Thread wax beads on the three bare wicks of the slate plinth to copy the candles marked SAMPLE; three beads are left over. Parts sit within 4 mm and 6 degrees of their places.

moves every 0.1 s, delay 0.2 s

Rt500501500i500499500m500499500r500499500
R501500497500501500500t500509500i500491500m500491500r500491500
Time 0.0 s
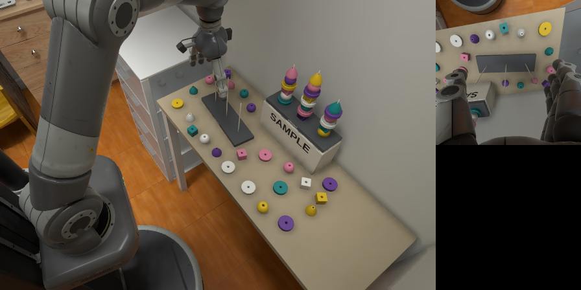C555 R498664434500600500461500592152t500408676i530590678m500590678r470590678e458556352

R501499493500502500500t500512500i500488500m500488500r500488500
R503499485500504500500t500511499i500489499m500489499r500489499
R506499477500507500500t500508499i500490499m500490499r500490499
R509499467500510500500t500507500i500489500m500489500r500489500
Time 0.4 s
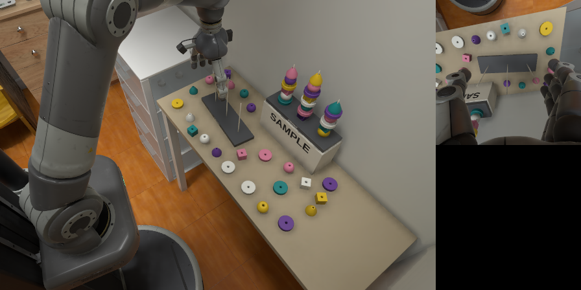C555 R498664430500600500464500593137t500419676i530578678m500578678r470578678e457555350

R511497458500512500500t500507500i500488500m500488500r500488500
R511497453500513500500t500507500i500488500m500488500r500488500
R511498451500513500500t500507499i500488500m500488500r500488500
R513500451499514500500t500508499i500488500m500488500r500488500
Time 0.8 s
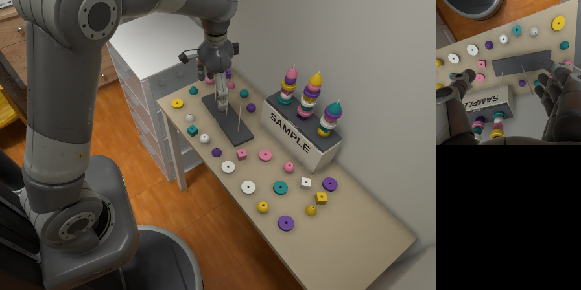C555 R502663413500600500480500598116t500426676i530565678m500565678r470565678e453549340

R514500452499515501500t500508499i500488500m500488500r500488500
R517502452500515501500t500509500i500488500m500488500r500488500
R519505452500516500500t500510500i500488500m500488500r500488500
R520508454499517500500t500511500i500488500m500488500r500488500
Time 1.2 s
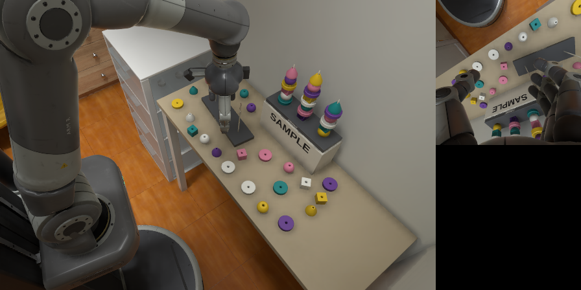C555 R508663392500600501503499600093t500435676i530551678m500551678r470551678e448545330

R521511456499517500500t500511500i500490500m500490500r500490500
R524514458499517500500t500511500i500495500m500495500r500495500
R526515460499517500500t500512500i500496500m500496500r500496500
R527517463500518500500t500512500i500498500m500498500r500498500
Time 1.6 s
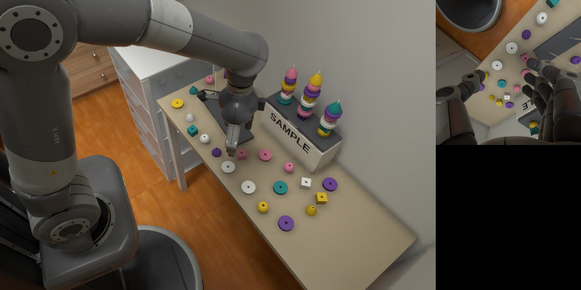C555 R517668372500600500529500596070t500446676i530539678m500539678r470539678e449545326

R526517464500518500500t500502500i500499500m500499500r500499500
R526518465499517500500t500507499i500495499m500495499r500495499
R527521467499517499500t500504500i500499500m500499500r500499500
R524526471500515499500t500505500
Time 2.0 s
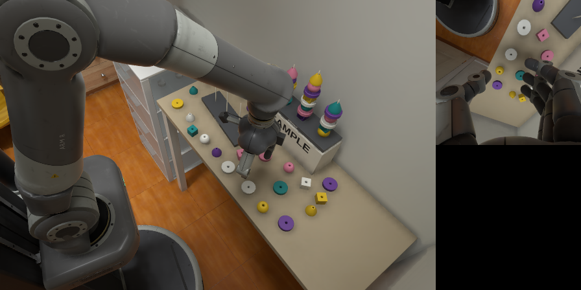C555 R529676355499600500553500585060t500455676i530537678m500537678r470537678e456547325

R519530476500512499500t500504500i500499500m500499500r500499500
R513531483500509499500t500511498i500495499m500495499r500495499
R508530491500505499500t500501500i500501500m500501500r500501500
R503526496500502499500
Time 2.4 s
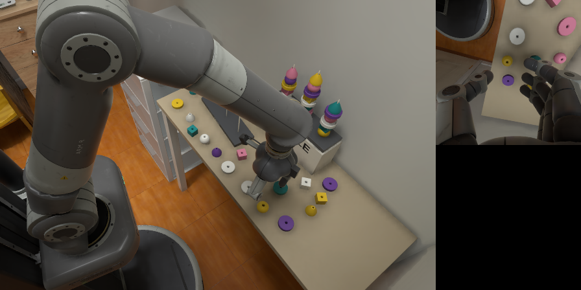C555 R537689345499600500569500572051t500461675i530535678m500535678r470535678e468552326

R500521498
R499515500
R499510500
R499506500500500500500
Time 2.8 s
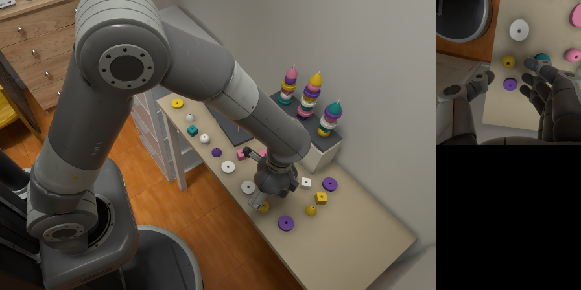C555 R538698343500600500570500571053t500461675i530537678m500537678r470537678e474556328

hold
hold
R500500500
R500503500
R500508501
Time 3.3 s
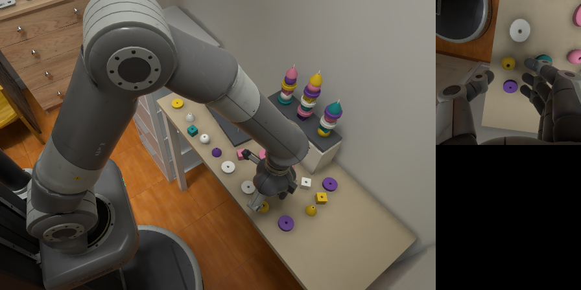C555 R538700344500600500570500571053t500460676i530537678m500537678r470537678e475556328

R498514501
R498519501
R498521500
R499522500
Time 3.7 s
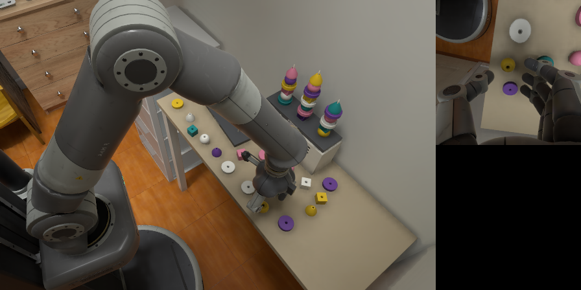C555 R537705344500600500570500571053t500460676i530537678m500537678r470537678e478559329

R500519500
R500516500
R500511500
R500506500
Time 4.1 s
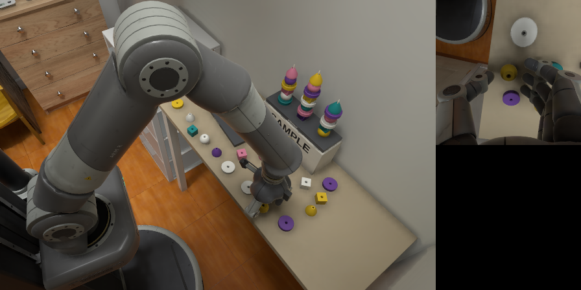C555 R537714344500600500570500571053t500460676i530537678m500537678r470537678e483563331

R501502500
hold
hold
Rt500504500i500496500m500496500r500496500
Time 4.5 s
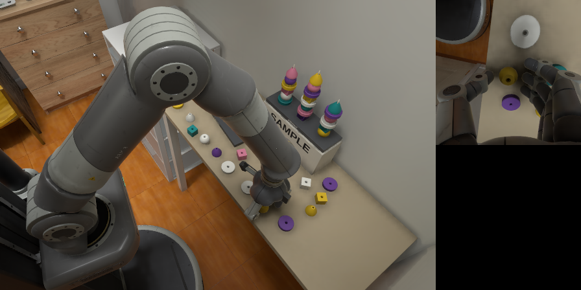C555 R538716344500600500570500571053t500460676i530537678m500537678r470537678e485564331

Rt500507500i500494500m500494500r500494500
Rt500503500i500499500m500499500r500499500
Rt500502500i500498500m500498500r500498500
Rt500504500i500495500m500495500r500495500
Ri500495500m500495500r500495500
Rt500504500i500495500m500495500r500495500
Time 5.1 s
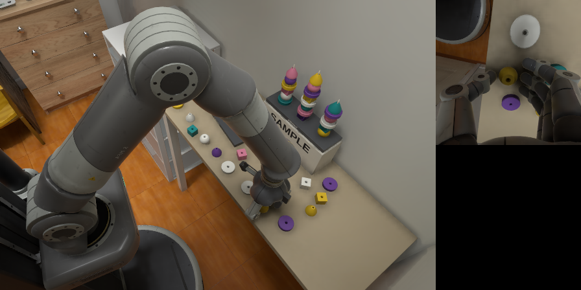C555 R537716344500600500570500571045t500465676i530533678m500533678r470533678e485564331

Rt500500501i500501500m500501500r500501500
Rt500504500i500498500m500498500r500498500
Rt500502500
Rt500503499i500498500m500498500r500498500
Rt500506498i500497499m500496499r500497499
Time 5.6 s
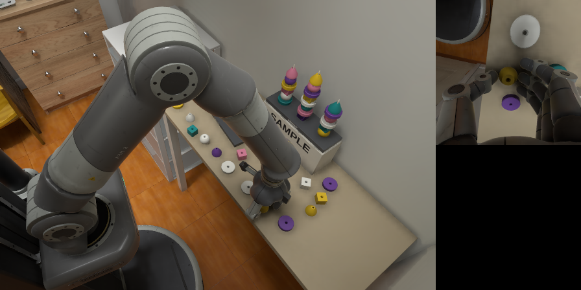C555 R537716344500600500570500571035t500469676i530528678m500528678r470528678e485564331

Rt500509497i500496499m500495499r500496499
Rt500508498
Ri500497500m500494499r500497500
Rt500505499m500493498
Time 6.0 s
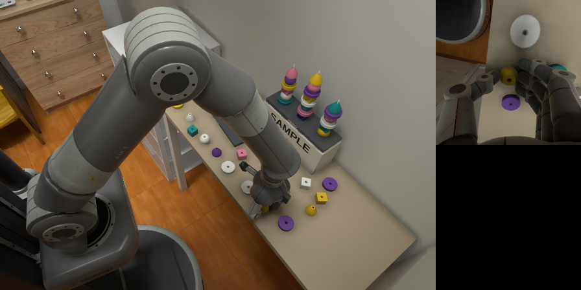C555 R537716344500600500570500571032t500473675i530525677m500529678r470525677e485564331

Rt500503500m500494499
Rt500500501i500501500m500495499r500501500
R499496500m500496499
R499490500t500499500i500502500r500502500
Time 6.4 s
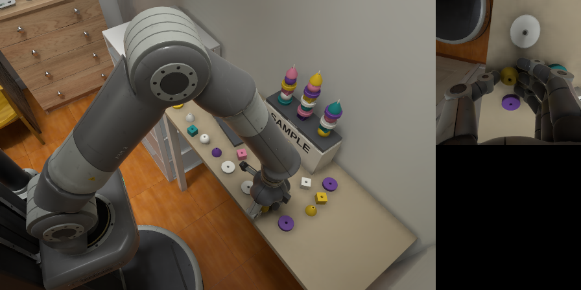C555 R537716344500600500570500571033t500472675i530523677m500529678r470523677e484564331

R500481500i500502501r500502501
R500471501m500497500
R499462504m500498500
R498456507
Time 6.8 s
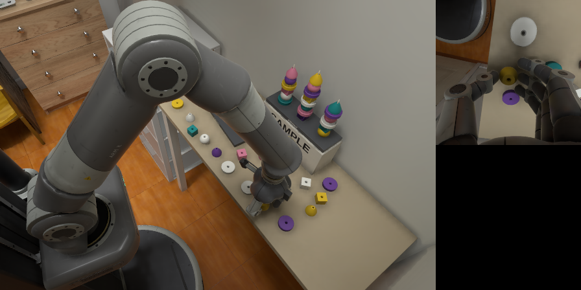C555 R537708344500600500570500571034t500470676i530525678m500528678r470525678e479560330

R498454514500499500500
R497455522500498500500
R494460531501497500500
R492465537501497499500
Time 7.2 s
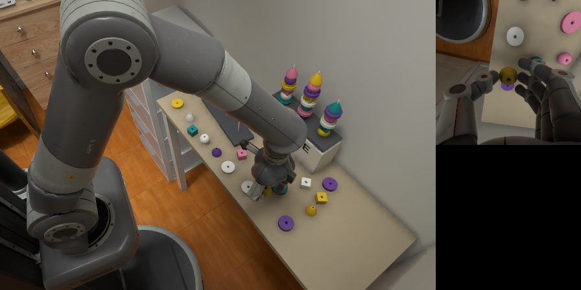C555 R536688350501600501569499572034t500470676i530526678m500528678r470526678e466552328

R491470540501497499500
R491474541501496499500r500501500
R491475542502496499500i500501500
R490474543502496500500
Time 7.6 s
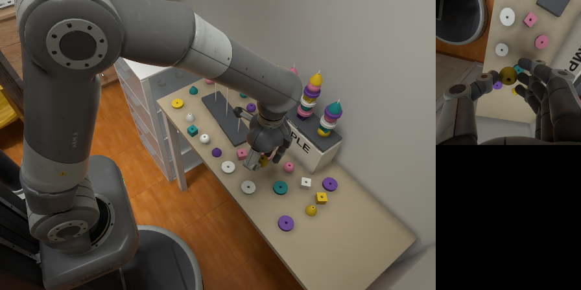C555 R533674367503600502565496576034t500470676i530526678m500528678r470526678e458548329

R489476545501496500500
R489481547501497499500
R489486547501498499500
R488490547i500499500r500499500
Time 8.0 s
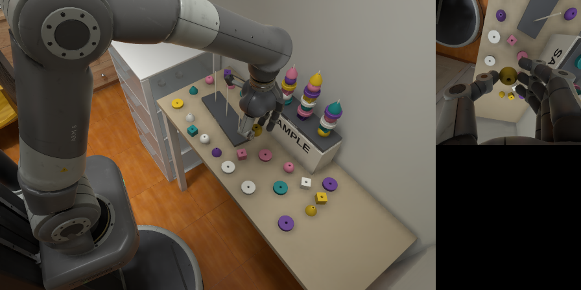C555 R528663390504600505561494579034t500470676i530527678m500528678r470527678e455548333

R489495545501499500500
R491499541
R492501535
R492502529
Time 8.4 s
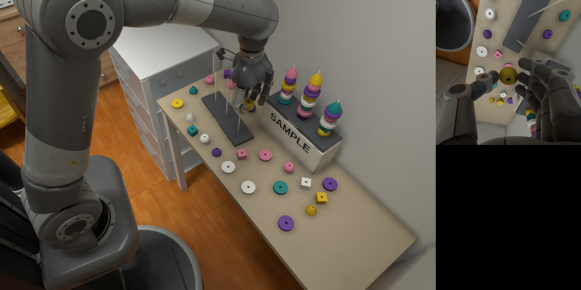C555 R524661407504600505560494580034t500470676i530526678m500528678r470526678e457551340

R494506522
R496509515
R498508507
R499507502i500501500r500501500
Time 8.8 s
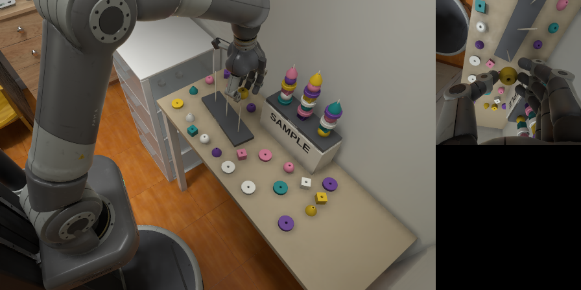C555 R521664417504600505560494580034t500470676i530526678m500528678r470526678e459554346

hold
hold
hold
hold
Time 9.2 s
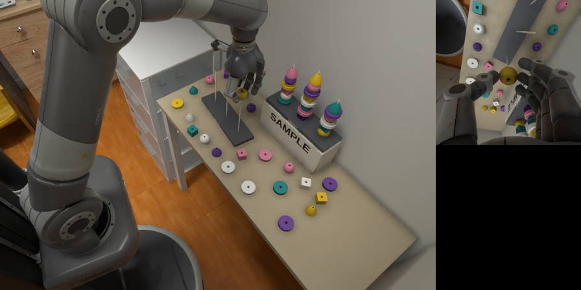C555 R521666418504600505560493580034t500470676i530527678m500528678r470527678e460554347

R500503500r500499500
R500506501499500501500i500499500
R501507501498500502500
R501508501498500502500
R501509501
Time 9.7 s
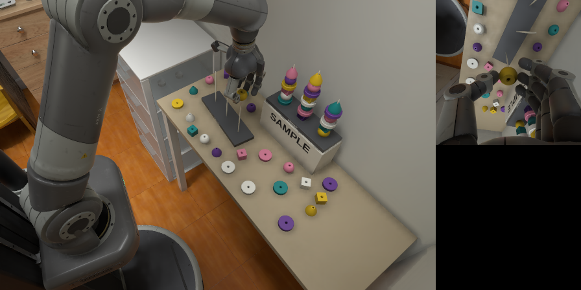C555 R521667418503600505560495580034t500470676i530526678m500528678r470526678e461555348

R501508501
R500506500
R500505500r500501500
Ri500501500
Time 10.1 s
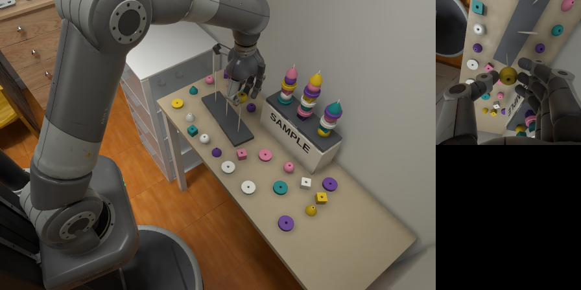C555 R522671419502600503560497580034t500470676i530526678m500528678r470526678e463557350

hold
hold
R500502500499500500500
R500504500
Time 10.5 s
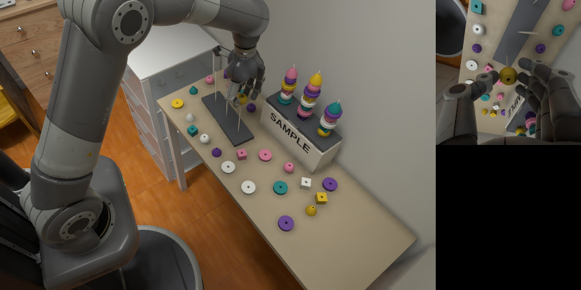C555 R522672419502600503560496580034t500470676i530526678m500528678r470527678e463557350

R500506500
R500507499i500499500r500499500
R500511499
R500515500
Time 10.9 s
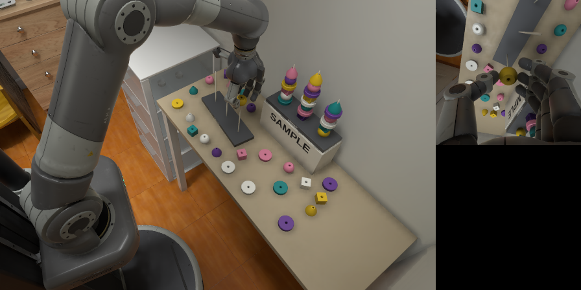C555 R521674419502600502560497580034t500470676i530527678m500528678r470527678e464558351

R500518500e503505508
R500519500e503506508
R499519500
R500519499
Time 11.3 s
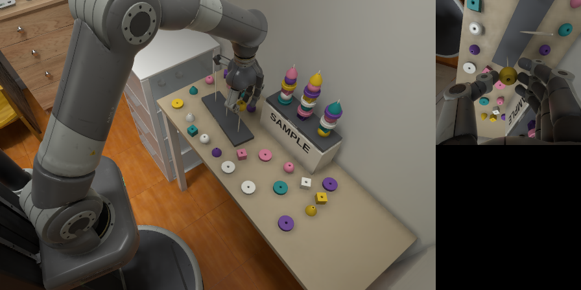C555 R522682419501600502560497580034t500470676i530526678m500528678r470526678e465560354

R500519499i500501500r500501500
R500519500
R500519500
R500518500
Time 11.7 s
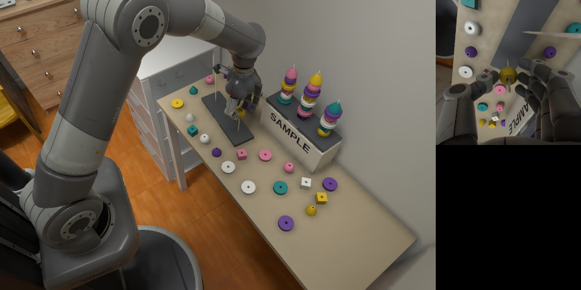C555 R522691418501600502560497580034t500470676i530526678m500528678r470526678e468563356

R500517499
R500516499
R500513500i500499500r500499500
R500510501
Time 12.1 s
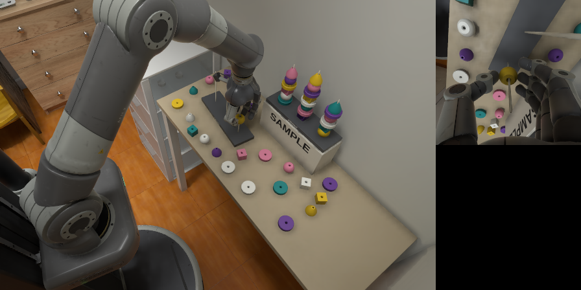C555 R522699418502600502560497580034t500470676i530527678m500528678r470527678e471566359

R500507501
R501504500
R500502500
R500501500
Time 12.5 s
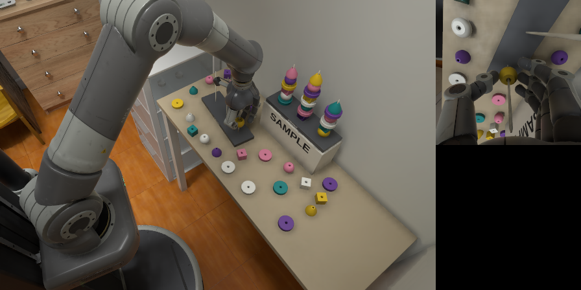C555 R522702419502600502560497580034t500470676i530526678m500528678r470526678e472568360

Ri500501500
Rr500501500
Rm500499500
Rt500501500i500499500r500501500
Rt500499500i500501500m500501500
Rt500497500i500502500m500502500r500502500
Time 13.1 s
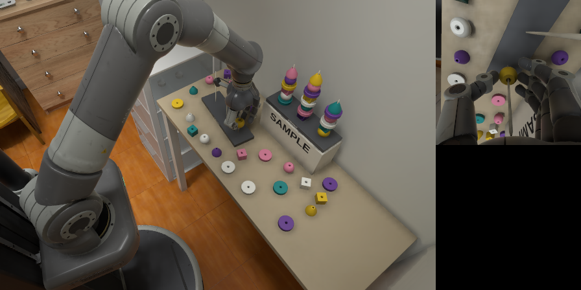C555 R522702419502600502560497580034t500470676i530527678m500528679r470526678e472568360

Rt500496500i500504500m500504500r500503500
Rt500493500i500507500m500506500r500507500
Rt500490500i500512500m500511500r500512500
Rt500491500
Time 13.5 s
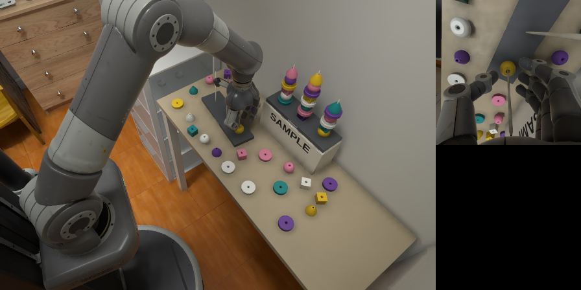C555 R522702419502600502560497580039t500468676i530529678m500530679r470528678e472568360

Rm500506499
hold
hold
hold
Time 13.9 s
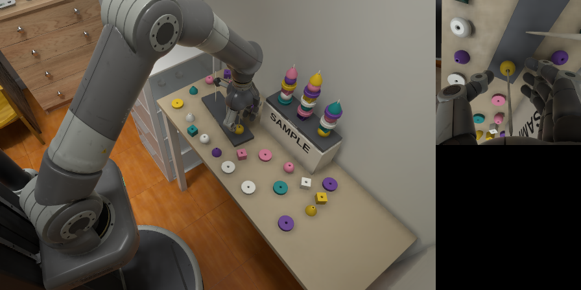C555 R522702419502600502560497580058t500459676i530540678m500540678r470540678e472568360

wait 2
R500495500
R500490499
R500481499
R500473500500499501500
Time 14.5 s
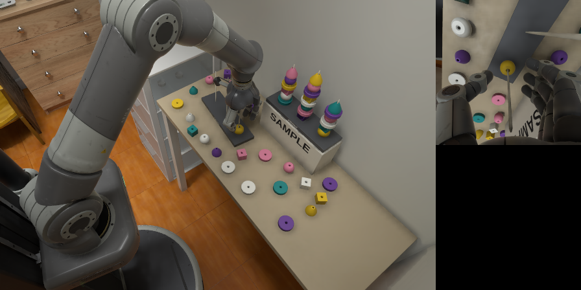C555 R522700419502600502560497580058t500458676i530540678m500540678r470540678e471567359

R500464499500494501500
R502457496500490500500
R506455490499487500500
R509457485499484500500
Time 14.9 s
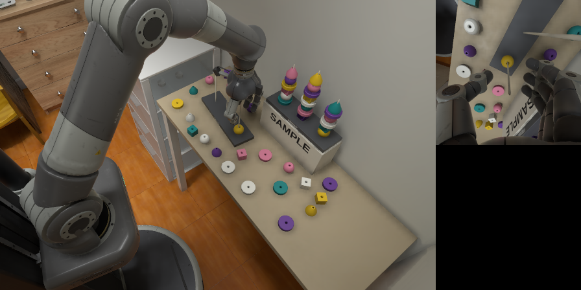C555 R522685418501600503553497585059t500458676i530540678m500540678r470540678e467561353

R513466479499483501500
R516475474499483501500
R519487470499483501500
R519496469499483500500
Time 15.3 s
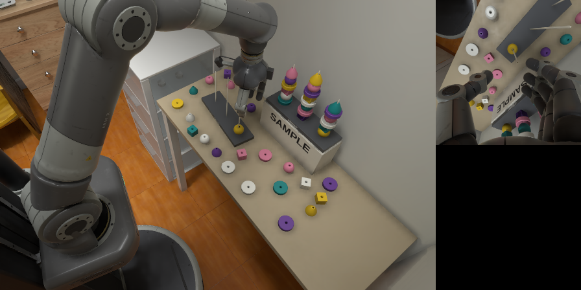C555 R527669409501600502530498595059t500458676i530540678m500540678r470540678e465556344

R519504470499483500500
R518507471499483500500
R517511472499483500500
R516515473500483500500
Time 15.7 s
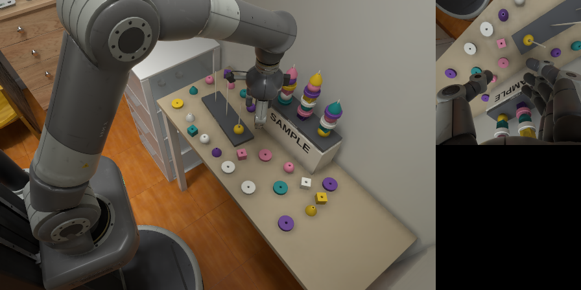C555 R536670394500600501500499600059t500458676i530540678m500540678r470540678e468555338

R517519473500483500500
R517521473499483500500
R517522474499483500500
R515524474500484500500
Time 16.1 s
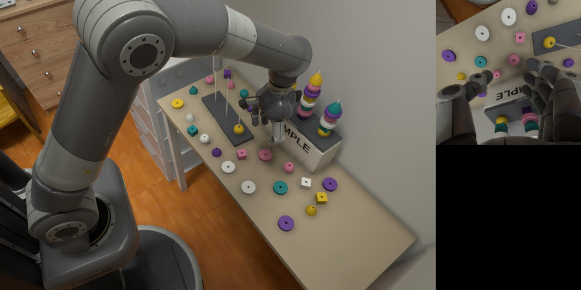C555 R542678383499600501477499597059t500458676i530540678m500540678r470540678e474557334

R515526474500484499500
R514528474500483499500
R514531475500483499500
R514534476500484500500
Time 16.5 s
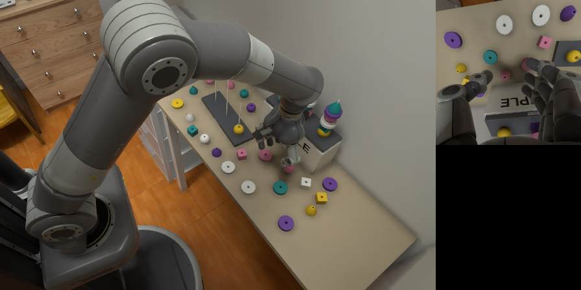C555 R550691370499600500450499586059t500458676i530540678m500540678r470540678e482561329

R512535479500486500500
R509535484500489499500
R504532491499492499500
R501528496500495499500
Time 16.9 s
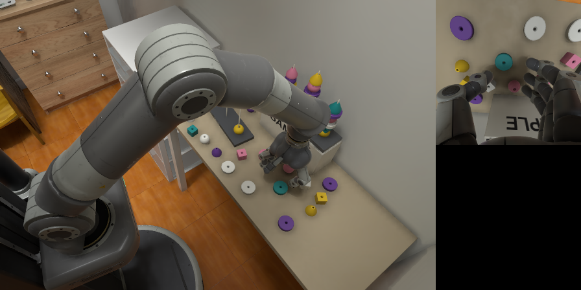C555 R554705362499600500435499576059t500458676i530540678m500540678r470540678e491569326

R500523499
R500518499
R500512500
R500507500
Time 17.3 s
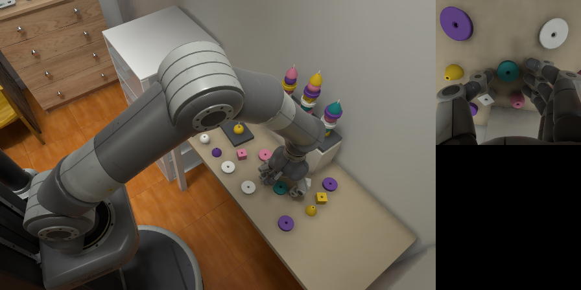C555 R554716361500600500431500573059t500458676i530540678m500540678r470540678e496574327

R500503499
hold
hold
hold
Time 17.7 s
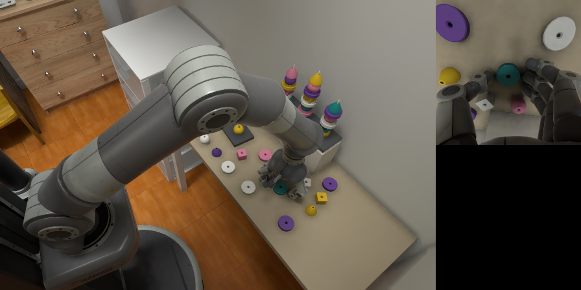C555 R555717361500600500432500573059t500458676i530540678m500540678r470540678e497575327

Rt500505500i500495500m500495500r500495500
hold
Rt500505500i500495500r500495500
Rt500505500i500495500m500495500r500495500
Rt500502500i500498500m500499500r500499500
Rt500505499i500497499m500497500r500497499
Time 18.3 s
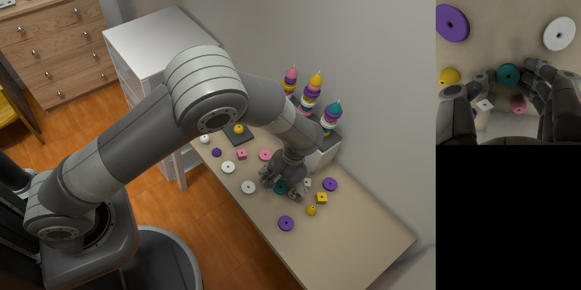C555 R555717361500600500432500573050t500462676i530535678m500536678r470535678e497575327

Rt500502500i500499500m500499500r500499500
Rt500505499i500497500m500498500r500497500
Rt500508498i500496499m500496499r500496499
Rt500508498i500496499m500495499r500496499
Ri500497499m500494499r500496499
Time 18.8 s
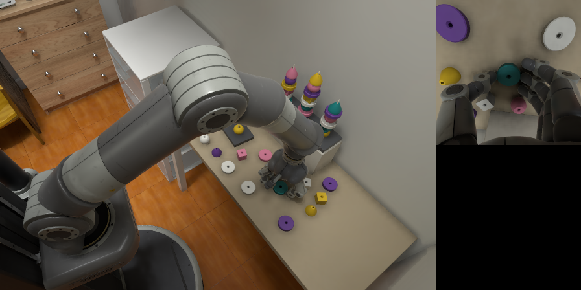C555 R555717361500600500432500573044t500467675i530531678m500534678r470531678e497575327

Rt500503499i500499500m500495499r500499500
Rt500501500m500496499
Ri500501501m500496500r500501501
Rt500500501m500497500r500502501
R500498500i500502501
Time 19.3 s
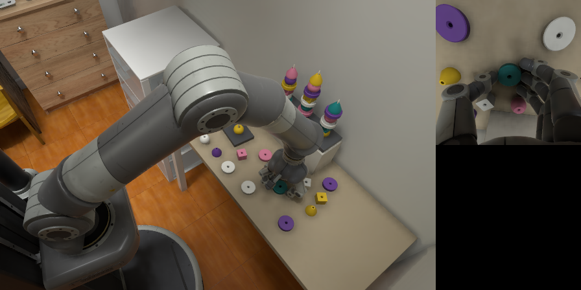C555 R555717361500600500432500573044t500467675i530529677m500535678r470528677e497575327

R501494500t500500501
R501486500r500501500
R501477500
R498468502499503500500t500501499
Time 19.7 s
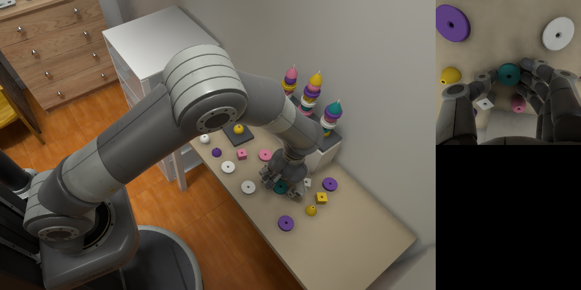C555 R555716361500600500432500573045t500466676i530530678m500534678r470530678e496574326

R495461506499506500500
R492457513500508500500
R489456519500510501500
R486458525500512501500
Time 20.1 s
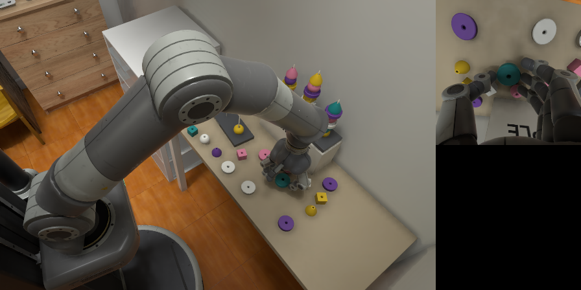C555 R554701363501600500436501577045t500466676i530531678m500534678r470531678e487565326

R484462530500513501500m500499500
R481466534500514501500
R480470537500515500500
R480473538500515500500
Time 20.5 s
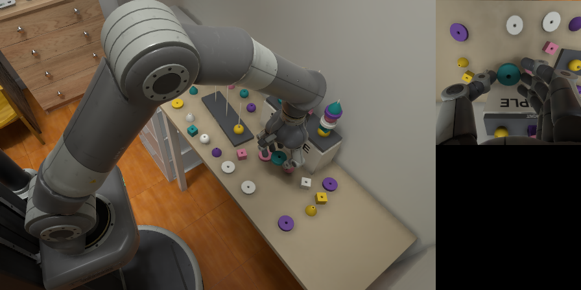C555 R547683375500600500452500588045t500466676i530531678m500534678r470531678e477558330

R479476538500516501500
R478479538500516501500
R478480539500516500500
R476482540500517500500
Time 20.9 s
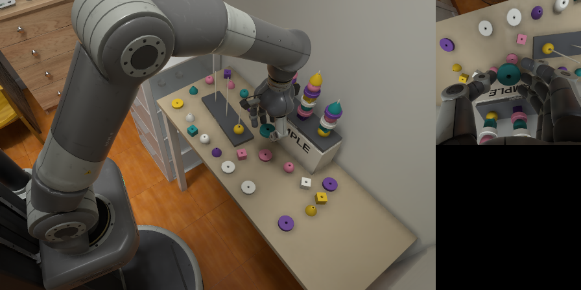C555 R538671392500600500474500597045t500466676i530531678m500534679r470531678e470556336

R475485541500517500500
R476487542500517500500
R476488542500517501500
R476489542500516501500
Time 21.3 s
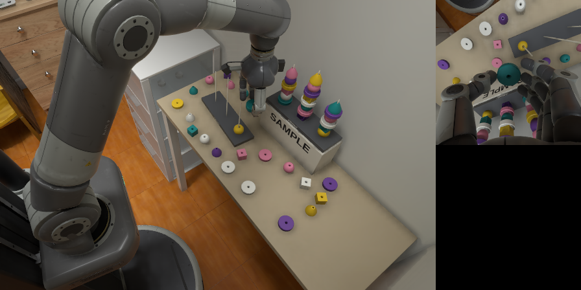C555 R526663412500600499504501600045t500466676i530531678m500534679r470531678e466556344

R476491543501515500500
R476494543501515500500
R475496542500515500500
R476499541500513500500
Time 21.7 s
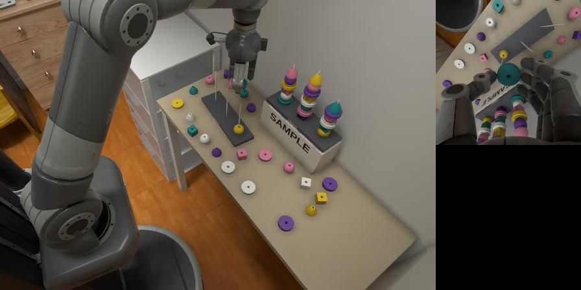C555 R517659429500600500525500597045t500466676i530531678m500534679r470531678e464559354

R477502540501511500500
R479506536501510500500
R481510531501508500500
R485514524501506500500
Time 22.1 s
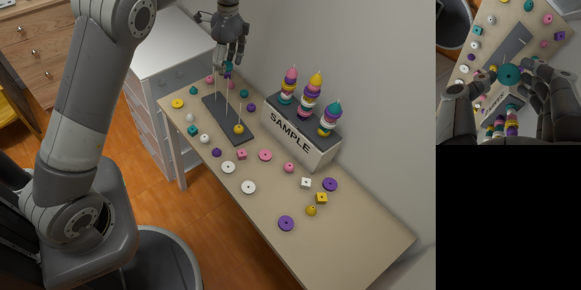C555 R506660449499600499545501589045t500466676i530531678m500534679r470531678e462565365

R490517517500505500500
R495517510500503500500
R498516505
R499513501501501500500
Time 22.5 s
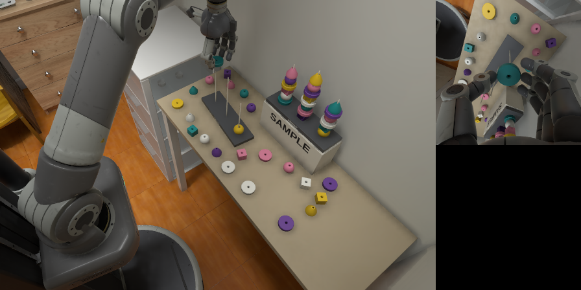C555 R501666457499600499552501586045t500466676i530531678m500534679r470531678e461571372

R500509499
R500504499
R500501499
hold
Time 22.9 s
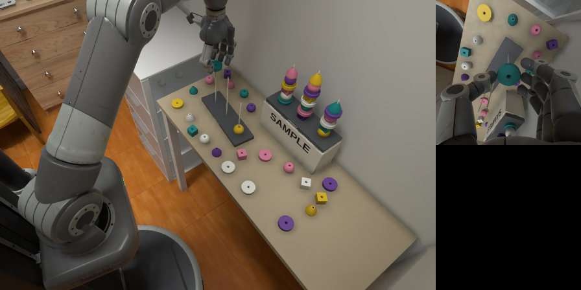C555 R501671458499600500553501585045t500466676i530531678m500534679r470531678e462572372

hold
R500500500
R500501500
R500503498501500500500
R500506498502500500500
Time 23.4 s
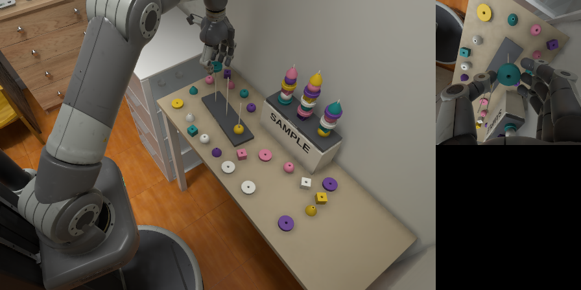C555 R501672458500600500553500585045t500466676i530531678m500534679r470531678e462572372

R501506498
R501507499501500500500
R500508500
R500508500
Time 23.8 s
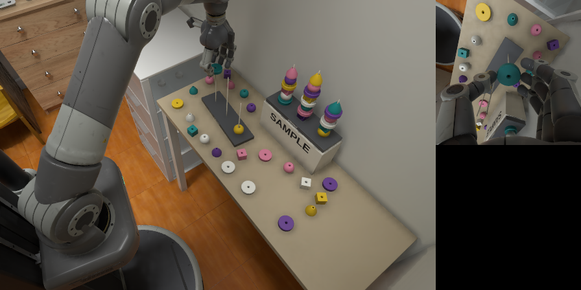C555 R501674457500600502553499585045t500466676i530531678m500534679r470531678e462571371

R500509500
R499513499
R499517499
R499519499
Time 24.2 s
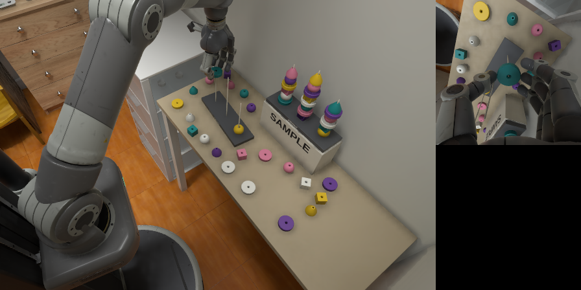C555 R501679457499600502553499585045t500466676i530531678m500534679r470531678e463572372

R500519500
R500518500
R501518500
R500519500
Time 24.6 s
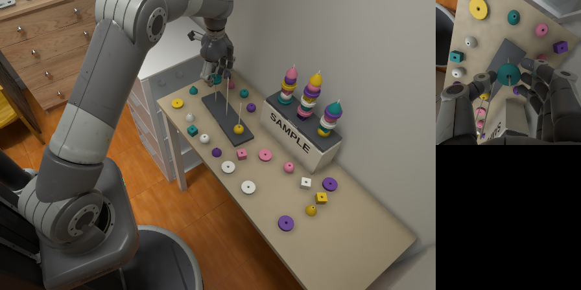C555 R501687457500600502553499585045t500466676i530531678m500534679r470531678e464575374

R500520501
R500519500
R501517499
R501514499
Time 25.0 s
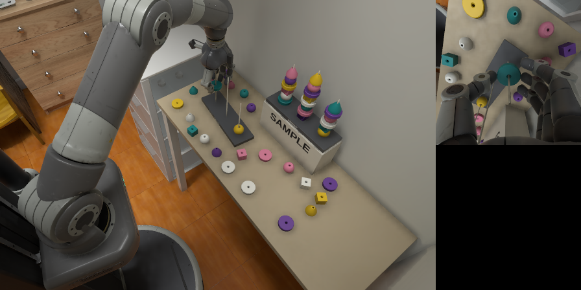C555 R501696457499600502553499585045t500466676i530531678m500534679r470531678e466579377

R501512500
R501509500
R501506500
hold
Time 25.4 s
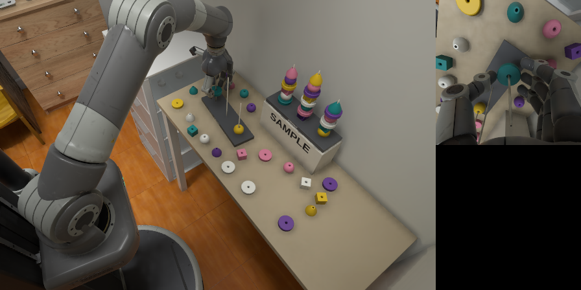C555 R501702457499600502553499585045t500466676i530531678m500534679r470531678e467581378

R500501499
hold
hold
hold
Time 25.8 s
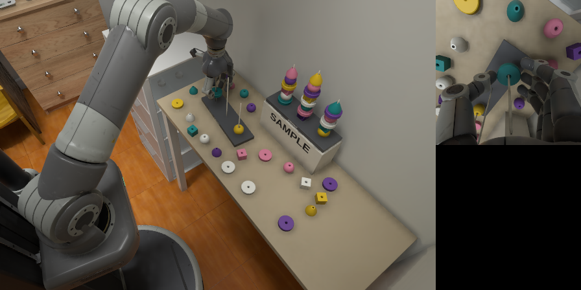C555 R501702457500600502553498585045t500466676i530531678m500534679r470531678e467582378

Rt500501500m500499500
Rt500501500m500499500
Rt500498500i500502500m500502500r500502500
Rt500497500i500503500m500503500r500503500
Rt500495500i500505500m500505500r500505500
Rt500495500i500507500r500507500
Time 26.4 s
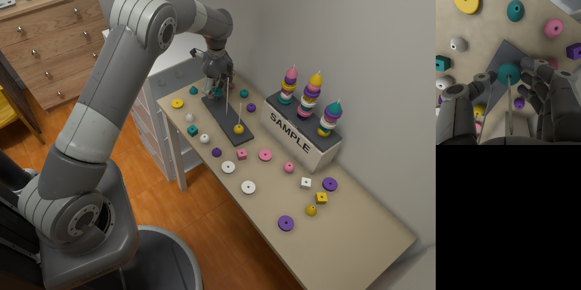C555 R501702457500600502553498585047t500465676i530532678m500535679r470532678e467581378

Rt500496500
hold
Rr500501500
Rm500500499
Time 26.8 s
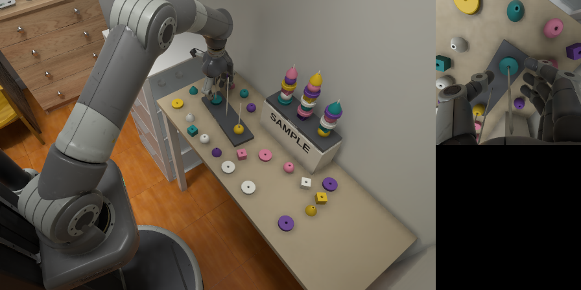C555 R501702457500600502553498585056t500460676i530539678m500539678r470538678e467581378

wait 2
R500495500
R500489499
R499480499
R499471499
R500461500
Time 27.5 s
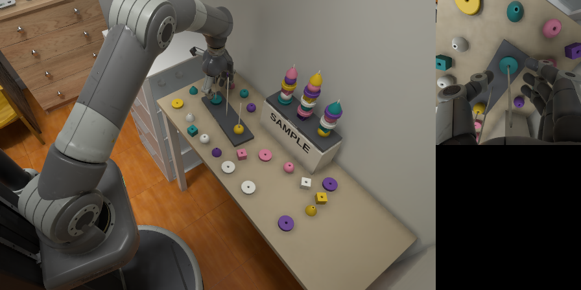C555 R501699457500600502553498585056t500460676i530539678m500539678r470538678e466579377

R500454500
R497451497
R491454492
R480469480499501500500
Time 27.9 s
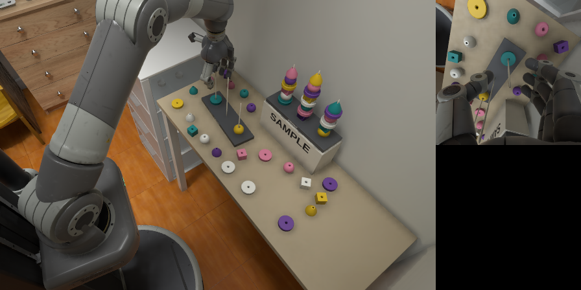C555 R501681457500600503553498585056t500460676i530539678m500539678r470538678e463571371

R471487468499503500500
R472502460499506500500
R479512457499509500500
R487521457499511501500
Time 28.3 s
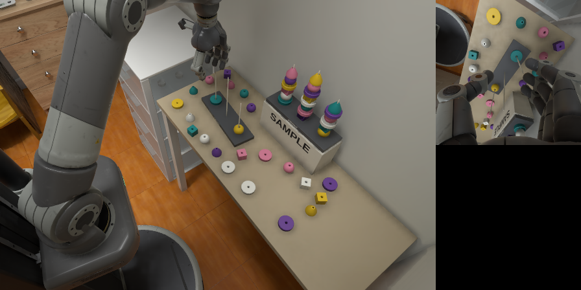C555 R491670446500600503556498583056t500460676i530539678m500539678r470538678e455559360

R493525458499511501500
R500528459498511501500
R505531460498511501500
R509535463499510500500
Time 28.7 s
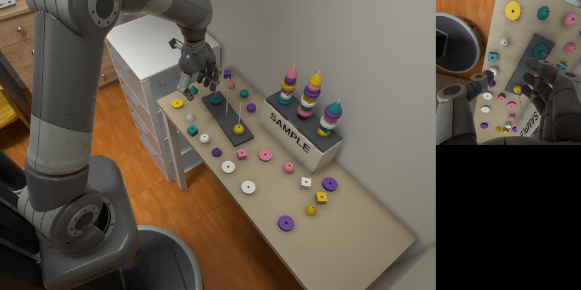C555 R486681425500600501570499571056t500460676i530539678m500539678r470538678e451554353

R511538468499509500500
R509540478e511510513
R506540489500502500500
R503536496
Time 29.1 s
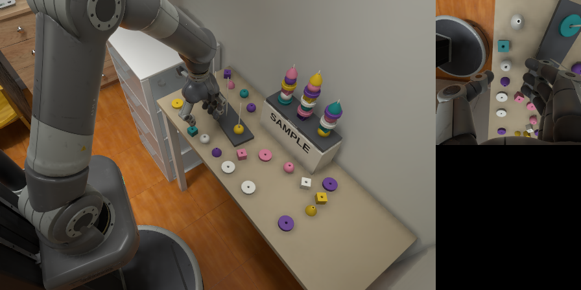C555 R490696413500600500578500562056t500460676i530539678m500539678r470538678e455556354

R502530499
R501524500
R499520500
R499514500
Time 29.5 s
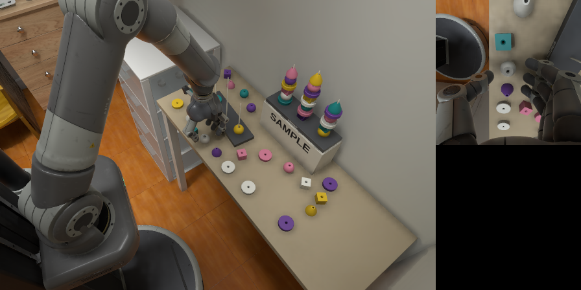C555 R491711411499600500579501562056t500460676i530539678m500539678r470538678e461563362

R500508500
R500504500
hold
hold
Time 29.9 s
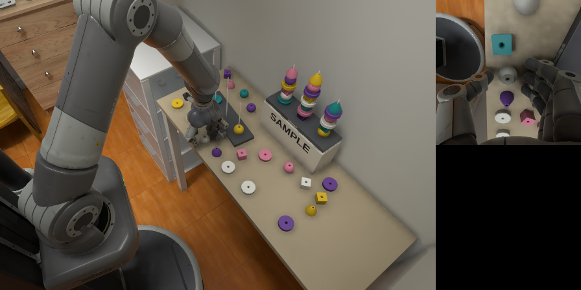C555 R491717411500600500579500562056t500460676i530539678m500539678r470538678e462565364

hold
Rt500508500i500491500m500492500r500492500
Rt500511500i500488500m500489500r500489500
Rt500507500i500494500m500493501r500494500
Rt500504499i500498499m500499500
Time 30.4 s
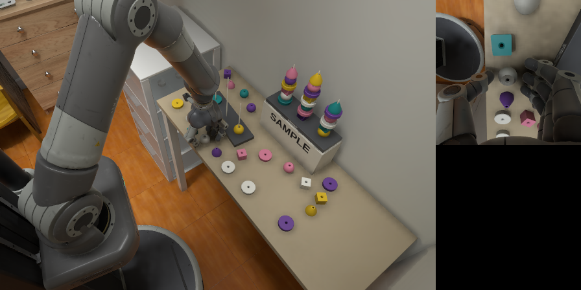C555 R491717411500600500579500562046t500465676i530533678m500534678r470533678e462565364

Rt500503500i500497500m500498500r500497500
Ri500497500m500498500r500498500
Rt500506499i500496499m500496499r500496499
Rt500501500i500499500m500497500r500498500
Rt500502500i500498500m500499500
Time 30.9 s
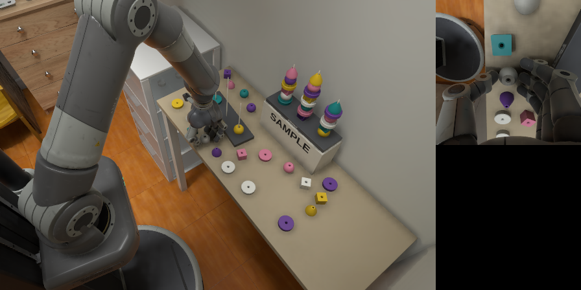C555 R491717411500600500579500562037t500470676i530528678m500530678r470529678e462565364

Rt500505499i500497500m500497500r500497500
Rt500508498i500496499m500495499r500496499
Rt500506498m500496499r500497499
Rt500504499m500495499
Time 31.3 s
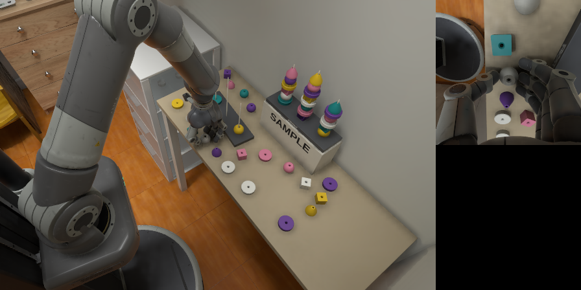C555 R491717411500600500579500562034t500472675i530525678m500529678r470526678e462565364

R500498500t500501500m500496499
R499494500i500501500r500501500
R499487500t500500501i500501501r500501501
R500479500m500497499
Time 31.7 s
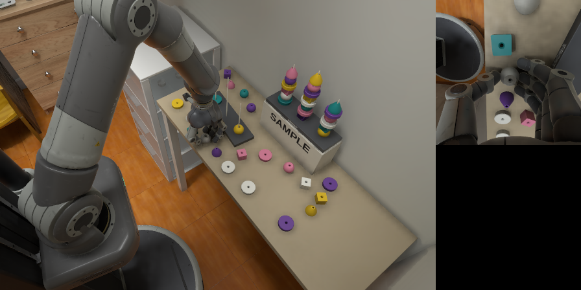C555 R491716411500600500579500562034t500473675i530523677m500530678r470524677e462564363

R500471502i500501501r500501501
R498464505t500501499
R494460511m500498500
R491459519
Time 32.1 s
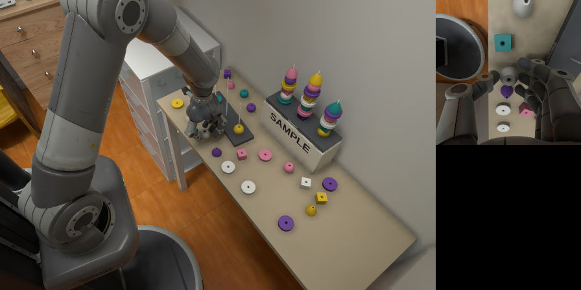C555 R491703412500600500579500562034t500471676i530525678m500529678r470525678e457558357

R490461526499499500500
R491464531499498500500t500501500
R494467534500497500500
R497469536500496501500
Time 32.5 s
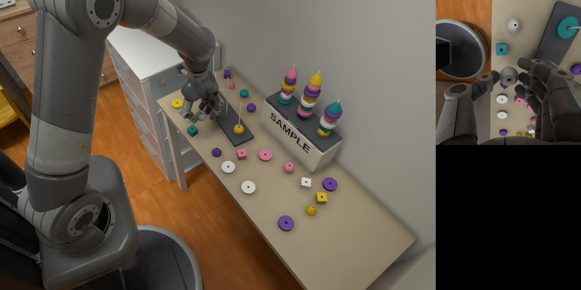C555 R487688421500600500578500563035t500471676i530525678m500529678r470525678e451554354

R502471537500496501500r500501500
R507474539500497500500
R511477537500497500500
R515482532500497500500i500501500
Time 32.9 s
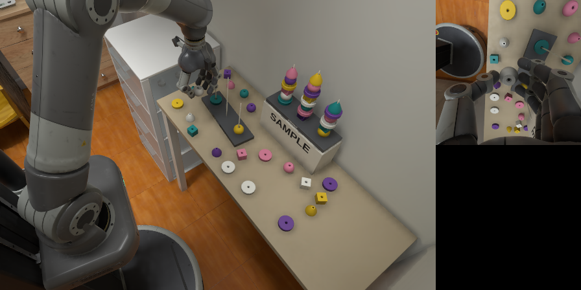C555 R487674437500600500575500567035t500471676i530525678m500529678r470526678e451557359

R519487528500497500500
R520492524
R518496520501499500500
R515500515501499500500
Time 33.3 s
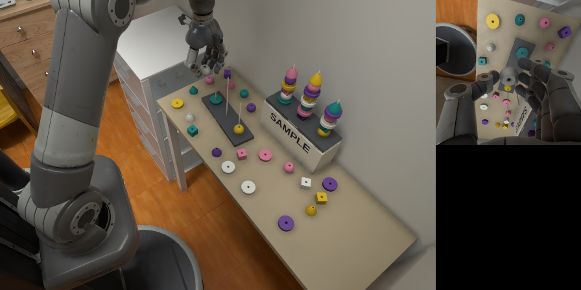C555 R494667451500600499572501570035t500471676i530526678m500529678r470526678e456565368

R513503510
R510507507
R506509504
R502508502
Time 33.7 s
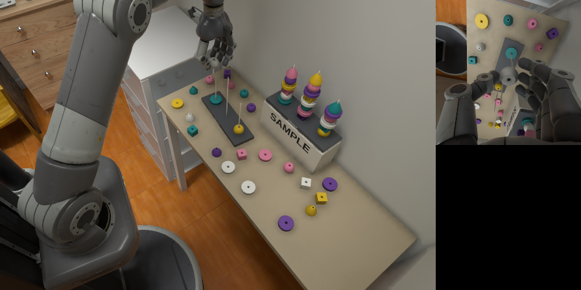C555 R501667457499600500571501571035t500471676i530526678m500529678r470526678e459570372

R500505500
hold
hold
hold
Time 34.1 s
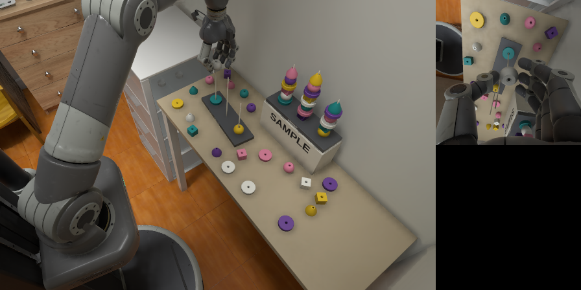C555 R502670457499600500571500571035t500471676i530526678m500529678r470526678e460571373

hold
R499502500500499499500
R499505499
R499507499500500499500
R499507499
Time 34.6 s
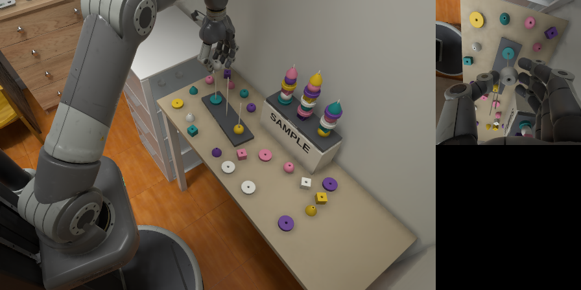C555 R501671457500600500570500571035t500471676i530526678m500529678r470526678e460571373

R499507499
R499507500
R500508500
R500510500
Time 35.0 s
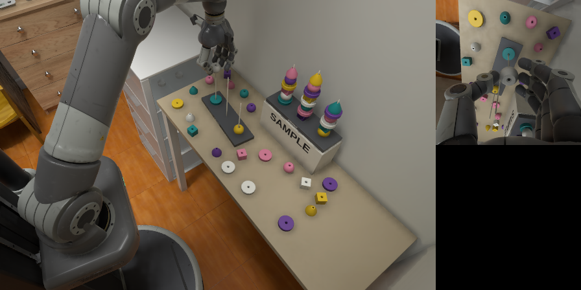C555 R501674457501600500570499571035t500471676i530526678m500529678r470526678e460571373

R500514500
R500517500
R500520500
R500521500
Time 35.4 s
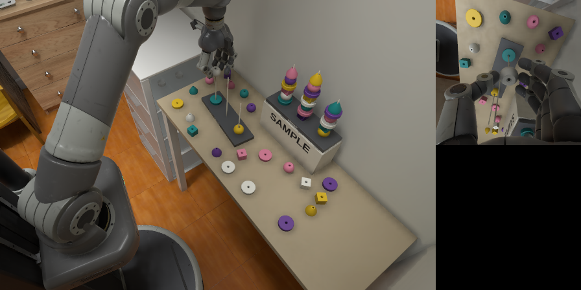C555 R501680457501600500570499571035t500471676i530526678m500529678r470526678e461573375

R500521500
R499522500501500499500
R499522500
R499520500
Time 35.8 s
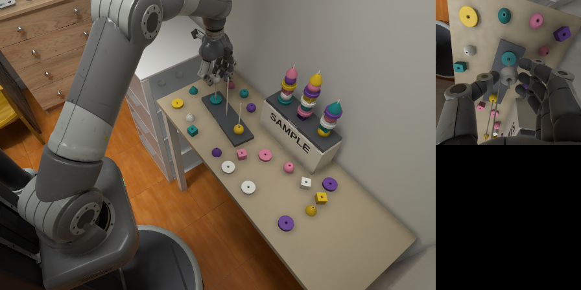C555 R501689457501600500570499571035t500471676i530526678m500529678r470526678e462577377

R500518499
R500516499
R501513499500500500500
R501511500
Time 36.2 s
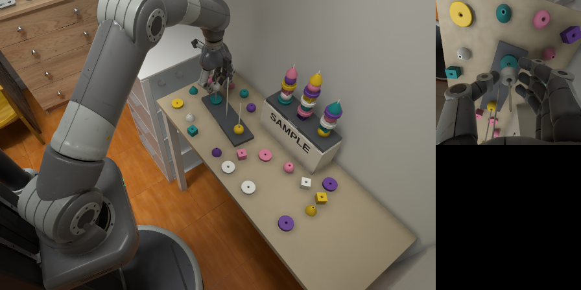C555 R501698457502600500571499571035t500471676i530526678m500529678r470526678e463580379

R501507500
R500504500
hold
hold
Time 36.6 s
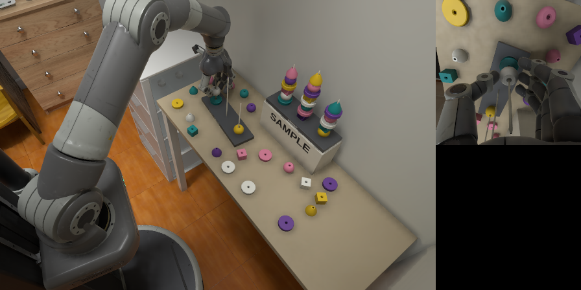C555 R501702457502600500571499571035t500471676i530526678m500529678r470526678e464581381

hold
Rt500501500m500499500
Rt500499500m500499500
Rt500498500i500502500m500502500r500502500
Rt500497500i500503500m500503500r500503500
Rt500496500i500505500m500505500r500505500
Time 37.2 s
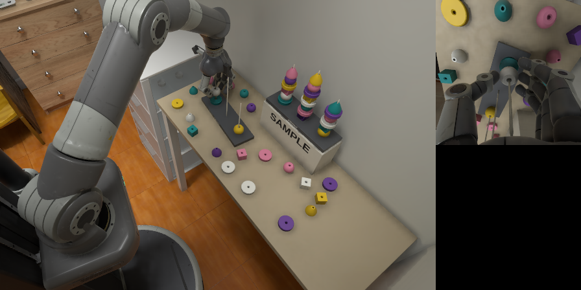C555 R501702457502600500570499571036t500470676i530526678m500529679r470527678e464581381

Rt500495500i500506500r500506500
Ri500505500m500502500
Rt500497500
hold
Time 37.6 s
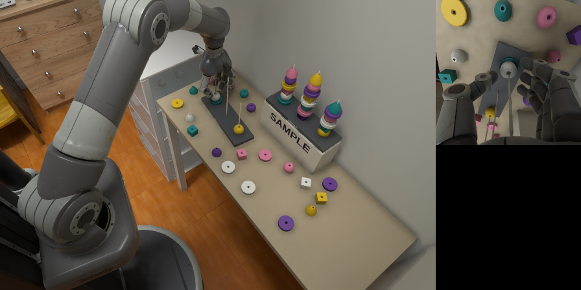C555 R501702457502600500570499571044t500467676i530531678m500534679r470532678e464581381

hold
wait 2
R500495499
R500490499
R500481499
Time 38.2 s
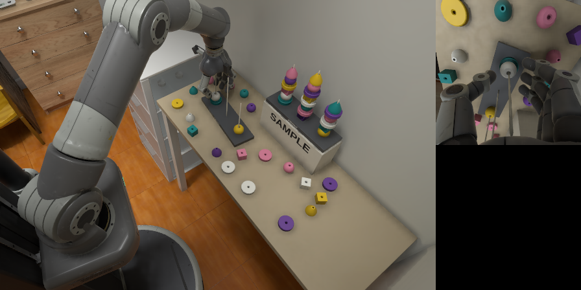C555 R501702457502600500571499571046t500464676i530533678m500534679r470534678e464581380

R500473499
R500464499
R501457498
R499453497
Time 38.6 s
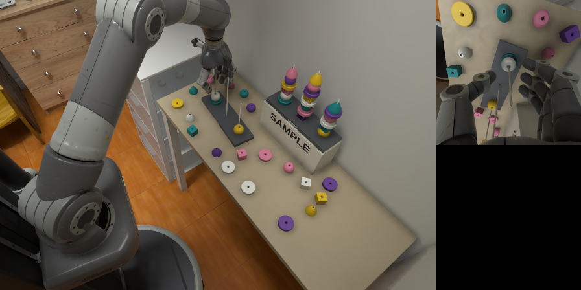C555 R501690457502600501570498571046t500464676i530533678m500534679r470534678e462576377

R495454494
R486464483
R477477471
R475493464
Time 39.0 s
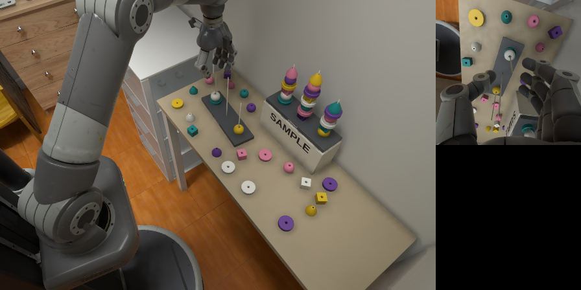C555 R497670451502600501570498571046t500464676i530533678m500534679r470534678e457566369

R477507462500500501500
R479520463502501504500
R481526464505502507500
R484532466508502510500
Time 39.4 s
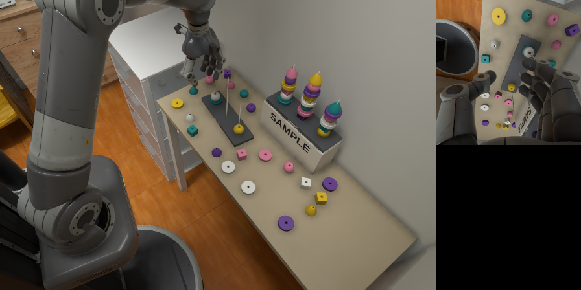C555 R487673437500600503571498571046t500464676i530533678m500534679r470534678e451556357

R488537469509502511500
R492541475508502510500
R495543481506502507500
R497542487
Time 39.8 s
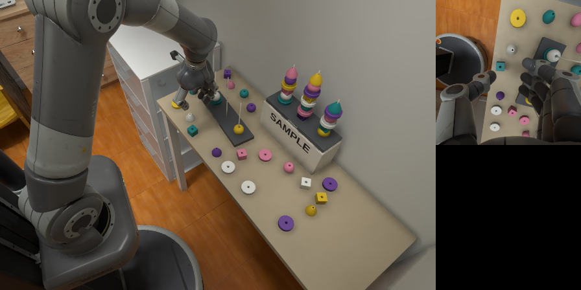C555 R481689424486598515573500568046t500464676i530533678m500534679r470534678e456554350

R498538491
R498533496
R499529499
R501523500
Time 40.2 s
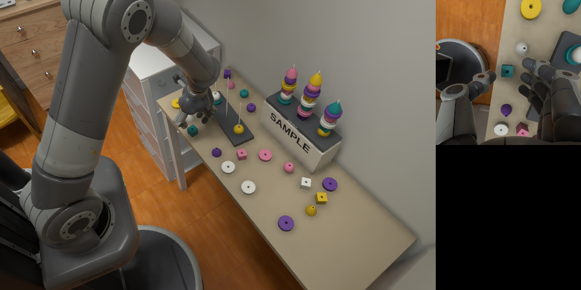C555 R480706420484597518574500568046t500464676i530533678m500534679r470534678e465560354

R501518500
R500512500
R499507500
R500503500
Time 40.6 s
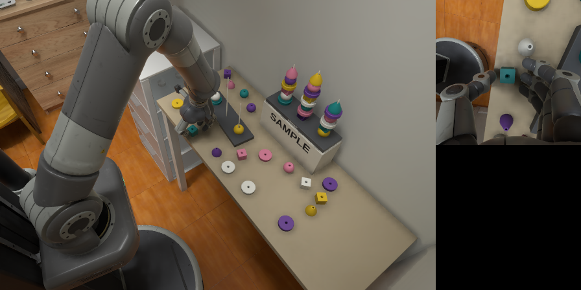C555 R480715420484597518574500567046t500464676i530533678m500534679r470534678e469565358

R500501499
hold
hold
Rt500505500i500495500m500494500r500495500
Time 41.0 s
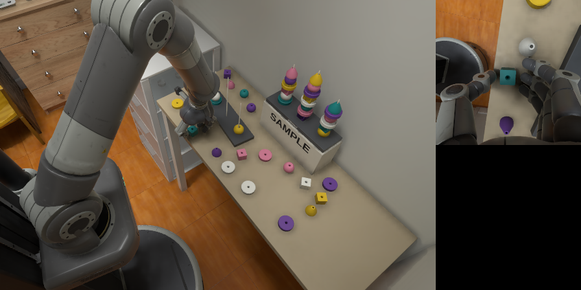C555 R480715420484597518574500567046t500464676i530533678m500534679r470534678e470565358

Ri500490500r500489500
Rt500506500i500495500m500494500r500495500
Rt500505500i500495500m500494500r500494500
Rt500505500i500496500m500494500r500497500
Rt500501500i500499500m500498500r500498500
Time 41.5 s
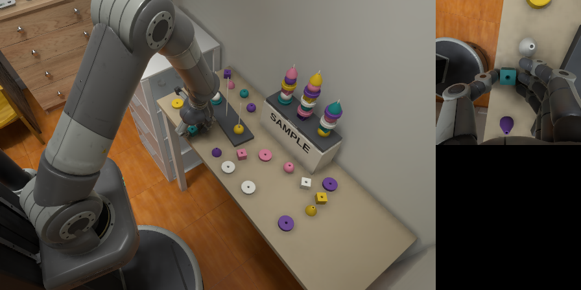C555 R480715420484597518574500567036t500469676i530527678m500528679r470526678e469565358

Rt500505499i500497499m500497499r500497499
Rt500502499r500499499
Rt500506498i500497499m500496498r500497499
Rt500508497i500496499m500494498r500496499
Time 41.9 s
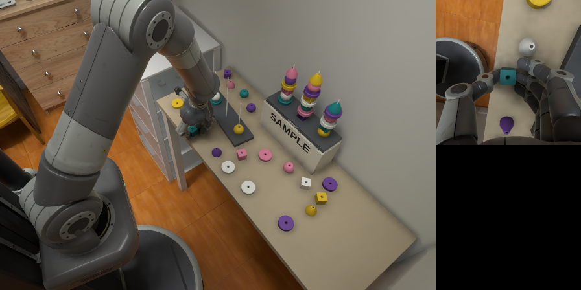C555 R480715420484597518574500567028t500473676i530524678m500524678r470524678e469565358

Rt500509497i500496499m500493498r500496499
hold
hold
R500496500t500505499m500492498
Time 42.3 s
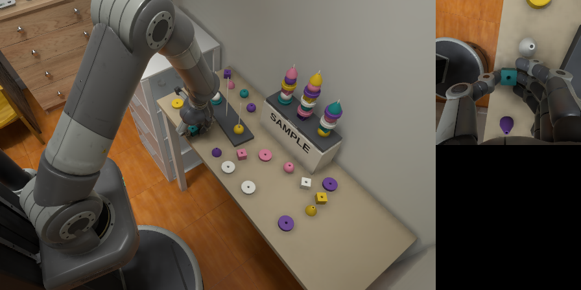C555 R480715420484597518574500567025t500476675i530520677m500524678r470520677e470565358

R500490500t500504499
R500481500m500492498
R501473500t500503499
R506465498i500501500m500493498
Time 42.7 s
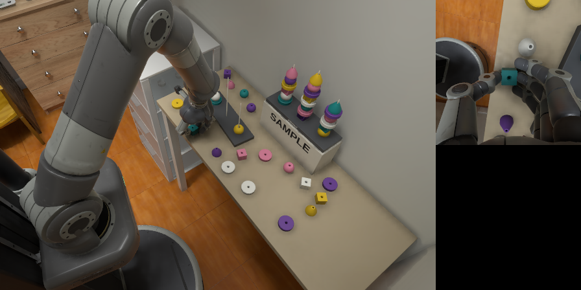C555 R480712420484597518574500567026t500476675i530519677m500525678r470519677e467563356

R512460496500502501500t500502500i500501501r500501501
R518458495500504501500
R524459495500505500500
R528462495499506500500
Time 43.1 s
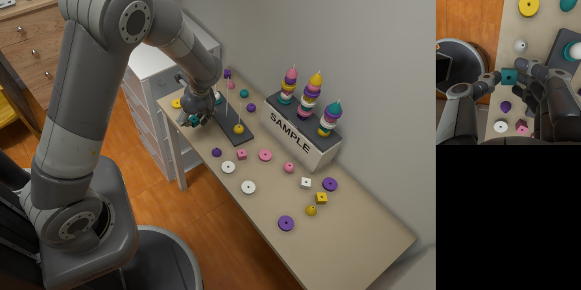C555 R483696419484597519575500566026t500475675i530520677m500524678r470520677e461555347

R532464495499507501500m500495499
R535467496500508501500t500502499i500501500
R535469497500507500500t500501500m500496499r500501500
R534472499500507500500
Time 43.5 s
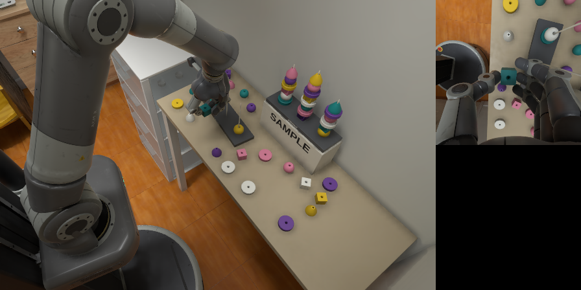C555 R496680417486597520582500558026t500474676i530520677m500524678r470520678e458551341

R532476501500506500500
R529482503500504500500
R526487503500503500500
R523493504499503500500
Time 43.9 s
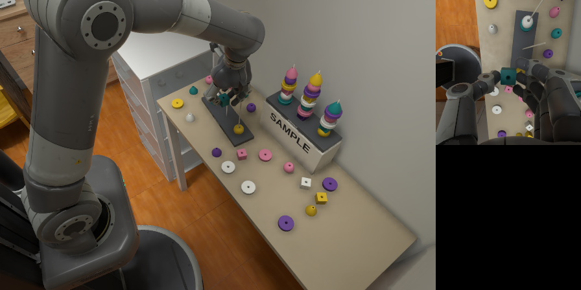C555 R511668417488597521587500550027t500474676i530521678m500524678r470521678e460552340

R520499504
R514505504500501500500
R509509502
R504509501
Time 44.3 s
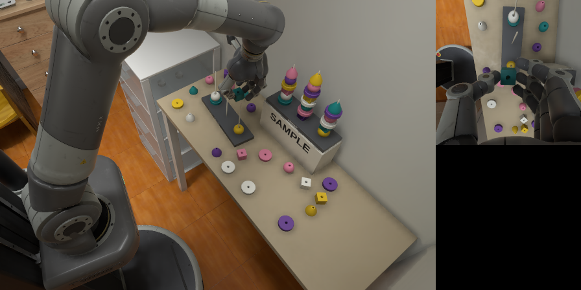C555 R521666418488597521588501547027t500474676i530521678m500524678r470521678e465555343

R501507501
hold
R500501500
hold
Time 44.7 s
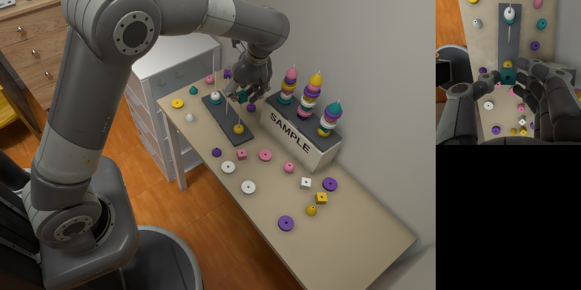C555 R522669419488597521589501546027t500474676i530521678m500524678r470521678e467556344

hold
R499502499500500499500
R499504499
R499505500
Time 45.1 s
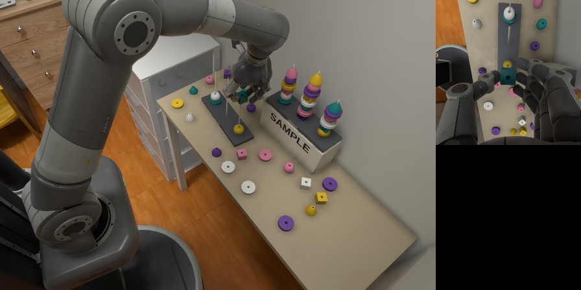C555 R522670419489597521589500546027t500474676i530521678m500524678r470521678e467556343

R500506500
R500507499500499499500
R500507499
R499508500
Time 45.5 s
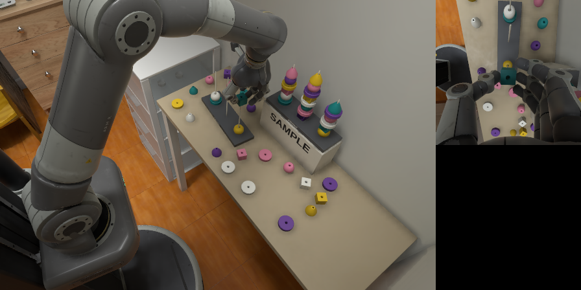C555 R522672418490597521588499547027t500474676i530521678m500524678r470521678e467557344

R500509500
R500512500
R500515499
R500518499
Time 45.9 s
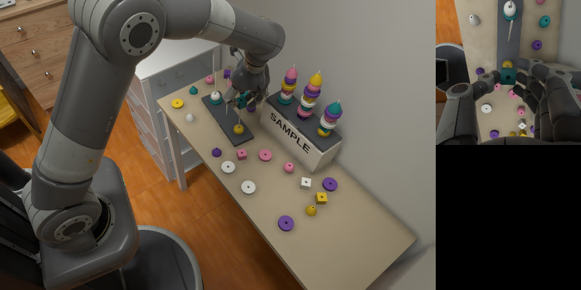C555 R522677418490597521588499547027t500474676i530521678m500524678r470521678e468558345

R500519499
R500520500
R499520500
R499521500
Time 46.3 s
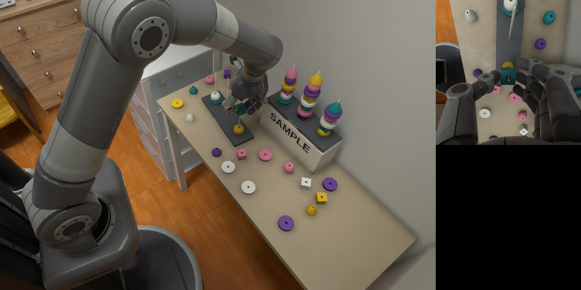C555 R522685418490597521588499547027t500474676i530521678m500524678r470521678e472561347

R500520500
R501520500
R501520500
R501518500
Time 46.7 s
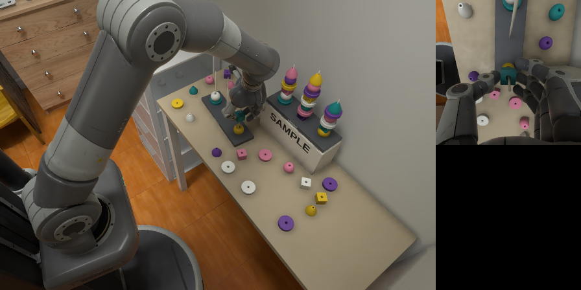C555 R522694418490597521588499547027t500473676i530521678m500524678r470521678e475564350

R500515500
R500512500
R500509500
R500506500
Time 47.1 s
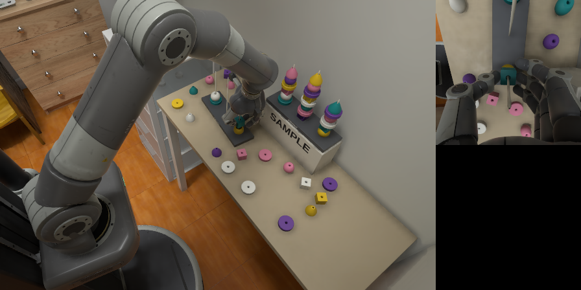C555 R522702418490597521588499547027t500473676i530521678m500524678r470521678e478567351

R500504499
hold
hold
R499500500
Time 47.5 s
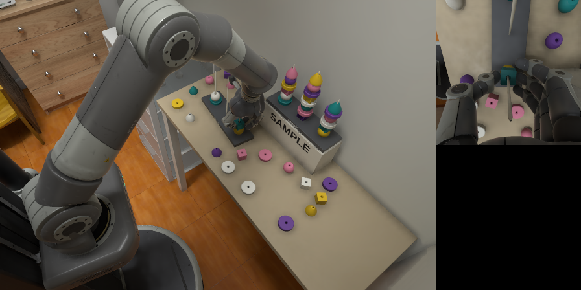C555 R522704418490597521588499547027t500473676i530521678m500524678r470521678e479568352

hold
R500500500
hold
Rt500501500m500498500
Rt500501500m500499500
Rt500498500i500502500m500502500r500502500
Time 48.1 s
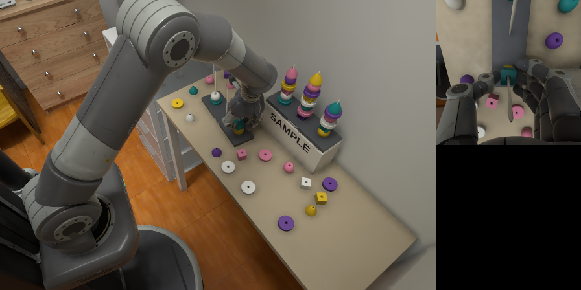C555 R522704418490597521588499547027t500473676i530521678m500524678r470521678e479568352

Rt500497500i500503500m500503500r500503500
Rt500495500i500505500m500504500r500505500
Rt500492500i500509500m500508500r500509500
Rt500486499i500516500m500514499r500516500
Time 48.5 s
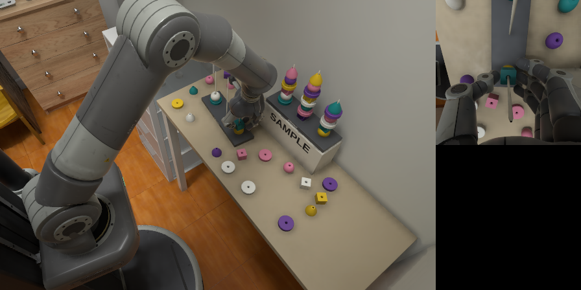C555 R522704418490597521588499547032t500471676i530524678m500527679r470524678e479568352

Rt500489499
hold
Rt500497500i500504500m500503500r500504500
hold
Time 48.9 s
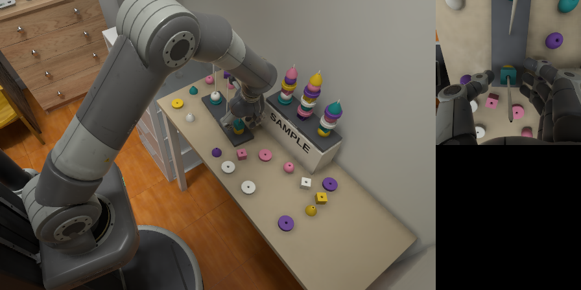C555 R522704418490597521588499547057t500459675i530538678m500539678r470538678e479568352

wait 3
R500496500
R500491500
R500483500
R502477498
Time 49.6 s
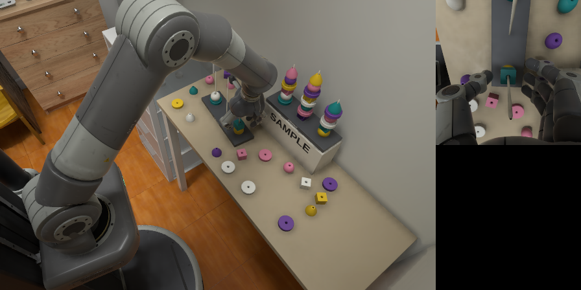C555 R522702418490597521588499547059t500458676i530540678m500540678r470539678e478567351

R506479485500499500500
R510486469499497500500
R511495458497494499500
R510502455496491498500
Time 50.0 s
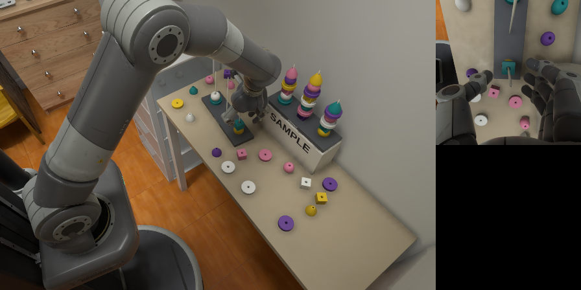C555 R524694411490597520587499549059t500458676i530540678m500540678r470540678e476563346

R508507455495489497500
R509509456494488496500
R507511455493488496500
R505513455494488496500
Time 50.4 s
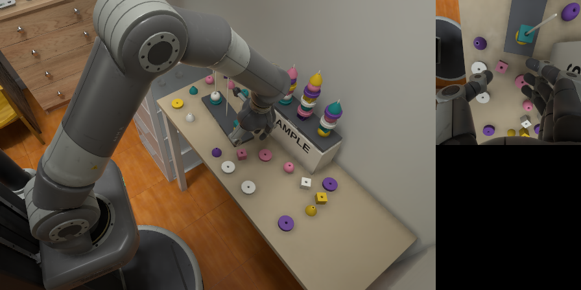C555 R529697389492599511577499564059t500458676i530540678m500540678r470540678e476560339

R502515456495488496500
R500516458495489496500
R497517464496491496500
R496519470497494497500
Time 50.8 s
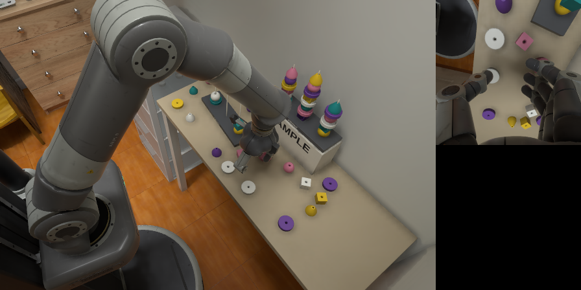C555 R529702372496600504566500575059t500458676i530540678m500540678r470540678e476559335

R497521479498496498500
R498522488498498499500
R499520495499499499500
R498517499
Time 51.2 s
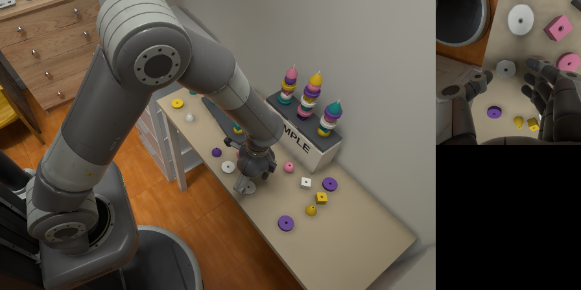C555 R528711362499600500560500580059t500458676i530540678m500540678r470540678e479561335

R499511500
R500507501
R500503501
hold
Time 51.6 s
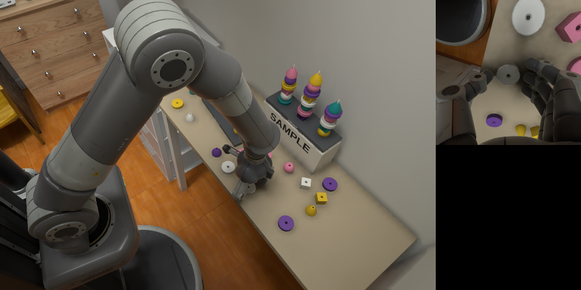C555 R528717362500600500560500580059t500458676i530540678m500540678r470540678e482564336

hold
hold
Rt500505500i500496500m500495500r500496500
hold
Ri500496500m500495500r500496500
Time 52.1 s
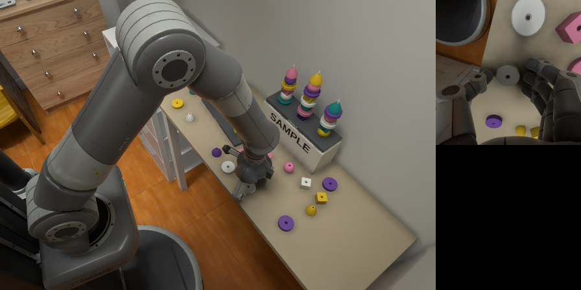C555 R528717362500600500560500580058t500459676i530539678m500539678r470539678e482564337

Rt500505500i500496500m500495500r500496500
Rt500501500i500501500m500499500r500500501
Rt500503500i500499500m500498500r500499500
Ri500497500m500498500r500497500
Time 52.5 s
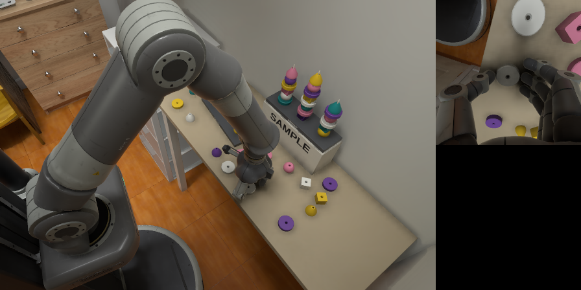C555 R528717362500600500560500580047t500464676i530536678m500534678r470535678e482564337

Rt500503500i500498500r500498500
Rt500507499i500497500m500496500r500496500
Rt500510498i500497500m500495499r500496499
Rt500508498
Ri500497500m500494499r500497500
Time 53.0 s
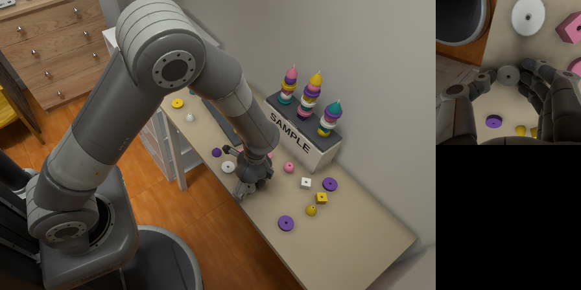C555 R528717362500600500560500580043t500467676i530532678m500533678r470532678e482564337

Rt500503499m500494499r500499500
Rt500502500i500499500
Rt500501500i500501500m500495499r500501500
R500498500t500501500i500502500r500502500
R500494499t500501500m500496499
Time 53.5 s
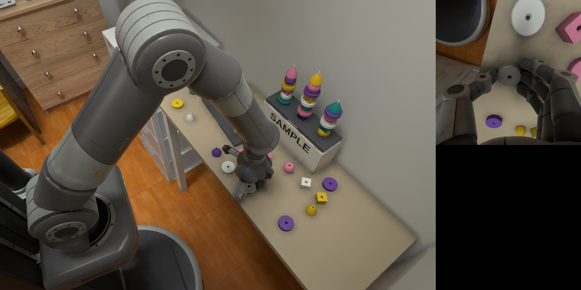C555 R528717362500600500560500580043t500468676i530530678m500534678r470529677e482564337

R500487499
R500478500t500501500
R500470505t500501500
R498464512m500497500
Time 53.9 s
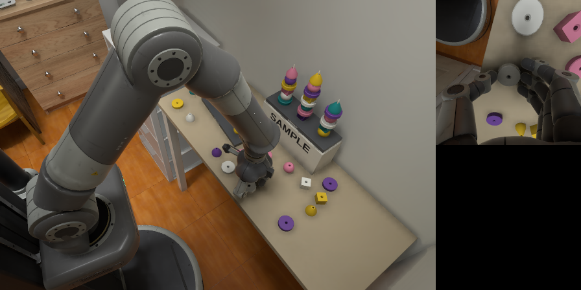C555 R528713362500600500560500580044t500467676i530531678m500534678r470531678e478560335

R497463521500499500500t500501500
R496464528500498500500
R496466533500498501500i500501500
R495467536500498501500
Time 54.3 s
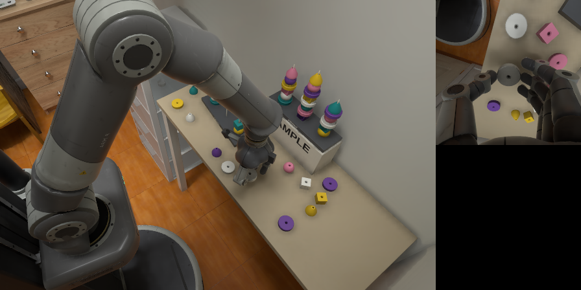C555 R527698368501600501559499581044t500466676i530531678m500533679r470531678e469554334

R495468537500497500500
R495470538500497500500
R495472539500498500500
R495474540500498500500
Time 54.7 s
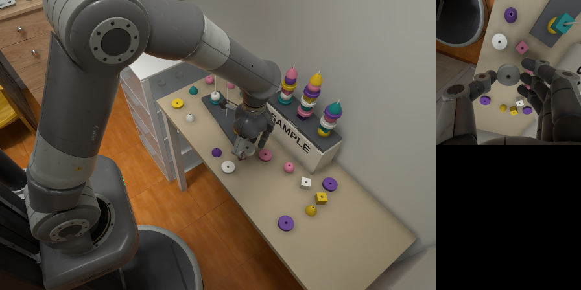C555 R525683384501600501556499583044t500466676i530532678m500533679r470531678e463552336

R495477540501498500500
R496481537501498500500
R497485532
R497488528
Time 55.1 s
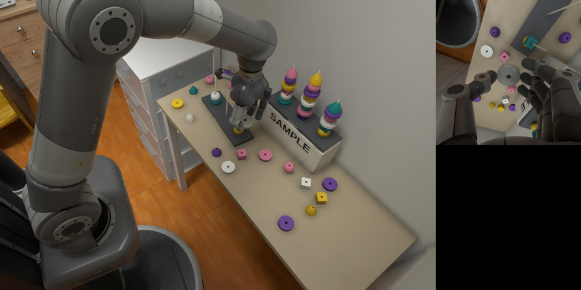C555 R523672402501600501553499584044t500466676i530532678m500533679r470531678e462553341

R497492525
R498496522
R499502517
R498507512
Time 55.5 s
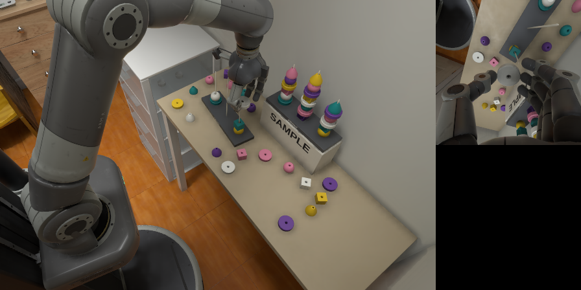C555 R522667414501600501553499585044t500466676i530532678m500533679r470531678e463556346

R499508506
R500507502
R500505500
hold
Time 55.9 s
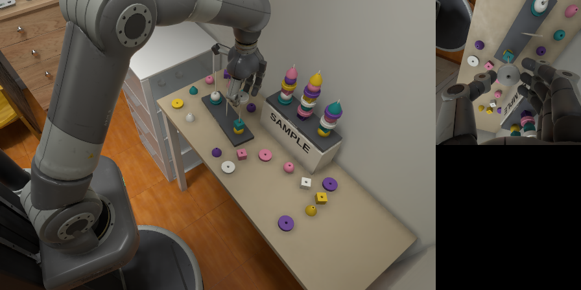C555 R521670418501600501553499585044t500466676i530532678m500533679r470531678e465558349

hold
hold
R501502500
R501504500499500500500
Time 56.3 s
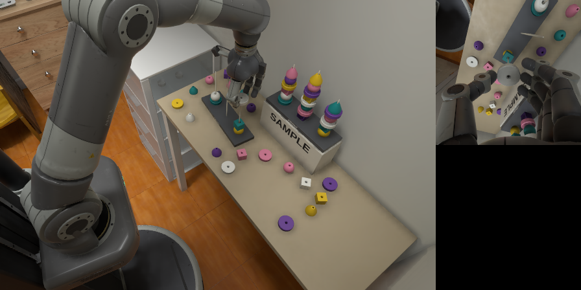C555 R521671418501600502553498585044t500466676i530532678m500533679r470531678e465558349

R501506500499500501500
R500507501
R500507500
R500507499
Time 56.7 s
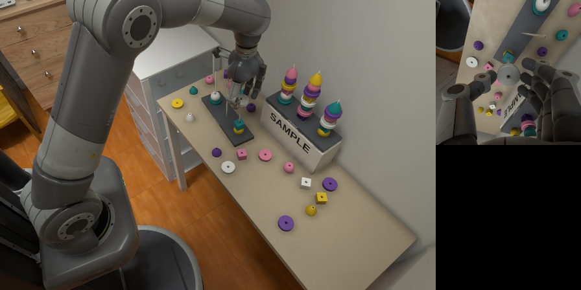C555 R522673419500600501553500585044t500466676i530532678m500533679r470531678e466559350

R500509499
R501511499
R501515500
R500519500
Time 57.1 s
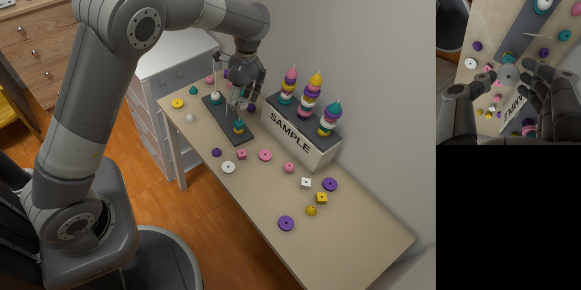C555 R522677418500600501553500585044t500466676i530532678m500533679r470531678e467560351

R500522500
R500522500
R500521500
R499519500
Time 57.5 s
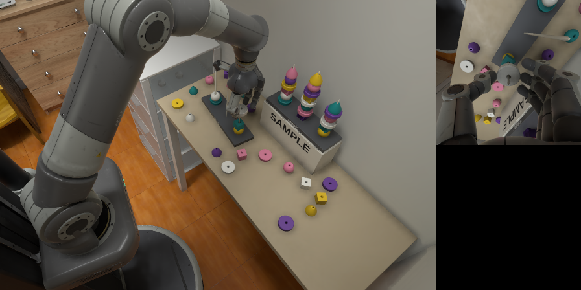C555 R522687419500600500553500585044t500466676i530532678m500533679r470531678e470563354

R499518500
R499517499
R500513500
R500510500
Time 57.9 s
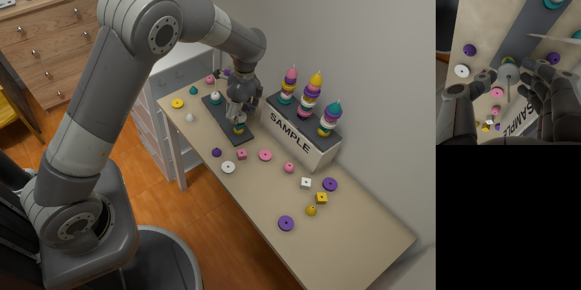C555 R522695419500600501553500585044t500466676i530532678m500533679r470531678e473566356

R501507500
R501504499
R500502499
hold
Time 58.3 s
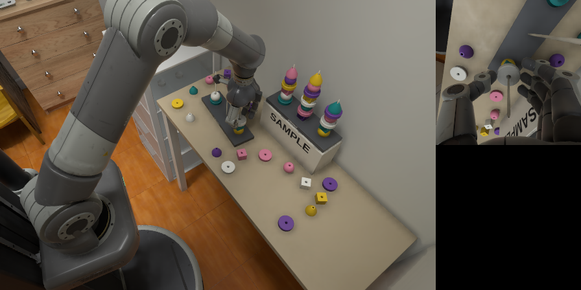C555 R522699418500600501553500585044t500466676i530532678m500533679r470531678e474568357

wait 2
Rt500501500m500499500
Rt500499500m500499500
Rt500498500i500502500m500502500r500502500
Rt500497500i500503500m500503500r500503500
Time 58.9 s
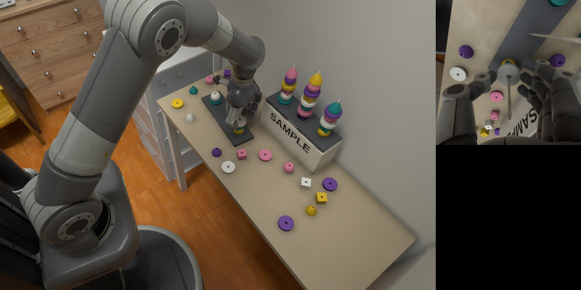C555 R522699418500600501553500585044t500466676i530532678m500533679r470531678e474568357

Rt500496500i500505500m500505500r500505500
Rt500493500i500506500m500506500r500506500
Rr500505500
Rm500502499r500504500
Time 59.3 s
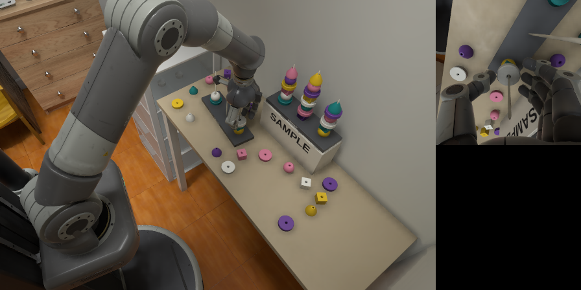C555 R522699418500600501553499585051t500463676i530536678m500537679r470535678e474568357

hold
Rt500499499
hold
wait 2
R500495500
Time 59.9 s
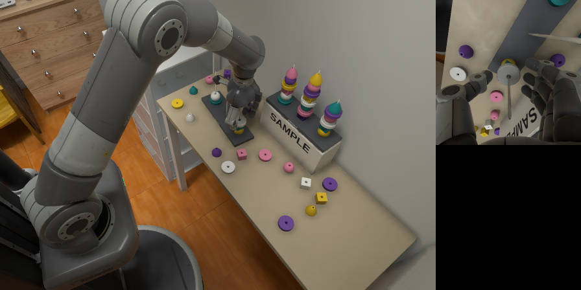C555 R522699418500600501553499585058t500458676i530539678m500539678r470539678e474568357

R500489500
R499481501
R499474501499500500500
R500465500
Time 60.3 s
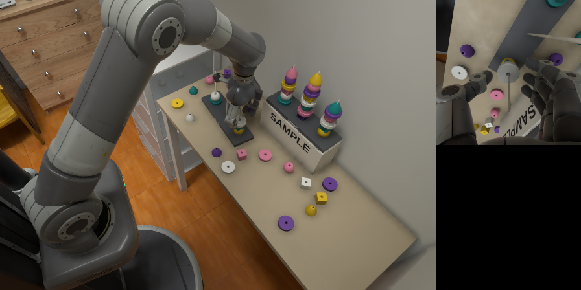C555 R522694419500600501553499585058t500458675i530539678m500539678r470539678e472566356

R502459501
R504457506
R507461515
R510473530500498501500
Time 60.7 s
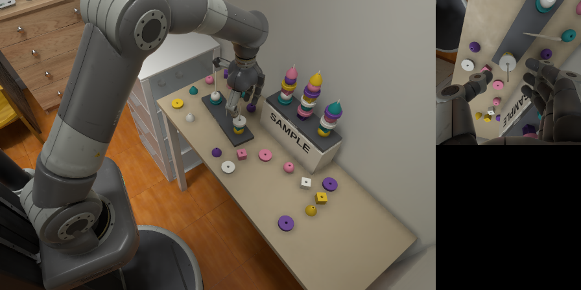C555 R522677420500600500553499585058t500458675i530539678m500539678r470539678e468561352

R513486541500495500500
R511497547499493500500
R505502548500491500500
R500507548500490500500
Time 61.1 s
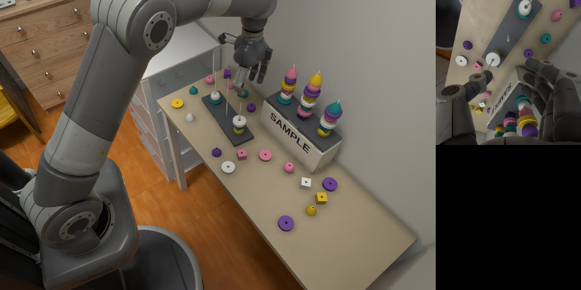C555 R527669436500600500547500588058t500458675i530539678m500539678r470539678e472568360

R496510547500489500500
R489514547501489500500
R484515546501489499500
R480517542501489499500
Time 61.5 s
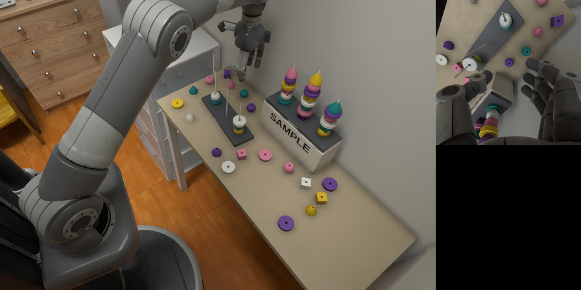C555 R526673457499600499532501595058t500458675i530539678m500539678r470539678e475584375

R477519538501489499500
R475521534501491499500
R471521532501492500500
R468525529500494500500
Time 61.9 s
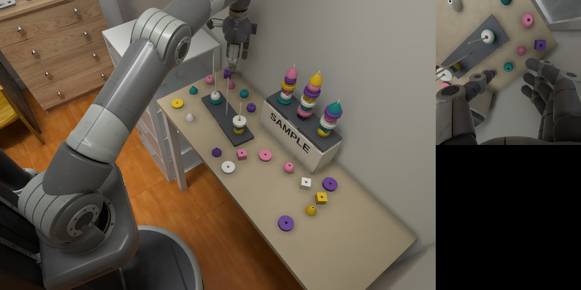C555 R516681474500600500517501599058t500458675i530539678m500539678r470539678e472598387

R467528525500496500500
R467531521501498500500
R470532517
R477533512
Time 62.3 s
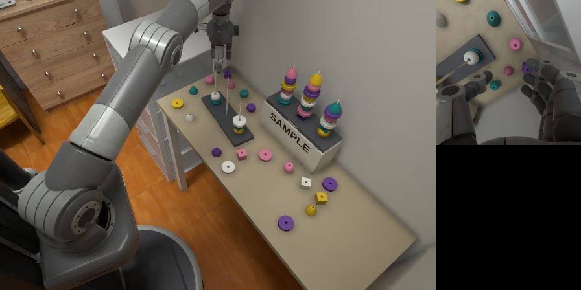C555 R502693485500600499510501599058t500458675i530539678m500539678r470539678e466609395

R485534508
R493531503
R497528501
R499522499
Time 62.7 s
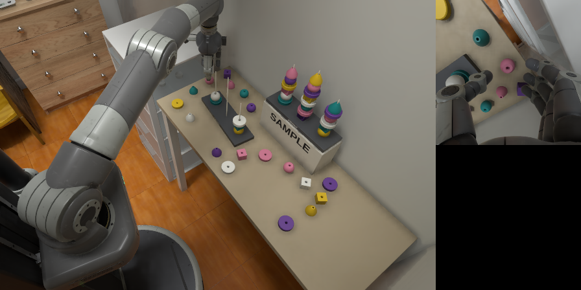C555 R495708489500600499510501599058t500458675i530539678m500539678r470539678e463617398

R500517499
R501511500
R500507500
hold
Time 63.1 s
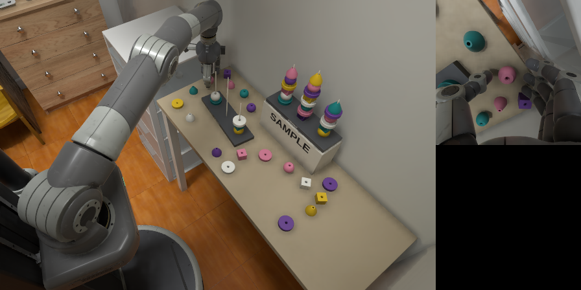C555 R494716489500600500511500599058t500458675i530539678m500539678r470539678e463620399

hold
R501500500
hold
Rt500504500i500496500m500496500r500496500
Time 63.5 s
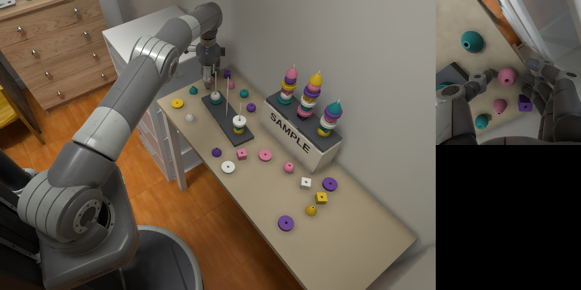C555 R494717489500600500510500599058t500458675i530539678m500539678r470539678e463621399

Rt500512500i500489500m500488500r500489500
Ri500489500r500489500
Rt500501500i500500501m500500501r500500501
Rt500503500i500499500m500499500r500499500
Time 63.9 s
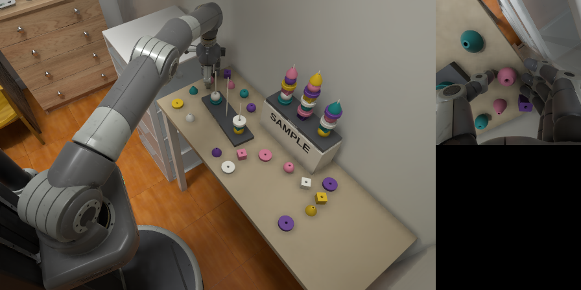C555 R495717489500600500510500599042t500465676i530532678m500531678r470531678e464621399

Rt500503500i500497500m500497500r500497500
Rt500503500i500497500m500497500r500498500
Rt500505499i500497499m500496499r500497499
Rt500502500i500498500m500498500r500498500
Rr500499500
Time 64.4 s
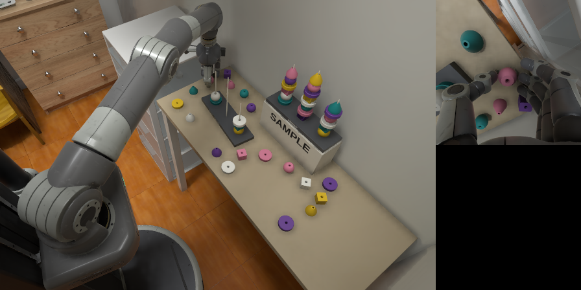C555 R495717489500600500510500599037t500468675i530529678m500529678r470529678e464621399

Rt500505499i500497500m500497499r500497500
Rt500508498i500496499m500495499r500496499
Rt500506498i500497499m500496499r500497499
Rt500506499i500497500m500494499r500497500
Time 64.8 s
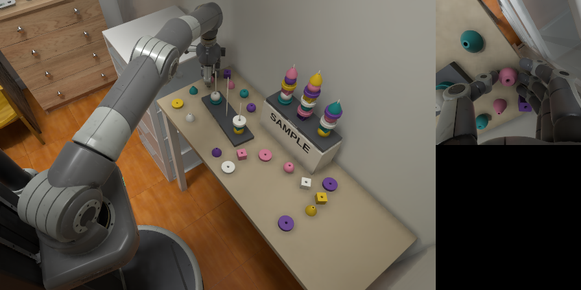C555 R495717489500600500510500599034t500470675i530527678m500528678r470527678e464621399

Ri500498500r500498500
Rt500504499i500499500r500499500
Rm500494499
R500499500t500501500i500501500m500495499r500501500
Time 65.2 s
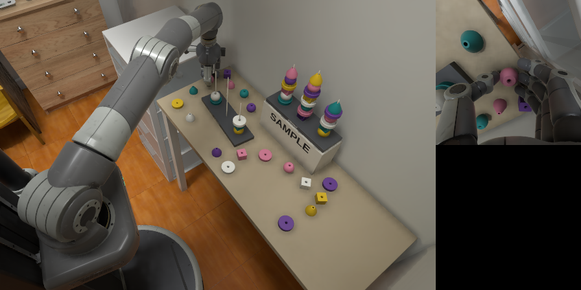C555 R495717489500600500510500599033t500472675i530524677m500529678r470524677e464621399

R500495499
R499489499t500500501
R499479499i500501500m500496499
R499470499i500501501r500501501
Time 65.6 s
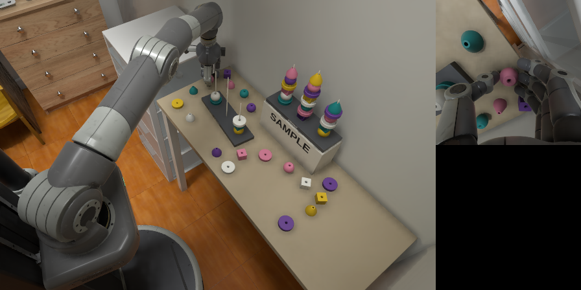C555 R494714489500600500510500599034t500471676i530524677m500528678r470525677e463619399

R501460498t500501500
R503454496t500501499
R506451489500502500500i500501500r500501500
R509452483499504500500
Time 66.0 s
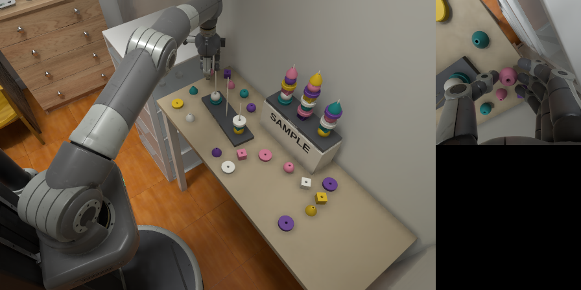C555 R495698488500600500510500599034t500470676i530525678m500528678r470526678e463609396

R512454477499507500500
R514459474500509500500
R515463469500510500500
R516466464500511501500t500502500i500499500r500499500
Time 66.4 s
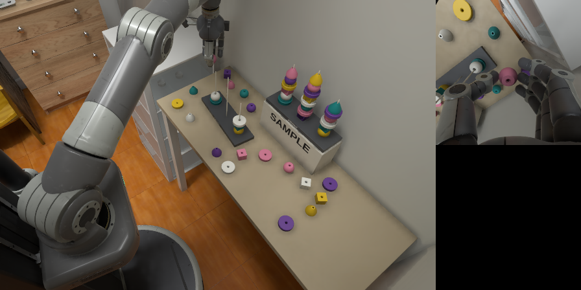C555 R499680481500600501518499598034t500470676i530526678m500528678r470526678e464592388

R517470462500511501500
R518475460499511500500
R518479457499511500500
R518481455500511500500
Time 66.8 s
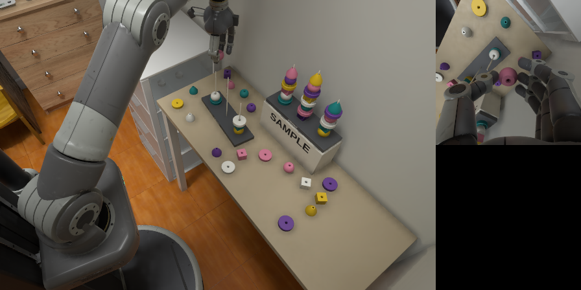C555 R506666465500600502534498594034t500470676i530526678m500528678r470526678e464575374

R518485453500510500500r500501500
R518490453499508500500i500501500
R517496453499506501500
R516501454499504501500t500501500m500498500
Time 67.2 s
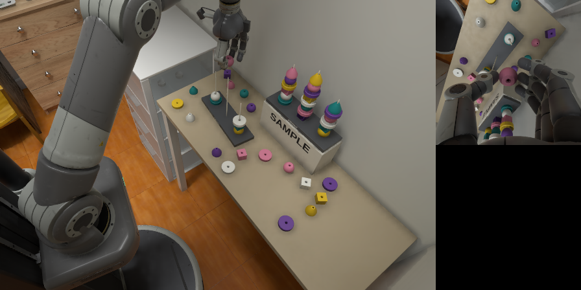C555 R513659445501600502548497588034t500470676i530525678m500528678r470526678e463563360

R514507458
R511512466
R508515475
R506517482
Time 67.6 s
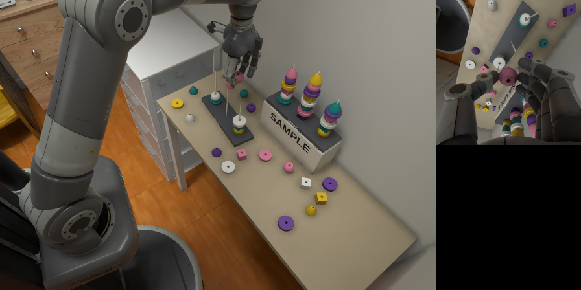C555 R519660426500600502552498585034t500470676i530526678m500528679r470526678e462557350

R503517489
R502515495
R501511499
R501508500
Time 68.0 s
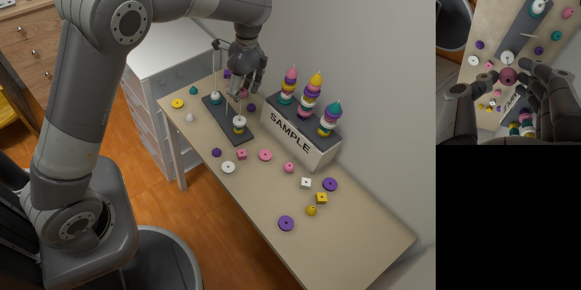C555 R522668419500600501552499585034t500470676i530526678m500528679r470526678e463557349

hold
hold
hold
hold
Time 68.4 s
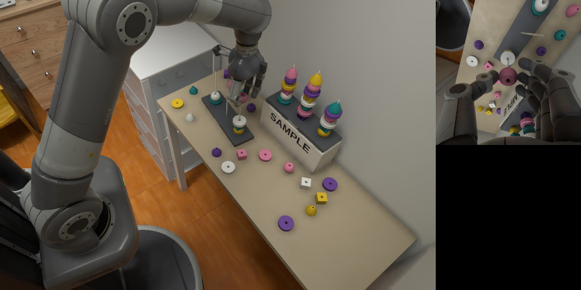C555 R522671419500600501552499585034t500470676i530526678m500528679r470526678e464558350

R499502500
R499505501
R499506501
R500507501500500501500
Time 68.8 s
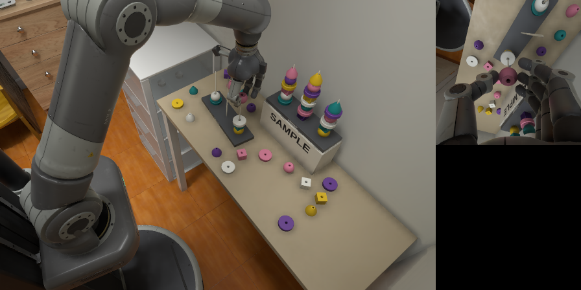C555 R522671419500600501552499585034t500470676i530526678m500528679r470526678e464558350

R500507500
R500508500
R499510500
R499513500
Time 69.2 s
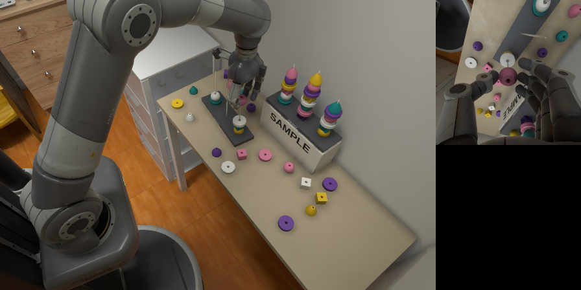C555 R522675419499600501552499585034t500470676i530526678m500528679r470526678e466559351

R499516500
R499519500
R499522500
R500522500
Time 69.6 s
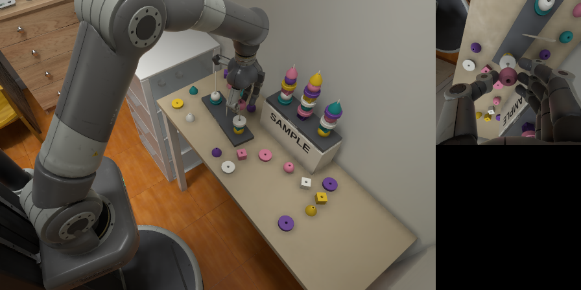C555 R521682419499600501553500585034t500470676i530526678m500528679r470526678e468561353

R500520500
R500517499
R500514499
R500511499
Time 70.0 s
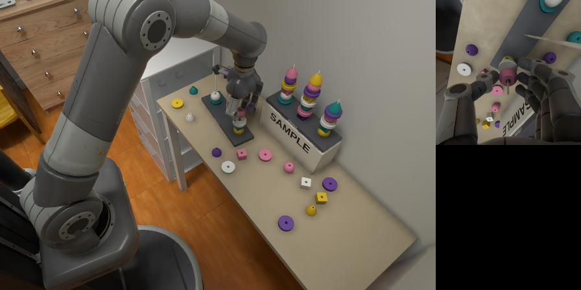C555 R521692419499600501552500585034t500470676i530526678m500528679r470526678e470564356

R500507500
R500504500
R500502500
hold
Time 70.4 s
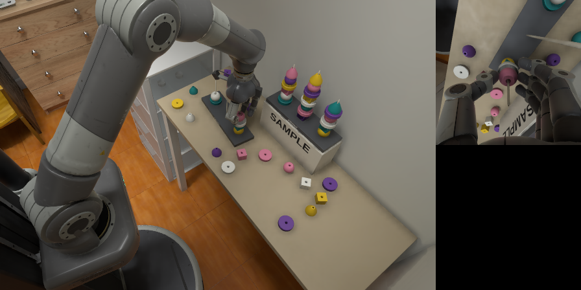C555 R521694419499600501552499585034t500470676i530526678m500528679r470526678e471566357

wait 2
Rt500501500m500499500
Rt500499500i500501500m500501500r500501500
Rt500498500i500503500m500502500r500503500
Rt500496500i500504500m500504500r500504500
Rt500495500i500505500m500505500r500505500
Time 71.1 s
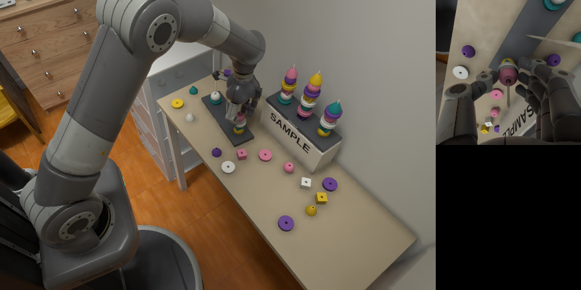C555 R521695419500600501552499585037t500469676i530528678m500529679r470528678e472566357

Rt500489500i500512500m500511500r500511500
Rm500509499r500510500
hold
Ri500503500
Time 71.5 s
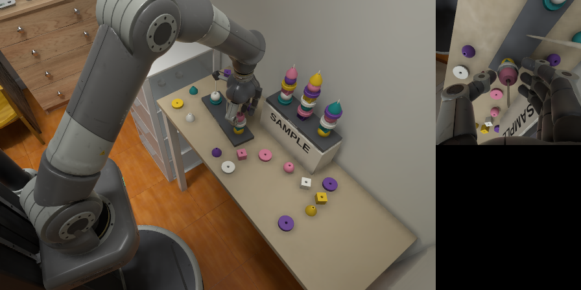C555 R521695419500600501552499585053t500461676i530537678m500537679r470537678e472566357

hold
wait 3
R500496500
R500490501
R500481501
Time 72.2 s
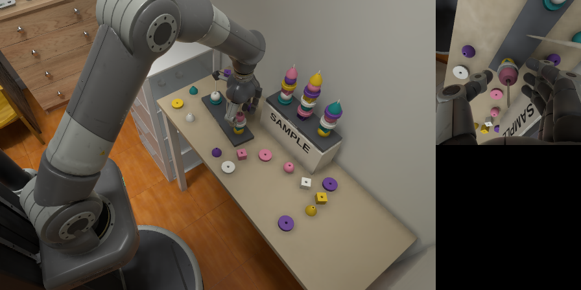C555 R521694419500600501552499585059t500458676i530540678m500540678r470540678e471566357

R502473499
R508467493
R516464486499499500500
R524471476499498500500
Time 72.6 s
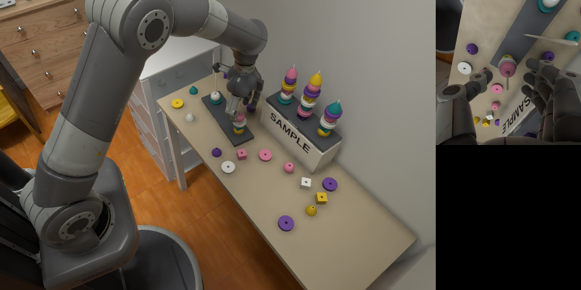C555 R523683418500600501552499585059t500458676i530540678m500540678r470540678e468562353

R530482468500498500500
R532494462500497501500
R531501460499496501500
R528506459499497500500
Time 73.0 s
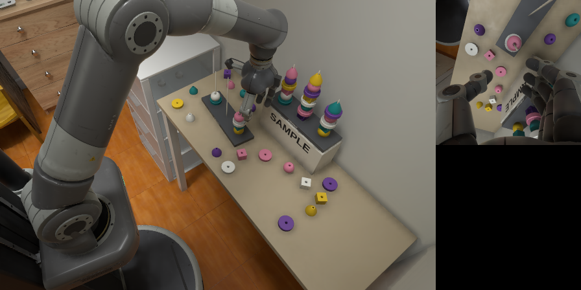C555 R535674405500600501549499587059t500458676i530540678m500540678r470540678e470559345

R525508458500497500500
R523510456500496500500
R521512454500496499500
R517515454499496499500
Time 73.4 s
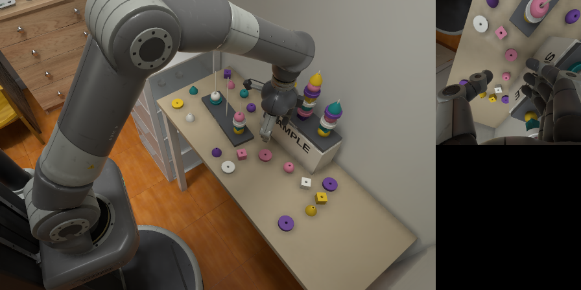C555 R546677386499600501544500590059t500458676i530540678m500540678r470540678e475559338

R514517455499496500500
R513520456500496500500
R513521456500496500500
R510522456500496500500
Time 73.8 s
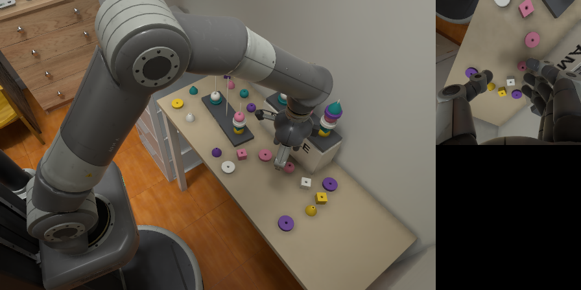C555 R552685366500600501538500592059t500458676i530540678m500540678r470540678e479560331

R507524456500496500500
R504526456499496500500
R503525457499497499500
R500526462500498499500
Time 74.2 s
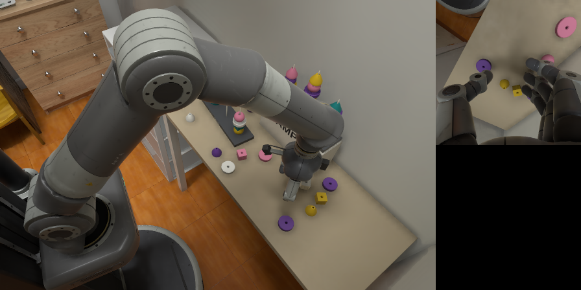C555 R556696346499600500532500595059t500458676i530540678m500540678r470540678e484562324

R499527468500498500500
R498528478
R498528488
R499524495500499499500
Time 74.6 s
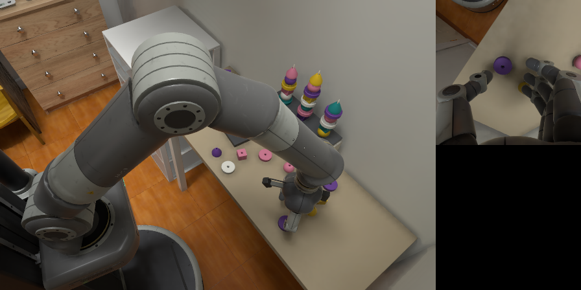C555 R555708332499600500529500596059t500458676i530540678m500540678r470540678e490566318

R500519498
R500513499
R500507500
R500503500
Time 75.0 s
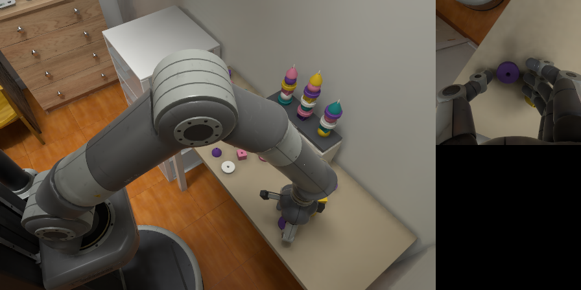C555 R555717331500600500529500596059t500458676i530540678m500540678r470540678e494570318

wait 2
Rt500505499i500496500m500496500r500496500
Rt500506499i500495500m500495500r500495500
Ri500495500r500495500
Rt500505500i500495500m500495500r500495500
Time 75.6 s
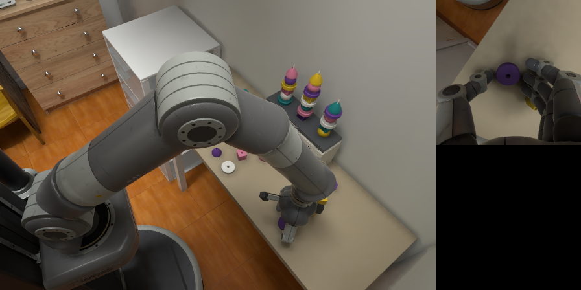C555 R555718331500600500529500596054t500460676i530537678m500538678r470537678e495571318

Rt500501500i500499500m500499500r500499500
Rt500504500i500498500m500498500r500498500
Rt500501500
Rt500505499i500497499m500498499r500497499
Rt500501500i500499500m500499500r500499500
Rt500505499i500498499m500497499r500498499
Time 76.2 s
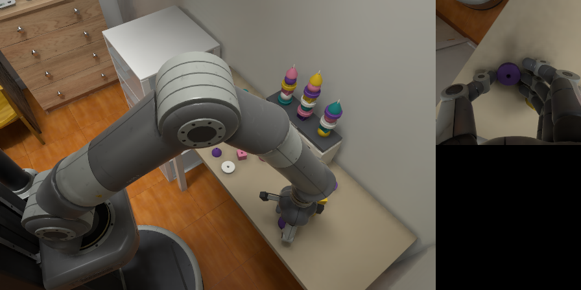C555 R555718331500600500529500596046t500465676i530533678m500534678r470533678e495571318

Rt500507498i500497499m500495499r500497499
Rt500508498i500496499
Rm500494499r500497500
R500499500t500504499
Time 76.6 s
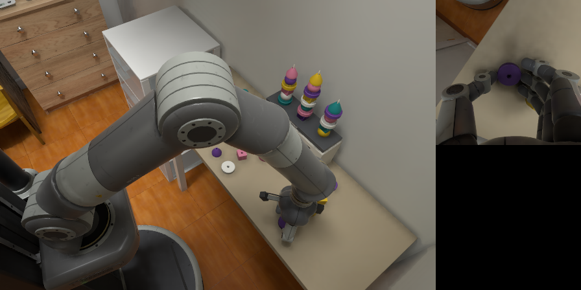C555 R555718331500600500529500596043t500468675i530530677m500534678r470530677e495571318

R499495500t500503500m500495500r500499501
R499489501t500501501i500501501m500496500r500501501
R499481502t500500501
R498474504500501500500i500502501m500497499r500502500
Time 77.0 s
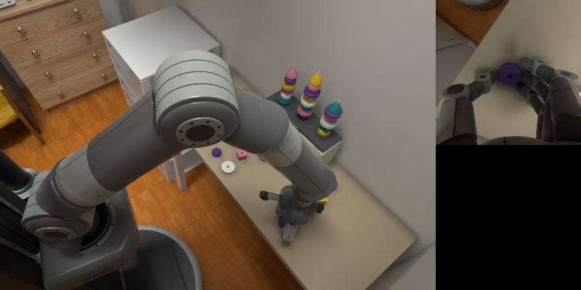C555 R555715331500600500529500596044t500468675i530529677m500535678r470529678e493569318

R494469515500502500500
R490467527500503501500t500500499
R488468536499503501500i500501500m500498500r500501500
R486471538499504500500
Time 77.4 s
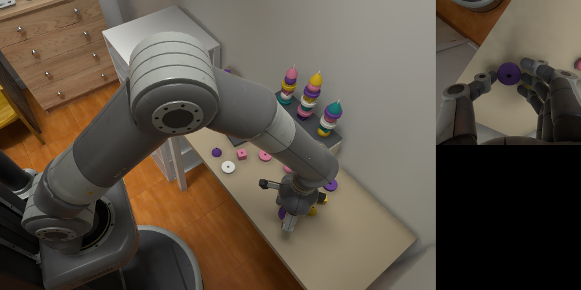C555 R552702337500600500531500595044t500466676i530530678m500534678r470531678e485562320

R485474539500504500500i500501500
R484476540500504501500t500501500
R484477542500505501500t500502500m500497499
R483477543500506500500t500503500i500499500
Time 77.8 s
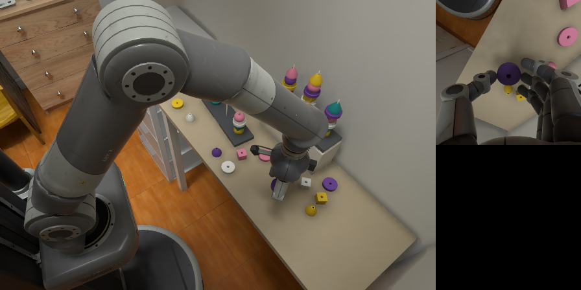C555 R546690355500600500537500593045t500466675i530531678m500534678r470531678e476557327

R482478543500505500500
R483479543500505501500
R483480543500505501500t500502500m500498500
R482480544501505500500t500501500
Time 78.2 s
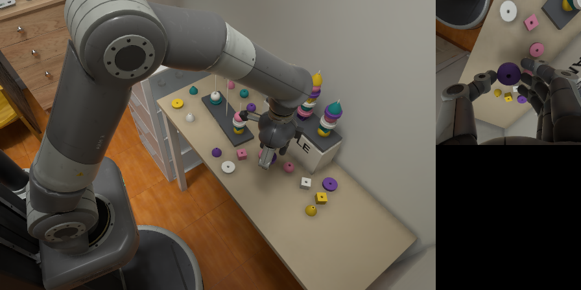C555 R539681374500600499545501589044t500466676i530530678m500534678r470531678e469554333

R482481545501504500500i500501500
R484484545500504500500
R485487543500503500500
R485488541500502501500
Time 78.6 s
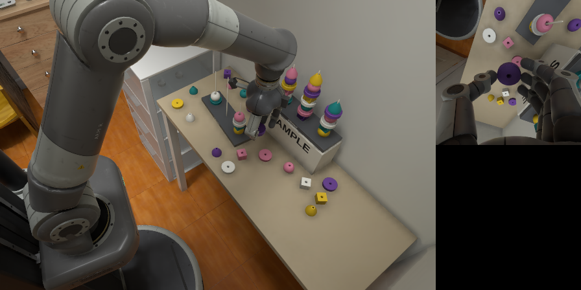C555 R531672394500600500551500586044t500466676i530531678m500534678r470531678e465554339

R486489536t500500499
R488493531
R489497526m500498500
R491499521501500500500t500501500
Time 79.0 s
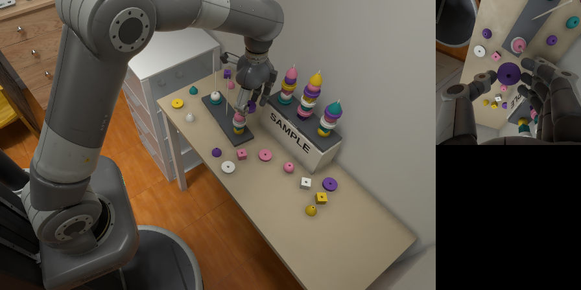C555 R526668410499600499553501585045t500466676i530531678m500534678r470531678e465556346

R494504516t500503500i500499500m500497499r500499500
R496507511t500505500
R498508506
R499506502t500503500
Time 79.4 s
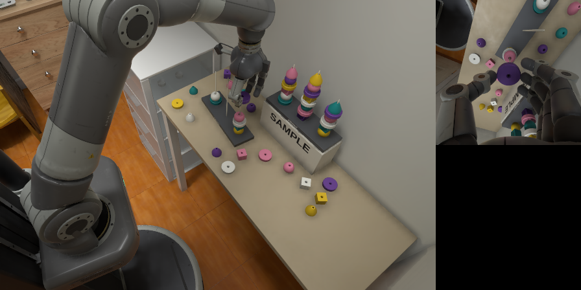C555 R523669418499600500553501585044t500466676i530531678m500533678r470531678e466558349

Rt500501500
R500501499
Rm500497500r500501500
R500500500
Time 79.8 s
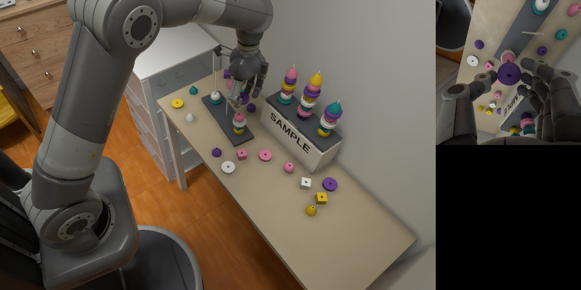C555 R522671418499600500553500585044t500467676i530530678m500534678r470530678e466559350

Rt500500499i500501500m500498500
R500502500
R499504499
R499506499t500501500
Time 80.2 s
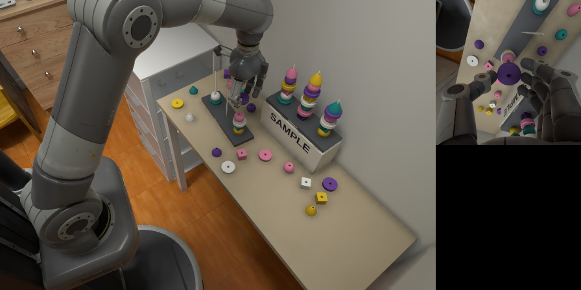C555 R522671418499600500553500585045t500466676i530531678m500534678r470531678e466559350

R499507499500500501500m500497499
R499508499t500502500i500499500r500499500
R500507500
R500507500
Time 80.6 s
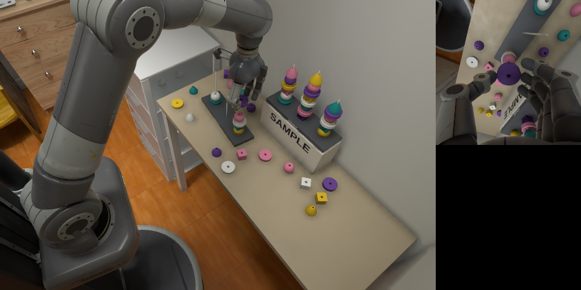C555 R522675418498600500553501585044t500466676i530531678m500533678r470531678e467560351

R500509500
R500514499m500498500r500501500
R500517499t500501500i500501500
R500517500
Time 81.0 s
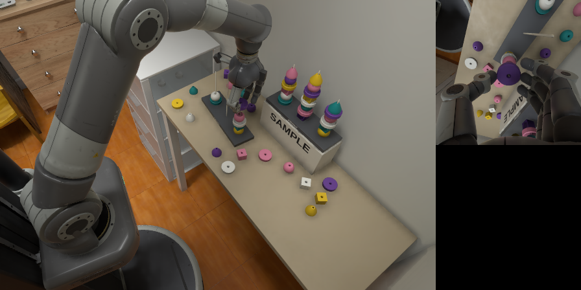C555 R522679418498600500553501585044t500466676i530530678m500533678r470530678e468561352

R500515500
R500512499
R500510500
R500507500
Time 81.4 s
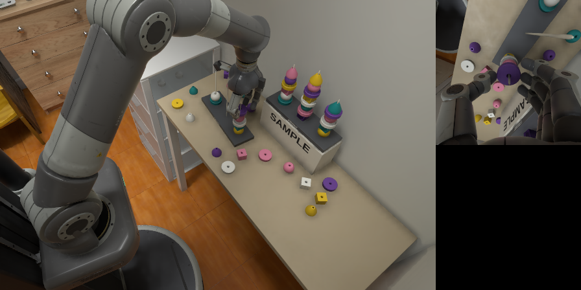C555 R522686418498600500552501585044t500466676i530531678m500533678r470531678e470563354

R500504500
R500502500
Rm500499500
hold
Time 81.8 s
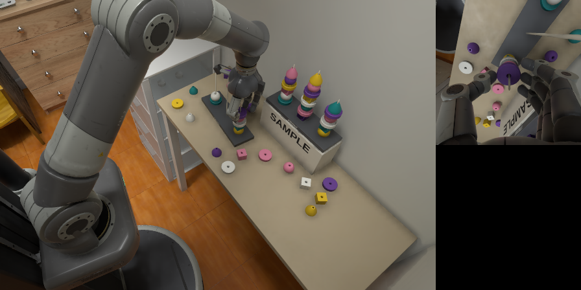C555 R522688418498600500553501585044t500466676i530531678m500533678r470531678e471564354

hold
Rt500501500
Rt500499500m500499500
Rt500498500i500502500m500501500r500502500
Rt500497500i500503500m500503500r500503500
Rt500496500i500505500m500505500r500505500
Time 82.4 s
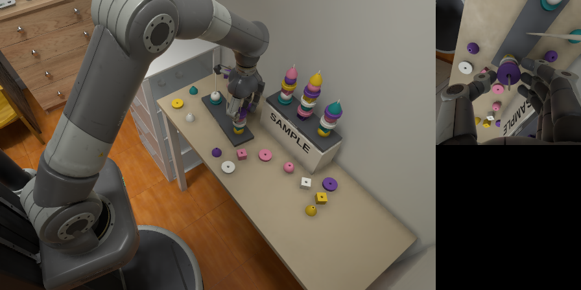C555 R522688418499600500553501585045t500465676i530531678m500534679r470531678e471564354

Rt500494500i500507500m500506500r500506500
Rm500504500r500505500
Rr500504500
hold
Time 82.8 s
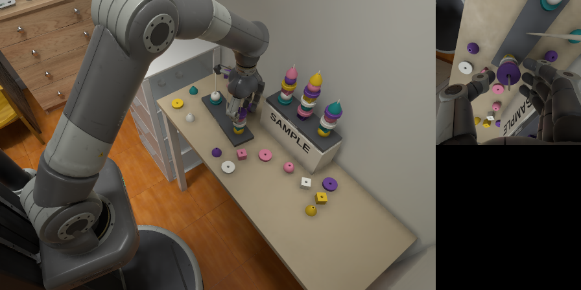C555 R522688418499600500553501585054t500461676i530537678m500539679r470537678e471564354

hold
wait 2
R500495499
R500489499
R500481500
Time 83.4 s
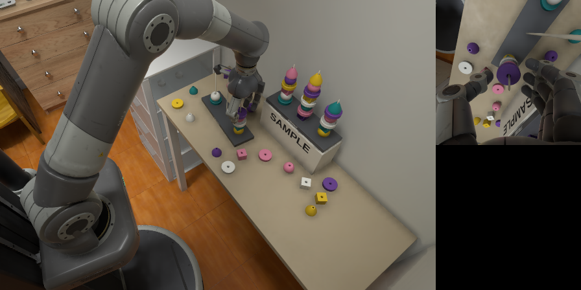C555 R522688418498600500553501585058t500459676i530539678m500540679r470539678e471564354

R500473500
R500464499
R499458500
R494460511
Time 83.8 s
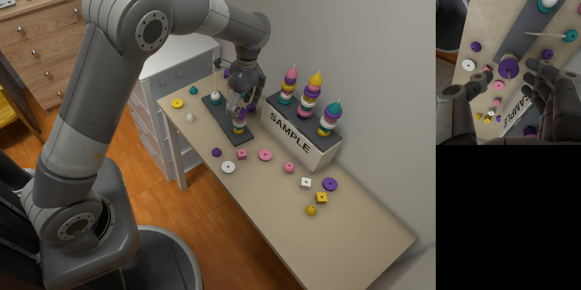C555 R522678418499600500553500585058t500459676i530539678m500540679r470539678e467560350

R487466525
R481480538
R477494545
R474504545
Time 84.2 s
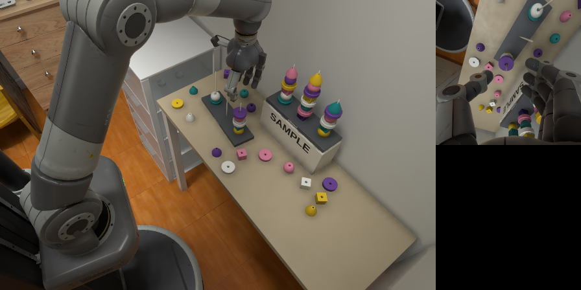C555 R518662425499600501553500585058t500459676i530539678m500540679r470539678e463558352

R472507542
R471511539
R470515537
R470520536
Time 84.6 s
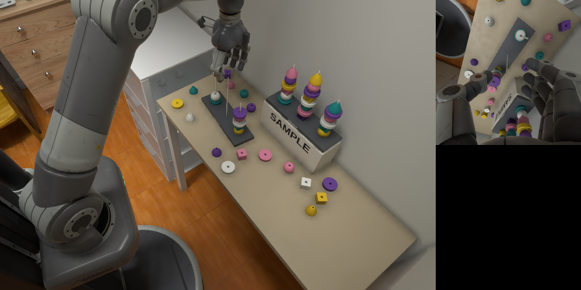C555 R507663444498600500553501585058t500459676i530539678m500540679r470539678e462565364

R470524534501500499500
R471527530
R473529528
R476533525
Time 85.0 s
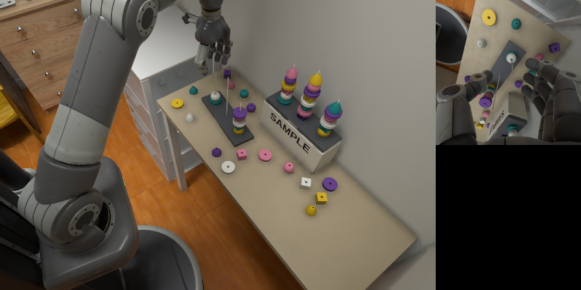C555 R492675462499600499553501585058t500459676i530539678m500540679r470539678e460573375

R477537521
R480540517
R483542514
R489542510
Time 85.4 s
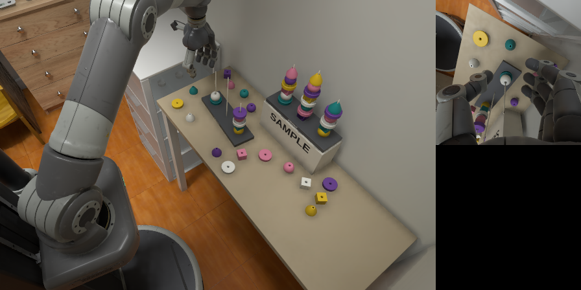C555 R483688471499600499553501585058t500459676i530539678m500540679r470539678e458583385

R492539506
R495534503
R497528501
R499523500
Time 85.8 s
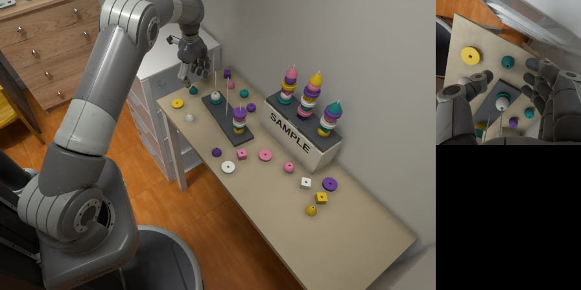C555 R478706475499600499553501585058t500459676i530539678m500540679r470539678e458592391

R499519500
R500513500
R500508500500500499500
hold
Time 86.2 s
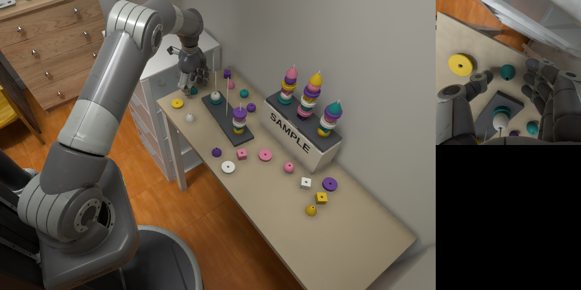C555 R478716475499600500553500585058t500459676i530539678m500540679r470539678e458596393

hold
hold
hold
Rt500504500i500496500m500495499r500496500
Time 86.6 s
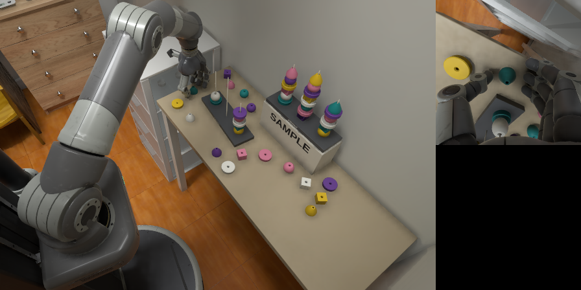C555 R478717475500600500553500585058t500459676i530539678m500540679r470539678e458597393

Rt500512500i500488500m500487499r500488500
Rt500512500m500487500
Rt500504500i500498500m500499500r500498500
Rt500504499i500498500m500499500r500499500
Rt500503500i500497500m500497500r500497500
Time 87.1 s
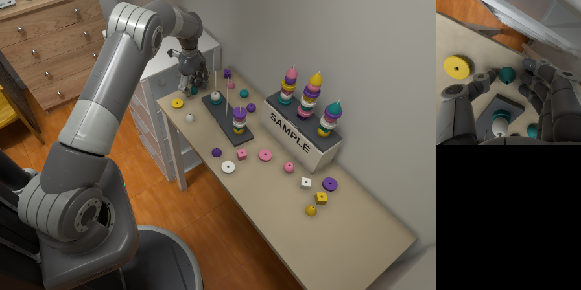C555 R478717475500600500553500585038t500468676i530529678m500529678r470530678e458596393

Ri500497500m500497500r500498500
Rt500506498i500497499m500496499r500497499
Rt500502500i500498500m500498500r500497500
Rt500502500r500499500
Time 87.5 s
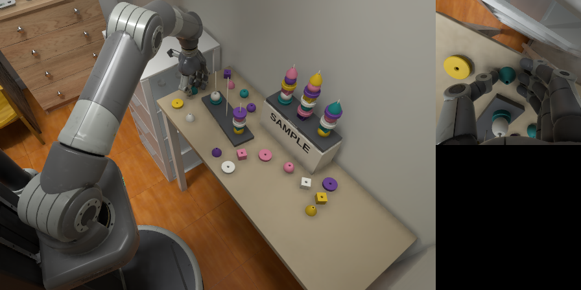C555 R478717475500600500553500585034t500471676i530528678m500528678r470528678e458596393

Rt500504499i500497500m500497500r500498500
Rt500500501i500500501m500499500r500501500
Rt500504500i500498500m500498500r500498500
Rt500503500
Rt500504499i500498499m500497499r500497500
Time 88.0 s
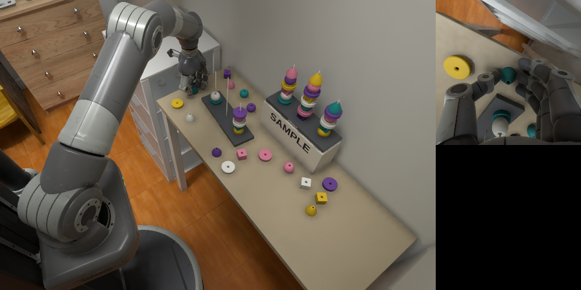C555 R478717475500600500553500585028t500475676i530525678m500526678r470525678e458596393

R500501500t500504499i500498499m500496499r500497500
Rt500503499r500498500
Rt500501500m500497500r500499500
Rm500498500r500501500
R500500500t500500501i500501501
R500497499
R500495499
R500493500t500501499i500499500
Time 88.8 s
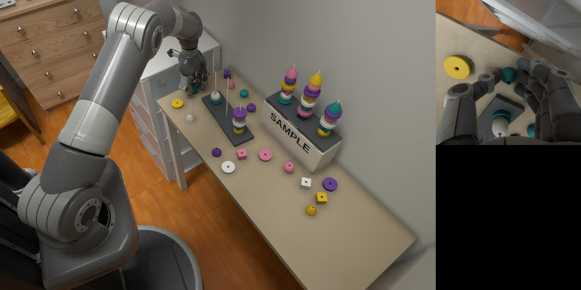C555 R478717475500600500553500585028t500474676i530524678m500526678r470524678e458596393

R500494500t500499500i500501500m500501500
Rt500498500r500501501
R500499499
Rt500498500r500501500
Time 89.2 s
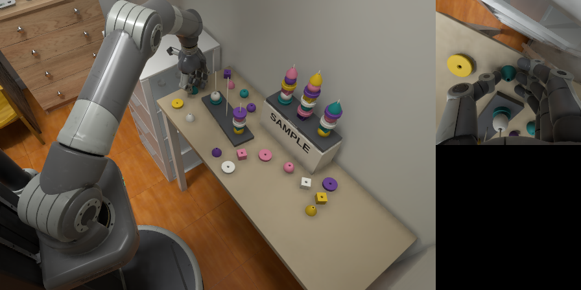C555 R478715475500600500553500585027t500475676i530524678m500525678r470524678e457595393

hold
Rt500496500i500503500m500503500r500503500
R500501500t500491500i500509500m500509500r500509500
R500502500m500508500
R501504500
R501505500
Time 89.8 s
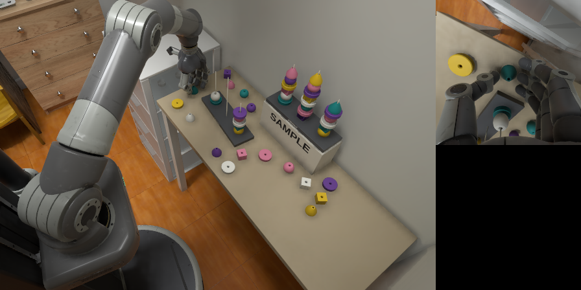C555 R478715475500600500553500585038t500468676i530530678m500530678r470530678e458595393

R501505499
R500505499
R500504500
R500503500
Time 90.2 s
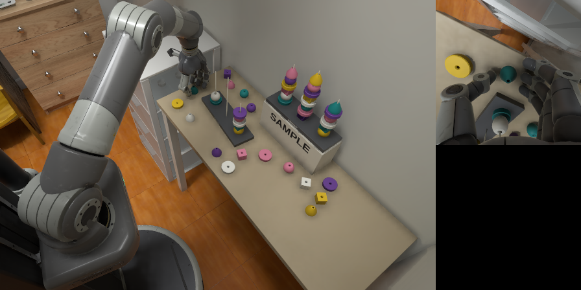C555 R478717475500600500553500585046t500464676i530534678m500534678r470534678e458596393

R500503500
Rm500501500
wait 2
R500503500501500500500t500505500i500495500m500495500r500495500
R499502499502500499500
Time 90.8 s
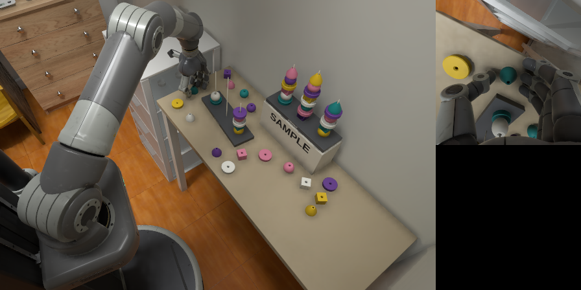C555 R478718475500600500553500585046t500464676i530534678m500533678r470534678e458597393

Ri500495500r500495500
Rt500505500i500495500m500495500r500495500
Rt500505500i500495500m500495500r500495500
R501503501t500505500m500496500
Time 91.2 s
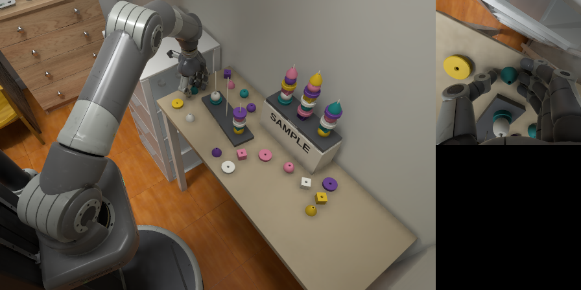C555 R478717475500600501553499585039t500466676i530528678m500528678r470529678e458595393

Rt500506500
Rt500503499
Rt500506498i500498499m500498499r500498499
Rt500507498i500497499m500497499r500497499
Rt500505499
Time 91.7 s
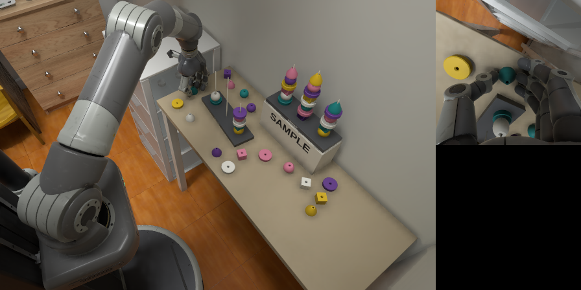C555 R478718475500600501553499585032t500470676i530524678m500525678r470525678e458596393

R501501500
R501500501
R501499500
R500497500
R500496500m500496499
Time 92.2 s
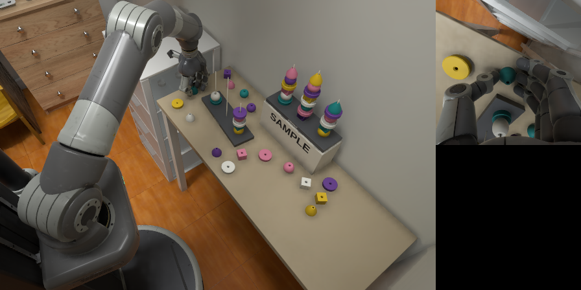C555 R478718475501600501553499585029t500472675i530522677m500525678r470522677e458595393

R499496500
R499497500m500497500
Rt500502499i500499500r500499500
R500499499t500503499m500500501
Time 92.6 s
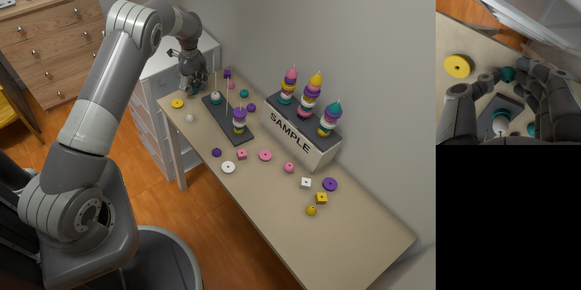C555 R478716475501600502553498585024t500474675i530522677m500522677r470522677e458594392

Rt500502500m500499500
hold
Rt500500501m500499500
hold
Rm500499500
R500502499501500500500t500499499i500501500m500501500r500501500
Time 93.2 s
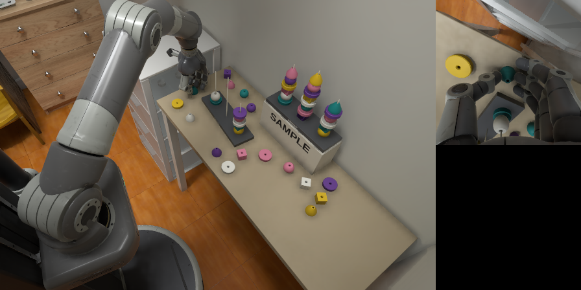C555 R478716475501600502553498585023t500475675i530521677m500521678r470521677e458594392

R500503499501500499500t500498499i500503500m500503500r500503500
R500503499501500499500t500496499i500504500m500504500r500504500
R500504499501500499500t500495500i500505500m500505500r500505500
R501503499t500492501i500507501m500509500r500507501
R501502498501500500500i500507501r500507501
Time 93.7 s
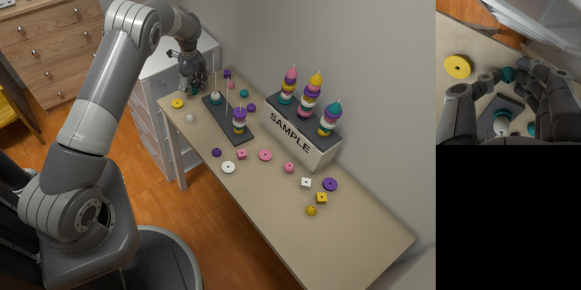C555 R478717475502600503553496585028t500473674i530524677m500525678r470524677e457593392

Rt500496501m500505500
R500501499t500496501
hold
Rt500496501i500501500
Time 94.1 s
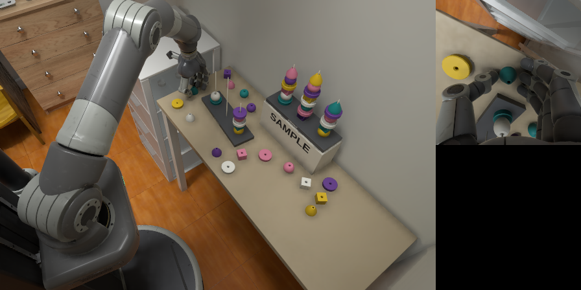C555 R478717474502600504553495585041t500468675i530531678m500532678r470531678e458593391

Rt500496502
Rt500495502
R500501500499500500500
R500502500498500501500
R500502500497500502500t500496501
R499501500497500502500
R499501500
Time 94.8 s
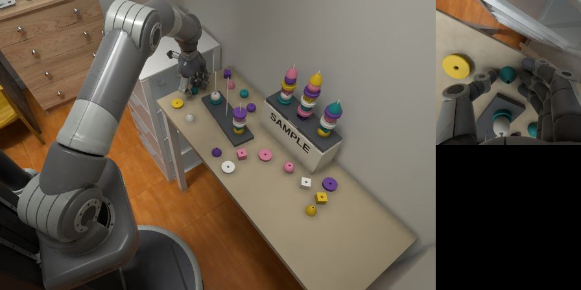C555 R478717474501600502553498585043t500466676i530532678m500532678r470531678e458595392

Rt500498500
Rt500499500
hold
Rt500505500i500496500m500496500r500496500
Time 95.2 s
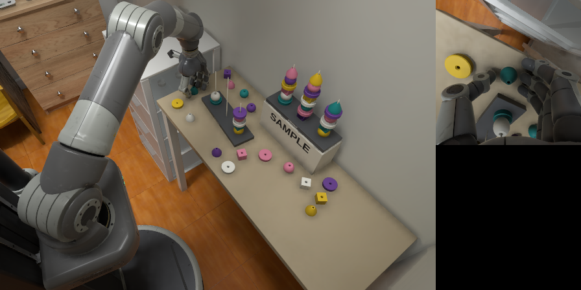C555 R478718474500600500553500585045t500464677i530532678m500532678r470531678e458596393

Rt500506499i500495500m500495500r500495500
Rt500506499m500495500
Rt500507499i500495500m500495500r500495500
Ri500496500m500495500r500496500
Rt500505500
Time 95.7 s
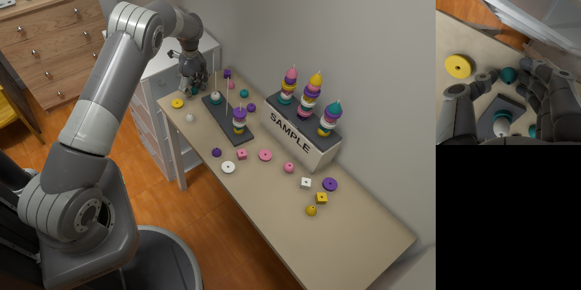C555 R478718474500600500553500585035t500469676i530527678m500527678r470527678e458596393

Rt500502500i500499500m500499500r500499500
Rt500504499i500499500m500498499r500499500
hold
Rt500505499i500498500m500496499r500498500
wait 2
Ri500498499m500495499r500498499
hold
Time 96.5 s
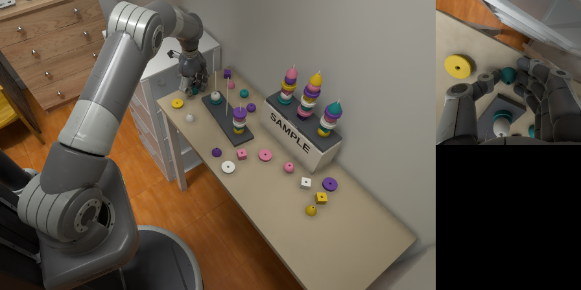C555 R478718474500600500553500585029t500473676i530522677m500526678r470521677e458596393

R501499500
R501498500t500504499
R500497500
R500496500m500495499
R500496500
R500496500
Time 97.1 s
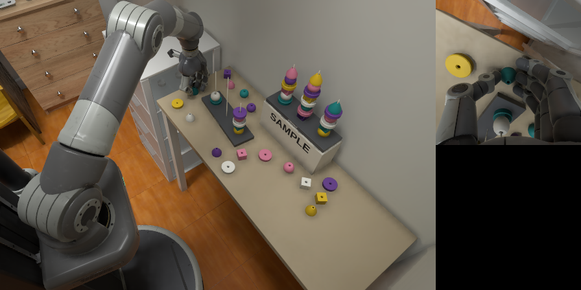C555 R478716474500600500553500585025t500475675i530521677m500524678r470521677e458595392

hold
R499498500i500501501m500500501r500501501
Rt500499500m500501500
hold
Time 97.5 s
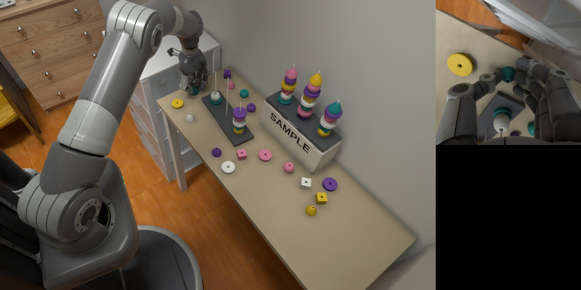C555 R478715474500600500553500585021t500477675i530521677m500521677r470521677e458595392

Rt500498501i500501500m500502500r500502500
Rt500498501i500501500
hold
R501496499
R502491499
R502487498
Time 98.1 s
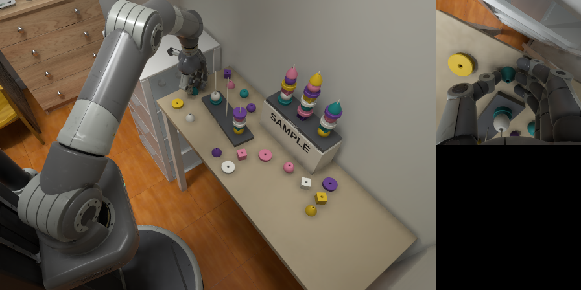C555 R478715474500600500553500585025t500475676i530523678m500523678r470523678e458594392

R502485498
R502488498
R501492498
R500496499
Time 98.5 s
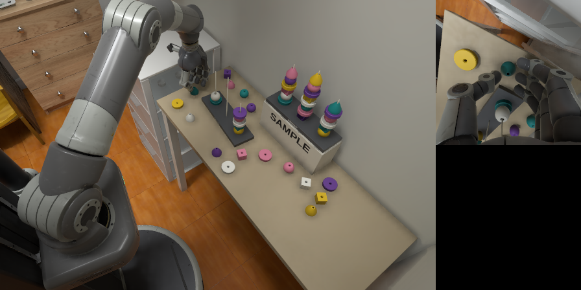C555 R479709474500600500553500585025t500475676i530523678m500523678r470524678e458591390

hold
hold
hold
Ri500501500r500501501
Rt500490504i500514504m500510504r500515504
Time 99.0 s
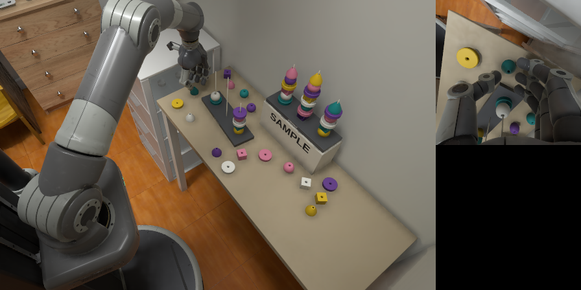C555 R479708474500600500553500585025t500475676i530523678m500523678r470524678e458590390

Rt500469507i500547505m500531506r500549504
Rt500448504i500577494m500546504r500580491
Rt500442497i500583478m500556497r500583477
Rt500456493i500559474m500541494
Rt500477494m500524494
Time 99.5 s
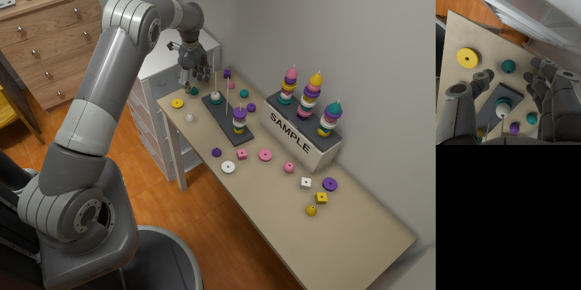C555 R479708474500600500553500585111t500432682i530593677m500566684r470596676e458590390

Rt500490497i500513490m500509497r500511491
Rt500495499
Rt500501499m500496500
Rt500511499m500488500
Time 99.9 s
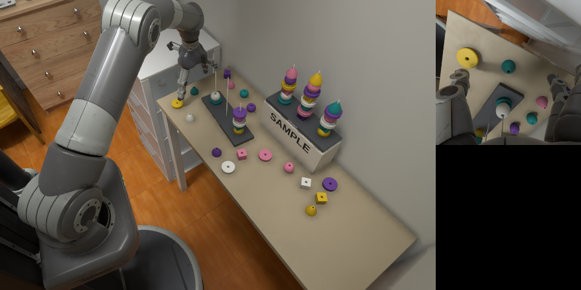C555 R479708474500600500553500585152t500410677i530624658m500590678r470623659e458590390

Rt500511499m500488500
Rt500509499m500489500
Rt500508499m500489500
Rt500507500m500489500
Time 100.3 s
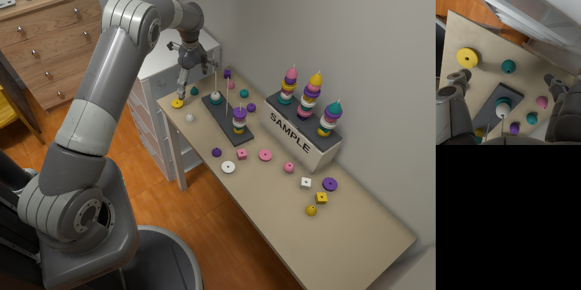C555 R479708474500600500553500585136t500419677i530625657m500578678r470625657e458590390

Rt500507500m500489500
Rt500507500m500489500
Rt500507500m500489500
Rt500507499m500489499
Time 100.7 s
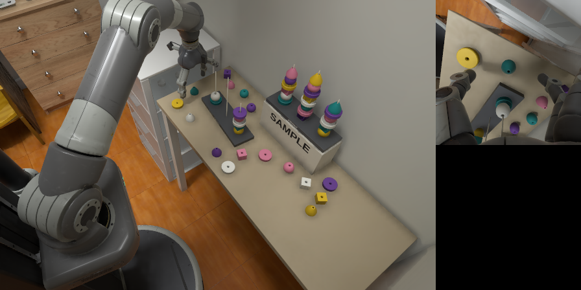C555 R479708474500600500553500585116t500426677i530625657m500566678r470625657e458590390

Rt500508499m500489499
Rt500509499m500488498
Rt500509500m500488493
Rt500509500m500488489
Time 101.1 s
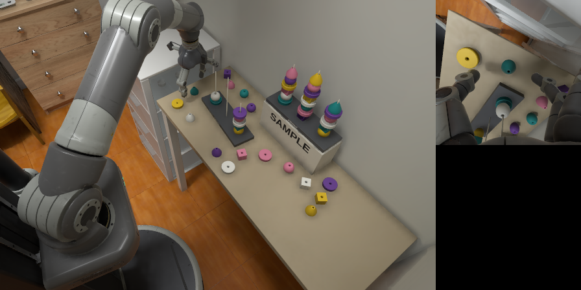C555 R479708474500600500553500585092t500436676i530625657m500551677r470625657e458590390

Rt500510500m500487484
Rt500510500m500495493
Rt500509498m500496493
Rt500512490
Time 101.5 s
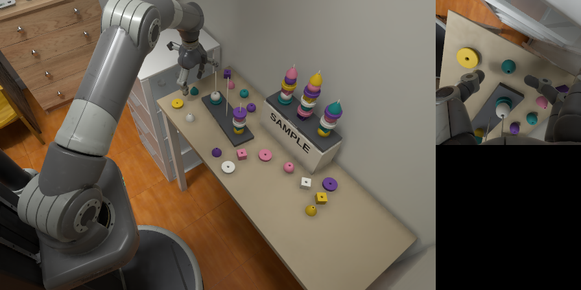C555 R479708474500600500553500585068t500444676i530625657m500536664r470625657e458590390

Rt500512486
Rt500512484
Rt500507496i500499501m500497499r500498502
Rt500498501i500499500m500500501r500501500
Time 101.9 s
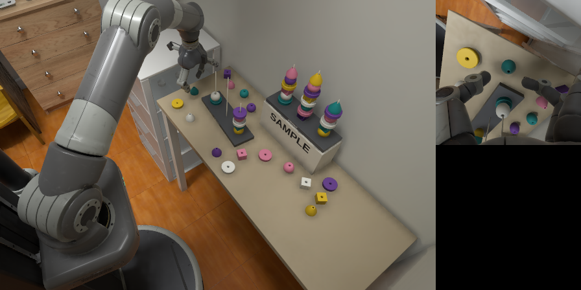C555 R479708474500600500553500585052t500459666i530625657m500534660r470625657e458590390

Rt500499499m500500501
Rt500501496
Rt500501500m500498499r500499501
Rt500502501i500501499m500495498r500496503
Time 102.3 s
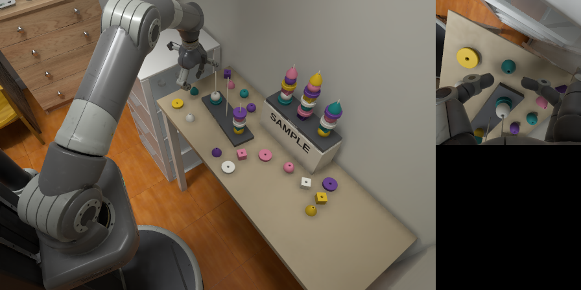C555 R479708474500600500553500585048t500462661i530621661m500533661r470625657e458590390

Rt500501499i500505496m500500499r500500499
Rm500502500
Ri500505496m500503501r500503497
Ri500503497m500502501r500502499
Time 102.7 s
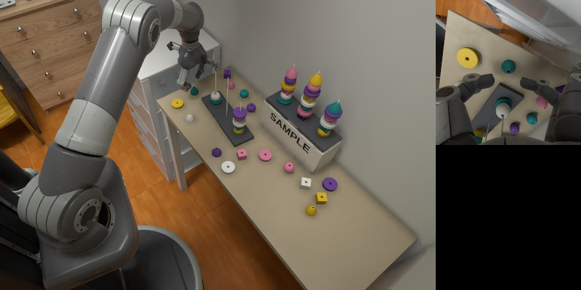C555 R479708474500600500553500585044t500464660i530619662m500531659r470622659e458590390

Rt500495506i500498502m500504505r500496504
Rt500479516i500486510m500525517r500486512
Rt500461520i500478515m500545519r500481514
Rt500451512i500474515m500550512r500475515
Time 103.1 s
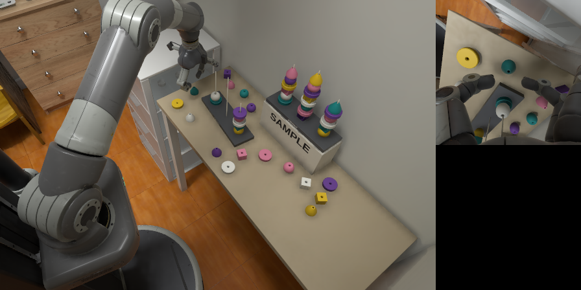C555 R479708474500600500553500585050t500462661i530622660m500536663r470623658e458590390

Rt500461503i500479511r500480511
Rt500478498r500486507
Rm500504499r500491504
hold
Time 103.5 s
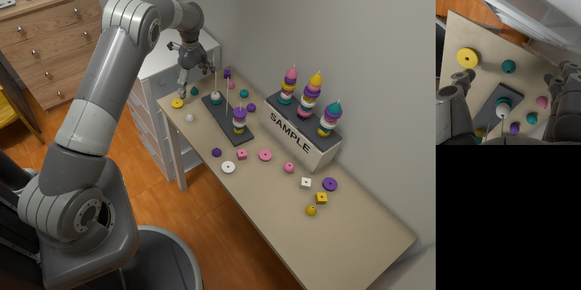C555 R479708474500600500553500585152t500413677i530594676m500588679r470597675e458590390

R501499500t500503499i500495500m500496499r500493501
R501496500500499500500t500511499i500487500m500488500r500487500
R501493500500498500500m500488500r500488500
R503489501500495499500t500510500i500489500m500488500r500489500
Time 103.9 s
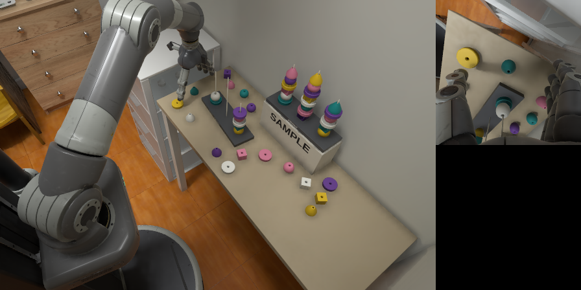C555 R479708474500600500553500585152t500411676i530588678m500587678r470588678e458590390

R505486502499492499500t500507500i500489500m500489500r500489500
R507485504499489499500t500507500i500489500m500489500r500489500
R509487506500487498500t500506500i500489500m500489500r500489500
R511490508499486498500t500507500i500489500m500489500r500489500
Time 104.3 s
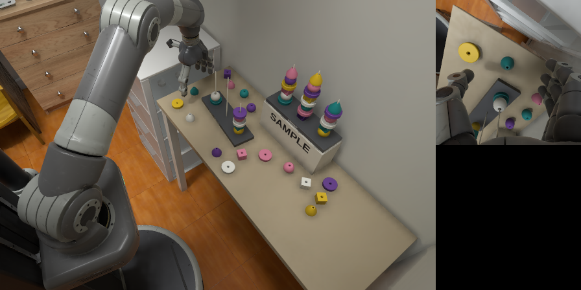C555 R481703474501600499544500590125t500423676i530573678m500571678r470573678e458589389

R511491509499485498500t500507500i500489500m500489500r500489500
R512494510499484498500t500508500i500489500m500489500r500489500
R512495510500483498500t500509500i500489500m500488500r500488500
R511496509500483498500t500510500i500488500m500488500r500488500
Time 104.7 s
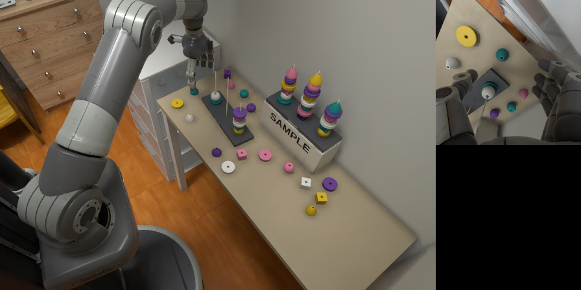C555 R485698478504600499523500597105t500430677i530559678m500558678r470559678e459592390

R511497508500483497500t500510500i500488500m500488500r500488500
R511498509501483497500t500510499i500488500m500488500r500488500
R512499509501483498500t500510500i500488500m500488500r500488500
R512499509500483498500t500510500i500489500m500495500r500489500
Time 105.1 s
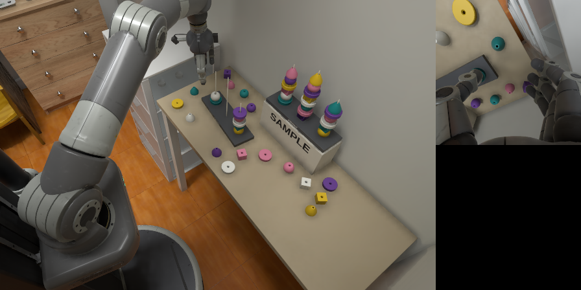C555 R491697482507600500496500600081t500440677i530546678m500545678r470546678e461596392

R512498508500483497500t500511500i500495500m500495500r500495500
R511499508501483497500t500511500i500496500m500497500r500496500
R511500508502483498500t500512500
R512501509501483498500t500507500i500499500m500499500r500499500
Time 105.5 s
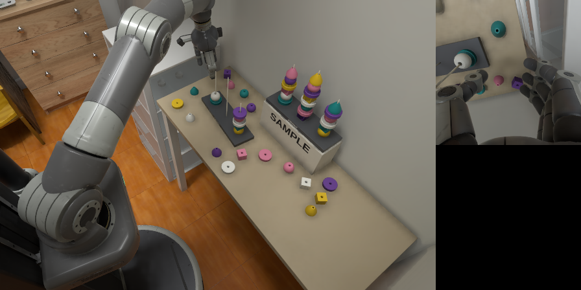C555 R496696486511599503470501595062t500451676i530535678m500536678r470535678e463600393

R512502509501483498500t500503499i500497499m500497499r500498499
R511503508502483498500t500504500i500499500m500499500r500499500
R512502508502483498500t500503500i500499500m500498500
R512502508502483498500t500506499i500498500m500498500r500498500
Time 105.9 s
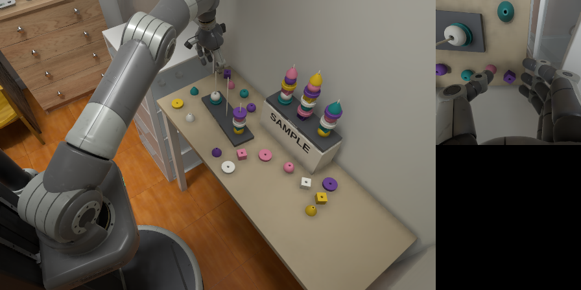C555 R501697489512599507446501584051t500459676i530533678m500534678r470533678e465603393

R511505508502483498500t500501500i500500499m500499500r500500499
R512505508502483498500t500502500i500501500m500501500r500501500
R513506507502483499500
R513509508502483499500
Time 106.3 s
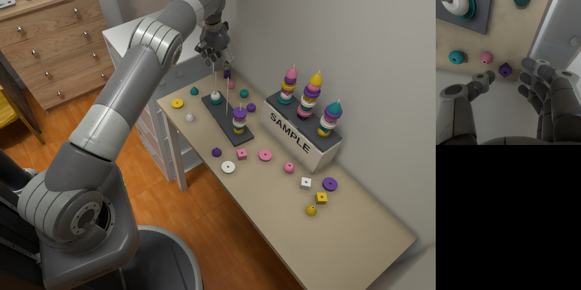C555 R506699493512598513426501567046t500463676i530532678m500532678r470532678e469607393

R512510508503483499500
R511512507503484499500
R509515505502486499500
R506518504502489499500
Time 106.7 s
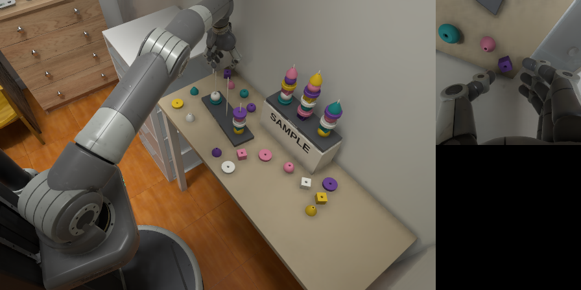C555 R512702496510598519411500545046t500464676i530533678m500533678r470533678e473614393

R504520502501493499500
R502519500501496500500
R501517500
R501512499
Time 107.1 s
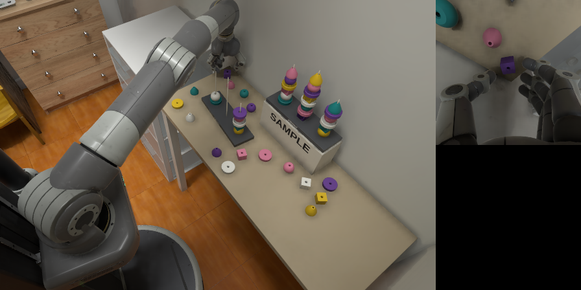C555 R514712498507597522405500531046t500464676i530533678m500533678r470533678e475621393

R500508500
hold
R499501500
hold
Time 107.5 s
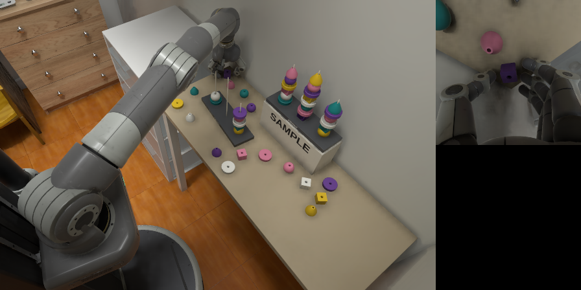C555 R514716498507597522405500531046t500464676i530533678m500533678r470533678e475623393

hold
Rt500504500i500496500m500496500r500496500
Rt500508500i500494500m500494500r500494500
Rt500504500i500498500m500498500r500498500
Rt500507498i500496499m500496499r500496499
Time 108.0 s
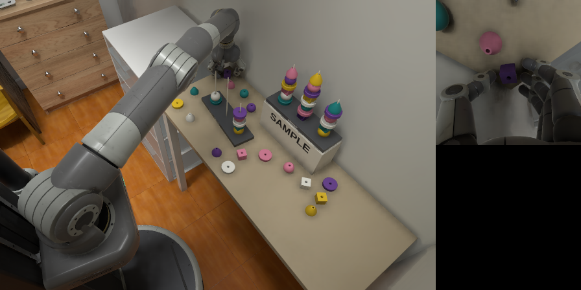C555 R514716498507597522405500531043t500465676i530532678m500532678r470532678e475623393

Rt500503500i500497500m500497500r500497500
Rt500505500i500495500m500495500r500495500
hold
Rt500500501i500500501m500499500r500499500
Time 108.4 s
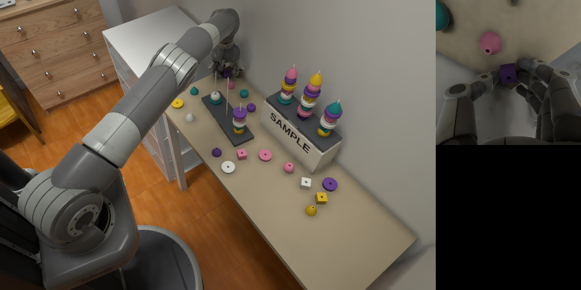C555 R514716498507597522405500531032t500472675i530527678m500527678r470527678e475623393

Rt500503499i500499500m500498500r500499500
Rt500507498i500497499m500496499r500497499
Rt500509497r500496499
Ri500497499m500495499
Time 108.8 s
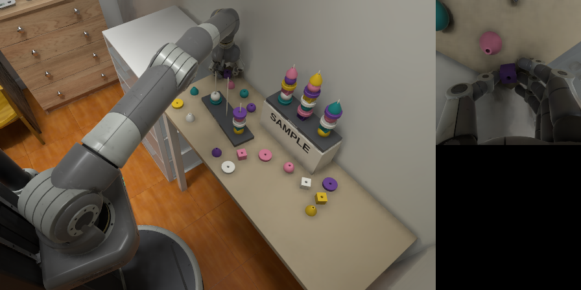C555 R514716498507597522405500531028t500475675i530524678m500526678r470524678e475623393

Rt500507498i500496499m500492498r500496499
hold
hold
R500496500r500499500
R499491500t500504499
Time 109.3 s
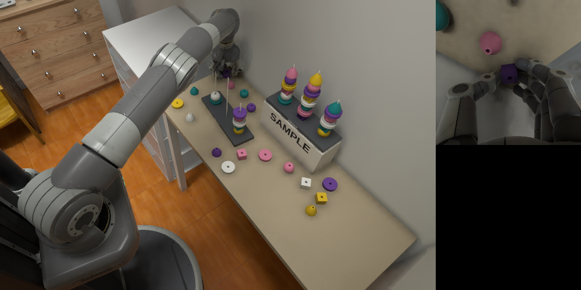C555 R514716498507597522405500531026t500477675i530520677m500527678r470520677e475623393

R500482499m500492498r500501500
R500475497t500503499i500501500m500493498
R500467491t500503500i500501501r500501501
R499461484t500502500m500492498
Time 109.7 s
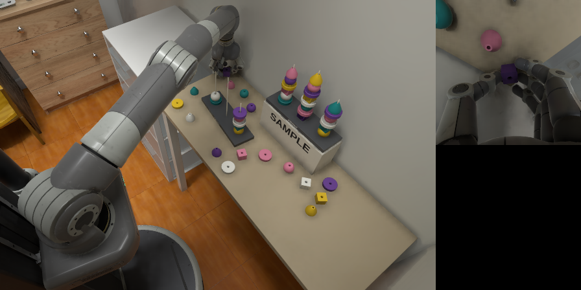C555 R514710498507597522405500531027t500477675i530520677m500527679r470520677e475617392

R499458476500499500500
R499459471499497501500m500494499
R500461468499493501500t500502499r500501500
R501463467499489501500t500502500i500501500m500495499
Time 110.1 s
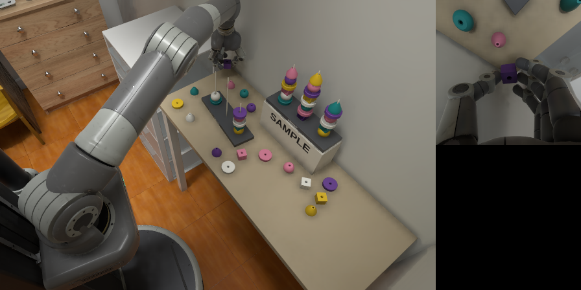C555 R514693490508597523405500530027t500476676i530521678m500526678r470521678e477597382

R501464466499486502500t500501500
R500466466499485502500t500501500m500496499r500501500
R500467465499484502500i500501500
R499467464499483502500r500501500
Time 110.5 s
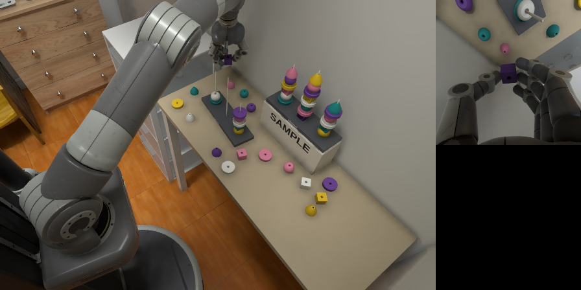C555 R514677475502597523401499513028t500475676i530522678m500526679r470522678e480581368

R500468463499483502500
R500471463499484502500m500497499
R500475465499486502500i500501500
R501479468499488502500t500501499
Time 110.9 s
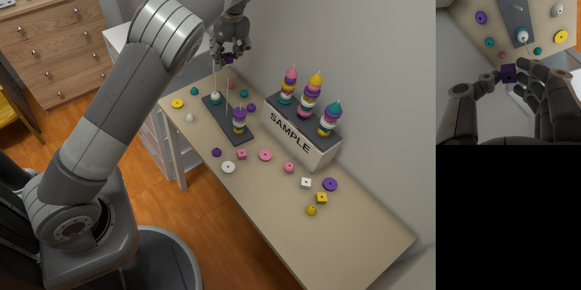C555 R513663459495597523401498488028t500475676i530522678m500526679r470522678e481570353

R501483472499491502500
R500487475499493501500e500491480
R499492478499495501500t500504499i500499500m500495499r500499500
R500497481499497501500t500506499i500497500m500494499r500498500
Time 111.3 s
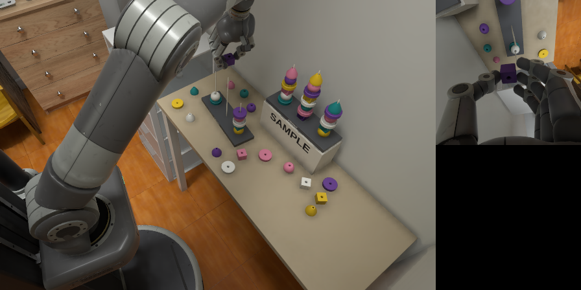C555 R513654446491597521404497473028t500474676i530523678m500526679r470523678e480564342

R500503487t500507498m500494498r500497499
R499508492
R499509496t500504499m500494498r500499500
R500507498t500502500i500501500m500495499r500501501
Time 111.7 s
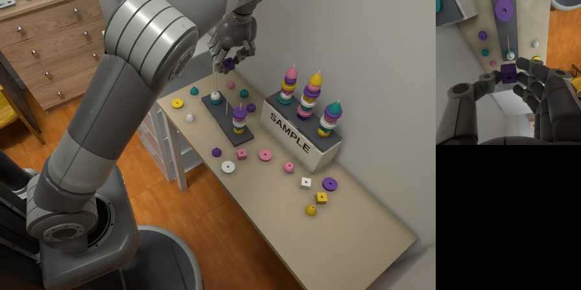C555 R512654439489597520405496469027t500476676i530521678m500526679r470521677e479562338

Rt500501500
Rr500502500
Rt500501500i500501500m500496499r500501500
Ri500501500
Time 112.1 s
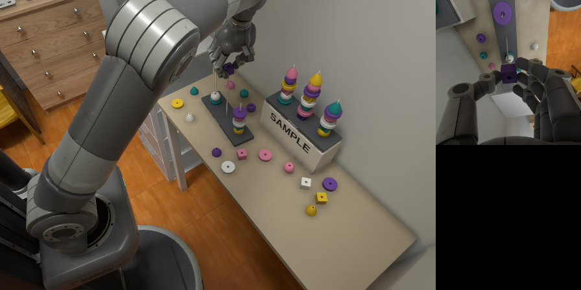C555 R512657438489597520405496469027t500475676i530521678m500526679r470521678e480562337

Rr500501500
R499502500
R499505500i500501500
R499507500500499499500
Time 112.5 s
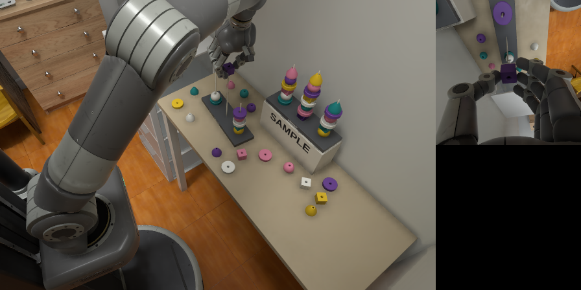C555 R512657438489597520405496469028t500475676i530522678m500526679r470522678e480562338

R500507500
R501507500
R501507500500500499500
R500507500t500501499
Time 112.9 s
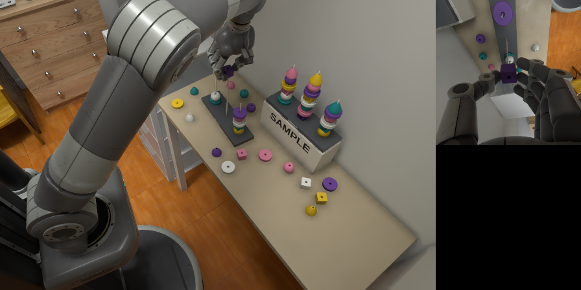C555 R512660438490597520405496468028t500475676i530523678m500526679r470523678e481563338

R500507500m500497499
R500508500
R500508499m500496499
R500510499t500504499i500499500m500495499r500499500
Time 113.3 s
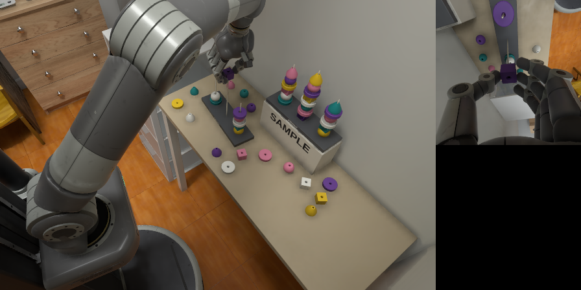C555 R512663438490598520405497468028t500474676i530523678m500526679r470523678e481564339

R500513500t500506499i500498500r500498500
R500517500m500495499
R500520500t500505499
R499521500t500503499
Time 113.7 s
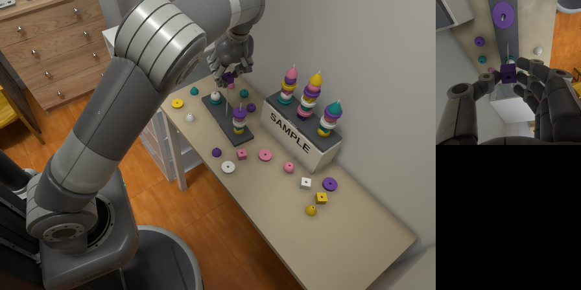C555 R512668438490598520405497468027t500475676i530522678m500525679r470522678e483565339

R499521500t500501499i500501500m500495498r500501500
R499521499t500501500m500496499
R500520499
R500520499r500501500
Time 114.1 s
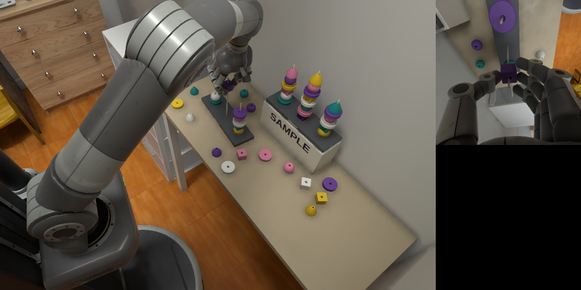C555 R512678438490598520405497468027t500475676i530521678m500525679r470521678e486569341

R500520500
R500518501t500501499i500501500
R500517501m500497499
R500514500
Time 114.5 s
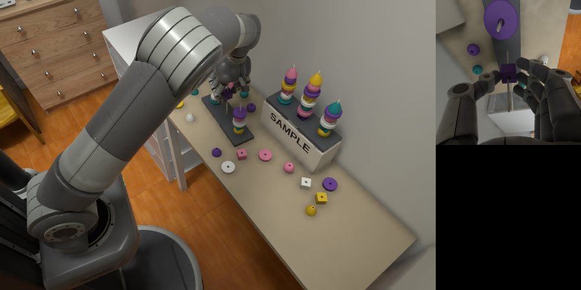C555 R512687438490598520405497468028t500475676i530522678m500525679r470522678e489572343

R500511500
R499508500t500503499i500499500m500496499
R500505500t500505499m500495499r500499500
Ri500498500
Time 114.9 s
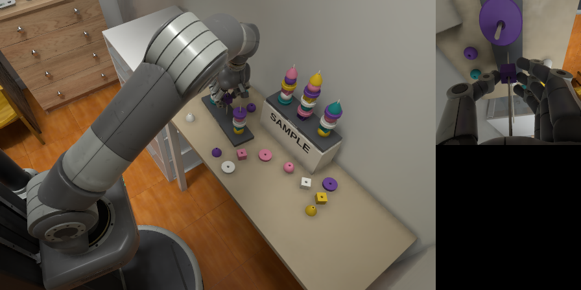C555 R512693438490598520405497468028t500474676i530523678m500525679r470522678e490574344

Rt500505499
Rt500504499
Rt500502500i500501500m500496499
Ri500501500m500497499
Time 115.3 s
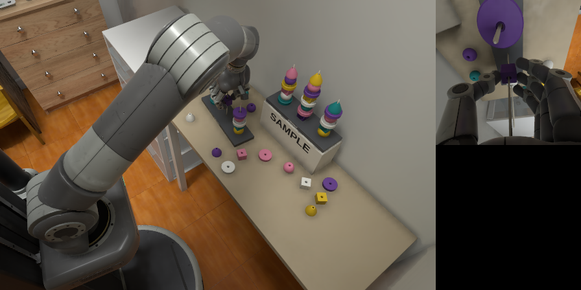C555 R512694438490598520405497468027t500475676i530521678m500525679r470521678e490575345

Rt500501500m500499500
Rt500500499m500501500r500501500
Rt500499500i500501500m500502500r500502500
hold
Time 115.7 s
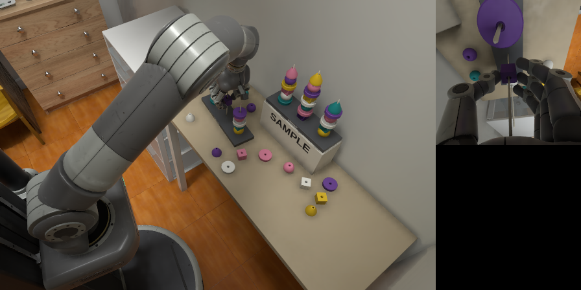C555 R512693438490598520405497468028t500475676i530522678m500526679r470521678e490575345

Rt500499500i500501500
hold
Ri500502500m500499500r500501500
Rm500498499
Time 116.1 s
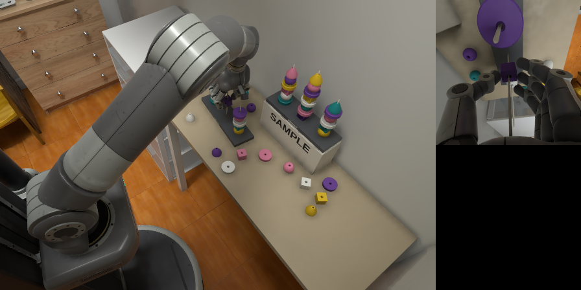C555 R512693438490598520405497468031t500474676i530523678m500527679r470523678e490575345

Rr500501500
hold
Rt500496500i500504500m500503500r500505500
R499495499t500487500i500513500m500512500r500513500
R499489499t500479500i500521500m500520500r500521500
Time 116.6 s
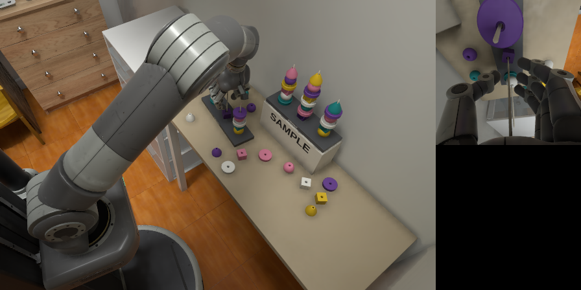C555 R512693438490598520405497468030t500473676i530525678m500526678r470525678e490575345

R500480500t500474500i500526500m500525500r500526500
R501472500t500472500i500528500m500527500r500528500
R501462500t500471500i500528500m500528500r500528500
R500457498t500470500i500528500m500524500r500523500
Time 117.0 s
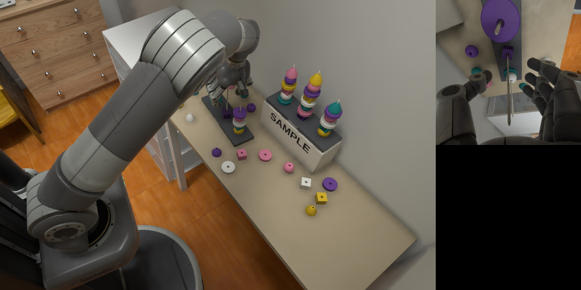C555 R512683438491598520405497468087t500445677i530555679m500555679r470555678e488571342

R499460486t500469499i500523500m500528499r500525500
R495469472499499500500t500474498i500517500m500523499r500519500
R488484462498498499500t500485499r500513500
R479500460496497498500i500509500r500508500
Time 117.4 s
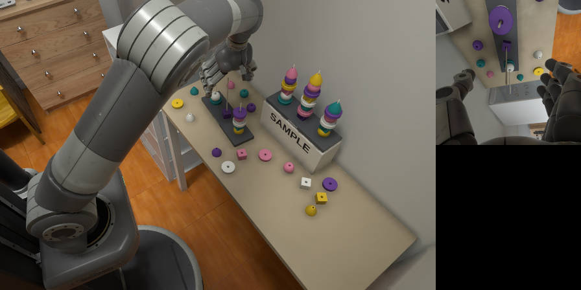C555 R510667430491598519405498468152t500411676i530584679m500588678r470584678e481562335

R470514470494496498500t500498500i500506499
R463523482493495498500
R463531495493494497500r500501500
R465536504493494496500
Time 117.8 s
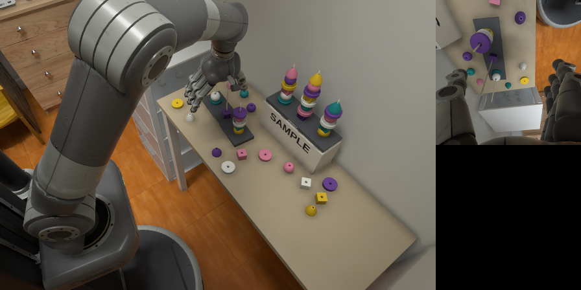C555 R499673419494599512407499463152t500408676i530590678m500591678r470590678e472555330

R471541509494495496500
R477543509495496497500
R485543506496496497500
R492541502497497498500
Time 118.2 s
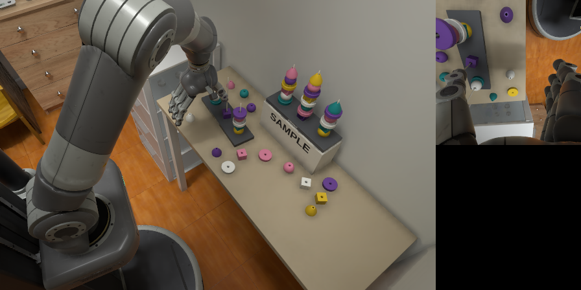C555 R486690421498600503410499456152t500407676i530591678m500591678r470591678e474560343

R496536500
R499531499
R500525499
R500520500
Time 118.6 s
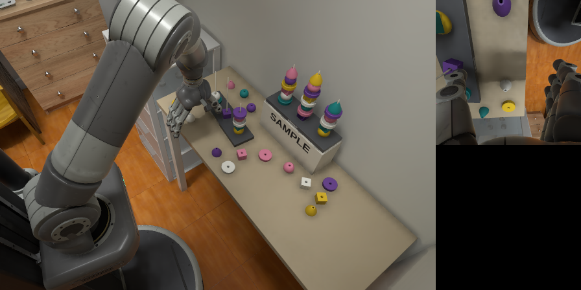C555 R484707422500600500412499453152t500407676i530591678m500591678r470591678e478568352

R501513500
R501507499
hold
hold
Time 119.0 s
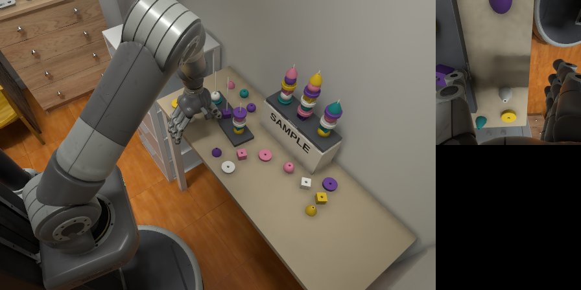C555 R484713422500600500412500453152t500407676i530591678m500591678r470591678e480571355

R500500500
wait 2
R500499500
R501499499
R501499499
R501498500
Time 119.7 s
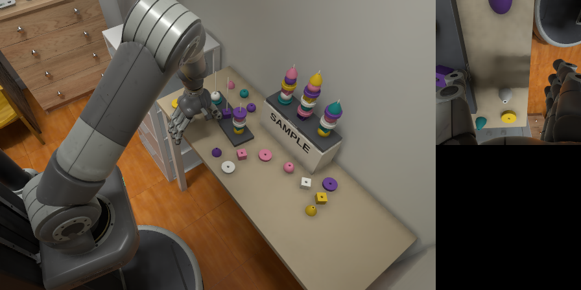C555 R484713422500600500412500453152t500407676i530591678m500591678r470591678e480571355

R502498500
hold
R502499499
hold
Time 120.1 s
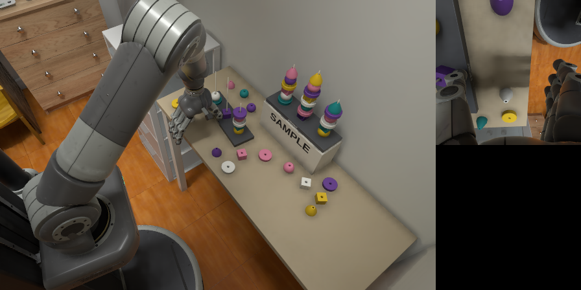C555 R485713421500600500412500453152t500407676i530591678m500591678r470591678e480571354

R502499500
hold
R502500500
hold
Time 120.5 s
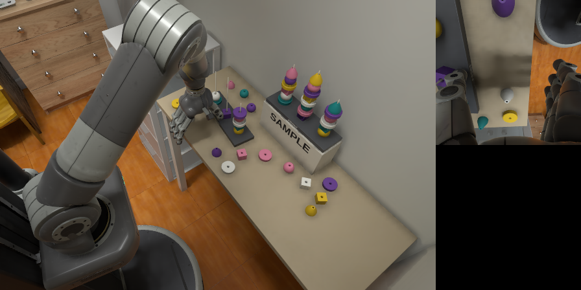C555 R485712421500600500412500453152t500407676i530591678m500591678r470591678e480571354

R501500499
R502500499
hold
R501500500
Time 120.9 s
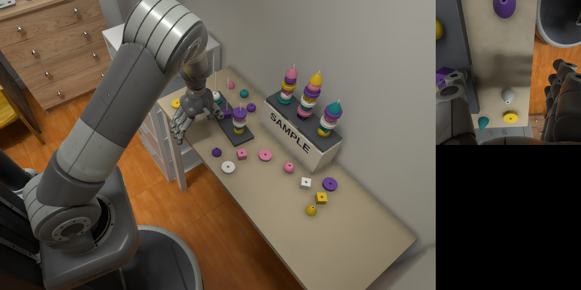C555 R486713421500600500412500453152t500407676i530591678m500591678r470591678e481571354

hold
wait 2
R501499500
hold
R501500500
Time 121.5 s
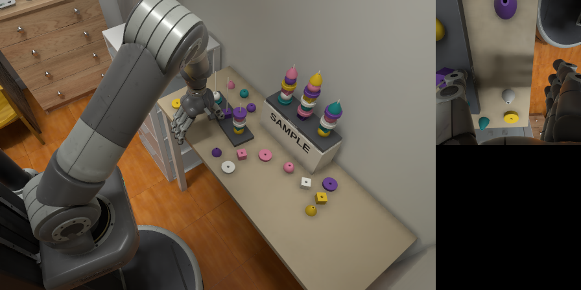C555 R486712421500600500412500453152t500407676i530591678m500591678r470591678e481571354

R501501500
R502501500
R502500499
hold
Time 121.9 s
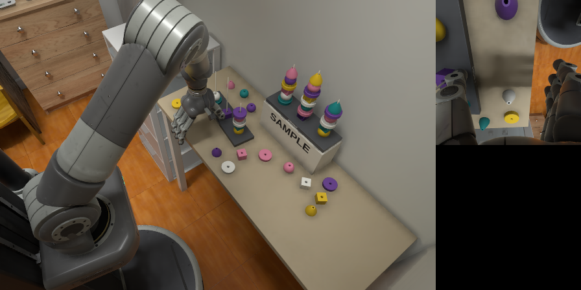C555 R487713421500600500412500453152t500408676i530591678m500591678r470591678e481571354

hold
hold
R498499498
R495498497
R494495497
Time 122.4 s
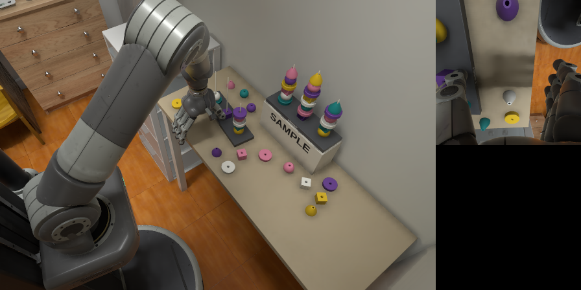C555 R487713421500600500412500453152t500408676i530591678m500591678r470591678e481571353

R495492498
R496491498
R497491498
R498493499
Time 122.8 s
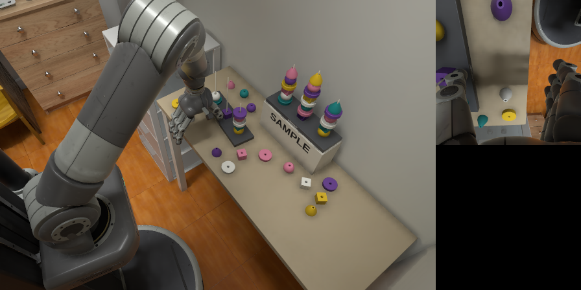C555 R485710420500600500412500453152t500408676i530591678m500591678r470591678e479568352

R499495500
hold
R500499500
hold
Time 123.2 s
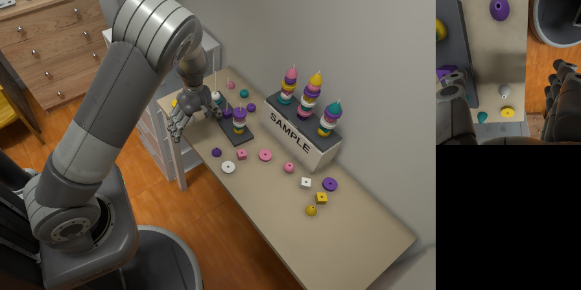C555 R484707420500600500412500453152t500408676i530591678m500591678r470591678e478567351

hold
R500496500t500509500i500491500m500491500r500491500
R500490499500501499500t500512500i500487500m500488500r500488500
R501480499500504499500t500511500i500488500m500488500r500489499
R502471499500507500500t500509499i500489500m500489500r500490499
R506463497500511500500t500507500i500488500m500489500r500489500
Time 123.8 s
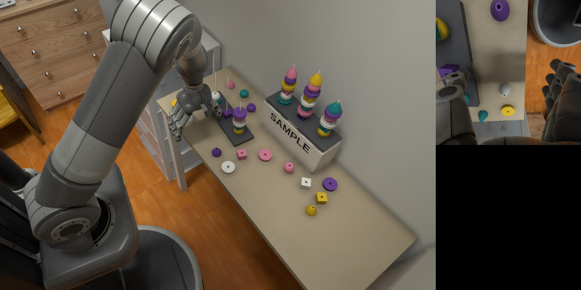C555 R484704419501600500411501454141t500417676i530580678m500581678r470581679e476564349

R510459493500514501500t500507500i500488500m500489500r500488500
R514460490499516501500t500507500i500488500m500489500r500488500
R518464488499518500500t500507500i500488500m500489500r500489500
R522468488500518500500t500507499i500488500m500488500r500488500
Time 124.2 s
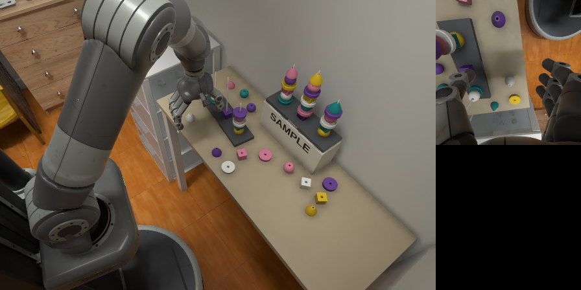C555 R487688417500600500404500471120t500425676i530567678m500568678r470568678e469556340

R524472486500517501500t500508499i500488500m500488500r500488500
R526478485499517501500t500509499i500488500m500488500r500488500
R528483485499518500500t500510500i500488500m500488500r500488500
R529487486500518500500t500511500i500489500m500488500r500488500
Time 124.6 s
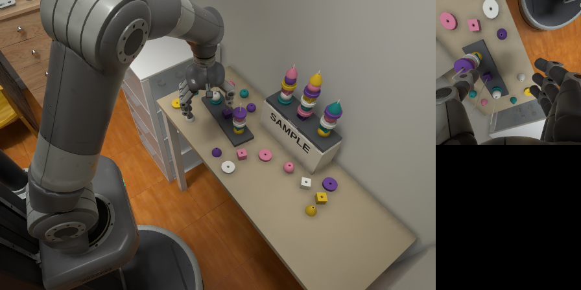C555 R497674411500600500400500498098t500433676i530553678m500554678r470554678e464552333

R530490485500518500500t500511500i500495500m500495500r500495500
R531496485499517500500t500511500i500496500m500495500r500495500
R530500486499517500500t500511500m500497500r500497500
R530505487500518500500t500512500
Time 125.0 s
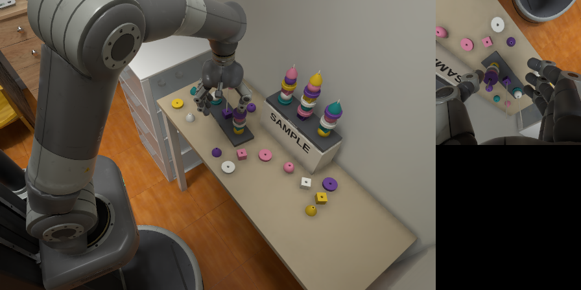C555 R510669404500600500403500526075t500444676i530542678m500543678r470543678e465552331

R531508487500518499500t500502500i500497500m500498500r500498500
R530511489500517499500t500502500i500499500
R529514491500517500500t500502500i500499500m500498500r500499500
R528519492500518500500t500506499i500498499m500497499r500497499
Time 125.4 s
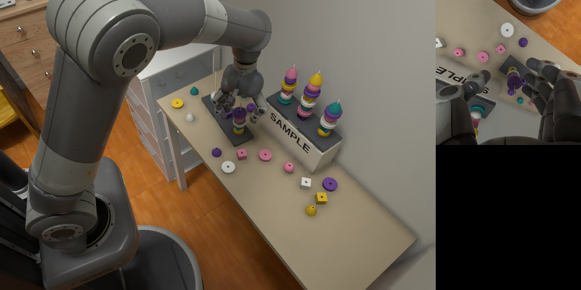C555 R523671398500600500414500551063t500454676i530540678m500541678r470540678e470554331

R527523494500518499500t500501500i500499500m500499500r500499500
R524528495500517499500t500504500i500498500m500498500r500498500
R522531496500517499500t500501500i500501500m500502500r500501500
R520536497500517499500
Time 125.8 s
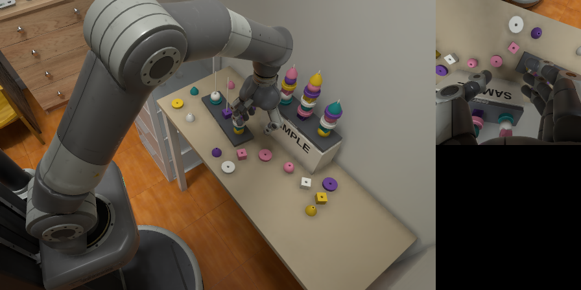C555 R535680395500600500431500572059t500456676i530539678m500539678r470539678e479561334

R517540499500517500500i500502500
R512542499500515500500r500501500
R508541498501513499500
R504536499501509499500
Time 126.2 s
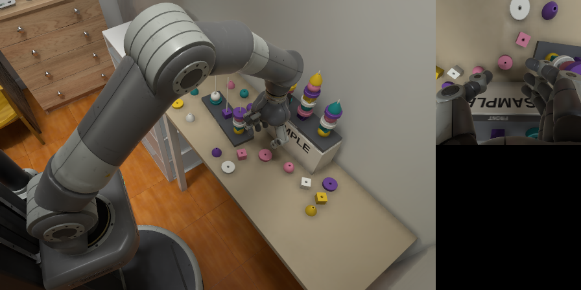C555 R543697394499600499452500588059t500458676i530540678m500540678r470539678e488570339

R501530500500505499500
R500524500500503499500
R500519499
R500513499
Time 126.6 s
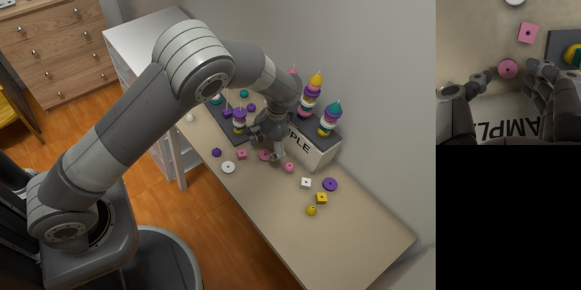C555 R545712394499600499464500593059t500458676i530540678m500540678r470540678e493577343

R499509499
hold
hold
hold
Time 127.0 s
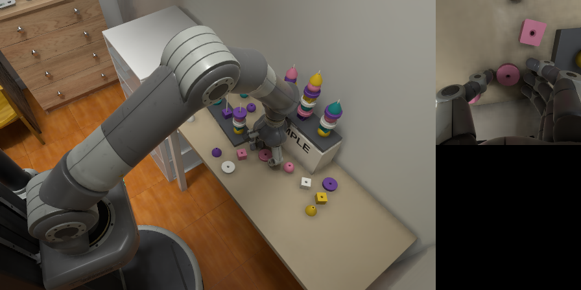C555 R545718393500600500464500593059t500458676i530540678m500540678r470540678e495579343

hold
Rt500505500i500495500m500495500r500495500
R500500500
hold
Rt500505500i500495500m500495500r500495500
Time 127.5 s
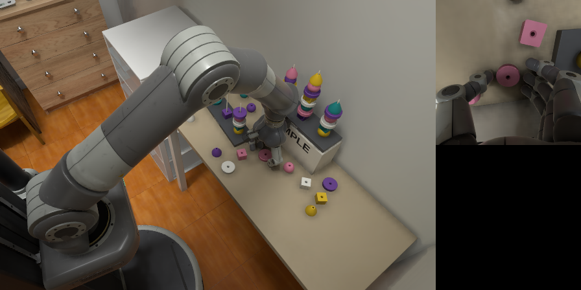C555 R545717393500600500464500593054t500460676i530537678m500537678r470537678e495579343

Rt500501500i500499500m500499500r500499500
Rt500504500i500498500m500498500r500498500
Rt500501500
Rt500504500i500498500m500498500r500498500
Rt500501500r500499500
Rt500503500r500499500
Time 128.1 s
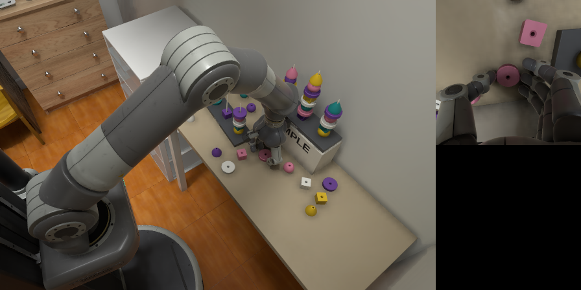C555 R545717393500600500464500593045t500465676i530532678m500534678r470532678e495579343

Rt500506498i500498499m500496499r500497499
Rt500508498i500497499
Rt500506498
Rt500504499i500498500m500495499
Rt500503500m500495500
Rt500502500i500500501m500496499
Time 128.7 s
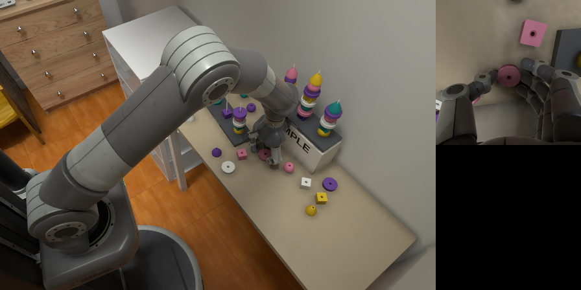C555 R545717393500600500464500593043t500468675i530530677m500534678r470530677e495579343

Rt500501501i500501501r500500501
R500498500t500500501m500497499r500501501
R500493500i500502500
R500486500m500498500r500501500
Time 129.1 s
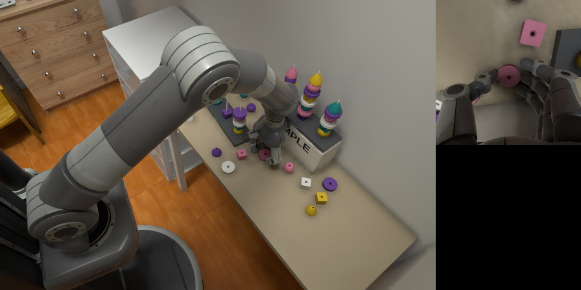C555 R545717393500600500464500593044t500466676i530530678m500534678r470530678e495579343

R500478500t500501499r500501500
R499469502500503500500
R497459504500507500500t500500499
R494454507500511500500
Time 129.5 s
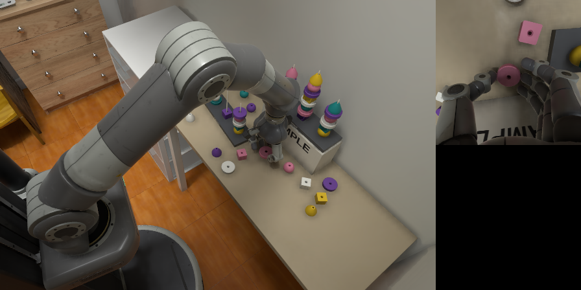C555 R545710393500600500465500594045t500466676i530531678m500534678r470531678e491574341

R491453510500514501500
R489454514500516501500t500502500
R486457518500517500500t500503500i500499500m500497500r500499500
R483460520499518500500t500504500
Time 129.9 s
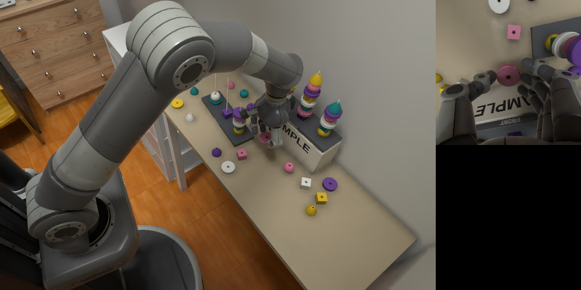C555 R541687398500600501485499599045t500465676i530531678m500533678r470531678e481564340

R482464521499518501500
R482468523500517501500
R481471525500517500500t500502499
R479472527500517500500t500501499
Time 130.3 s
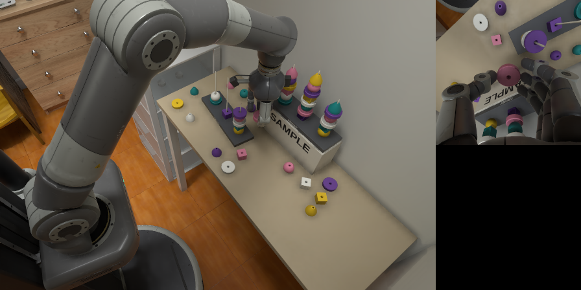C555 R534673406500600500509500600044t500467676i530531678m500534679r470530678e472559343

R478473529500517501500m500497499
R477476531500517501500t500501500
R476479532500516500500t500501500
R476484531500514500500r500501500
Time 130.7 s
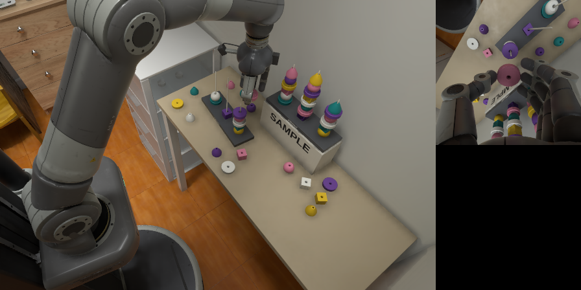C555 R525660419500600500535500594044t500466676i530531678m500533678r470530678e466557347

R478491528500511500500
R481499524500509500500
R484505520500507500500m500498500
R489510515501504500500
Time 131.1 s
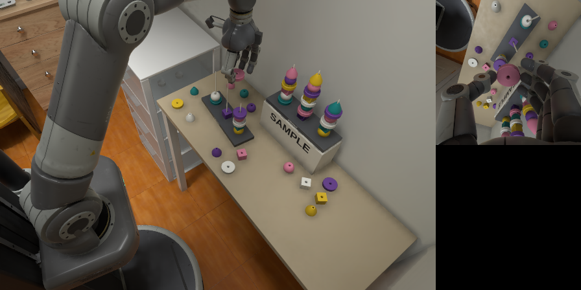C555 R515655432500600500553500585044t500466676i530531678m500533678r470531678e462559353

R493513509501503500500
R497513503t500501500
R499510501500501500500
R500506500
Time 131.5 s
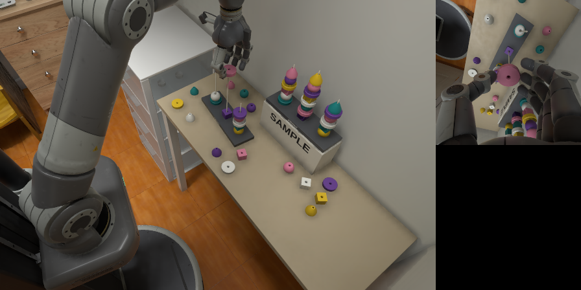C555 R511659438500600500559500581044t500466676i530531678m500533679r470531678e462561357

hold
hold
hold
R500502500
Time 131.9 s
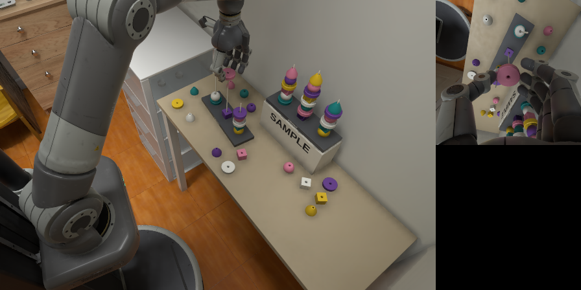C555 R511662438500600500560500580044t500465676i530531678m500533679r470531678e463561357

R501504501
R501506501
R500506500
R500507499
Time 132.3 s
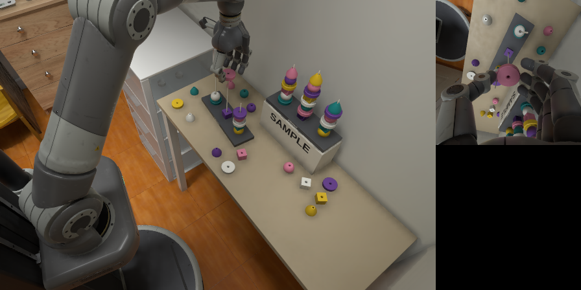C555 R511663438500600500560500580044t500465676i530531678m500533679r470531678e463562358

R500508500
R500510500
R500511500
R500514500
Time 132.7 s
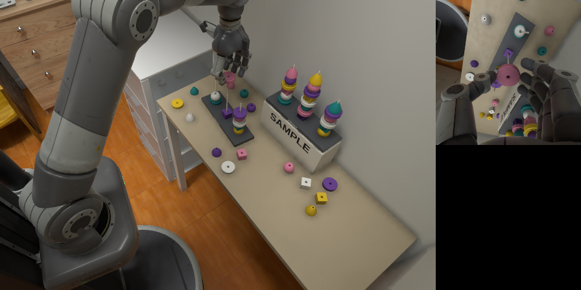C555 R511667438500600500560500580044t500465676i530531678m500533679r470531678e464562359

R500517501
R500520501
R500521500
R500521499
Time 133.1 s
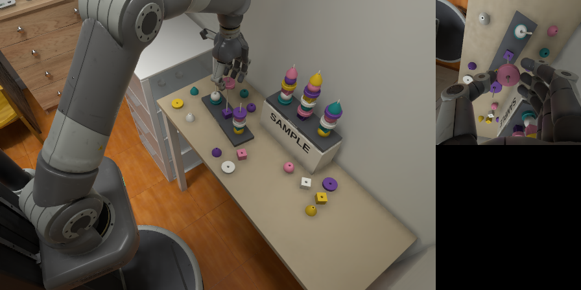C555 R511674439500600500560500580044t500465676i530531678m500533679r470531678e466565361

R500520499
R501520499
R501520499
R501518499
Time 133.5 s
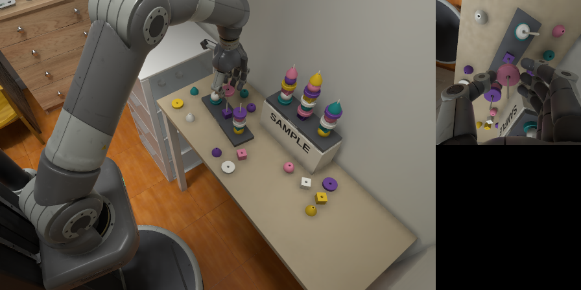C555 R511684438500600500560500580044t500465676i530531678m500533679r470531678e468567363

R500515499
R500513500
R500510500
R499507501
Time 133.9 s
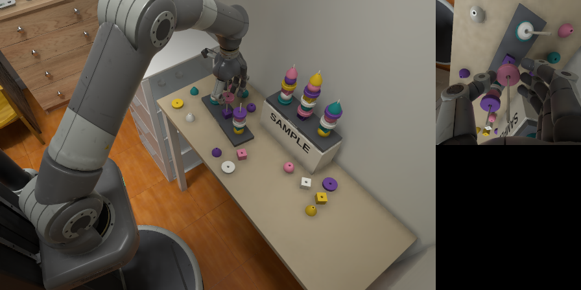C555 R512691438500600500560500580044t500465676i530531678m500533679r470531678e469570365

R499504501
hold
hold
hold
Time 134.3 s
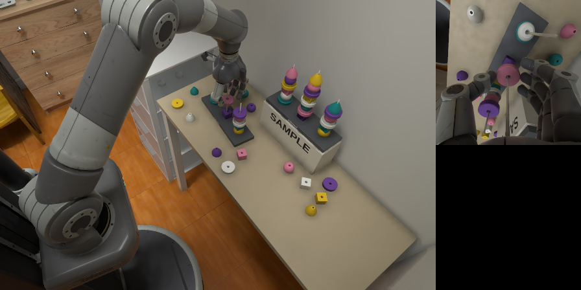C555 R511693438500600500560500580044t500465676i530531678m500533679r470531678e470571366

Rt500501500m500499500
Rt500501500m500499500
Rt500498500i500502500m500502500r500502500
Rt500497500i500503500m500503500r500503500
Rt500494500i500507500m500506500r500507500
Rm500504500
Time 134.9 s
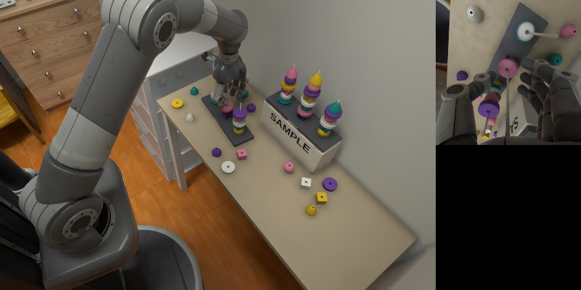C555 R511693438500600500560500580048t500464676i530533678m500535679r470533678e470571365

hold
hold
hold
hold
R500496500t500502499m500498499
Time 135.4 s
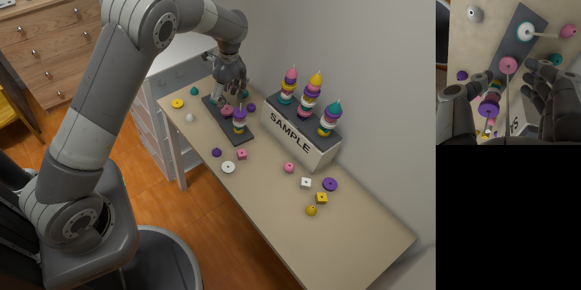C555 R511693438500600500560500580055t500460676i530538678m500538679r470538678e470571365

R500491500t500505499i500498500m500497499r500498500
R499482499t500501499i500500501m500499499r500499500
R499474499t500504500i500498500m500498500r500498500
R500464500500497500500t500501500i500498500r500497500
R501457502500493500500t500502500r500499500
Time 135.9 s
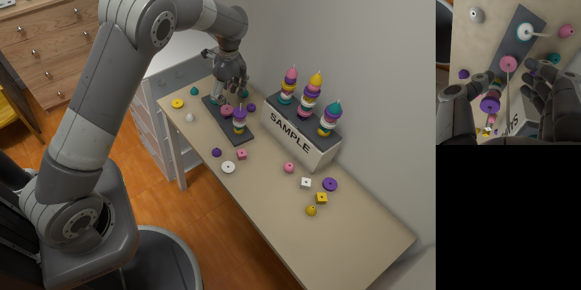C555 R511687438500600500560500580050t500463675i530537678m500536678r470537678e468568363

R502454504499488500500t500500501r500498500
R503456506499484500500i500499500
R506460509499483500500
R510465513499483500500
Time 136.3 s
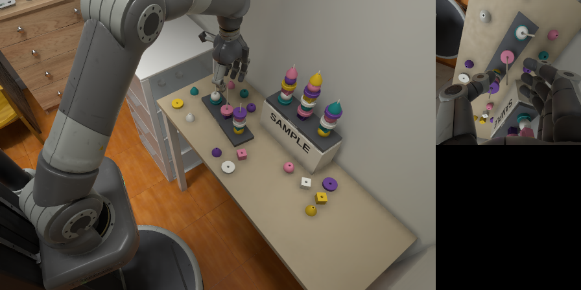C555 R512668440501600500548499588048t500464676i530535678m500535678r470535678e465563359

R512474519499483499500
R514484523499483499500
R515496525500483499500
R516508524500483499500
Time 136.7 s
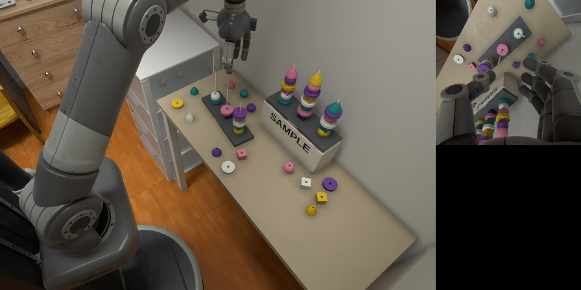C555 R516655446502600500523500597048t500463676i530535678m500535678r470534678e468567363

R514517522500483499500
R511523520500483499500
R509526517500483499500
R509527515501483499500
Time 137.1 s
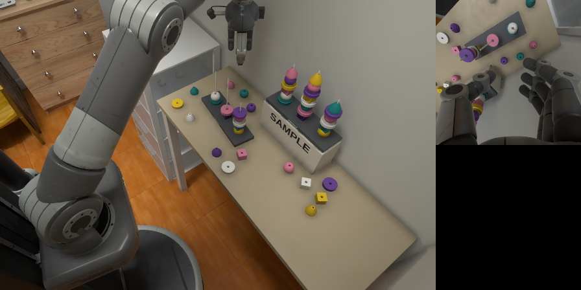C555 R523659456503600500497500600048t500464676i530535678m500535678r470534678e473579371

R508527513501483499500
R507528511501483499500
R506528510501483499500
R506530508501483499500
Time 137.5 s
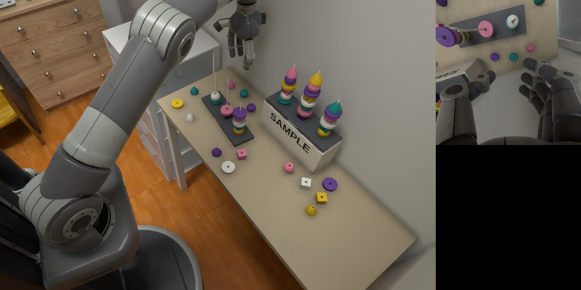C555 R527672463503600501468500595048t500464676i530535678m500535678r470534678e477588377

R504533508501483499500
R503535508501483499500
R503537506501483499500
R504539504501484499500
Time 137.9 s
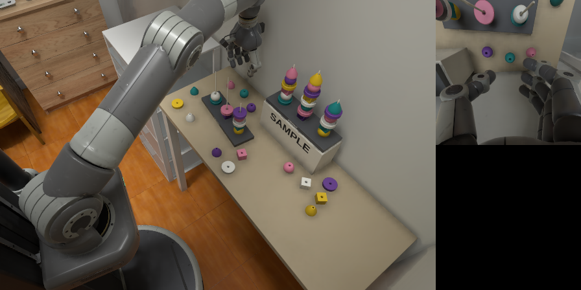C555 R529685466504600502447500585048t500464676i530535678m500535678r470534678e481597380

R504539502501485499500
R503537502502487499500
R502533500501491499500
R501529499501495500500
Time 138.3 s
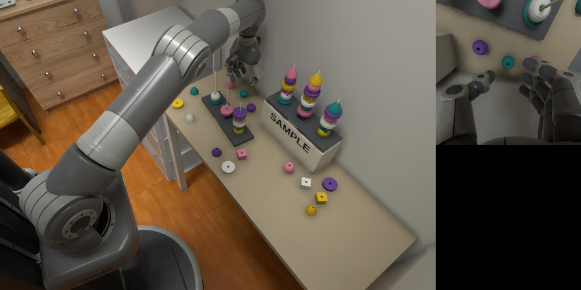C555 R530702468504600504428500569048t500464676i530535678m500535678r470534678e484605381

R500523500501497500500
R500518500
R499512500
R500507501
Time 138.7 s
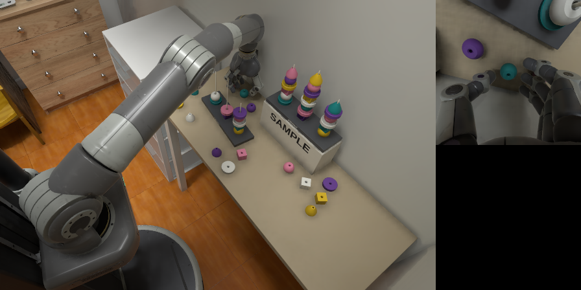C555 R531714468504600505423500564048t500464676i530535678m500535678r470534678e486610382

R500503500
hold
hold
hold
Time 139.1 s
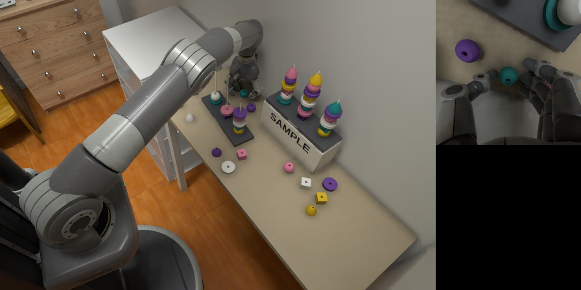C555 R531717468504600505423500564048t500464676i530535678m500535678r470534678e486611382

Rt500506500i500495500m500495500r500495500
hold
Ri500495500
Rt500504500i500495500m500495500r500496500
Rt500503499i500499500m500499500r500499500
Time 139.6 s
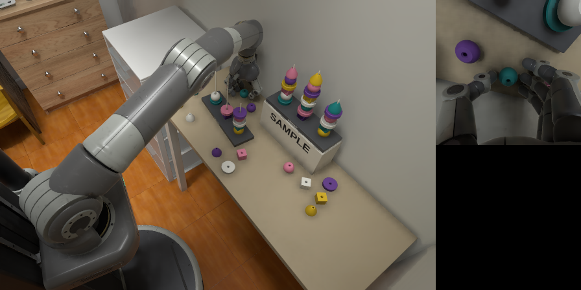C555 R531717468504600505423500564040t500468676i530531678m500531678r470531678e486611382

Rt500502500i500498500m500497500r500498500
Rt500504499m500499500
Rt500507498i500497499m500497499r500498499
Rt500509497i500496499m500496499r500497499
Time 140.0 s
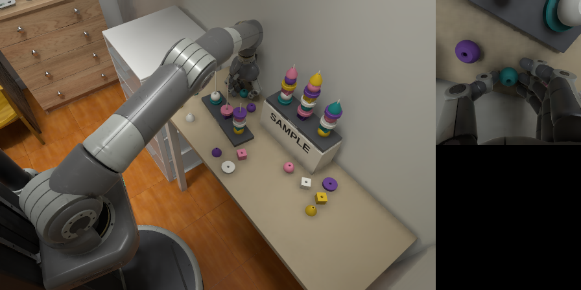C555 R531717468504600505423500564035t500470676i530528678m500529678r470528678e486611382

Rt500506498i500497499
Rt500504499m500494499
R500497500t500502500m500495499
R499493500i500501500m500496499r500500501
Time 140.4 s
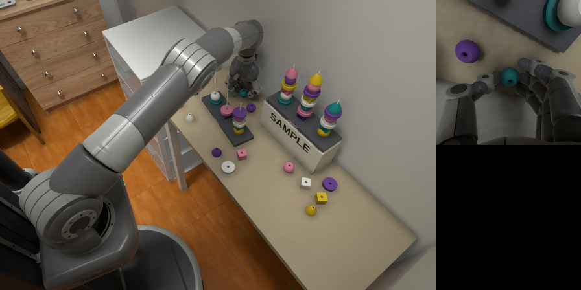C555 R531717468504600505423500564033t500474675i530525677m500530678r470526677e486611382

R499485501500501500500t500501500r500501501
R499476501500502500500i500501501
R499469500500506500500t500501500
R498466497500512500500m500497499r500501500
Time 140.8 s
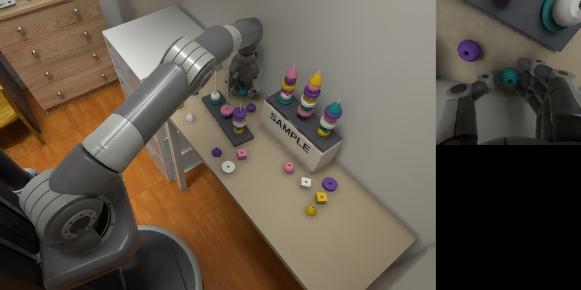C555 R530712468504600505424500565034t500473675i530525677m500530678r470526678e485608381

R498467495500516500500t500501500i500501500
R498469493500517500500t500501500
R497472492500517500500m500498500r500501500
R495474491500518501500t500501500
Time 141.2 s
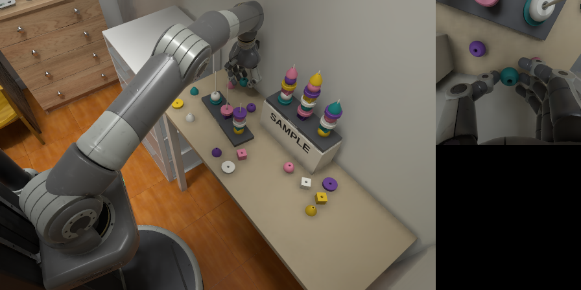C555 R529698467506600505437500578034t500472676i530526678m500530678r470527678e482598379

R495476491499518501500
R496476491499518500500
R495478491500518500500
R494480490500517501500
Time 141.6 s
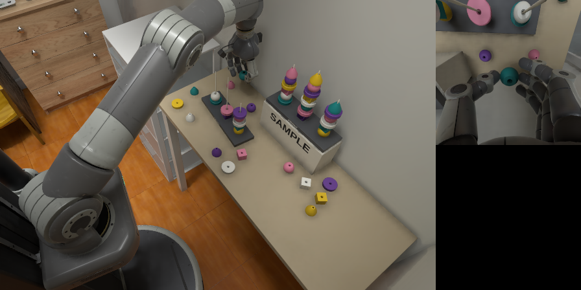C555 R527686463506600503461499592035t500472676i530527678m500530678r470528678e478589376

R494481490500517501500t500500499
R495481490500518500500
R494481489500518500500
R494481489500517500500t500502500m500497499
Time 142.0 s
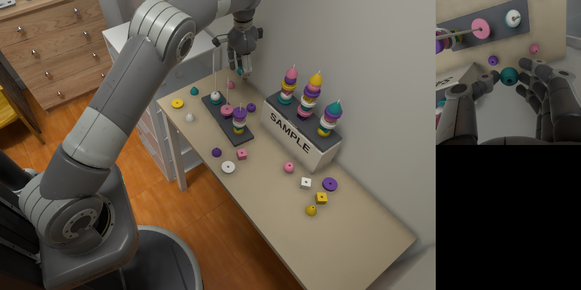C555 R525678459507600502487499599035t500471676i530527678m500530678r470528678e474581373

R494482488499517500500t500504500i500499500m500496499r500498500
R493482487499518501500t500506499i500498500m500495499
R491481487500518500500
R490482487500517500500t500504499m500496499
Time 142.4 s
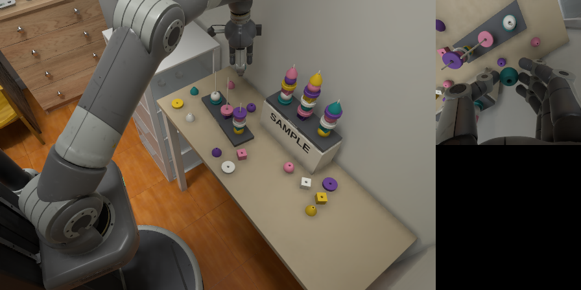C555 R522670454507600500514499599034t500472676i530527678m500529678r470527678e470574370

R490483488500516500500t500502500m500496499
R493485488500515500500t500501500i500501500r500501500
R493486488500513501500m500497499
R493487487500511501500
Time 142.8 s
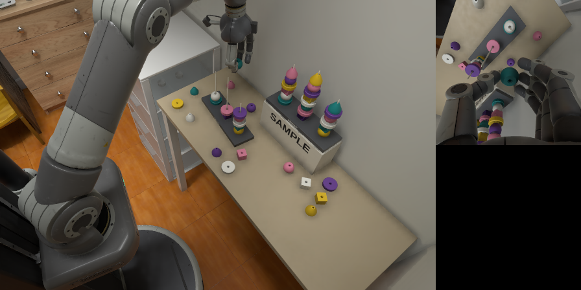C555 R518662449507600499539498592034t500472676i530525678m500530678r470526678e465568365

R493489487499510500500
R492492487499509500500t500501499
R491495488500509500500t500501500
R491499488500508500500i500501500
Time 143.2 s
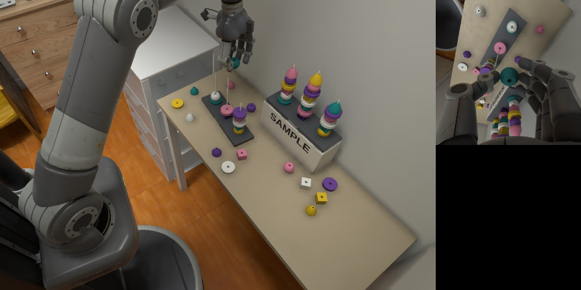C555 R514656442507600498556498583034t500472676i530526678m500530678r470527678e461563361

R493504490499507500500m500498500
R496510493499506500500
R499512497500504500500r500501500
R500509499
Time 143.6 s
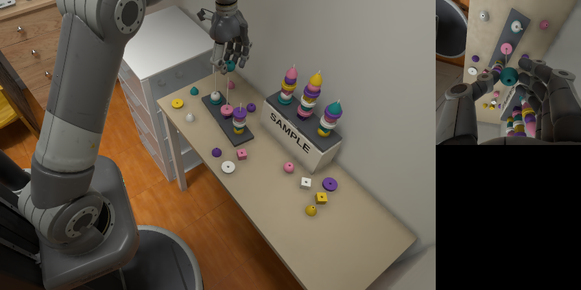C555 R511657438507600497564498577035t500472676i530527678m500529678r470527678e458560359

R500505499500501500500
hold
hold
hold
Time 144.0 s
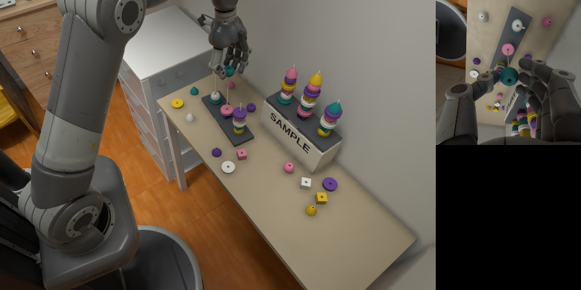C555 R511661438507600497567498575035t500472676i530527678m500530679r470527678e459560359

R499502500501500501500
R499504501
R500506500
R500507499501500500500
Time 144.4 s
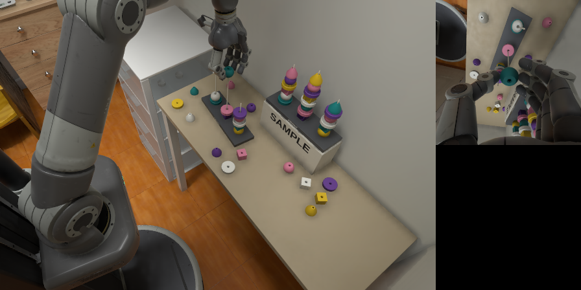C555 R511662438506600498567498575035t500472676i530527678m500530679r470528678e459560359

R500508499
R501507500
R500509500
R500511500
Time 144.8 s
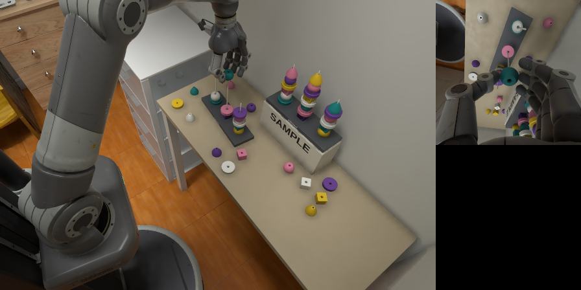C555 R511665438506600498567497575035t500472676i530527678m500530679r470528678e460561360

R500515500
R500518500
R500520500
R501521500
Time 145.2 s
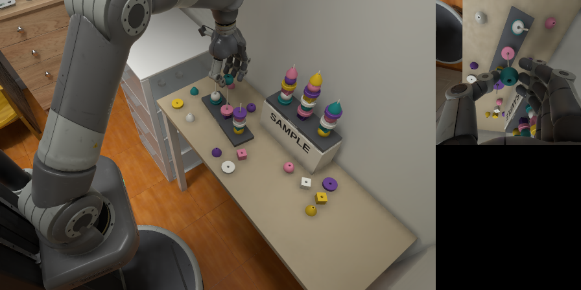C555 R511672438506600498567498575035t500472676i530527678m500530679r470528678e461563361

R501521500
R500521499
R499520499
R499519499
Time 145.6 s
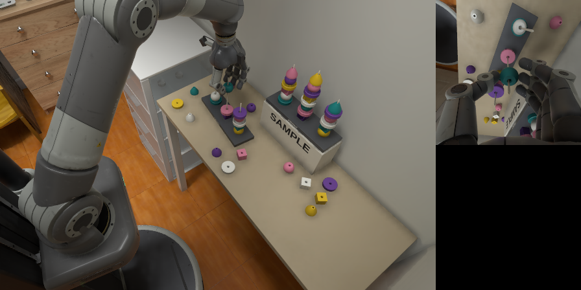C555 R511681438506600498567498575035t500472676i530527678m500530679r470528678e463565364

R500518499
R501516500
R500512500
R499510500
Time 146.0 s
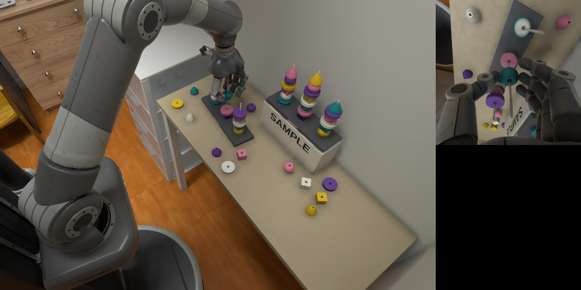C555 R511689438506600498567498575035t500472676i530527678m500530679r470528678e465568366

R499507500
R500504500
hold
R500500500
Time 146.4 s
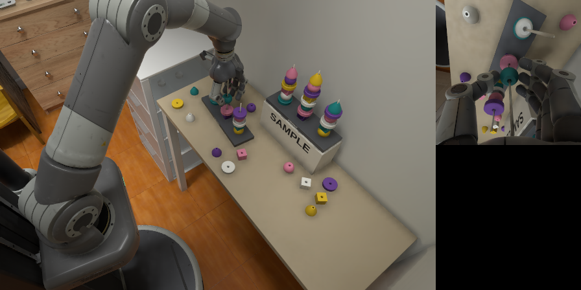C555 R511693438506600498566497575035t500472676i530527678m500530679r470528678e465569367

R500500500
hold
Rt500501499
Rt500501500m500499500
Rt500499500i500501500m500501500r500501500
Rt500498500i500503500m500502500r500503500
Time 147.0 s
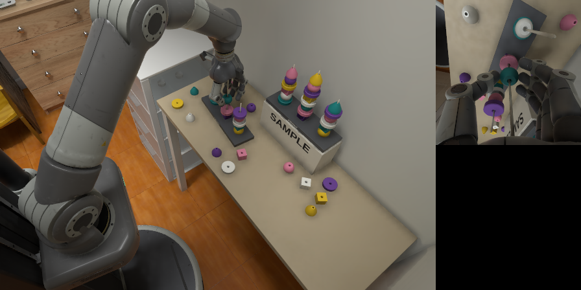C555 R511693438506600498567497575035t500472676i530527678m500530679r470528678e465569367

Rt500496500i500504500m500504500r500504500
Rt500494500i500505500m500505500r500505500
Rt500494500m500502500r500503500
hold
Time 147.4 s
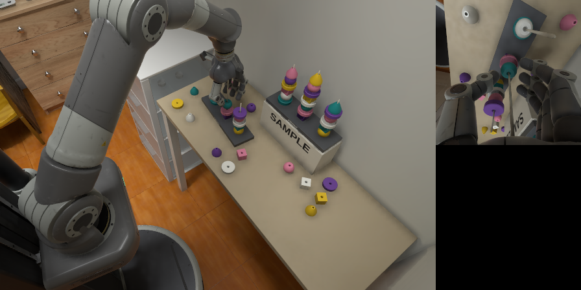C555 R511693438506600498567497575040t500469676i530530678m500532679r470530678e465569367

hold
Rm500499499
hold
Rt500500499
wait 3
R500495500
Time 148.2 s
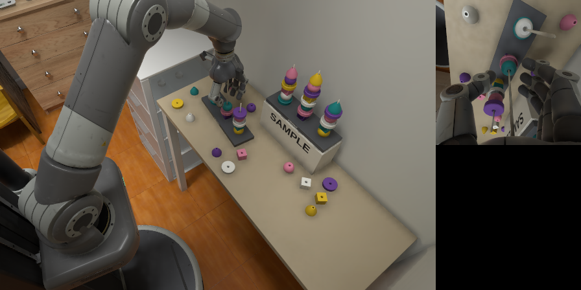C555 R511693438506600498567497575045t500464676i530533678m500533678r470533678e465569367

R500490500
R500481499
R500473499
R500463500
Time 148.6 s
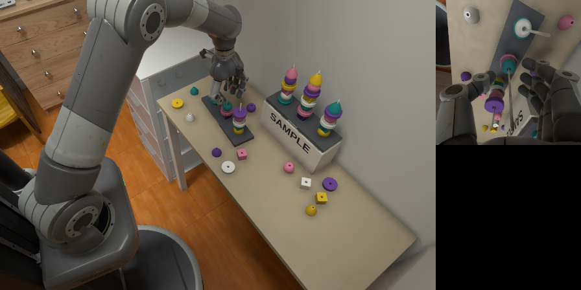C555 R511688438506600499567497575045t500464675i530533678m500533678r470533678e464567366

R501456500
R509457493500502501500
R518465484500505502500
R525484472501510502500
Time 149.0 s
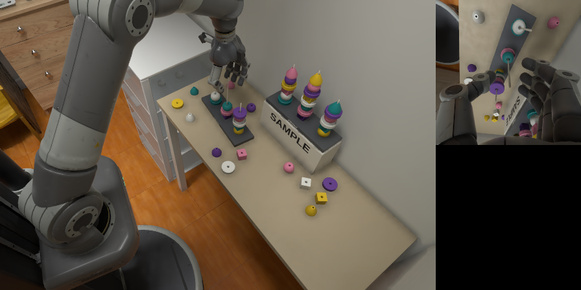C555 R512670437506600499567497574045t500464675i530533678m500533678r470533678e461562360

R528502463502513503500
R525514459502515504500
R520520460502517503500
R513524460503517503500
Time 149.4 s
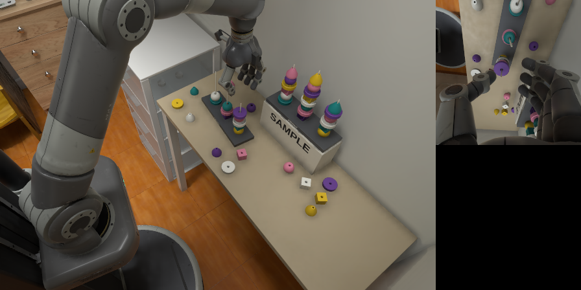C555 R524670420501600501582498557045t500464675i530533678m500533678r470533678e464559352

R508526461503517503500
R503530461503517502500
R498534463504516502500
R494538468503514502500
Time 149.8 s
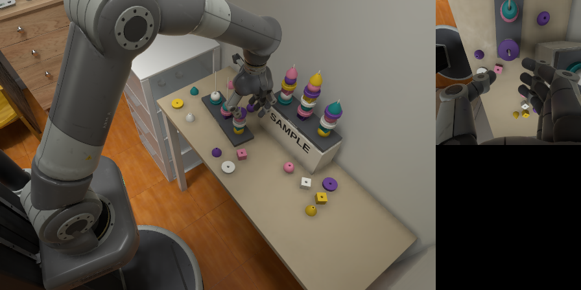C555 R526683403498600506594500534045t500464675i530533678m500533678r470533678e466557346

R494540473502511501500
R496542484501506500500
R498540494
R499536499
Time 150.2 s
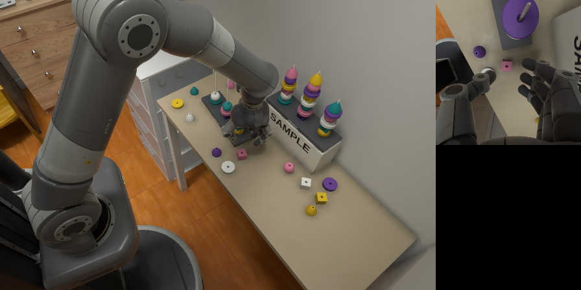C555 R524698394498600510598500521045t500464675i530533678m500533678r470533678e471559345

R500530501
R500523500
R499518500
R499513500
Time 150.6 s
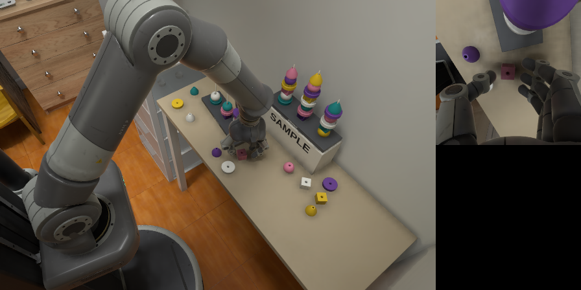C555 R524712394498600509598500522045t500464675i530533678m500533678r470533678e477566349

R500509500
R500504500
hold
hold
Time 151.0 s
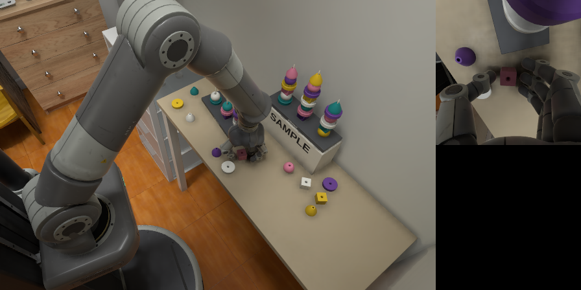C555 R524717394498600509598500521045t500464675i530533678m500533678r470533678e479568351

Rt500508500i500492500m500492500r500495500
Rt500510500i500490500m500490500
Ri500495500m500496500r500495500
Rt500504500i500496500m500495500r500495500
Rt500503500i500498500r500495500
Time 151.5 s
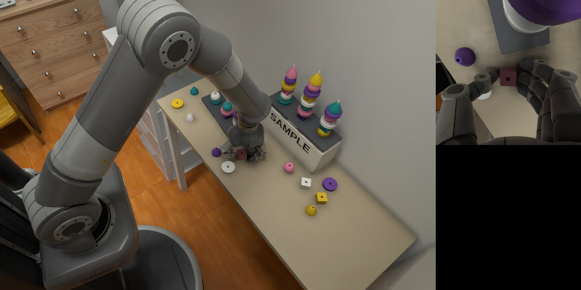C555 R524717394498600509598500522032t500471675i530526678m500526678r470529678e479568350

Rt500501500i500499500m500499500r500499500
Rt500505498i500498499m500498499r500499499
Rt500508498i500496499m500496499r500498499
Rt500509498
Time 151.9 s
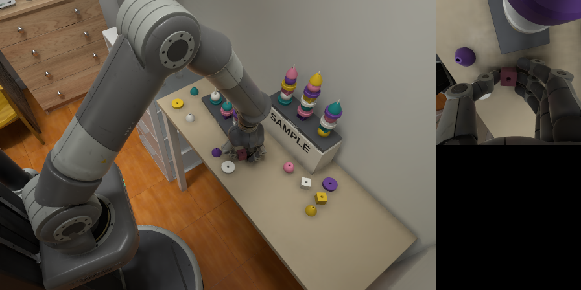C555 R524717394498600509598500522028t500473676i530524678m500525678r470525678e479568350

Ri500496499m500494498r500497499
Rm500492498
Ri500498500m500491498r500498500
Rt500504499m500493498
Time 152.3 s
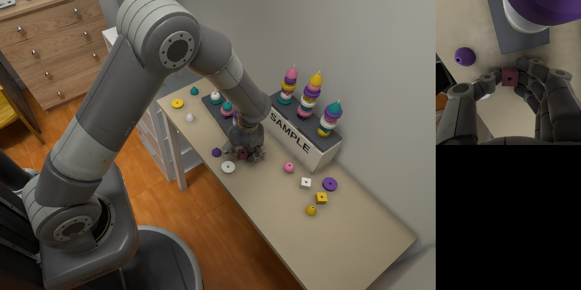C555 R524716394498600510598500522026t500477675i530520677m500526678r470522677e479568350

R500498500t500503500i500500501m500494499r500500501
R500494500t500501500i500501501r500501501
R500486500t500501500i500502501m500495499
R499477500t500500499m500496499r500502500
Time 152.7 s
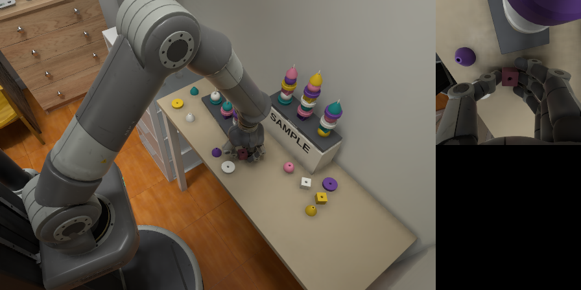C555 R524716394498600509598500522026t500477675i530519677m500526678r470522677e479567350

R499468500i500502500
R501460499r500502500
R501455500t500501500m500497499
R499452502t500503500m500495499r500499500
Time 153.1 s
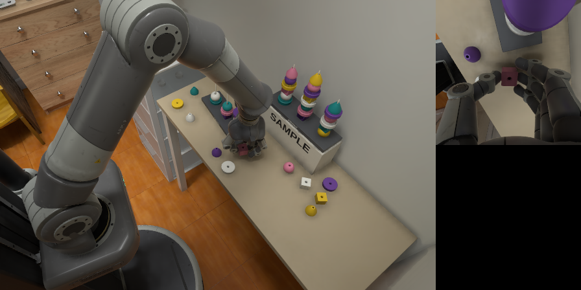C555 R524704394498600510598500522027t500475675i530521678m500526678r470523678e472560346

R496452509t500506499i500498500m500494499r500498500
R494453518i500498499m500494498
R492457526500499501500
R489462532500498501500t500503499i500499500m500495499
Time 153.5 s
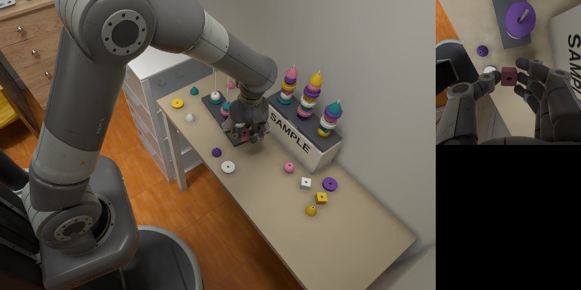C555 R523683396499599510598499521026t500476676i530521678m500525679r470523678e462553341

R487467536500496500500t500502500i500501501
R485472539500493500500t500501500m500495499r500501500
R483477541500492500500m500495499
R483482542500491500500t500501500i500501500m500496499
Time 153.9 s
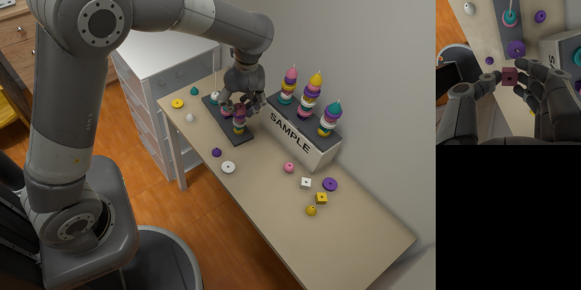C555 R518667411498599510597499526026t500476676i530520678m500526679r470522678e457552343

R482487544500491500500r500501500
R482491545500491500500
R483495545500492499500t500501499m500497499
R485500544501494499500
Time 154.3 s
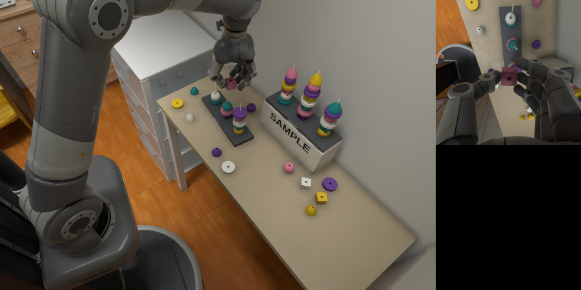C555 R510660430497600509592499539027t500475676i530521678m500525679r470523678e458555351

R486505541501496500500
R487508535
R490512528t500501500
R493514521
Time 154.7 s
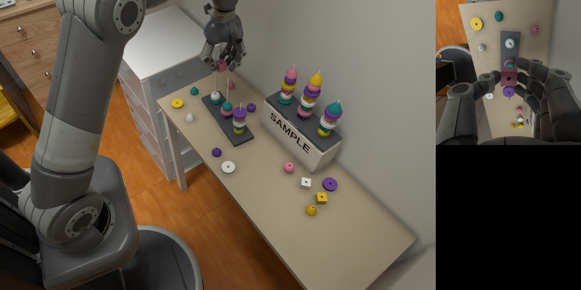C555 R504660449496600509589499546027t500475676i530521678m500525679r470524678e460562362

R496515513t500502500m500497499
R497516507
R498513503
R500509500
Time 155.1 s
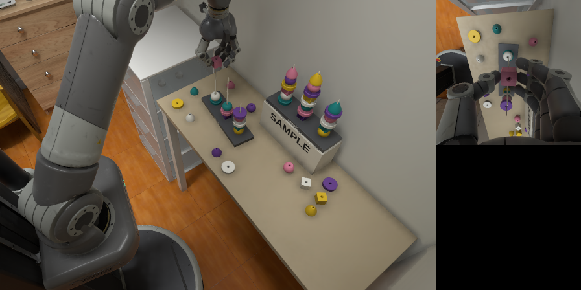C555 R501668457496600509589499546027t500474676i530521678m500525678r470524678e461567368

R501505499
R500502499t500501499
hold
hold
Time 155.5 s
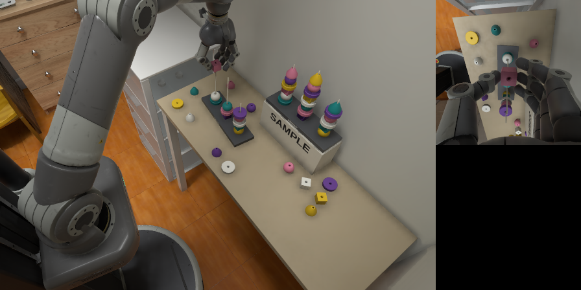C555 R501670457496600509589499546027t500475676i530521678m500525678r470524678e461568368

R500500500
R500501500t500503499m500497499
R500503500t500504499i500499500m500496499r500499500
R500505501t500505499
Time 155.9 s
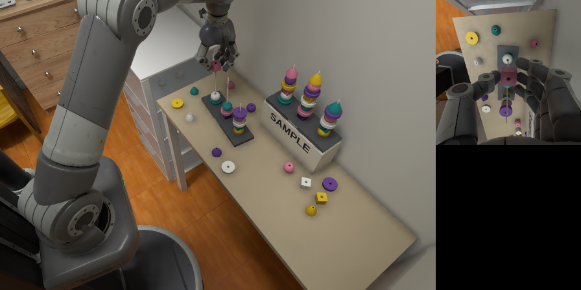C555 R501671457496599509589499546027t500474676i530521678m500525678r470524678e461568368

R500507501500499501500
R500507501t500504499
R500508500500500500500t500502500m500496499
R500508500r500501500
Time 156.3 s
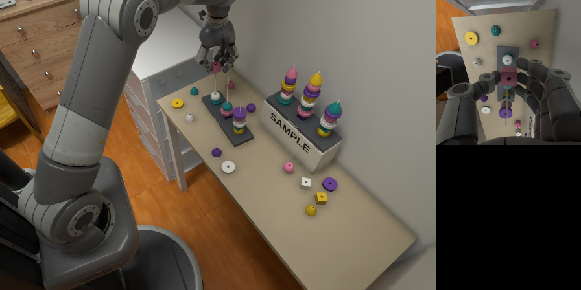C555 R501673458496599509588500547026t500476676i530520678m500525678r470523678e462569369

R500509500t500501500i500501500m500497499
R500512500
R500516499
R500519500
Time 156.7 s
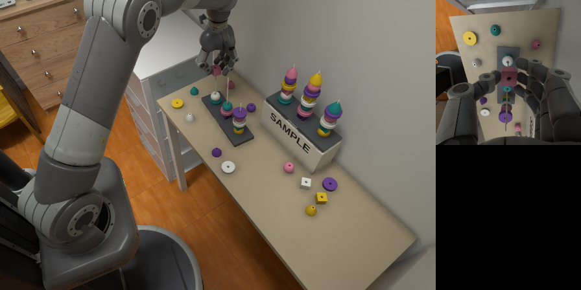C555 R501678458496599509588499547027t500475676i530521678m500525678r470523678e463570370

R500520500e507508504
R500520500
R500520500
R500520500
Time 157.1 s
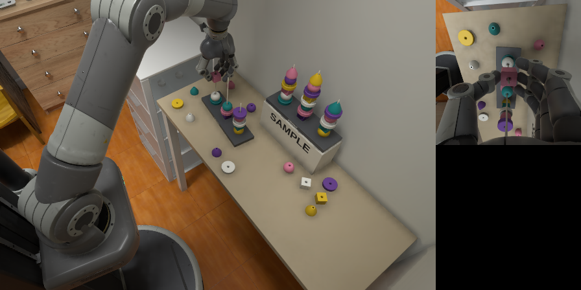C555 R501687458496599509588500547027t500475676i530521678m500525678r470524678e465573372

R500520500
R500519500
R500517500
R501513499
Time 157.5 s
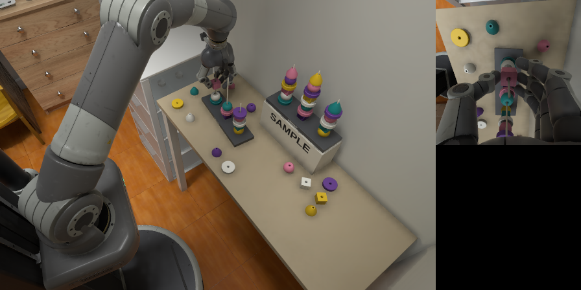C555 R501696458496599509588500547027t500475676i530521678m500525678r470524678e467577374

R501511499500500500500
R501508500
R500505500
R500502500
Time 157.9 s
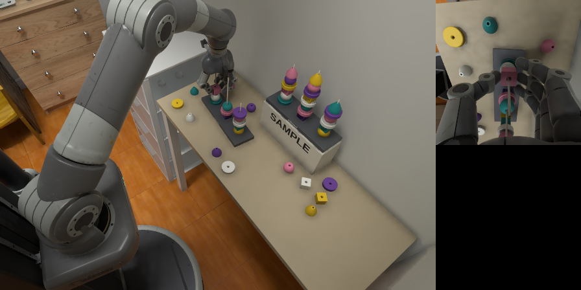C555 R501700458496599509588500547027t500475676i530521678m500525678r470524678e468579376

R500501500
hold
hold
Rt500501500m500498500
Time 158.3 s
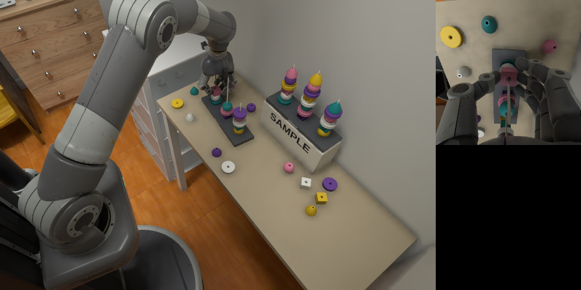C555 R501701458496599509588500547027t500474676i530521678m500525678r470524678e468579376

Rm500499500
Rt500499500i500501500m500501500r500501500
Rt500498500i500503500m500502500r500503500
Rt500496500i500504500m500504500r500504500
Rt500495500i500505500m500505500r500505500
Rt500488499i500513500m500511499r500512500
Rt500486499i500515500m500512499r500513500
hold
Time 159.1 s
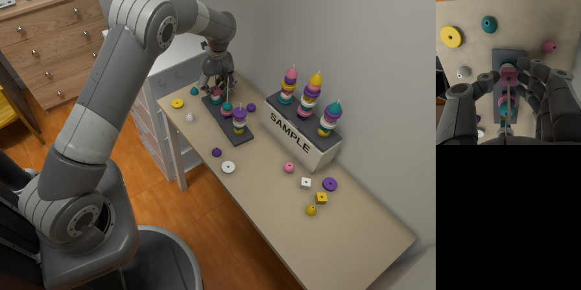C555 R501701458496599509588500547036t500470676i530526678m500529679r470528678e468579376

Ri500507500m500505500
hold
Rt500499500
hold
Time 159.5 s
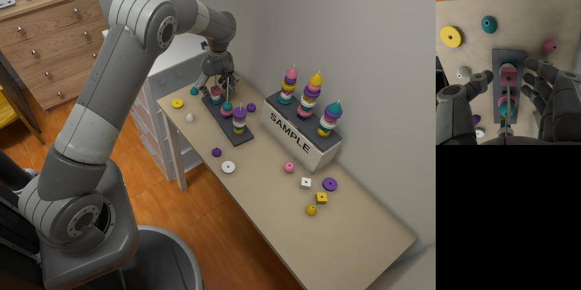C555 R501701458496599509588500547059t500458676i530539678m500540678r470540678e468579376

hold
R500496500
R500490500
R500480500
R500470500
R500460501
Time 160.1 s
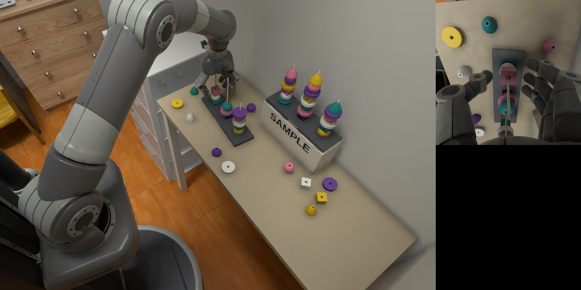C555 R501698458496599509588500547059t500458676i530540678m500540678r470540678e467577375

R499453501
R495451497
R488455492
R473474489
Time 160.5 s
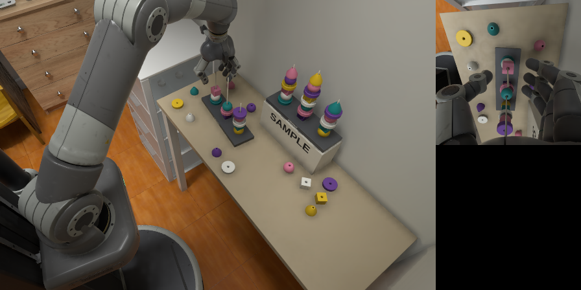C555 R501680458496599510588499547059t500458676i530540678m500540678r470540678e463570369

R460495488499499500500
R455515493498495499500
R458527498496491499500
R462535501495487498500
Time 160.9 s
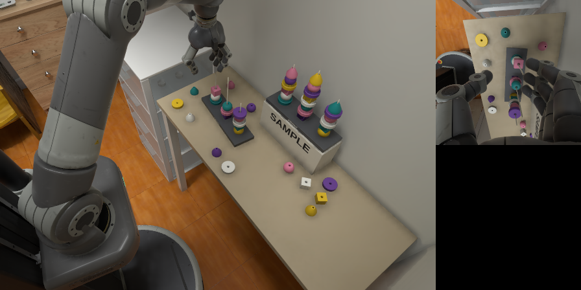C555 R488672454496600509588499548059t500458676i530540678m500540678r470540678e455562364

R466538503495485497500
R469539504496487497500
R474541504498491498500
R480541504
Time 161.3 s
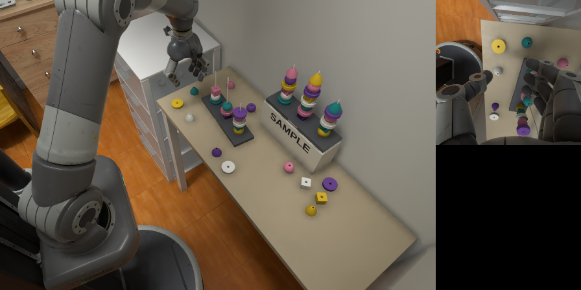C555 R471687454499600501577500564059t500458676i530540678m500540678r470540678e451567373

R485539503500499500500
R491536502
R497533501
R499526500
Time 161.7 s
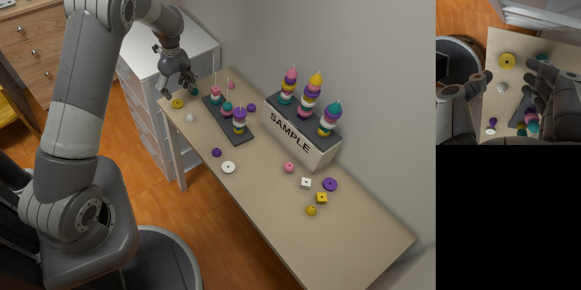C555 R463707456500600499573500569059t500458676i530540678m500540678r470540678e450575381

R499520500
R499513500
R500508500
R500504500
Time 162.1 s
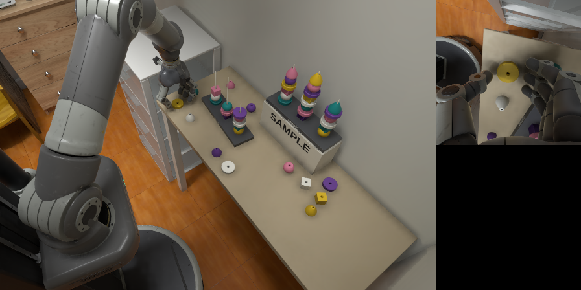C555 R462716456500600500573500569059t500458676i530540678m500540678r470540678e451580385

hold
hold
hold
Rt500505500i500495500m500495500r500495500
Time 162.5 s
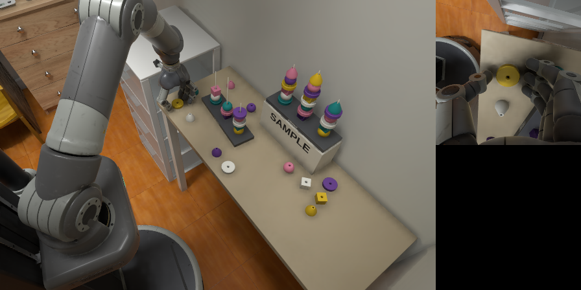C555 R462718457500600500573500569059t500458676i530540678m500540678r470540678e452580385

hold
Ri500495500
Rt500505500i500495500m500495500r500496500
Rt500501500i500499500m500499500r500500501
Rt500504500i500498500m500498500r500498500
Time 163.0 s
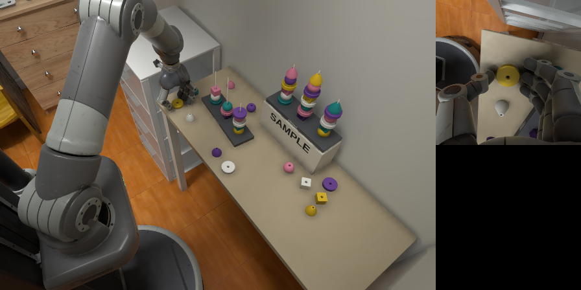C555 R462718457500600500573500569048t500463676i530534678m500534678r470535678e452580385

Rm500498500r500498500
Ri500498500m500499500
Rt500506498i500496499m500496499r500497499
Rt500509498i500495499m500495499r500496499
Rt500508498
Rm500494499r500497500
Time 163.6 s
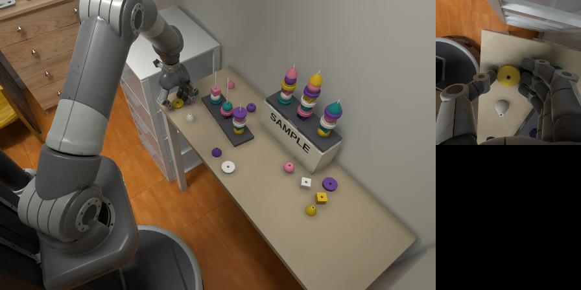C555 R462718457500600500573500569043t500467675i530529677m500534678r470531677e452580385

Rt500504499
Rt500503500m500495500
Rt500501500i500501500r500501500
R500498500t500500501i500502501m500496500
R500494500r500502501
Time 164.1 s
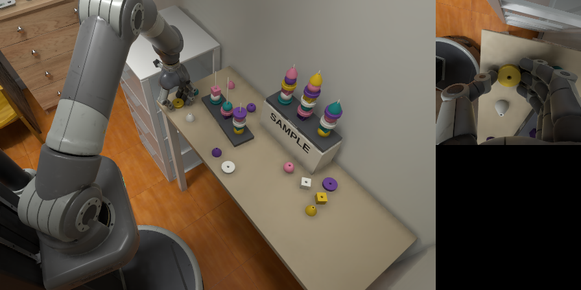C555 R462717457500600500573500569044t500467675i530528677m500534679r470529677e452580385

R500486499
R500478499t500501499m500497499
R502469500t500501499r500501500
R504462500i500501500
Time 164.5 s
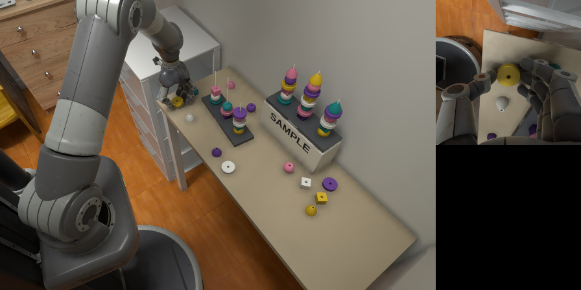C555 R462712456500600500573500569045t500466676i530530678m500533679r470531678e451577383

R509457501t500501500
R515455501
R522456501
R528459501499499500500
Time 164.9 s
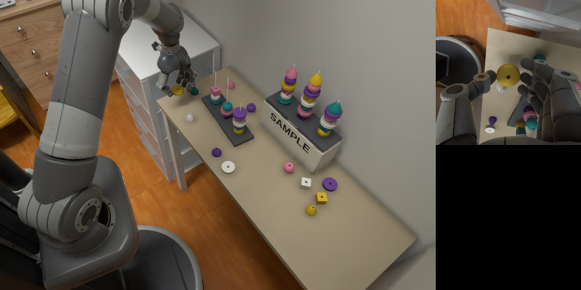C555 R466694457500600501573500569045t500465676i530531678m500533678r470532678e450569376

R530462500499498500500m500498500
R532463501500497500500
R533467501500496500500
R533473502500497500500
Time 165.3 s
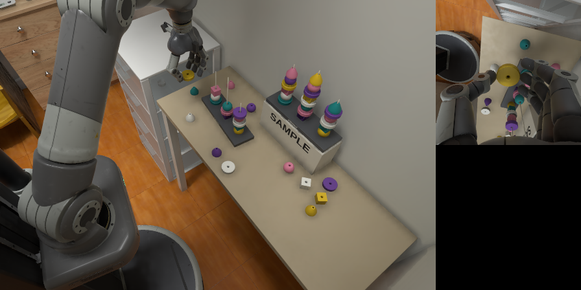C555 R479676457500600501571500571045t500465676i530531678m500533678r470532678e453566370

R532480502500498500500
R530486501
R526493500
R522500501
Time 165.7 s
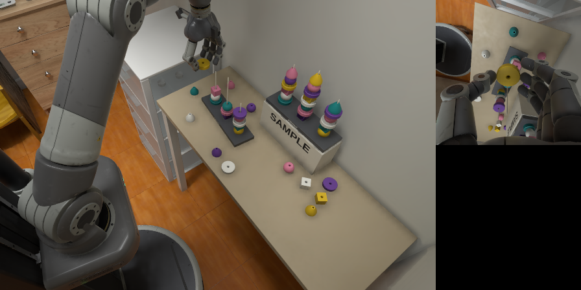C555 R493666457500600501568500573045t500465676i530531678m500533678r470532678e458567369

R516506501
R509511501
R504512501
R502510500
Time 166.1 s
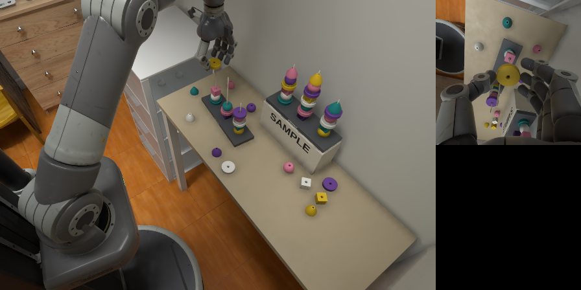C555 R500669457500600500568500573045t500465676i530531678m500533678r470532678e461570371

R501506500
R500502500
hold
hold
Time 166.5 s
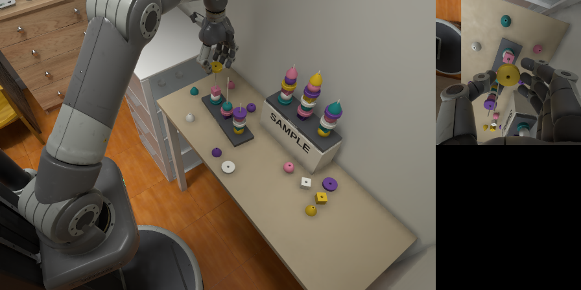C555 R501672458500600500568500573045t500465676i530531678m500533678r470532678e462571372

hold
R500502500499500499500
R500504500
R499506500499500499500
R500507500
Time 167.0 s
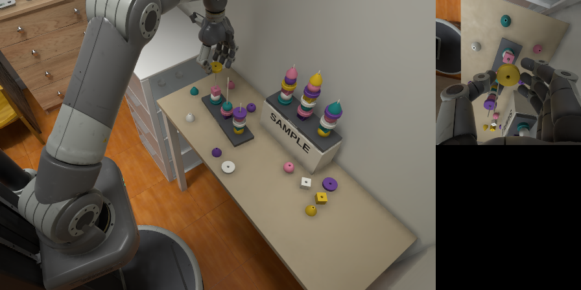C555 R501672458501600500568500573045t500465676i530531678m500533678r470532678e462572372

R500507500
R500507500
R500510499
R500513499
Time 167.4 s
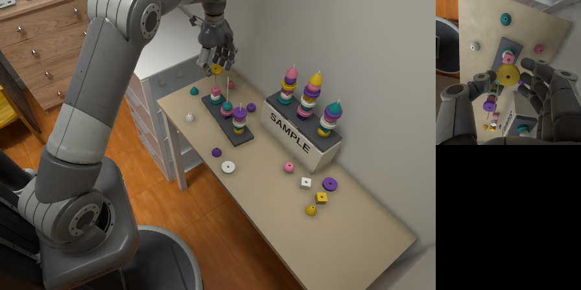C555 R501675458501600499568500573045t500465676i530531678m500533678r470532678e462573373

R500517499
R500520499
R500521500
R500522500
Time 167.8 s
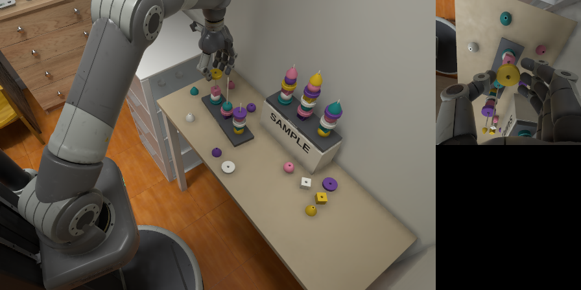C555 R501682457501600499568500573045t500465676i530531678m500533678r470532678e463575375

R499521500
R500518500
R500514499
R500510499
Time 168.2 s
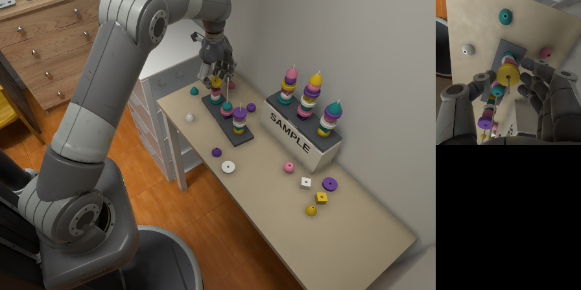C555 R501691458501600499568500573045t500465676i530531678m500533678r470532678e464578377

R500506500
R500504500
R500502500
hold
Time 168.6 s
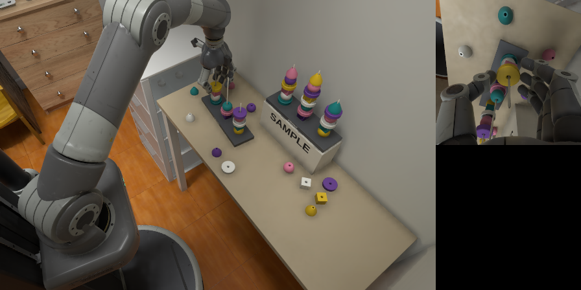C555 R501695458501600499568500573045t500465676i530531678m500533678r470532678e465580378

R500500500
hold
Rt500501500m500499500
hold
Rt500499500i500501500m500501500r500501500
Rt500498500i500503500m500502500r500503500
Rt500496500i500504500m500504500r500504500
Rt500495500i500505500m500505500r500505500
Rt500495500i500507500m500505500r500506500
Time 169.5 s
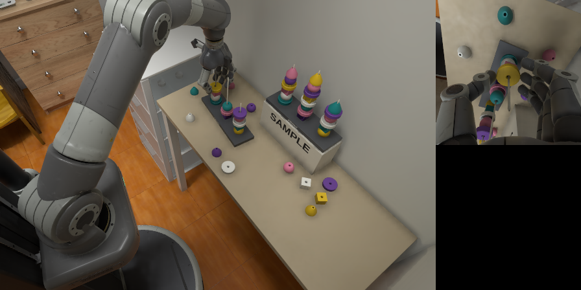C555 R501696458501600499568500573047t500464676i530532678m500534679r470533678e465580378

Ri500505500
hold
Rr500501500
hold
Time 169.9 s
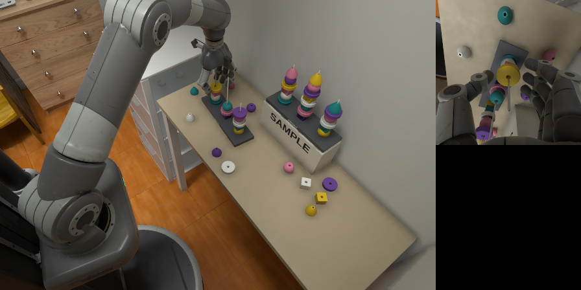C555 R501696458501600499568500573057t500459676i530539678m500539679r470539678e465580378

hold
R500495500
R501490499
R501481499
R500474499
R500465499
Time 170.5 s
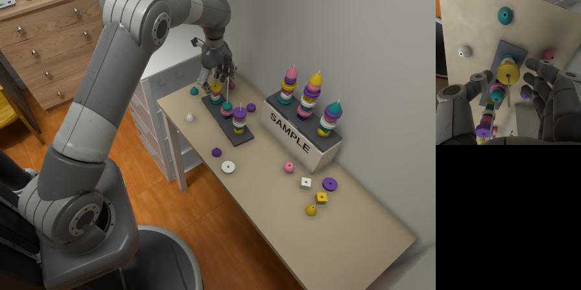C555 R501693457501600499568500573058t500459676i530539678m500540679r470539678e464578377

R501460497
R504460486
R509466474500499500500
R518477466499495500500
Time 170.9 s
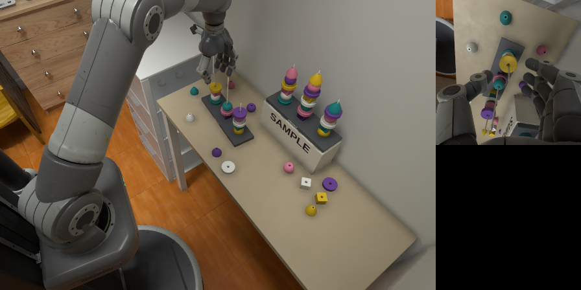C555 R501677456502600500568499573058t500459676i530539678m500540679r470539678e462571371

R526490464499491500500
R532506471499488500500
R536517481498485499500
R536526494498484499500
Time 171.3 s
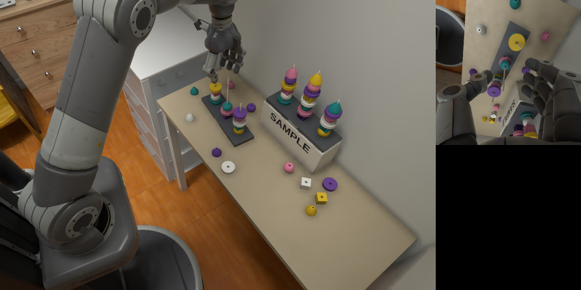C555 R510669442502600500561499579058t500459676i530539678m500540679r470539678e464564361

R534531506499484499500
R529534511499483498500
R525536513500483498500
R521538516500484498500
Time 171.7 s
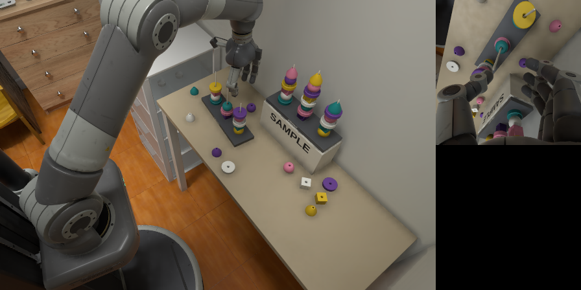C555 R525681440503600498539500592058t500459676i530539678m500540679r470539678e474575366

R518539517500485498500
R513538514501487499500
R509536510501490499500
R506532505501493498500
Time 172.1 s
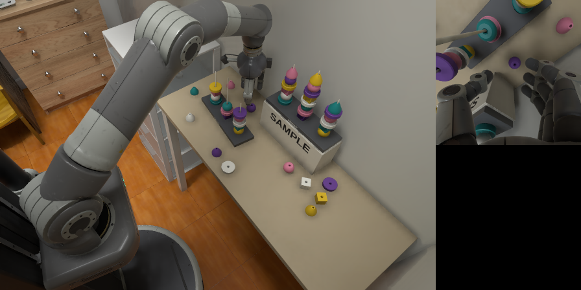C555 R534698446505600498516501599058t500459676i530539678m500540679r470539678e482589373

R501529503501496499500
R500523502
R500518501
R500512500
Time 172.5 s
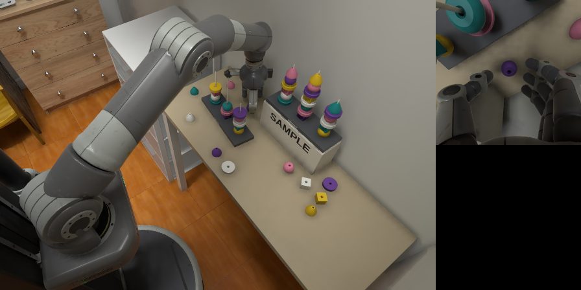C555 R536712448506600499507501600058t500459676i530539678m500540679r470539678e485597376

R499508500
hold
hold
hold
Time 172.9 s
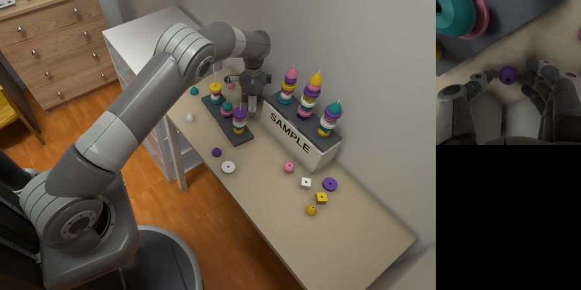C555 R536717449506600499507500600058t500459676i530539678m500540679r470539678e485599376

hold
Rt500505500i500496500m500495500r500496500
Rt500512500i500488500m500487500r500488500
Rr500488500
Rt500504499i500498500m500498499r500498500
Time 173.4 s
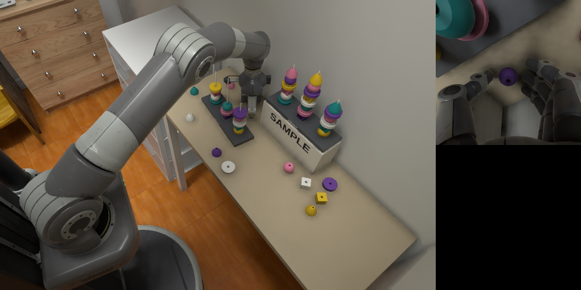C555 R536717449506600500507500600050t500462676i530536678m500535679r470536678e485599376

Rt500503500i500498500m500497500r500498500
Rt500503499i500498499m500497499r500498499
Rt500507498i500495499m500494499r500495499
Rt500501500i500499500m500499500r500499500
Rt500504499i500499500m500498499r500499500
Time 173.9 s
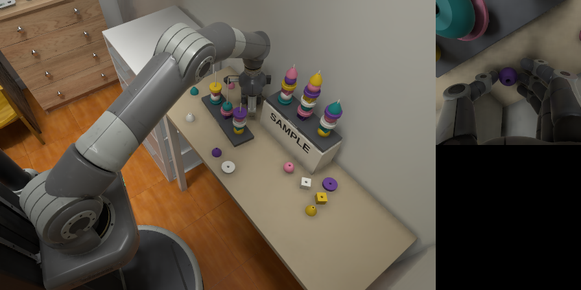C555 R536717449506600500507500600035t500470675i530528678m500528678r470528678e485599376

Rt500506499i500498500m500495499r500498500
Rt500509498i500497499r500497499
Rt500508498m500494498
Ri500497499m500492498r500497499
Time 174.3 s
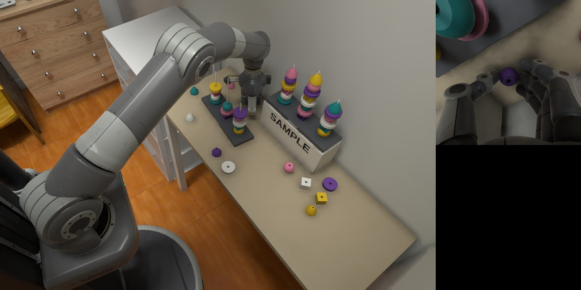C555 R536717449506600500507500600033t500472675i530526677m500529678r470526677e485599376

Rt500504499i500499500m500493499r500499500
Rt500502500m500494499
Rt500501500i500501501m500495499r500501501
R500496500t500500501i500502501r500502501
R500489500m500496499
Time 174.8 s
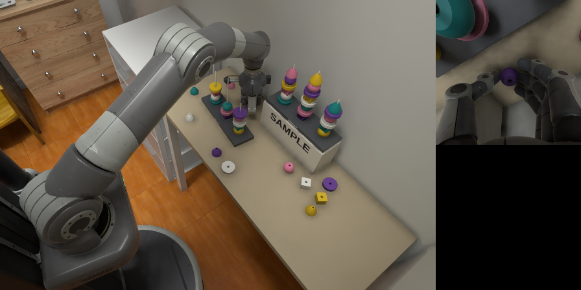C555 R536717449506600500507500600033t500473675i530524677m500529679r470525677e485599376

R500480500
R499471500t500501499i500501500r500501500
R498461501t500501499
R496455501i500501500r500501500
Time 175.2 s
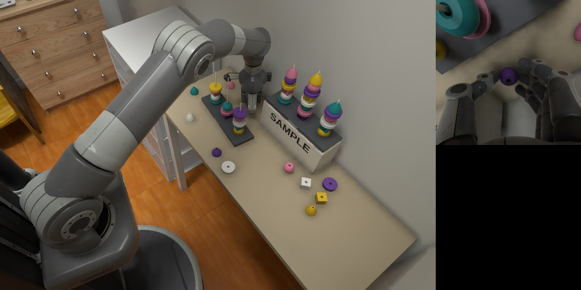C555 R536710449507600500507500600034t500471676i530526678m500529678r470526678e484594375

R491452503499502500500
R486453506499505500500e488480495
R480454508500510500500e485480496
R476456508500515500500t500502499m500496499
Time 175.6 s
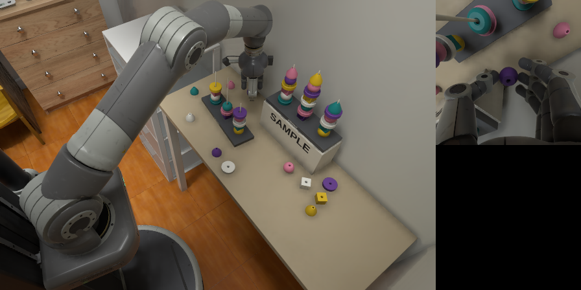C555 R533691450507600500509500600035t500470676i530527678m500528678r470527678e479584372

R473459509500517500500r500499500
R472463509500518501500t500503499i500499500
R470468508500518501500
R466473507500516500500t500504499m500496499r500499500
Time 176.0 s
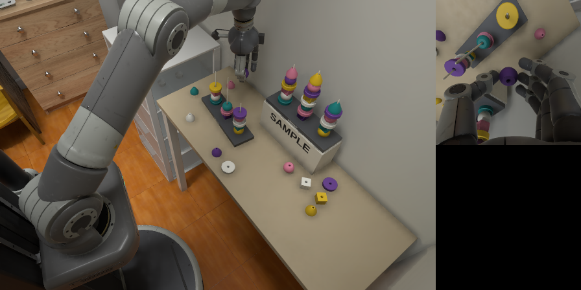C555 R522672454507600499531499595034t500471676i530527678m500528678r470527678e470576371

R464483505500514500500
R467493503500513500500
R475506501500510500500t500503500
R483515500500507500500t500502500
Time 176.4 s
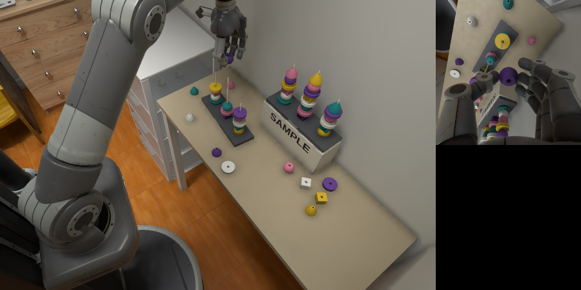C555 R508662457507600498553498585034t500471675i530526678m500528678r470526678e461570371

R490517500500505501500m500497499r500501500
R496515500500503501500t500501499i500501500
R499512499
R500508499r500501500
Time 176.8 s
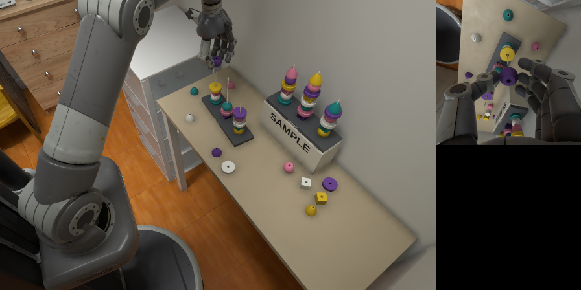C555 R501668457506600497562498579034t500471676i530526678m500528678r470526678e460570372

R500503500501500500500t500502500
Rt500505499i500499500m500496499r500499500
Rt500506499i500498500m500495499r500498500
hold
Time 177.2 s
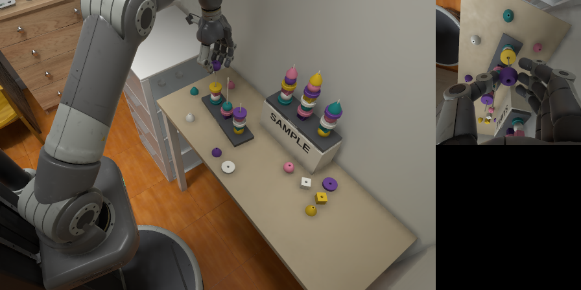C555 R501671457506600498562498578034t500470676i530527678m500528678r470527678e460571372

Rt500504499
R500502500499500499500t500502500m500496499
R500504500t500501500i500501500r500501500
R499506501
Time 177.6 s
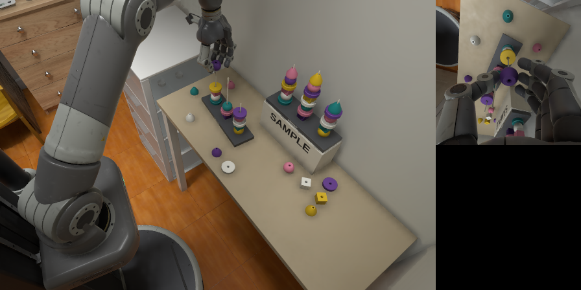C555 R501671457506600498562498578033t500472676i530525678m500528678r470525678e460571373

R500507500499500500500m500497499r500502500
R500507500t500501499i500501500
R500507501i500501500
R500507500t500501500
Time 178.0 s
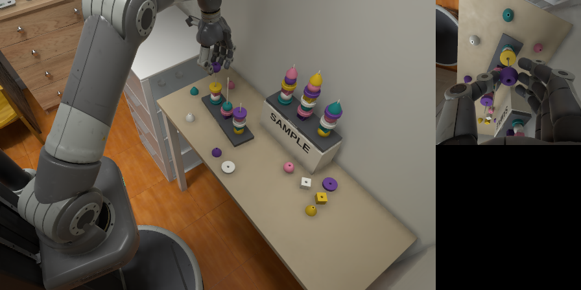C555 R501674457506600496562499578034t500471676i530526678m500528678r470526678e460572374

R500509500
R500512500t500503499i500499500m500496499r500499500
R500516500t500504499
R500518499
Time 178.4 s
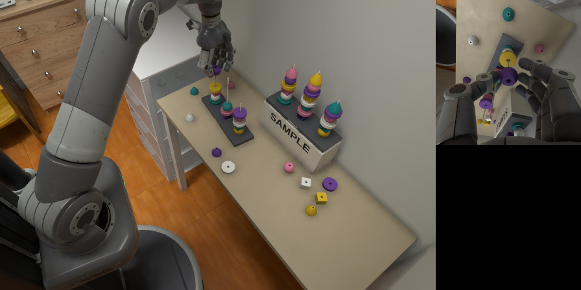C555 R501677458507600496562499578035t500470676i530527678m500528678r470527678e461574375

R500519499t500502500
R500518500i500501500m500497500
R500516500t500501500r500501500
R499512500
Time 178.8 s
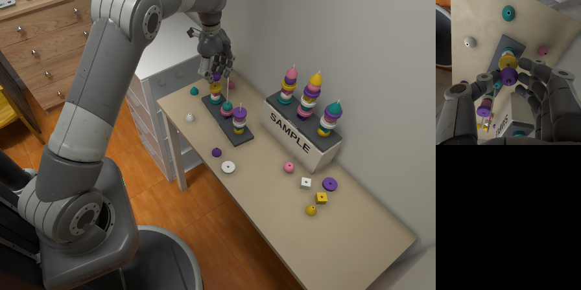C555 R501686457506600496562499578034t500471676i530526678m500528678r470526678e462576377

R499510500
R500507500
R500504500
R500501500
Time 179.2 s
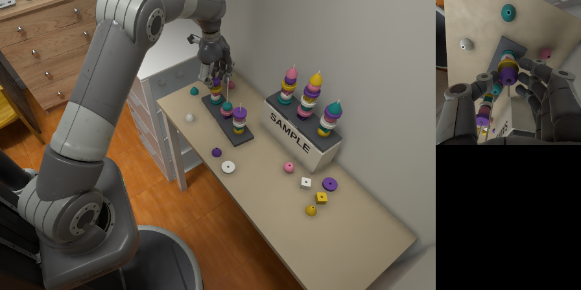C555 R501691458506600496562499578034t500471676i530527678m500528679r470527678e463578378

hold
hold
Rt500501500m500499500
Rt500500501m500500501
Rt500498500i500502500m500502500r500502500
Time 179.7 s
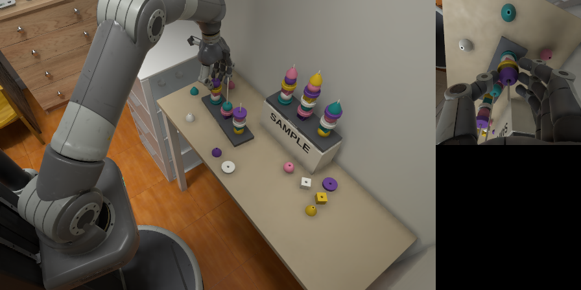C555 R501692458507600496562499578036t500470677i530527678m500529679r470527678e463578378

Rt500497500i500503500m500503500r500503500
Rt500496499i500505500m500504499r500505500
Rt500494499i500506500m500506499r500506500
Ri500505500m500504499
hold
Rt500498500
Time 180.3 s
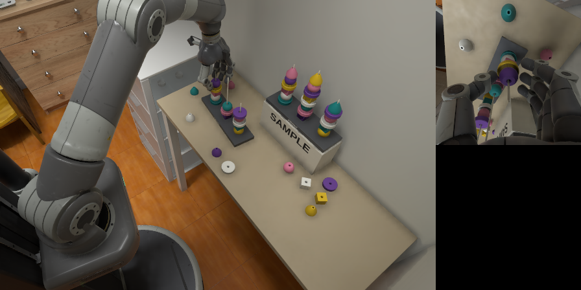C555 R501692458507600496562499578046t500465676i530533678m500534678r470533678e463578378

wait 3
R501496500
R501490500
R500482500
R498478501500501500500
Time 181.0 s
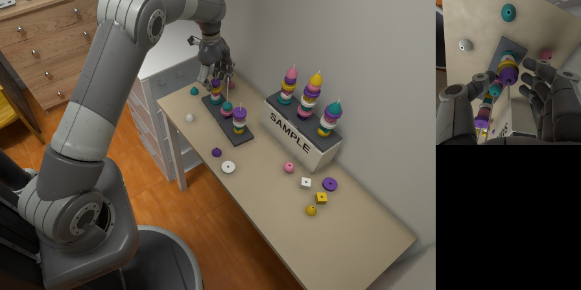C555 R501690458507600496562499578048t500463676i530534678m500535678r470534678e462578378

R492486513500502500500
R485499525500504501500
R477516529501508502500
R473526526502511502500
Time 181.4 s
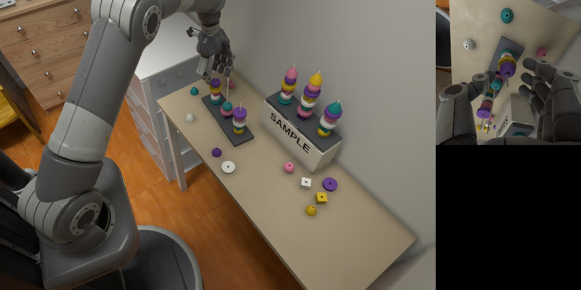C555 R498684462506600497564499577048t500463676i530534678m500535678r470534678e460579380

R471532520502513503500
R471535515503513503500
R475535509503510502500
R480533504502508502500
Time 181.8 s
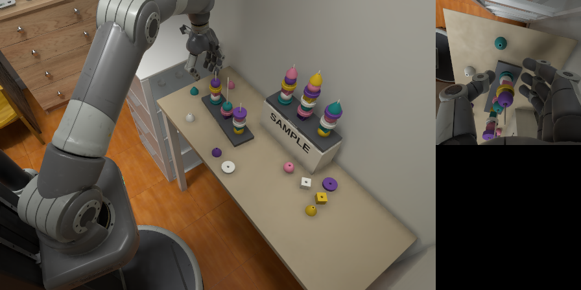C555 R487695472502600498576500565048t500463676i530534678m500535678r470534678e457588388

R487530501
R494528499
R498523499501500500500
R500518499
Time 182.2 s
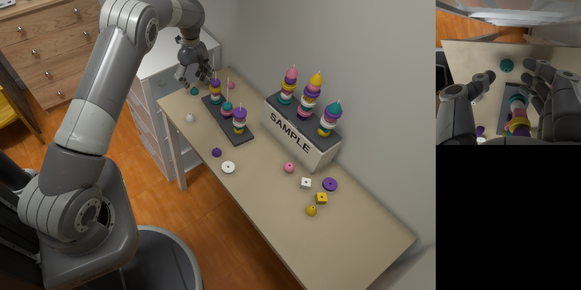C555 R479711474500600499582501557048t500463676i530534678m500535678r470534678e456593392

R501512499
R501507499
hold
hold
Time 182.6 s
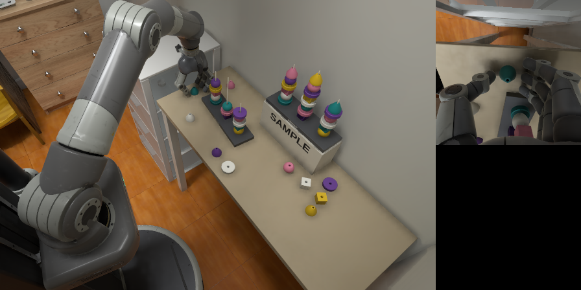C555 R479717474500600500582500557048t500463676i530534678m500535678r470534678e457596393

hold
Rt500505500i500495500m500492500r500495500
Rm500490500
Rm500495500
Rt500504500i500495500m500495500r500495500
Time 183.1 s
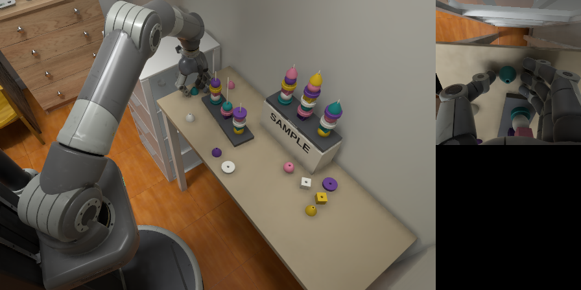C555 R479717474500600500582500557040t500466676i530531678m500530678r470531678e457596393

Rt500504500i500495500r500496500
Rt500504500r500496500
Rt500502500i500499500m500499500r500499500
Rt500504499i500498500m500497500r500498500
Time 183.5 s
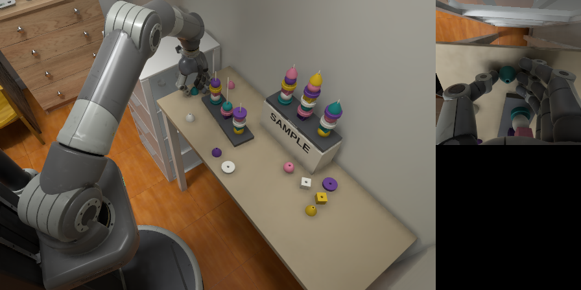C555 R479717474500600500582500557031t500471676i530525678m500525678r470526678e457596393

Rt500501500i500499500m500499500r500500501
Rt500503500i500498500m500498500r500498500
Rt500504499m500498499
Ri500498499m500497499r500497499
Rt500504499
Rm500496499
Ri500499500
Rt500502500m500497500
Rt500501500i500500501
R499500499m500498499r500501500
R497500497t500501500i500501500m500498499
R493500494t500499500i500501500
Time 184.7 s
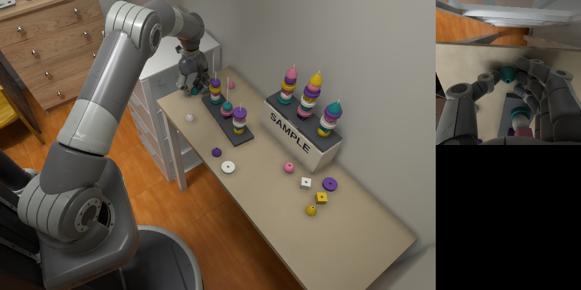C555 R479717474500600500582500557028t500473675i530522678m500525679r470523677e457595393

R489500492
R486500490m500498500
R484500488
R483499487t500502500
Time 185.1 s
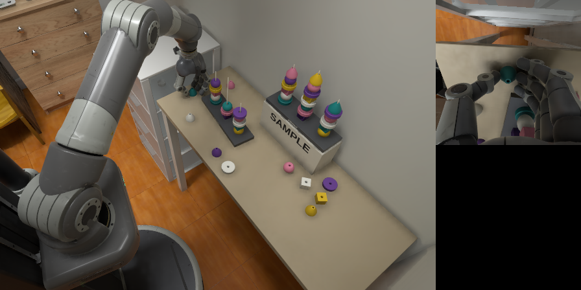C555 R475717471500600500582500557029t500472676i530523678m500524678r470524678e455592391

R482499487m500498499
R482499487
R482500487
R482500487
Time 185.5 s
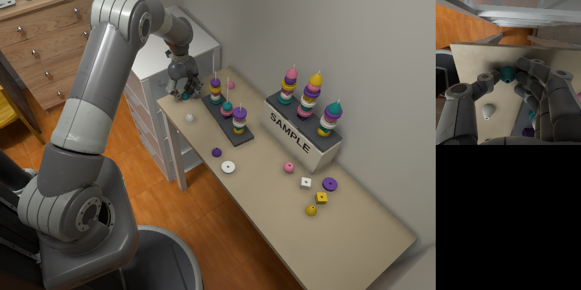C555 R468717466500600500582500557028t500473676i530523678m500524678r470524678e452586389

R482500487t500500499m500499500
R482500487t500499500
R482500487
R483500489
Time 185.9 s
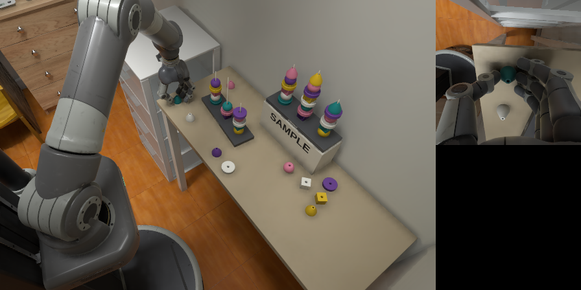C555 R459717460500600500582500557028t500473675i530523678m500524678r470524678e448581387

R486500491t500501500m500498500
R489500493
R491500493
R492500495m500499500
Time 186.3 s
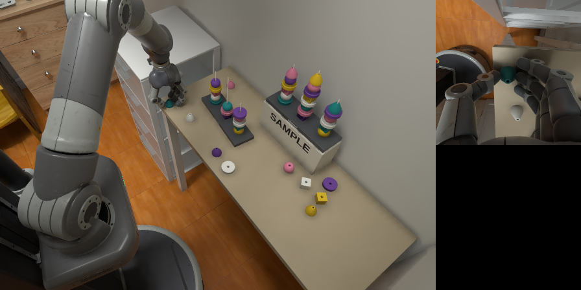C555 R453717456500600500582500557028t500473676i530523678m500524678r470524678e445578385

R495500497
R498500498
hold
Rt500500501
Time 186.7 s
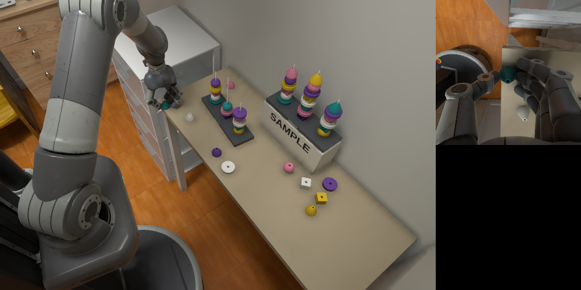C555 R450717454500600500582500557027t500473676i530523678m500524678r470524678e444577385

R500500500
hold
R499501499501501498500t500500499
R499501498503501495500t500500499m500499500
R498502498506500492500t500499499i500502500m500502500r500502500
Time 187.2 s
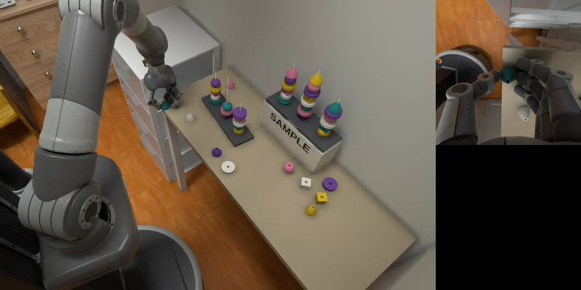C555 R450717454502600501583498556028t500473676i530523678m500524678r470524678e443576385

R497503497508499490500t500497500i500503500m500503500r500503500
R496503496509500488500t500496500i500505500m500505500r500505500
R497503497509500486500t500492500i500508500m500508500r500507500e455495498
R497504498509500486500t500494500e452499499
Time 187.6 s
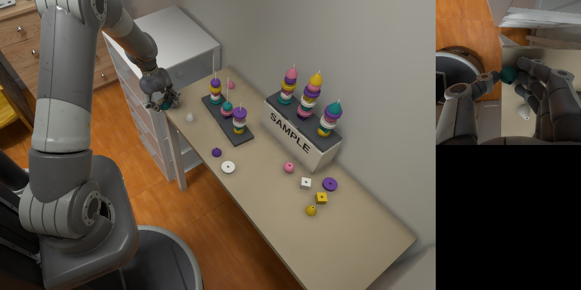C555 R449718453515598511581481556033t500470676i530526678m500527678r470526678e431573384

R498503498509500487500r500504500e447503499
R498503498508500488500e445507498
R498502499507500490500r500501500e448511498
R499501500505500493500e458510497
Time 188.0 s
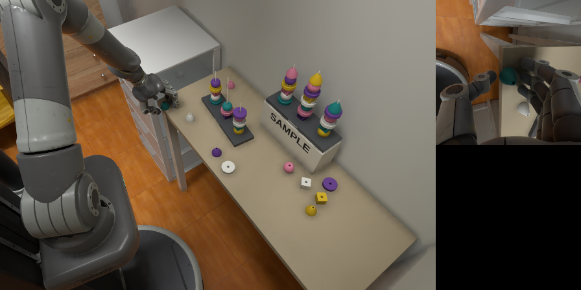C555 R449719453533592523575460552045t500465676i530532678m500533678r470532678e410574384

R500500500503500496500e477506498
R500499500
hold
hold
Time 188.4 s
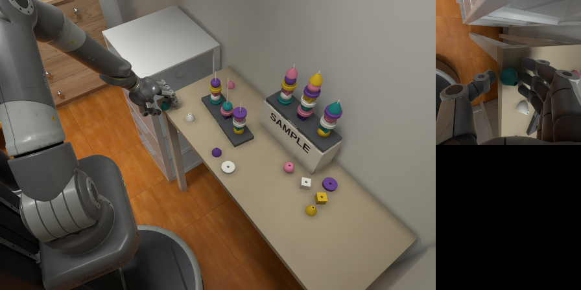C555 R449719453539588527573453550046t500465676i530532678m500534678r470532678e400576383

Rt500505500i500496500m500494499r500496500
hold
Ri500496500m500495500
Rt500505500i500496500m500496500r500496500
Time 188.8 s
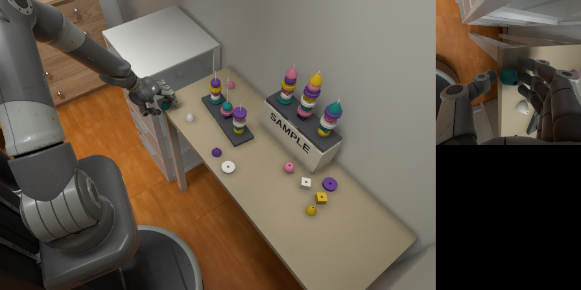C555 R449719453539588527572452550039t500467676i530530678m500530678r470530678e399576383

Rt500502499i500499500m500499500r500499500
Rt500505499i500498500m500497500r500498500
Rt500509498i500496499m500496499r500496499
Rt500509498m500495499
Ri500496499m500494498r500496499
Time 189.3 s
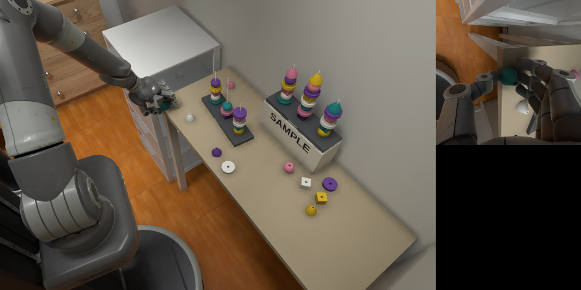C555 R449719453539588527572452550032t500472675i530526678m500527678r470526677e399576383

Ri500497500m500492498r500497500
Rt500504499m500493498
Rt500503500i500500501m500494499r500500501
Rt500501500
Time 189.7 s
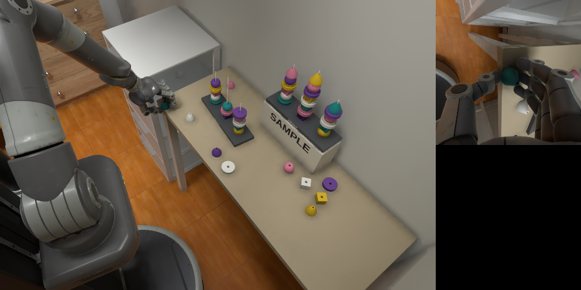C555 R449719453539588527572452550031t500475675i530522677m500528678r470522677e399576383

Rt500500501i500502500m500495499r500502500
R500498500i500502500m500496499r500502500
R500496500t500499500
R500494500
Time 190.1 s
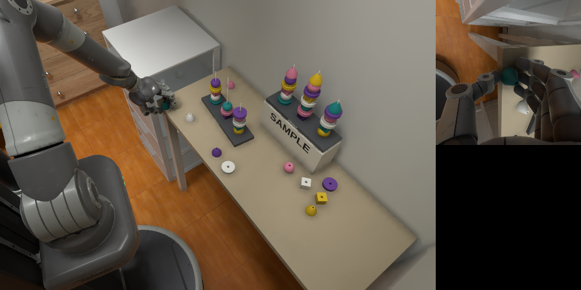C555 R449719453539588527572452550032t500473676i530524677m500528678r470524677e399576383

R500494500
R500496500i500501501m500498500r500501501
R500498500t500502499i500501500m500497499
Rt500503499
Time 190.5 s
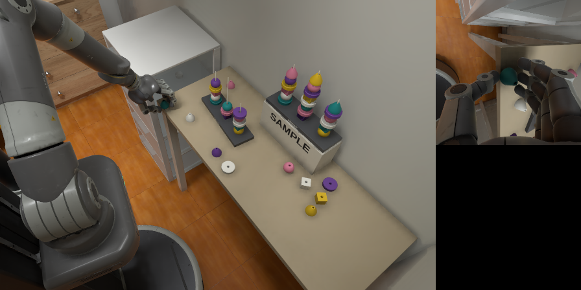C555 R449717453539588527572452550033t500471676i530525678m500527678r470525678e400574382

Rr500499500
Ri500499500
Rt500503499
R500497500m500496499
R500493500
R501486499
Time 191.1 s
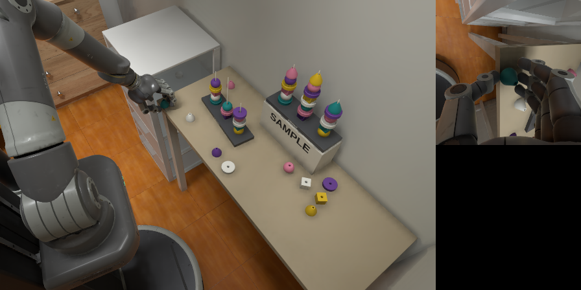C555 R449716453539588527572452550032t500472675i530524678m500527678r470525678e401574381

R501477498t500502500
R506471493m500497500
R516469485500499500500
R525470478
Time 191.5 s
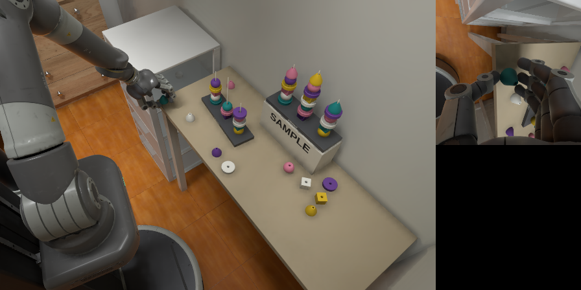C555 R450707452539588528572452550032t500472676i530524678m500527678r470525678e404567376

R530472473500499500500i500501500
R532474472500498500500t500501500m500497499r500501500
R534476474500498499500
R537477476500498499500m500498499
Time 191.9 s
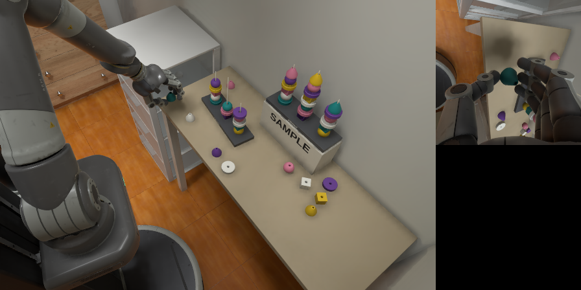C555 R462695440538588529571452551032t500472676i530525678m500527679r470525678e413556363

R539477478499498500500t500501500
R542477479499497500500
R543478480500498500500
R543479481500498500500
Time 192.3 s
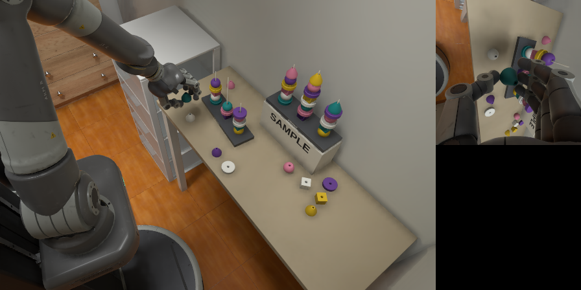C555 R479684430537588530568452555032t500472676i530525678m500527678r470526678e424549351

R545480484500498500500e520494480
R545482486e516496485
R542485488500498499500e517498488
R538487489e517499490
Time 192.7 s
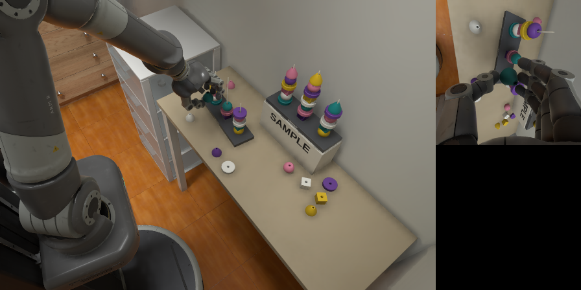C555 R498676423537587532567452556032t500471676i530525678m500527678r470526678e433546341

R535489493e516500494
R530492496e514501498
R525496498e512502501
R520500498e511503502
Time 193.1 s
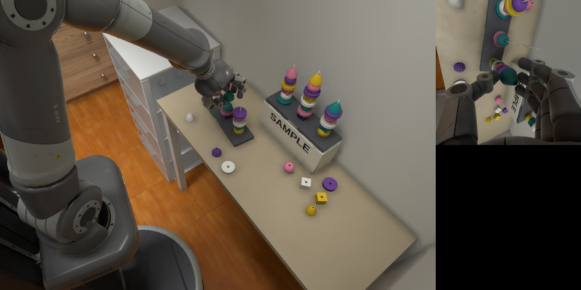C555 R513671419537587532566451557032t500471676i530525678m500527678r470526678e441546338

R516504499501500500500e510504504
R511506499e508503505
R505506500e504502504
R500505500
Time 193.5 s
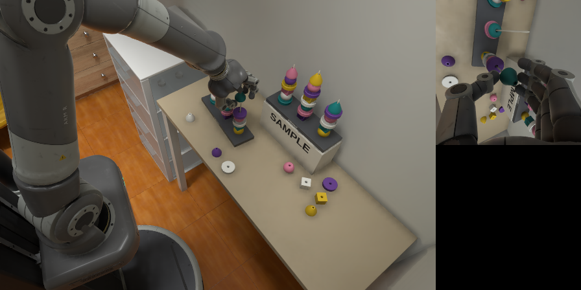C555 R521673418536587533566451557032t500471676i530525678m500527678r470526678e445547340

hold
hold
hold
R500502499
R500504499499500501500
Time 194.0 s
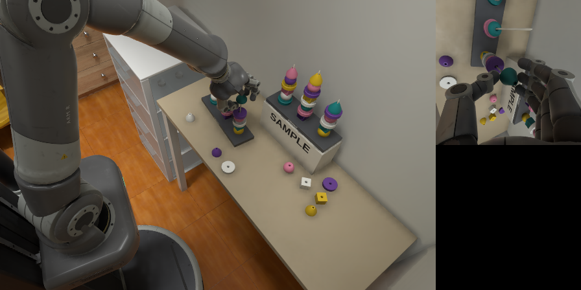C555 R521674418537587533566451557032t500471676i530525678m500527678r470526678e445547341

R500504499
R501502499499500501500
R500501498
hold
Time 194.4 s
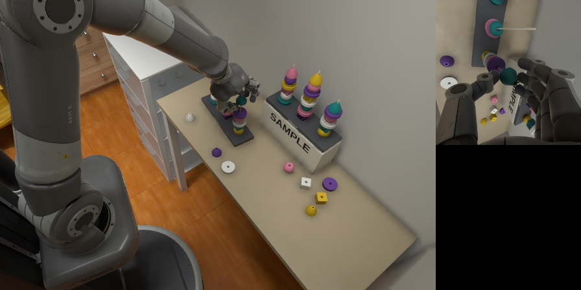C555 R521675418536588532566452558032t500471676i530525678m500527678r470526678e446548341

hold
R500500500
hold
R500502500
R500503500501500500500
R500505500
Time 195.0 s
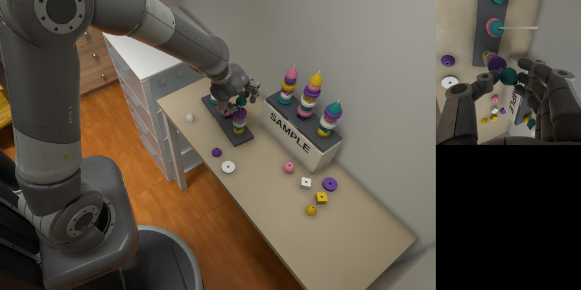C555 R521675418535588532567453558032t500471676i530525678m500527678r470526678e447548341

R500506499
R500508500
R500509500
R500508500
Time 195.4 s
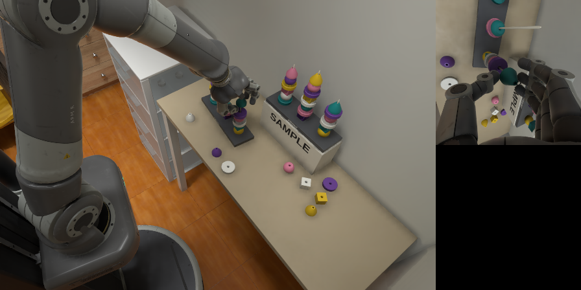C555 R521678418535588532567452557032t500471676i530525678m500527678r470526678e448549343

R500507500
R500506499
R500504499
hold
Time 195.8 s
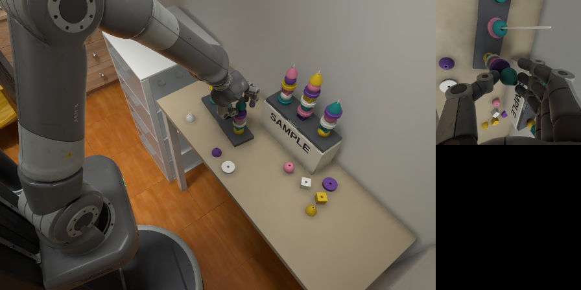C555 R521681418535588532567452557032t500471676i530525678m500527678r470526678e449550345

hold
Rt500501500m500499500
R500500500t500501500
Rt500499500i500501500m500501500r500501500
Rt500498500i500503500m500502500r500503500
Rt500496500i500504500m500504500r500504500
Rt500495500i500505500m500505500r500505500
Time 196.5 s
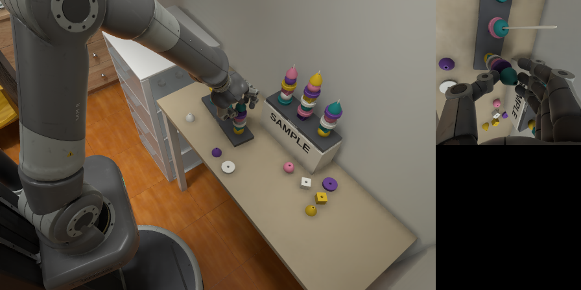C555 R521682418535588532567452557034t500471676i530526678m500528678r470526678e449550345

Rt500488500i500512500m500511500r500512500
Rr500511500
Ri500509500
hold
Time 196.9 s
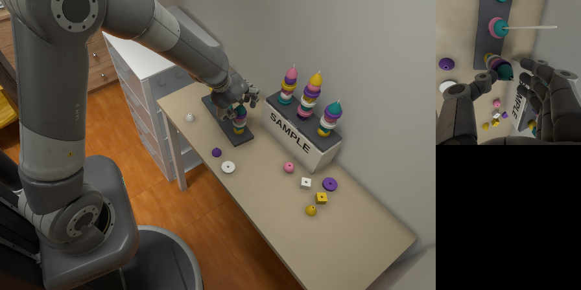C555 R521682418535588532567452557048t500464677i530534678m500535679r470534678e449550345

hold
hold
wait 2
R500495500
R500488499
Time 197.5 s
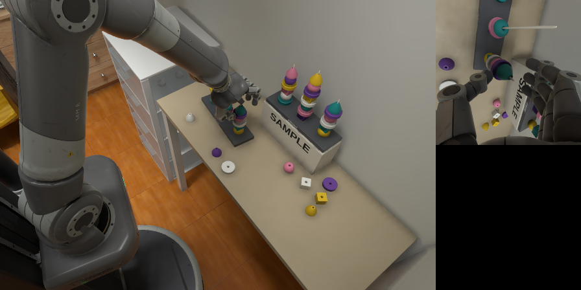C555 R521682418535588532567452557059t500458676i530540678m500540678r470540678e449550345

R500479498
R498475495
R492482482498500502500
R485494468495501505500
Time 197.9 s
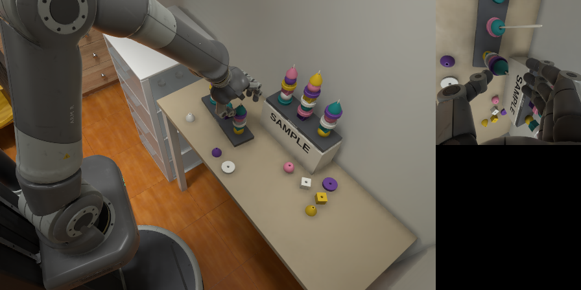C555 R520674417536588533566452557059t500458676i530540678m500540678r470540678e446547339

R485510461493503508500
R488524461491504510500
R492532464489504513500
R495536465488505514500
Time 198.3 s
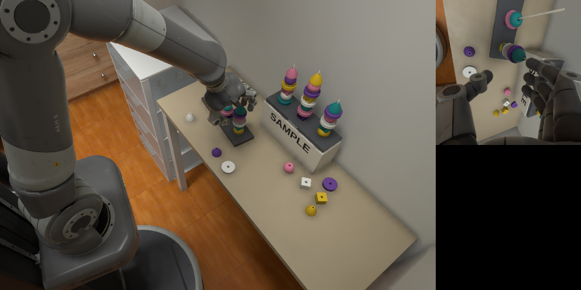C555 R514677401527593523573464559059t500458676i530540678m500540678r470540678e444545333

R498539468489505513500
R499541472490504513500
R500541479492504511500
R501540485494503508500
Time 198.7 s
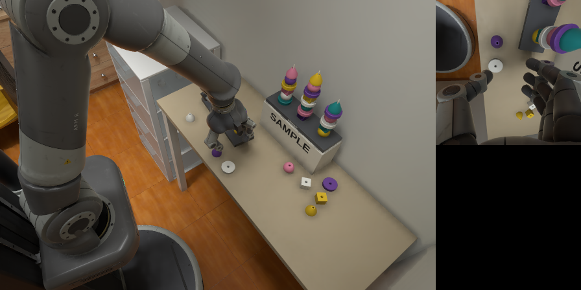C555 R512694386508599506582490557059t500458676i530540678m500540678r470540678e456551340

R500536491496501504500
R500532496498501502500
R500526499
R500520500
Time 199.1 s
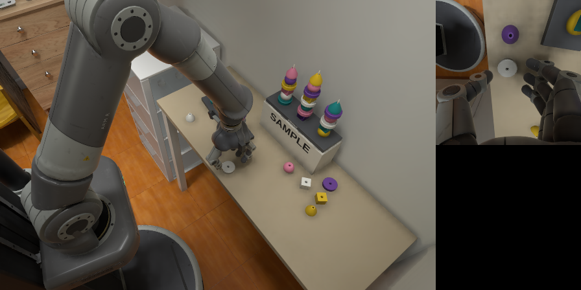C555 R512712382499600499584501554059t500458676i530540678m500540678r470540678e468559348

R499513499
R500508499
R500504500
hold
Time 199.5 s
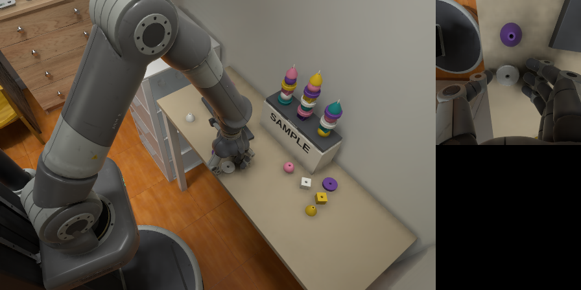C555 R511717382499600500584501554059t500458676i530540678m500540678r470540678e472563351

hold
hold
Rt500506500i500495501m500495500r500495500
hold
Ri500495500m500495500r500495500
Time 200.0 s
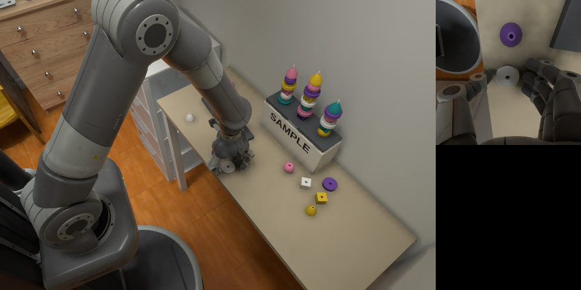C555 R512718382500600500584500554058t500458676i530540678m500539678r470539678e472563351

Rt500502500i500499500m500499500r500499500
Rt500505498i500497499m500498499r500498499
Rt500508498i500496499m500496499r500496499
Rt500511497i500494499m500494499r500494499
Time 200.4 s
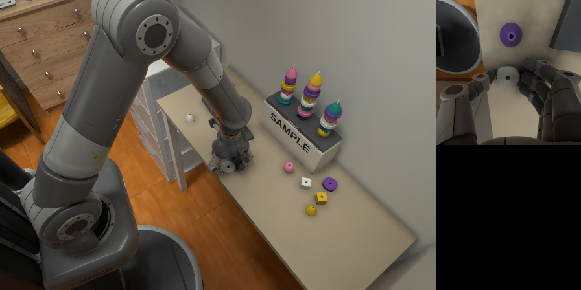C555 R511718382500600500584500554049t500463676i530536678m500535678r470535678e472563351

hold
Rt500508498i500496499m500493499r500496499
Rt500506499m500493499r500498500
Rt500503500i500499500m500494499
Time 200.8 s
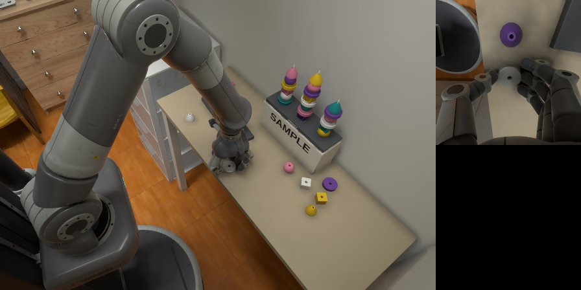C555 R511718382500600500584500554043t500469675i530530677m500535678r470530677e472563351

Rt500501501i500501501r500501501
Ri500502501m500495499
R500498499t500501500m500496500r500502501
R499493499t500500499i500502500r500502500
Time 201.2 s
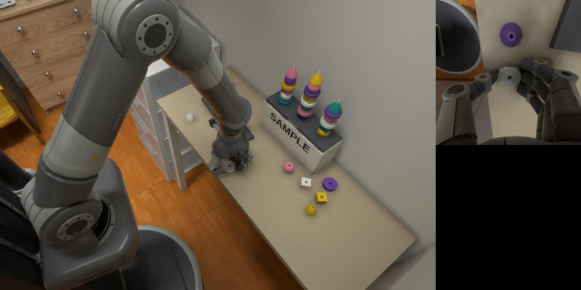C555 R512717382500600500584500554044t500467676i530530678m500535678r470530678e472563351

R499484499m500497500
R500475500
R499467504500499500500t500501500
R498461511500497500500t500502500m500497499
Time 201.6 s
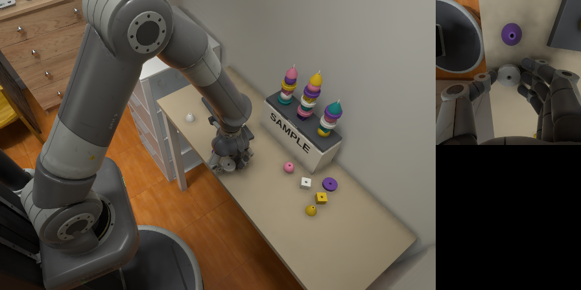C555 R511711382500600500584500555045t500466675i530532678m500534679r470531678e468559348

R496457519500496500500t500504500i500499500m500496499r500499500
R495456526500495500500
R495458530499494501500
R495461533499493501500t500502499
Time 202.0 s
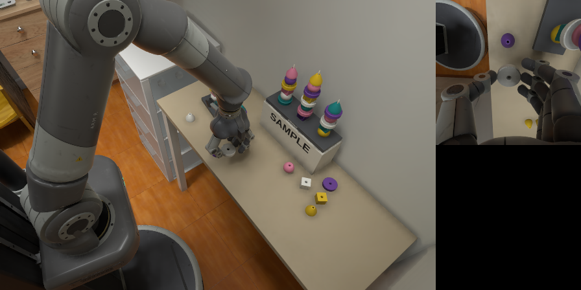C555 R510693389500600501581499559044t500467676i530531678m500534678r470531678e458552343

R496464536500493500500m500497499r500501500
R496465538500494500500i500501500
R498466539500494501500t500501500
R499468540500495501500
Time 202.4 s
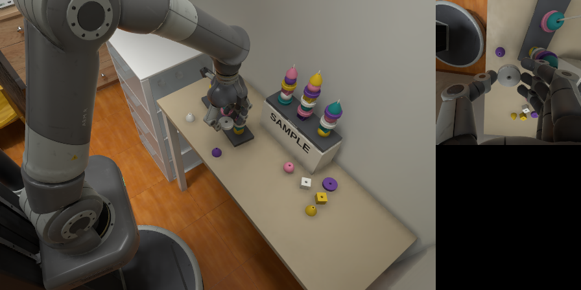C555 R508676405500600500574500567044t500467676i530531678m500534678r470531678e454551343

R500471539500497500500t500502500
R500474537500498500500i500499500
R502479534
R504484532
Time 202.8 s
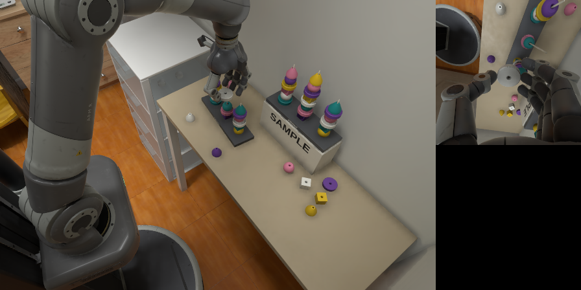C555 R508662422500600500570500571044t500466676i530532678m500534678r470532678e455553349

R504489528
R504494524i500501500
R504501518t500501500m500498500
R503508512
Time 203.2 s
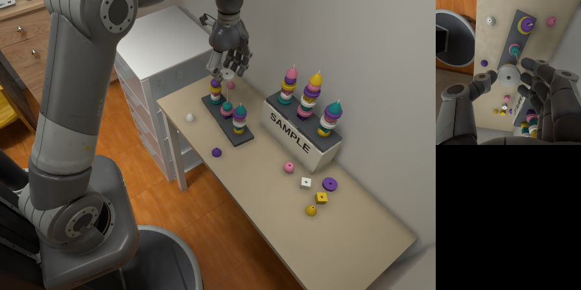C555 R510657434499600500570501571044t500466676i530531678m500534678r470532678e458558356

R502511506
R501509503
R500505500
R500502499
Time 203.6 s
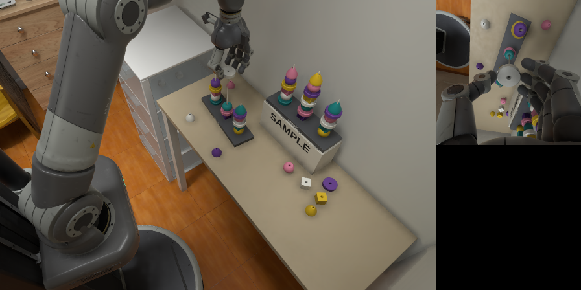C555 R511661438499600500570501571045t500466676i530532678m500534678r470532678e459561360

hold
hold
hold
R500502501
R500504501499500499500
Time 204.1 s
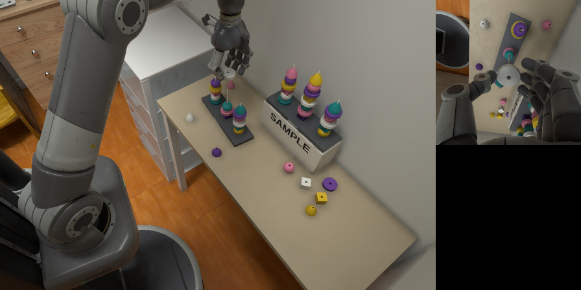C555 R511662438500600500570500571045t500466676i530532678m500534678r470532678e459561360

R500506501
R500507501499500500500
R500507499
R500507499
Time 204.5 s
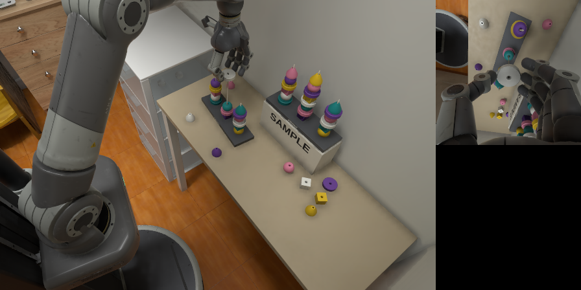C555 R511665438500600499570501571045t500466676i530532678m500534678r470532678e460562361

R500509499
R500511500
R500514500
R499517500
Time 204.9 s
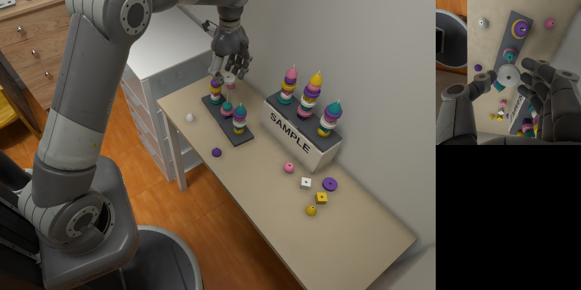C555 R511669438500600498570501571045t500466676i530532678m500534678r470532678e461563362

R500519500
R500520500
R501520499
R501520499
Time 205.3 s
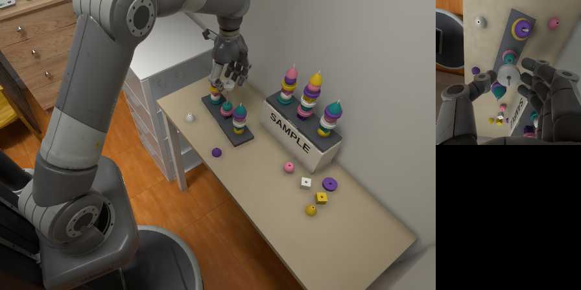C555 R511676438500600498570501571045t500466676i530532678m500534678r470532678e462565364

R500520500
R500520500e500506508
R499517500e499505507
R498515500e501505505
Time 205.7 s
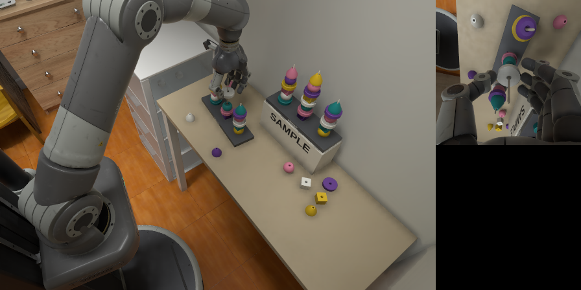C555 R511686438500600498570501571045t500466676i530532678m500534678r470532678e464568367

R500513499e503504503
R501510499
R500507500
R500505500
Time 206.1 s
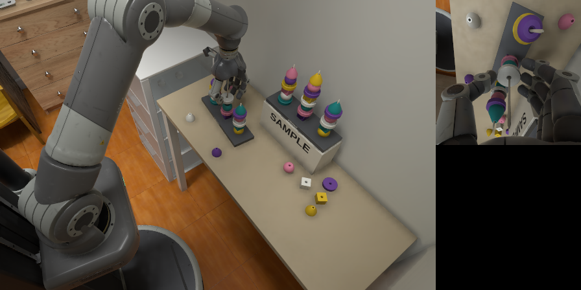C555 R511691438500600498570501571045t500466676i530532678m500534678r470532678e465570369

hold
hold
hold
Rt500501500m500499500
hold
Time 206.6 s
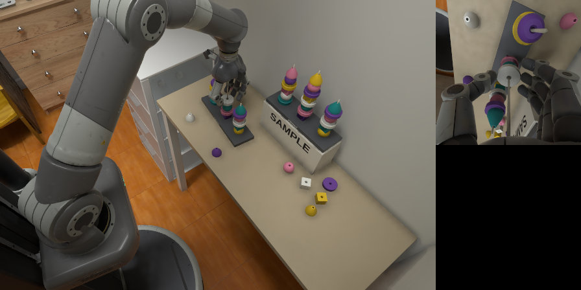C555 R511693438500600499570501571045t500466676i530532678m500534678r470532678e465571369

Rt500499500i500501500m500501500r500501500
Rt500498500i500503500m500502500r500503500
Rt500496500i500504500m500504500r500504500
Rt500492500i500507500m500506500r500507500
Rm500504500r500506500
hold
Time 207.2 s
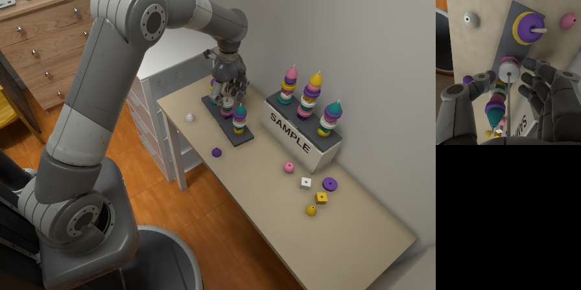C555 R511693438500600499570501571050t500464676i530535678m500537678r470534678e465571369

hold
hold
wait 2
R500495500t500505500i500496501m500495500r500495501
R500489501
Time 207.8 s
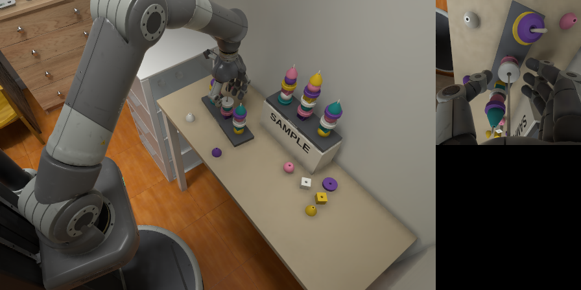C555 R511693438500600499570501571058t500458676i530540678m500539678r470539678e465571369

R500480500t500505500i500495500m500495500r500495500
R499472499t500505500i500495500m500496500r500495500
R499462500t500504499i500498499r500497499
R499455500t500503500i500497500m500498500r500498500
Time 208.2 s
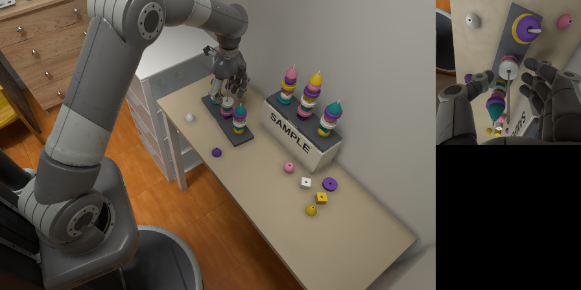C555 R511686438500600499570501571049t500462676i530535678m500535678r470535678e463567367

R502453496t500504499m500498499r500498499
R507456489t500501500i500501500m500499500r500499500
R516469475500502500500i500499500
R523483462500504501500
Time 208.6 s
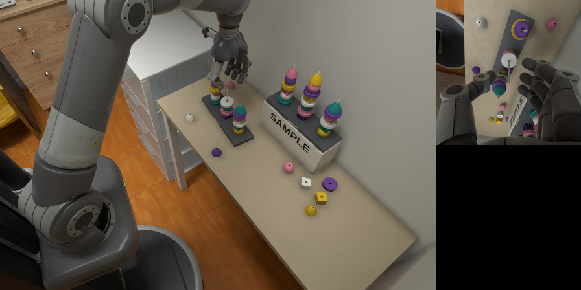C555 R512665436500600499570500571042t500466676i530532678m500532678r470532678e459561360

R526493456501506502500i500499500
R527497456502508502500
R528501457503509502500r500501500
R529504457503510502500
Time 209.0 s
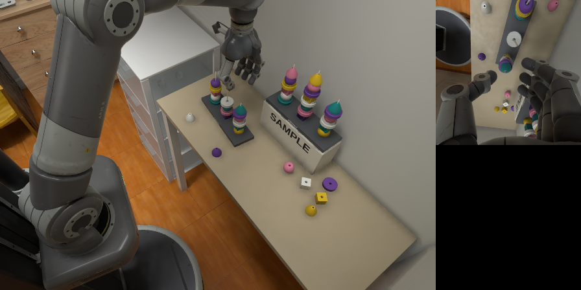C555 R522660418499600501576500565043t500466676i530532678m500532678r470532678e460556350

R531507457503511502500
R531508458503511501500
R531510460503512501500
R532512461504512501500
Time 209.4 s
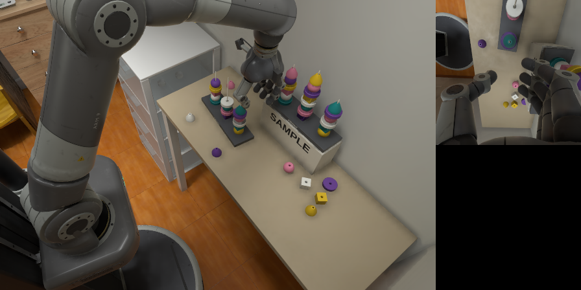C555 R534662402497600506585499553043t500466676i530532678m500532678r470532678e464554342

R532514462504512501500
R532515462504513501500
R533516463504513500500
R534516465505513500500
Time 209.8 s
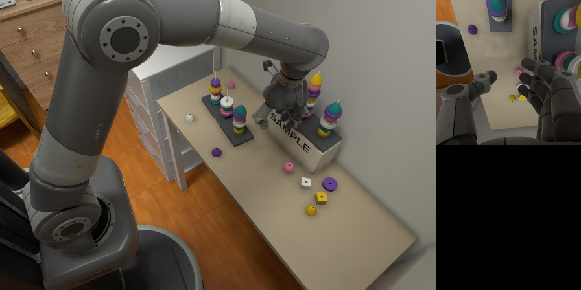C555 R549669382497599513594498534043t500466676i530532678m500532678r470532678e471556337

R534518466505512500500
R535519467504512499500
R535522469503511499500
R535525471504510499500
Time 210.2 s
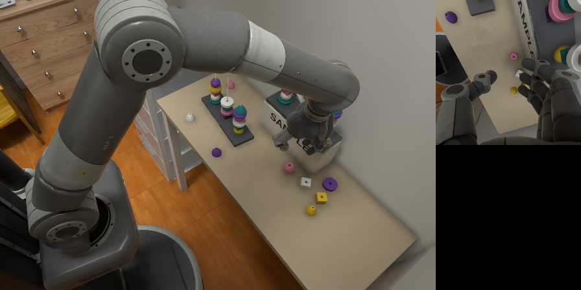C555 R562675369499598519598497518043t500466676i530532678m500532678r470532678e480561332

R533529473504510499500
R531531475503509499500
R525533481502507499500
R520534485501504499500
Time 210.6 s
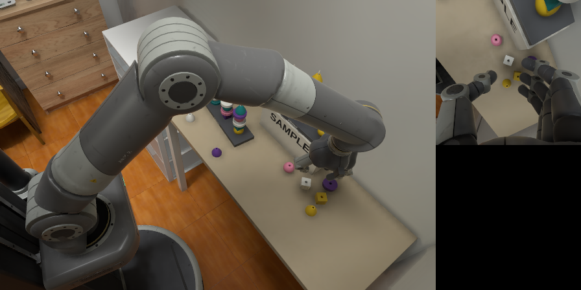C555 R577687356503597524600496502043t500466676i530532678m500532678r470532678e493570328

R513532491501502499500
R507529495
R502525498
R500520500
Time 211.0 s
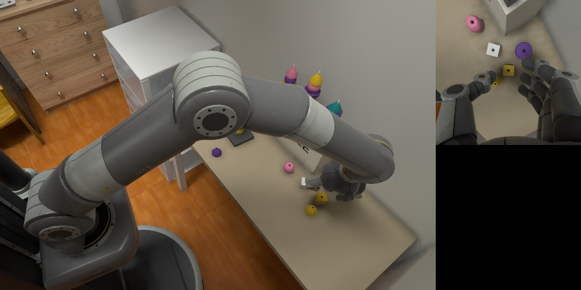C555 R585701350505596526600496496043t500466676i530532678m500532678r470532678e501580326

R500514501
R500508500500500499500
R500504500
hold
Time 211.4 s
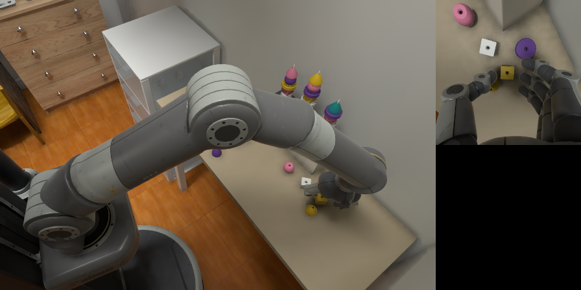C555 R586709350505596526600496496043t500466676i530532678m500532678r470532678e503583325

hold
hold
R500502500
R500504500
R500507500
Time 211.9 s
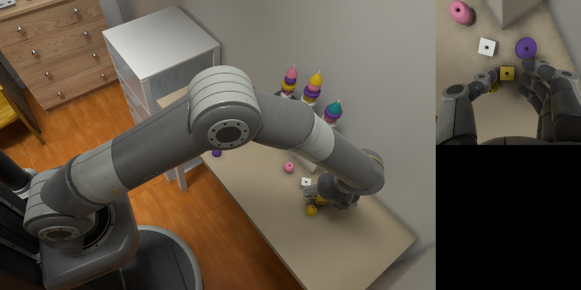C555 R586710350506596526600495496043t500466676i530532678m500532678r470532678e503583325

R500508500
R500509500
R500508500
R500506499
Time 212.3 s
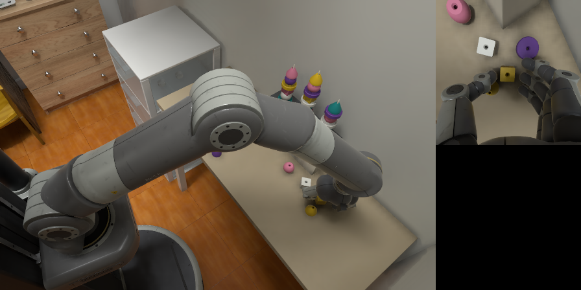C555 R586713350506596526600495496043t500466676i530532678m500532678r470532678e505585325

R500504499
hold
hold
hold
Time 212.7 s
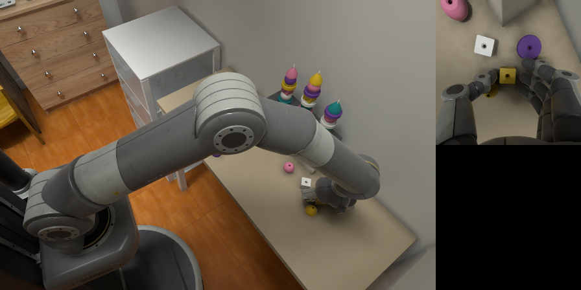C555 R586716350506596526600495496043t500466676i530532678m500532678r470532678e505586325

Rt500505500i500495500m500495500r500495500
hold
Ri500495500m500495500
Rt500505500i500495500m500495500r500495500
Rt500504500i500495500m500496500r500495500
Rt500501500i500499500m500499500r500499500
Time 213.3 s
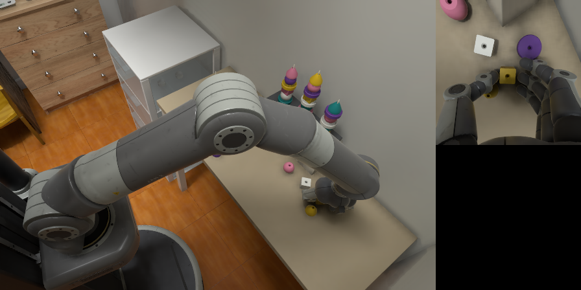C555 R586716350506596526600495496033t500470676i530527678m500527678r470528678e505586325

Rt500504499i500498499m500497499r500498499
Rt500507498i500497499m500496499r500497499
Rt500510497i500495499m500494498r500495499
hold
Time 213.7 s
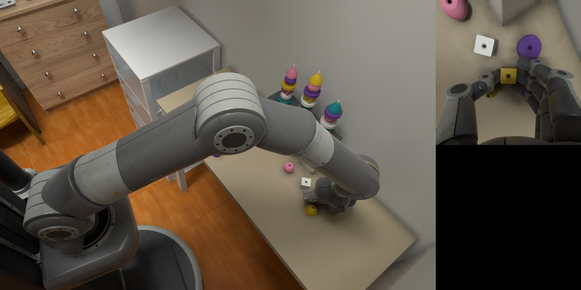C555 R586716350506596526600495496028t500473675i530524678m500525678r470525678e505586325

Rm500493498
Ri500498500m500491498
Rt500505499i500499500
Rt500504499m500492498
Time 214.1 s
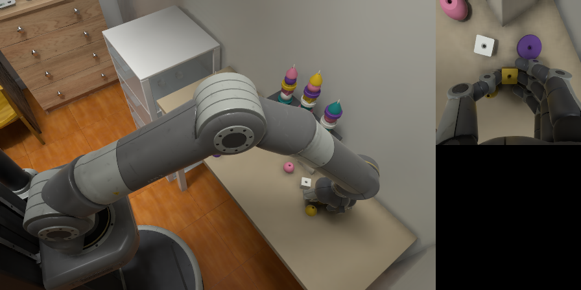C555 R586716350506596526600495496026t500477675i530520677m500526678r470520677e505586325

Ri500501500m500493498
R500497500t500502500m500494499r500501501
R500493500i500502501
R499486500t500501500m500495499
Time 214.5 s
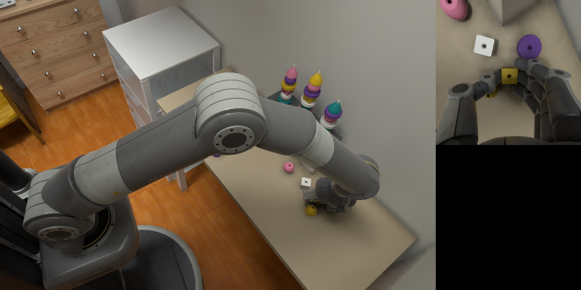C555 R586716350506596526600495496026t500476675i530519677m500525678r470520677e505586325

R498478500r500501500
R493472503t500501500i500501500m500496499r500501500
R483469509i500501500r500502500
R473470515t500501500i500502500
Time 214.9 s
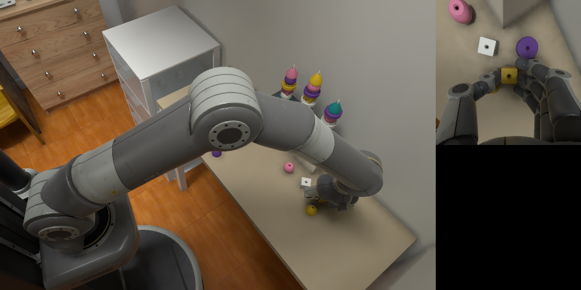C555 R585708350506596526600495496027t500475676i530521678m500525679r470521678e501580325

R468471520t500501500m500497499
R465473522
R464475524t500500499
R464476525500499501500
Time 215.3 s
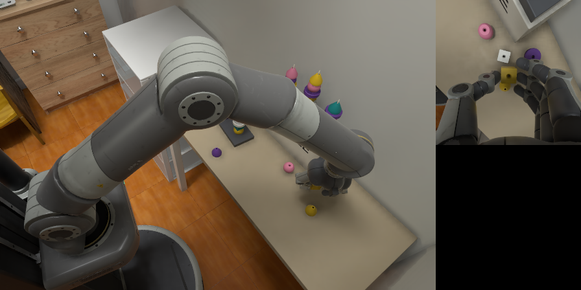C555 R573695357507596526600494496027t500474676i530523678m500525679r470523678e489567328

R465478526500498501500t500501499m500497499
R466479528500496501500t500504499i500499500m500496499r500499500
R467479529500494501500t500507498i500497499m500495498r500498499
R469479530500493501500t500509497i500496499m500494498r500496499
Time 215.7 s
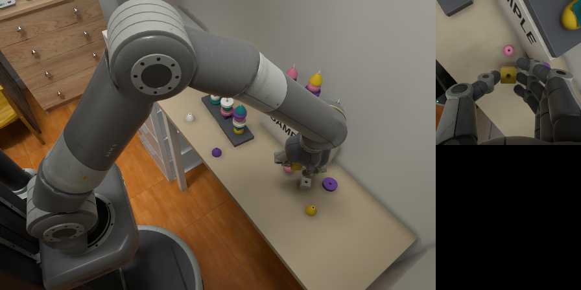C555 R558685368506596526600494498027t500473676i530523678m500524678r470523678e475557331

R470480531500493500500t500508498r500497499
R470481532500492500500t500506499i500499500
R471482533500491501500t500504499
R473482534500491501500t500502499i500501500m500494498r500501500
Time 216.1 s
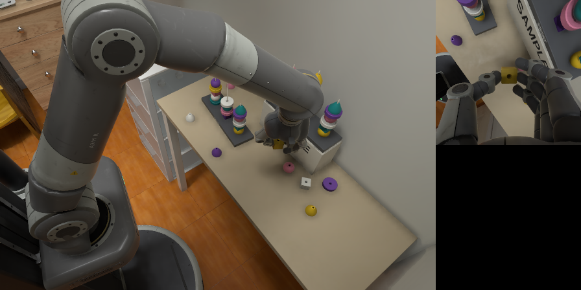C555 R544676382504596527599494508025t500476675i530520677m500525678r470520677e465552332

R473481535500490500500t500501500m500495499r500502501
R473481536500490500500t500501500i500502501
R474482538500491500500t500501500
R476483539500491500500
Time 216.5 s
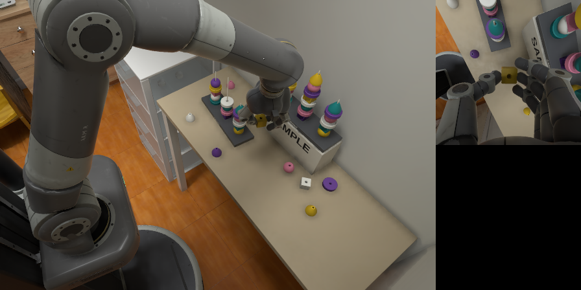C555 R530666400499596527597494525027t500475676i530520677m500525678r470521677e459550334

R477484541500491500500i500501500m500496499r500501500
R479486539500492501500t500501500
R481488537501493501500i500501500m500497499
R484491534501494500500r500501500
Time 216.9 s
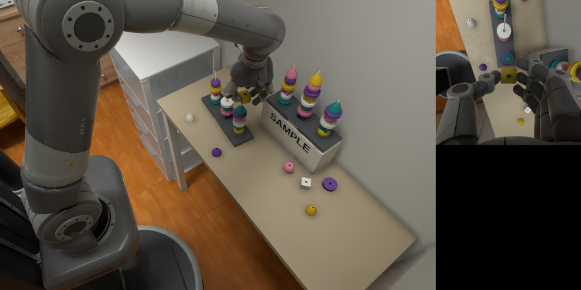C555 R520659417496596526593494537027t500474676i530522678m500524678r470522678e457550339

R487494530500495500500e499505515
R490496526500496500500t500501499
R492499522501497500500
R494502517
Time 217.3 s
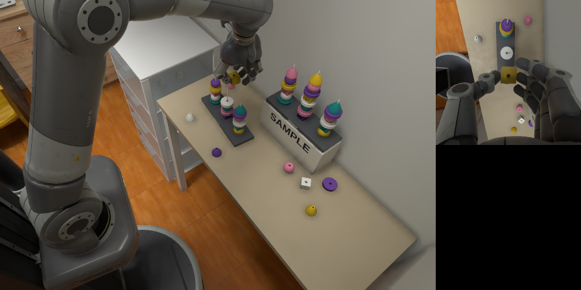C555 R514656431494596526589494544027t500474676i530522678m500524678r470523678e457552345

R496505512501499500500t500503499m500496499r500499500
R497506508t500505499i500499500m500495499r500498500
R499506504t500507498i500498499
R500504500m500495499
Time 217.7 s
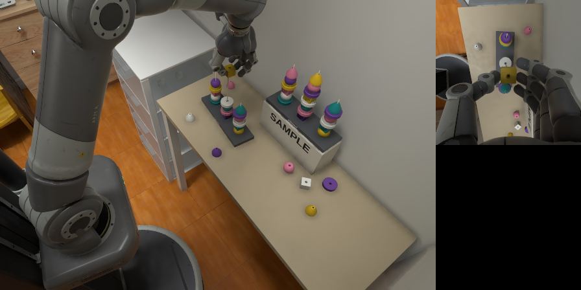C555 R512658437493596526589494546027t500474676i530522678m500524678r470523678e458554348

R500502499t500505499
Rt500503500m500495499
Rt500501500i500501501r500501500
R500500500m500496499
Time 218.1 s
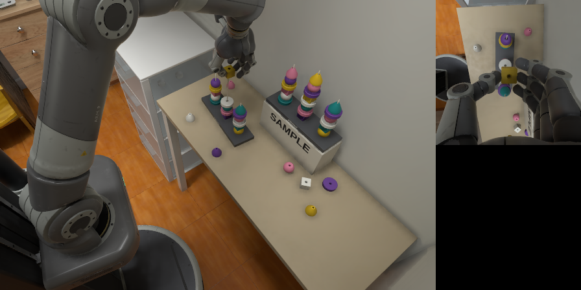C555 R512660437493596527589494546026t500476676i530520677m500525679r470521678e459555349

R500501500t500501500
R499503499501500500500t500501500i500501500r500501500
R499505499502500499500
R499506499502500499500t500501499r500501500
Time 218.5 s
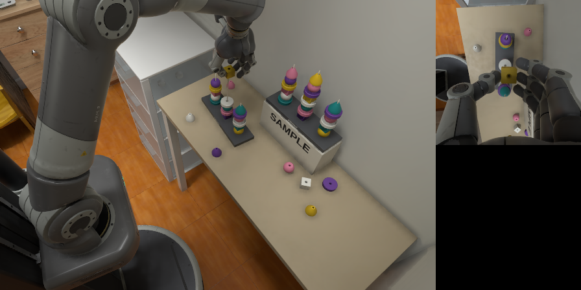C555 R512660437493596527589494546027t500475676i530522678m500525679r470522678e459554348

R498506499m500497499
R499507500
R500508500
R500509500t500503499i500499500m500496499r500499500
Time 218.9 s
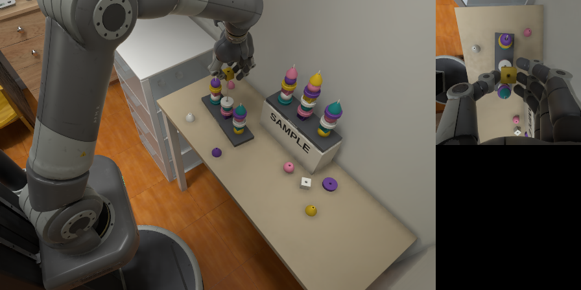C555 R512663437494596529588492546027t500474676i530522678m500524678r470523678e459554348

R500511499t500505499m500495499
R499515499i500498500r500498500
R499518500
R500520500t500503499
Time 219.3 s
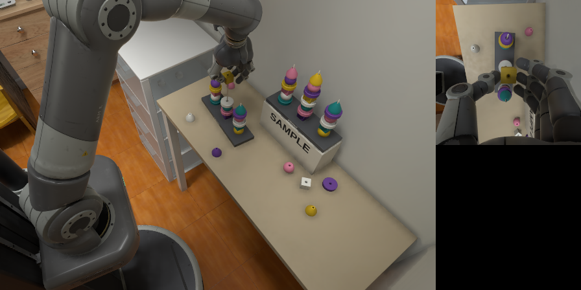C555 R512667437494596529589492546026t500475676i530522678m500524679r470522678e460556349

R500521499t500502500i500501500m500496499r500501500
R499522499t500501500
R500521500
R500521500t500501500i500501500r500501500
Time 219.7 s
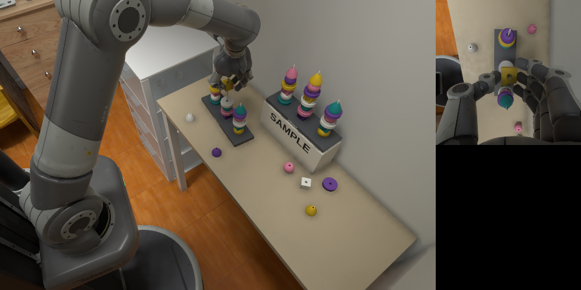C555 R511676437494596528589492546026t500475676i530521678m500525679r470521678e463558352

R500521499
R500517499m500497499
R500514500t500501499
R500511500
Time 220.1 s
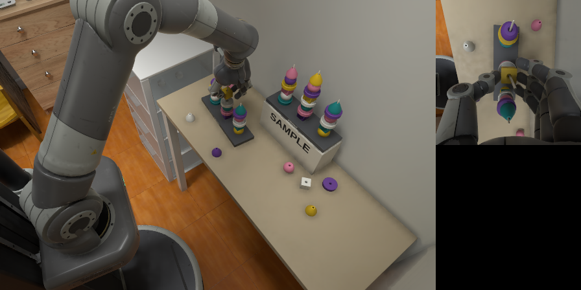C555 R511686437494596528589492546027t500474676i530522678m500525679r470523678e466561355

R500508500
R499505500t500501500i500501500
R499503500t500502500i500500501m500496499
Rt500503499i500499500r500499500
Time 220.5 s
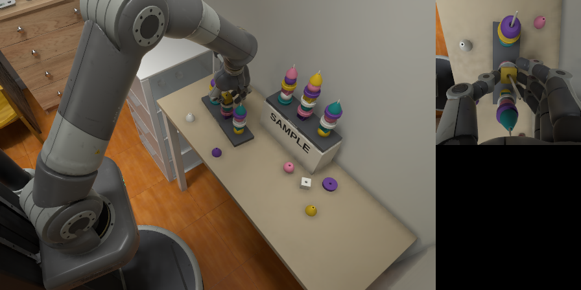C555 R512690437494596529589492546027t500474676i530522678m500524679r470523678e468563356

Rm500495499
Rm500496499
Rt500501500r500501500
Rm500498499r500501500
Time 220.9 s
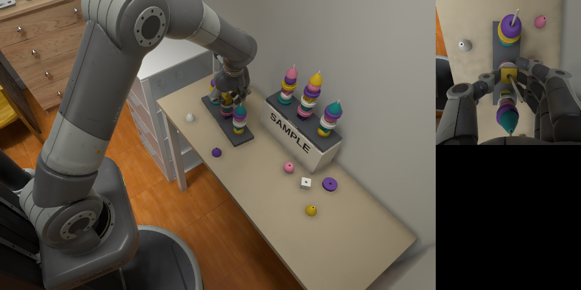C555 R511691437494596529589492546027t500475676i530522678m500525679r470522678e468563356

Rt500500501m500499500r500501500
Rt500499500i500502500m500501500r500501500
Rt500497500i500504500m500503500r500503500
Rt500496499i500505500m500504500r500504500
Rt500492500i500510500m500508500r500509500
Rt500486500i500515500m500513499r500515500
hold
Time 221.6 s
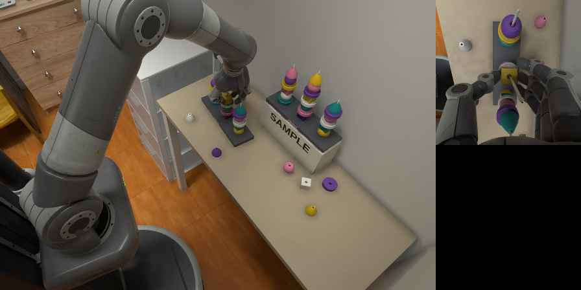C555 R511691437494596529589492546033t500472676i530525678m500528679r470526678e468563356

Rm500507499
hold
hold
hold
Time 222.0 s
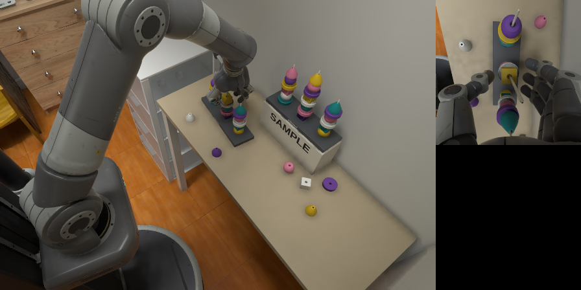C555 R511691437494596529589492546057t500459676i530539678m500540678r470539678e468563356

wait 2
R500496500
R500490500
R500481500
R500472500
R500463500
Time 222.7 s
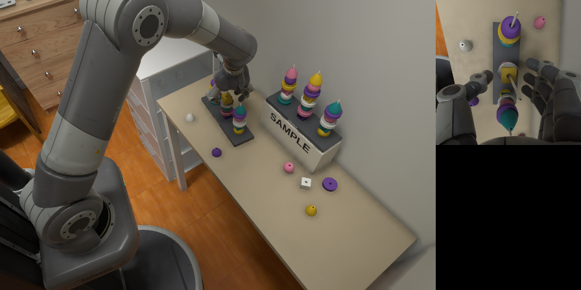C555 R511688437494596529589492546058t500459676i530539678m500540678r470540678e466561354

R500456498500501500500
R502453494500503500500
R505455490499505500500
R510467482498510500500
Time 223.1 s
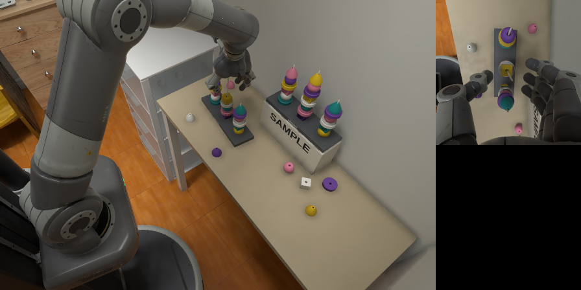C555 R511670436495595529589491545058t500459676i530539678m500540678r470540678e459555348

R514481474498515500500
R516492470498517501500
R516498470497518500500
R515502471497518500500
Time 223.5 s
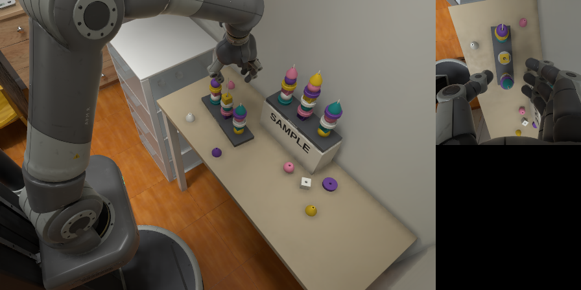C555 R517658425501596528596492525058t500459676i530539678m500540678r470540678e454550342

R514503471497517500500
R515502470497517500500
R515502470497517500500
R515503471497517501500
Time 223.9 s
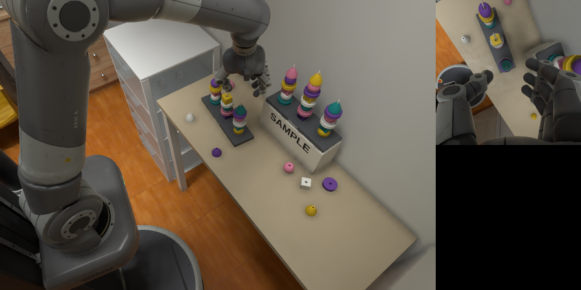C555 R523659414507597523600493502058t500459676i530539678m500540678r470540678e451548338

R516503471498517501500
R517504471498517501500
R517504472497517501500
R518506473497517501500
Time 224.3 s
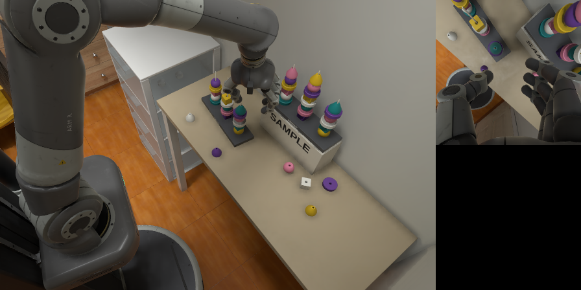C555 R530660401511598518597494476058t500459676i530539678m500540678r470540678e451547336

R519507475498517501500
R520509475498517501500
R521510475498517501500
R521511476498517501500
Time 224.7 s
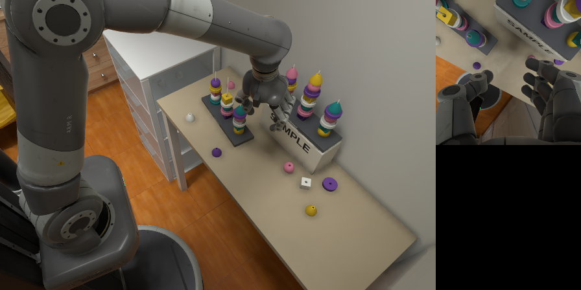C555 R538663388512599512587495451058t500459676i530539678m500540678r470540678e453549337

R521511476498517502500
R521511475498517502500
R521512476498517501500
R521512477499517501500
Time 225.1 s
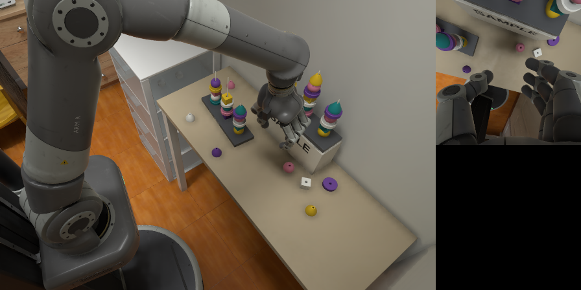C555 R547668377512599506572496430058t500459676i530539678m500540678r470540678e459552340

R521511478499517502500
R522511477499518502500
R522512476499518502500
R522512476499517502500
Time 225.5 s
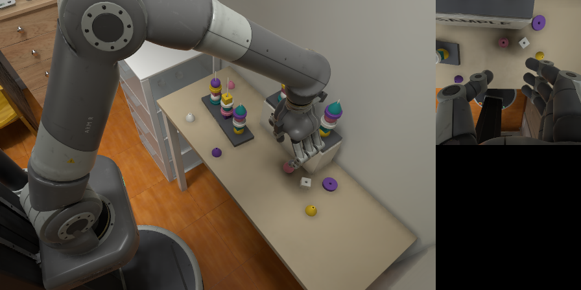C555 R556673367510600501551496414058t500459676i530539678m500540678r470540678e467556343

R524511478500517501500
R524512481500517501500
R524513484500517502500
R523515489500517502500
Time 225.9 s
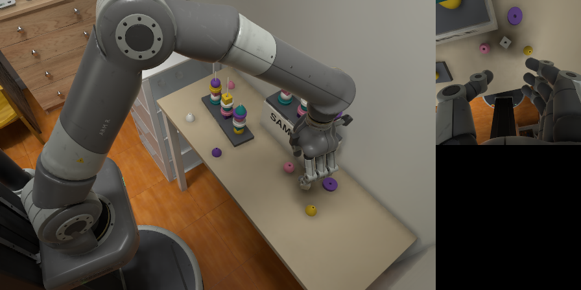C555 R568679355506600498523497403058t500459676i530539678m500540678r470540678e477563346

R524517493500517502500
R525519498500517502500
R526521502501517501500
R526522505501517501500
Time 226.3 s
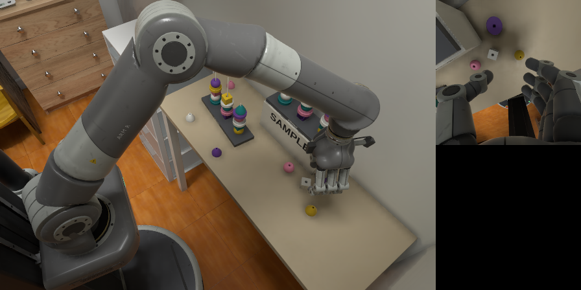C555 R577685352501600497500497400058t500459676i530539678m500540678r470540678e488575349

R526522506501517501500
R525524507501516501500
R523525509501514501500
R519525510501510501500
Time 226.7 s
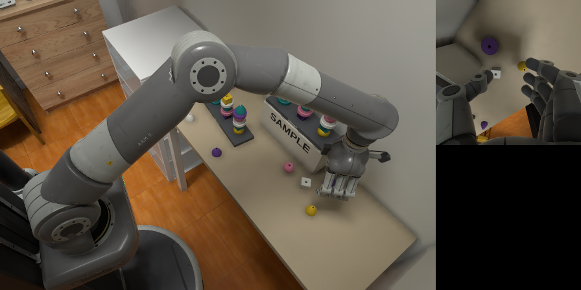C555 R588695354498600498474497404058t500459676i530539678m500540678r470540678e499590351

R514523511501507500500
R510519510501505499500
R507514509
R504509507
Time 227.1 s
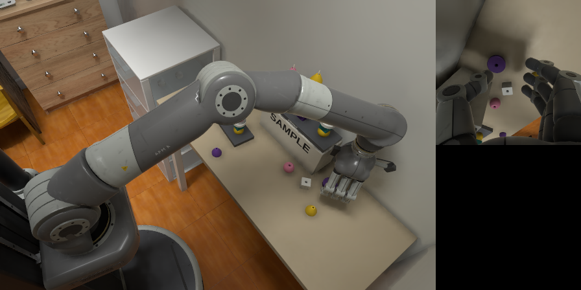C555 R596705358496600499460498409058t500459676i530539678m500540678r470540678e506604351

R502506504
hold
R500500500500501500500
hold
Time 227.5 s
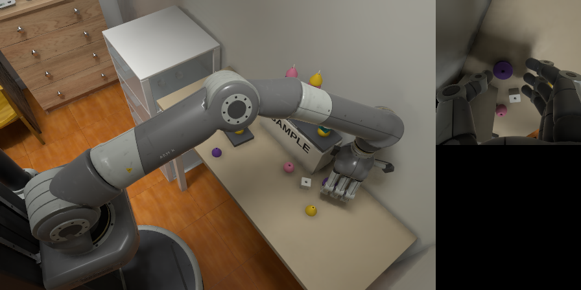C555 R597709361496600500459498409058t500459676i530539678m500540678r470540678e507607352

R500500500
hold
R499502502
R499504503
R498507505
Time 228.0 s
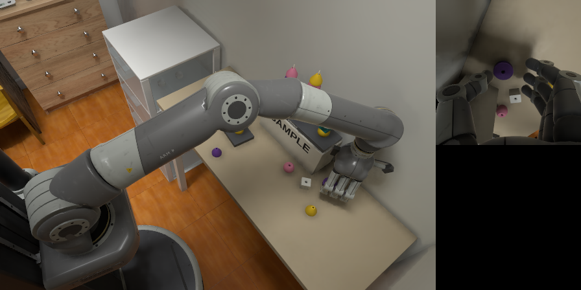C555 R597709361496600500458498409058t500459676i530539678m500540678r470540678e507607352

R498509505
R498511505
R499511504
R499510502
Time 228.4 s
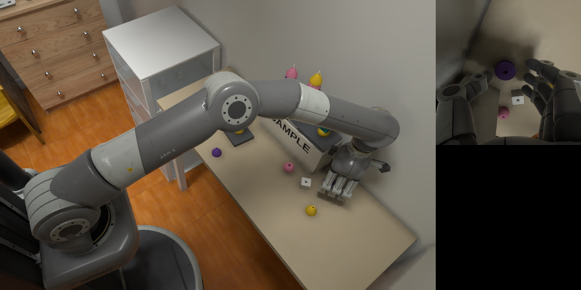C555 R597713363496600500458498409058t500459676i530539678m500540678r470540678e507609353

R500508500
R500506500
R500504500
hold
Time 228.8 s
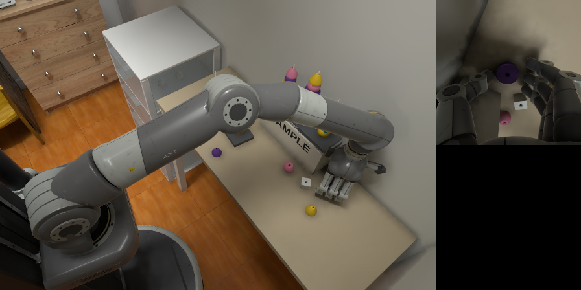C555 R596717364496600500458498409058t500459676i530539678m500540678r470540678e508611354

hold
Rt500504500i500496500m500496500r500496500
Rt500505500i500495500m500495500r500495500
hold
Rt500505500i500495500m500495500r500495500
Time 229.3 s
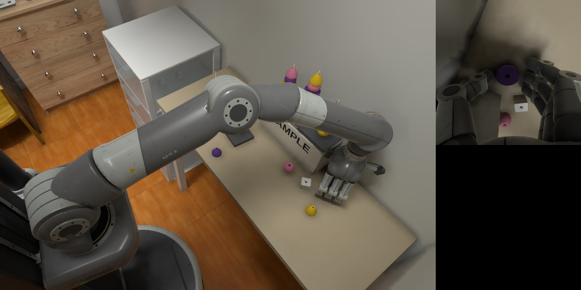C555 R596717364496600500458498409056t500460676i530538678m500538678r470538678e508611354

Rt500502500i500499500m500499500r500499500
Rt500505499i500498500m500498500r500498500
Rt500509498i500496499m500496499r500496499
Rt500511497i500495499m500495499r500495499
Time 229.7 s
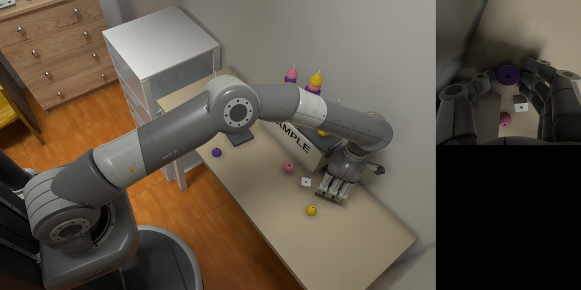C555 R596717364496600500458498409047t500463676i530534678m500534678r470534678e508611354

Rt500509498i500495499m500494499r500495499
Rm500493499
Rt500504499m500494499
Rt500502500i500500501m500495499r500500501
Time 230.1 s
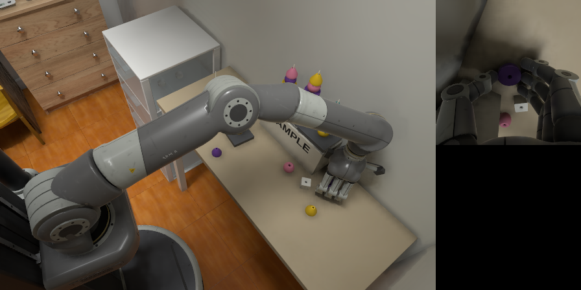C555 R596718364496600500458498409043t500468675i530529677m500535678r470529677e508611354

Rt500500501i500501501r500501501
Rt500500501i500502501m500496500r500502501
R500495499t500500501i500502500r500502500
R500490498m500497500
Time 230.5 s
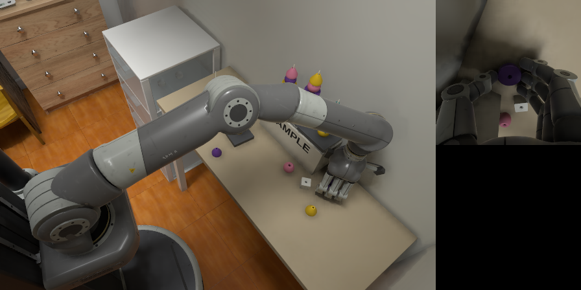C555 R596717364496600500458498409044t500467676i530529678m500534678r470530678e508611354

R499481495
R498473492500499500500t500501499i500501500r500501500
R494465485500498500500
R489462480500495500500
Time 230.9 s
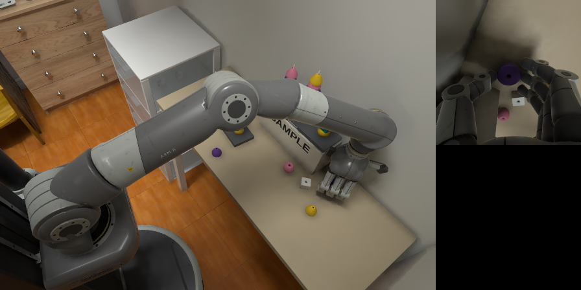C555 R596710362496600500458498409045t500466676i530531678m500534678r470531678e506605353

R481464482500490500500
R474469486500485501500
R472474491500482501500t500501500
R473477492499482501500
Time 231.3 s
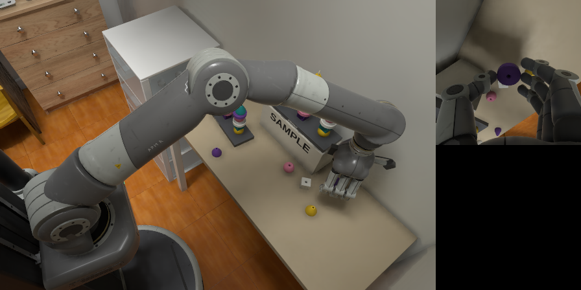C555 R588695354497600500472499404045t500466676i530531678m500534678r470531678e498588350

R473479494499482501500
R473481496499482501500
R474481500499482501500
R475481504500483501500
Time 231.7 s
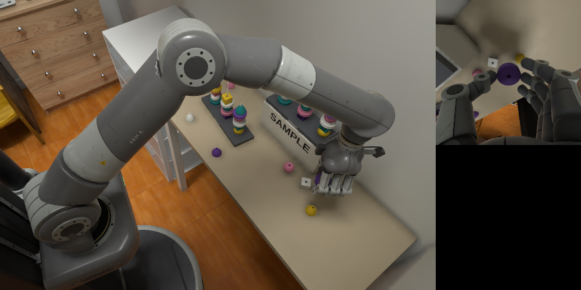C555 R576685352497600499499499400045t500466676i530531678m500534678r470531678e488574348

R476483510500483501500
R476485516499482501500
R476485521499482501500
R476485523500483501500
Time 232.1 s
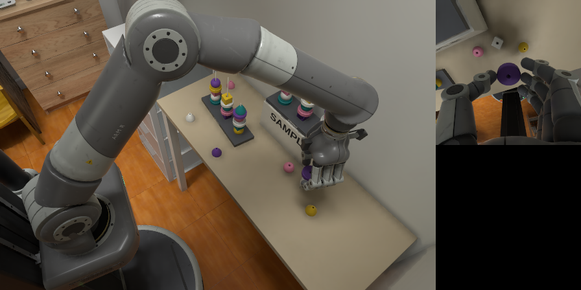C555 R565678356498600497526498403045t500466676i530531678m500534678r470531678e479565346

R477486524500483500500
R477486525500482500500
R477486525500482501500
R477486524499483501500t500501500
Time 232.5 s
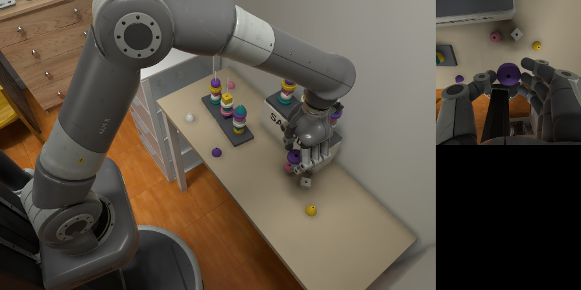C555 R554670368499600497554498416045t500466676i530531678m500534678r470531678e470559345

R478487524499483500500
R478487525500483500500
R478487524500483501500
R478487524500483501500
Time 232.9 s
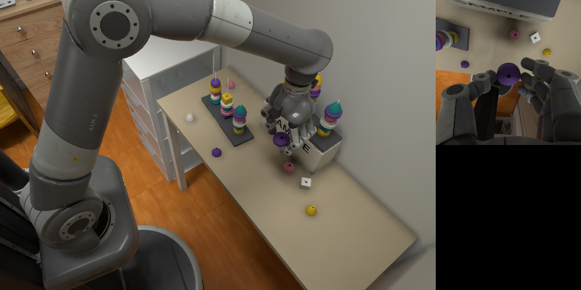C555 R544664379500600496574497433045t500465676i530531678m500534678r470531678e463555345

R479487525500482500500
R479489525500482500500
R480491527500483501500
R482493528500483501500
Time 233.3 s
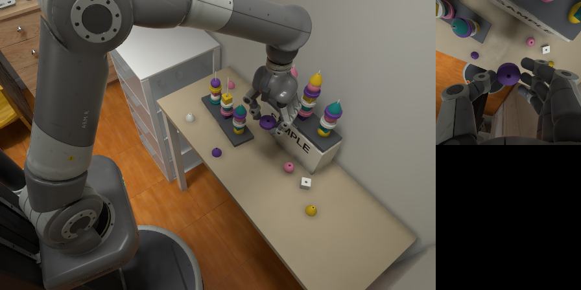C555 R536660389501600496588497453045t500465676i530531678m500534678r470531678e457552344

R482495530500482501500
R482497530500482500500
R483498531500483500500
R484498533500483500500
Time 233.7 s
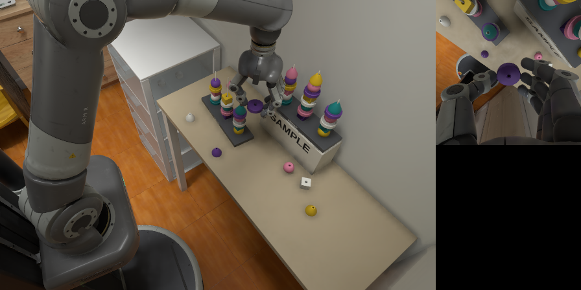C555 R528657402502600496598498478045t500465676i530531678m500534678r470531678e455552346

R485499533501483500500
R485499532501483500500
R485499530500483500500
R484500529500484500500
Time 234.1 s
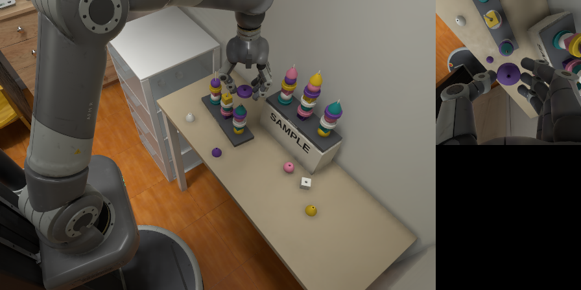C555 R521657416503600497600497505045t500465676i530531678m500534678r470531678e455554351

R486501528501485500500
R488501526501487500500
R490503522500490500500
R490506520500492500500
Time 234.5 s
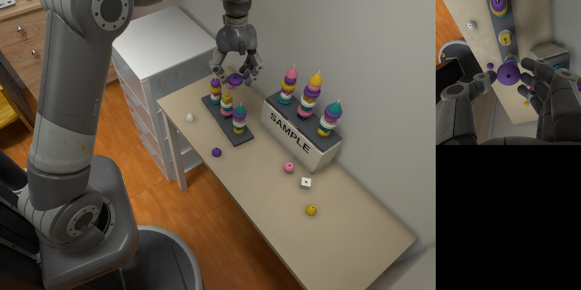C555 R515657429503600498596497527045t500465676i530531678m500534678r470531678e456557356

R492507516501495500500
R494508512501497500500
R496507508
R498505505
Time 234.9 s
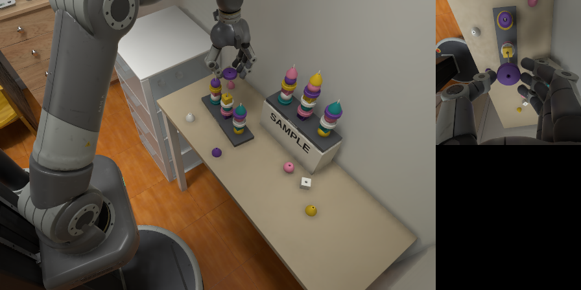C555 R512660436503600498593498536045t500465676i530531678m500534678r470531678e456560360

R499502502
hold
hold
R500502500
R501505500
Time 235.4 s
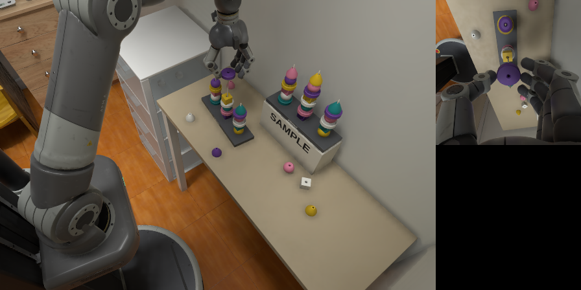C555 R511661438504600498593497536045t500465676i530531678m500534678r470531678e456560361

R501507500501500501500
R500508500
R500508500
R501507500
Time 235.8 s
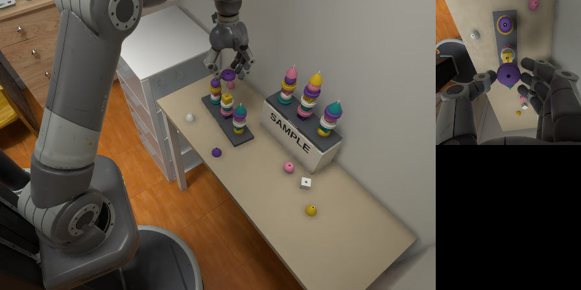C555 R511664438503600499593498536045t500465676i530531678m500534678r470531678e457561362

R501508500
R500511499
R500516499
R500520500
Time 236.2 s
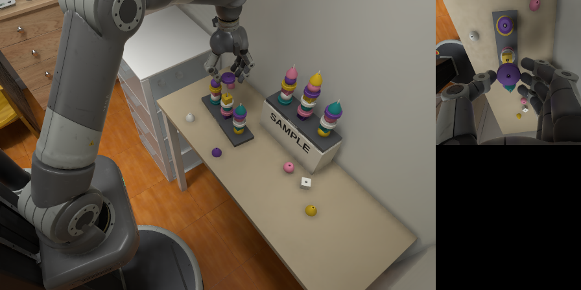C555 R511668438503600499593498536045t500465676i530531678m500534678r470531678e458562363

R500521500
R499521500
R500519500
R500518500
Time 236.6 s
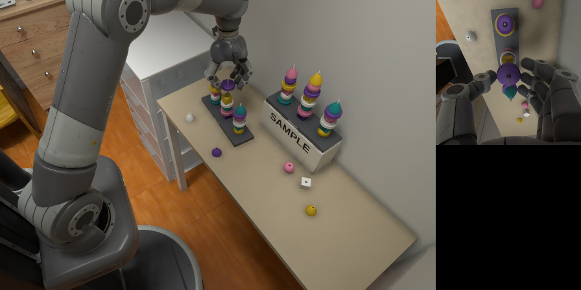C555 R511676438502600499593498536045t500465676i530531678m500534678r470531678e460565365

R501515499
R500511499
R500507500
R500504500
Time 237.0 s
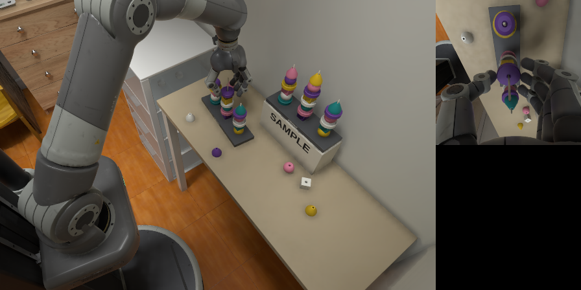C555 R512684438503600499593498536045t500465676i530531678m500534678r470531678e461567367

hold
R500500500
hold
hold
Rt500501500m500499500
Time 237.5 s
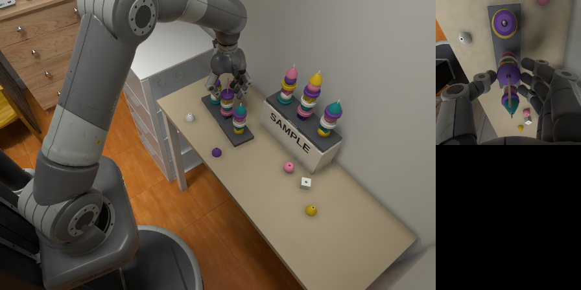C555 R511686438503600499593498536045t500465676i530531678m500534678r470531678e461567367

Rt500501500m500499500
Rt500498500i500502500m500502500r500502500
Rt500497500i500503500m500503500r500503500
Rt500495500i500505500m500505500r500505500
Rt500493500i500507500m500506500r500507500
Ri500506500m500504500
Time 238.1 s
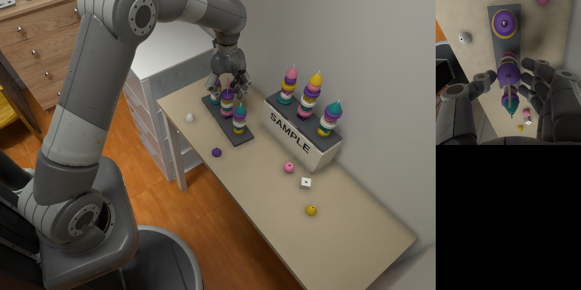C555 R511686438503600499593498536049t500464676i530533678m500536679r470533678e461567367

hold
Ri500502500
hold
hold
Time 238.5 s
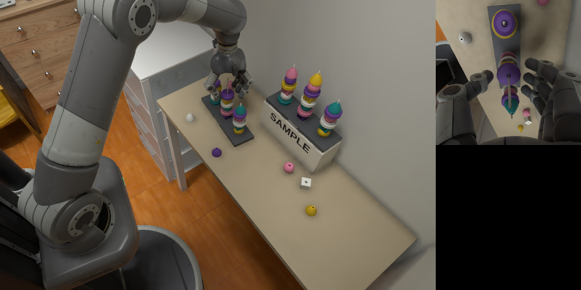C555 R511686438503600499593498536059t500458676i530539678m500540678r470539678e461567367

hold
R500495500
R500489500
R500480499
R500471499
R501460498500499500500
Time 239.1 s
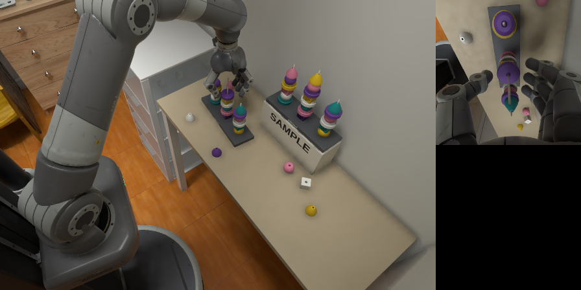C555 R511682438503600499593498536059t500458676i530539678m500540678r470539678e460565366

R502455495500497500500
R505461487499492500500
R507472479499486500500
R508486476499483500500
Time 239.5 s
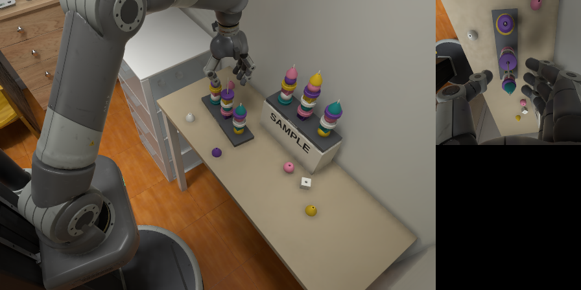C555 R512665436503600500592497539059t500458676i530539678m500540678r470539678e457559359

R508495475499482500500
R509501475498482500500
R509503475499482499500
R509505475499482499500
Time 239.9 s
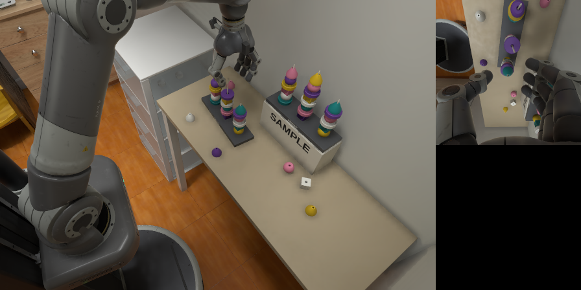C555 R515659425504600500578497562059t500458676i530539678m500540678r470539678e457555351

R510504475499483499500
R510504475499483499500
R510504475499482499500
R510504476499482499500
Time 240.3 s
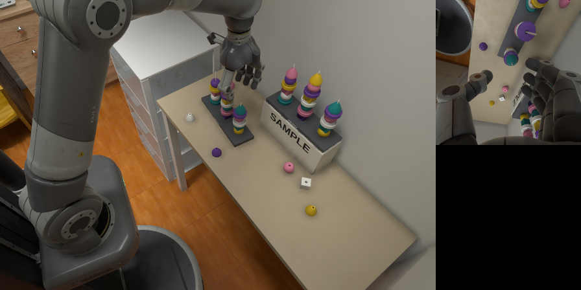C555 R520661414506600500559497581059t500458676i530539678m500540678r470539678e457552345

R510506477499483500500
R511508477500483500500
R512509478500482499500
R512510479500482499500
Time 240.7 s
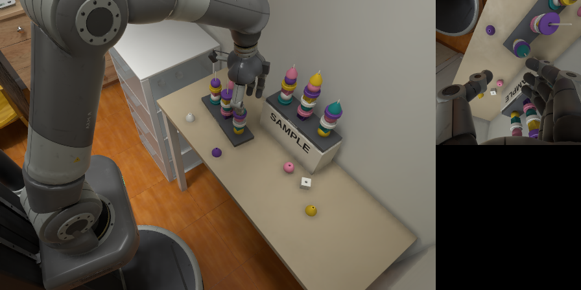C555 R524664404506600500534497594059t500458676i530539678m500540678r470539678e458551339

R513511480500483499500
R515513480500483499500
R514514480500482499500
R513515481500482499500
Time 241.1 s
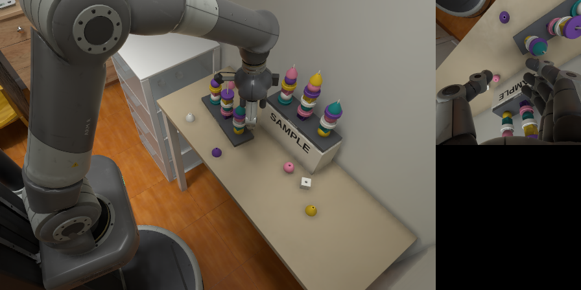C555 R530669393508600503504497600059t500458676i530539678m500540678r470539678e460551335

R513515481500483499500
R513516482500483499500
R513515483500482498500
R513515483501482498500
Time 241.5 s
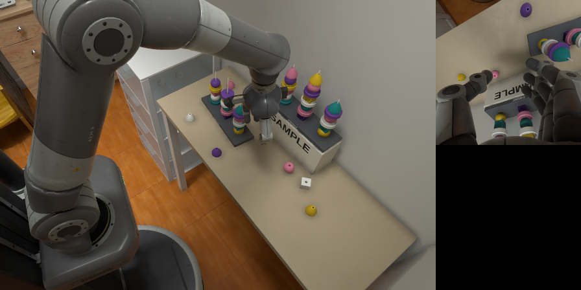C555 R535675386508600505480497598059t500458676i530539678m500540678r470539678e465552332

R513515484501483499500
R515515486500483499500
R516515489501482499500
R515517491501482499500
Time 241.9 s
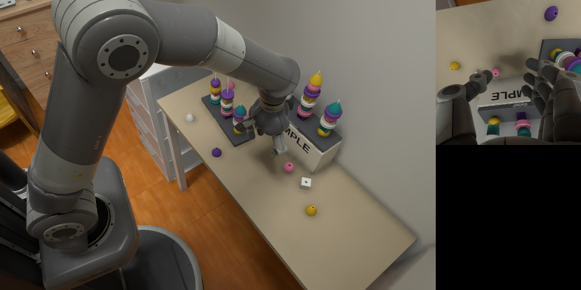C555 R541682379508599507454497589059t500458676i530539678m500540678r470540678e471554329

R516518492501483499500
R517519496501483499500e521514497
R517520499501482499500
R518521501501483499500
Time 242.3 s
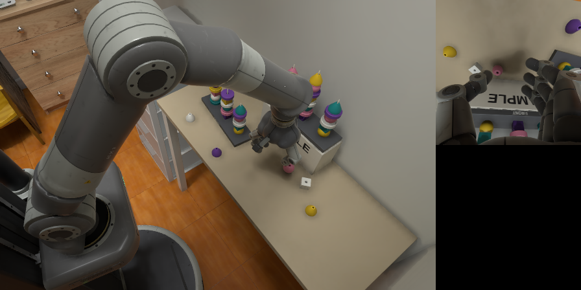C555 R548690375507599511431497573059t500458676i530539678m500540678r470540678e480560326

R518521503501485499500
R517521504501488500500
R515521506500490500500
R512519505500494499500
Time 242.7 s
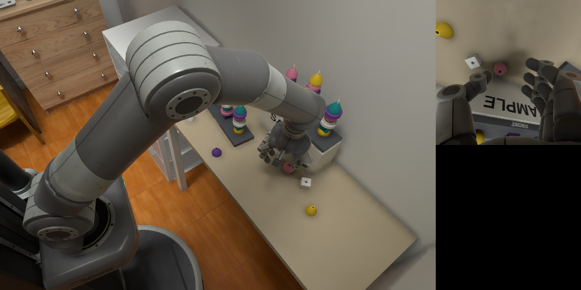C555 R556699376504599513416496553059t500458676i530539678m500540678r470540678e491568324

R509516505501497499500
R506510504501498499500
R504506503
R502503502
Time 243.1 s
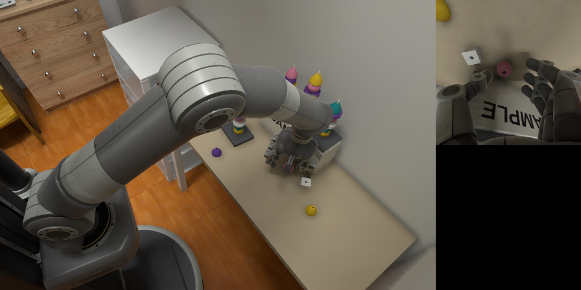C555 R561707378503599514411496546059t500458676i530539678m500540678r470540678e497575325

hold
hold
hold
R500503500t500501499m500499499
R501506501t500504499i500498500m500497499r500498500
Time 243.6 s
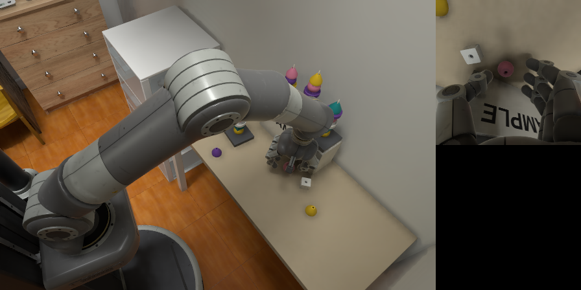C555 R562708378503599514411497545059t500458676i530539678m500540678r470540678e498576326

R503510501t500504500i500497500m500496500r500497500
R503513501t500502500i500499500m500499500r500499500
R502514501t500506500i500497500m500497500r500497500
R501512501t500501500i500499500m500499500r500499500
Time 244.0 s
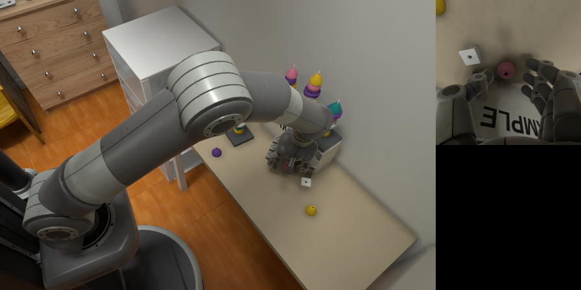C555 R563711379503599514411497545053t500461675i530538678m500537678r470538678e500578326

R500509500t500505500i500497500m500497500r500497500
R500506499t500501500i500499500m500499500r500499500
Rt500505500i500498500m500498500r500498500
R500500500t500499500i500499500m500500501r500499500
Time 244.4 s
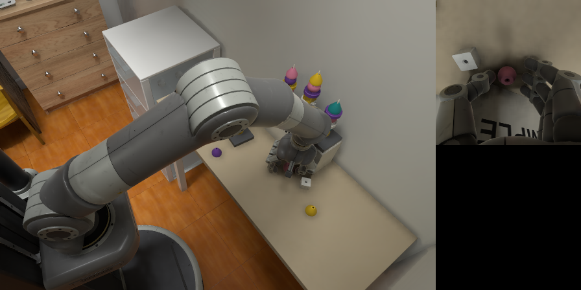C555 R563716379503599514411496545048t500464676i530536678m500535678r470536678e502581327

Rt500498500m500500501
Rm500501500
Rt500504500i500496500m500495499r500496500
Ri500495500m500494499
Rr500495500
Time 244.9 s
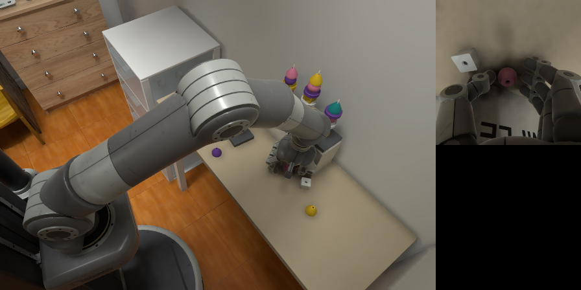C555 R563717379503599514411497545047t500464676i530534678m500534678r470534678e502581327

Rt500504500i500495500m500495500r500496500
Rt500500501i500501500m500501500r500500501
Rt500503500i500499500m500499500r500499500
Rt500502500i500498500m500498500r500497500
Rt500503499i500498500m500498500r500498499
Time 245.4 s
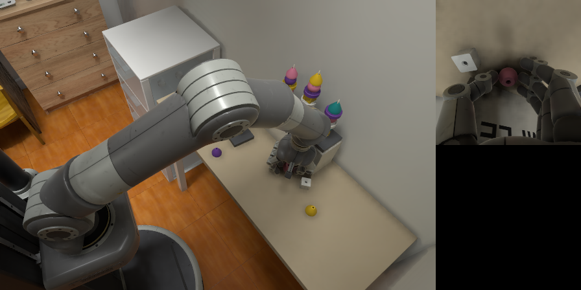C555 R563717379503599514411497545036t500470676i530529678m500529678r470530678e501581327

Rt500501500i500498500m500498500r500498500
Rt500503499m500499500
Rt500507498i500498499m500497499r500498499
Rt500510497i500497499m500495499r500496499
Rt500508498
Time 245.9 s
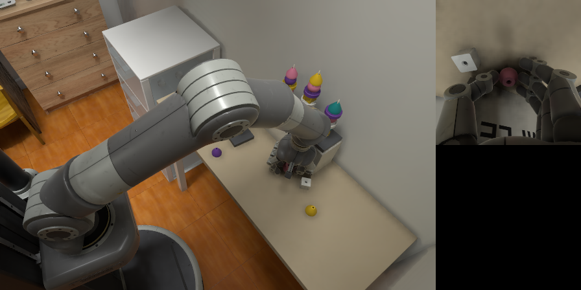C555 R563717379503599514411497545035t500470676i530528678m500529678r470528678e501581327

Rm500494499
Rt500504499
Rt500502500m500495499
Rt500501501i500501501r500501501
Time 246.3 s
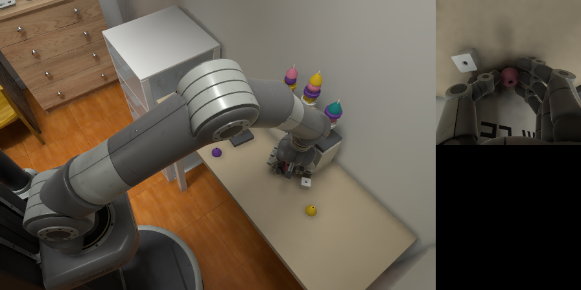C555 R563717379503599514411497545033t500474675i530525677m500530678r470524677e501581327

R500499500t500500501m500496499r500502501
R500496500i500502501
R499490499t500500499m500497499
R498480498t500500499r500501500
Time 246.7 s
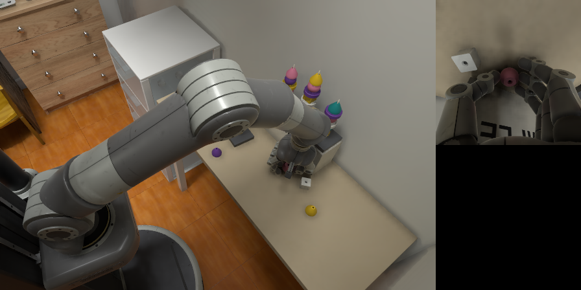C555 R563716379503599514411497545034t500472676i530526678m500529678r470525678e501580327

R495471497
R488463496500503500500t500501500m500498500r500501500
R481459495500507500500t500502500m500497500
R478462498499512501500t500503500
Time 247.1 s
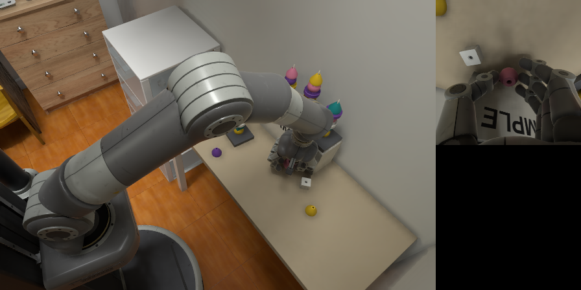C555 R561706378504599514411497546035t500471676i530527678m500529678r470526678e495572325

R479468501500516501500m500497499
R480472505500518501500r500499500
R480473506500518501500t500502500
R481474507500518501500
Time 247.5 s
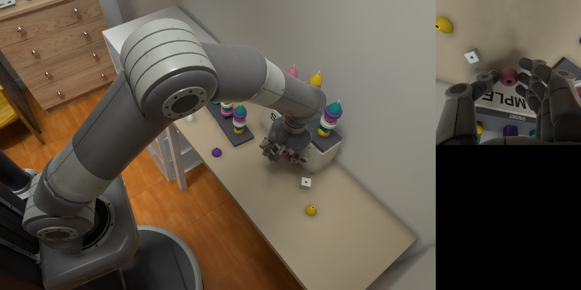C555 R552691378507599513422497563034t500472676i530527678m500529678r470527678e481560325

R481476509500518501500t500501500r500501500
R482477513499518501500r500501500
R482479516499517501500m500498500
R482481519500517500500
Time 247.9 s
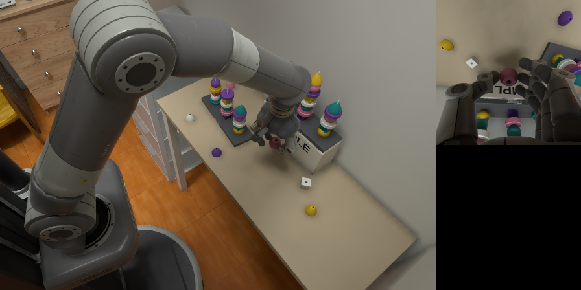C555 R544679381510599511443496582034t500471676i530527678m500528678r470526678e469553328

R482481521500518500500
R482481522500518501500
R483482523500518501500
R483481522500518500500
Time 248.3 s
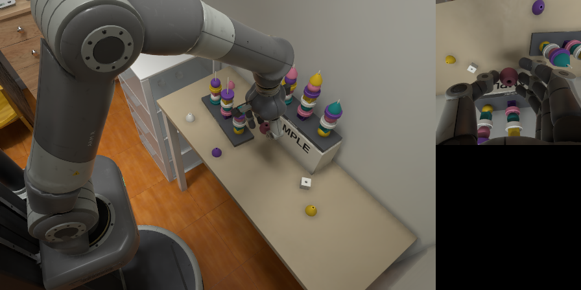C555 R536670390512599508467496594034t500471676i530527678m500529679r470527678e461550332

R482481522500518500500
R482483522500517500500
R484486523500517500500
R485488525500518500500
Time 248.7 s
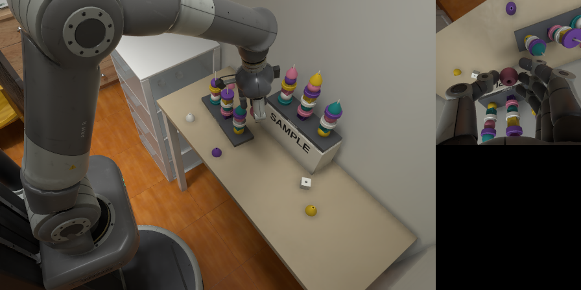C555 R528662400514599505495496600034t500471676i530527678m500529679r470527678e456549335

R485490527500518500500
R485494528500518500500
R485497529500518500500
R486498530500517500500
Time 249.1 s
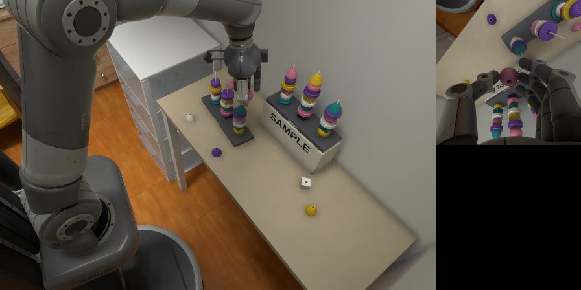C555 R522657411515599501522496597034t500471676i530527678m500529679r470527678e454550341

R488498530501516500500
R489499528501515500500
R490500525500513500500
R491503523500511500500
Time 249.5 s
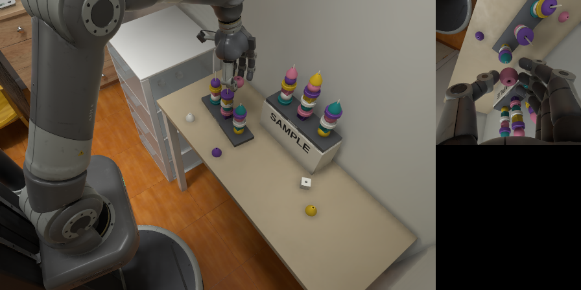C555 R516656425514599498547495588034t500471676i530527678m500529679r470527678e455554350

R491506521501508500500
R492507517501505500500
R494506513500504500500
R497506509
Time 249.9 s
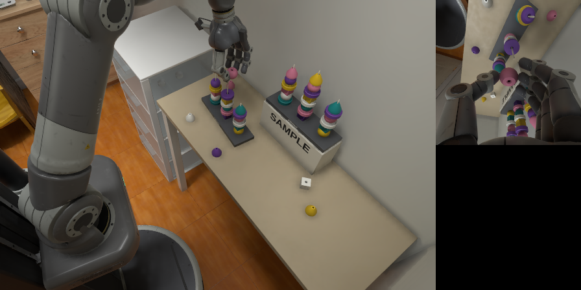C555 R512658435514599496560495580034t500471676i530527678m500529679r470527678e456558357

R498505505
hold
R499500500
R500500500
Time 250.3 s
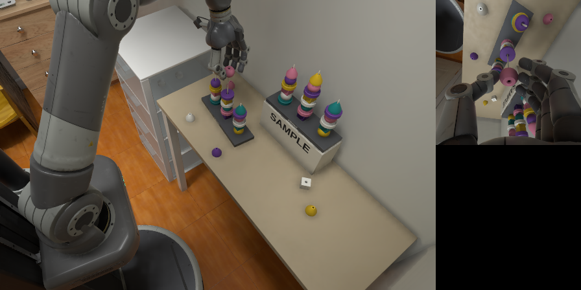C555 R511661438514599495562496578034t500471676i530527678m500529679r470527678e456559360

hold
hold
R500502500
R500504500
R499506500
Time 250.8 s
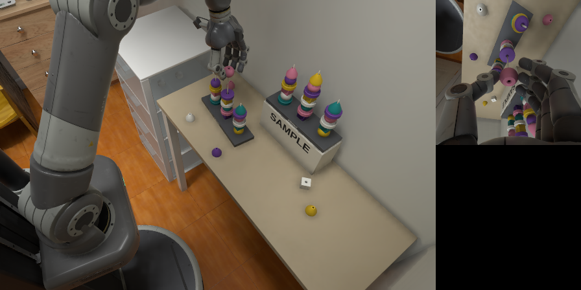C555 R511661438514599495562495578034t500471676i530527678m500529679r470527678e456559360

R499507500499500499500
R500507500
R500507501
R501508500
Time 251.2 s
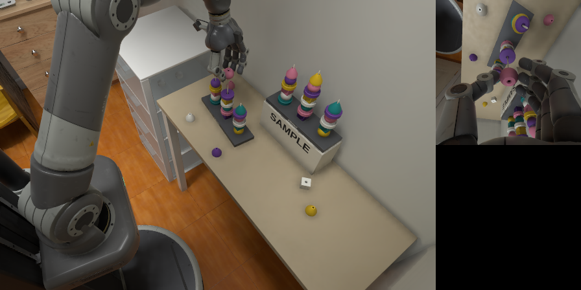C555 R510663438515599494562495579034t500471676i530527678m500529679r470527678e456560361

R500509499
R500511499
R500514500
R500517500
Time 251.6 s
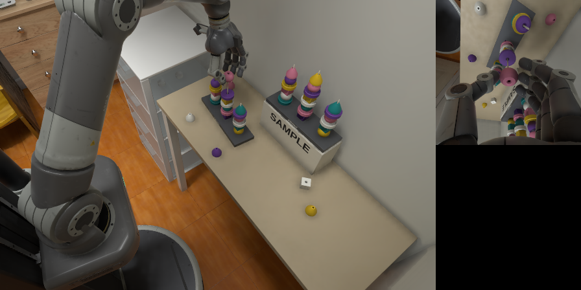C555 R511668438515599494562496578034t500471676i530527678m500529679r470527678e457561362

R500519500
R500518499
R501516500
R500512500
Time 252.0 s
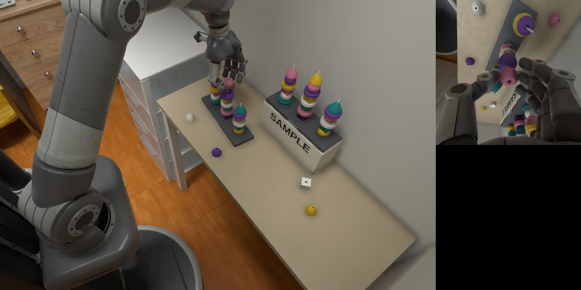C555 R511675438514599494562496578034t500471676i530527678m500529679r470527678e459564364

R500510500
R499507500
R500504500
R500502500
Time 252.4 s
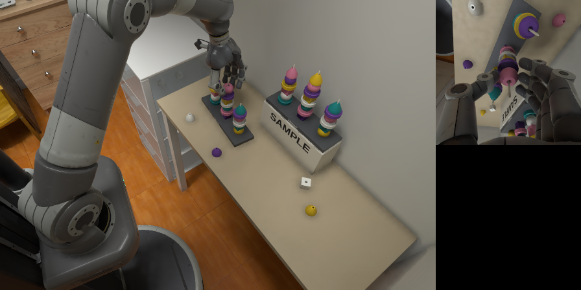C555 R511680438515599494562496578034t500471676i530527678m500529679r470527678e460565366

hold
hold
hold
Rt500501500m500499500
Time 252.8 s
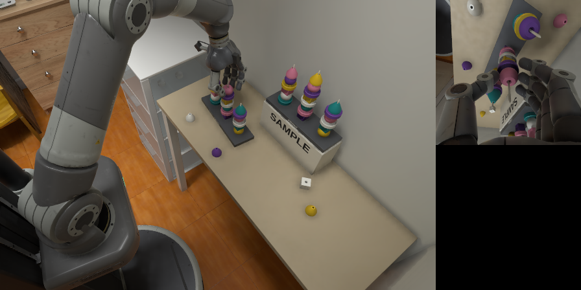C555 R511681438515599494562495578035t500471677i530527678m500529679r470527678e460565366

Rt500501500m500499500
Rt500498500i500502500m500502500r500502500
Rt500497500i500503500m500503500r500503500
Rt500495500i500505500m500504500r500505500
Rt500492500i500507500m500507500r500507500
Rm500504499
Rt500496499
hold
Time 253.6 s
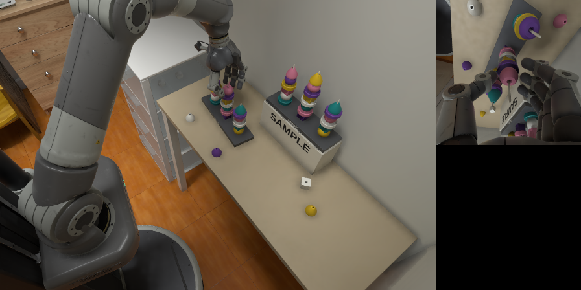C555 R511681438515599494562495578048t500464677i530534678m500535679r470534678e460565366

hold
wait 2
R500495500
R500489500
R500480500
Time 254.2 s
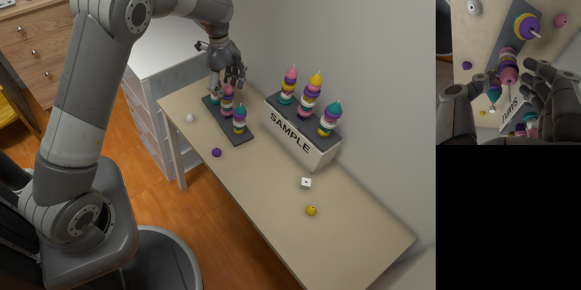C555 R511681438515599494562495578049t500463676i530535678m500535678r470535678e459565366

R501473499
R505465494
R510463487
R518472474
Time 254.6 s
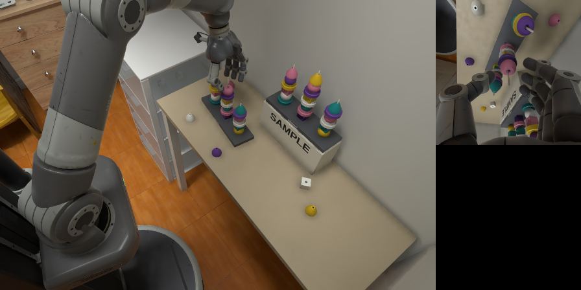C555 R511669438515599495562495579049t500463676i530535678m500535678r470535678e457561362

R525485464
R528497458
R528504457
R528507458500501501500
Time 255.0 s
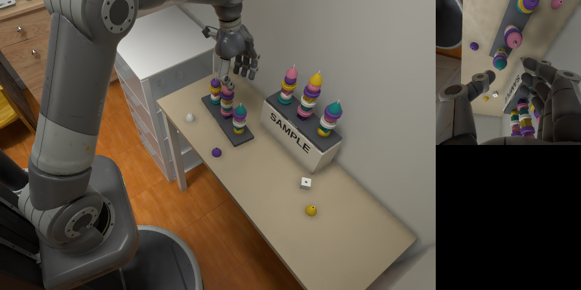C555 R522662421515599495562495578049t500463676i530535678m500535678r470535678e457556352

R529509459500502501500
R530512460500503501500
R530515460500503501500
R529517460501504502500
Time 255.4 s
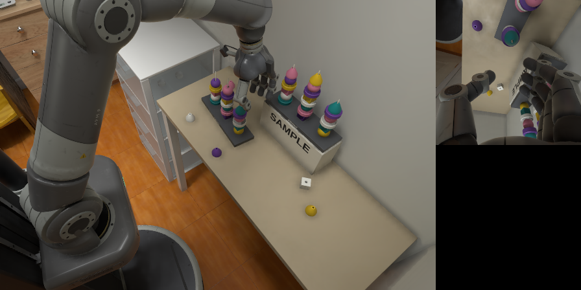C555 R534665405513599495564496577049t500463676i530535678m500535678r470535678e461554345

R528517461501505502500
R528519461501505502500
R528521462501505502500
R528522461501505502500
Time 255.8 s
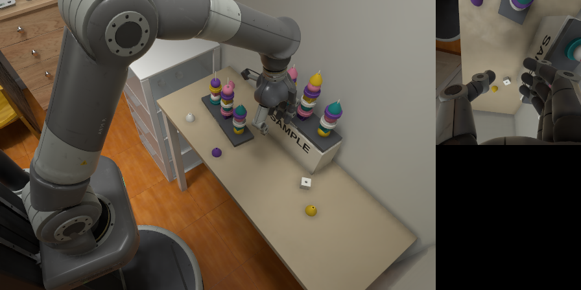C555 R546673387510599495569497572049t500463676i530535678m500535678r470535678e468556341

R527522461501505503500
R526522462502505502500
R526523463502505502500
R526523463501505502500
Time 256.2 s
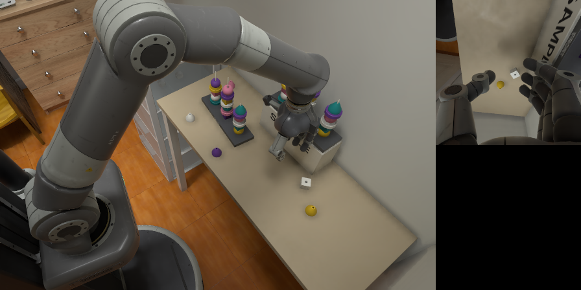C555 R557683370505600497574498567049t500463676i530535678m500535678r470535678e478561337

R526523464501505502500
R524526464502505501500
R522528465502505501500
R519529469501504501500
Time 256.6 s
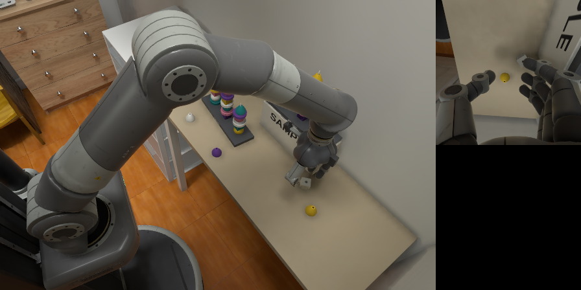C555 R568694354502600499579500561049t500463676i530535678m500535678r470535678e489568331

R518529475
R512528483500502500500
R506527489
R503524496
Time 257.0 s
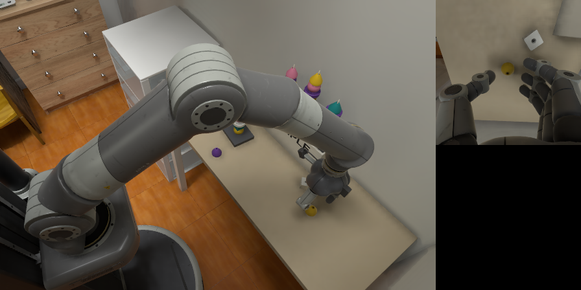C555 R575707342499600500582501557049t500463676i530535678m500535678r470535678e499577327

R501519499
R500513500
R500508500
R499504500
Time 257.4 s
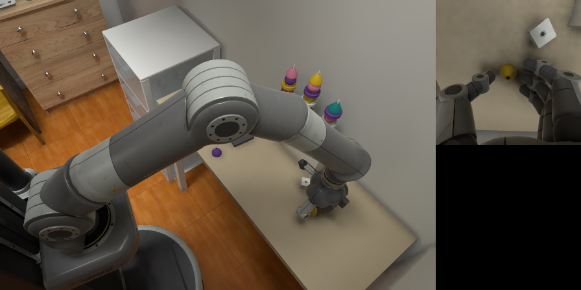C555 R576716341500600500582500557049t500463676i530535678m500535678r470535678e502582327

hold
hold
Rt500504500i500496500m500496500r500496500
Rt500511500i500489500m500489500r500489500
Rt500503500i500499500m500499500r500499500
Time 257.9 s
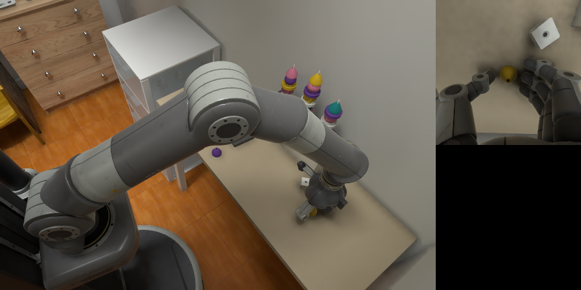C555 R576717341500600500582500557049t500463676i530535678m500535678r470535678e503583327

Rt500502500i500498500m500498500r500498500
Rt500501500i500499500m500500501r500499500
Rt500504500i500496500m500496500r500496500
Rt500503500i500497500m500497500r500497500
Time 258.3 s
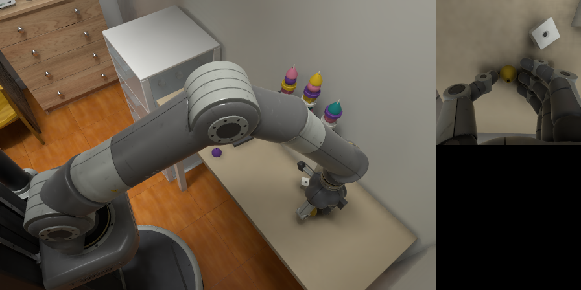C555 R576717341500600500582500557040t500468676i530531678m500531678r470531678e503583327

Rt500501500i500499500r500499500
Rt500503499i500498499m500497499r500498499
Rt500503500i500497500m500496500r500497500
Rt500502500i500499500m500499500r500499500
Rt500504499i500498500m500498500r500498500
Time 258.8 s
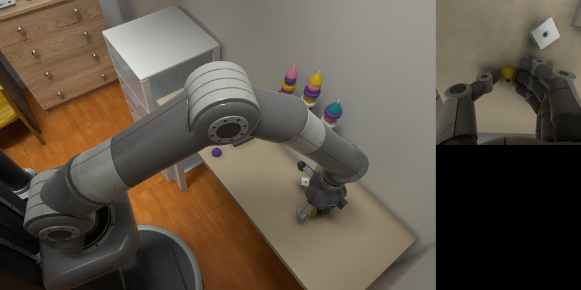C555 R576717341500600500582500557032t500472675i530527678m500527678r470527678e503583327

Rt500501500i500500501r500500501
Rt500503500i500498500m500498500r500498500
Rt500503499m500497499
Rt500504499i500497499r500497499
Rt500504499m500496499
Rm500497500
R498500499t500502500
R496500497t500501500m500498500
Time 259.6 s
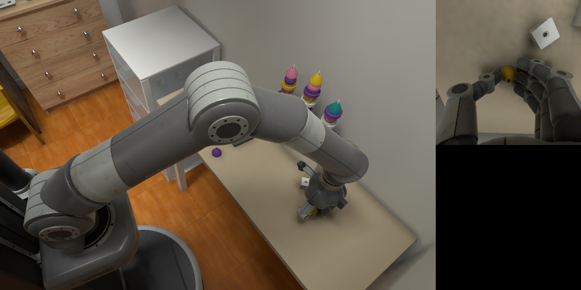C555 R576717341500600500582500557026t500476675i530523678m500525678r470523677e503583327

R492500494t500500501i500501500r500501500
R488501492t500499500
R485500490
R483500488
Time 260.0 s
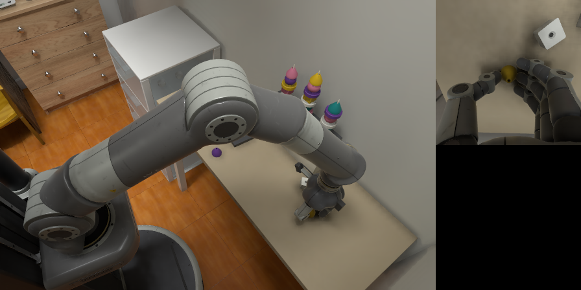C555 R573717339500600500582500557027t500475676i530523678m500525678r470523677e501580326

R482500487e492489496
R482500488e492490496
R482500488e493490495
R482500487e493491494
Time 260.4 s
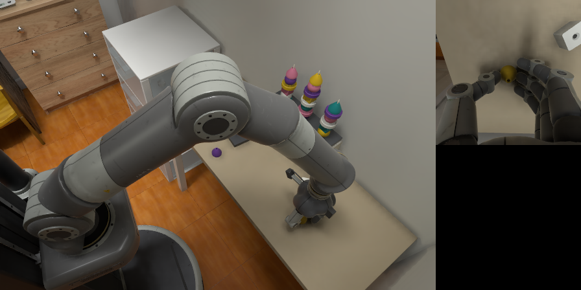C555 R565717334500600500582500557027t500474675i530524678m500525678r470523677e498575324

R481500486e493491493
R481500486e493491492
R482500486e493491493
R482501486e493492494
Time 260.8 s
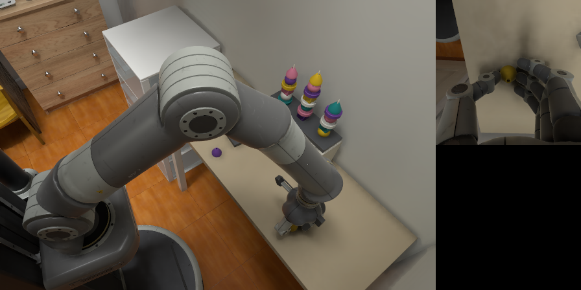C555 R557717328500600500582500557027t500474675i530524678m500524678r470523677e494571321

R482501487e493493494
R483501488e494494494
R485502489e495495494
R487502491e496496495
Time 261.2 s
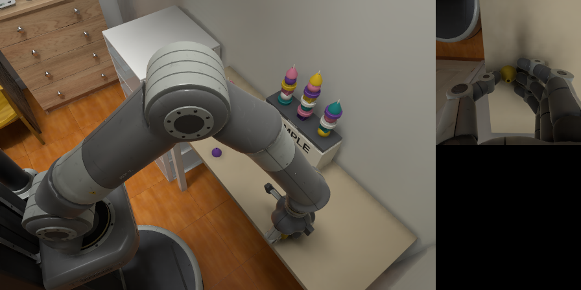C555 R549717323500600500582500557026t500474675i530524678m500524678r470523677e491567318

R489501493e497497497
R491501495500500501500t500501500e498498498
R495501496e499499499
R497501497
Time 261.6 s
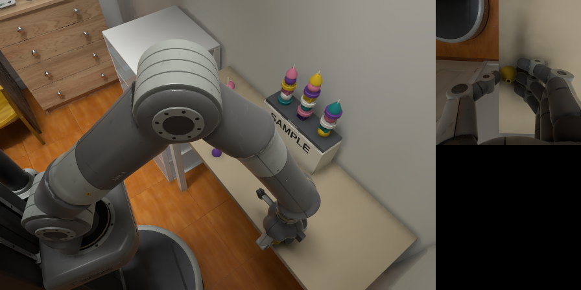C555 R544717319500600500582500557027t500474675i530524678m500524678r470523677e489565316

hold
hold
hold
R499501500502500498500m500499500
R498502499504500495500t500501500m500499500
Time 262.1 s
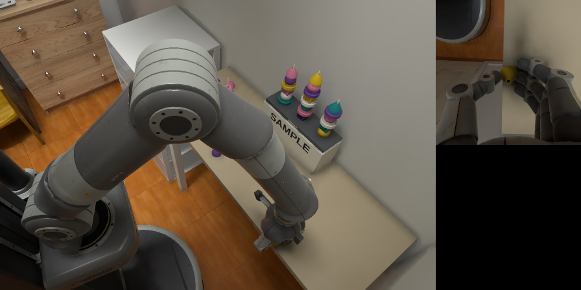C555 R543717319500600500582500557027t500475675i530524678m500525678r470523677e489565316

R498502498505500493500t500498500i500502500m500502500r500502500
R497503498506500491500t500497500i500503500m500503500r500503500
R497503499508500490500t500495500i500505500m500504500r500505500
R498502499509500489500t500491500i500508500m500507500r500508500
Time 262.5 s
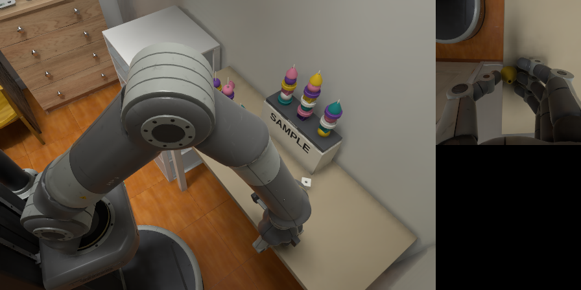C555 R543717318508600505582490557029t500474675i530524678m500527678r470524677e486563309

R499502498508500489500t500492500i500507500m500507499r500507500
R498502499508500489500m500505499r500506500
R498502499508500490500i500503500
R499502498507500490500t500498500
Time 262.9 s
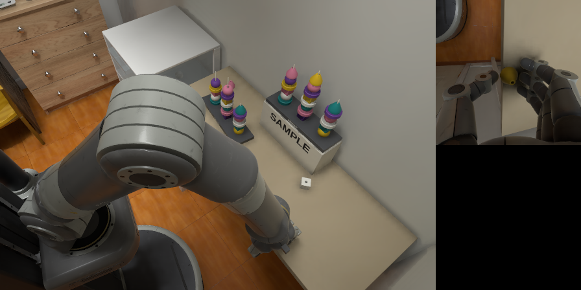C555 R542719318524596516579471554044t500466676i530532678m500533678r470532678e483564291

R500502499507500491500m500500501
R500502500506500493500
R500501500504500495500
hold
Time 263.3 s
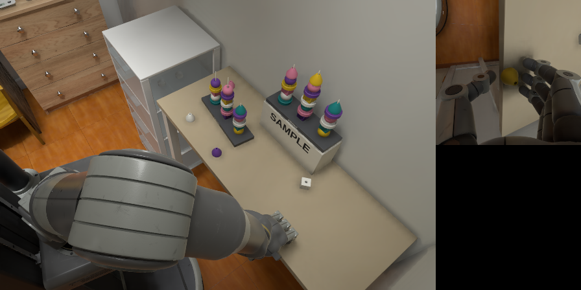C555 R542719318536590525574456551048t500464676i530534678m500535678r470534678e481569273

hold
R501500500
Rt500501500i500499500m500497499r500499500
Rt500504500i500496500m500494499r500496500
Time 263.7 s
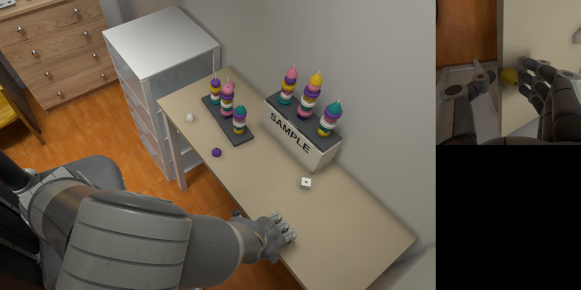C555 R542719318539588527572452550048t500464676i530534678m500535679r470534678e480570270

hold
Rt500504500i500496500m500495500r500496500
Rt500504500i500496500m500496500r500496500
Rt500504500i500496500r500496500
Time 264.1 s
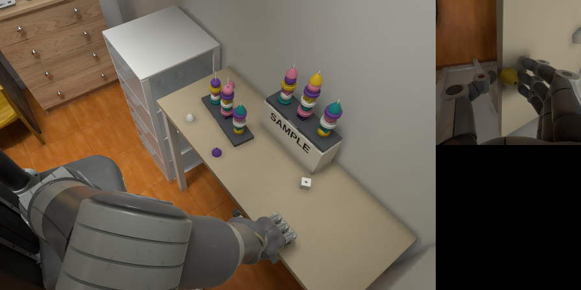C555 R542719318539588527572452550039t500467676i530530678m500529678r470530678e480570270

Rt500500501i500501500m500501500r500501500
Rt500503499i500499500m500499500r500499500
Rt500506499i500497500m500496500r500498500
Rt500510497i500495499m500494499r500495499
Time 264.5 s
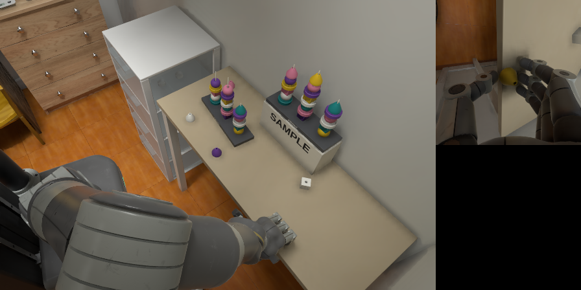C555 R542719318539588527572452550035t500469676i530528678m500528678r470528678e480570270

hold
Rt500508498i500496499m500493498r500496499
Rt500505499m500492498
Ri500499500
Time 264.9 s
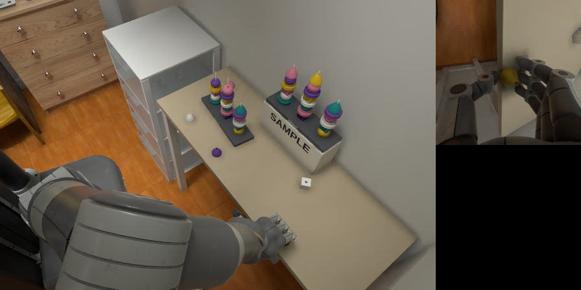C555 R542719318539588527572452550030t500474675i530524677m500528678r470524677e480570270

Rt500503500m500493499
Rt500502500i500501501m500494499r500501501
R500497500t500501500
R499494500t500501500i500502501m500495499r500502501
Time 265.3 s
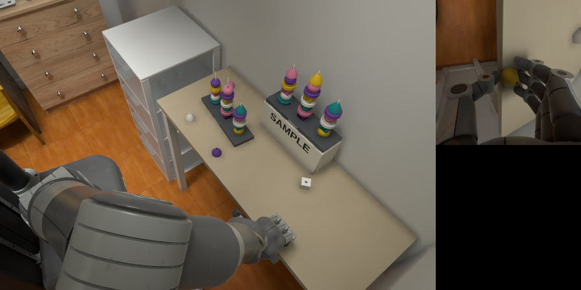C555 R542719318539588527572452550030t500474675i530523677m500528679r470523677e480570270

R499491501t500499500
R499489502m500496499
R500485505i500501500r500501500
R501481508i500501500
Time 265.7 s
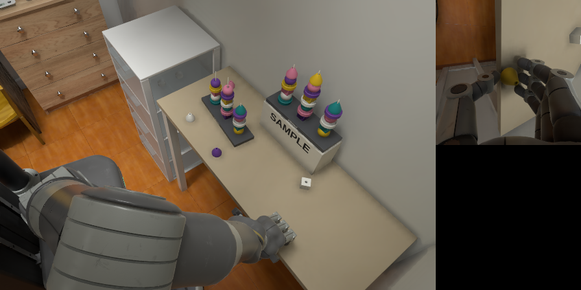C555 R542716318539588527572452550032t500472676i530524678m500527679r470524678e477567272

R502478515
R503476523500499500500t500502500
R505475531t500503499m500496499
R507475536t500504499i500499500
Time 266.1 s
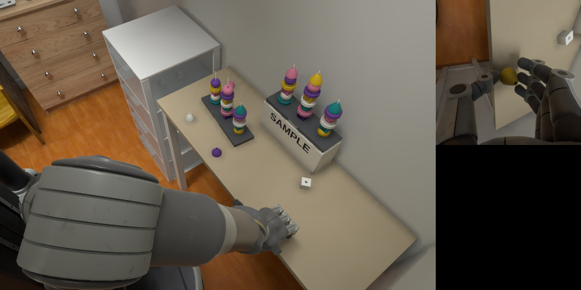C555 R542708323539588527572452550032t500471676i530525678m500526678r470525678e473560279

R505476539500499500500
R501476540t500503500
R497475539501499500500
R494476539t500502500
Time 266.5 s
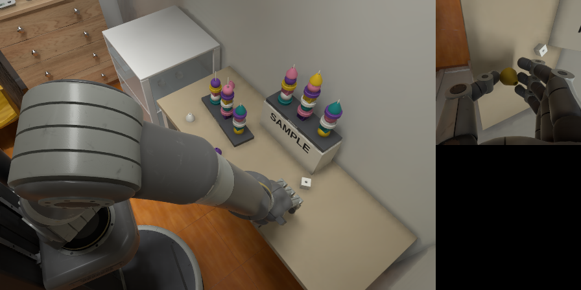C555 R545697339539588528572452551031t500472675i530524678m500526678r470525678e468553295

R490477538500499499500t500501499i500501500m500497499
R486477538
R483477538500499500500r500501500
R483478538t500501500
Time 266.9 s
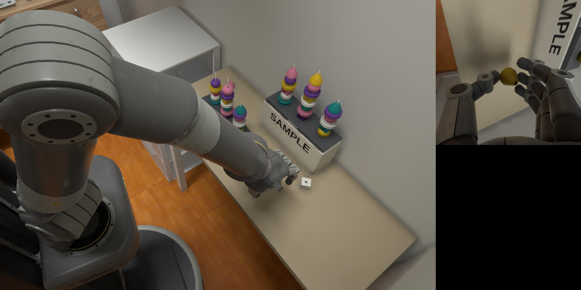C555 R542686356539588528571452552031t500472676i530524678m500526678r470525678e459547309

R484477538501499500500t500503500i500499500m500496499r500499500e477493516
R484477539t500505499m500495499r500498500e479495511
R485477537500499500500t500506499
R484477537t500504499
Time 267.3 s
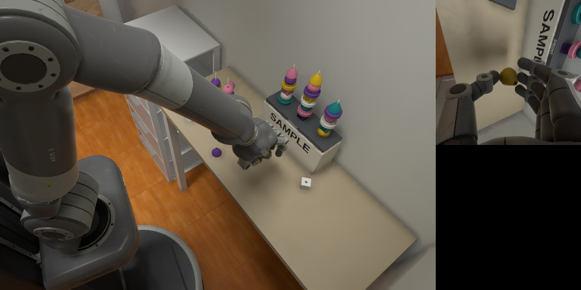C555 R534676373539587529570451552031t500471676i530525678m500526678r470525678e448544318

R484477537t500502499m500496499
R483478536t500501500r500501500
R483480538500499500500i500501500
R482483541t500501500m500496499
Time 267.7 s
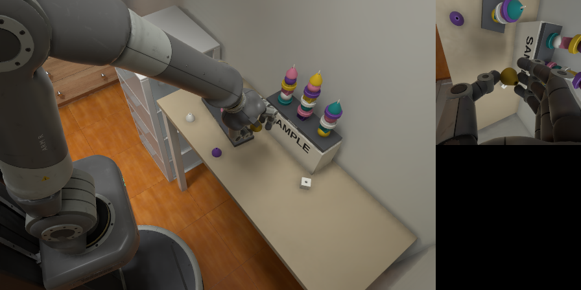C555 R527666390539587529570451552031t500472676i530524678m500527679r470524678e441542321

R482488543501499500500t500501500m500497499
R483493543r500501500
R485497542
R487499541
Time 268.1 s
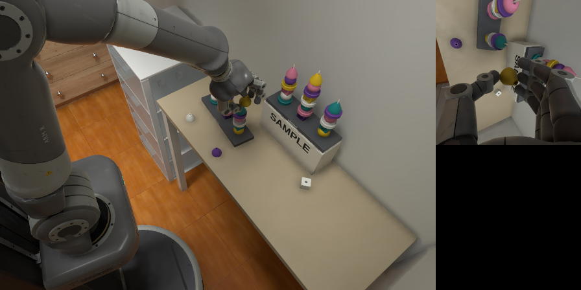C555 R519659410538587530569451553032t500471676i530525678m500526678r470525678e441543326

R488501537500499500500
R488502532
R490504527
R492506523
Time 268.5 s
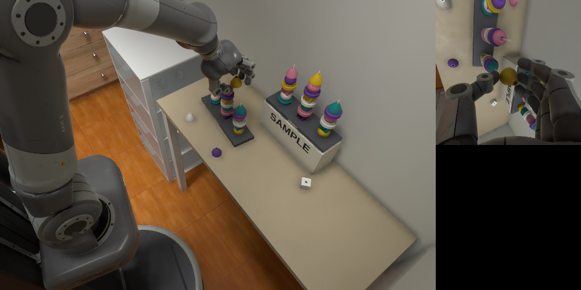C555 R514659425538587530569451554032t500471676i530525678m500526678r470526678e445546334

R493507518
R495506514
R496505509
R498503506
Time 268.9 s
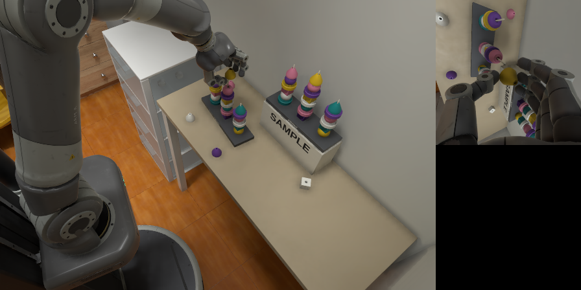C555 R511662436538587530569451554032t500471676i530525678m500526678r470526678e448548340

hold
hold
hold
R500502500501500499500
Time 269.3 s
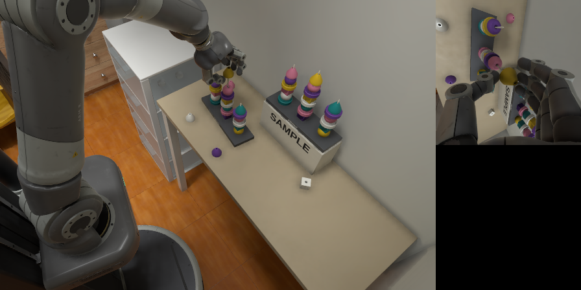C555 R510663437538587530569451554032t500471676i530525678m500526678r470526678e448548341

R500504500
R499506500
R500507500501500500500
R500507500
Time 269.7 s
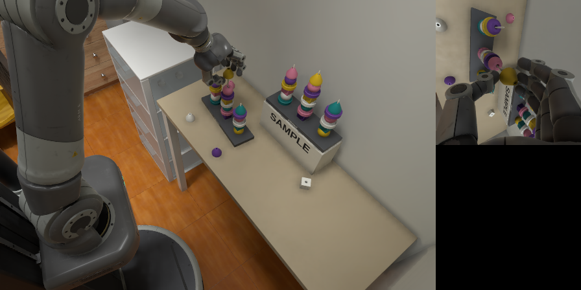C555 R510665437539587531568450553032t500471676i530525678m500526678r470526678e448549342

R500506500
R499507500
R499508500
R500510500
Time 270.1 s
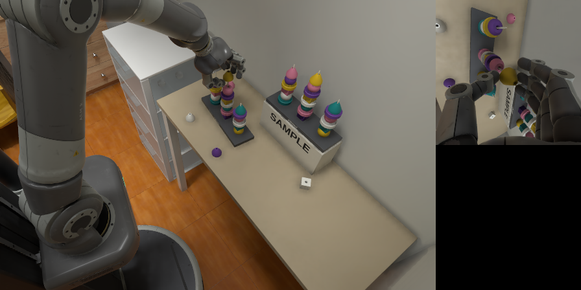C555 R510668437539586532568450553032t500471676i530525678m500526678r470526678e449549343

R500512500
R500511499
R500508499
R500506499
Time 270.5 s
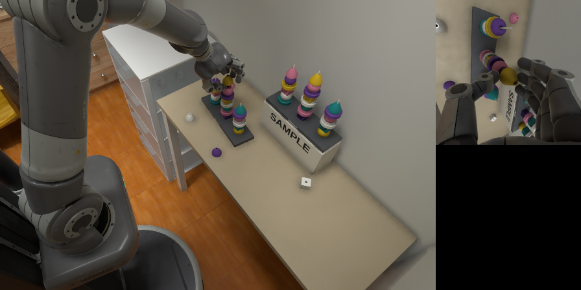C555 R510673437539586532568450553032t500471676i530525678m500526678r470526678e450550346

R501504500
R501502500
hold
hold
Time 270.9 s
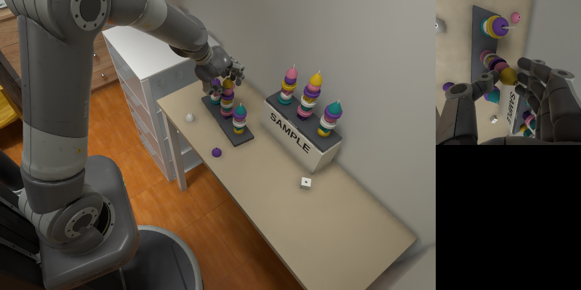C555 R510675437539586532568450553032t500471676i530525678m500526678r470526678e450551347

hold
Rt500501500m500499500
Rt500499500m500499500
Rt500498500i500502500m500502500r500502500
Rt500497500i500503500m500503500r500503500
Rt500496500i500505500m500504500r500505500
Rt500492500i500508500m500508500r500508500
Ri500508500
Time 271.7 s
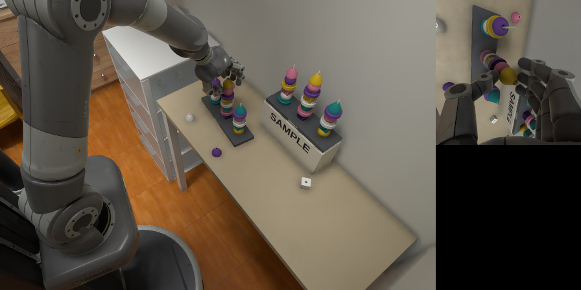C555 R510675437539586532568450553036t500469676i530527678m500528679r470527678e450551347

hold
hold
Rt500500499r500501500
hold
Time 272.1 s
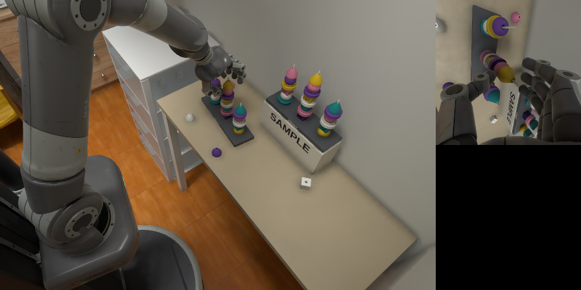C555 R510675437539586532568450553050t500462676i530535678m500536679r470535678e450551347

hold
R500496500
R500490500
R500482500
R501475501
R502471510499504501500
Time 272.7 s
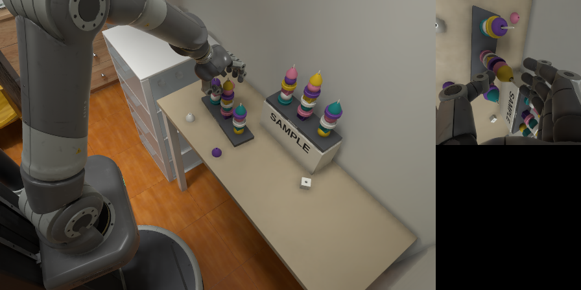C555 R510672437539586532568450553050t500463676i530535678m500536679r470535678e449550345

R502473521498508503500
R503488534498512505500
R504505540498515506500
R504514539497516506500
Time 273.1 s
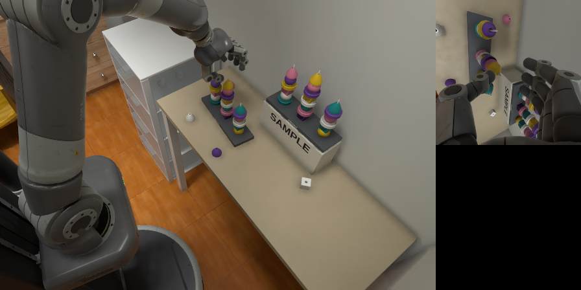C555 R511660444539588527574452548050t500463676i530535678m500536679r470535678e451551348

R503516535498516505500
R502517532499515505500
R503519529500515506500
R503522527500515506500
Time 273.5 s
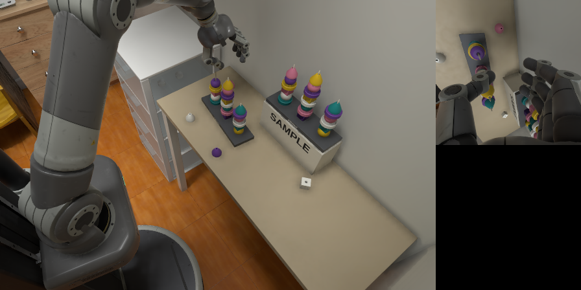C555 R513666460535592515588462529050t500463676i530535678m500536679r470535678e457564366

R503523525500515506500
R502524523501515506500
R502526522501516506500
R502528520502515506500
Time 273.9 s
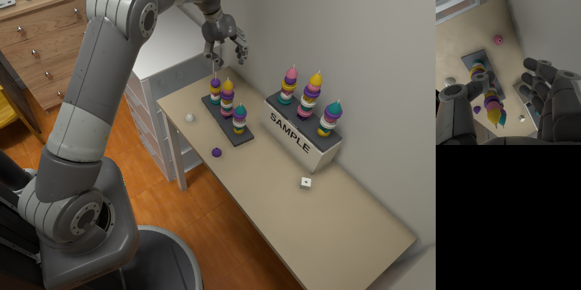C555 R514676471528596507595471508050t500463676i530535678m500536679r470535678e461580380

R502530519502514506500
R503532515502514505500
R504534512502512505500
R502532507502510504500
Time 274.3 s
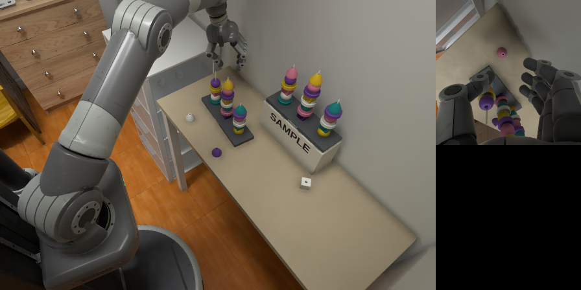C555 R515691480519598502597481482050t500463676i530535678m500536679r470535678e465598390

R501529503502507502500
R500523501502503501500
R500519500
R500513499
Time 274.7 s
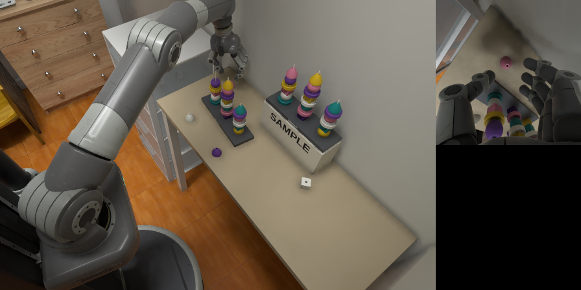C555 R515703482515599502595486471050t500463676i530535678m500536679r470535678e467608394

R500508500
hold
R500501500500501500500
hold
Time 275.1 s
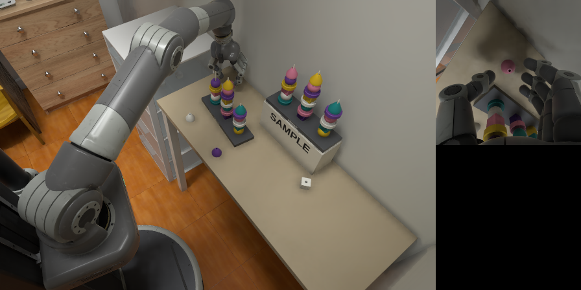C555 R515708482515599503595486471050t500463676i530535678m500536679r470535678e467609394

hold
R501503500t500501500i500499500m500498499
R502506500t500504500i500498500m500496499r500498500
R503510500t500501500i500499500m500498499r500499500
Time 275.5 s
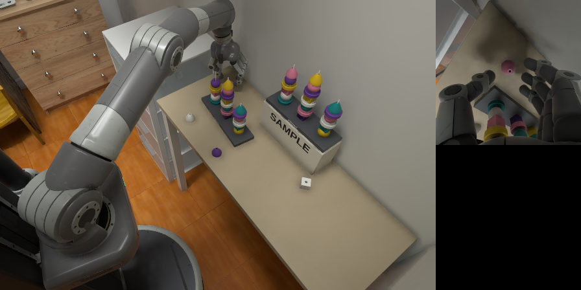C555 R515708483515599503594486470049t500463676i530535678m500535678r470535678e467610394

R504512500t500505500i500498500m500497500r500497500
R503513499t500499500i500499500m500501500r500499500
R501512499t500499500m500501500
R500508500
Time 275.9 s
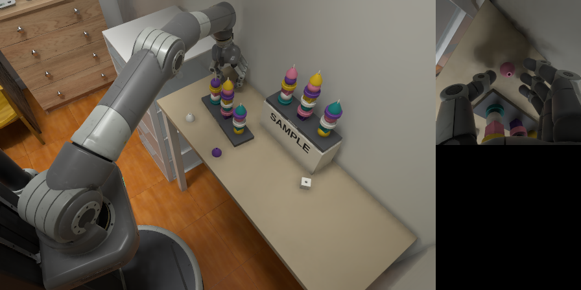C555 R517713483515599502594486470044t500466676i530534678m500533678r470533678e468614395

R500504500
R500502500
hold
hold
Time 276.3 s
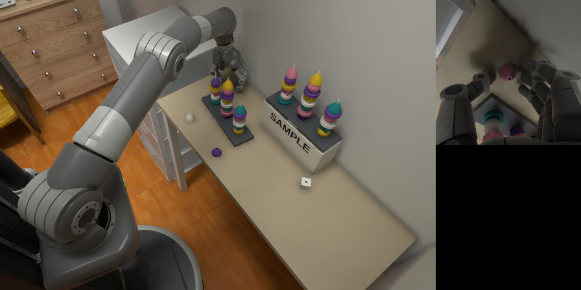C555 R517716482515599502594486470046t500464676i530534678m500534678r470533678e468615395

hold
Rt500508500i500492500m500492500r500492500
Rt500501500i500499500m500500501r500500501
Rt500504500i500498500m500498500r500498500
Rt500504500i500495500m500495500r500495500
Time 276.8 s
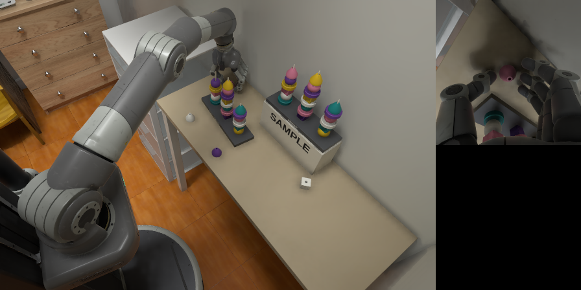C555 R517716483515599502594486470039t500468676i530530678m500530678r470529678e468615395

Ri500495500m500495500r500495500
Rt500504500m500495500r500495500
Rt500504500i500496500m500495500r500496500
Rt500501500i500499500m500499500r500499500
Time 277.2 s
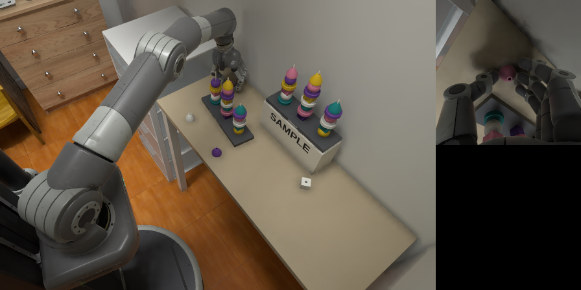C555 R517716483515599502594486470031t500472675i530525678m500526678r470525678e468615395

Rt500504499i500498499m500498499r500498499
Rt500500501i500500501m500499500r500499500
Rt500503500i500499500m500498500r500498500
Rt500505499i500497500m500497500r500497500
Rt500501500i500499500m500499500r500499500
Rt500503499i500498499m500498499r500499499
Rt500503499
Rt500504499i500498499m500497499r500499499
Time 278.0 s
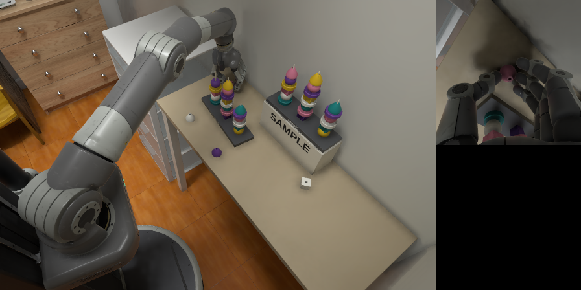C555 R517716483515599502594486470025t500475675i530523678m500523678r470522678e468615395

Ri500499500r500499500
hold
Rt500502500
R499499500t500501500m500498500
R496499501t500499500
R492499502
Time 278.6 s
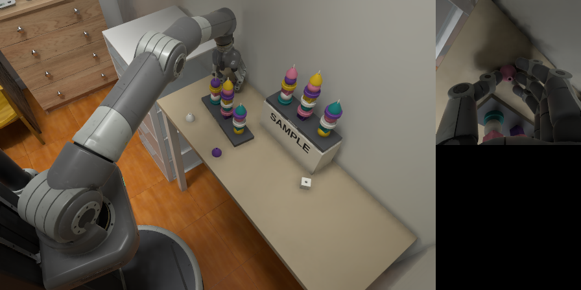C555 R517716483515599502594486470022t500477675i530521677m500523678r470520677e468615395

R489500503m500499500r500501501
R488500503
R487500503i500501501
R487500504500496500500
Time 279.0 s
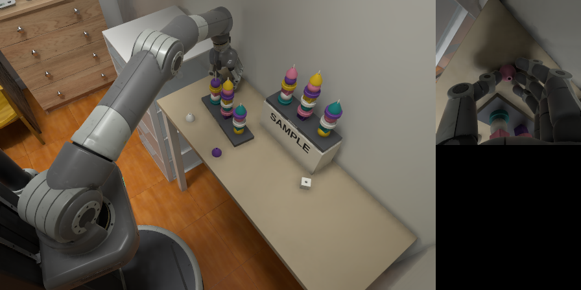C555 R512716484515599502594486470023t500476675i530521677m500522678r470521678e466614396

R487501503500490500500
R487501501500486500500e503490496
R487500501500484500500t500499501e504489495
R487500501500484500500e501490496
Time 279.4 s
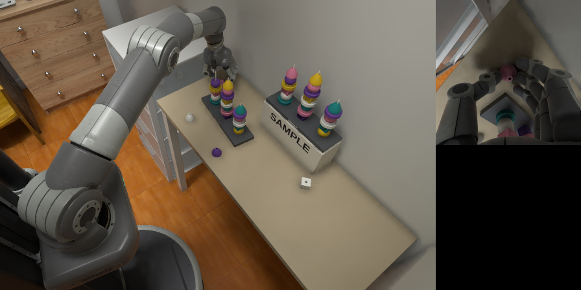C555 R507716485515599504597486483023t500476675i530522678m500523678r470522678e465611396

R485500500500484501500
R486500498500485501500
R487499497500485500500m500499500
R487500497500484500500
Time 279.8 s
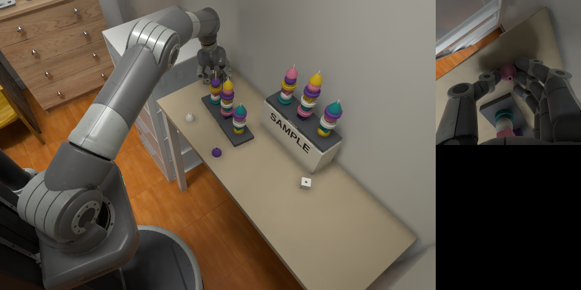C555 R500716485513599508599486507025t500475676i530522678m500523678r470522678e466606394

R487500498500484500500
R487501496500485501500t500501500
R487500495500485501500
R488500494500484500500
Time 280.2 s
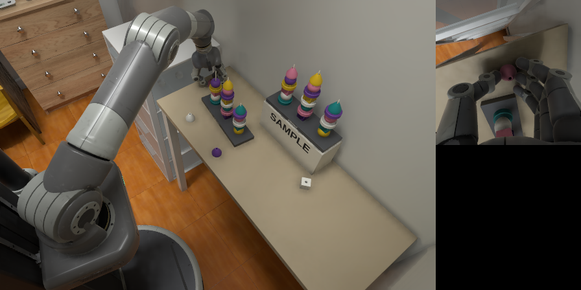C555 R494716484511599511593486533025t500475676i530522678m500523678r470522678e466601391

R489501493500484500500
R489500493500487500500
R489500492500491500500
R488501491500494501500
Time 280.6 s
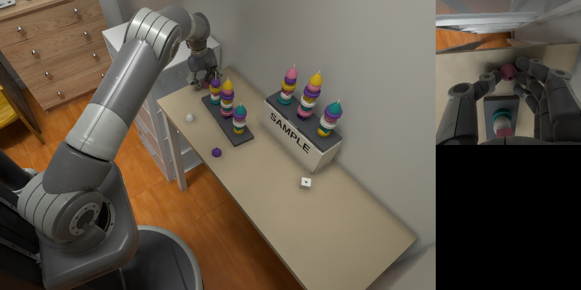C555 R489716482509599513585486551025t500475676i530522678m500523678r470522678e468597389

R488501490
R486501488
R483500488
R481500487
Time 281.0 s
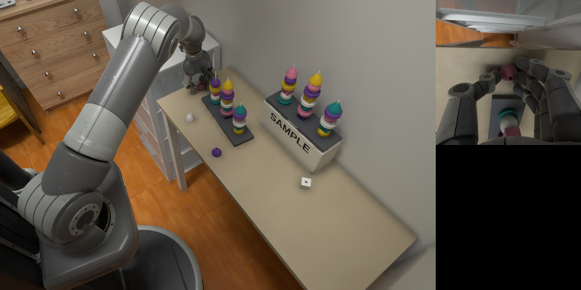C555 R484716477507599514582486555025t500475676i530522678m500524678r470522678e467592386

R481500486
R481500486
R481500487
R481501487
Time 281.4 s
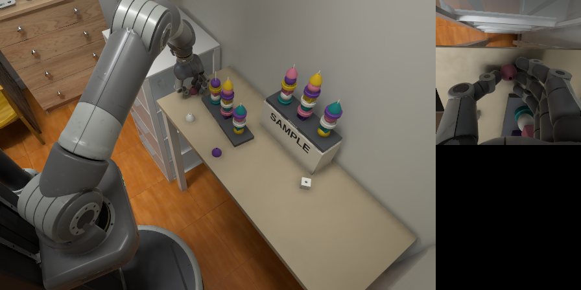C555 R475716472507599514582486555025t500475676i530522678m500523678r470522678e463586384

R482501488
R482501487
R482501487e494492496
R482501486e494492496
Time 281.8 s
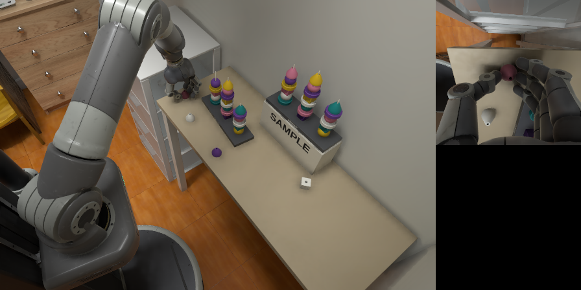C555 R467716466507599514582486555025t500475676i530522678m500524678r470522678e459581383

R483500486e492491496
R482501486e491492497
R481501487
R482501488
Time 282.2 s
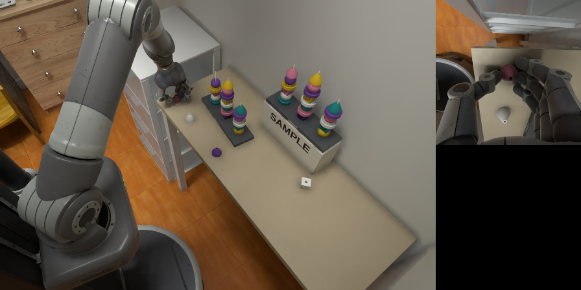C555 R459716460507599514582486555025t500475676i530522678m500524678r470522678e456577381

R485501489
R487500490
R489500492
R491500494
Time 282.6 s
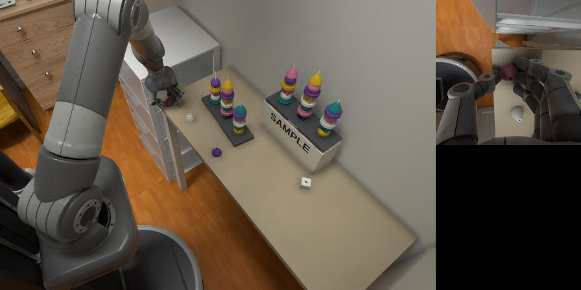C555 R452716456507599514582486555025t500475676i530522678m500524678r470522678e451574380

R493500496
hold
R499500499
hold
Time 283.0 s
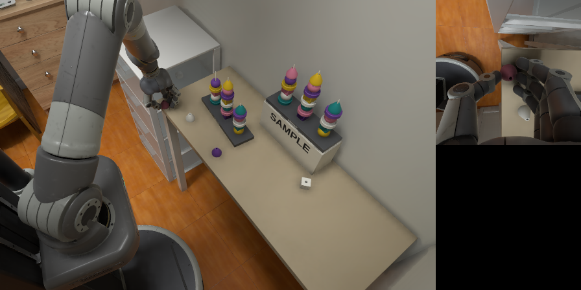C555 R449716454507599514582486555025t500475676i530522678m500524678r470522678e450573379

hold
hold
R500502500501500496500m500499500
R498503499503500492500m500501500
R496504499505501489500t500498500i500502500m500502500r500502500
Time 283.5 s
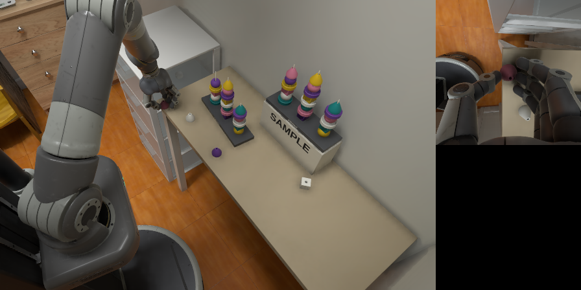C555 R449717454511598515582482555025t500475676i530522678m500524678r470522678e448572380

R496505500506501487500t500497500i500503500m500502500r500503500e456498507
R496505500506501486500t500495500i500505500m500503500r500505500e455501507
R497505500506500487500t500491500i500508500m500506500r500509500e452504506
R497505500505500488500t500490500i500509500m500509499r500509500e454506505
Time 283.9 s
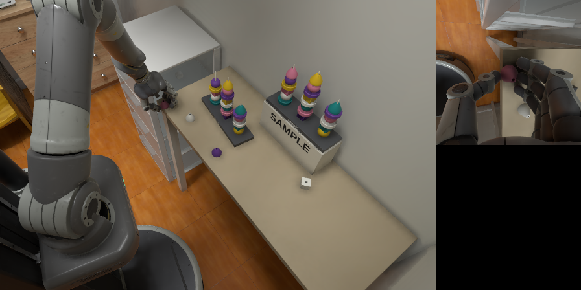C555 R448719454529593522577464552033t500472676i530526678m500528679r470525678e431571383

R498503500505500490500t500493500m500507499r500507500
Rm500502500
R500499500501500498500m500499500
R501499501
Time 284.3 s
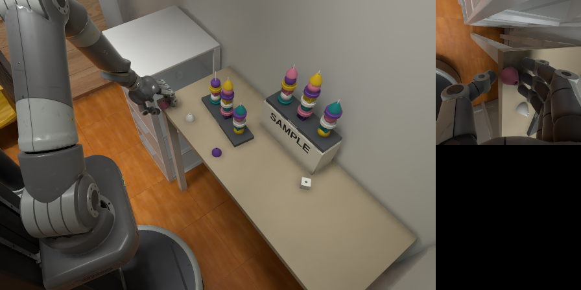C555 R447720454538588527573453550048t500464676i530533678m500535678r470533678e416573384

hold
hold
hold
Rt500506500i500494500m500495500r500495500
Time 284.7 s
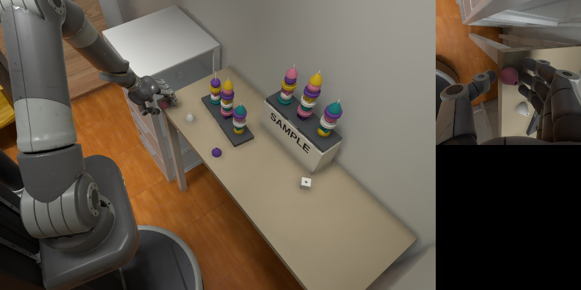C555 R448720454539588527572453550047t500464676i530533678m500534678r470533678e415574384

hold
Rm500495500r500495500
Rt500505500i500496500m500495500r500496500
Rt500504499m500498500r500498500
Rt500507498i500496499m500496499r500496499
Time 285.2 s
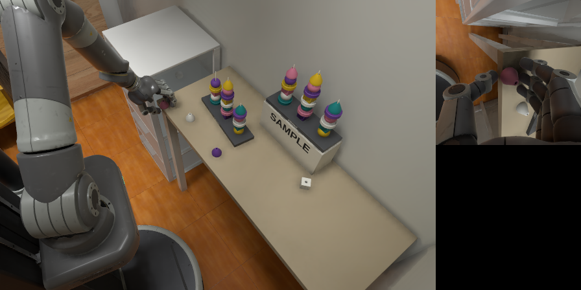C555 R448720454539588527572453550037t500469676i530528678m500529678r470528678e415574384

Rt500501500i500499500m500498500r500499500
hold
Rm500497499
Rm500497499
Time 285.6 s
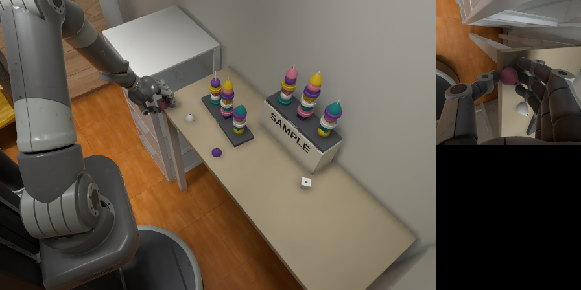C555 R448720454539588527572453550032t500472676i530525678m500528678r470526678e415574384

Rt500501500
Rm500497500
hold
R500499499
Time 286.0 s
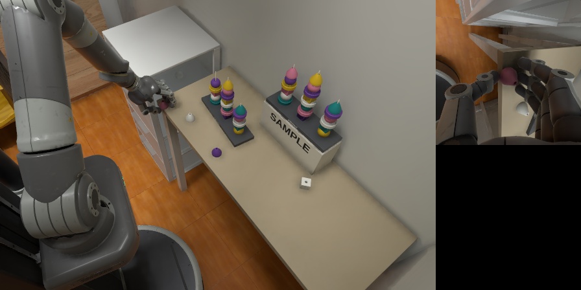C555 R448720454539588527572453550033t500471676i530526678m500527678r470526678e415574384

R500497499t500502499m500497499
R500495499
R500494500m500496499
R501494500
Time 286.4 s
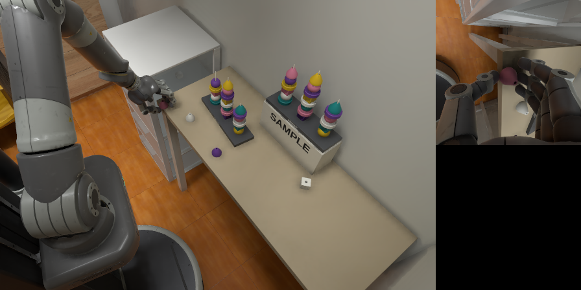C555 R448718454539588527572453550032t500471676i530526678m500526678r470526678e415573383

R501496500
R500498500t500502499
R500499500t500503499
hold
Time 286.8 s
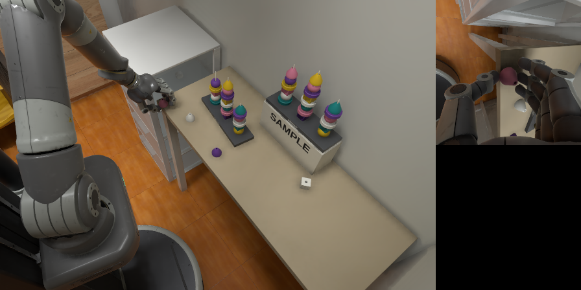C555 R448717454539588527572453550032t500471676i530526678m500526678r470526678e416572383

hold
R500497500t500503500
R500494500m500496499
R502488500
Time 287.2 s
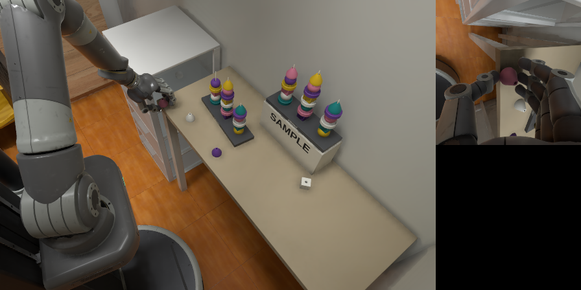C555 R448716454539588527572453550031t500472676i530526678m500526678r470526678e416571382

R504483500
R508479500
R514476501
R519473501
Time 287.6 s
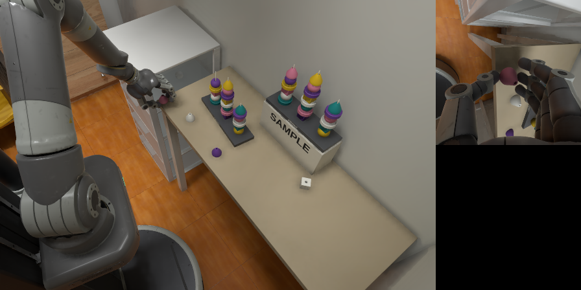C555 R450709454539588527572452550031t500472676i530526678m500526678r470526678e419567378

R523471501500500499500t500503499
R525471500m500495498
R525471501
R526471501
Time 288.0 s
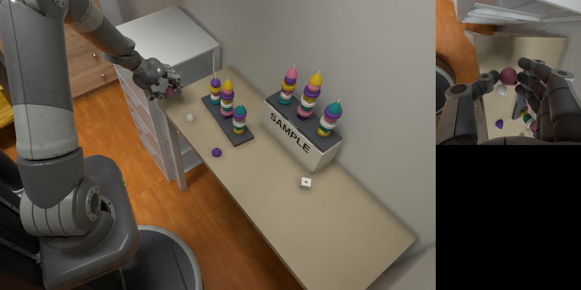C555 R459697454540588527572452550031t500472676i530526678m500526678r470526678e426561371

R527471501501500500500
R528472501
R530473502
R530476503500500499500m500495499
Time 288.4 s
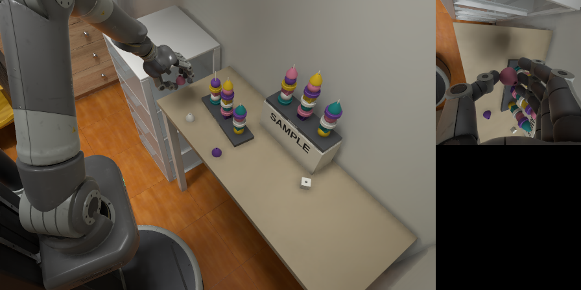C555 R471684454540587528572451550031t500472676i530526678m500526678r470526678e433556363

R530479502
R529481502
R528483502t500503499
R526488502m500494499
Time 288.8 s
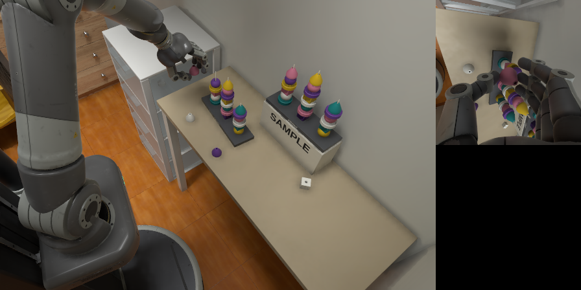C555 R484674455540587528571451550031t500472676i530526678m500526678r470526678e438554359

R525492502
R521498502
R517502502
R513505502501499499500
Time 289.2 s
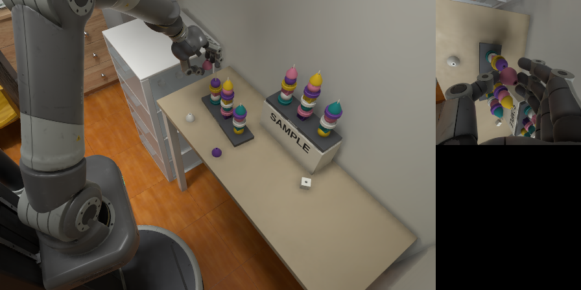C555 R495671456540587528572451550031t500472676i530526678m500526678r470526678e443555359

R510506501m500494498
R507505500500500500500
R504503500
hold
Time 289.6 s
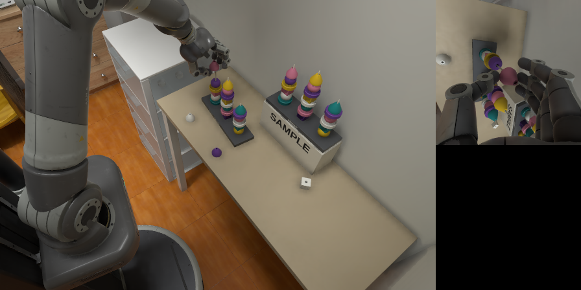C555 R500673457540587529571451550031t500472676i530526678m500526678r470526678e445556360

hold
Rt500504499
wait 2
R501501500
R501503500
R501505500
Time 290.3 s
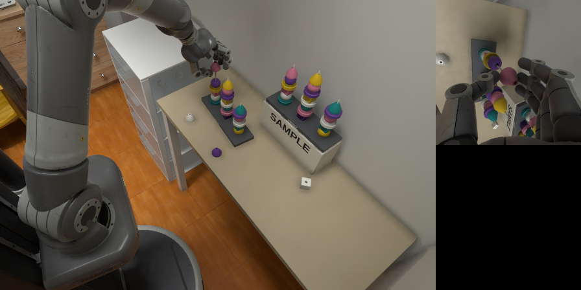C555 R500674457540587529571450550031t500472676i530526678m500526678r470526678e445556360

R501506499501500500500
R501507499
R500507499
R500507500
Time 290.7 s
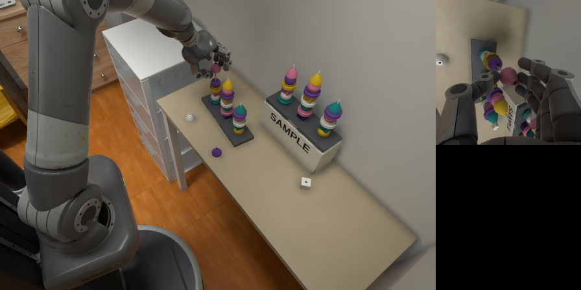C555 R500676457541587529571450550031t500472676i530526678m500526678r470526678e445557362

R500507500
R500509500
R499510500
R500510500
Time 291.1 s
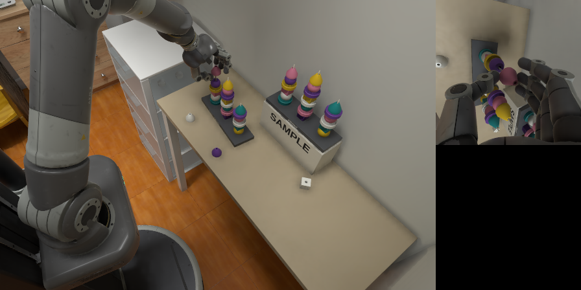C555 R500680457540587529571450550031t500472676i530526678m500526678r470526678e445558363

R500508500
R500506499
R500503500t500505499
hold
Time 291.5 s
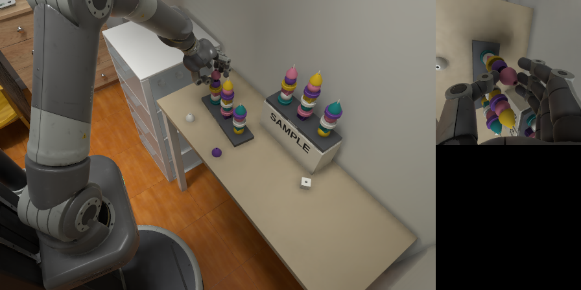C555 R500683457540587529571450550031t500472676i530526678m500526678r470526678e445560366

hold
hold
Rt500495499i500508500m500503498r500508500
Rt500486499i500515500m500512498r500515500
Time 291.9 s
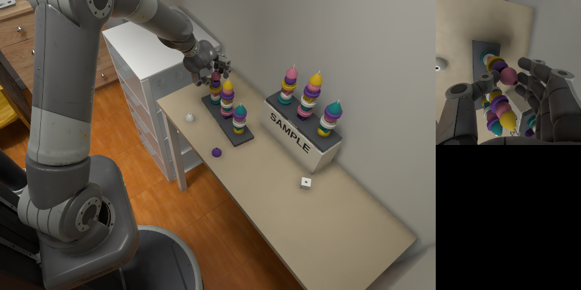C555 R500684457541587529571450550031t500472676i530526678m500526678r470526678e445560366

Rt500483499m500514499
Rt500487500m500513501
Rt500494501m500506502r500503500
Rm500502501
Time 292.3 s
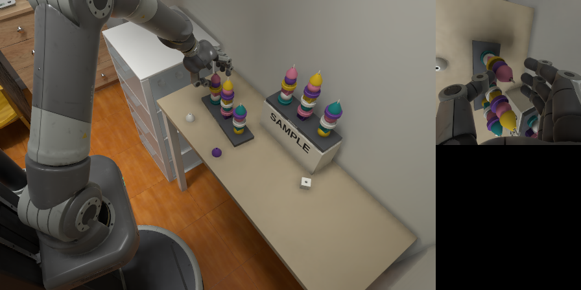C555 R500684457541587529571450550057t500458675i530539678m500539677r470540678e445560366

hold
Rt500501500
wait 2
R500496500t500492500i500509500m500508500r500509500
R501491500t500483500i500517500m500517500r500517500
R500483500t500476500i500524500m500524500r500524500
R498475499t500473500i500527500m500526500r500526500
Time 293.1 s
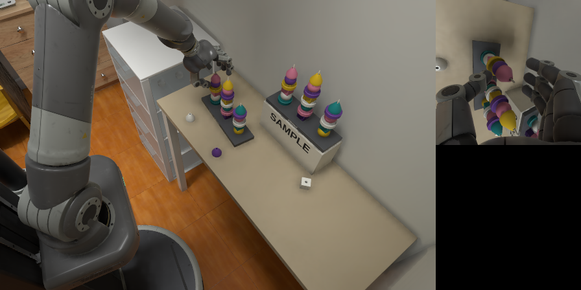C555 R500683457541587529571450550066t500454676i530544678m500544678r470544678e445559365

R495467498t500472500i500528500m500523500r500526500
R491463495t500470499i500527499m500523500r500525499
R484466489499500501500m500515501r500515500
R476472484498500502500t500488499r500509500
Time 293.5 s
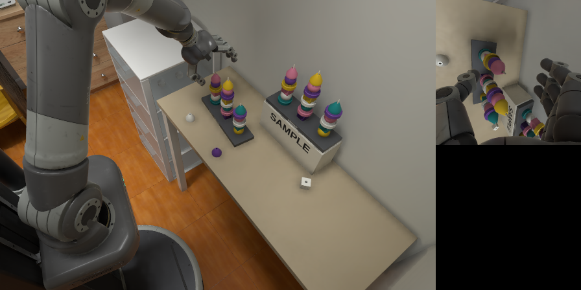C555 R499670456541586530571450549126t500424677i530577679m500574679r470575679e443554357

R471479480498500502500m500507500r500505500
R468486478497500503500m500505499
R468490478t500499500
R471491479498500502500
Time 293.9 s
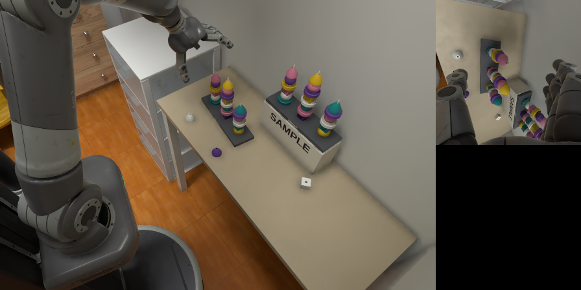C555 R486659448538588528572453551152t500408676i530590678m500590679r470590678e437548346

R474492482498500502500
R478493485498501502500
R482495488498501502500
R486496491
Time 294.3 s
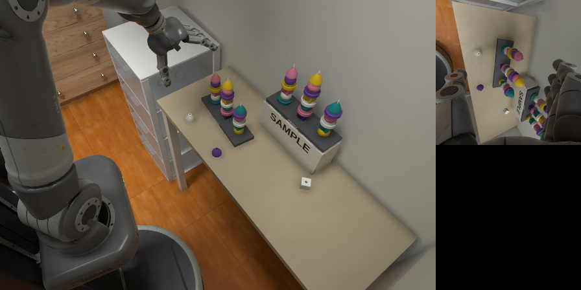C555 R475655440536590526573455552152t500407676i530590678m500591678r470590678e432544337

R491498493499500501500
R495499496
R497500498
hold
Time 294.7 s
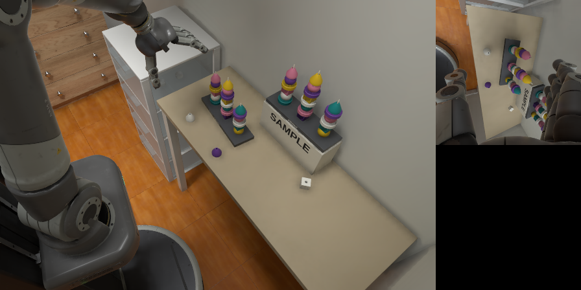C555 R470654437535590525574457552152t500407676i530590678m500591678r470590678e431543334

hold
hold
hold
hold
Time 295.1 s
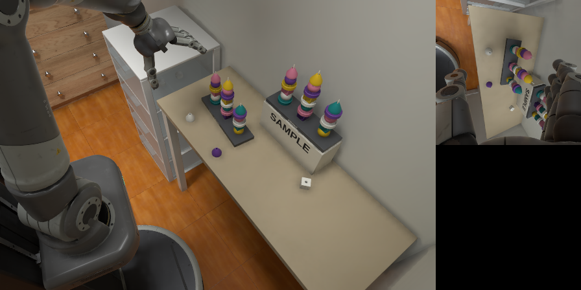C555 R469654436535591525574458552152t500407676i530590678m500591678r470590678e431543334

hold
hold
hold
hold
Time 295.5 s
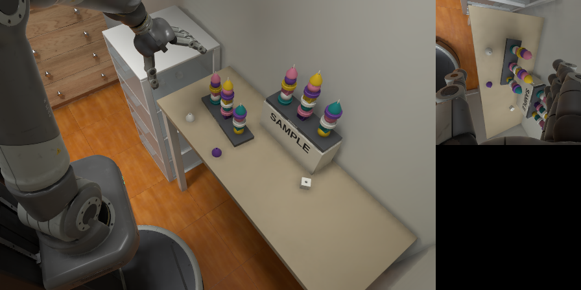C555 R469654436535591525574458552152t500407676i530590678m500591678r470590678e431543334

hold
hold
hold
hold
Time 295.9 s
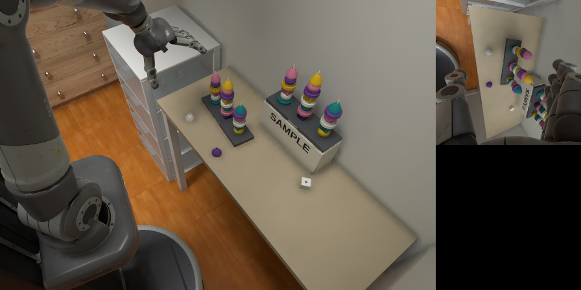C555 R469654436535591525574458552152t500407676i530590678m500591678r470590678e431543334

done
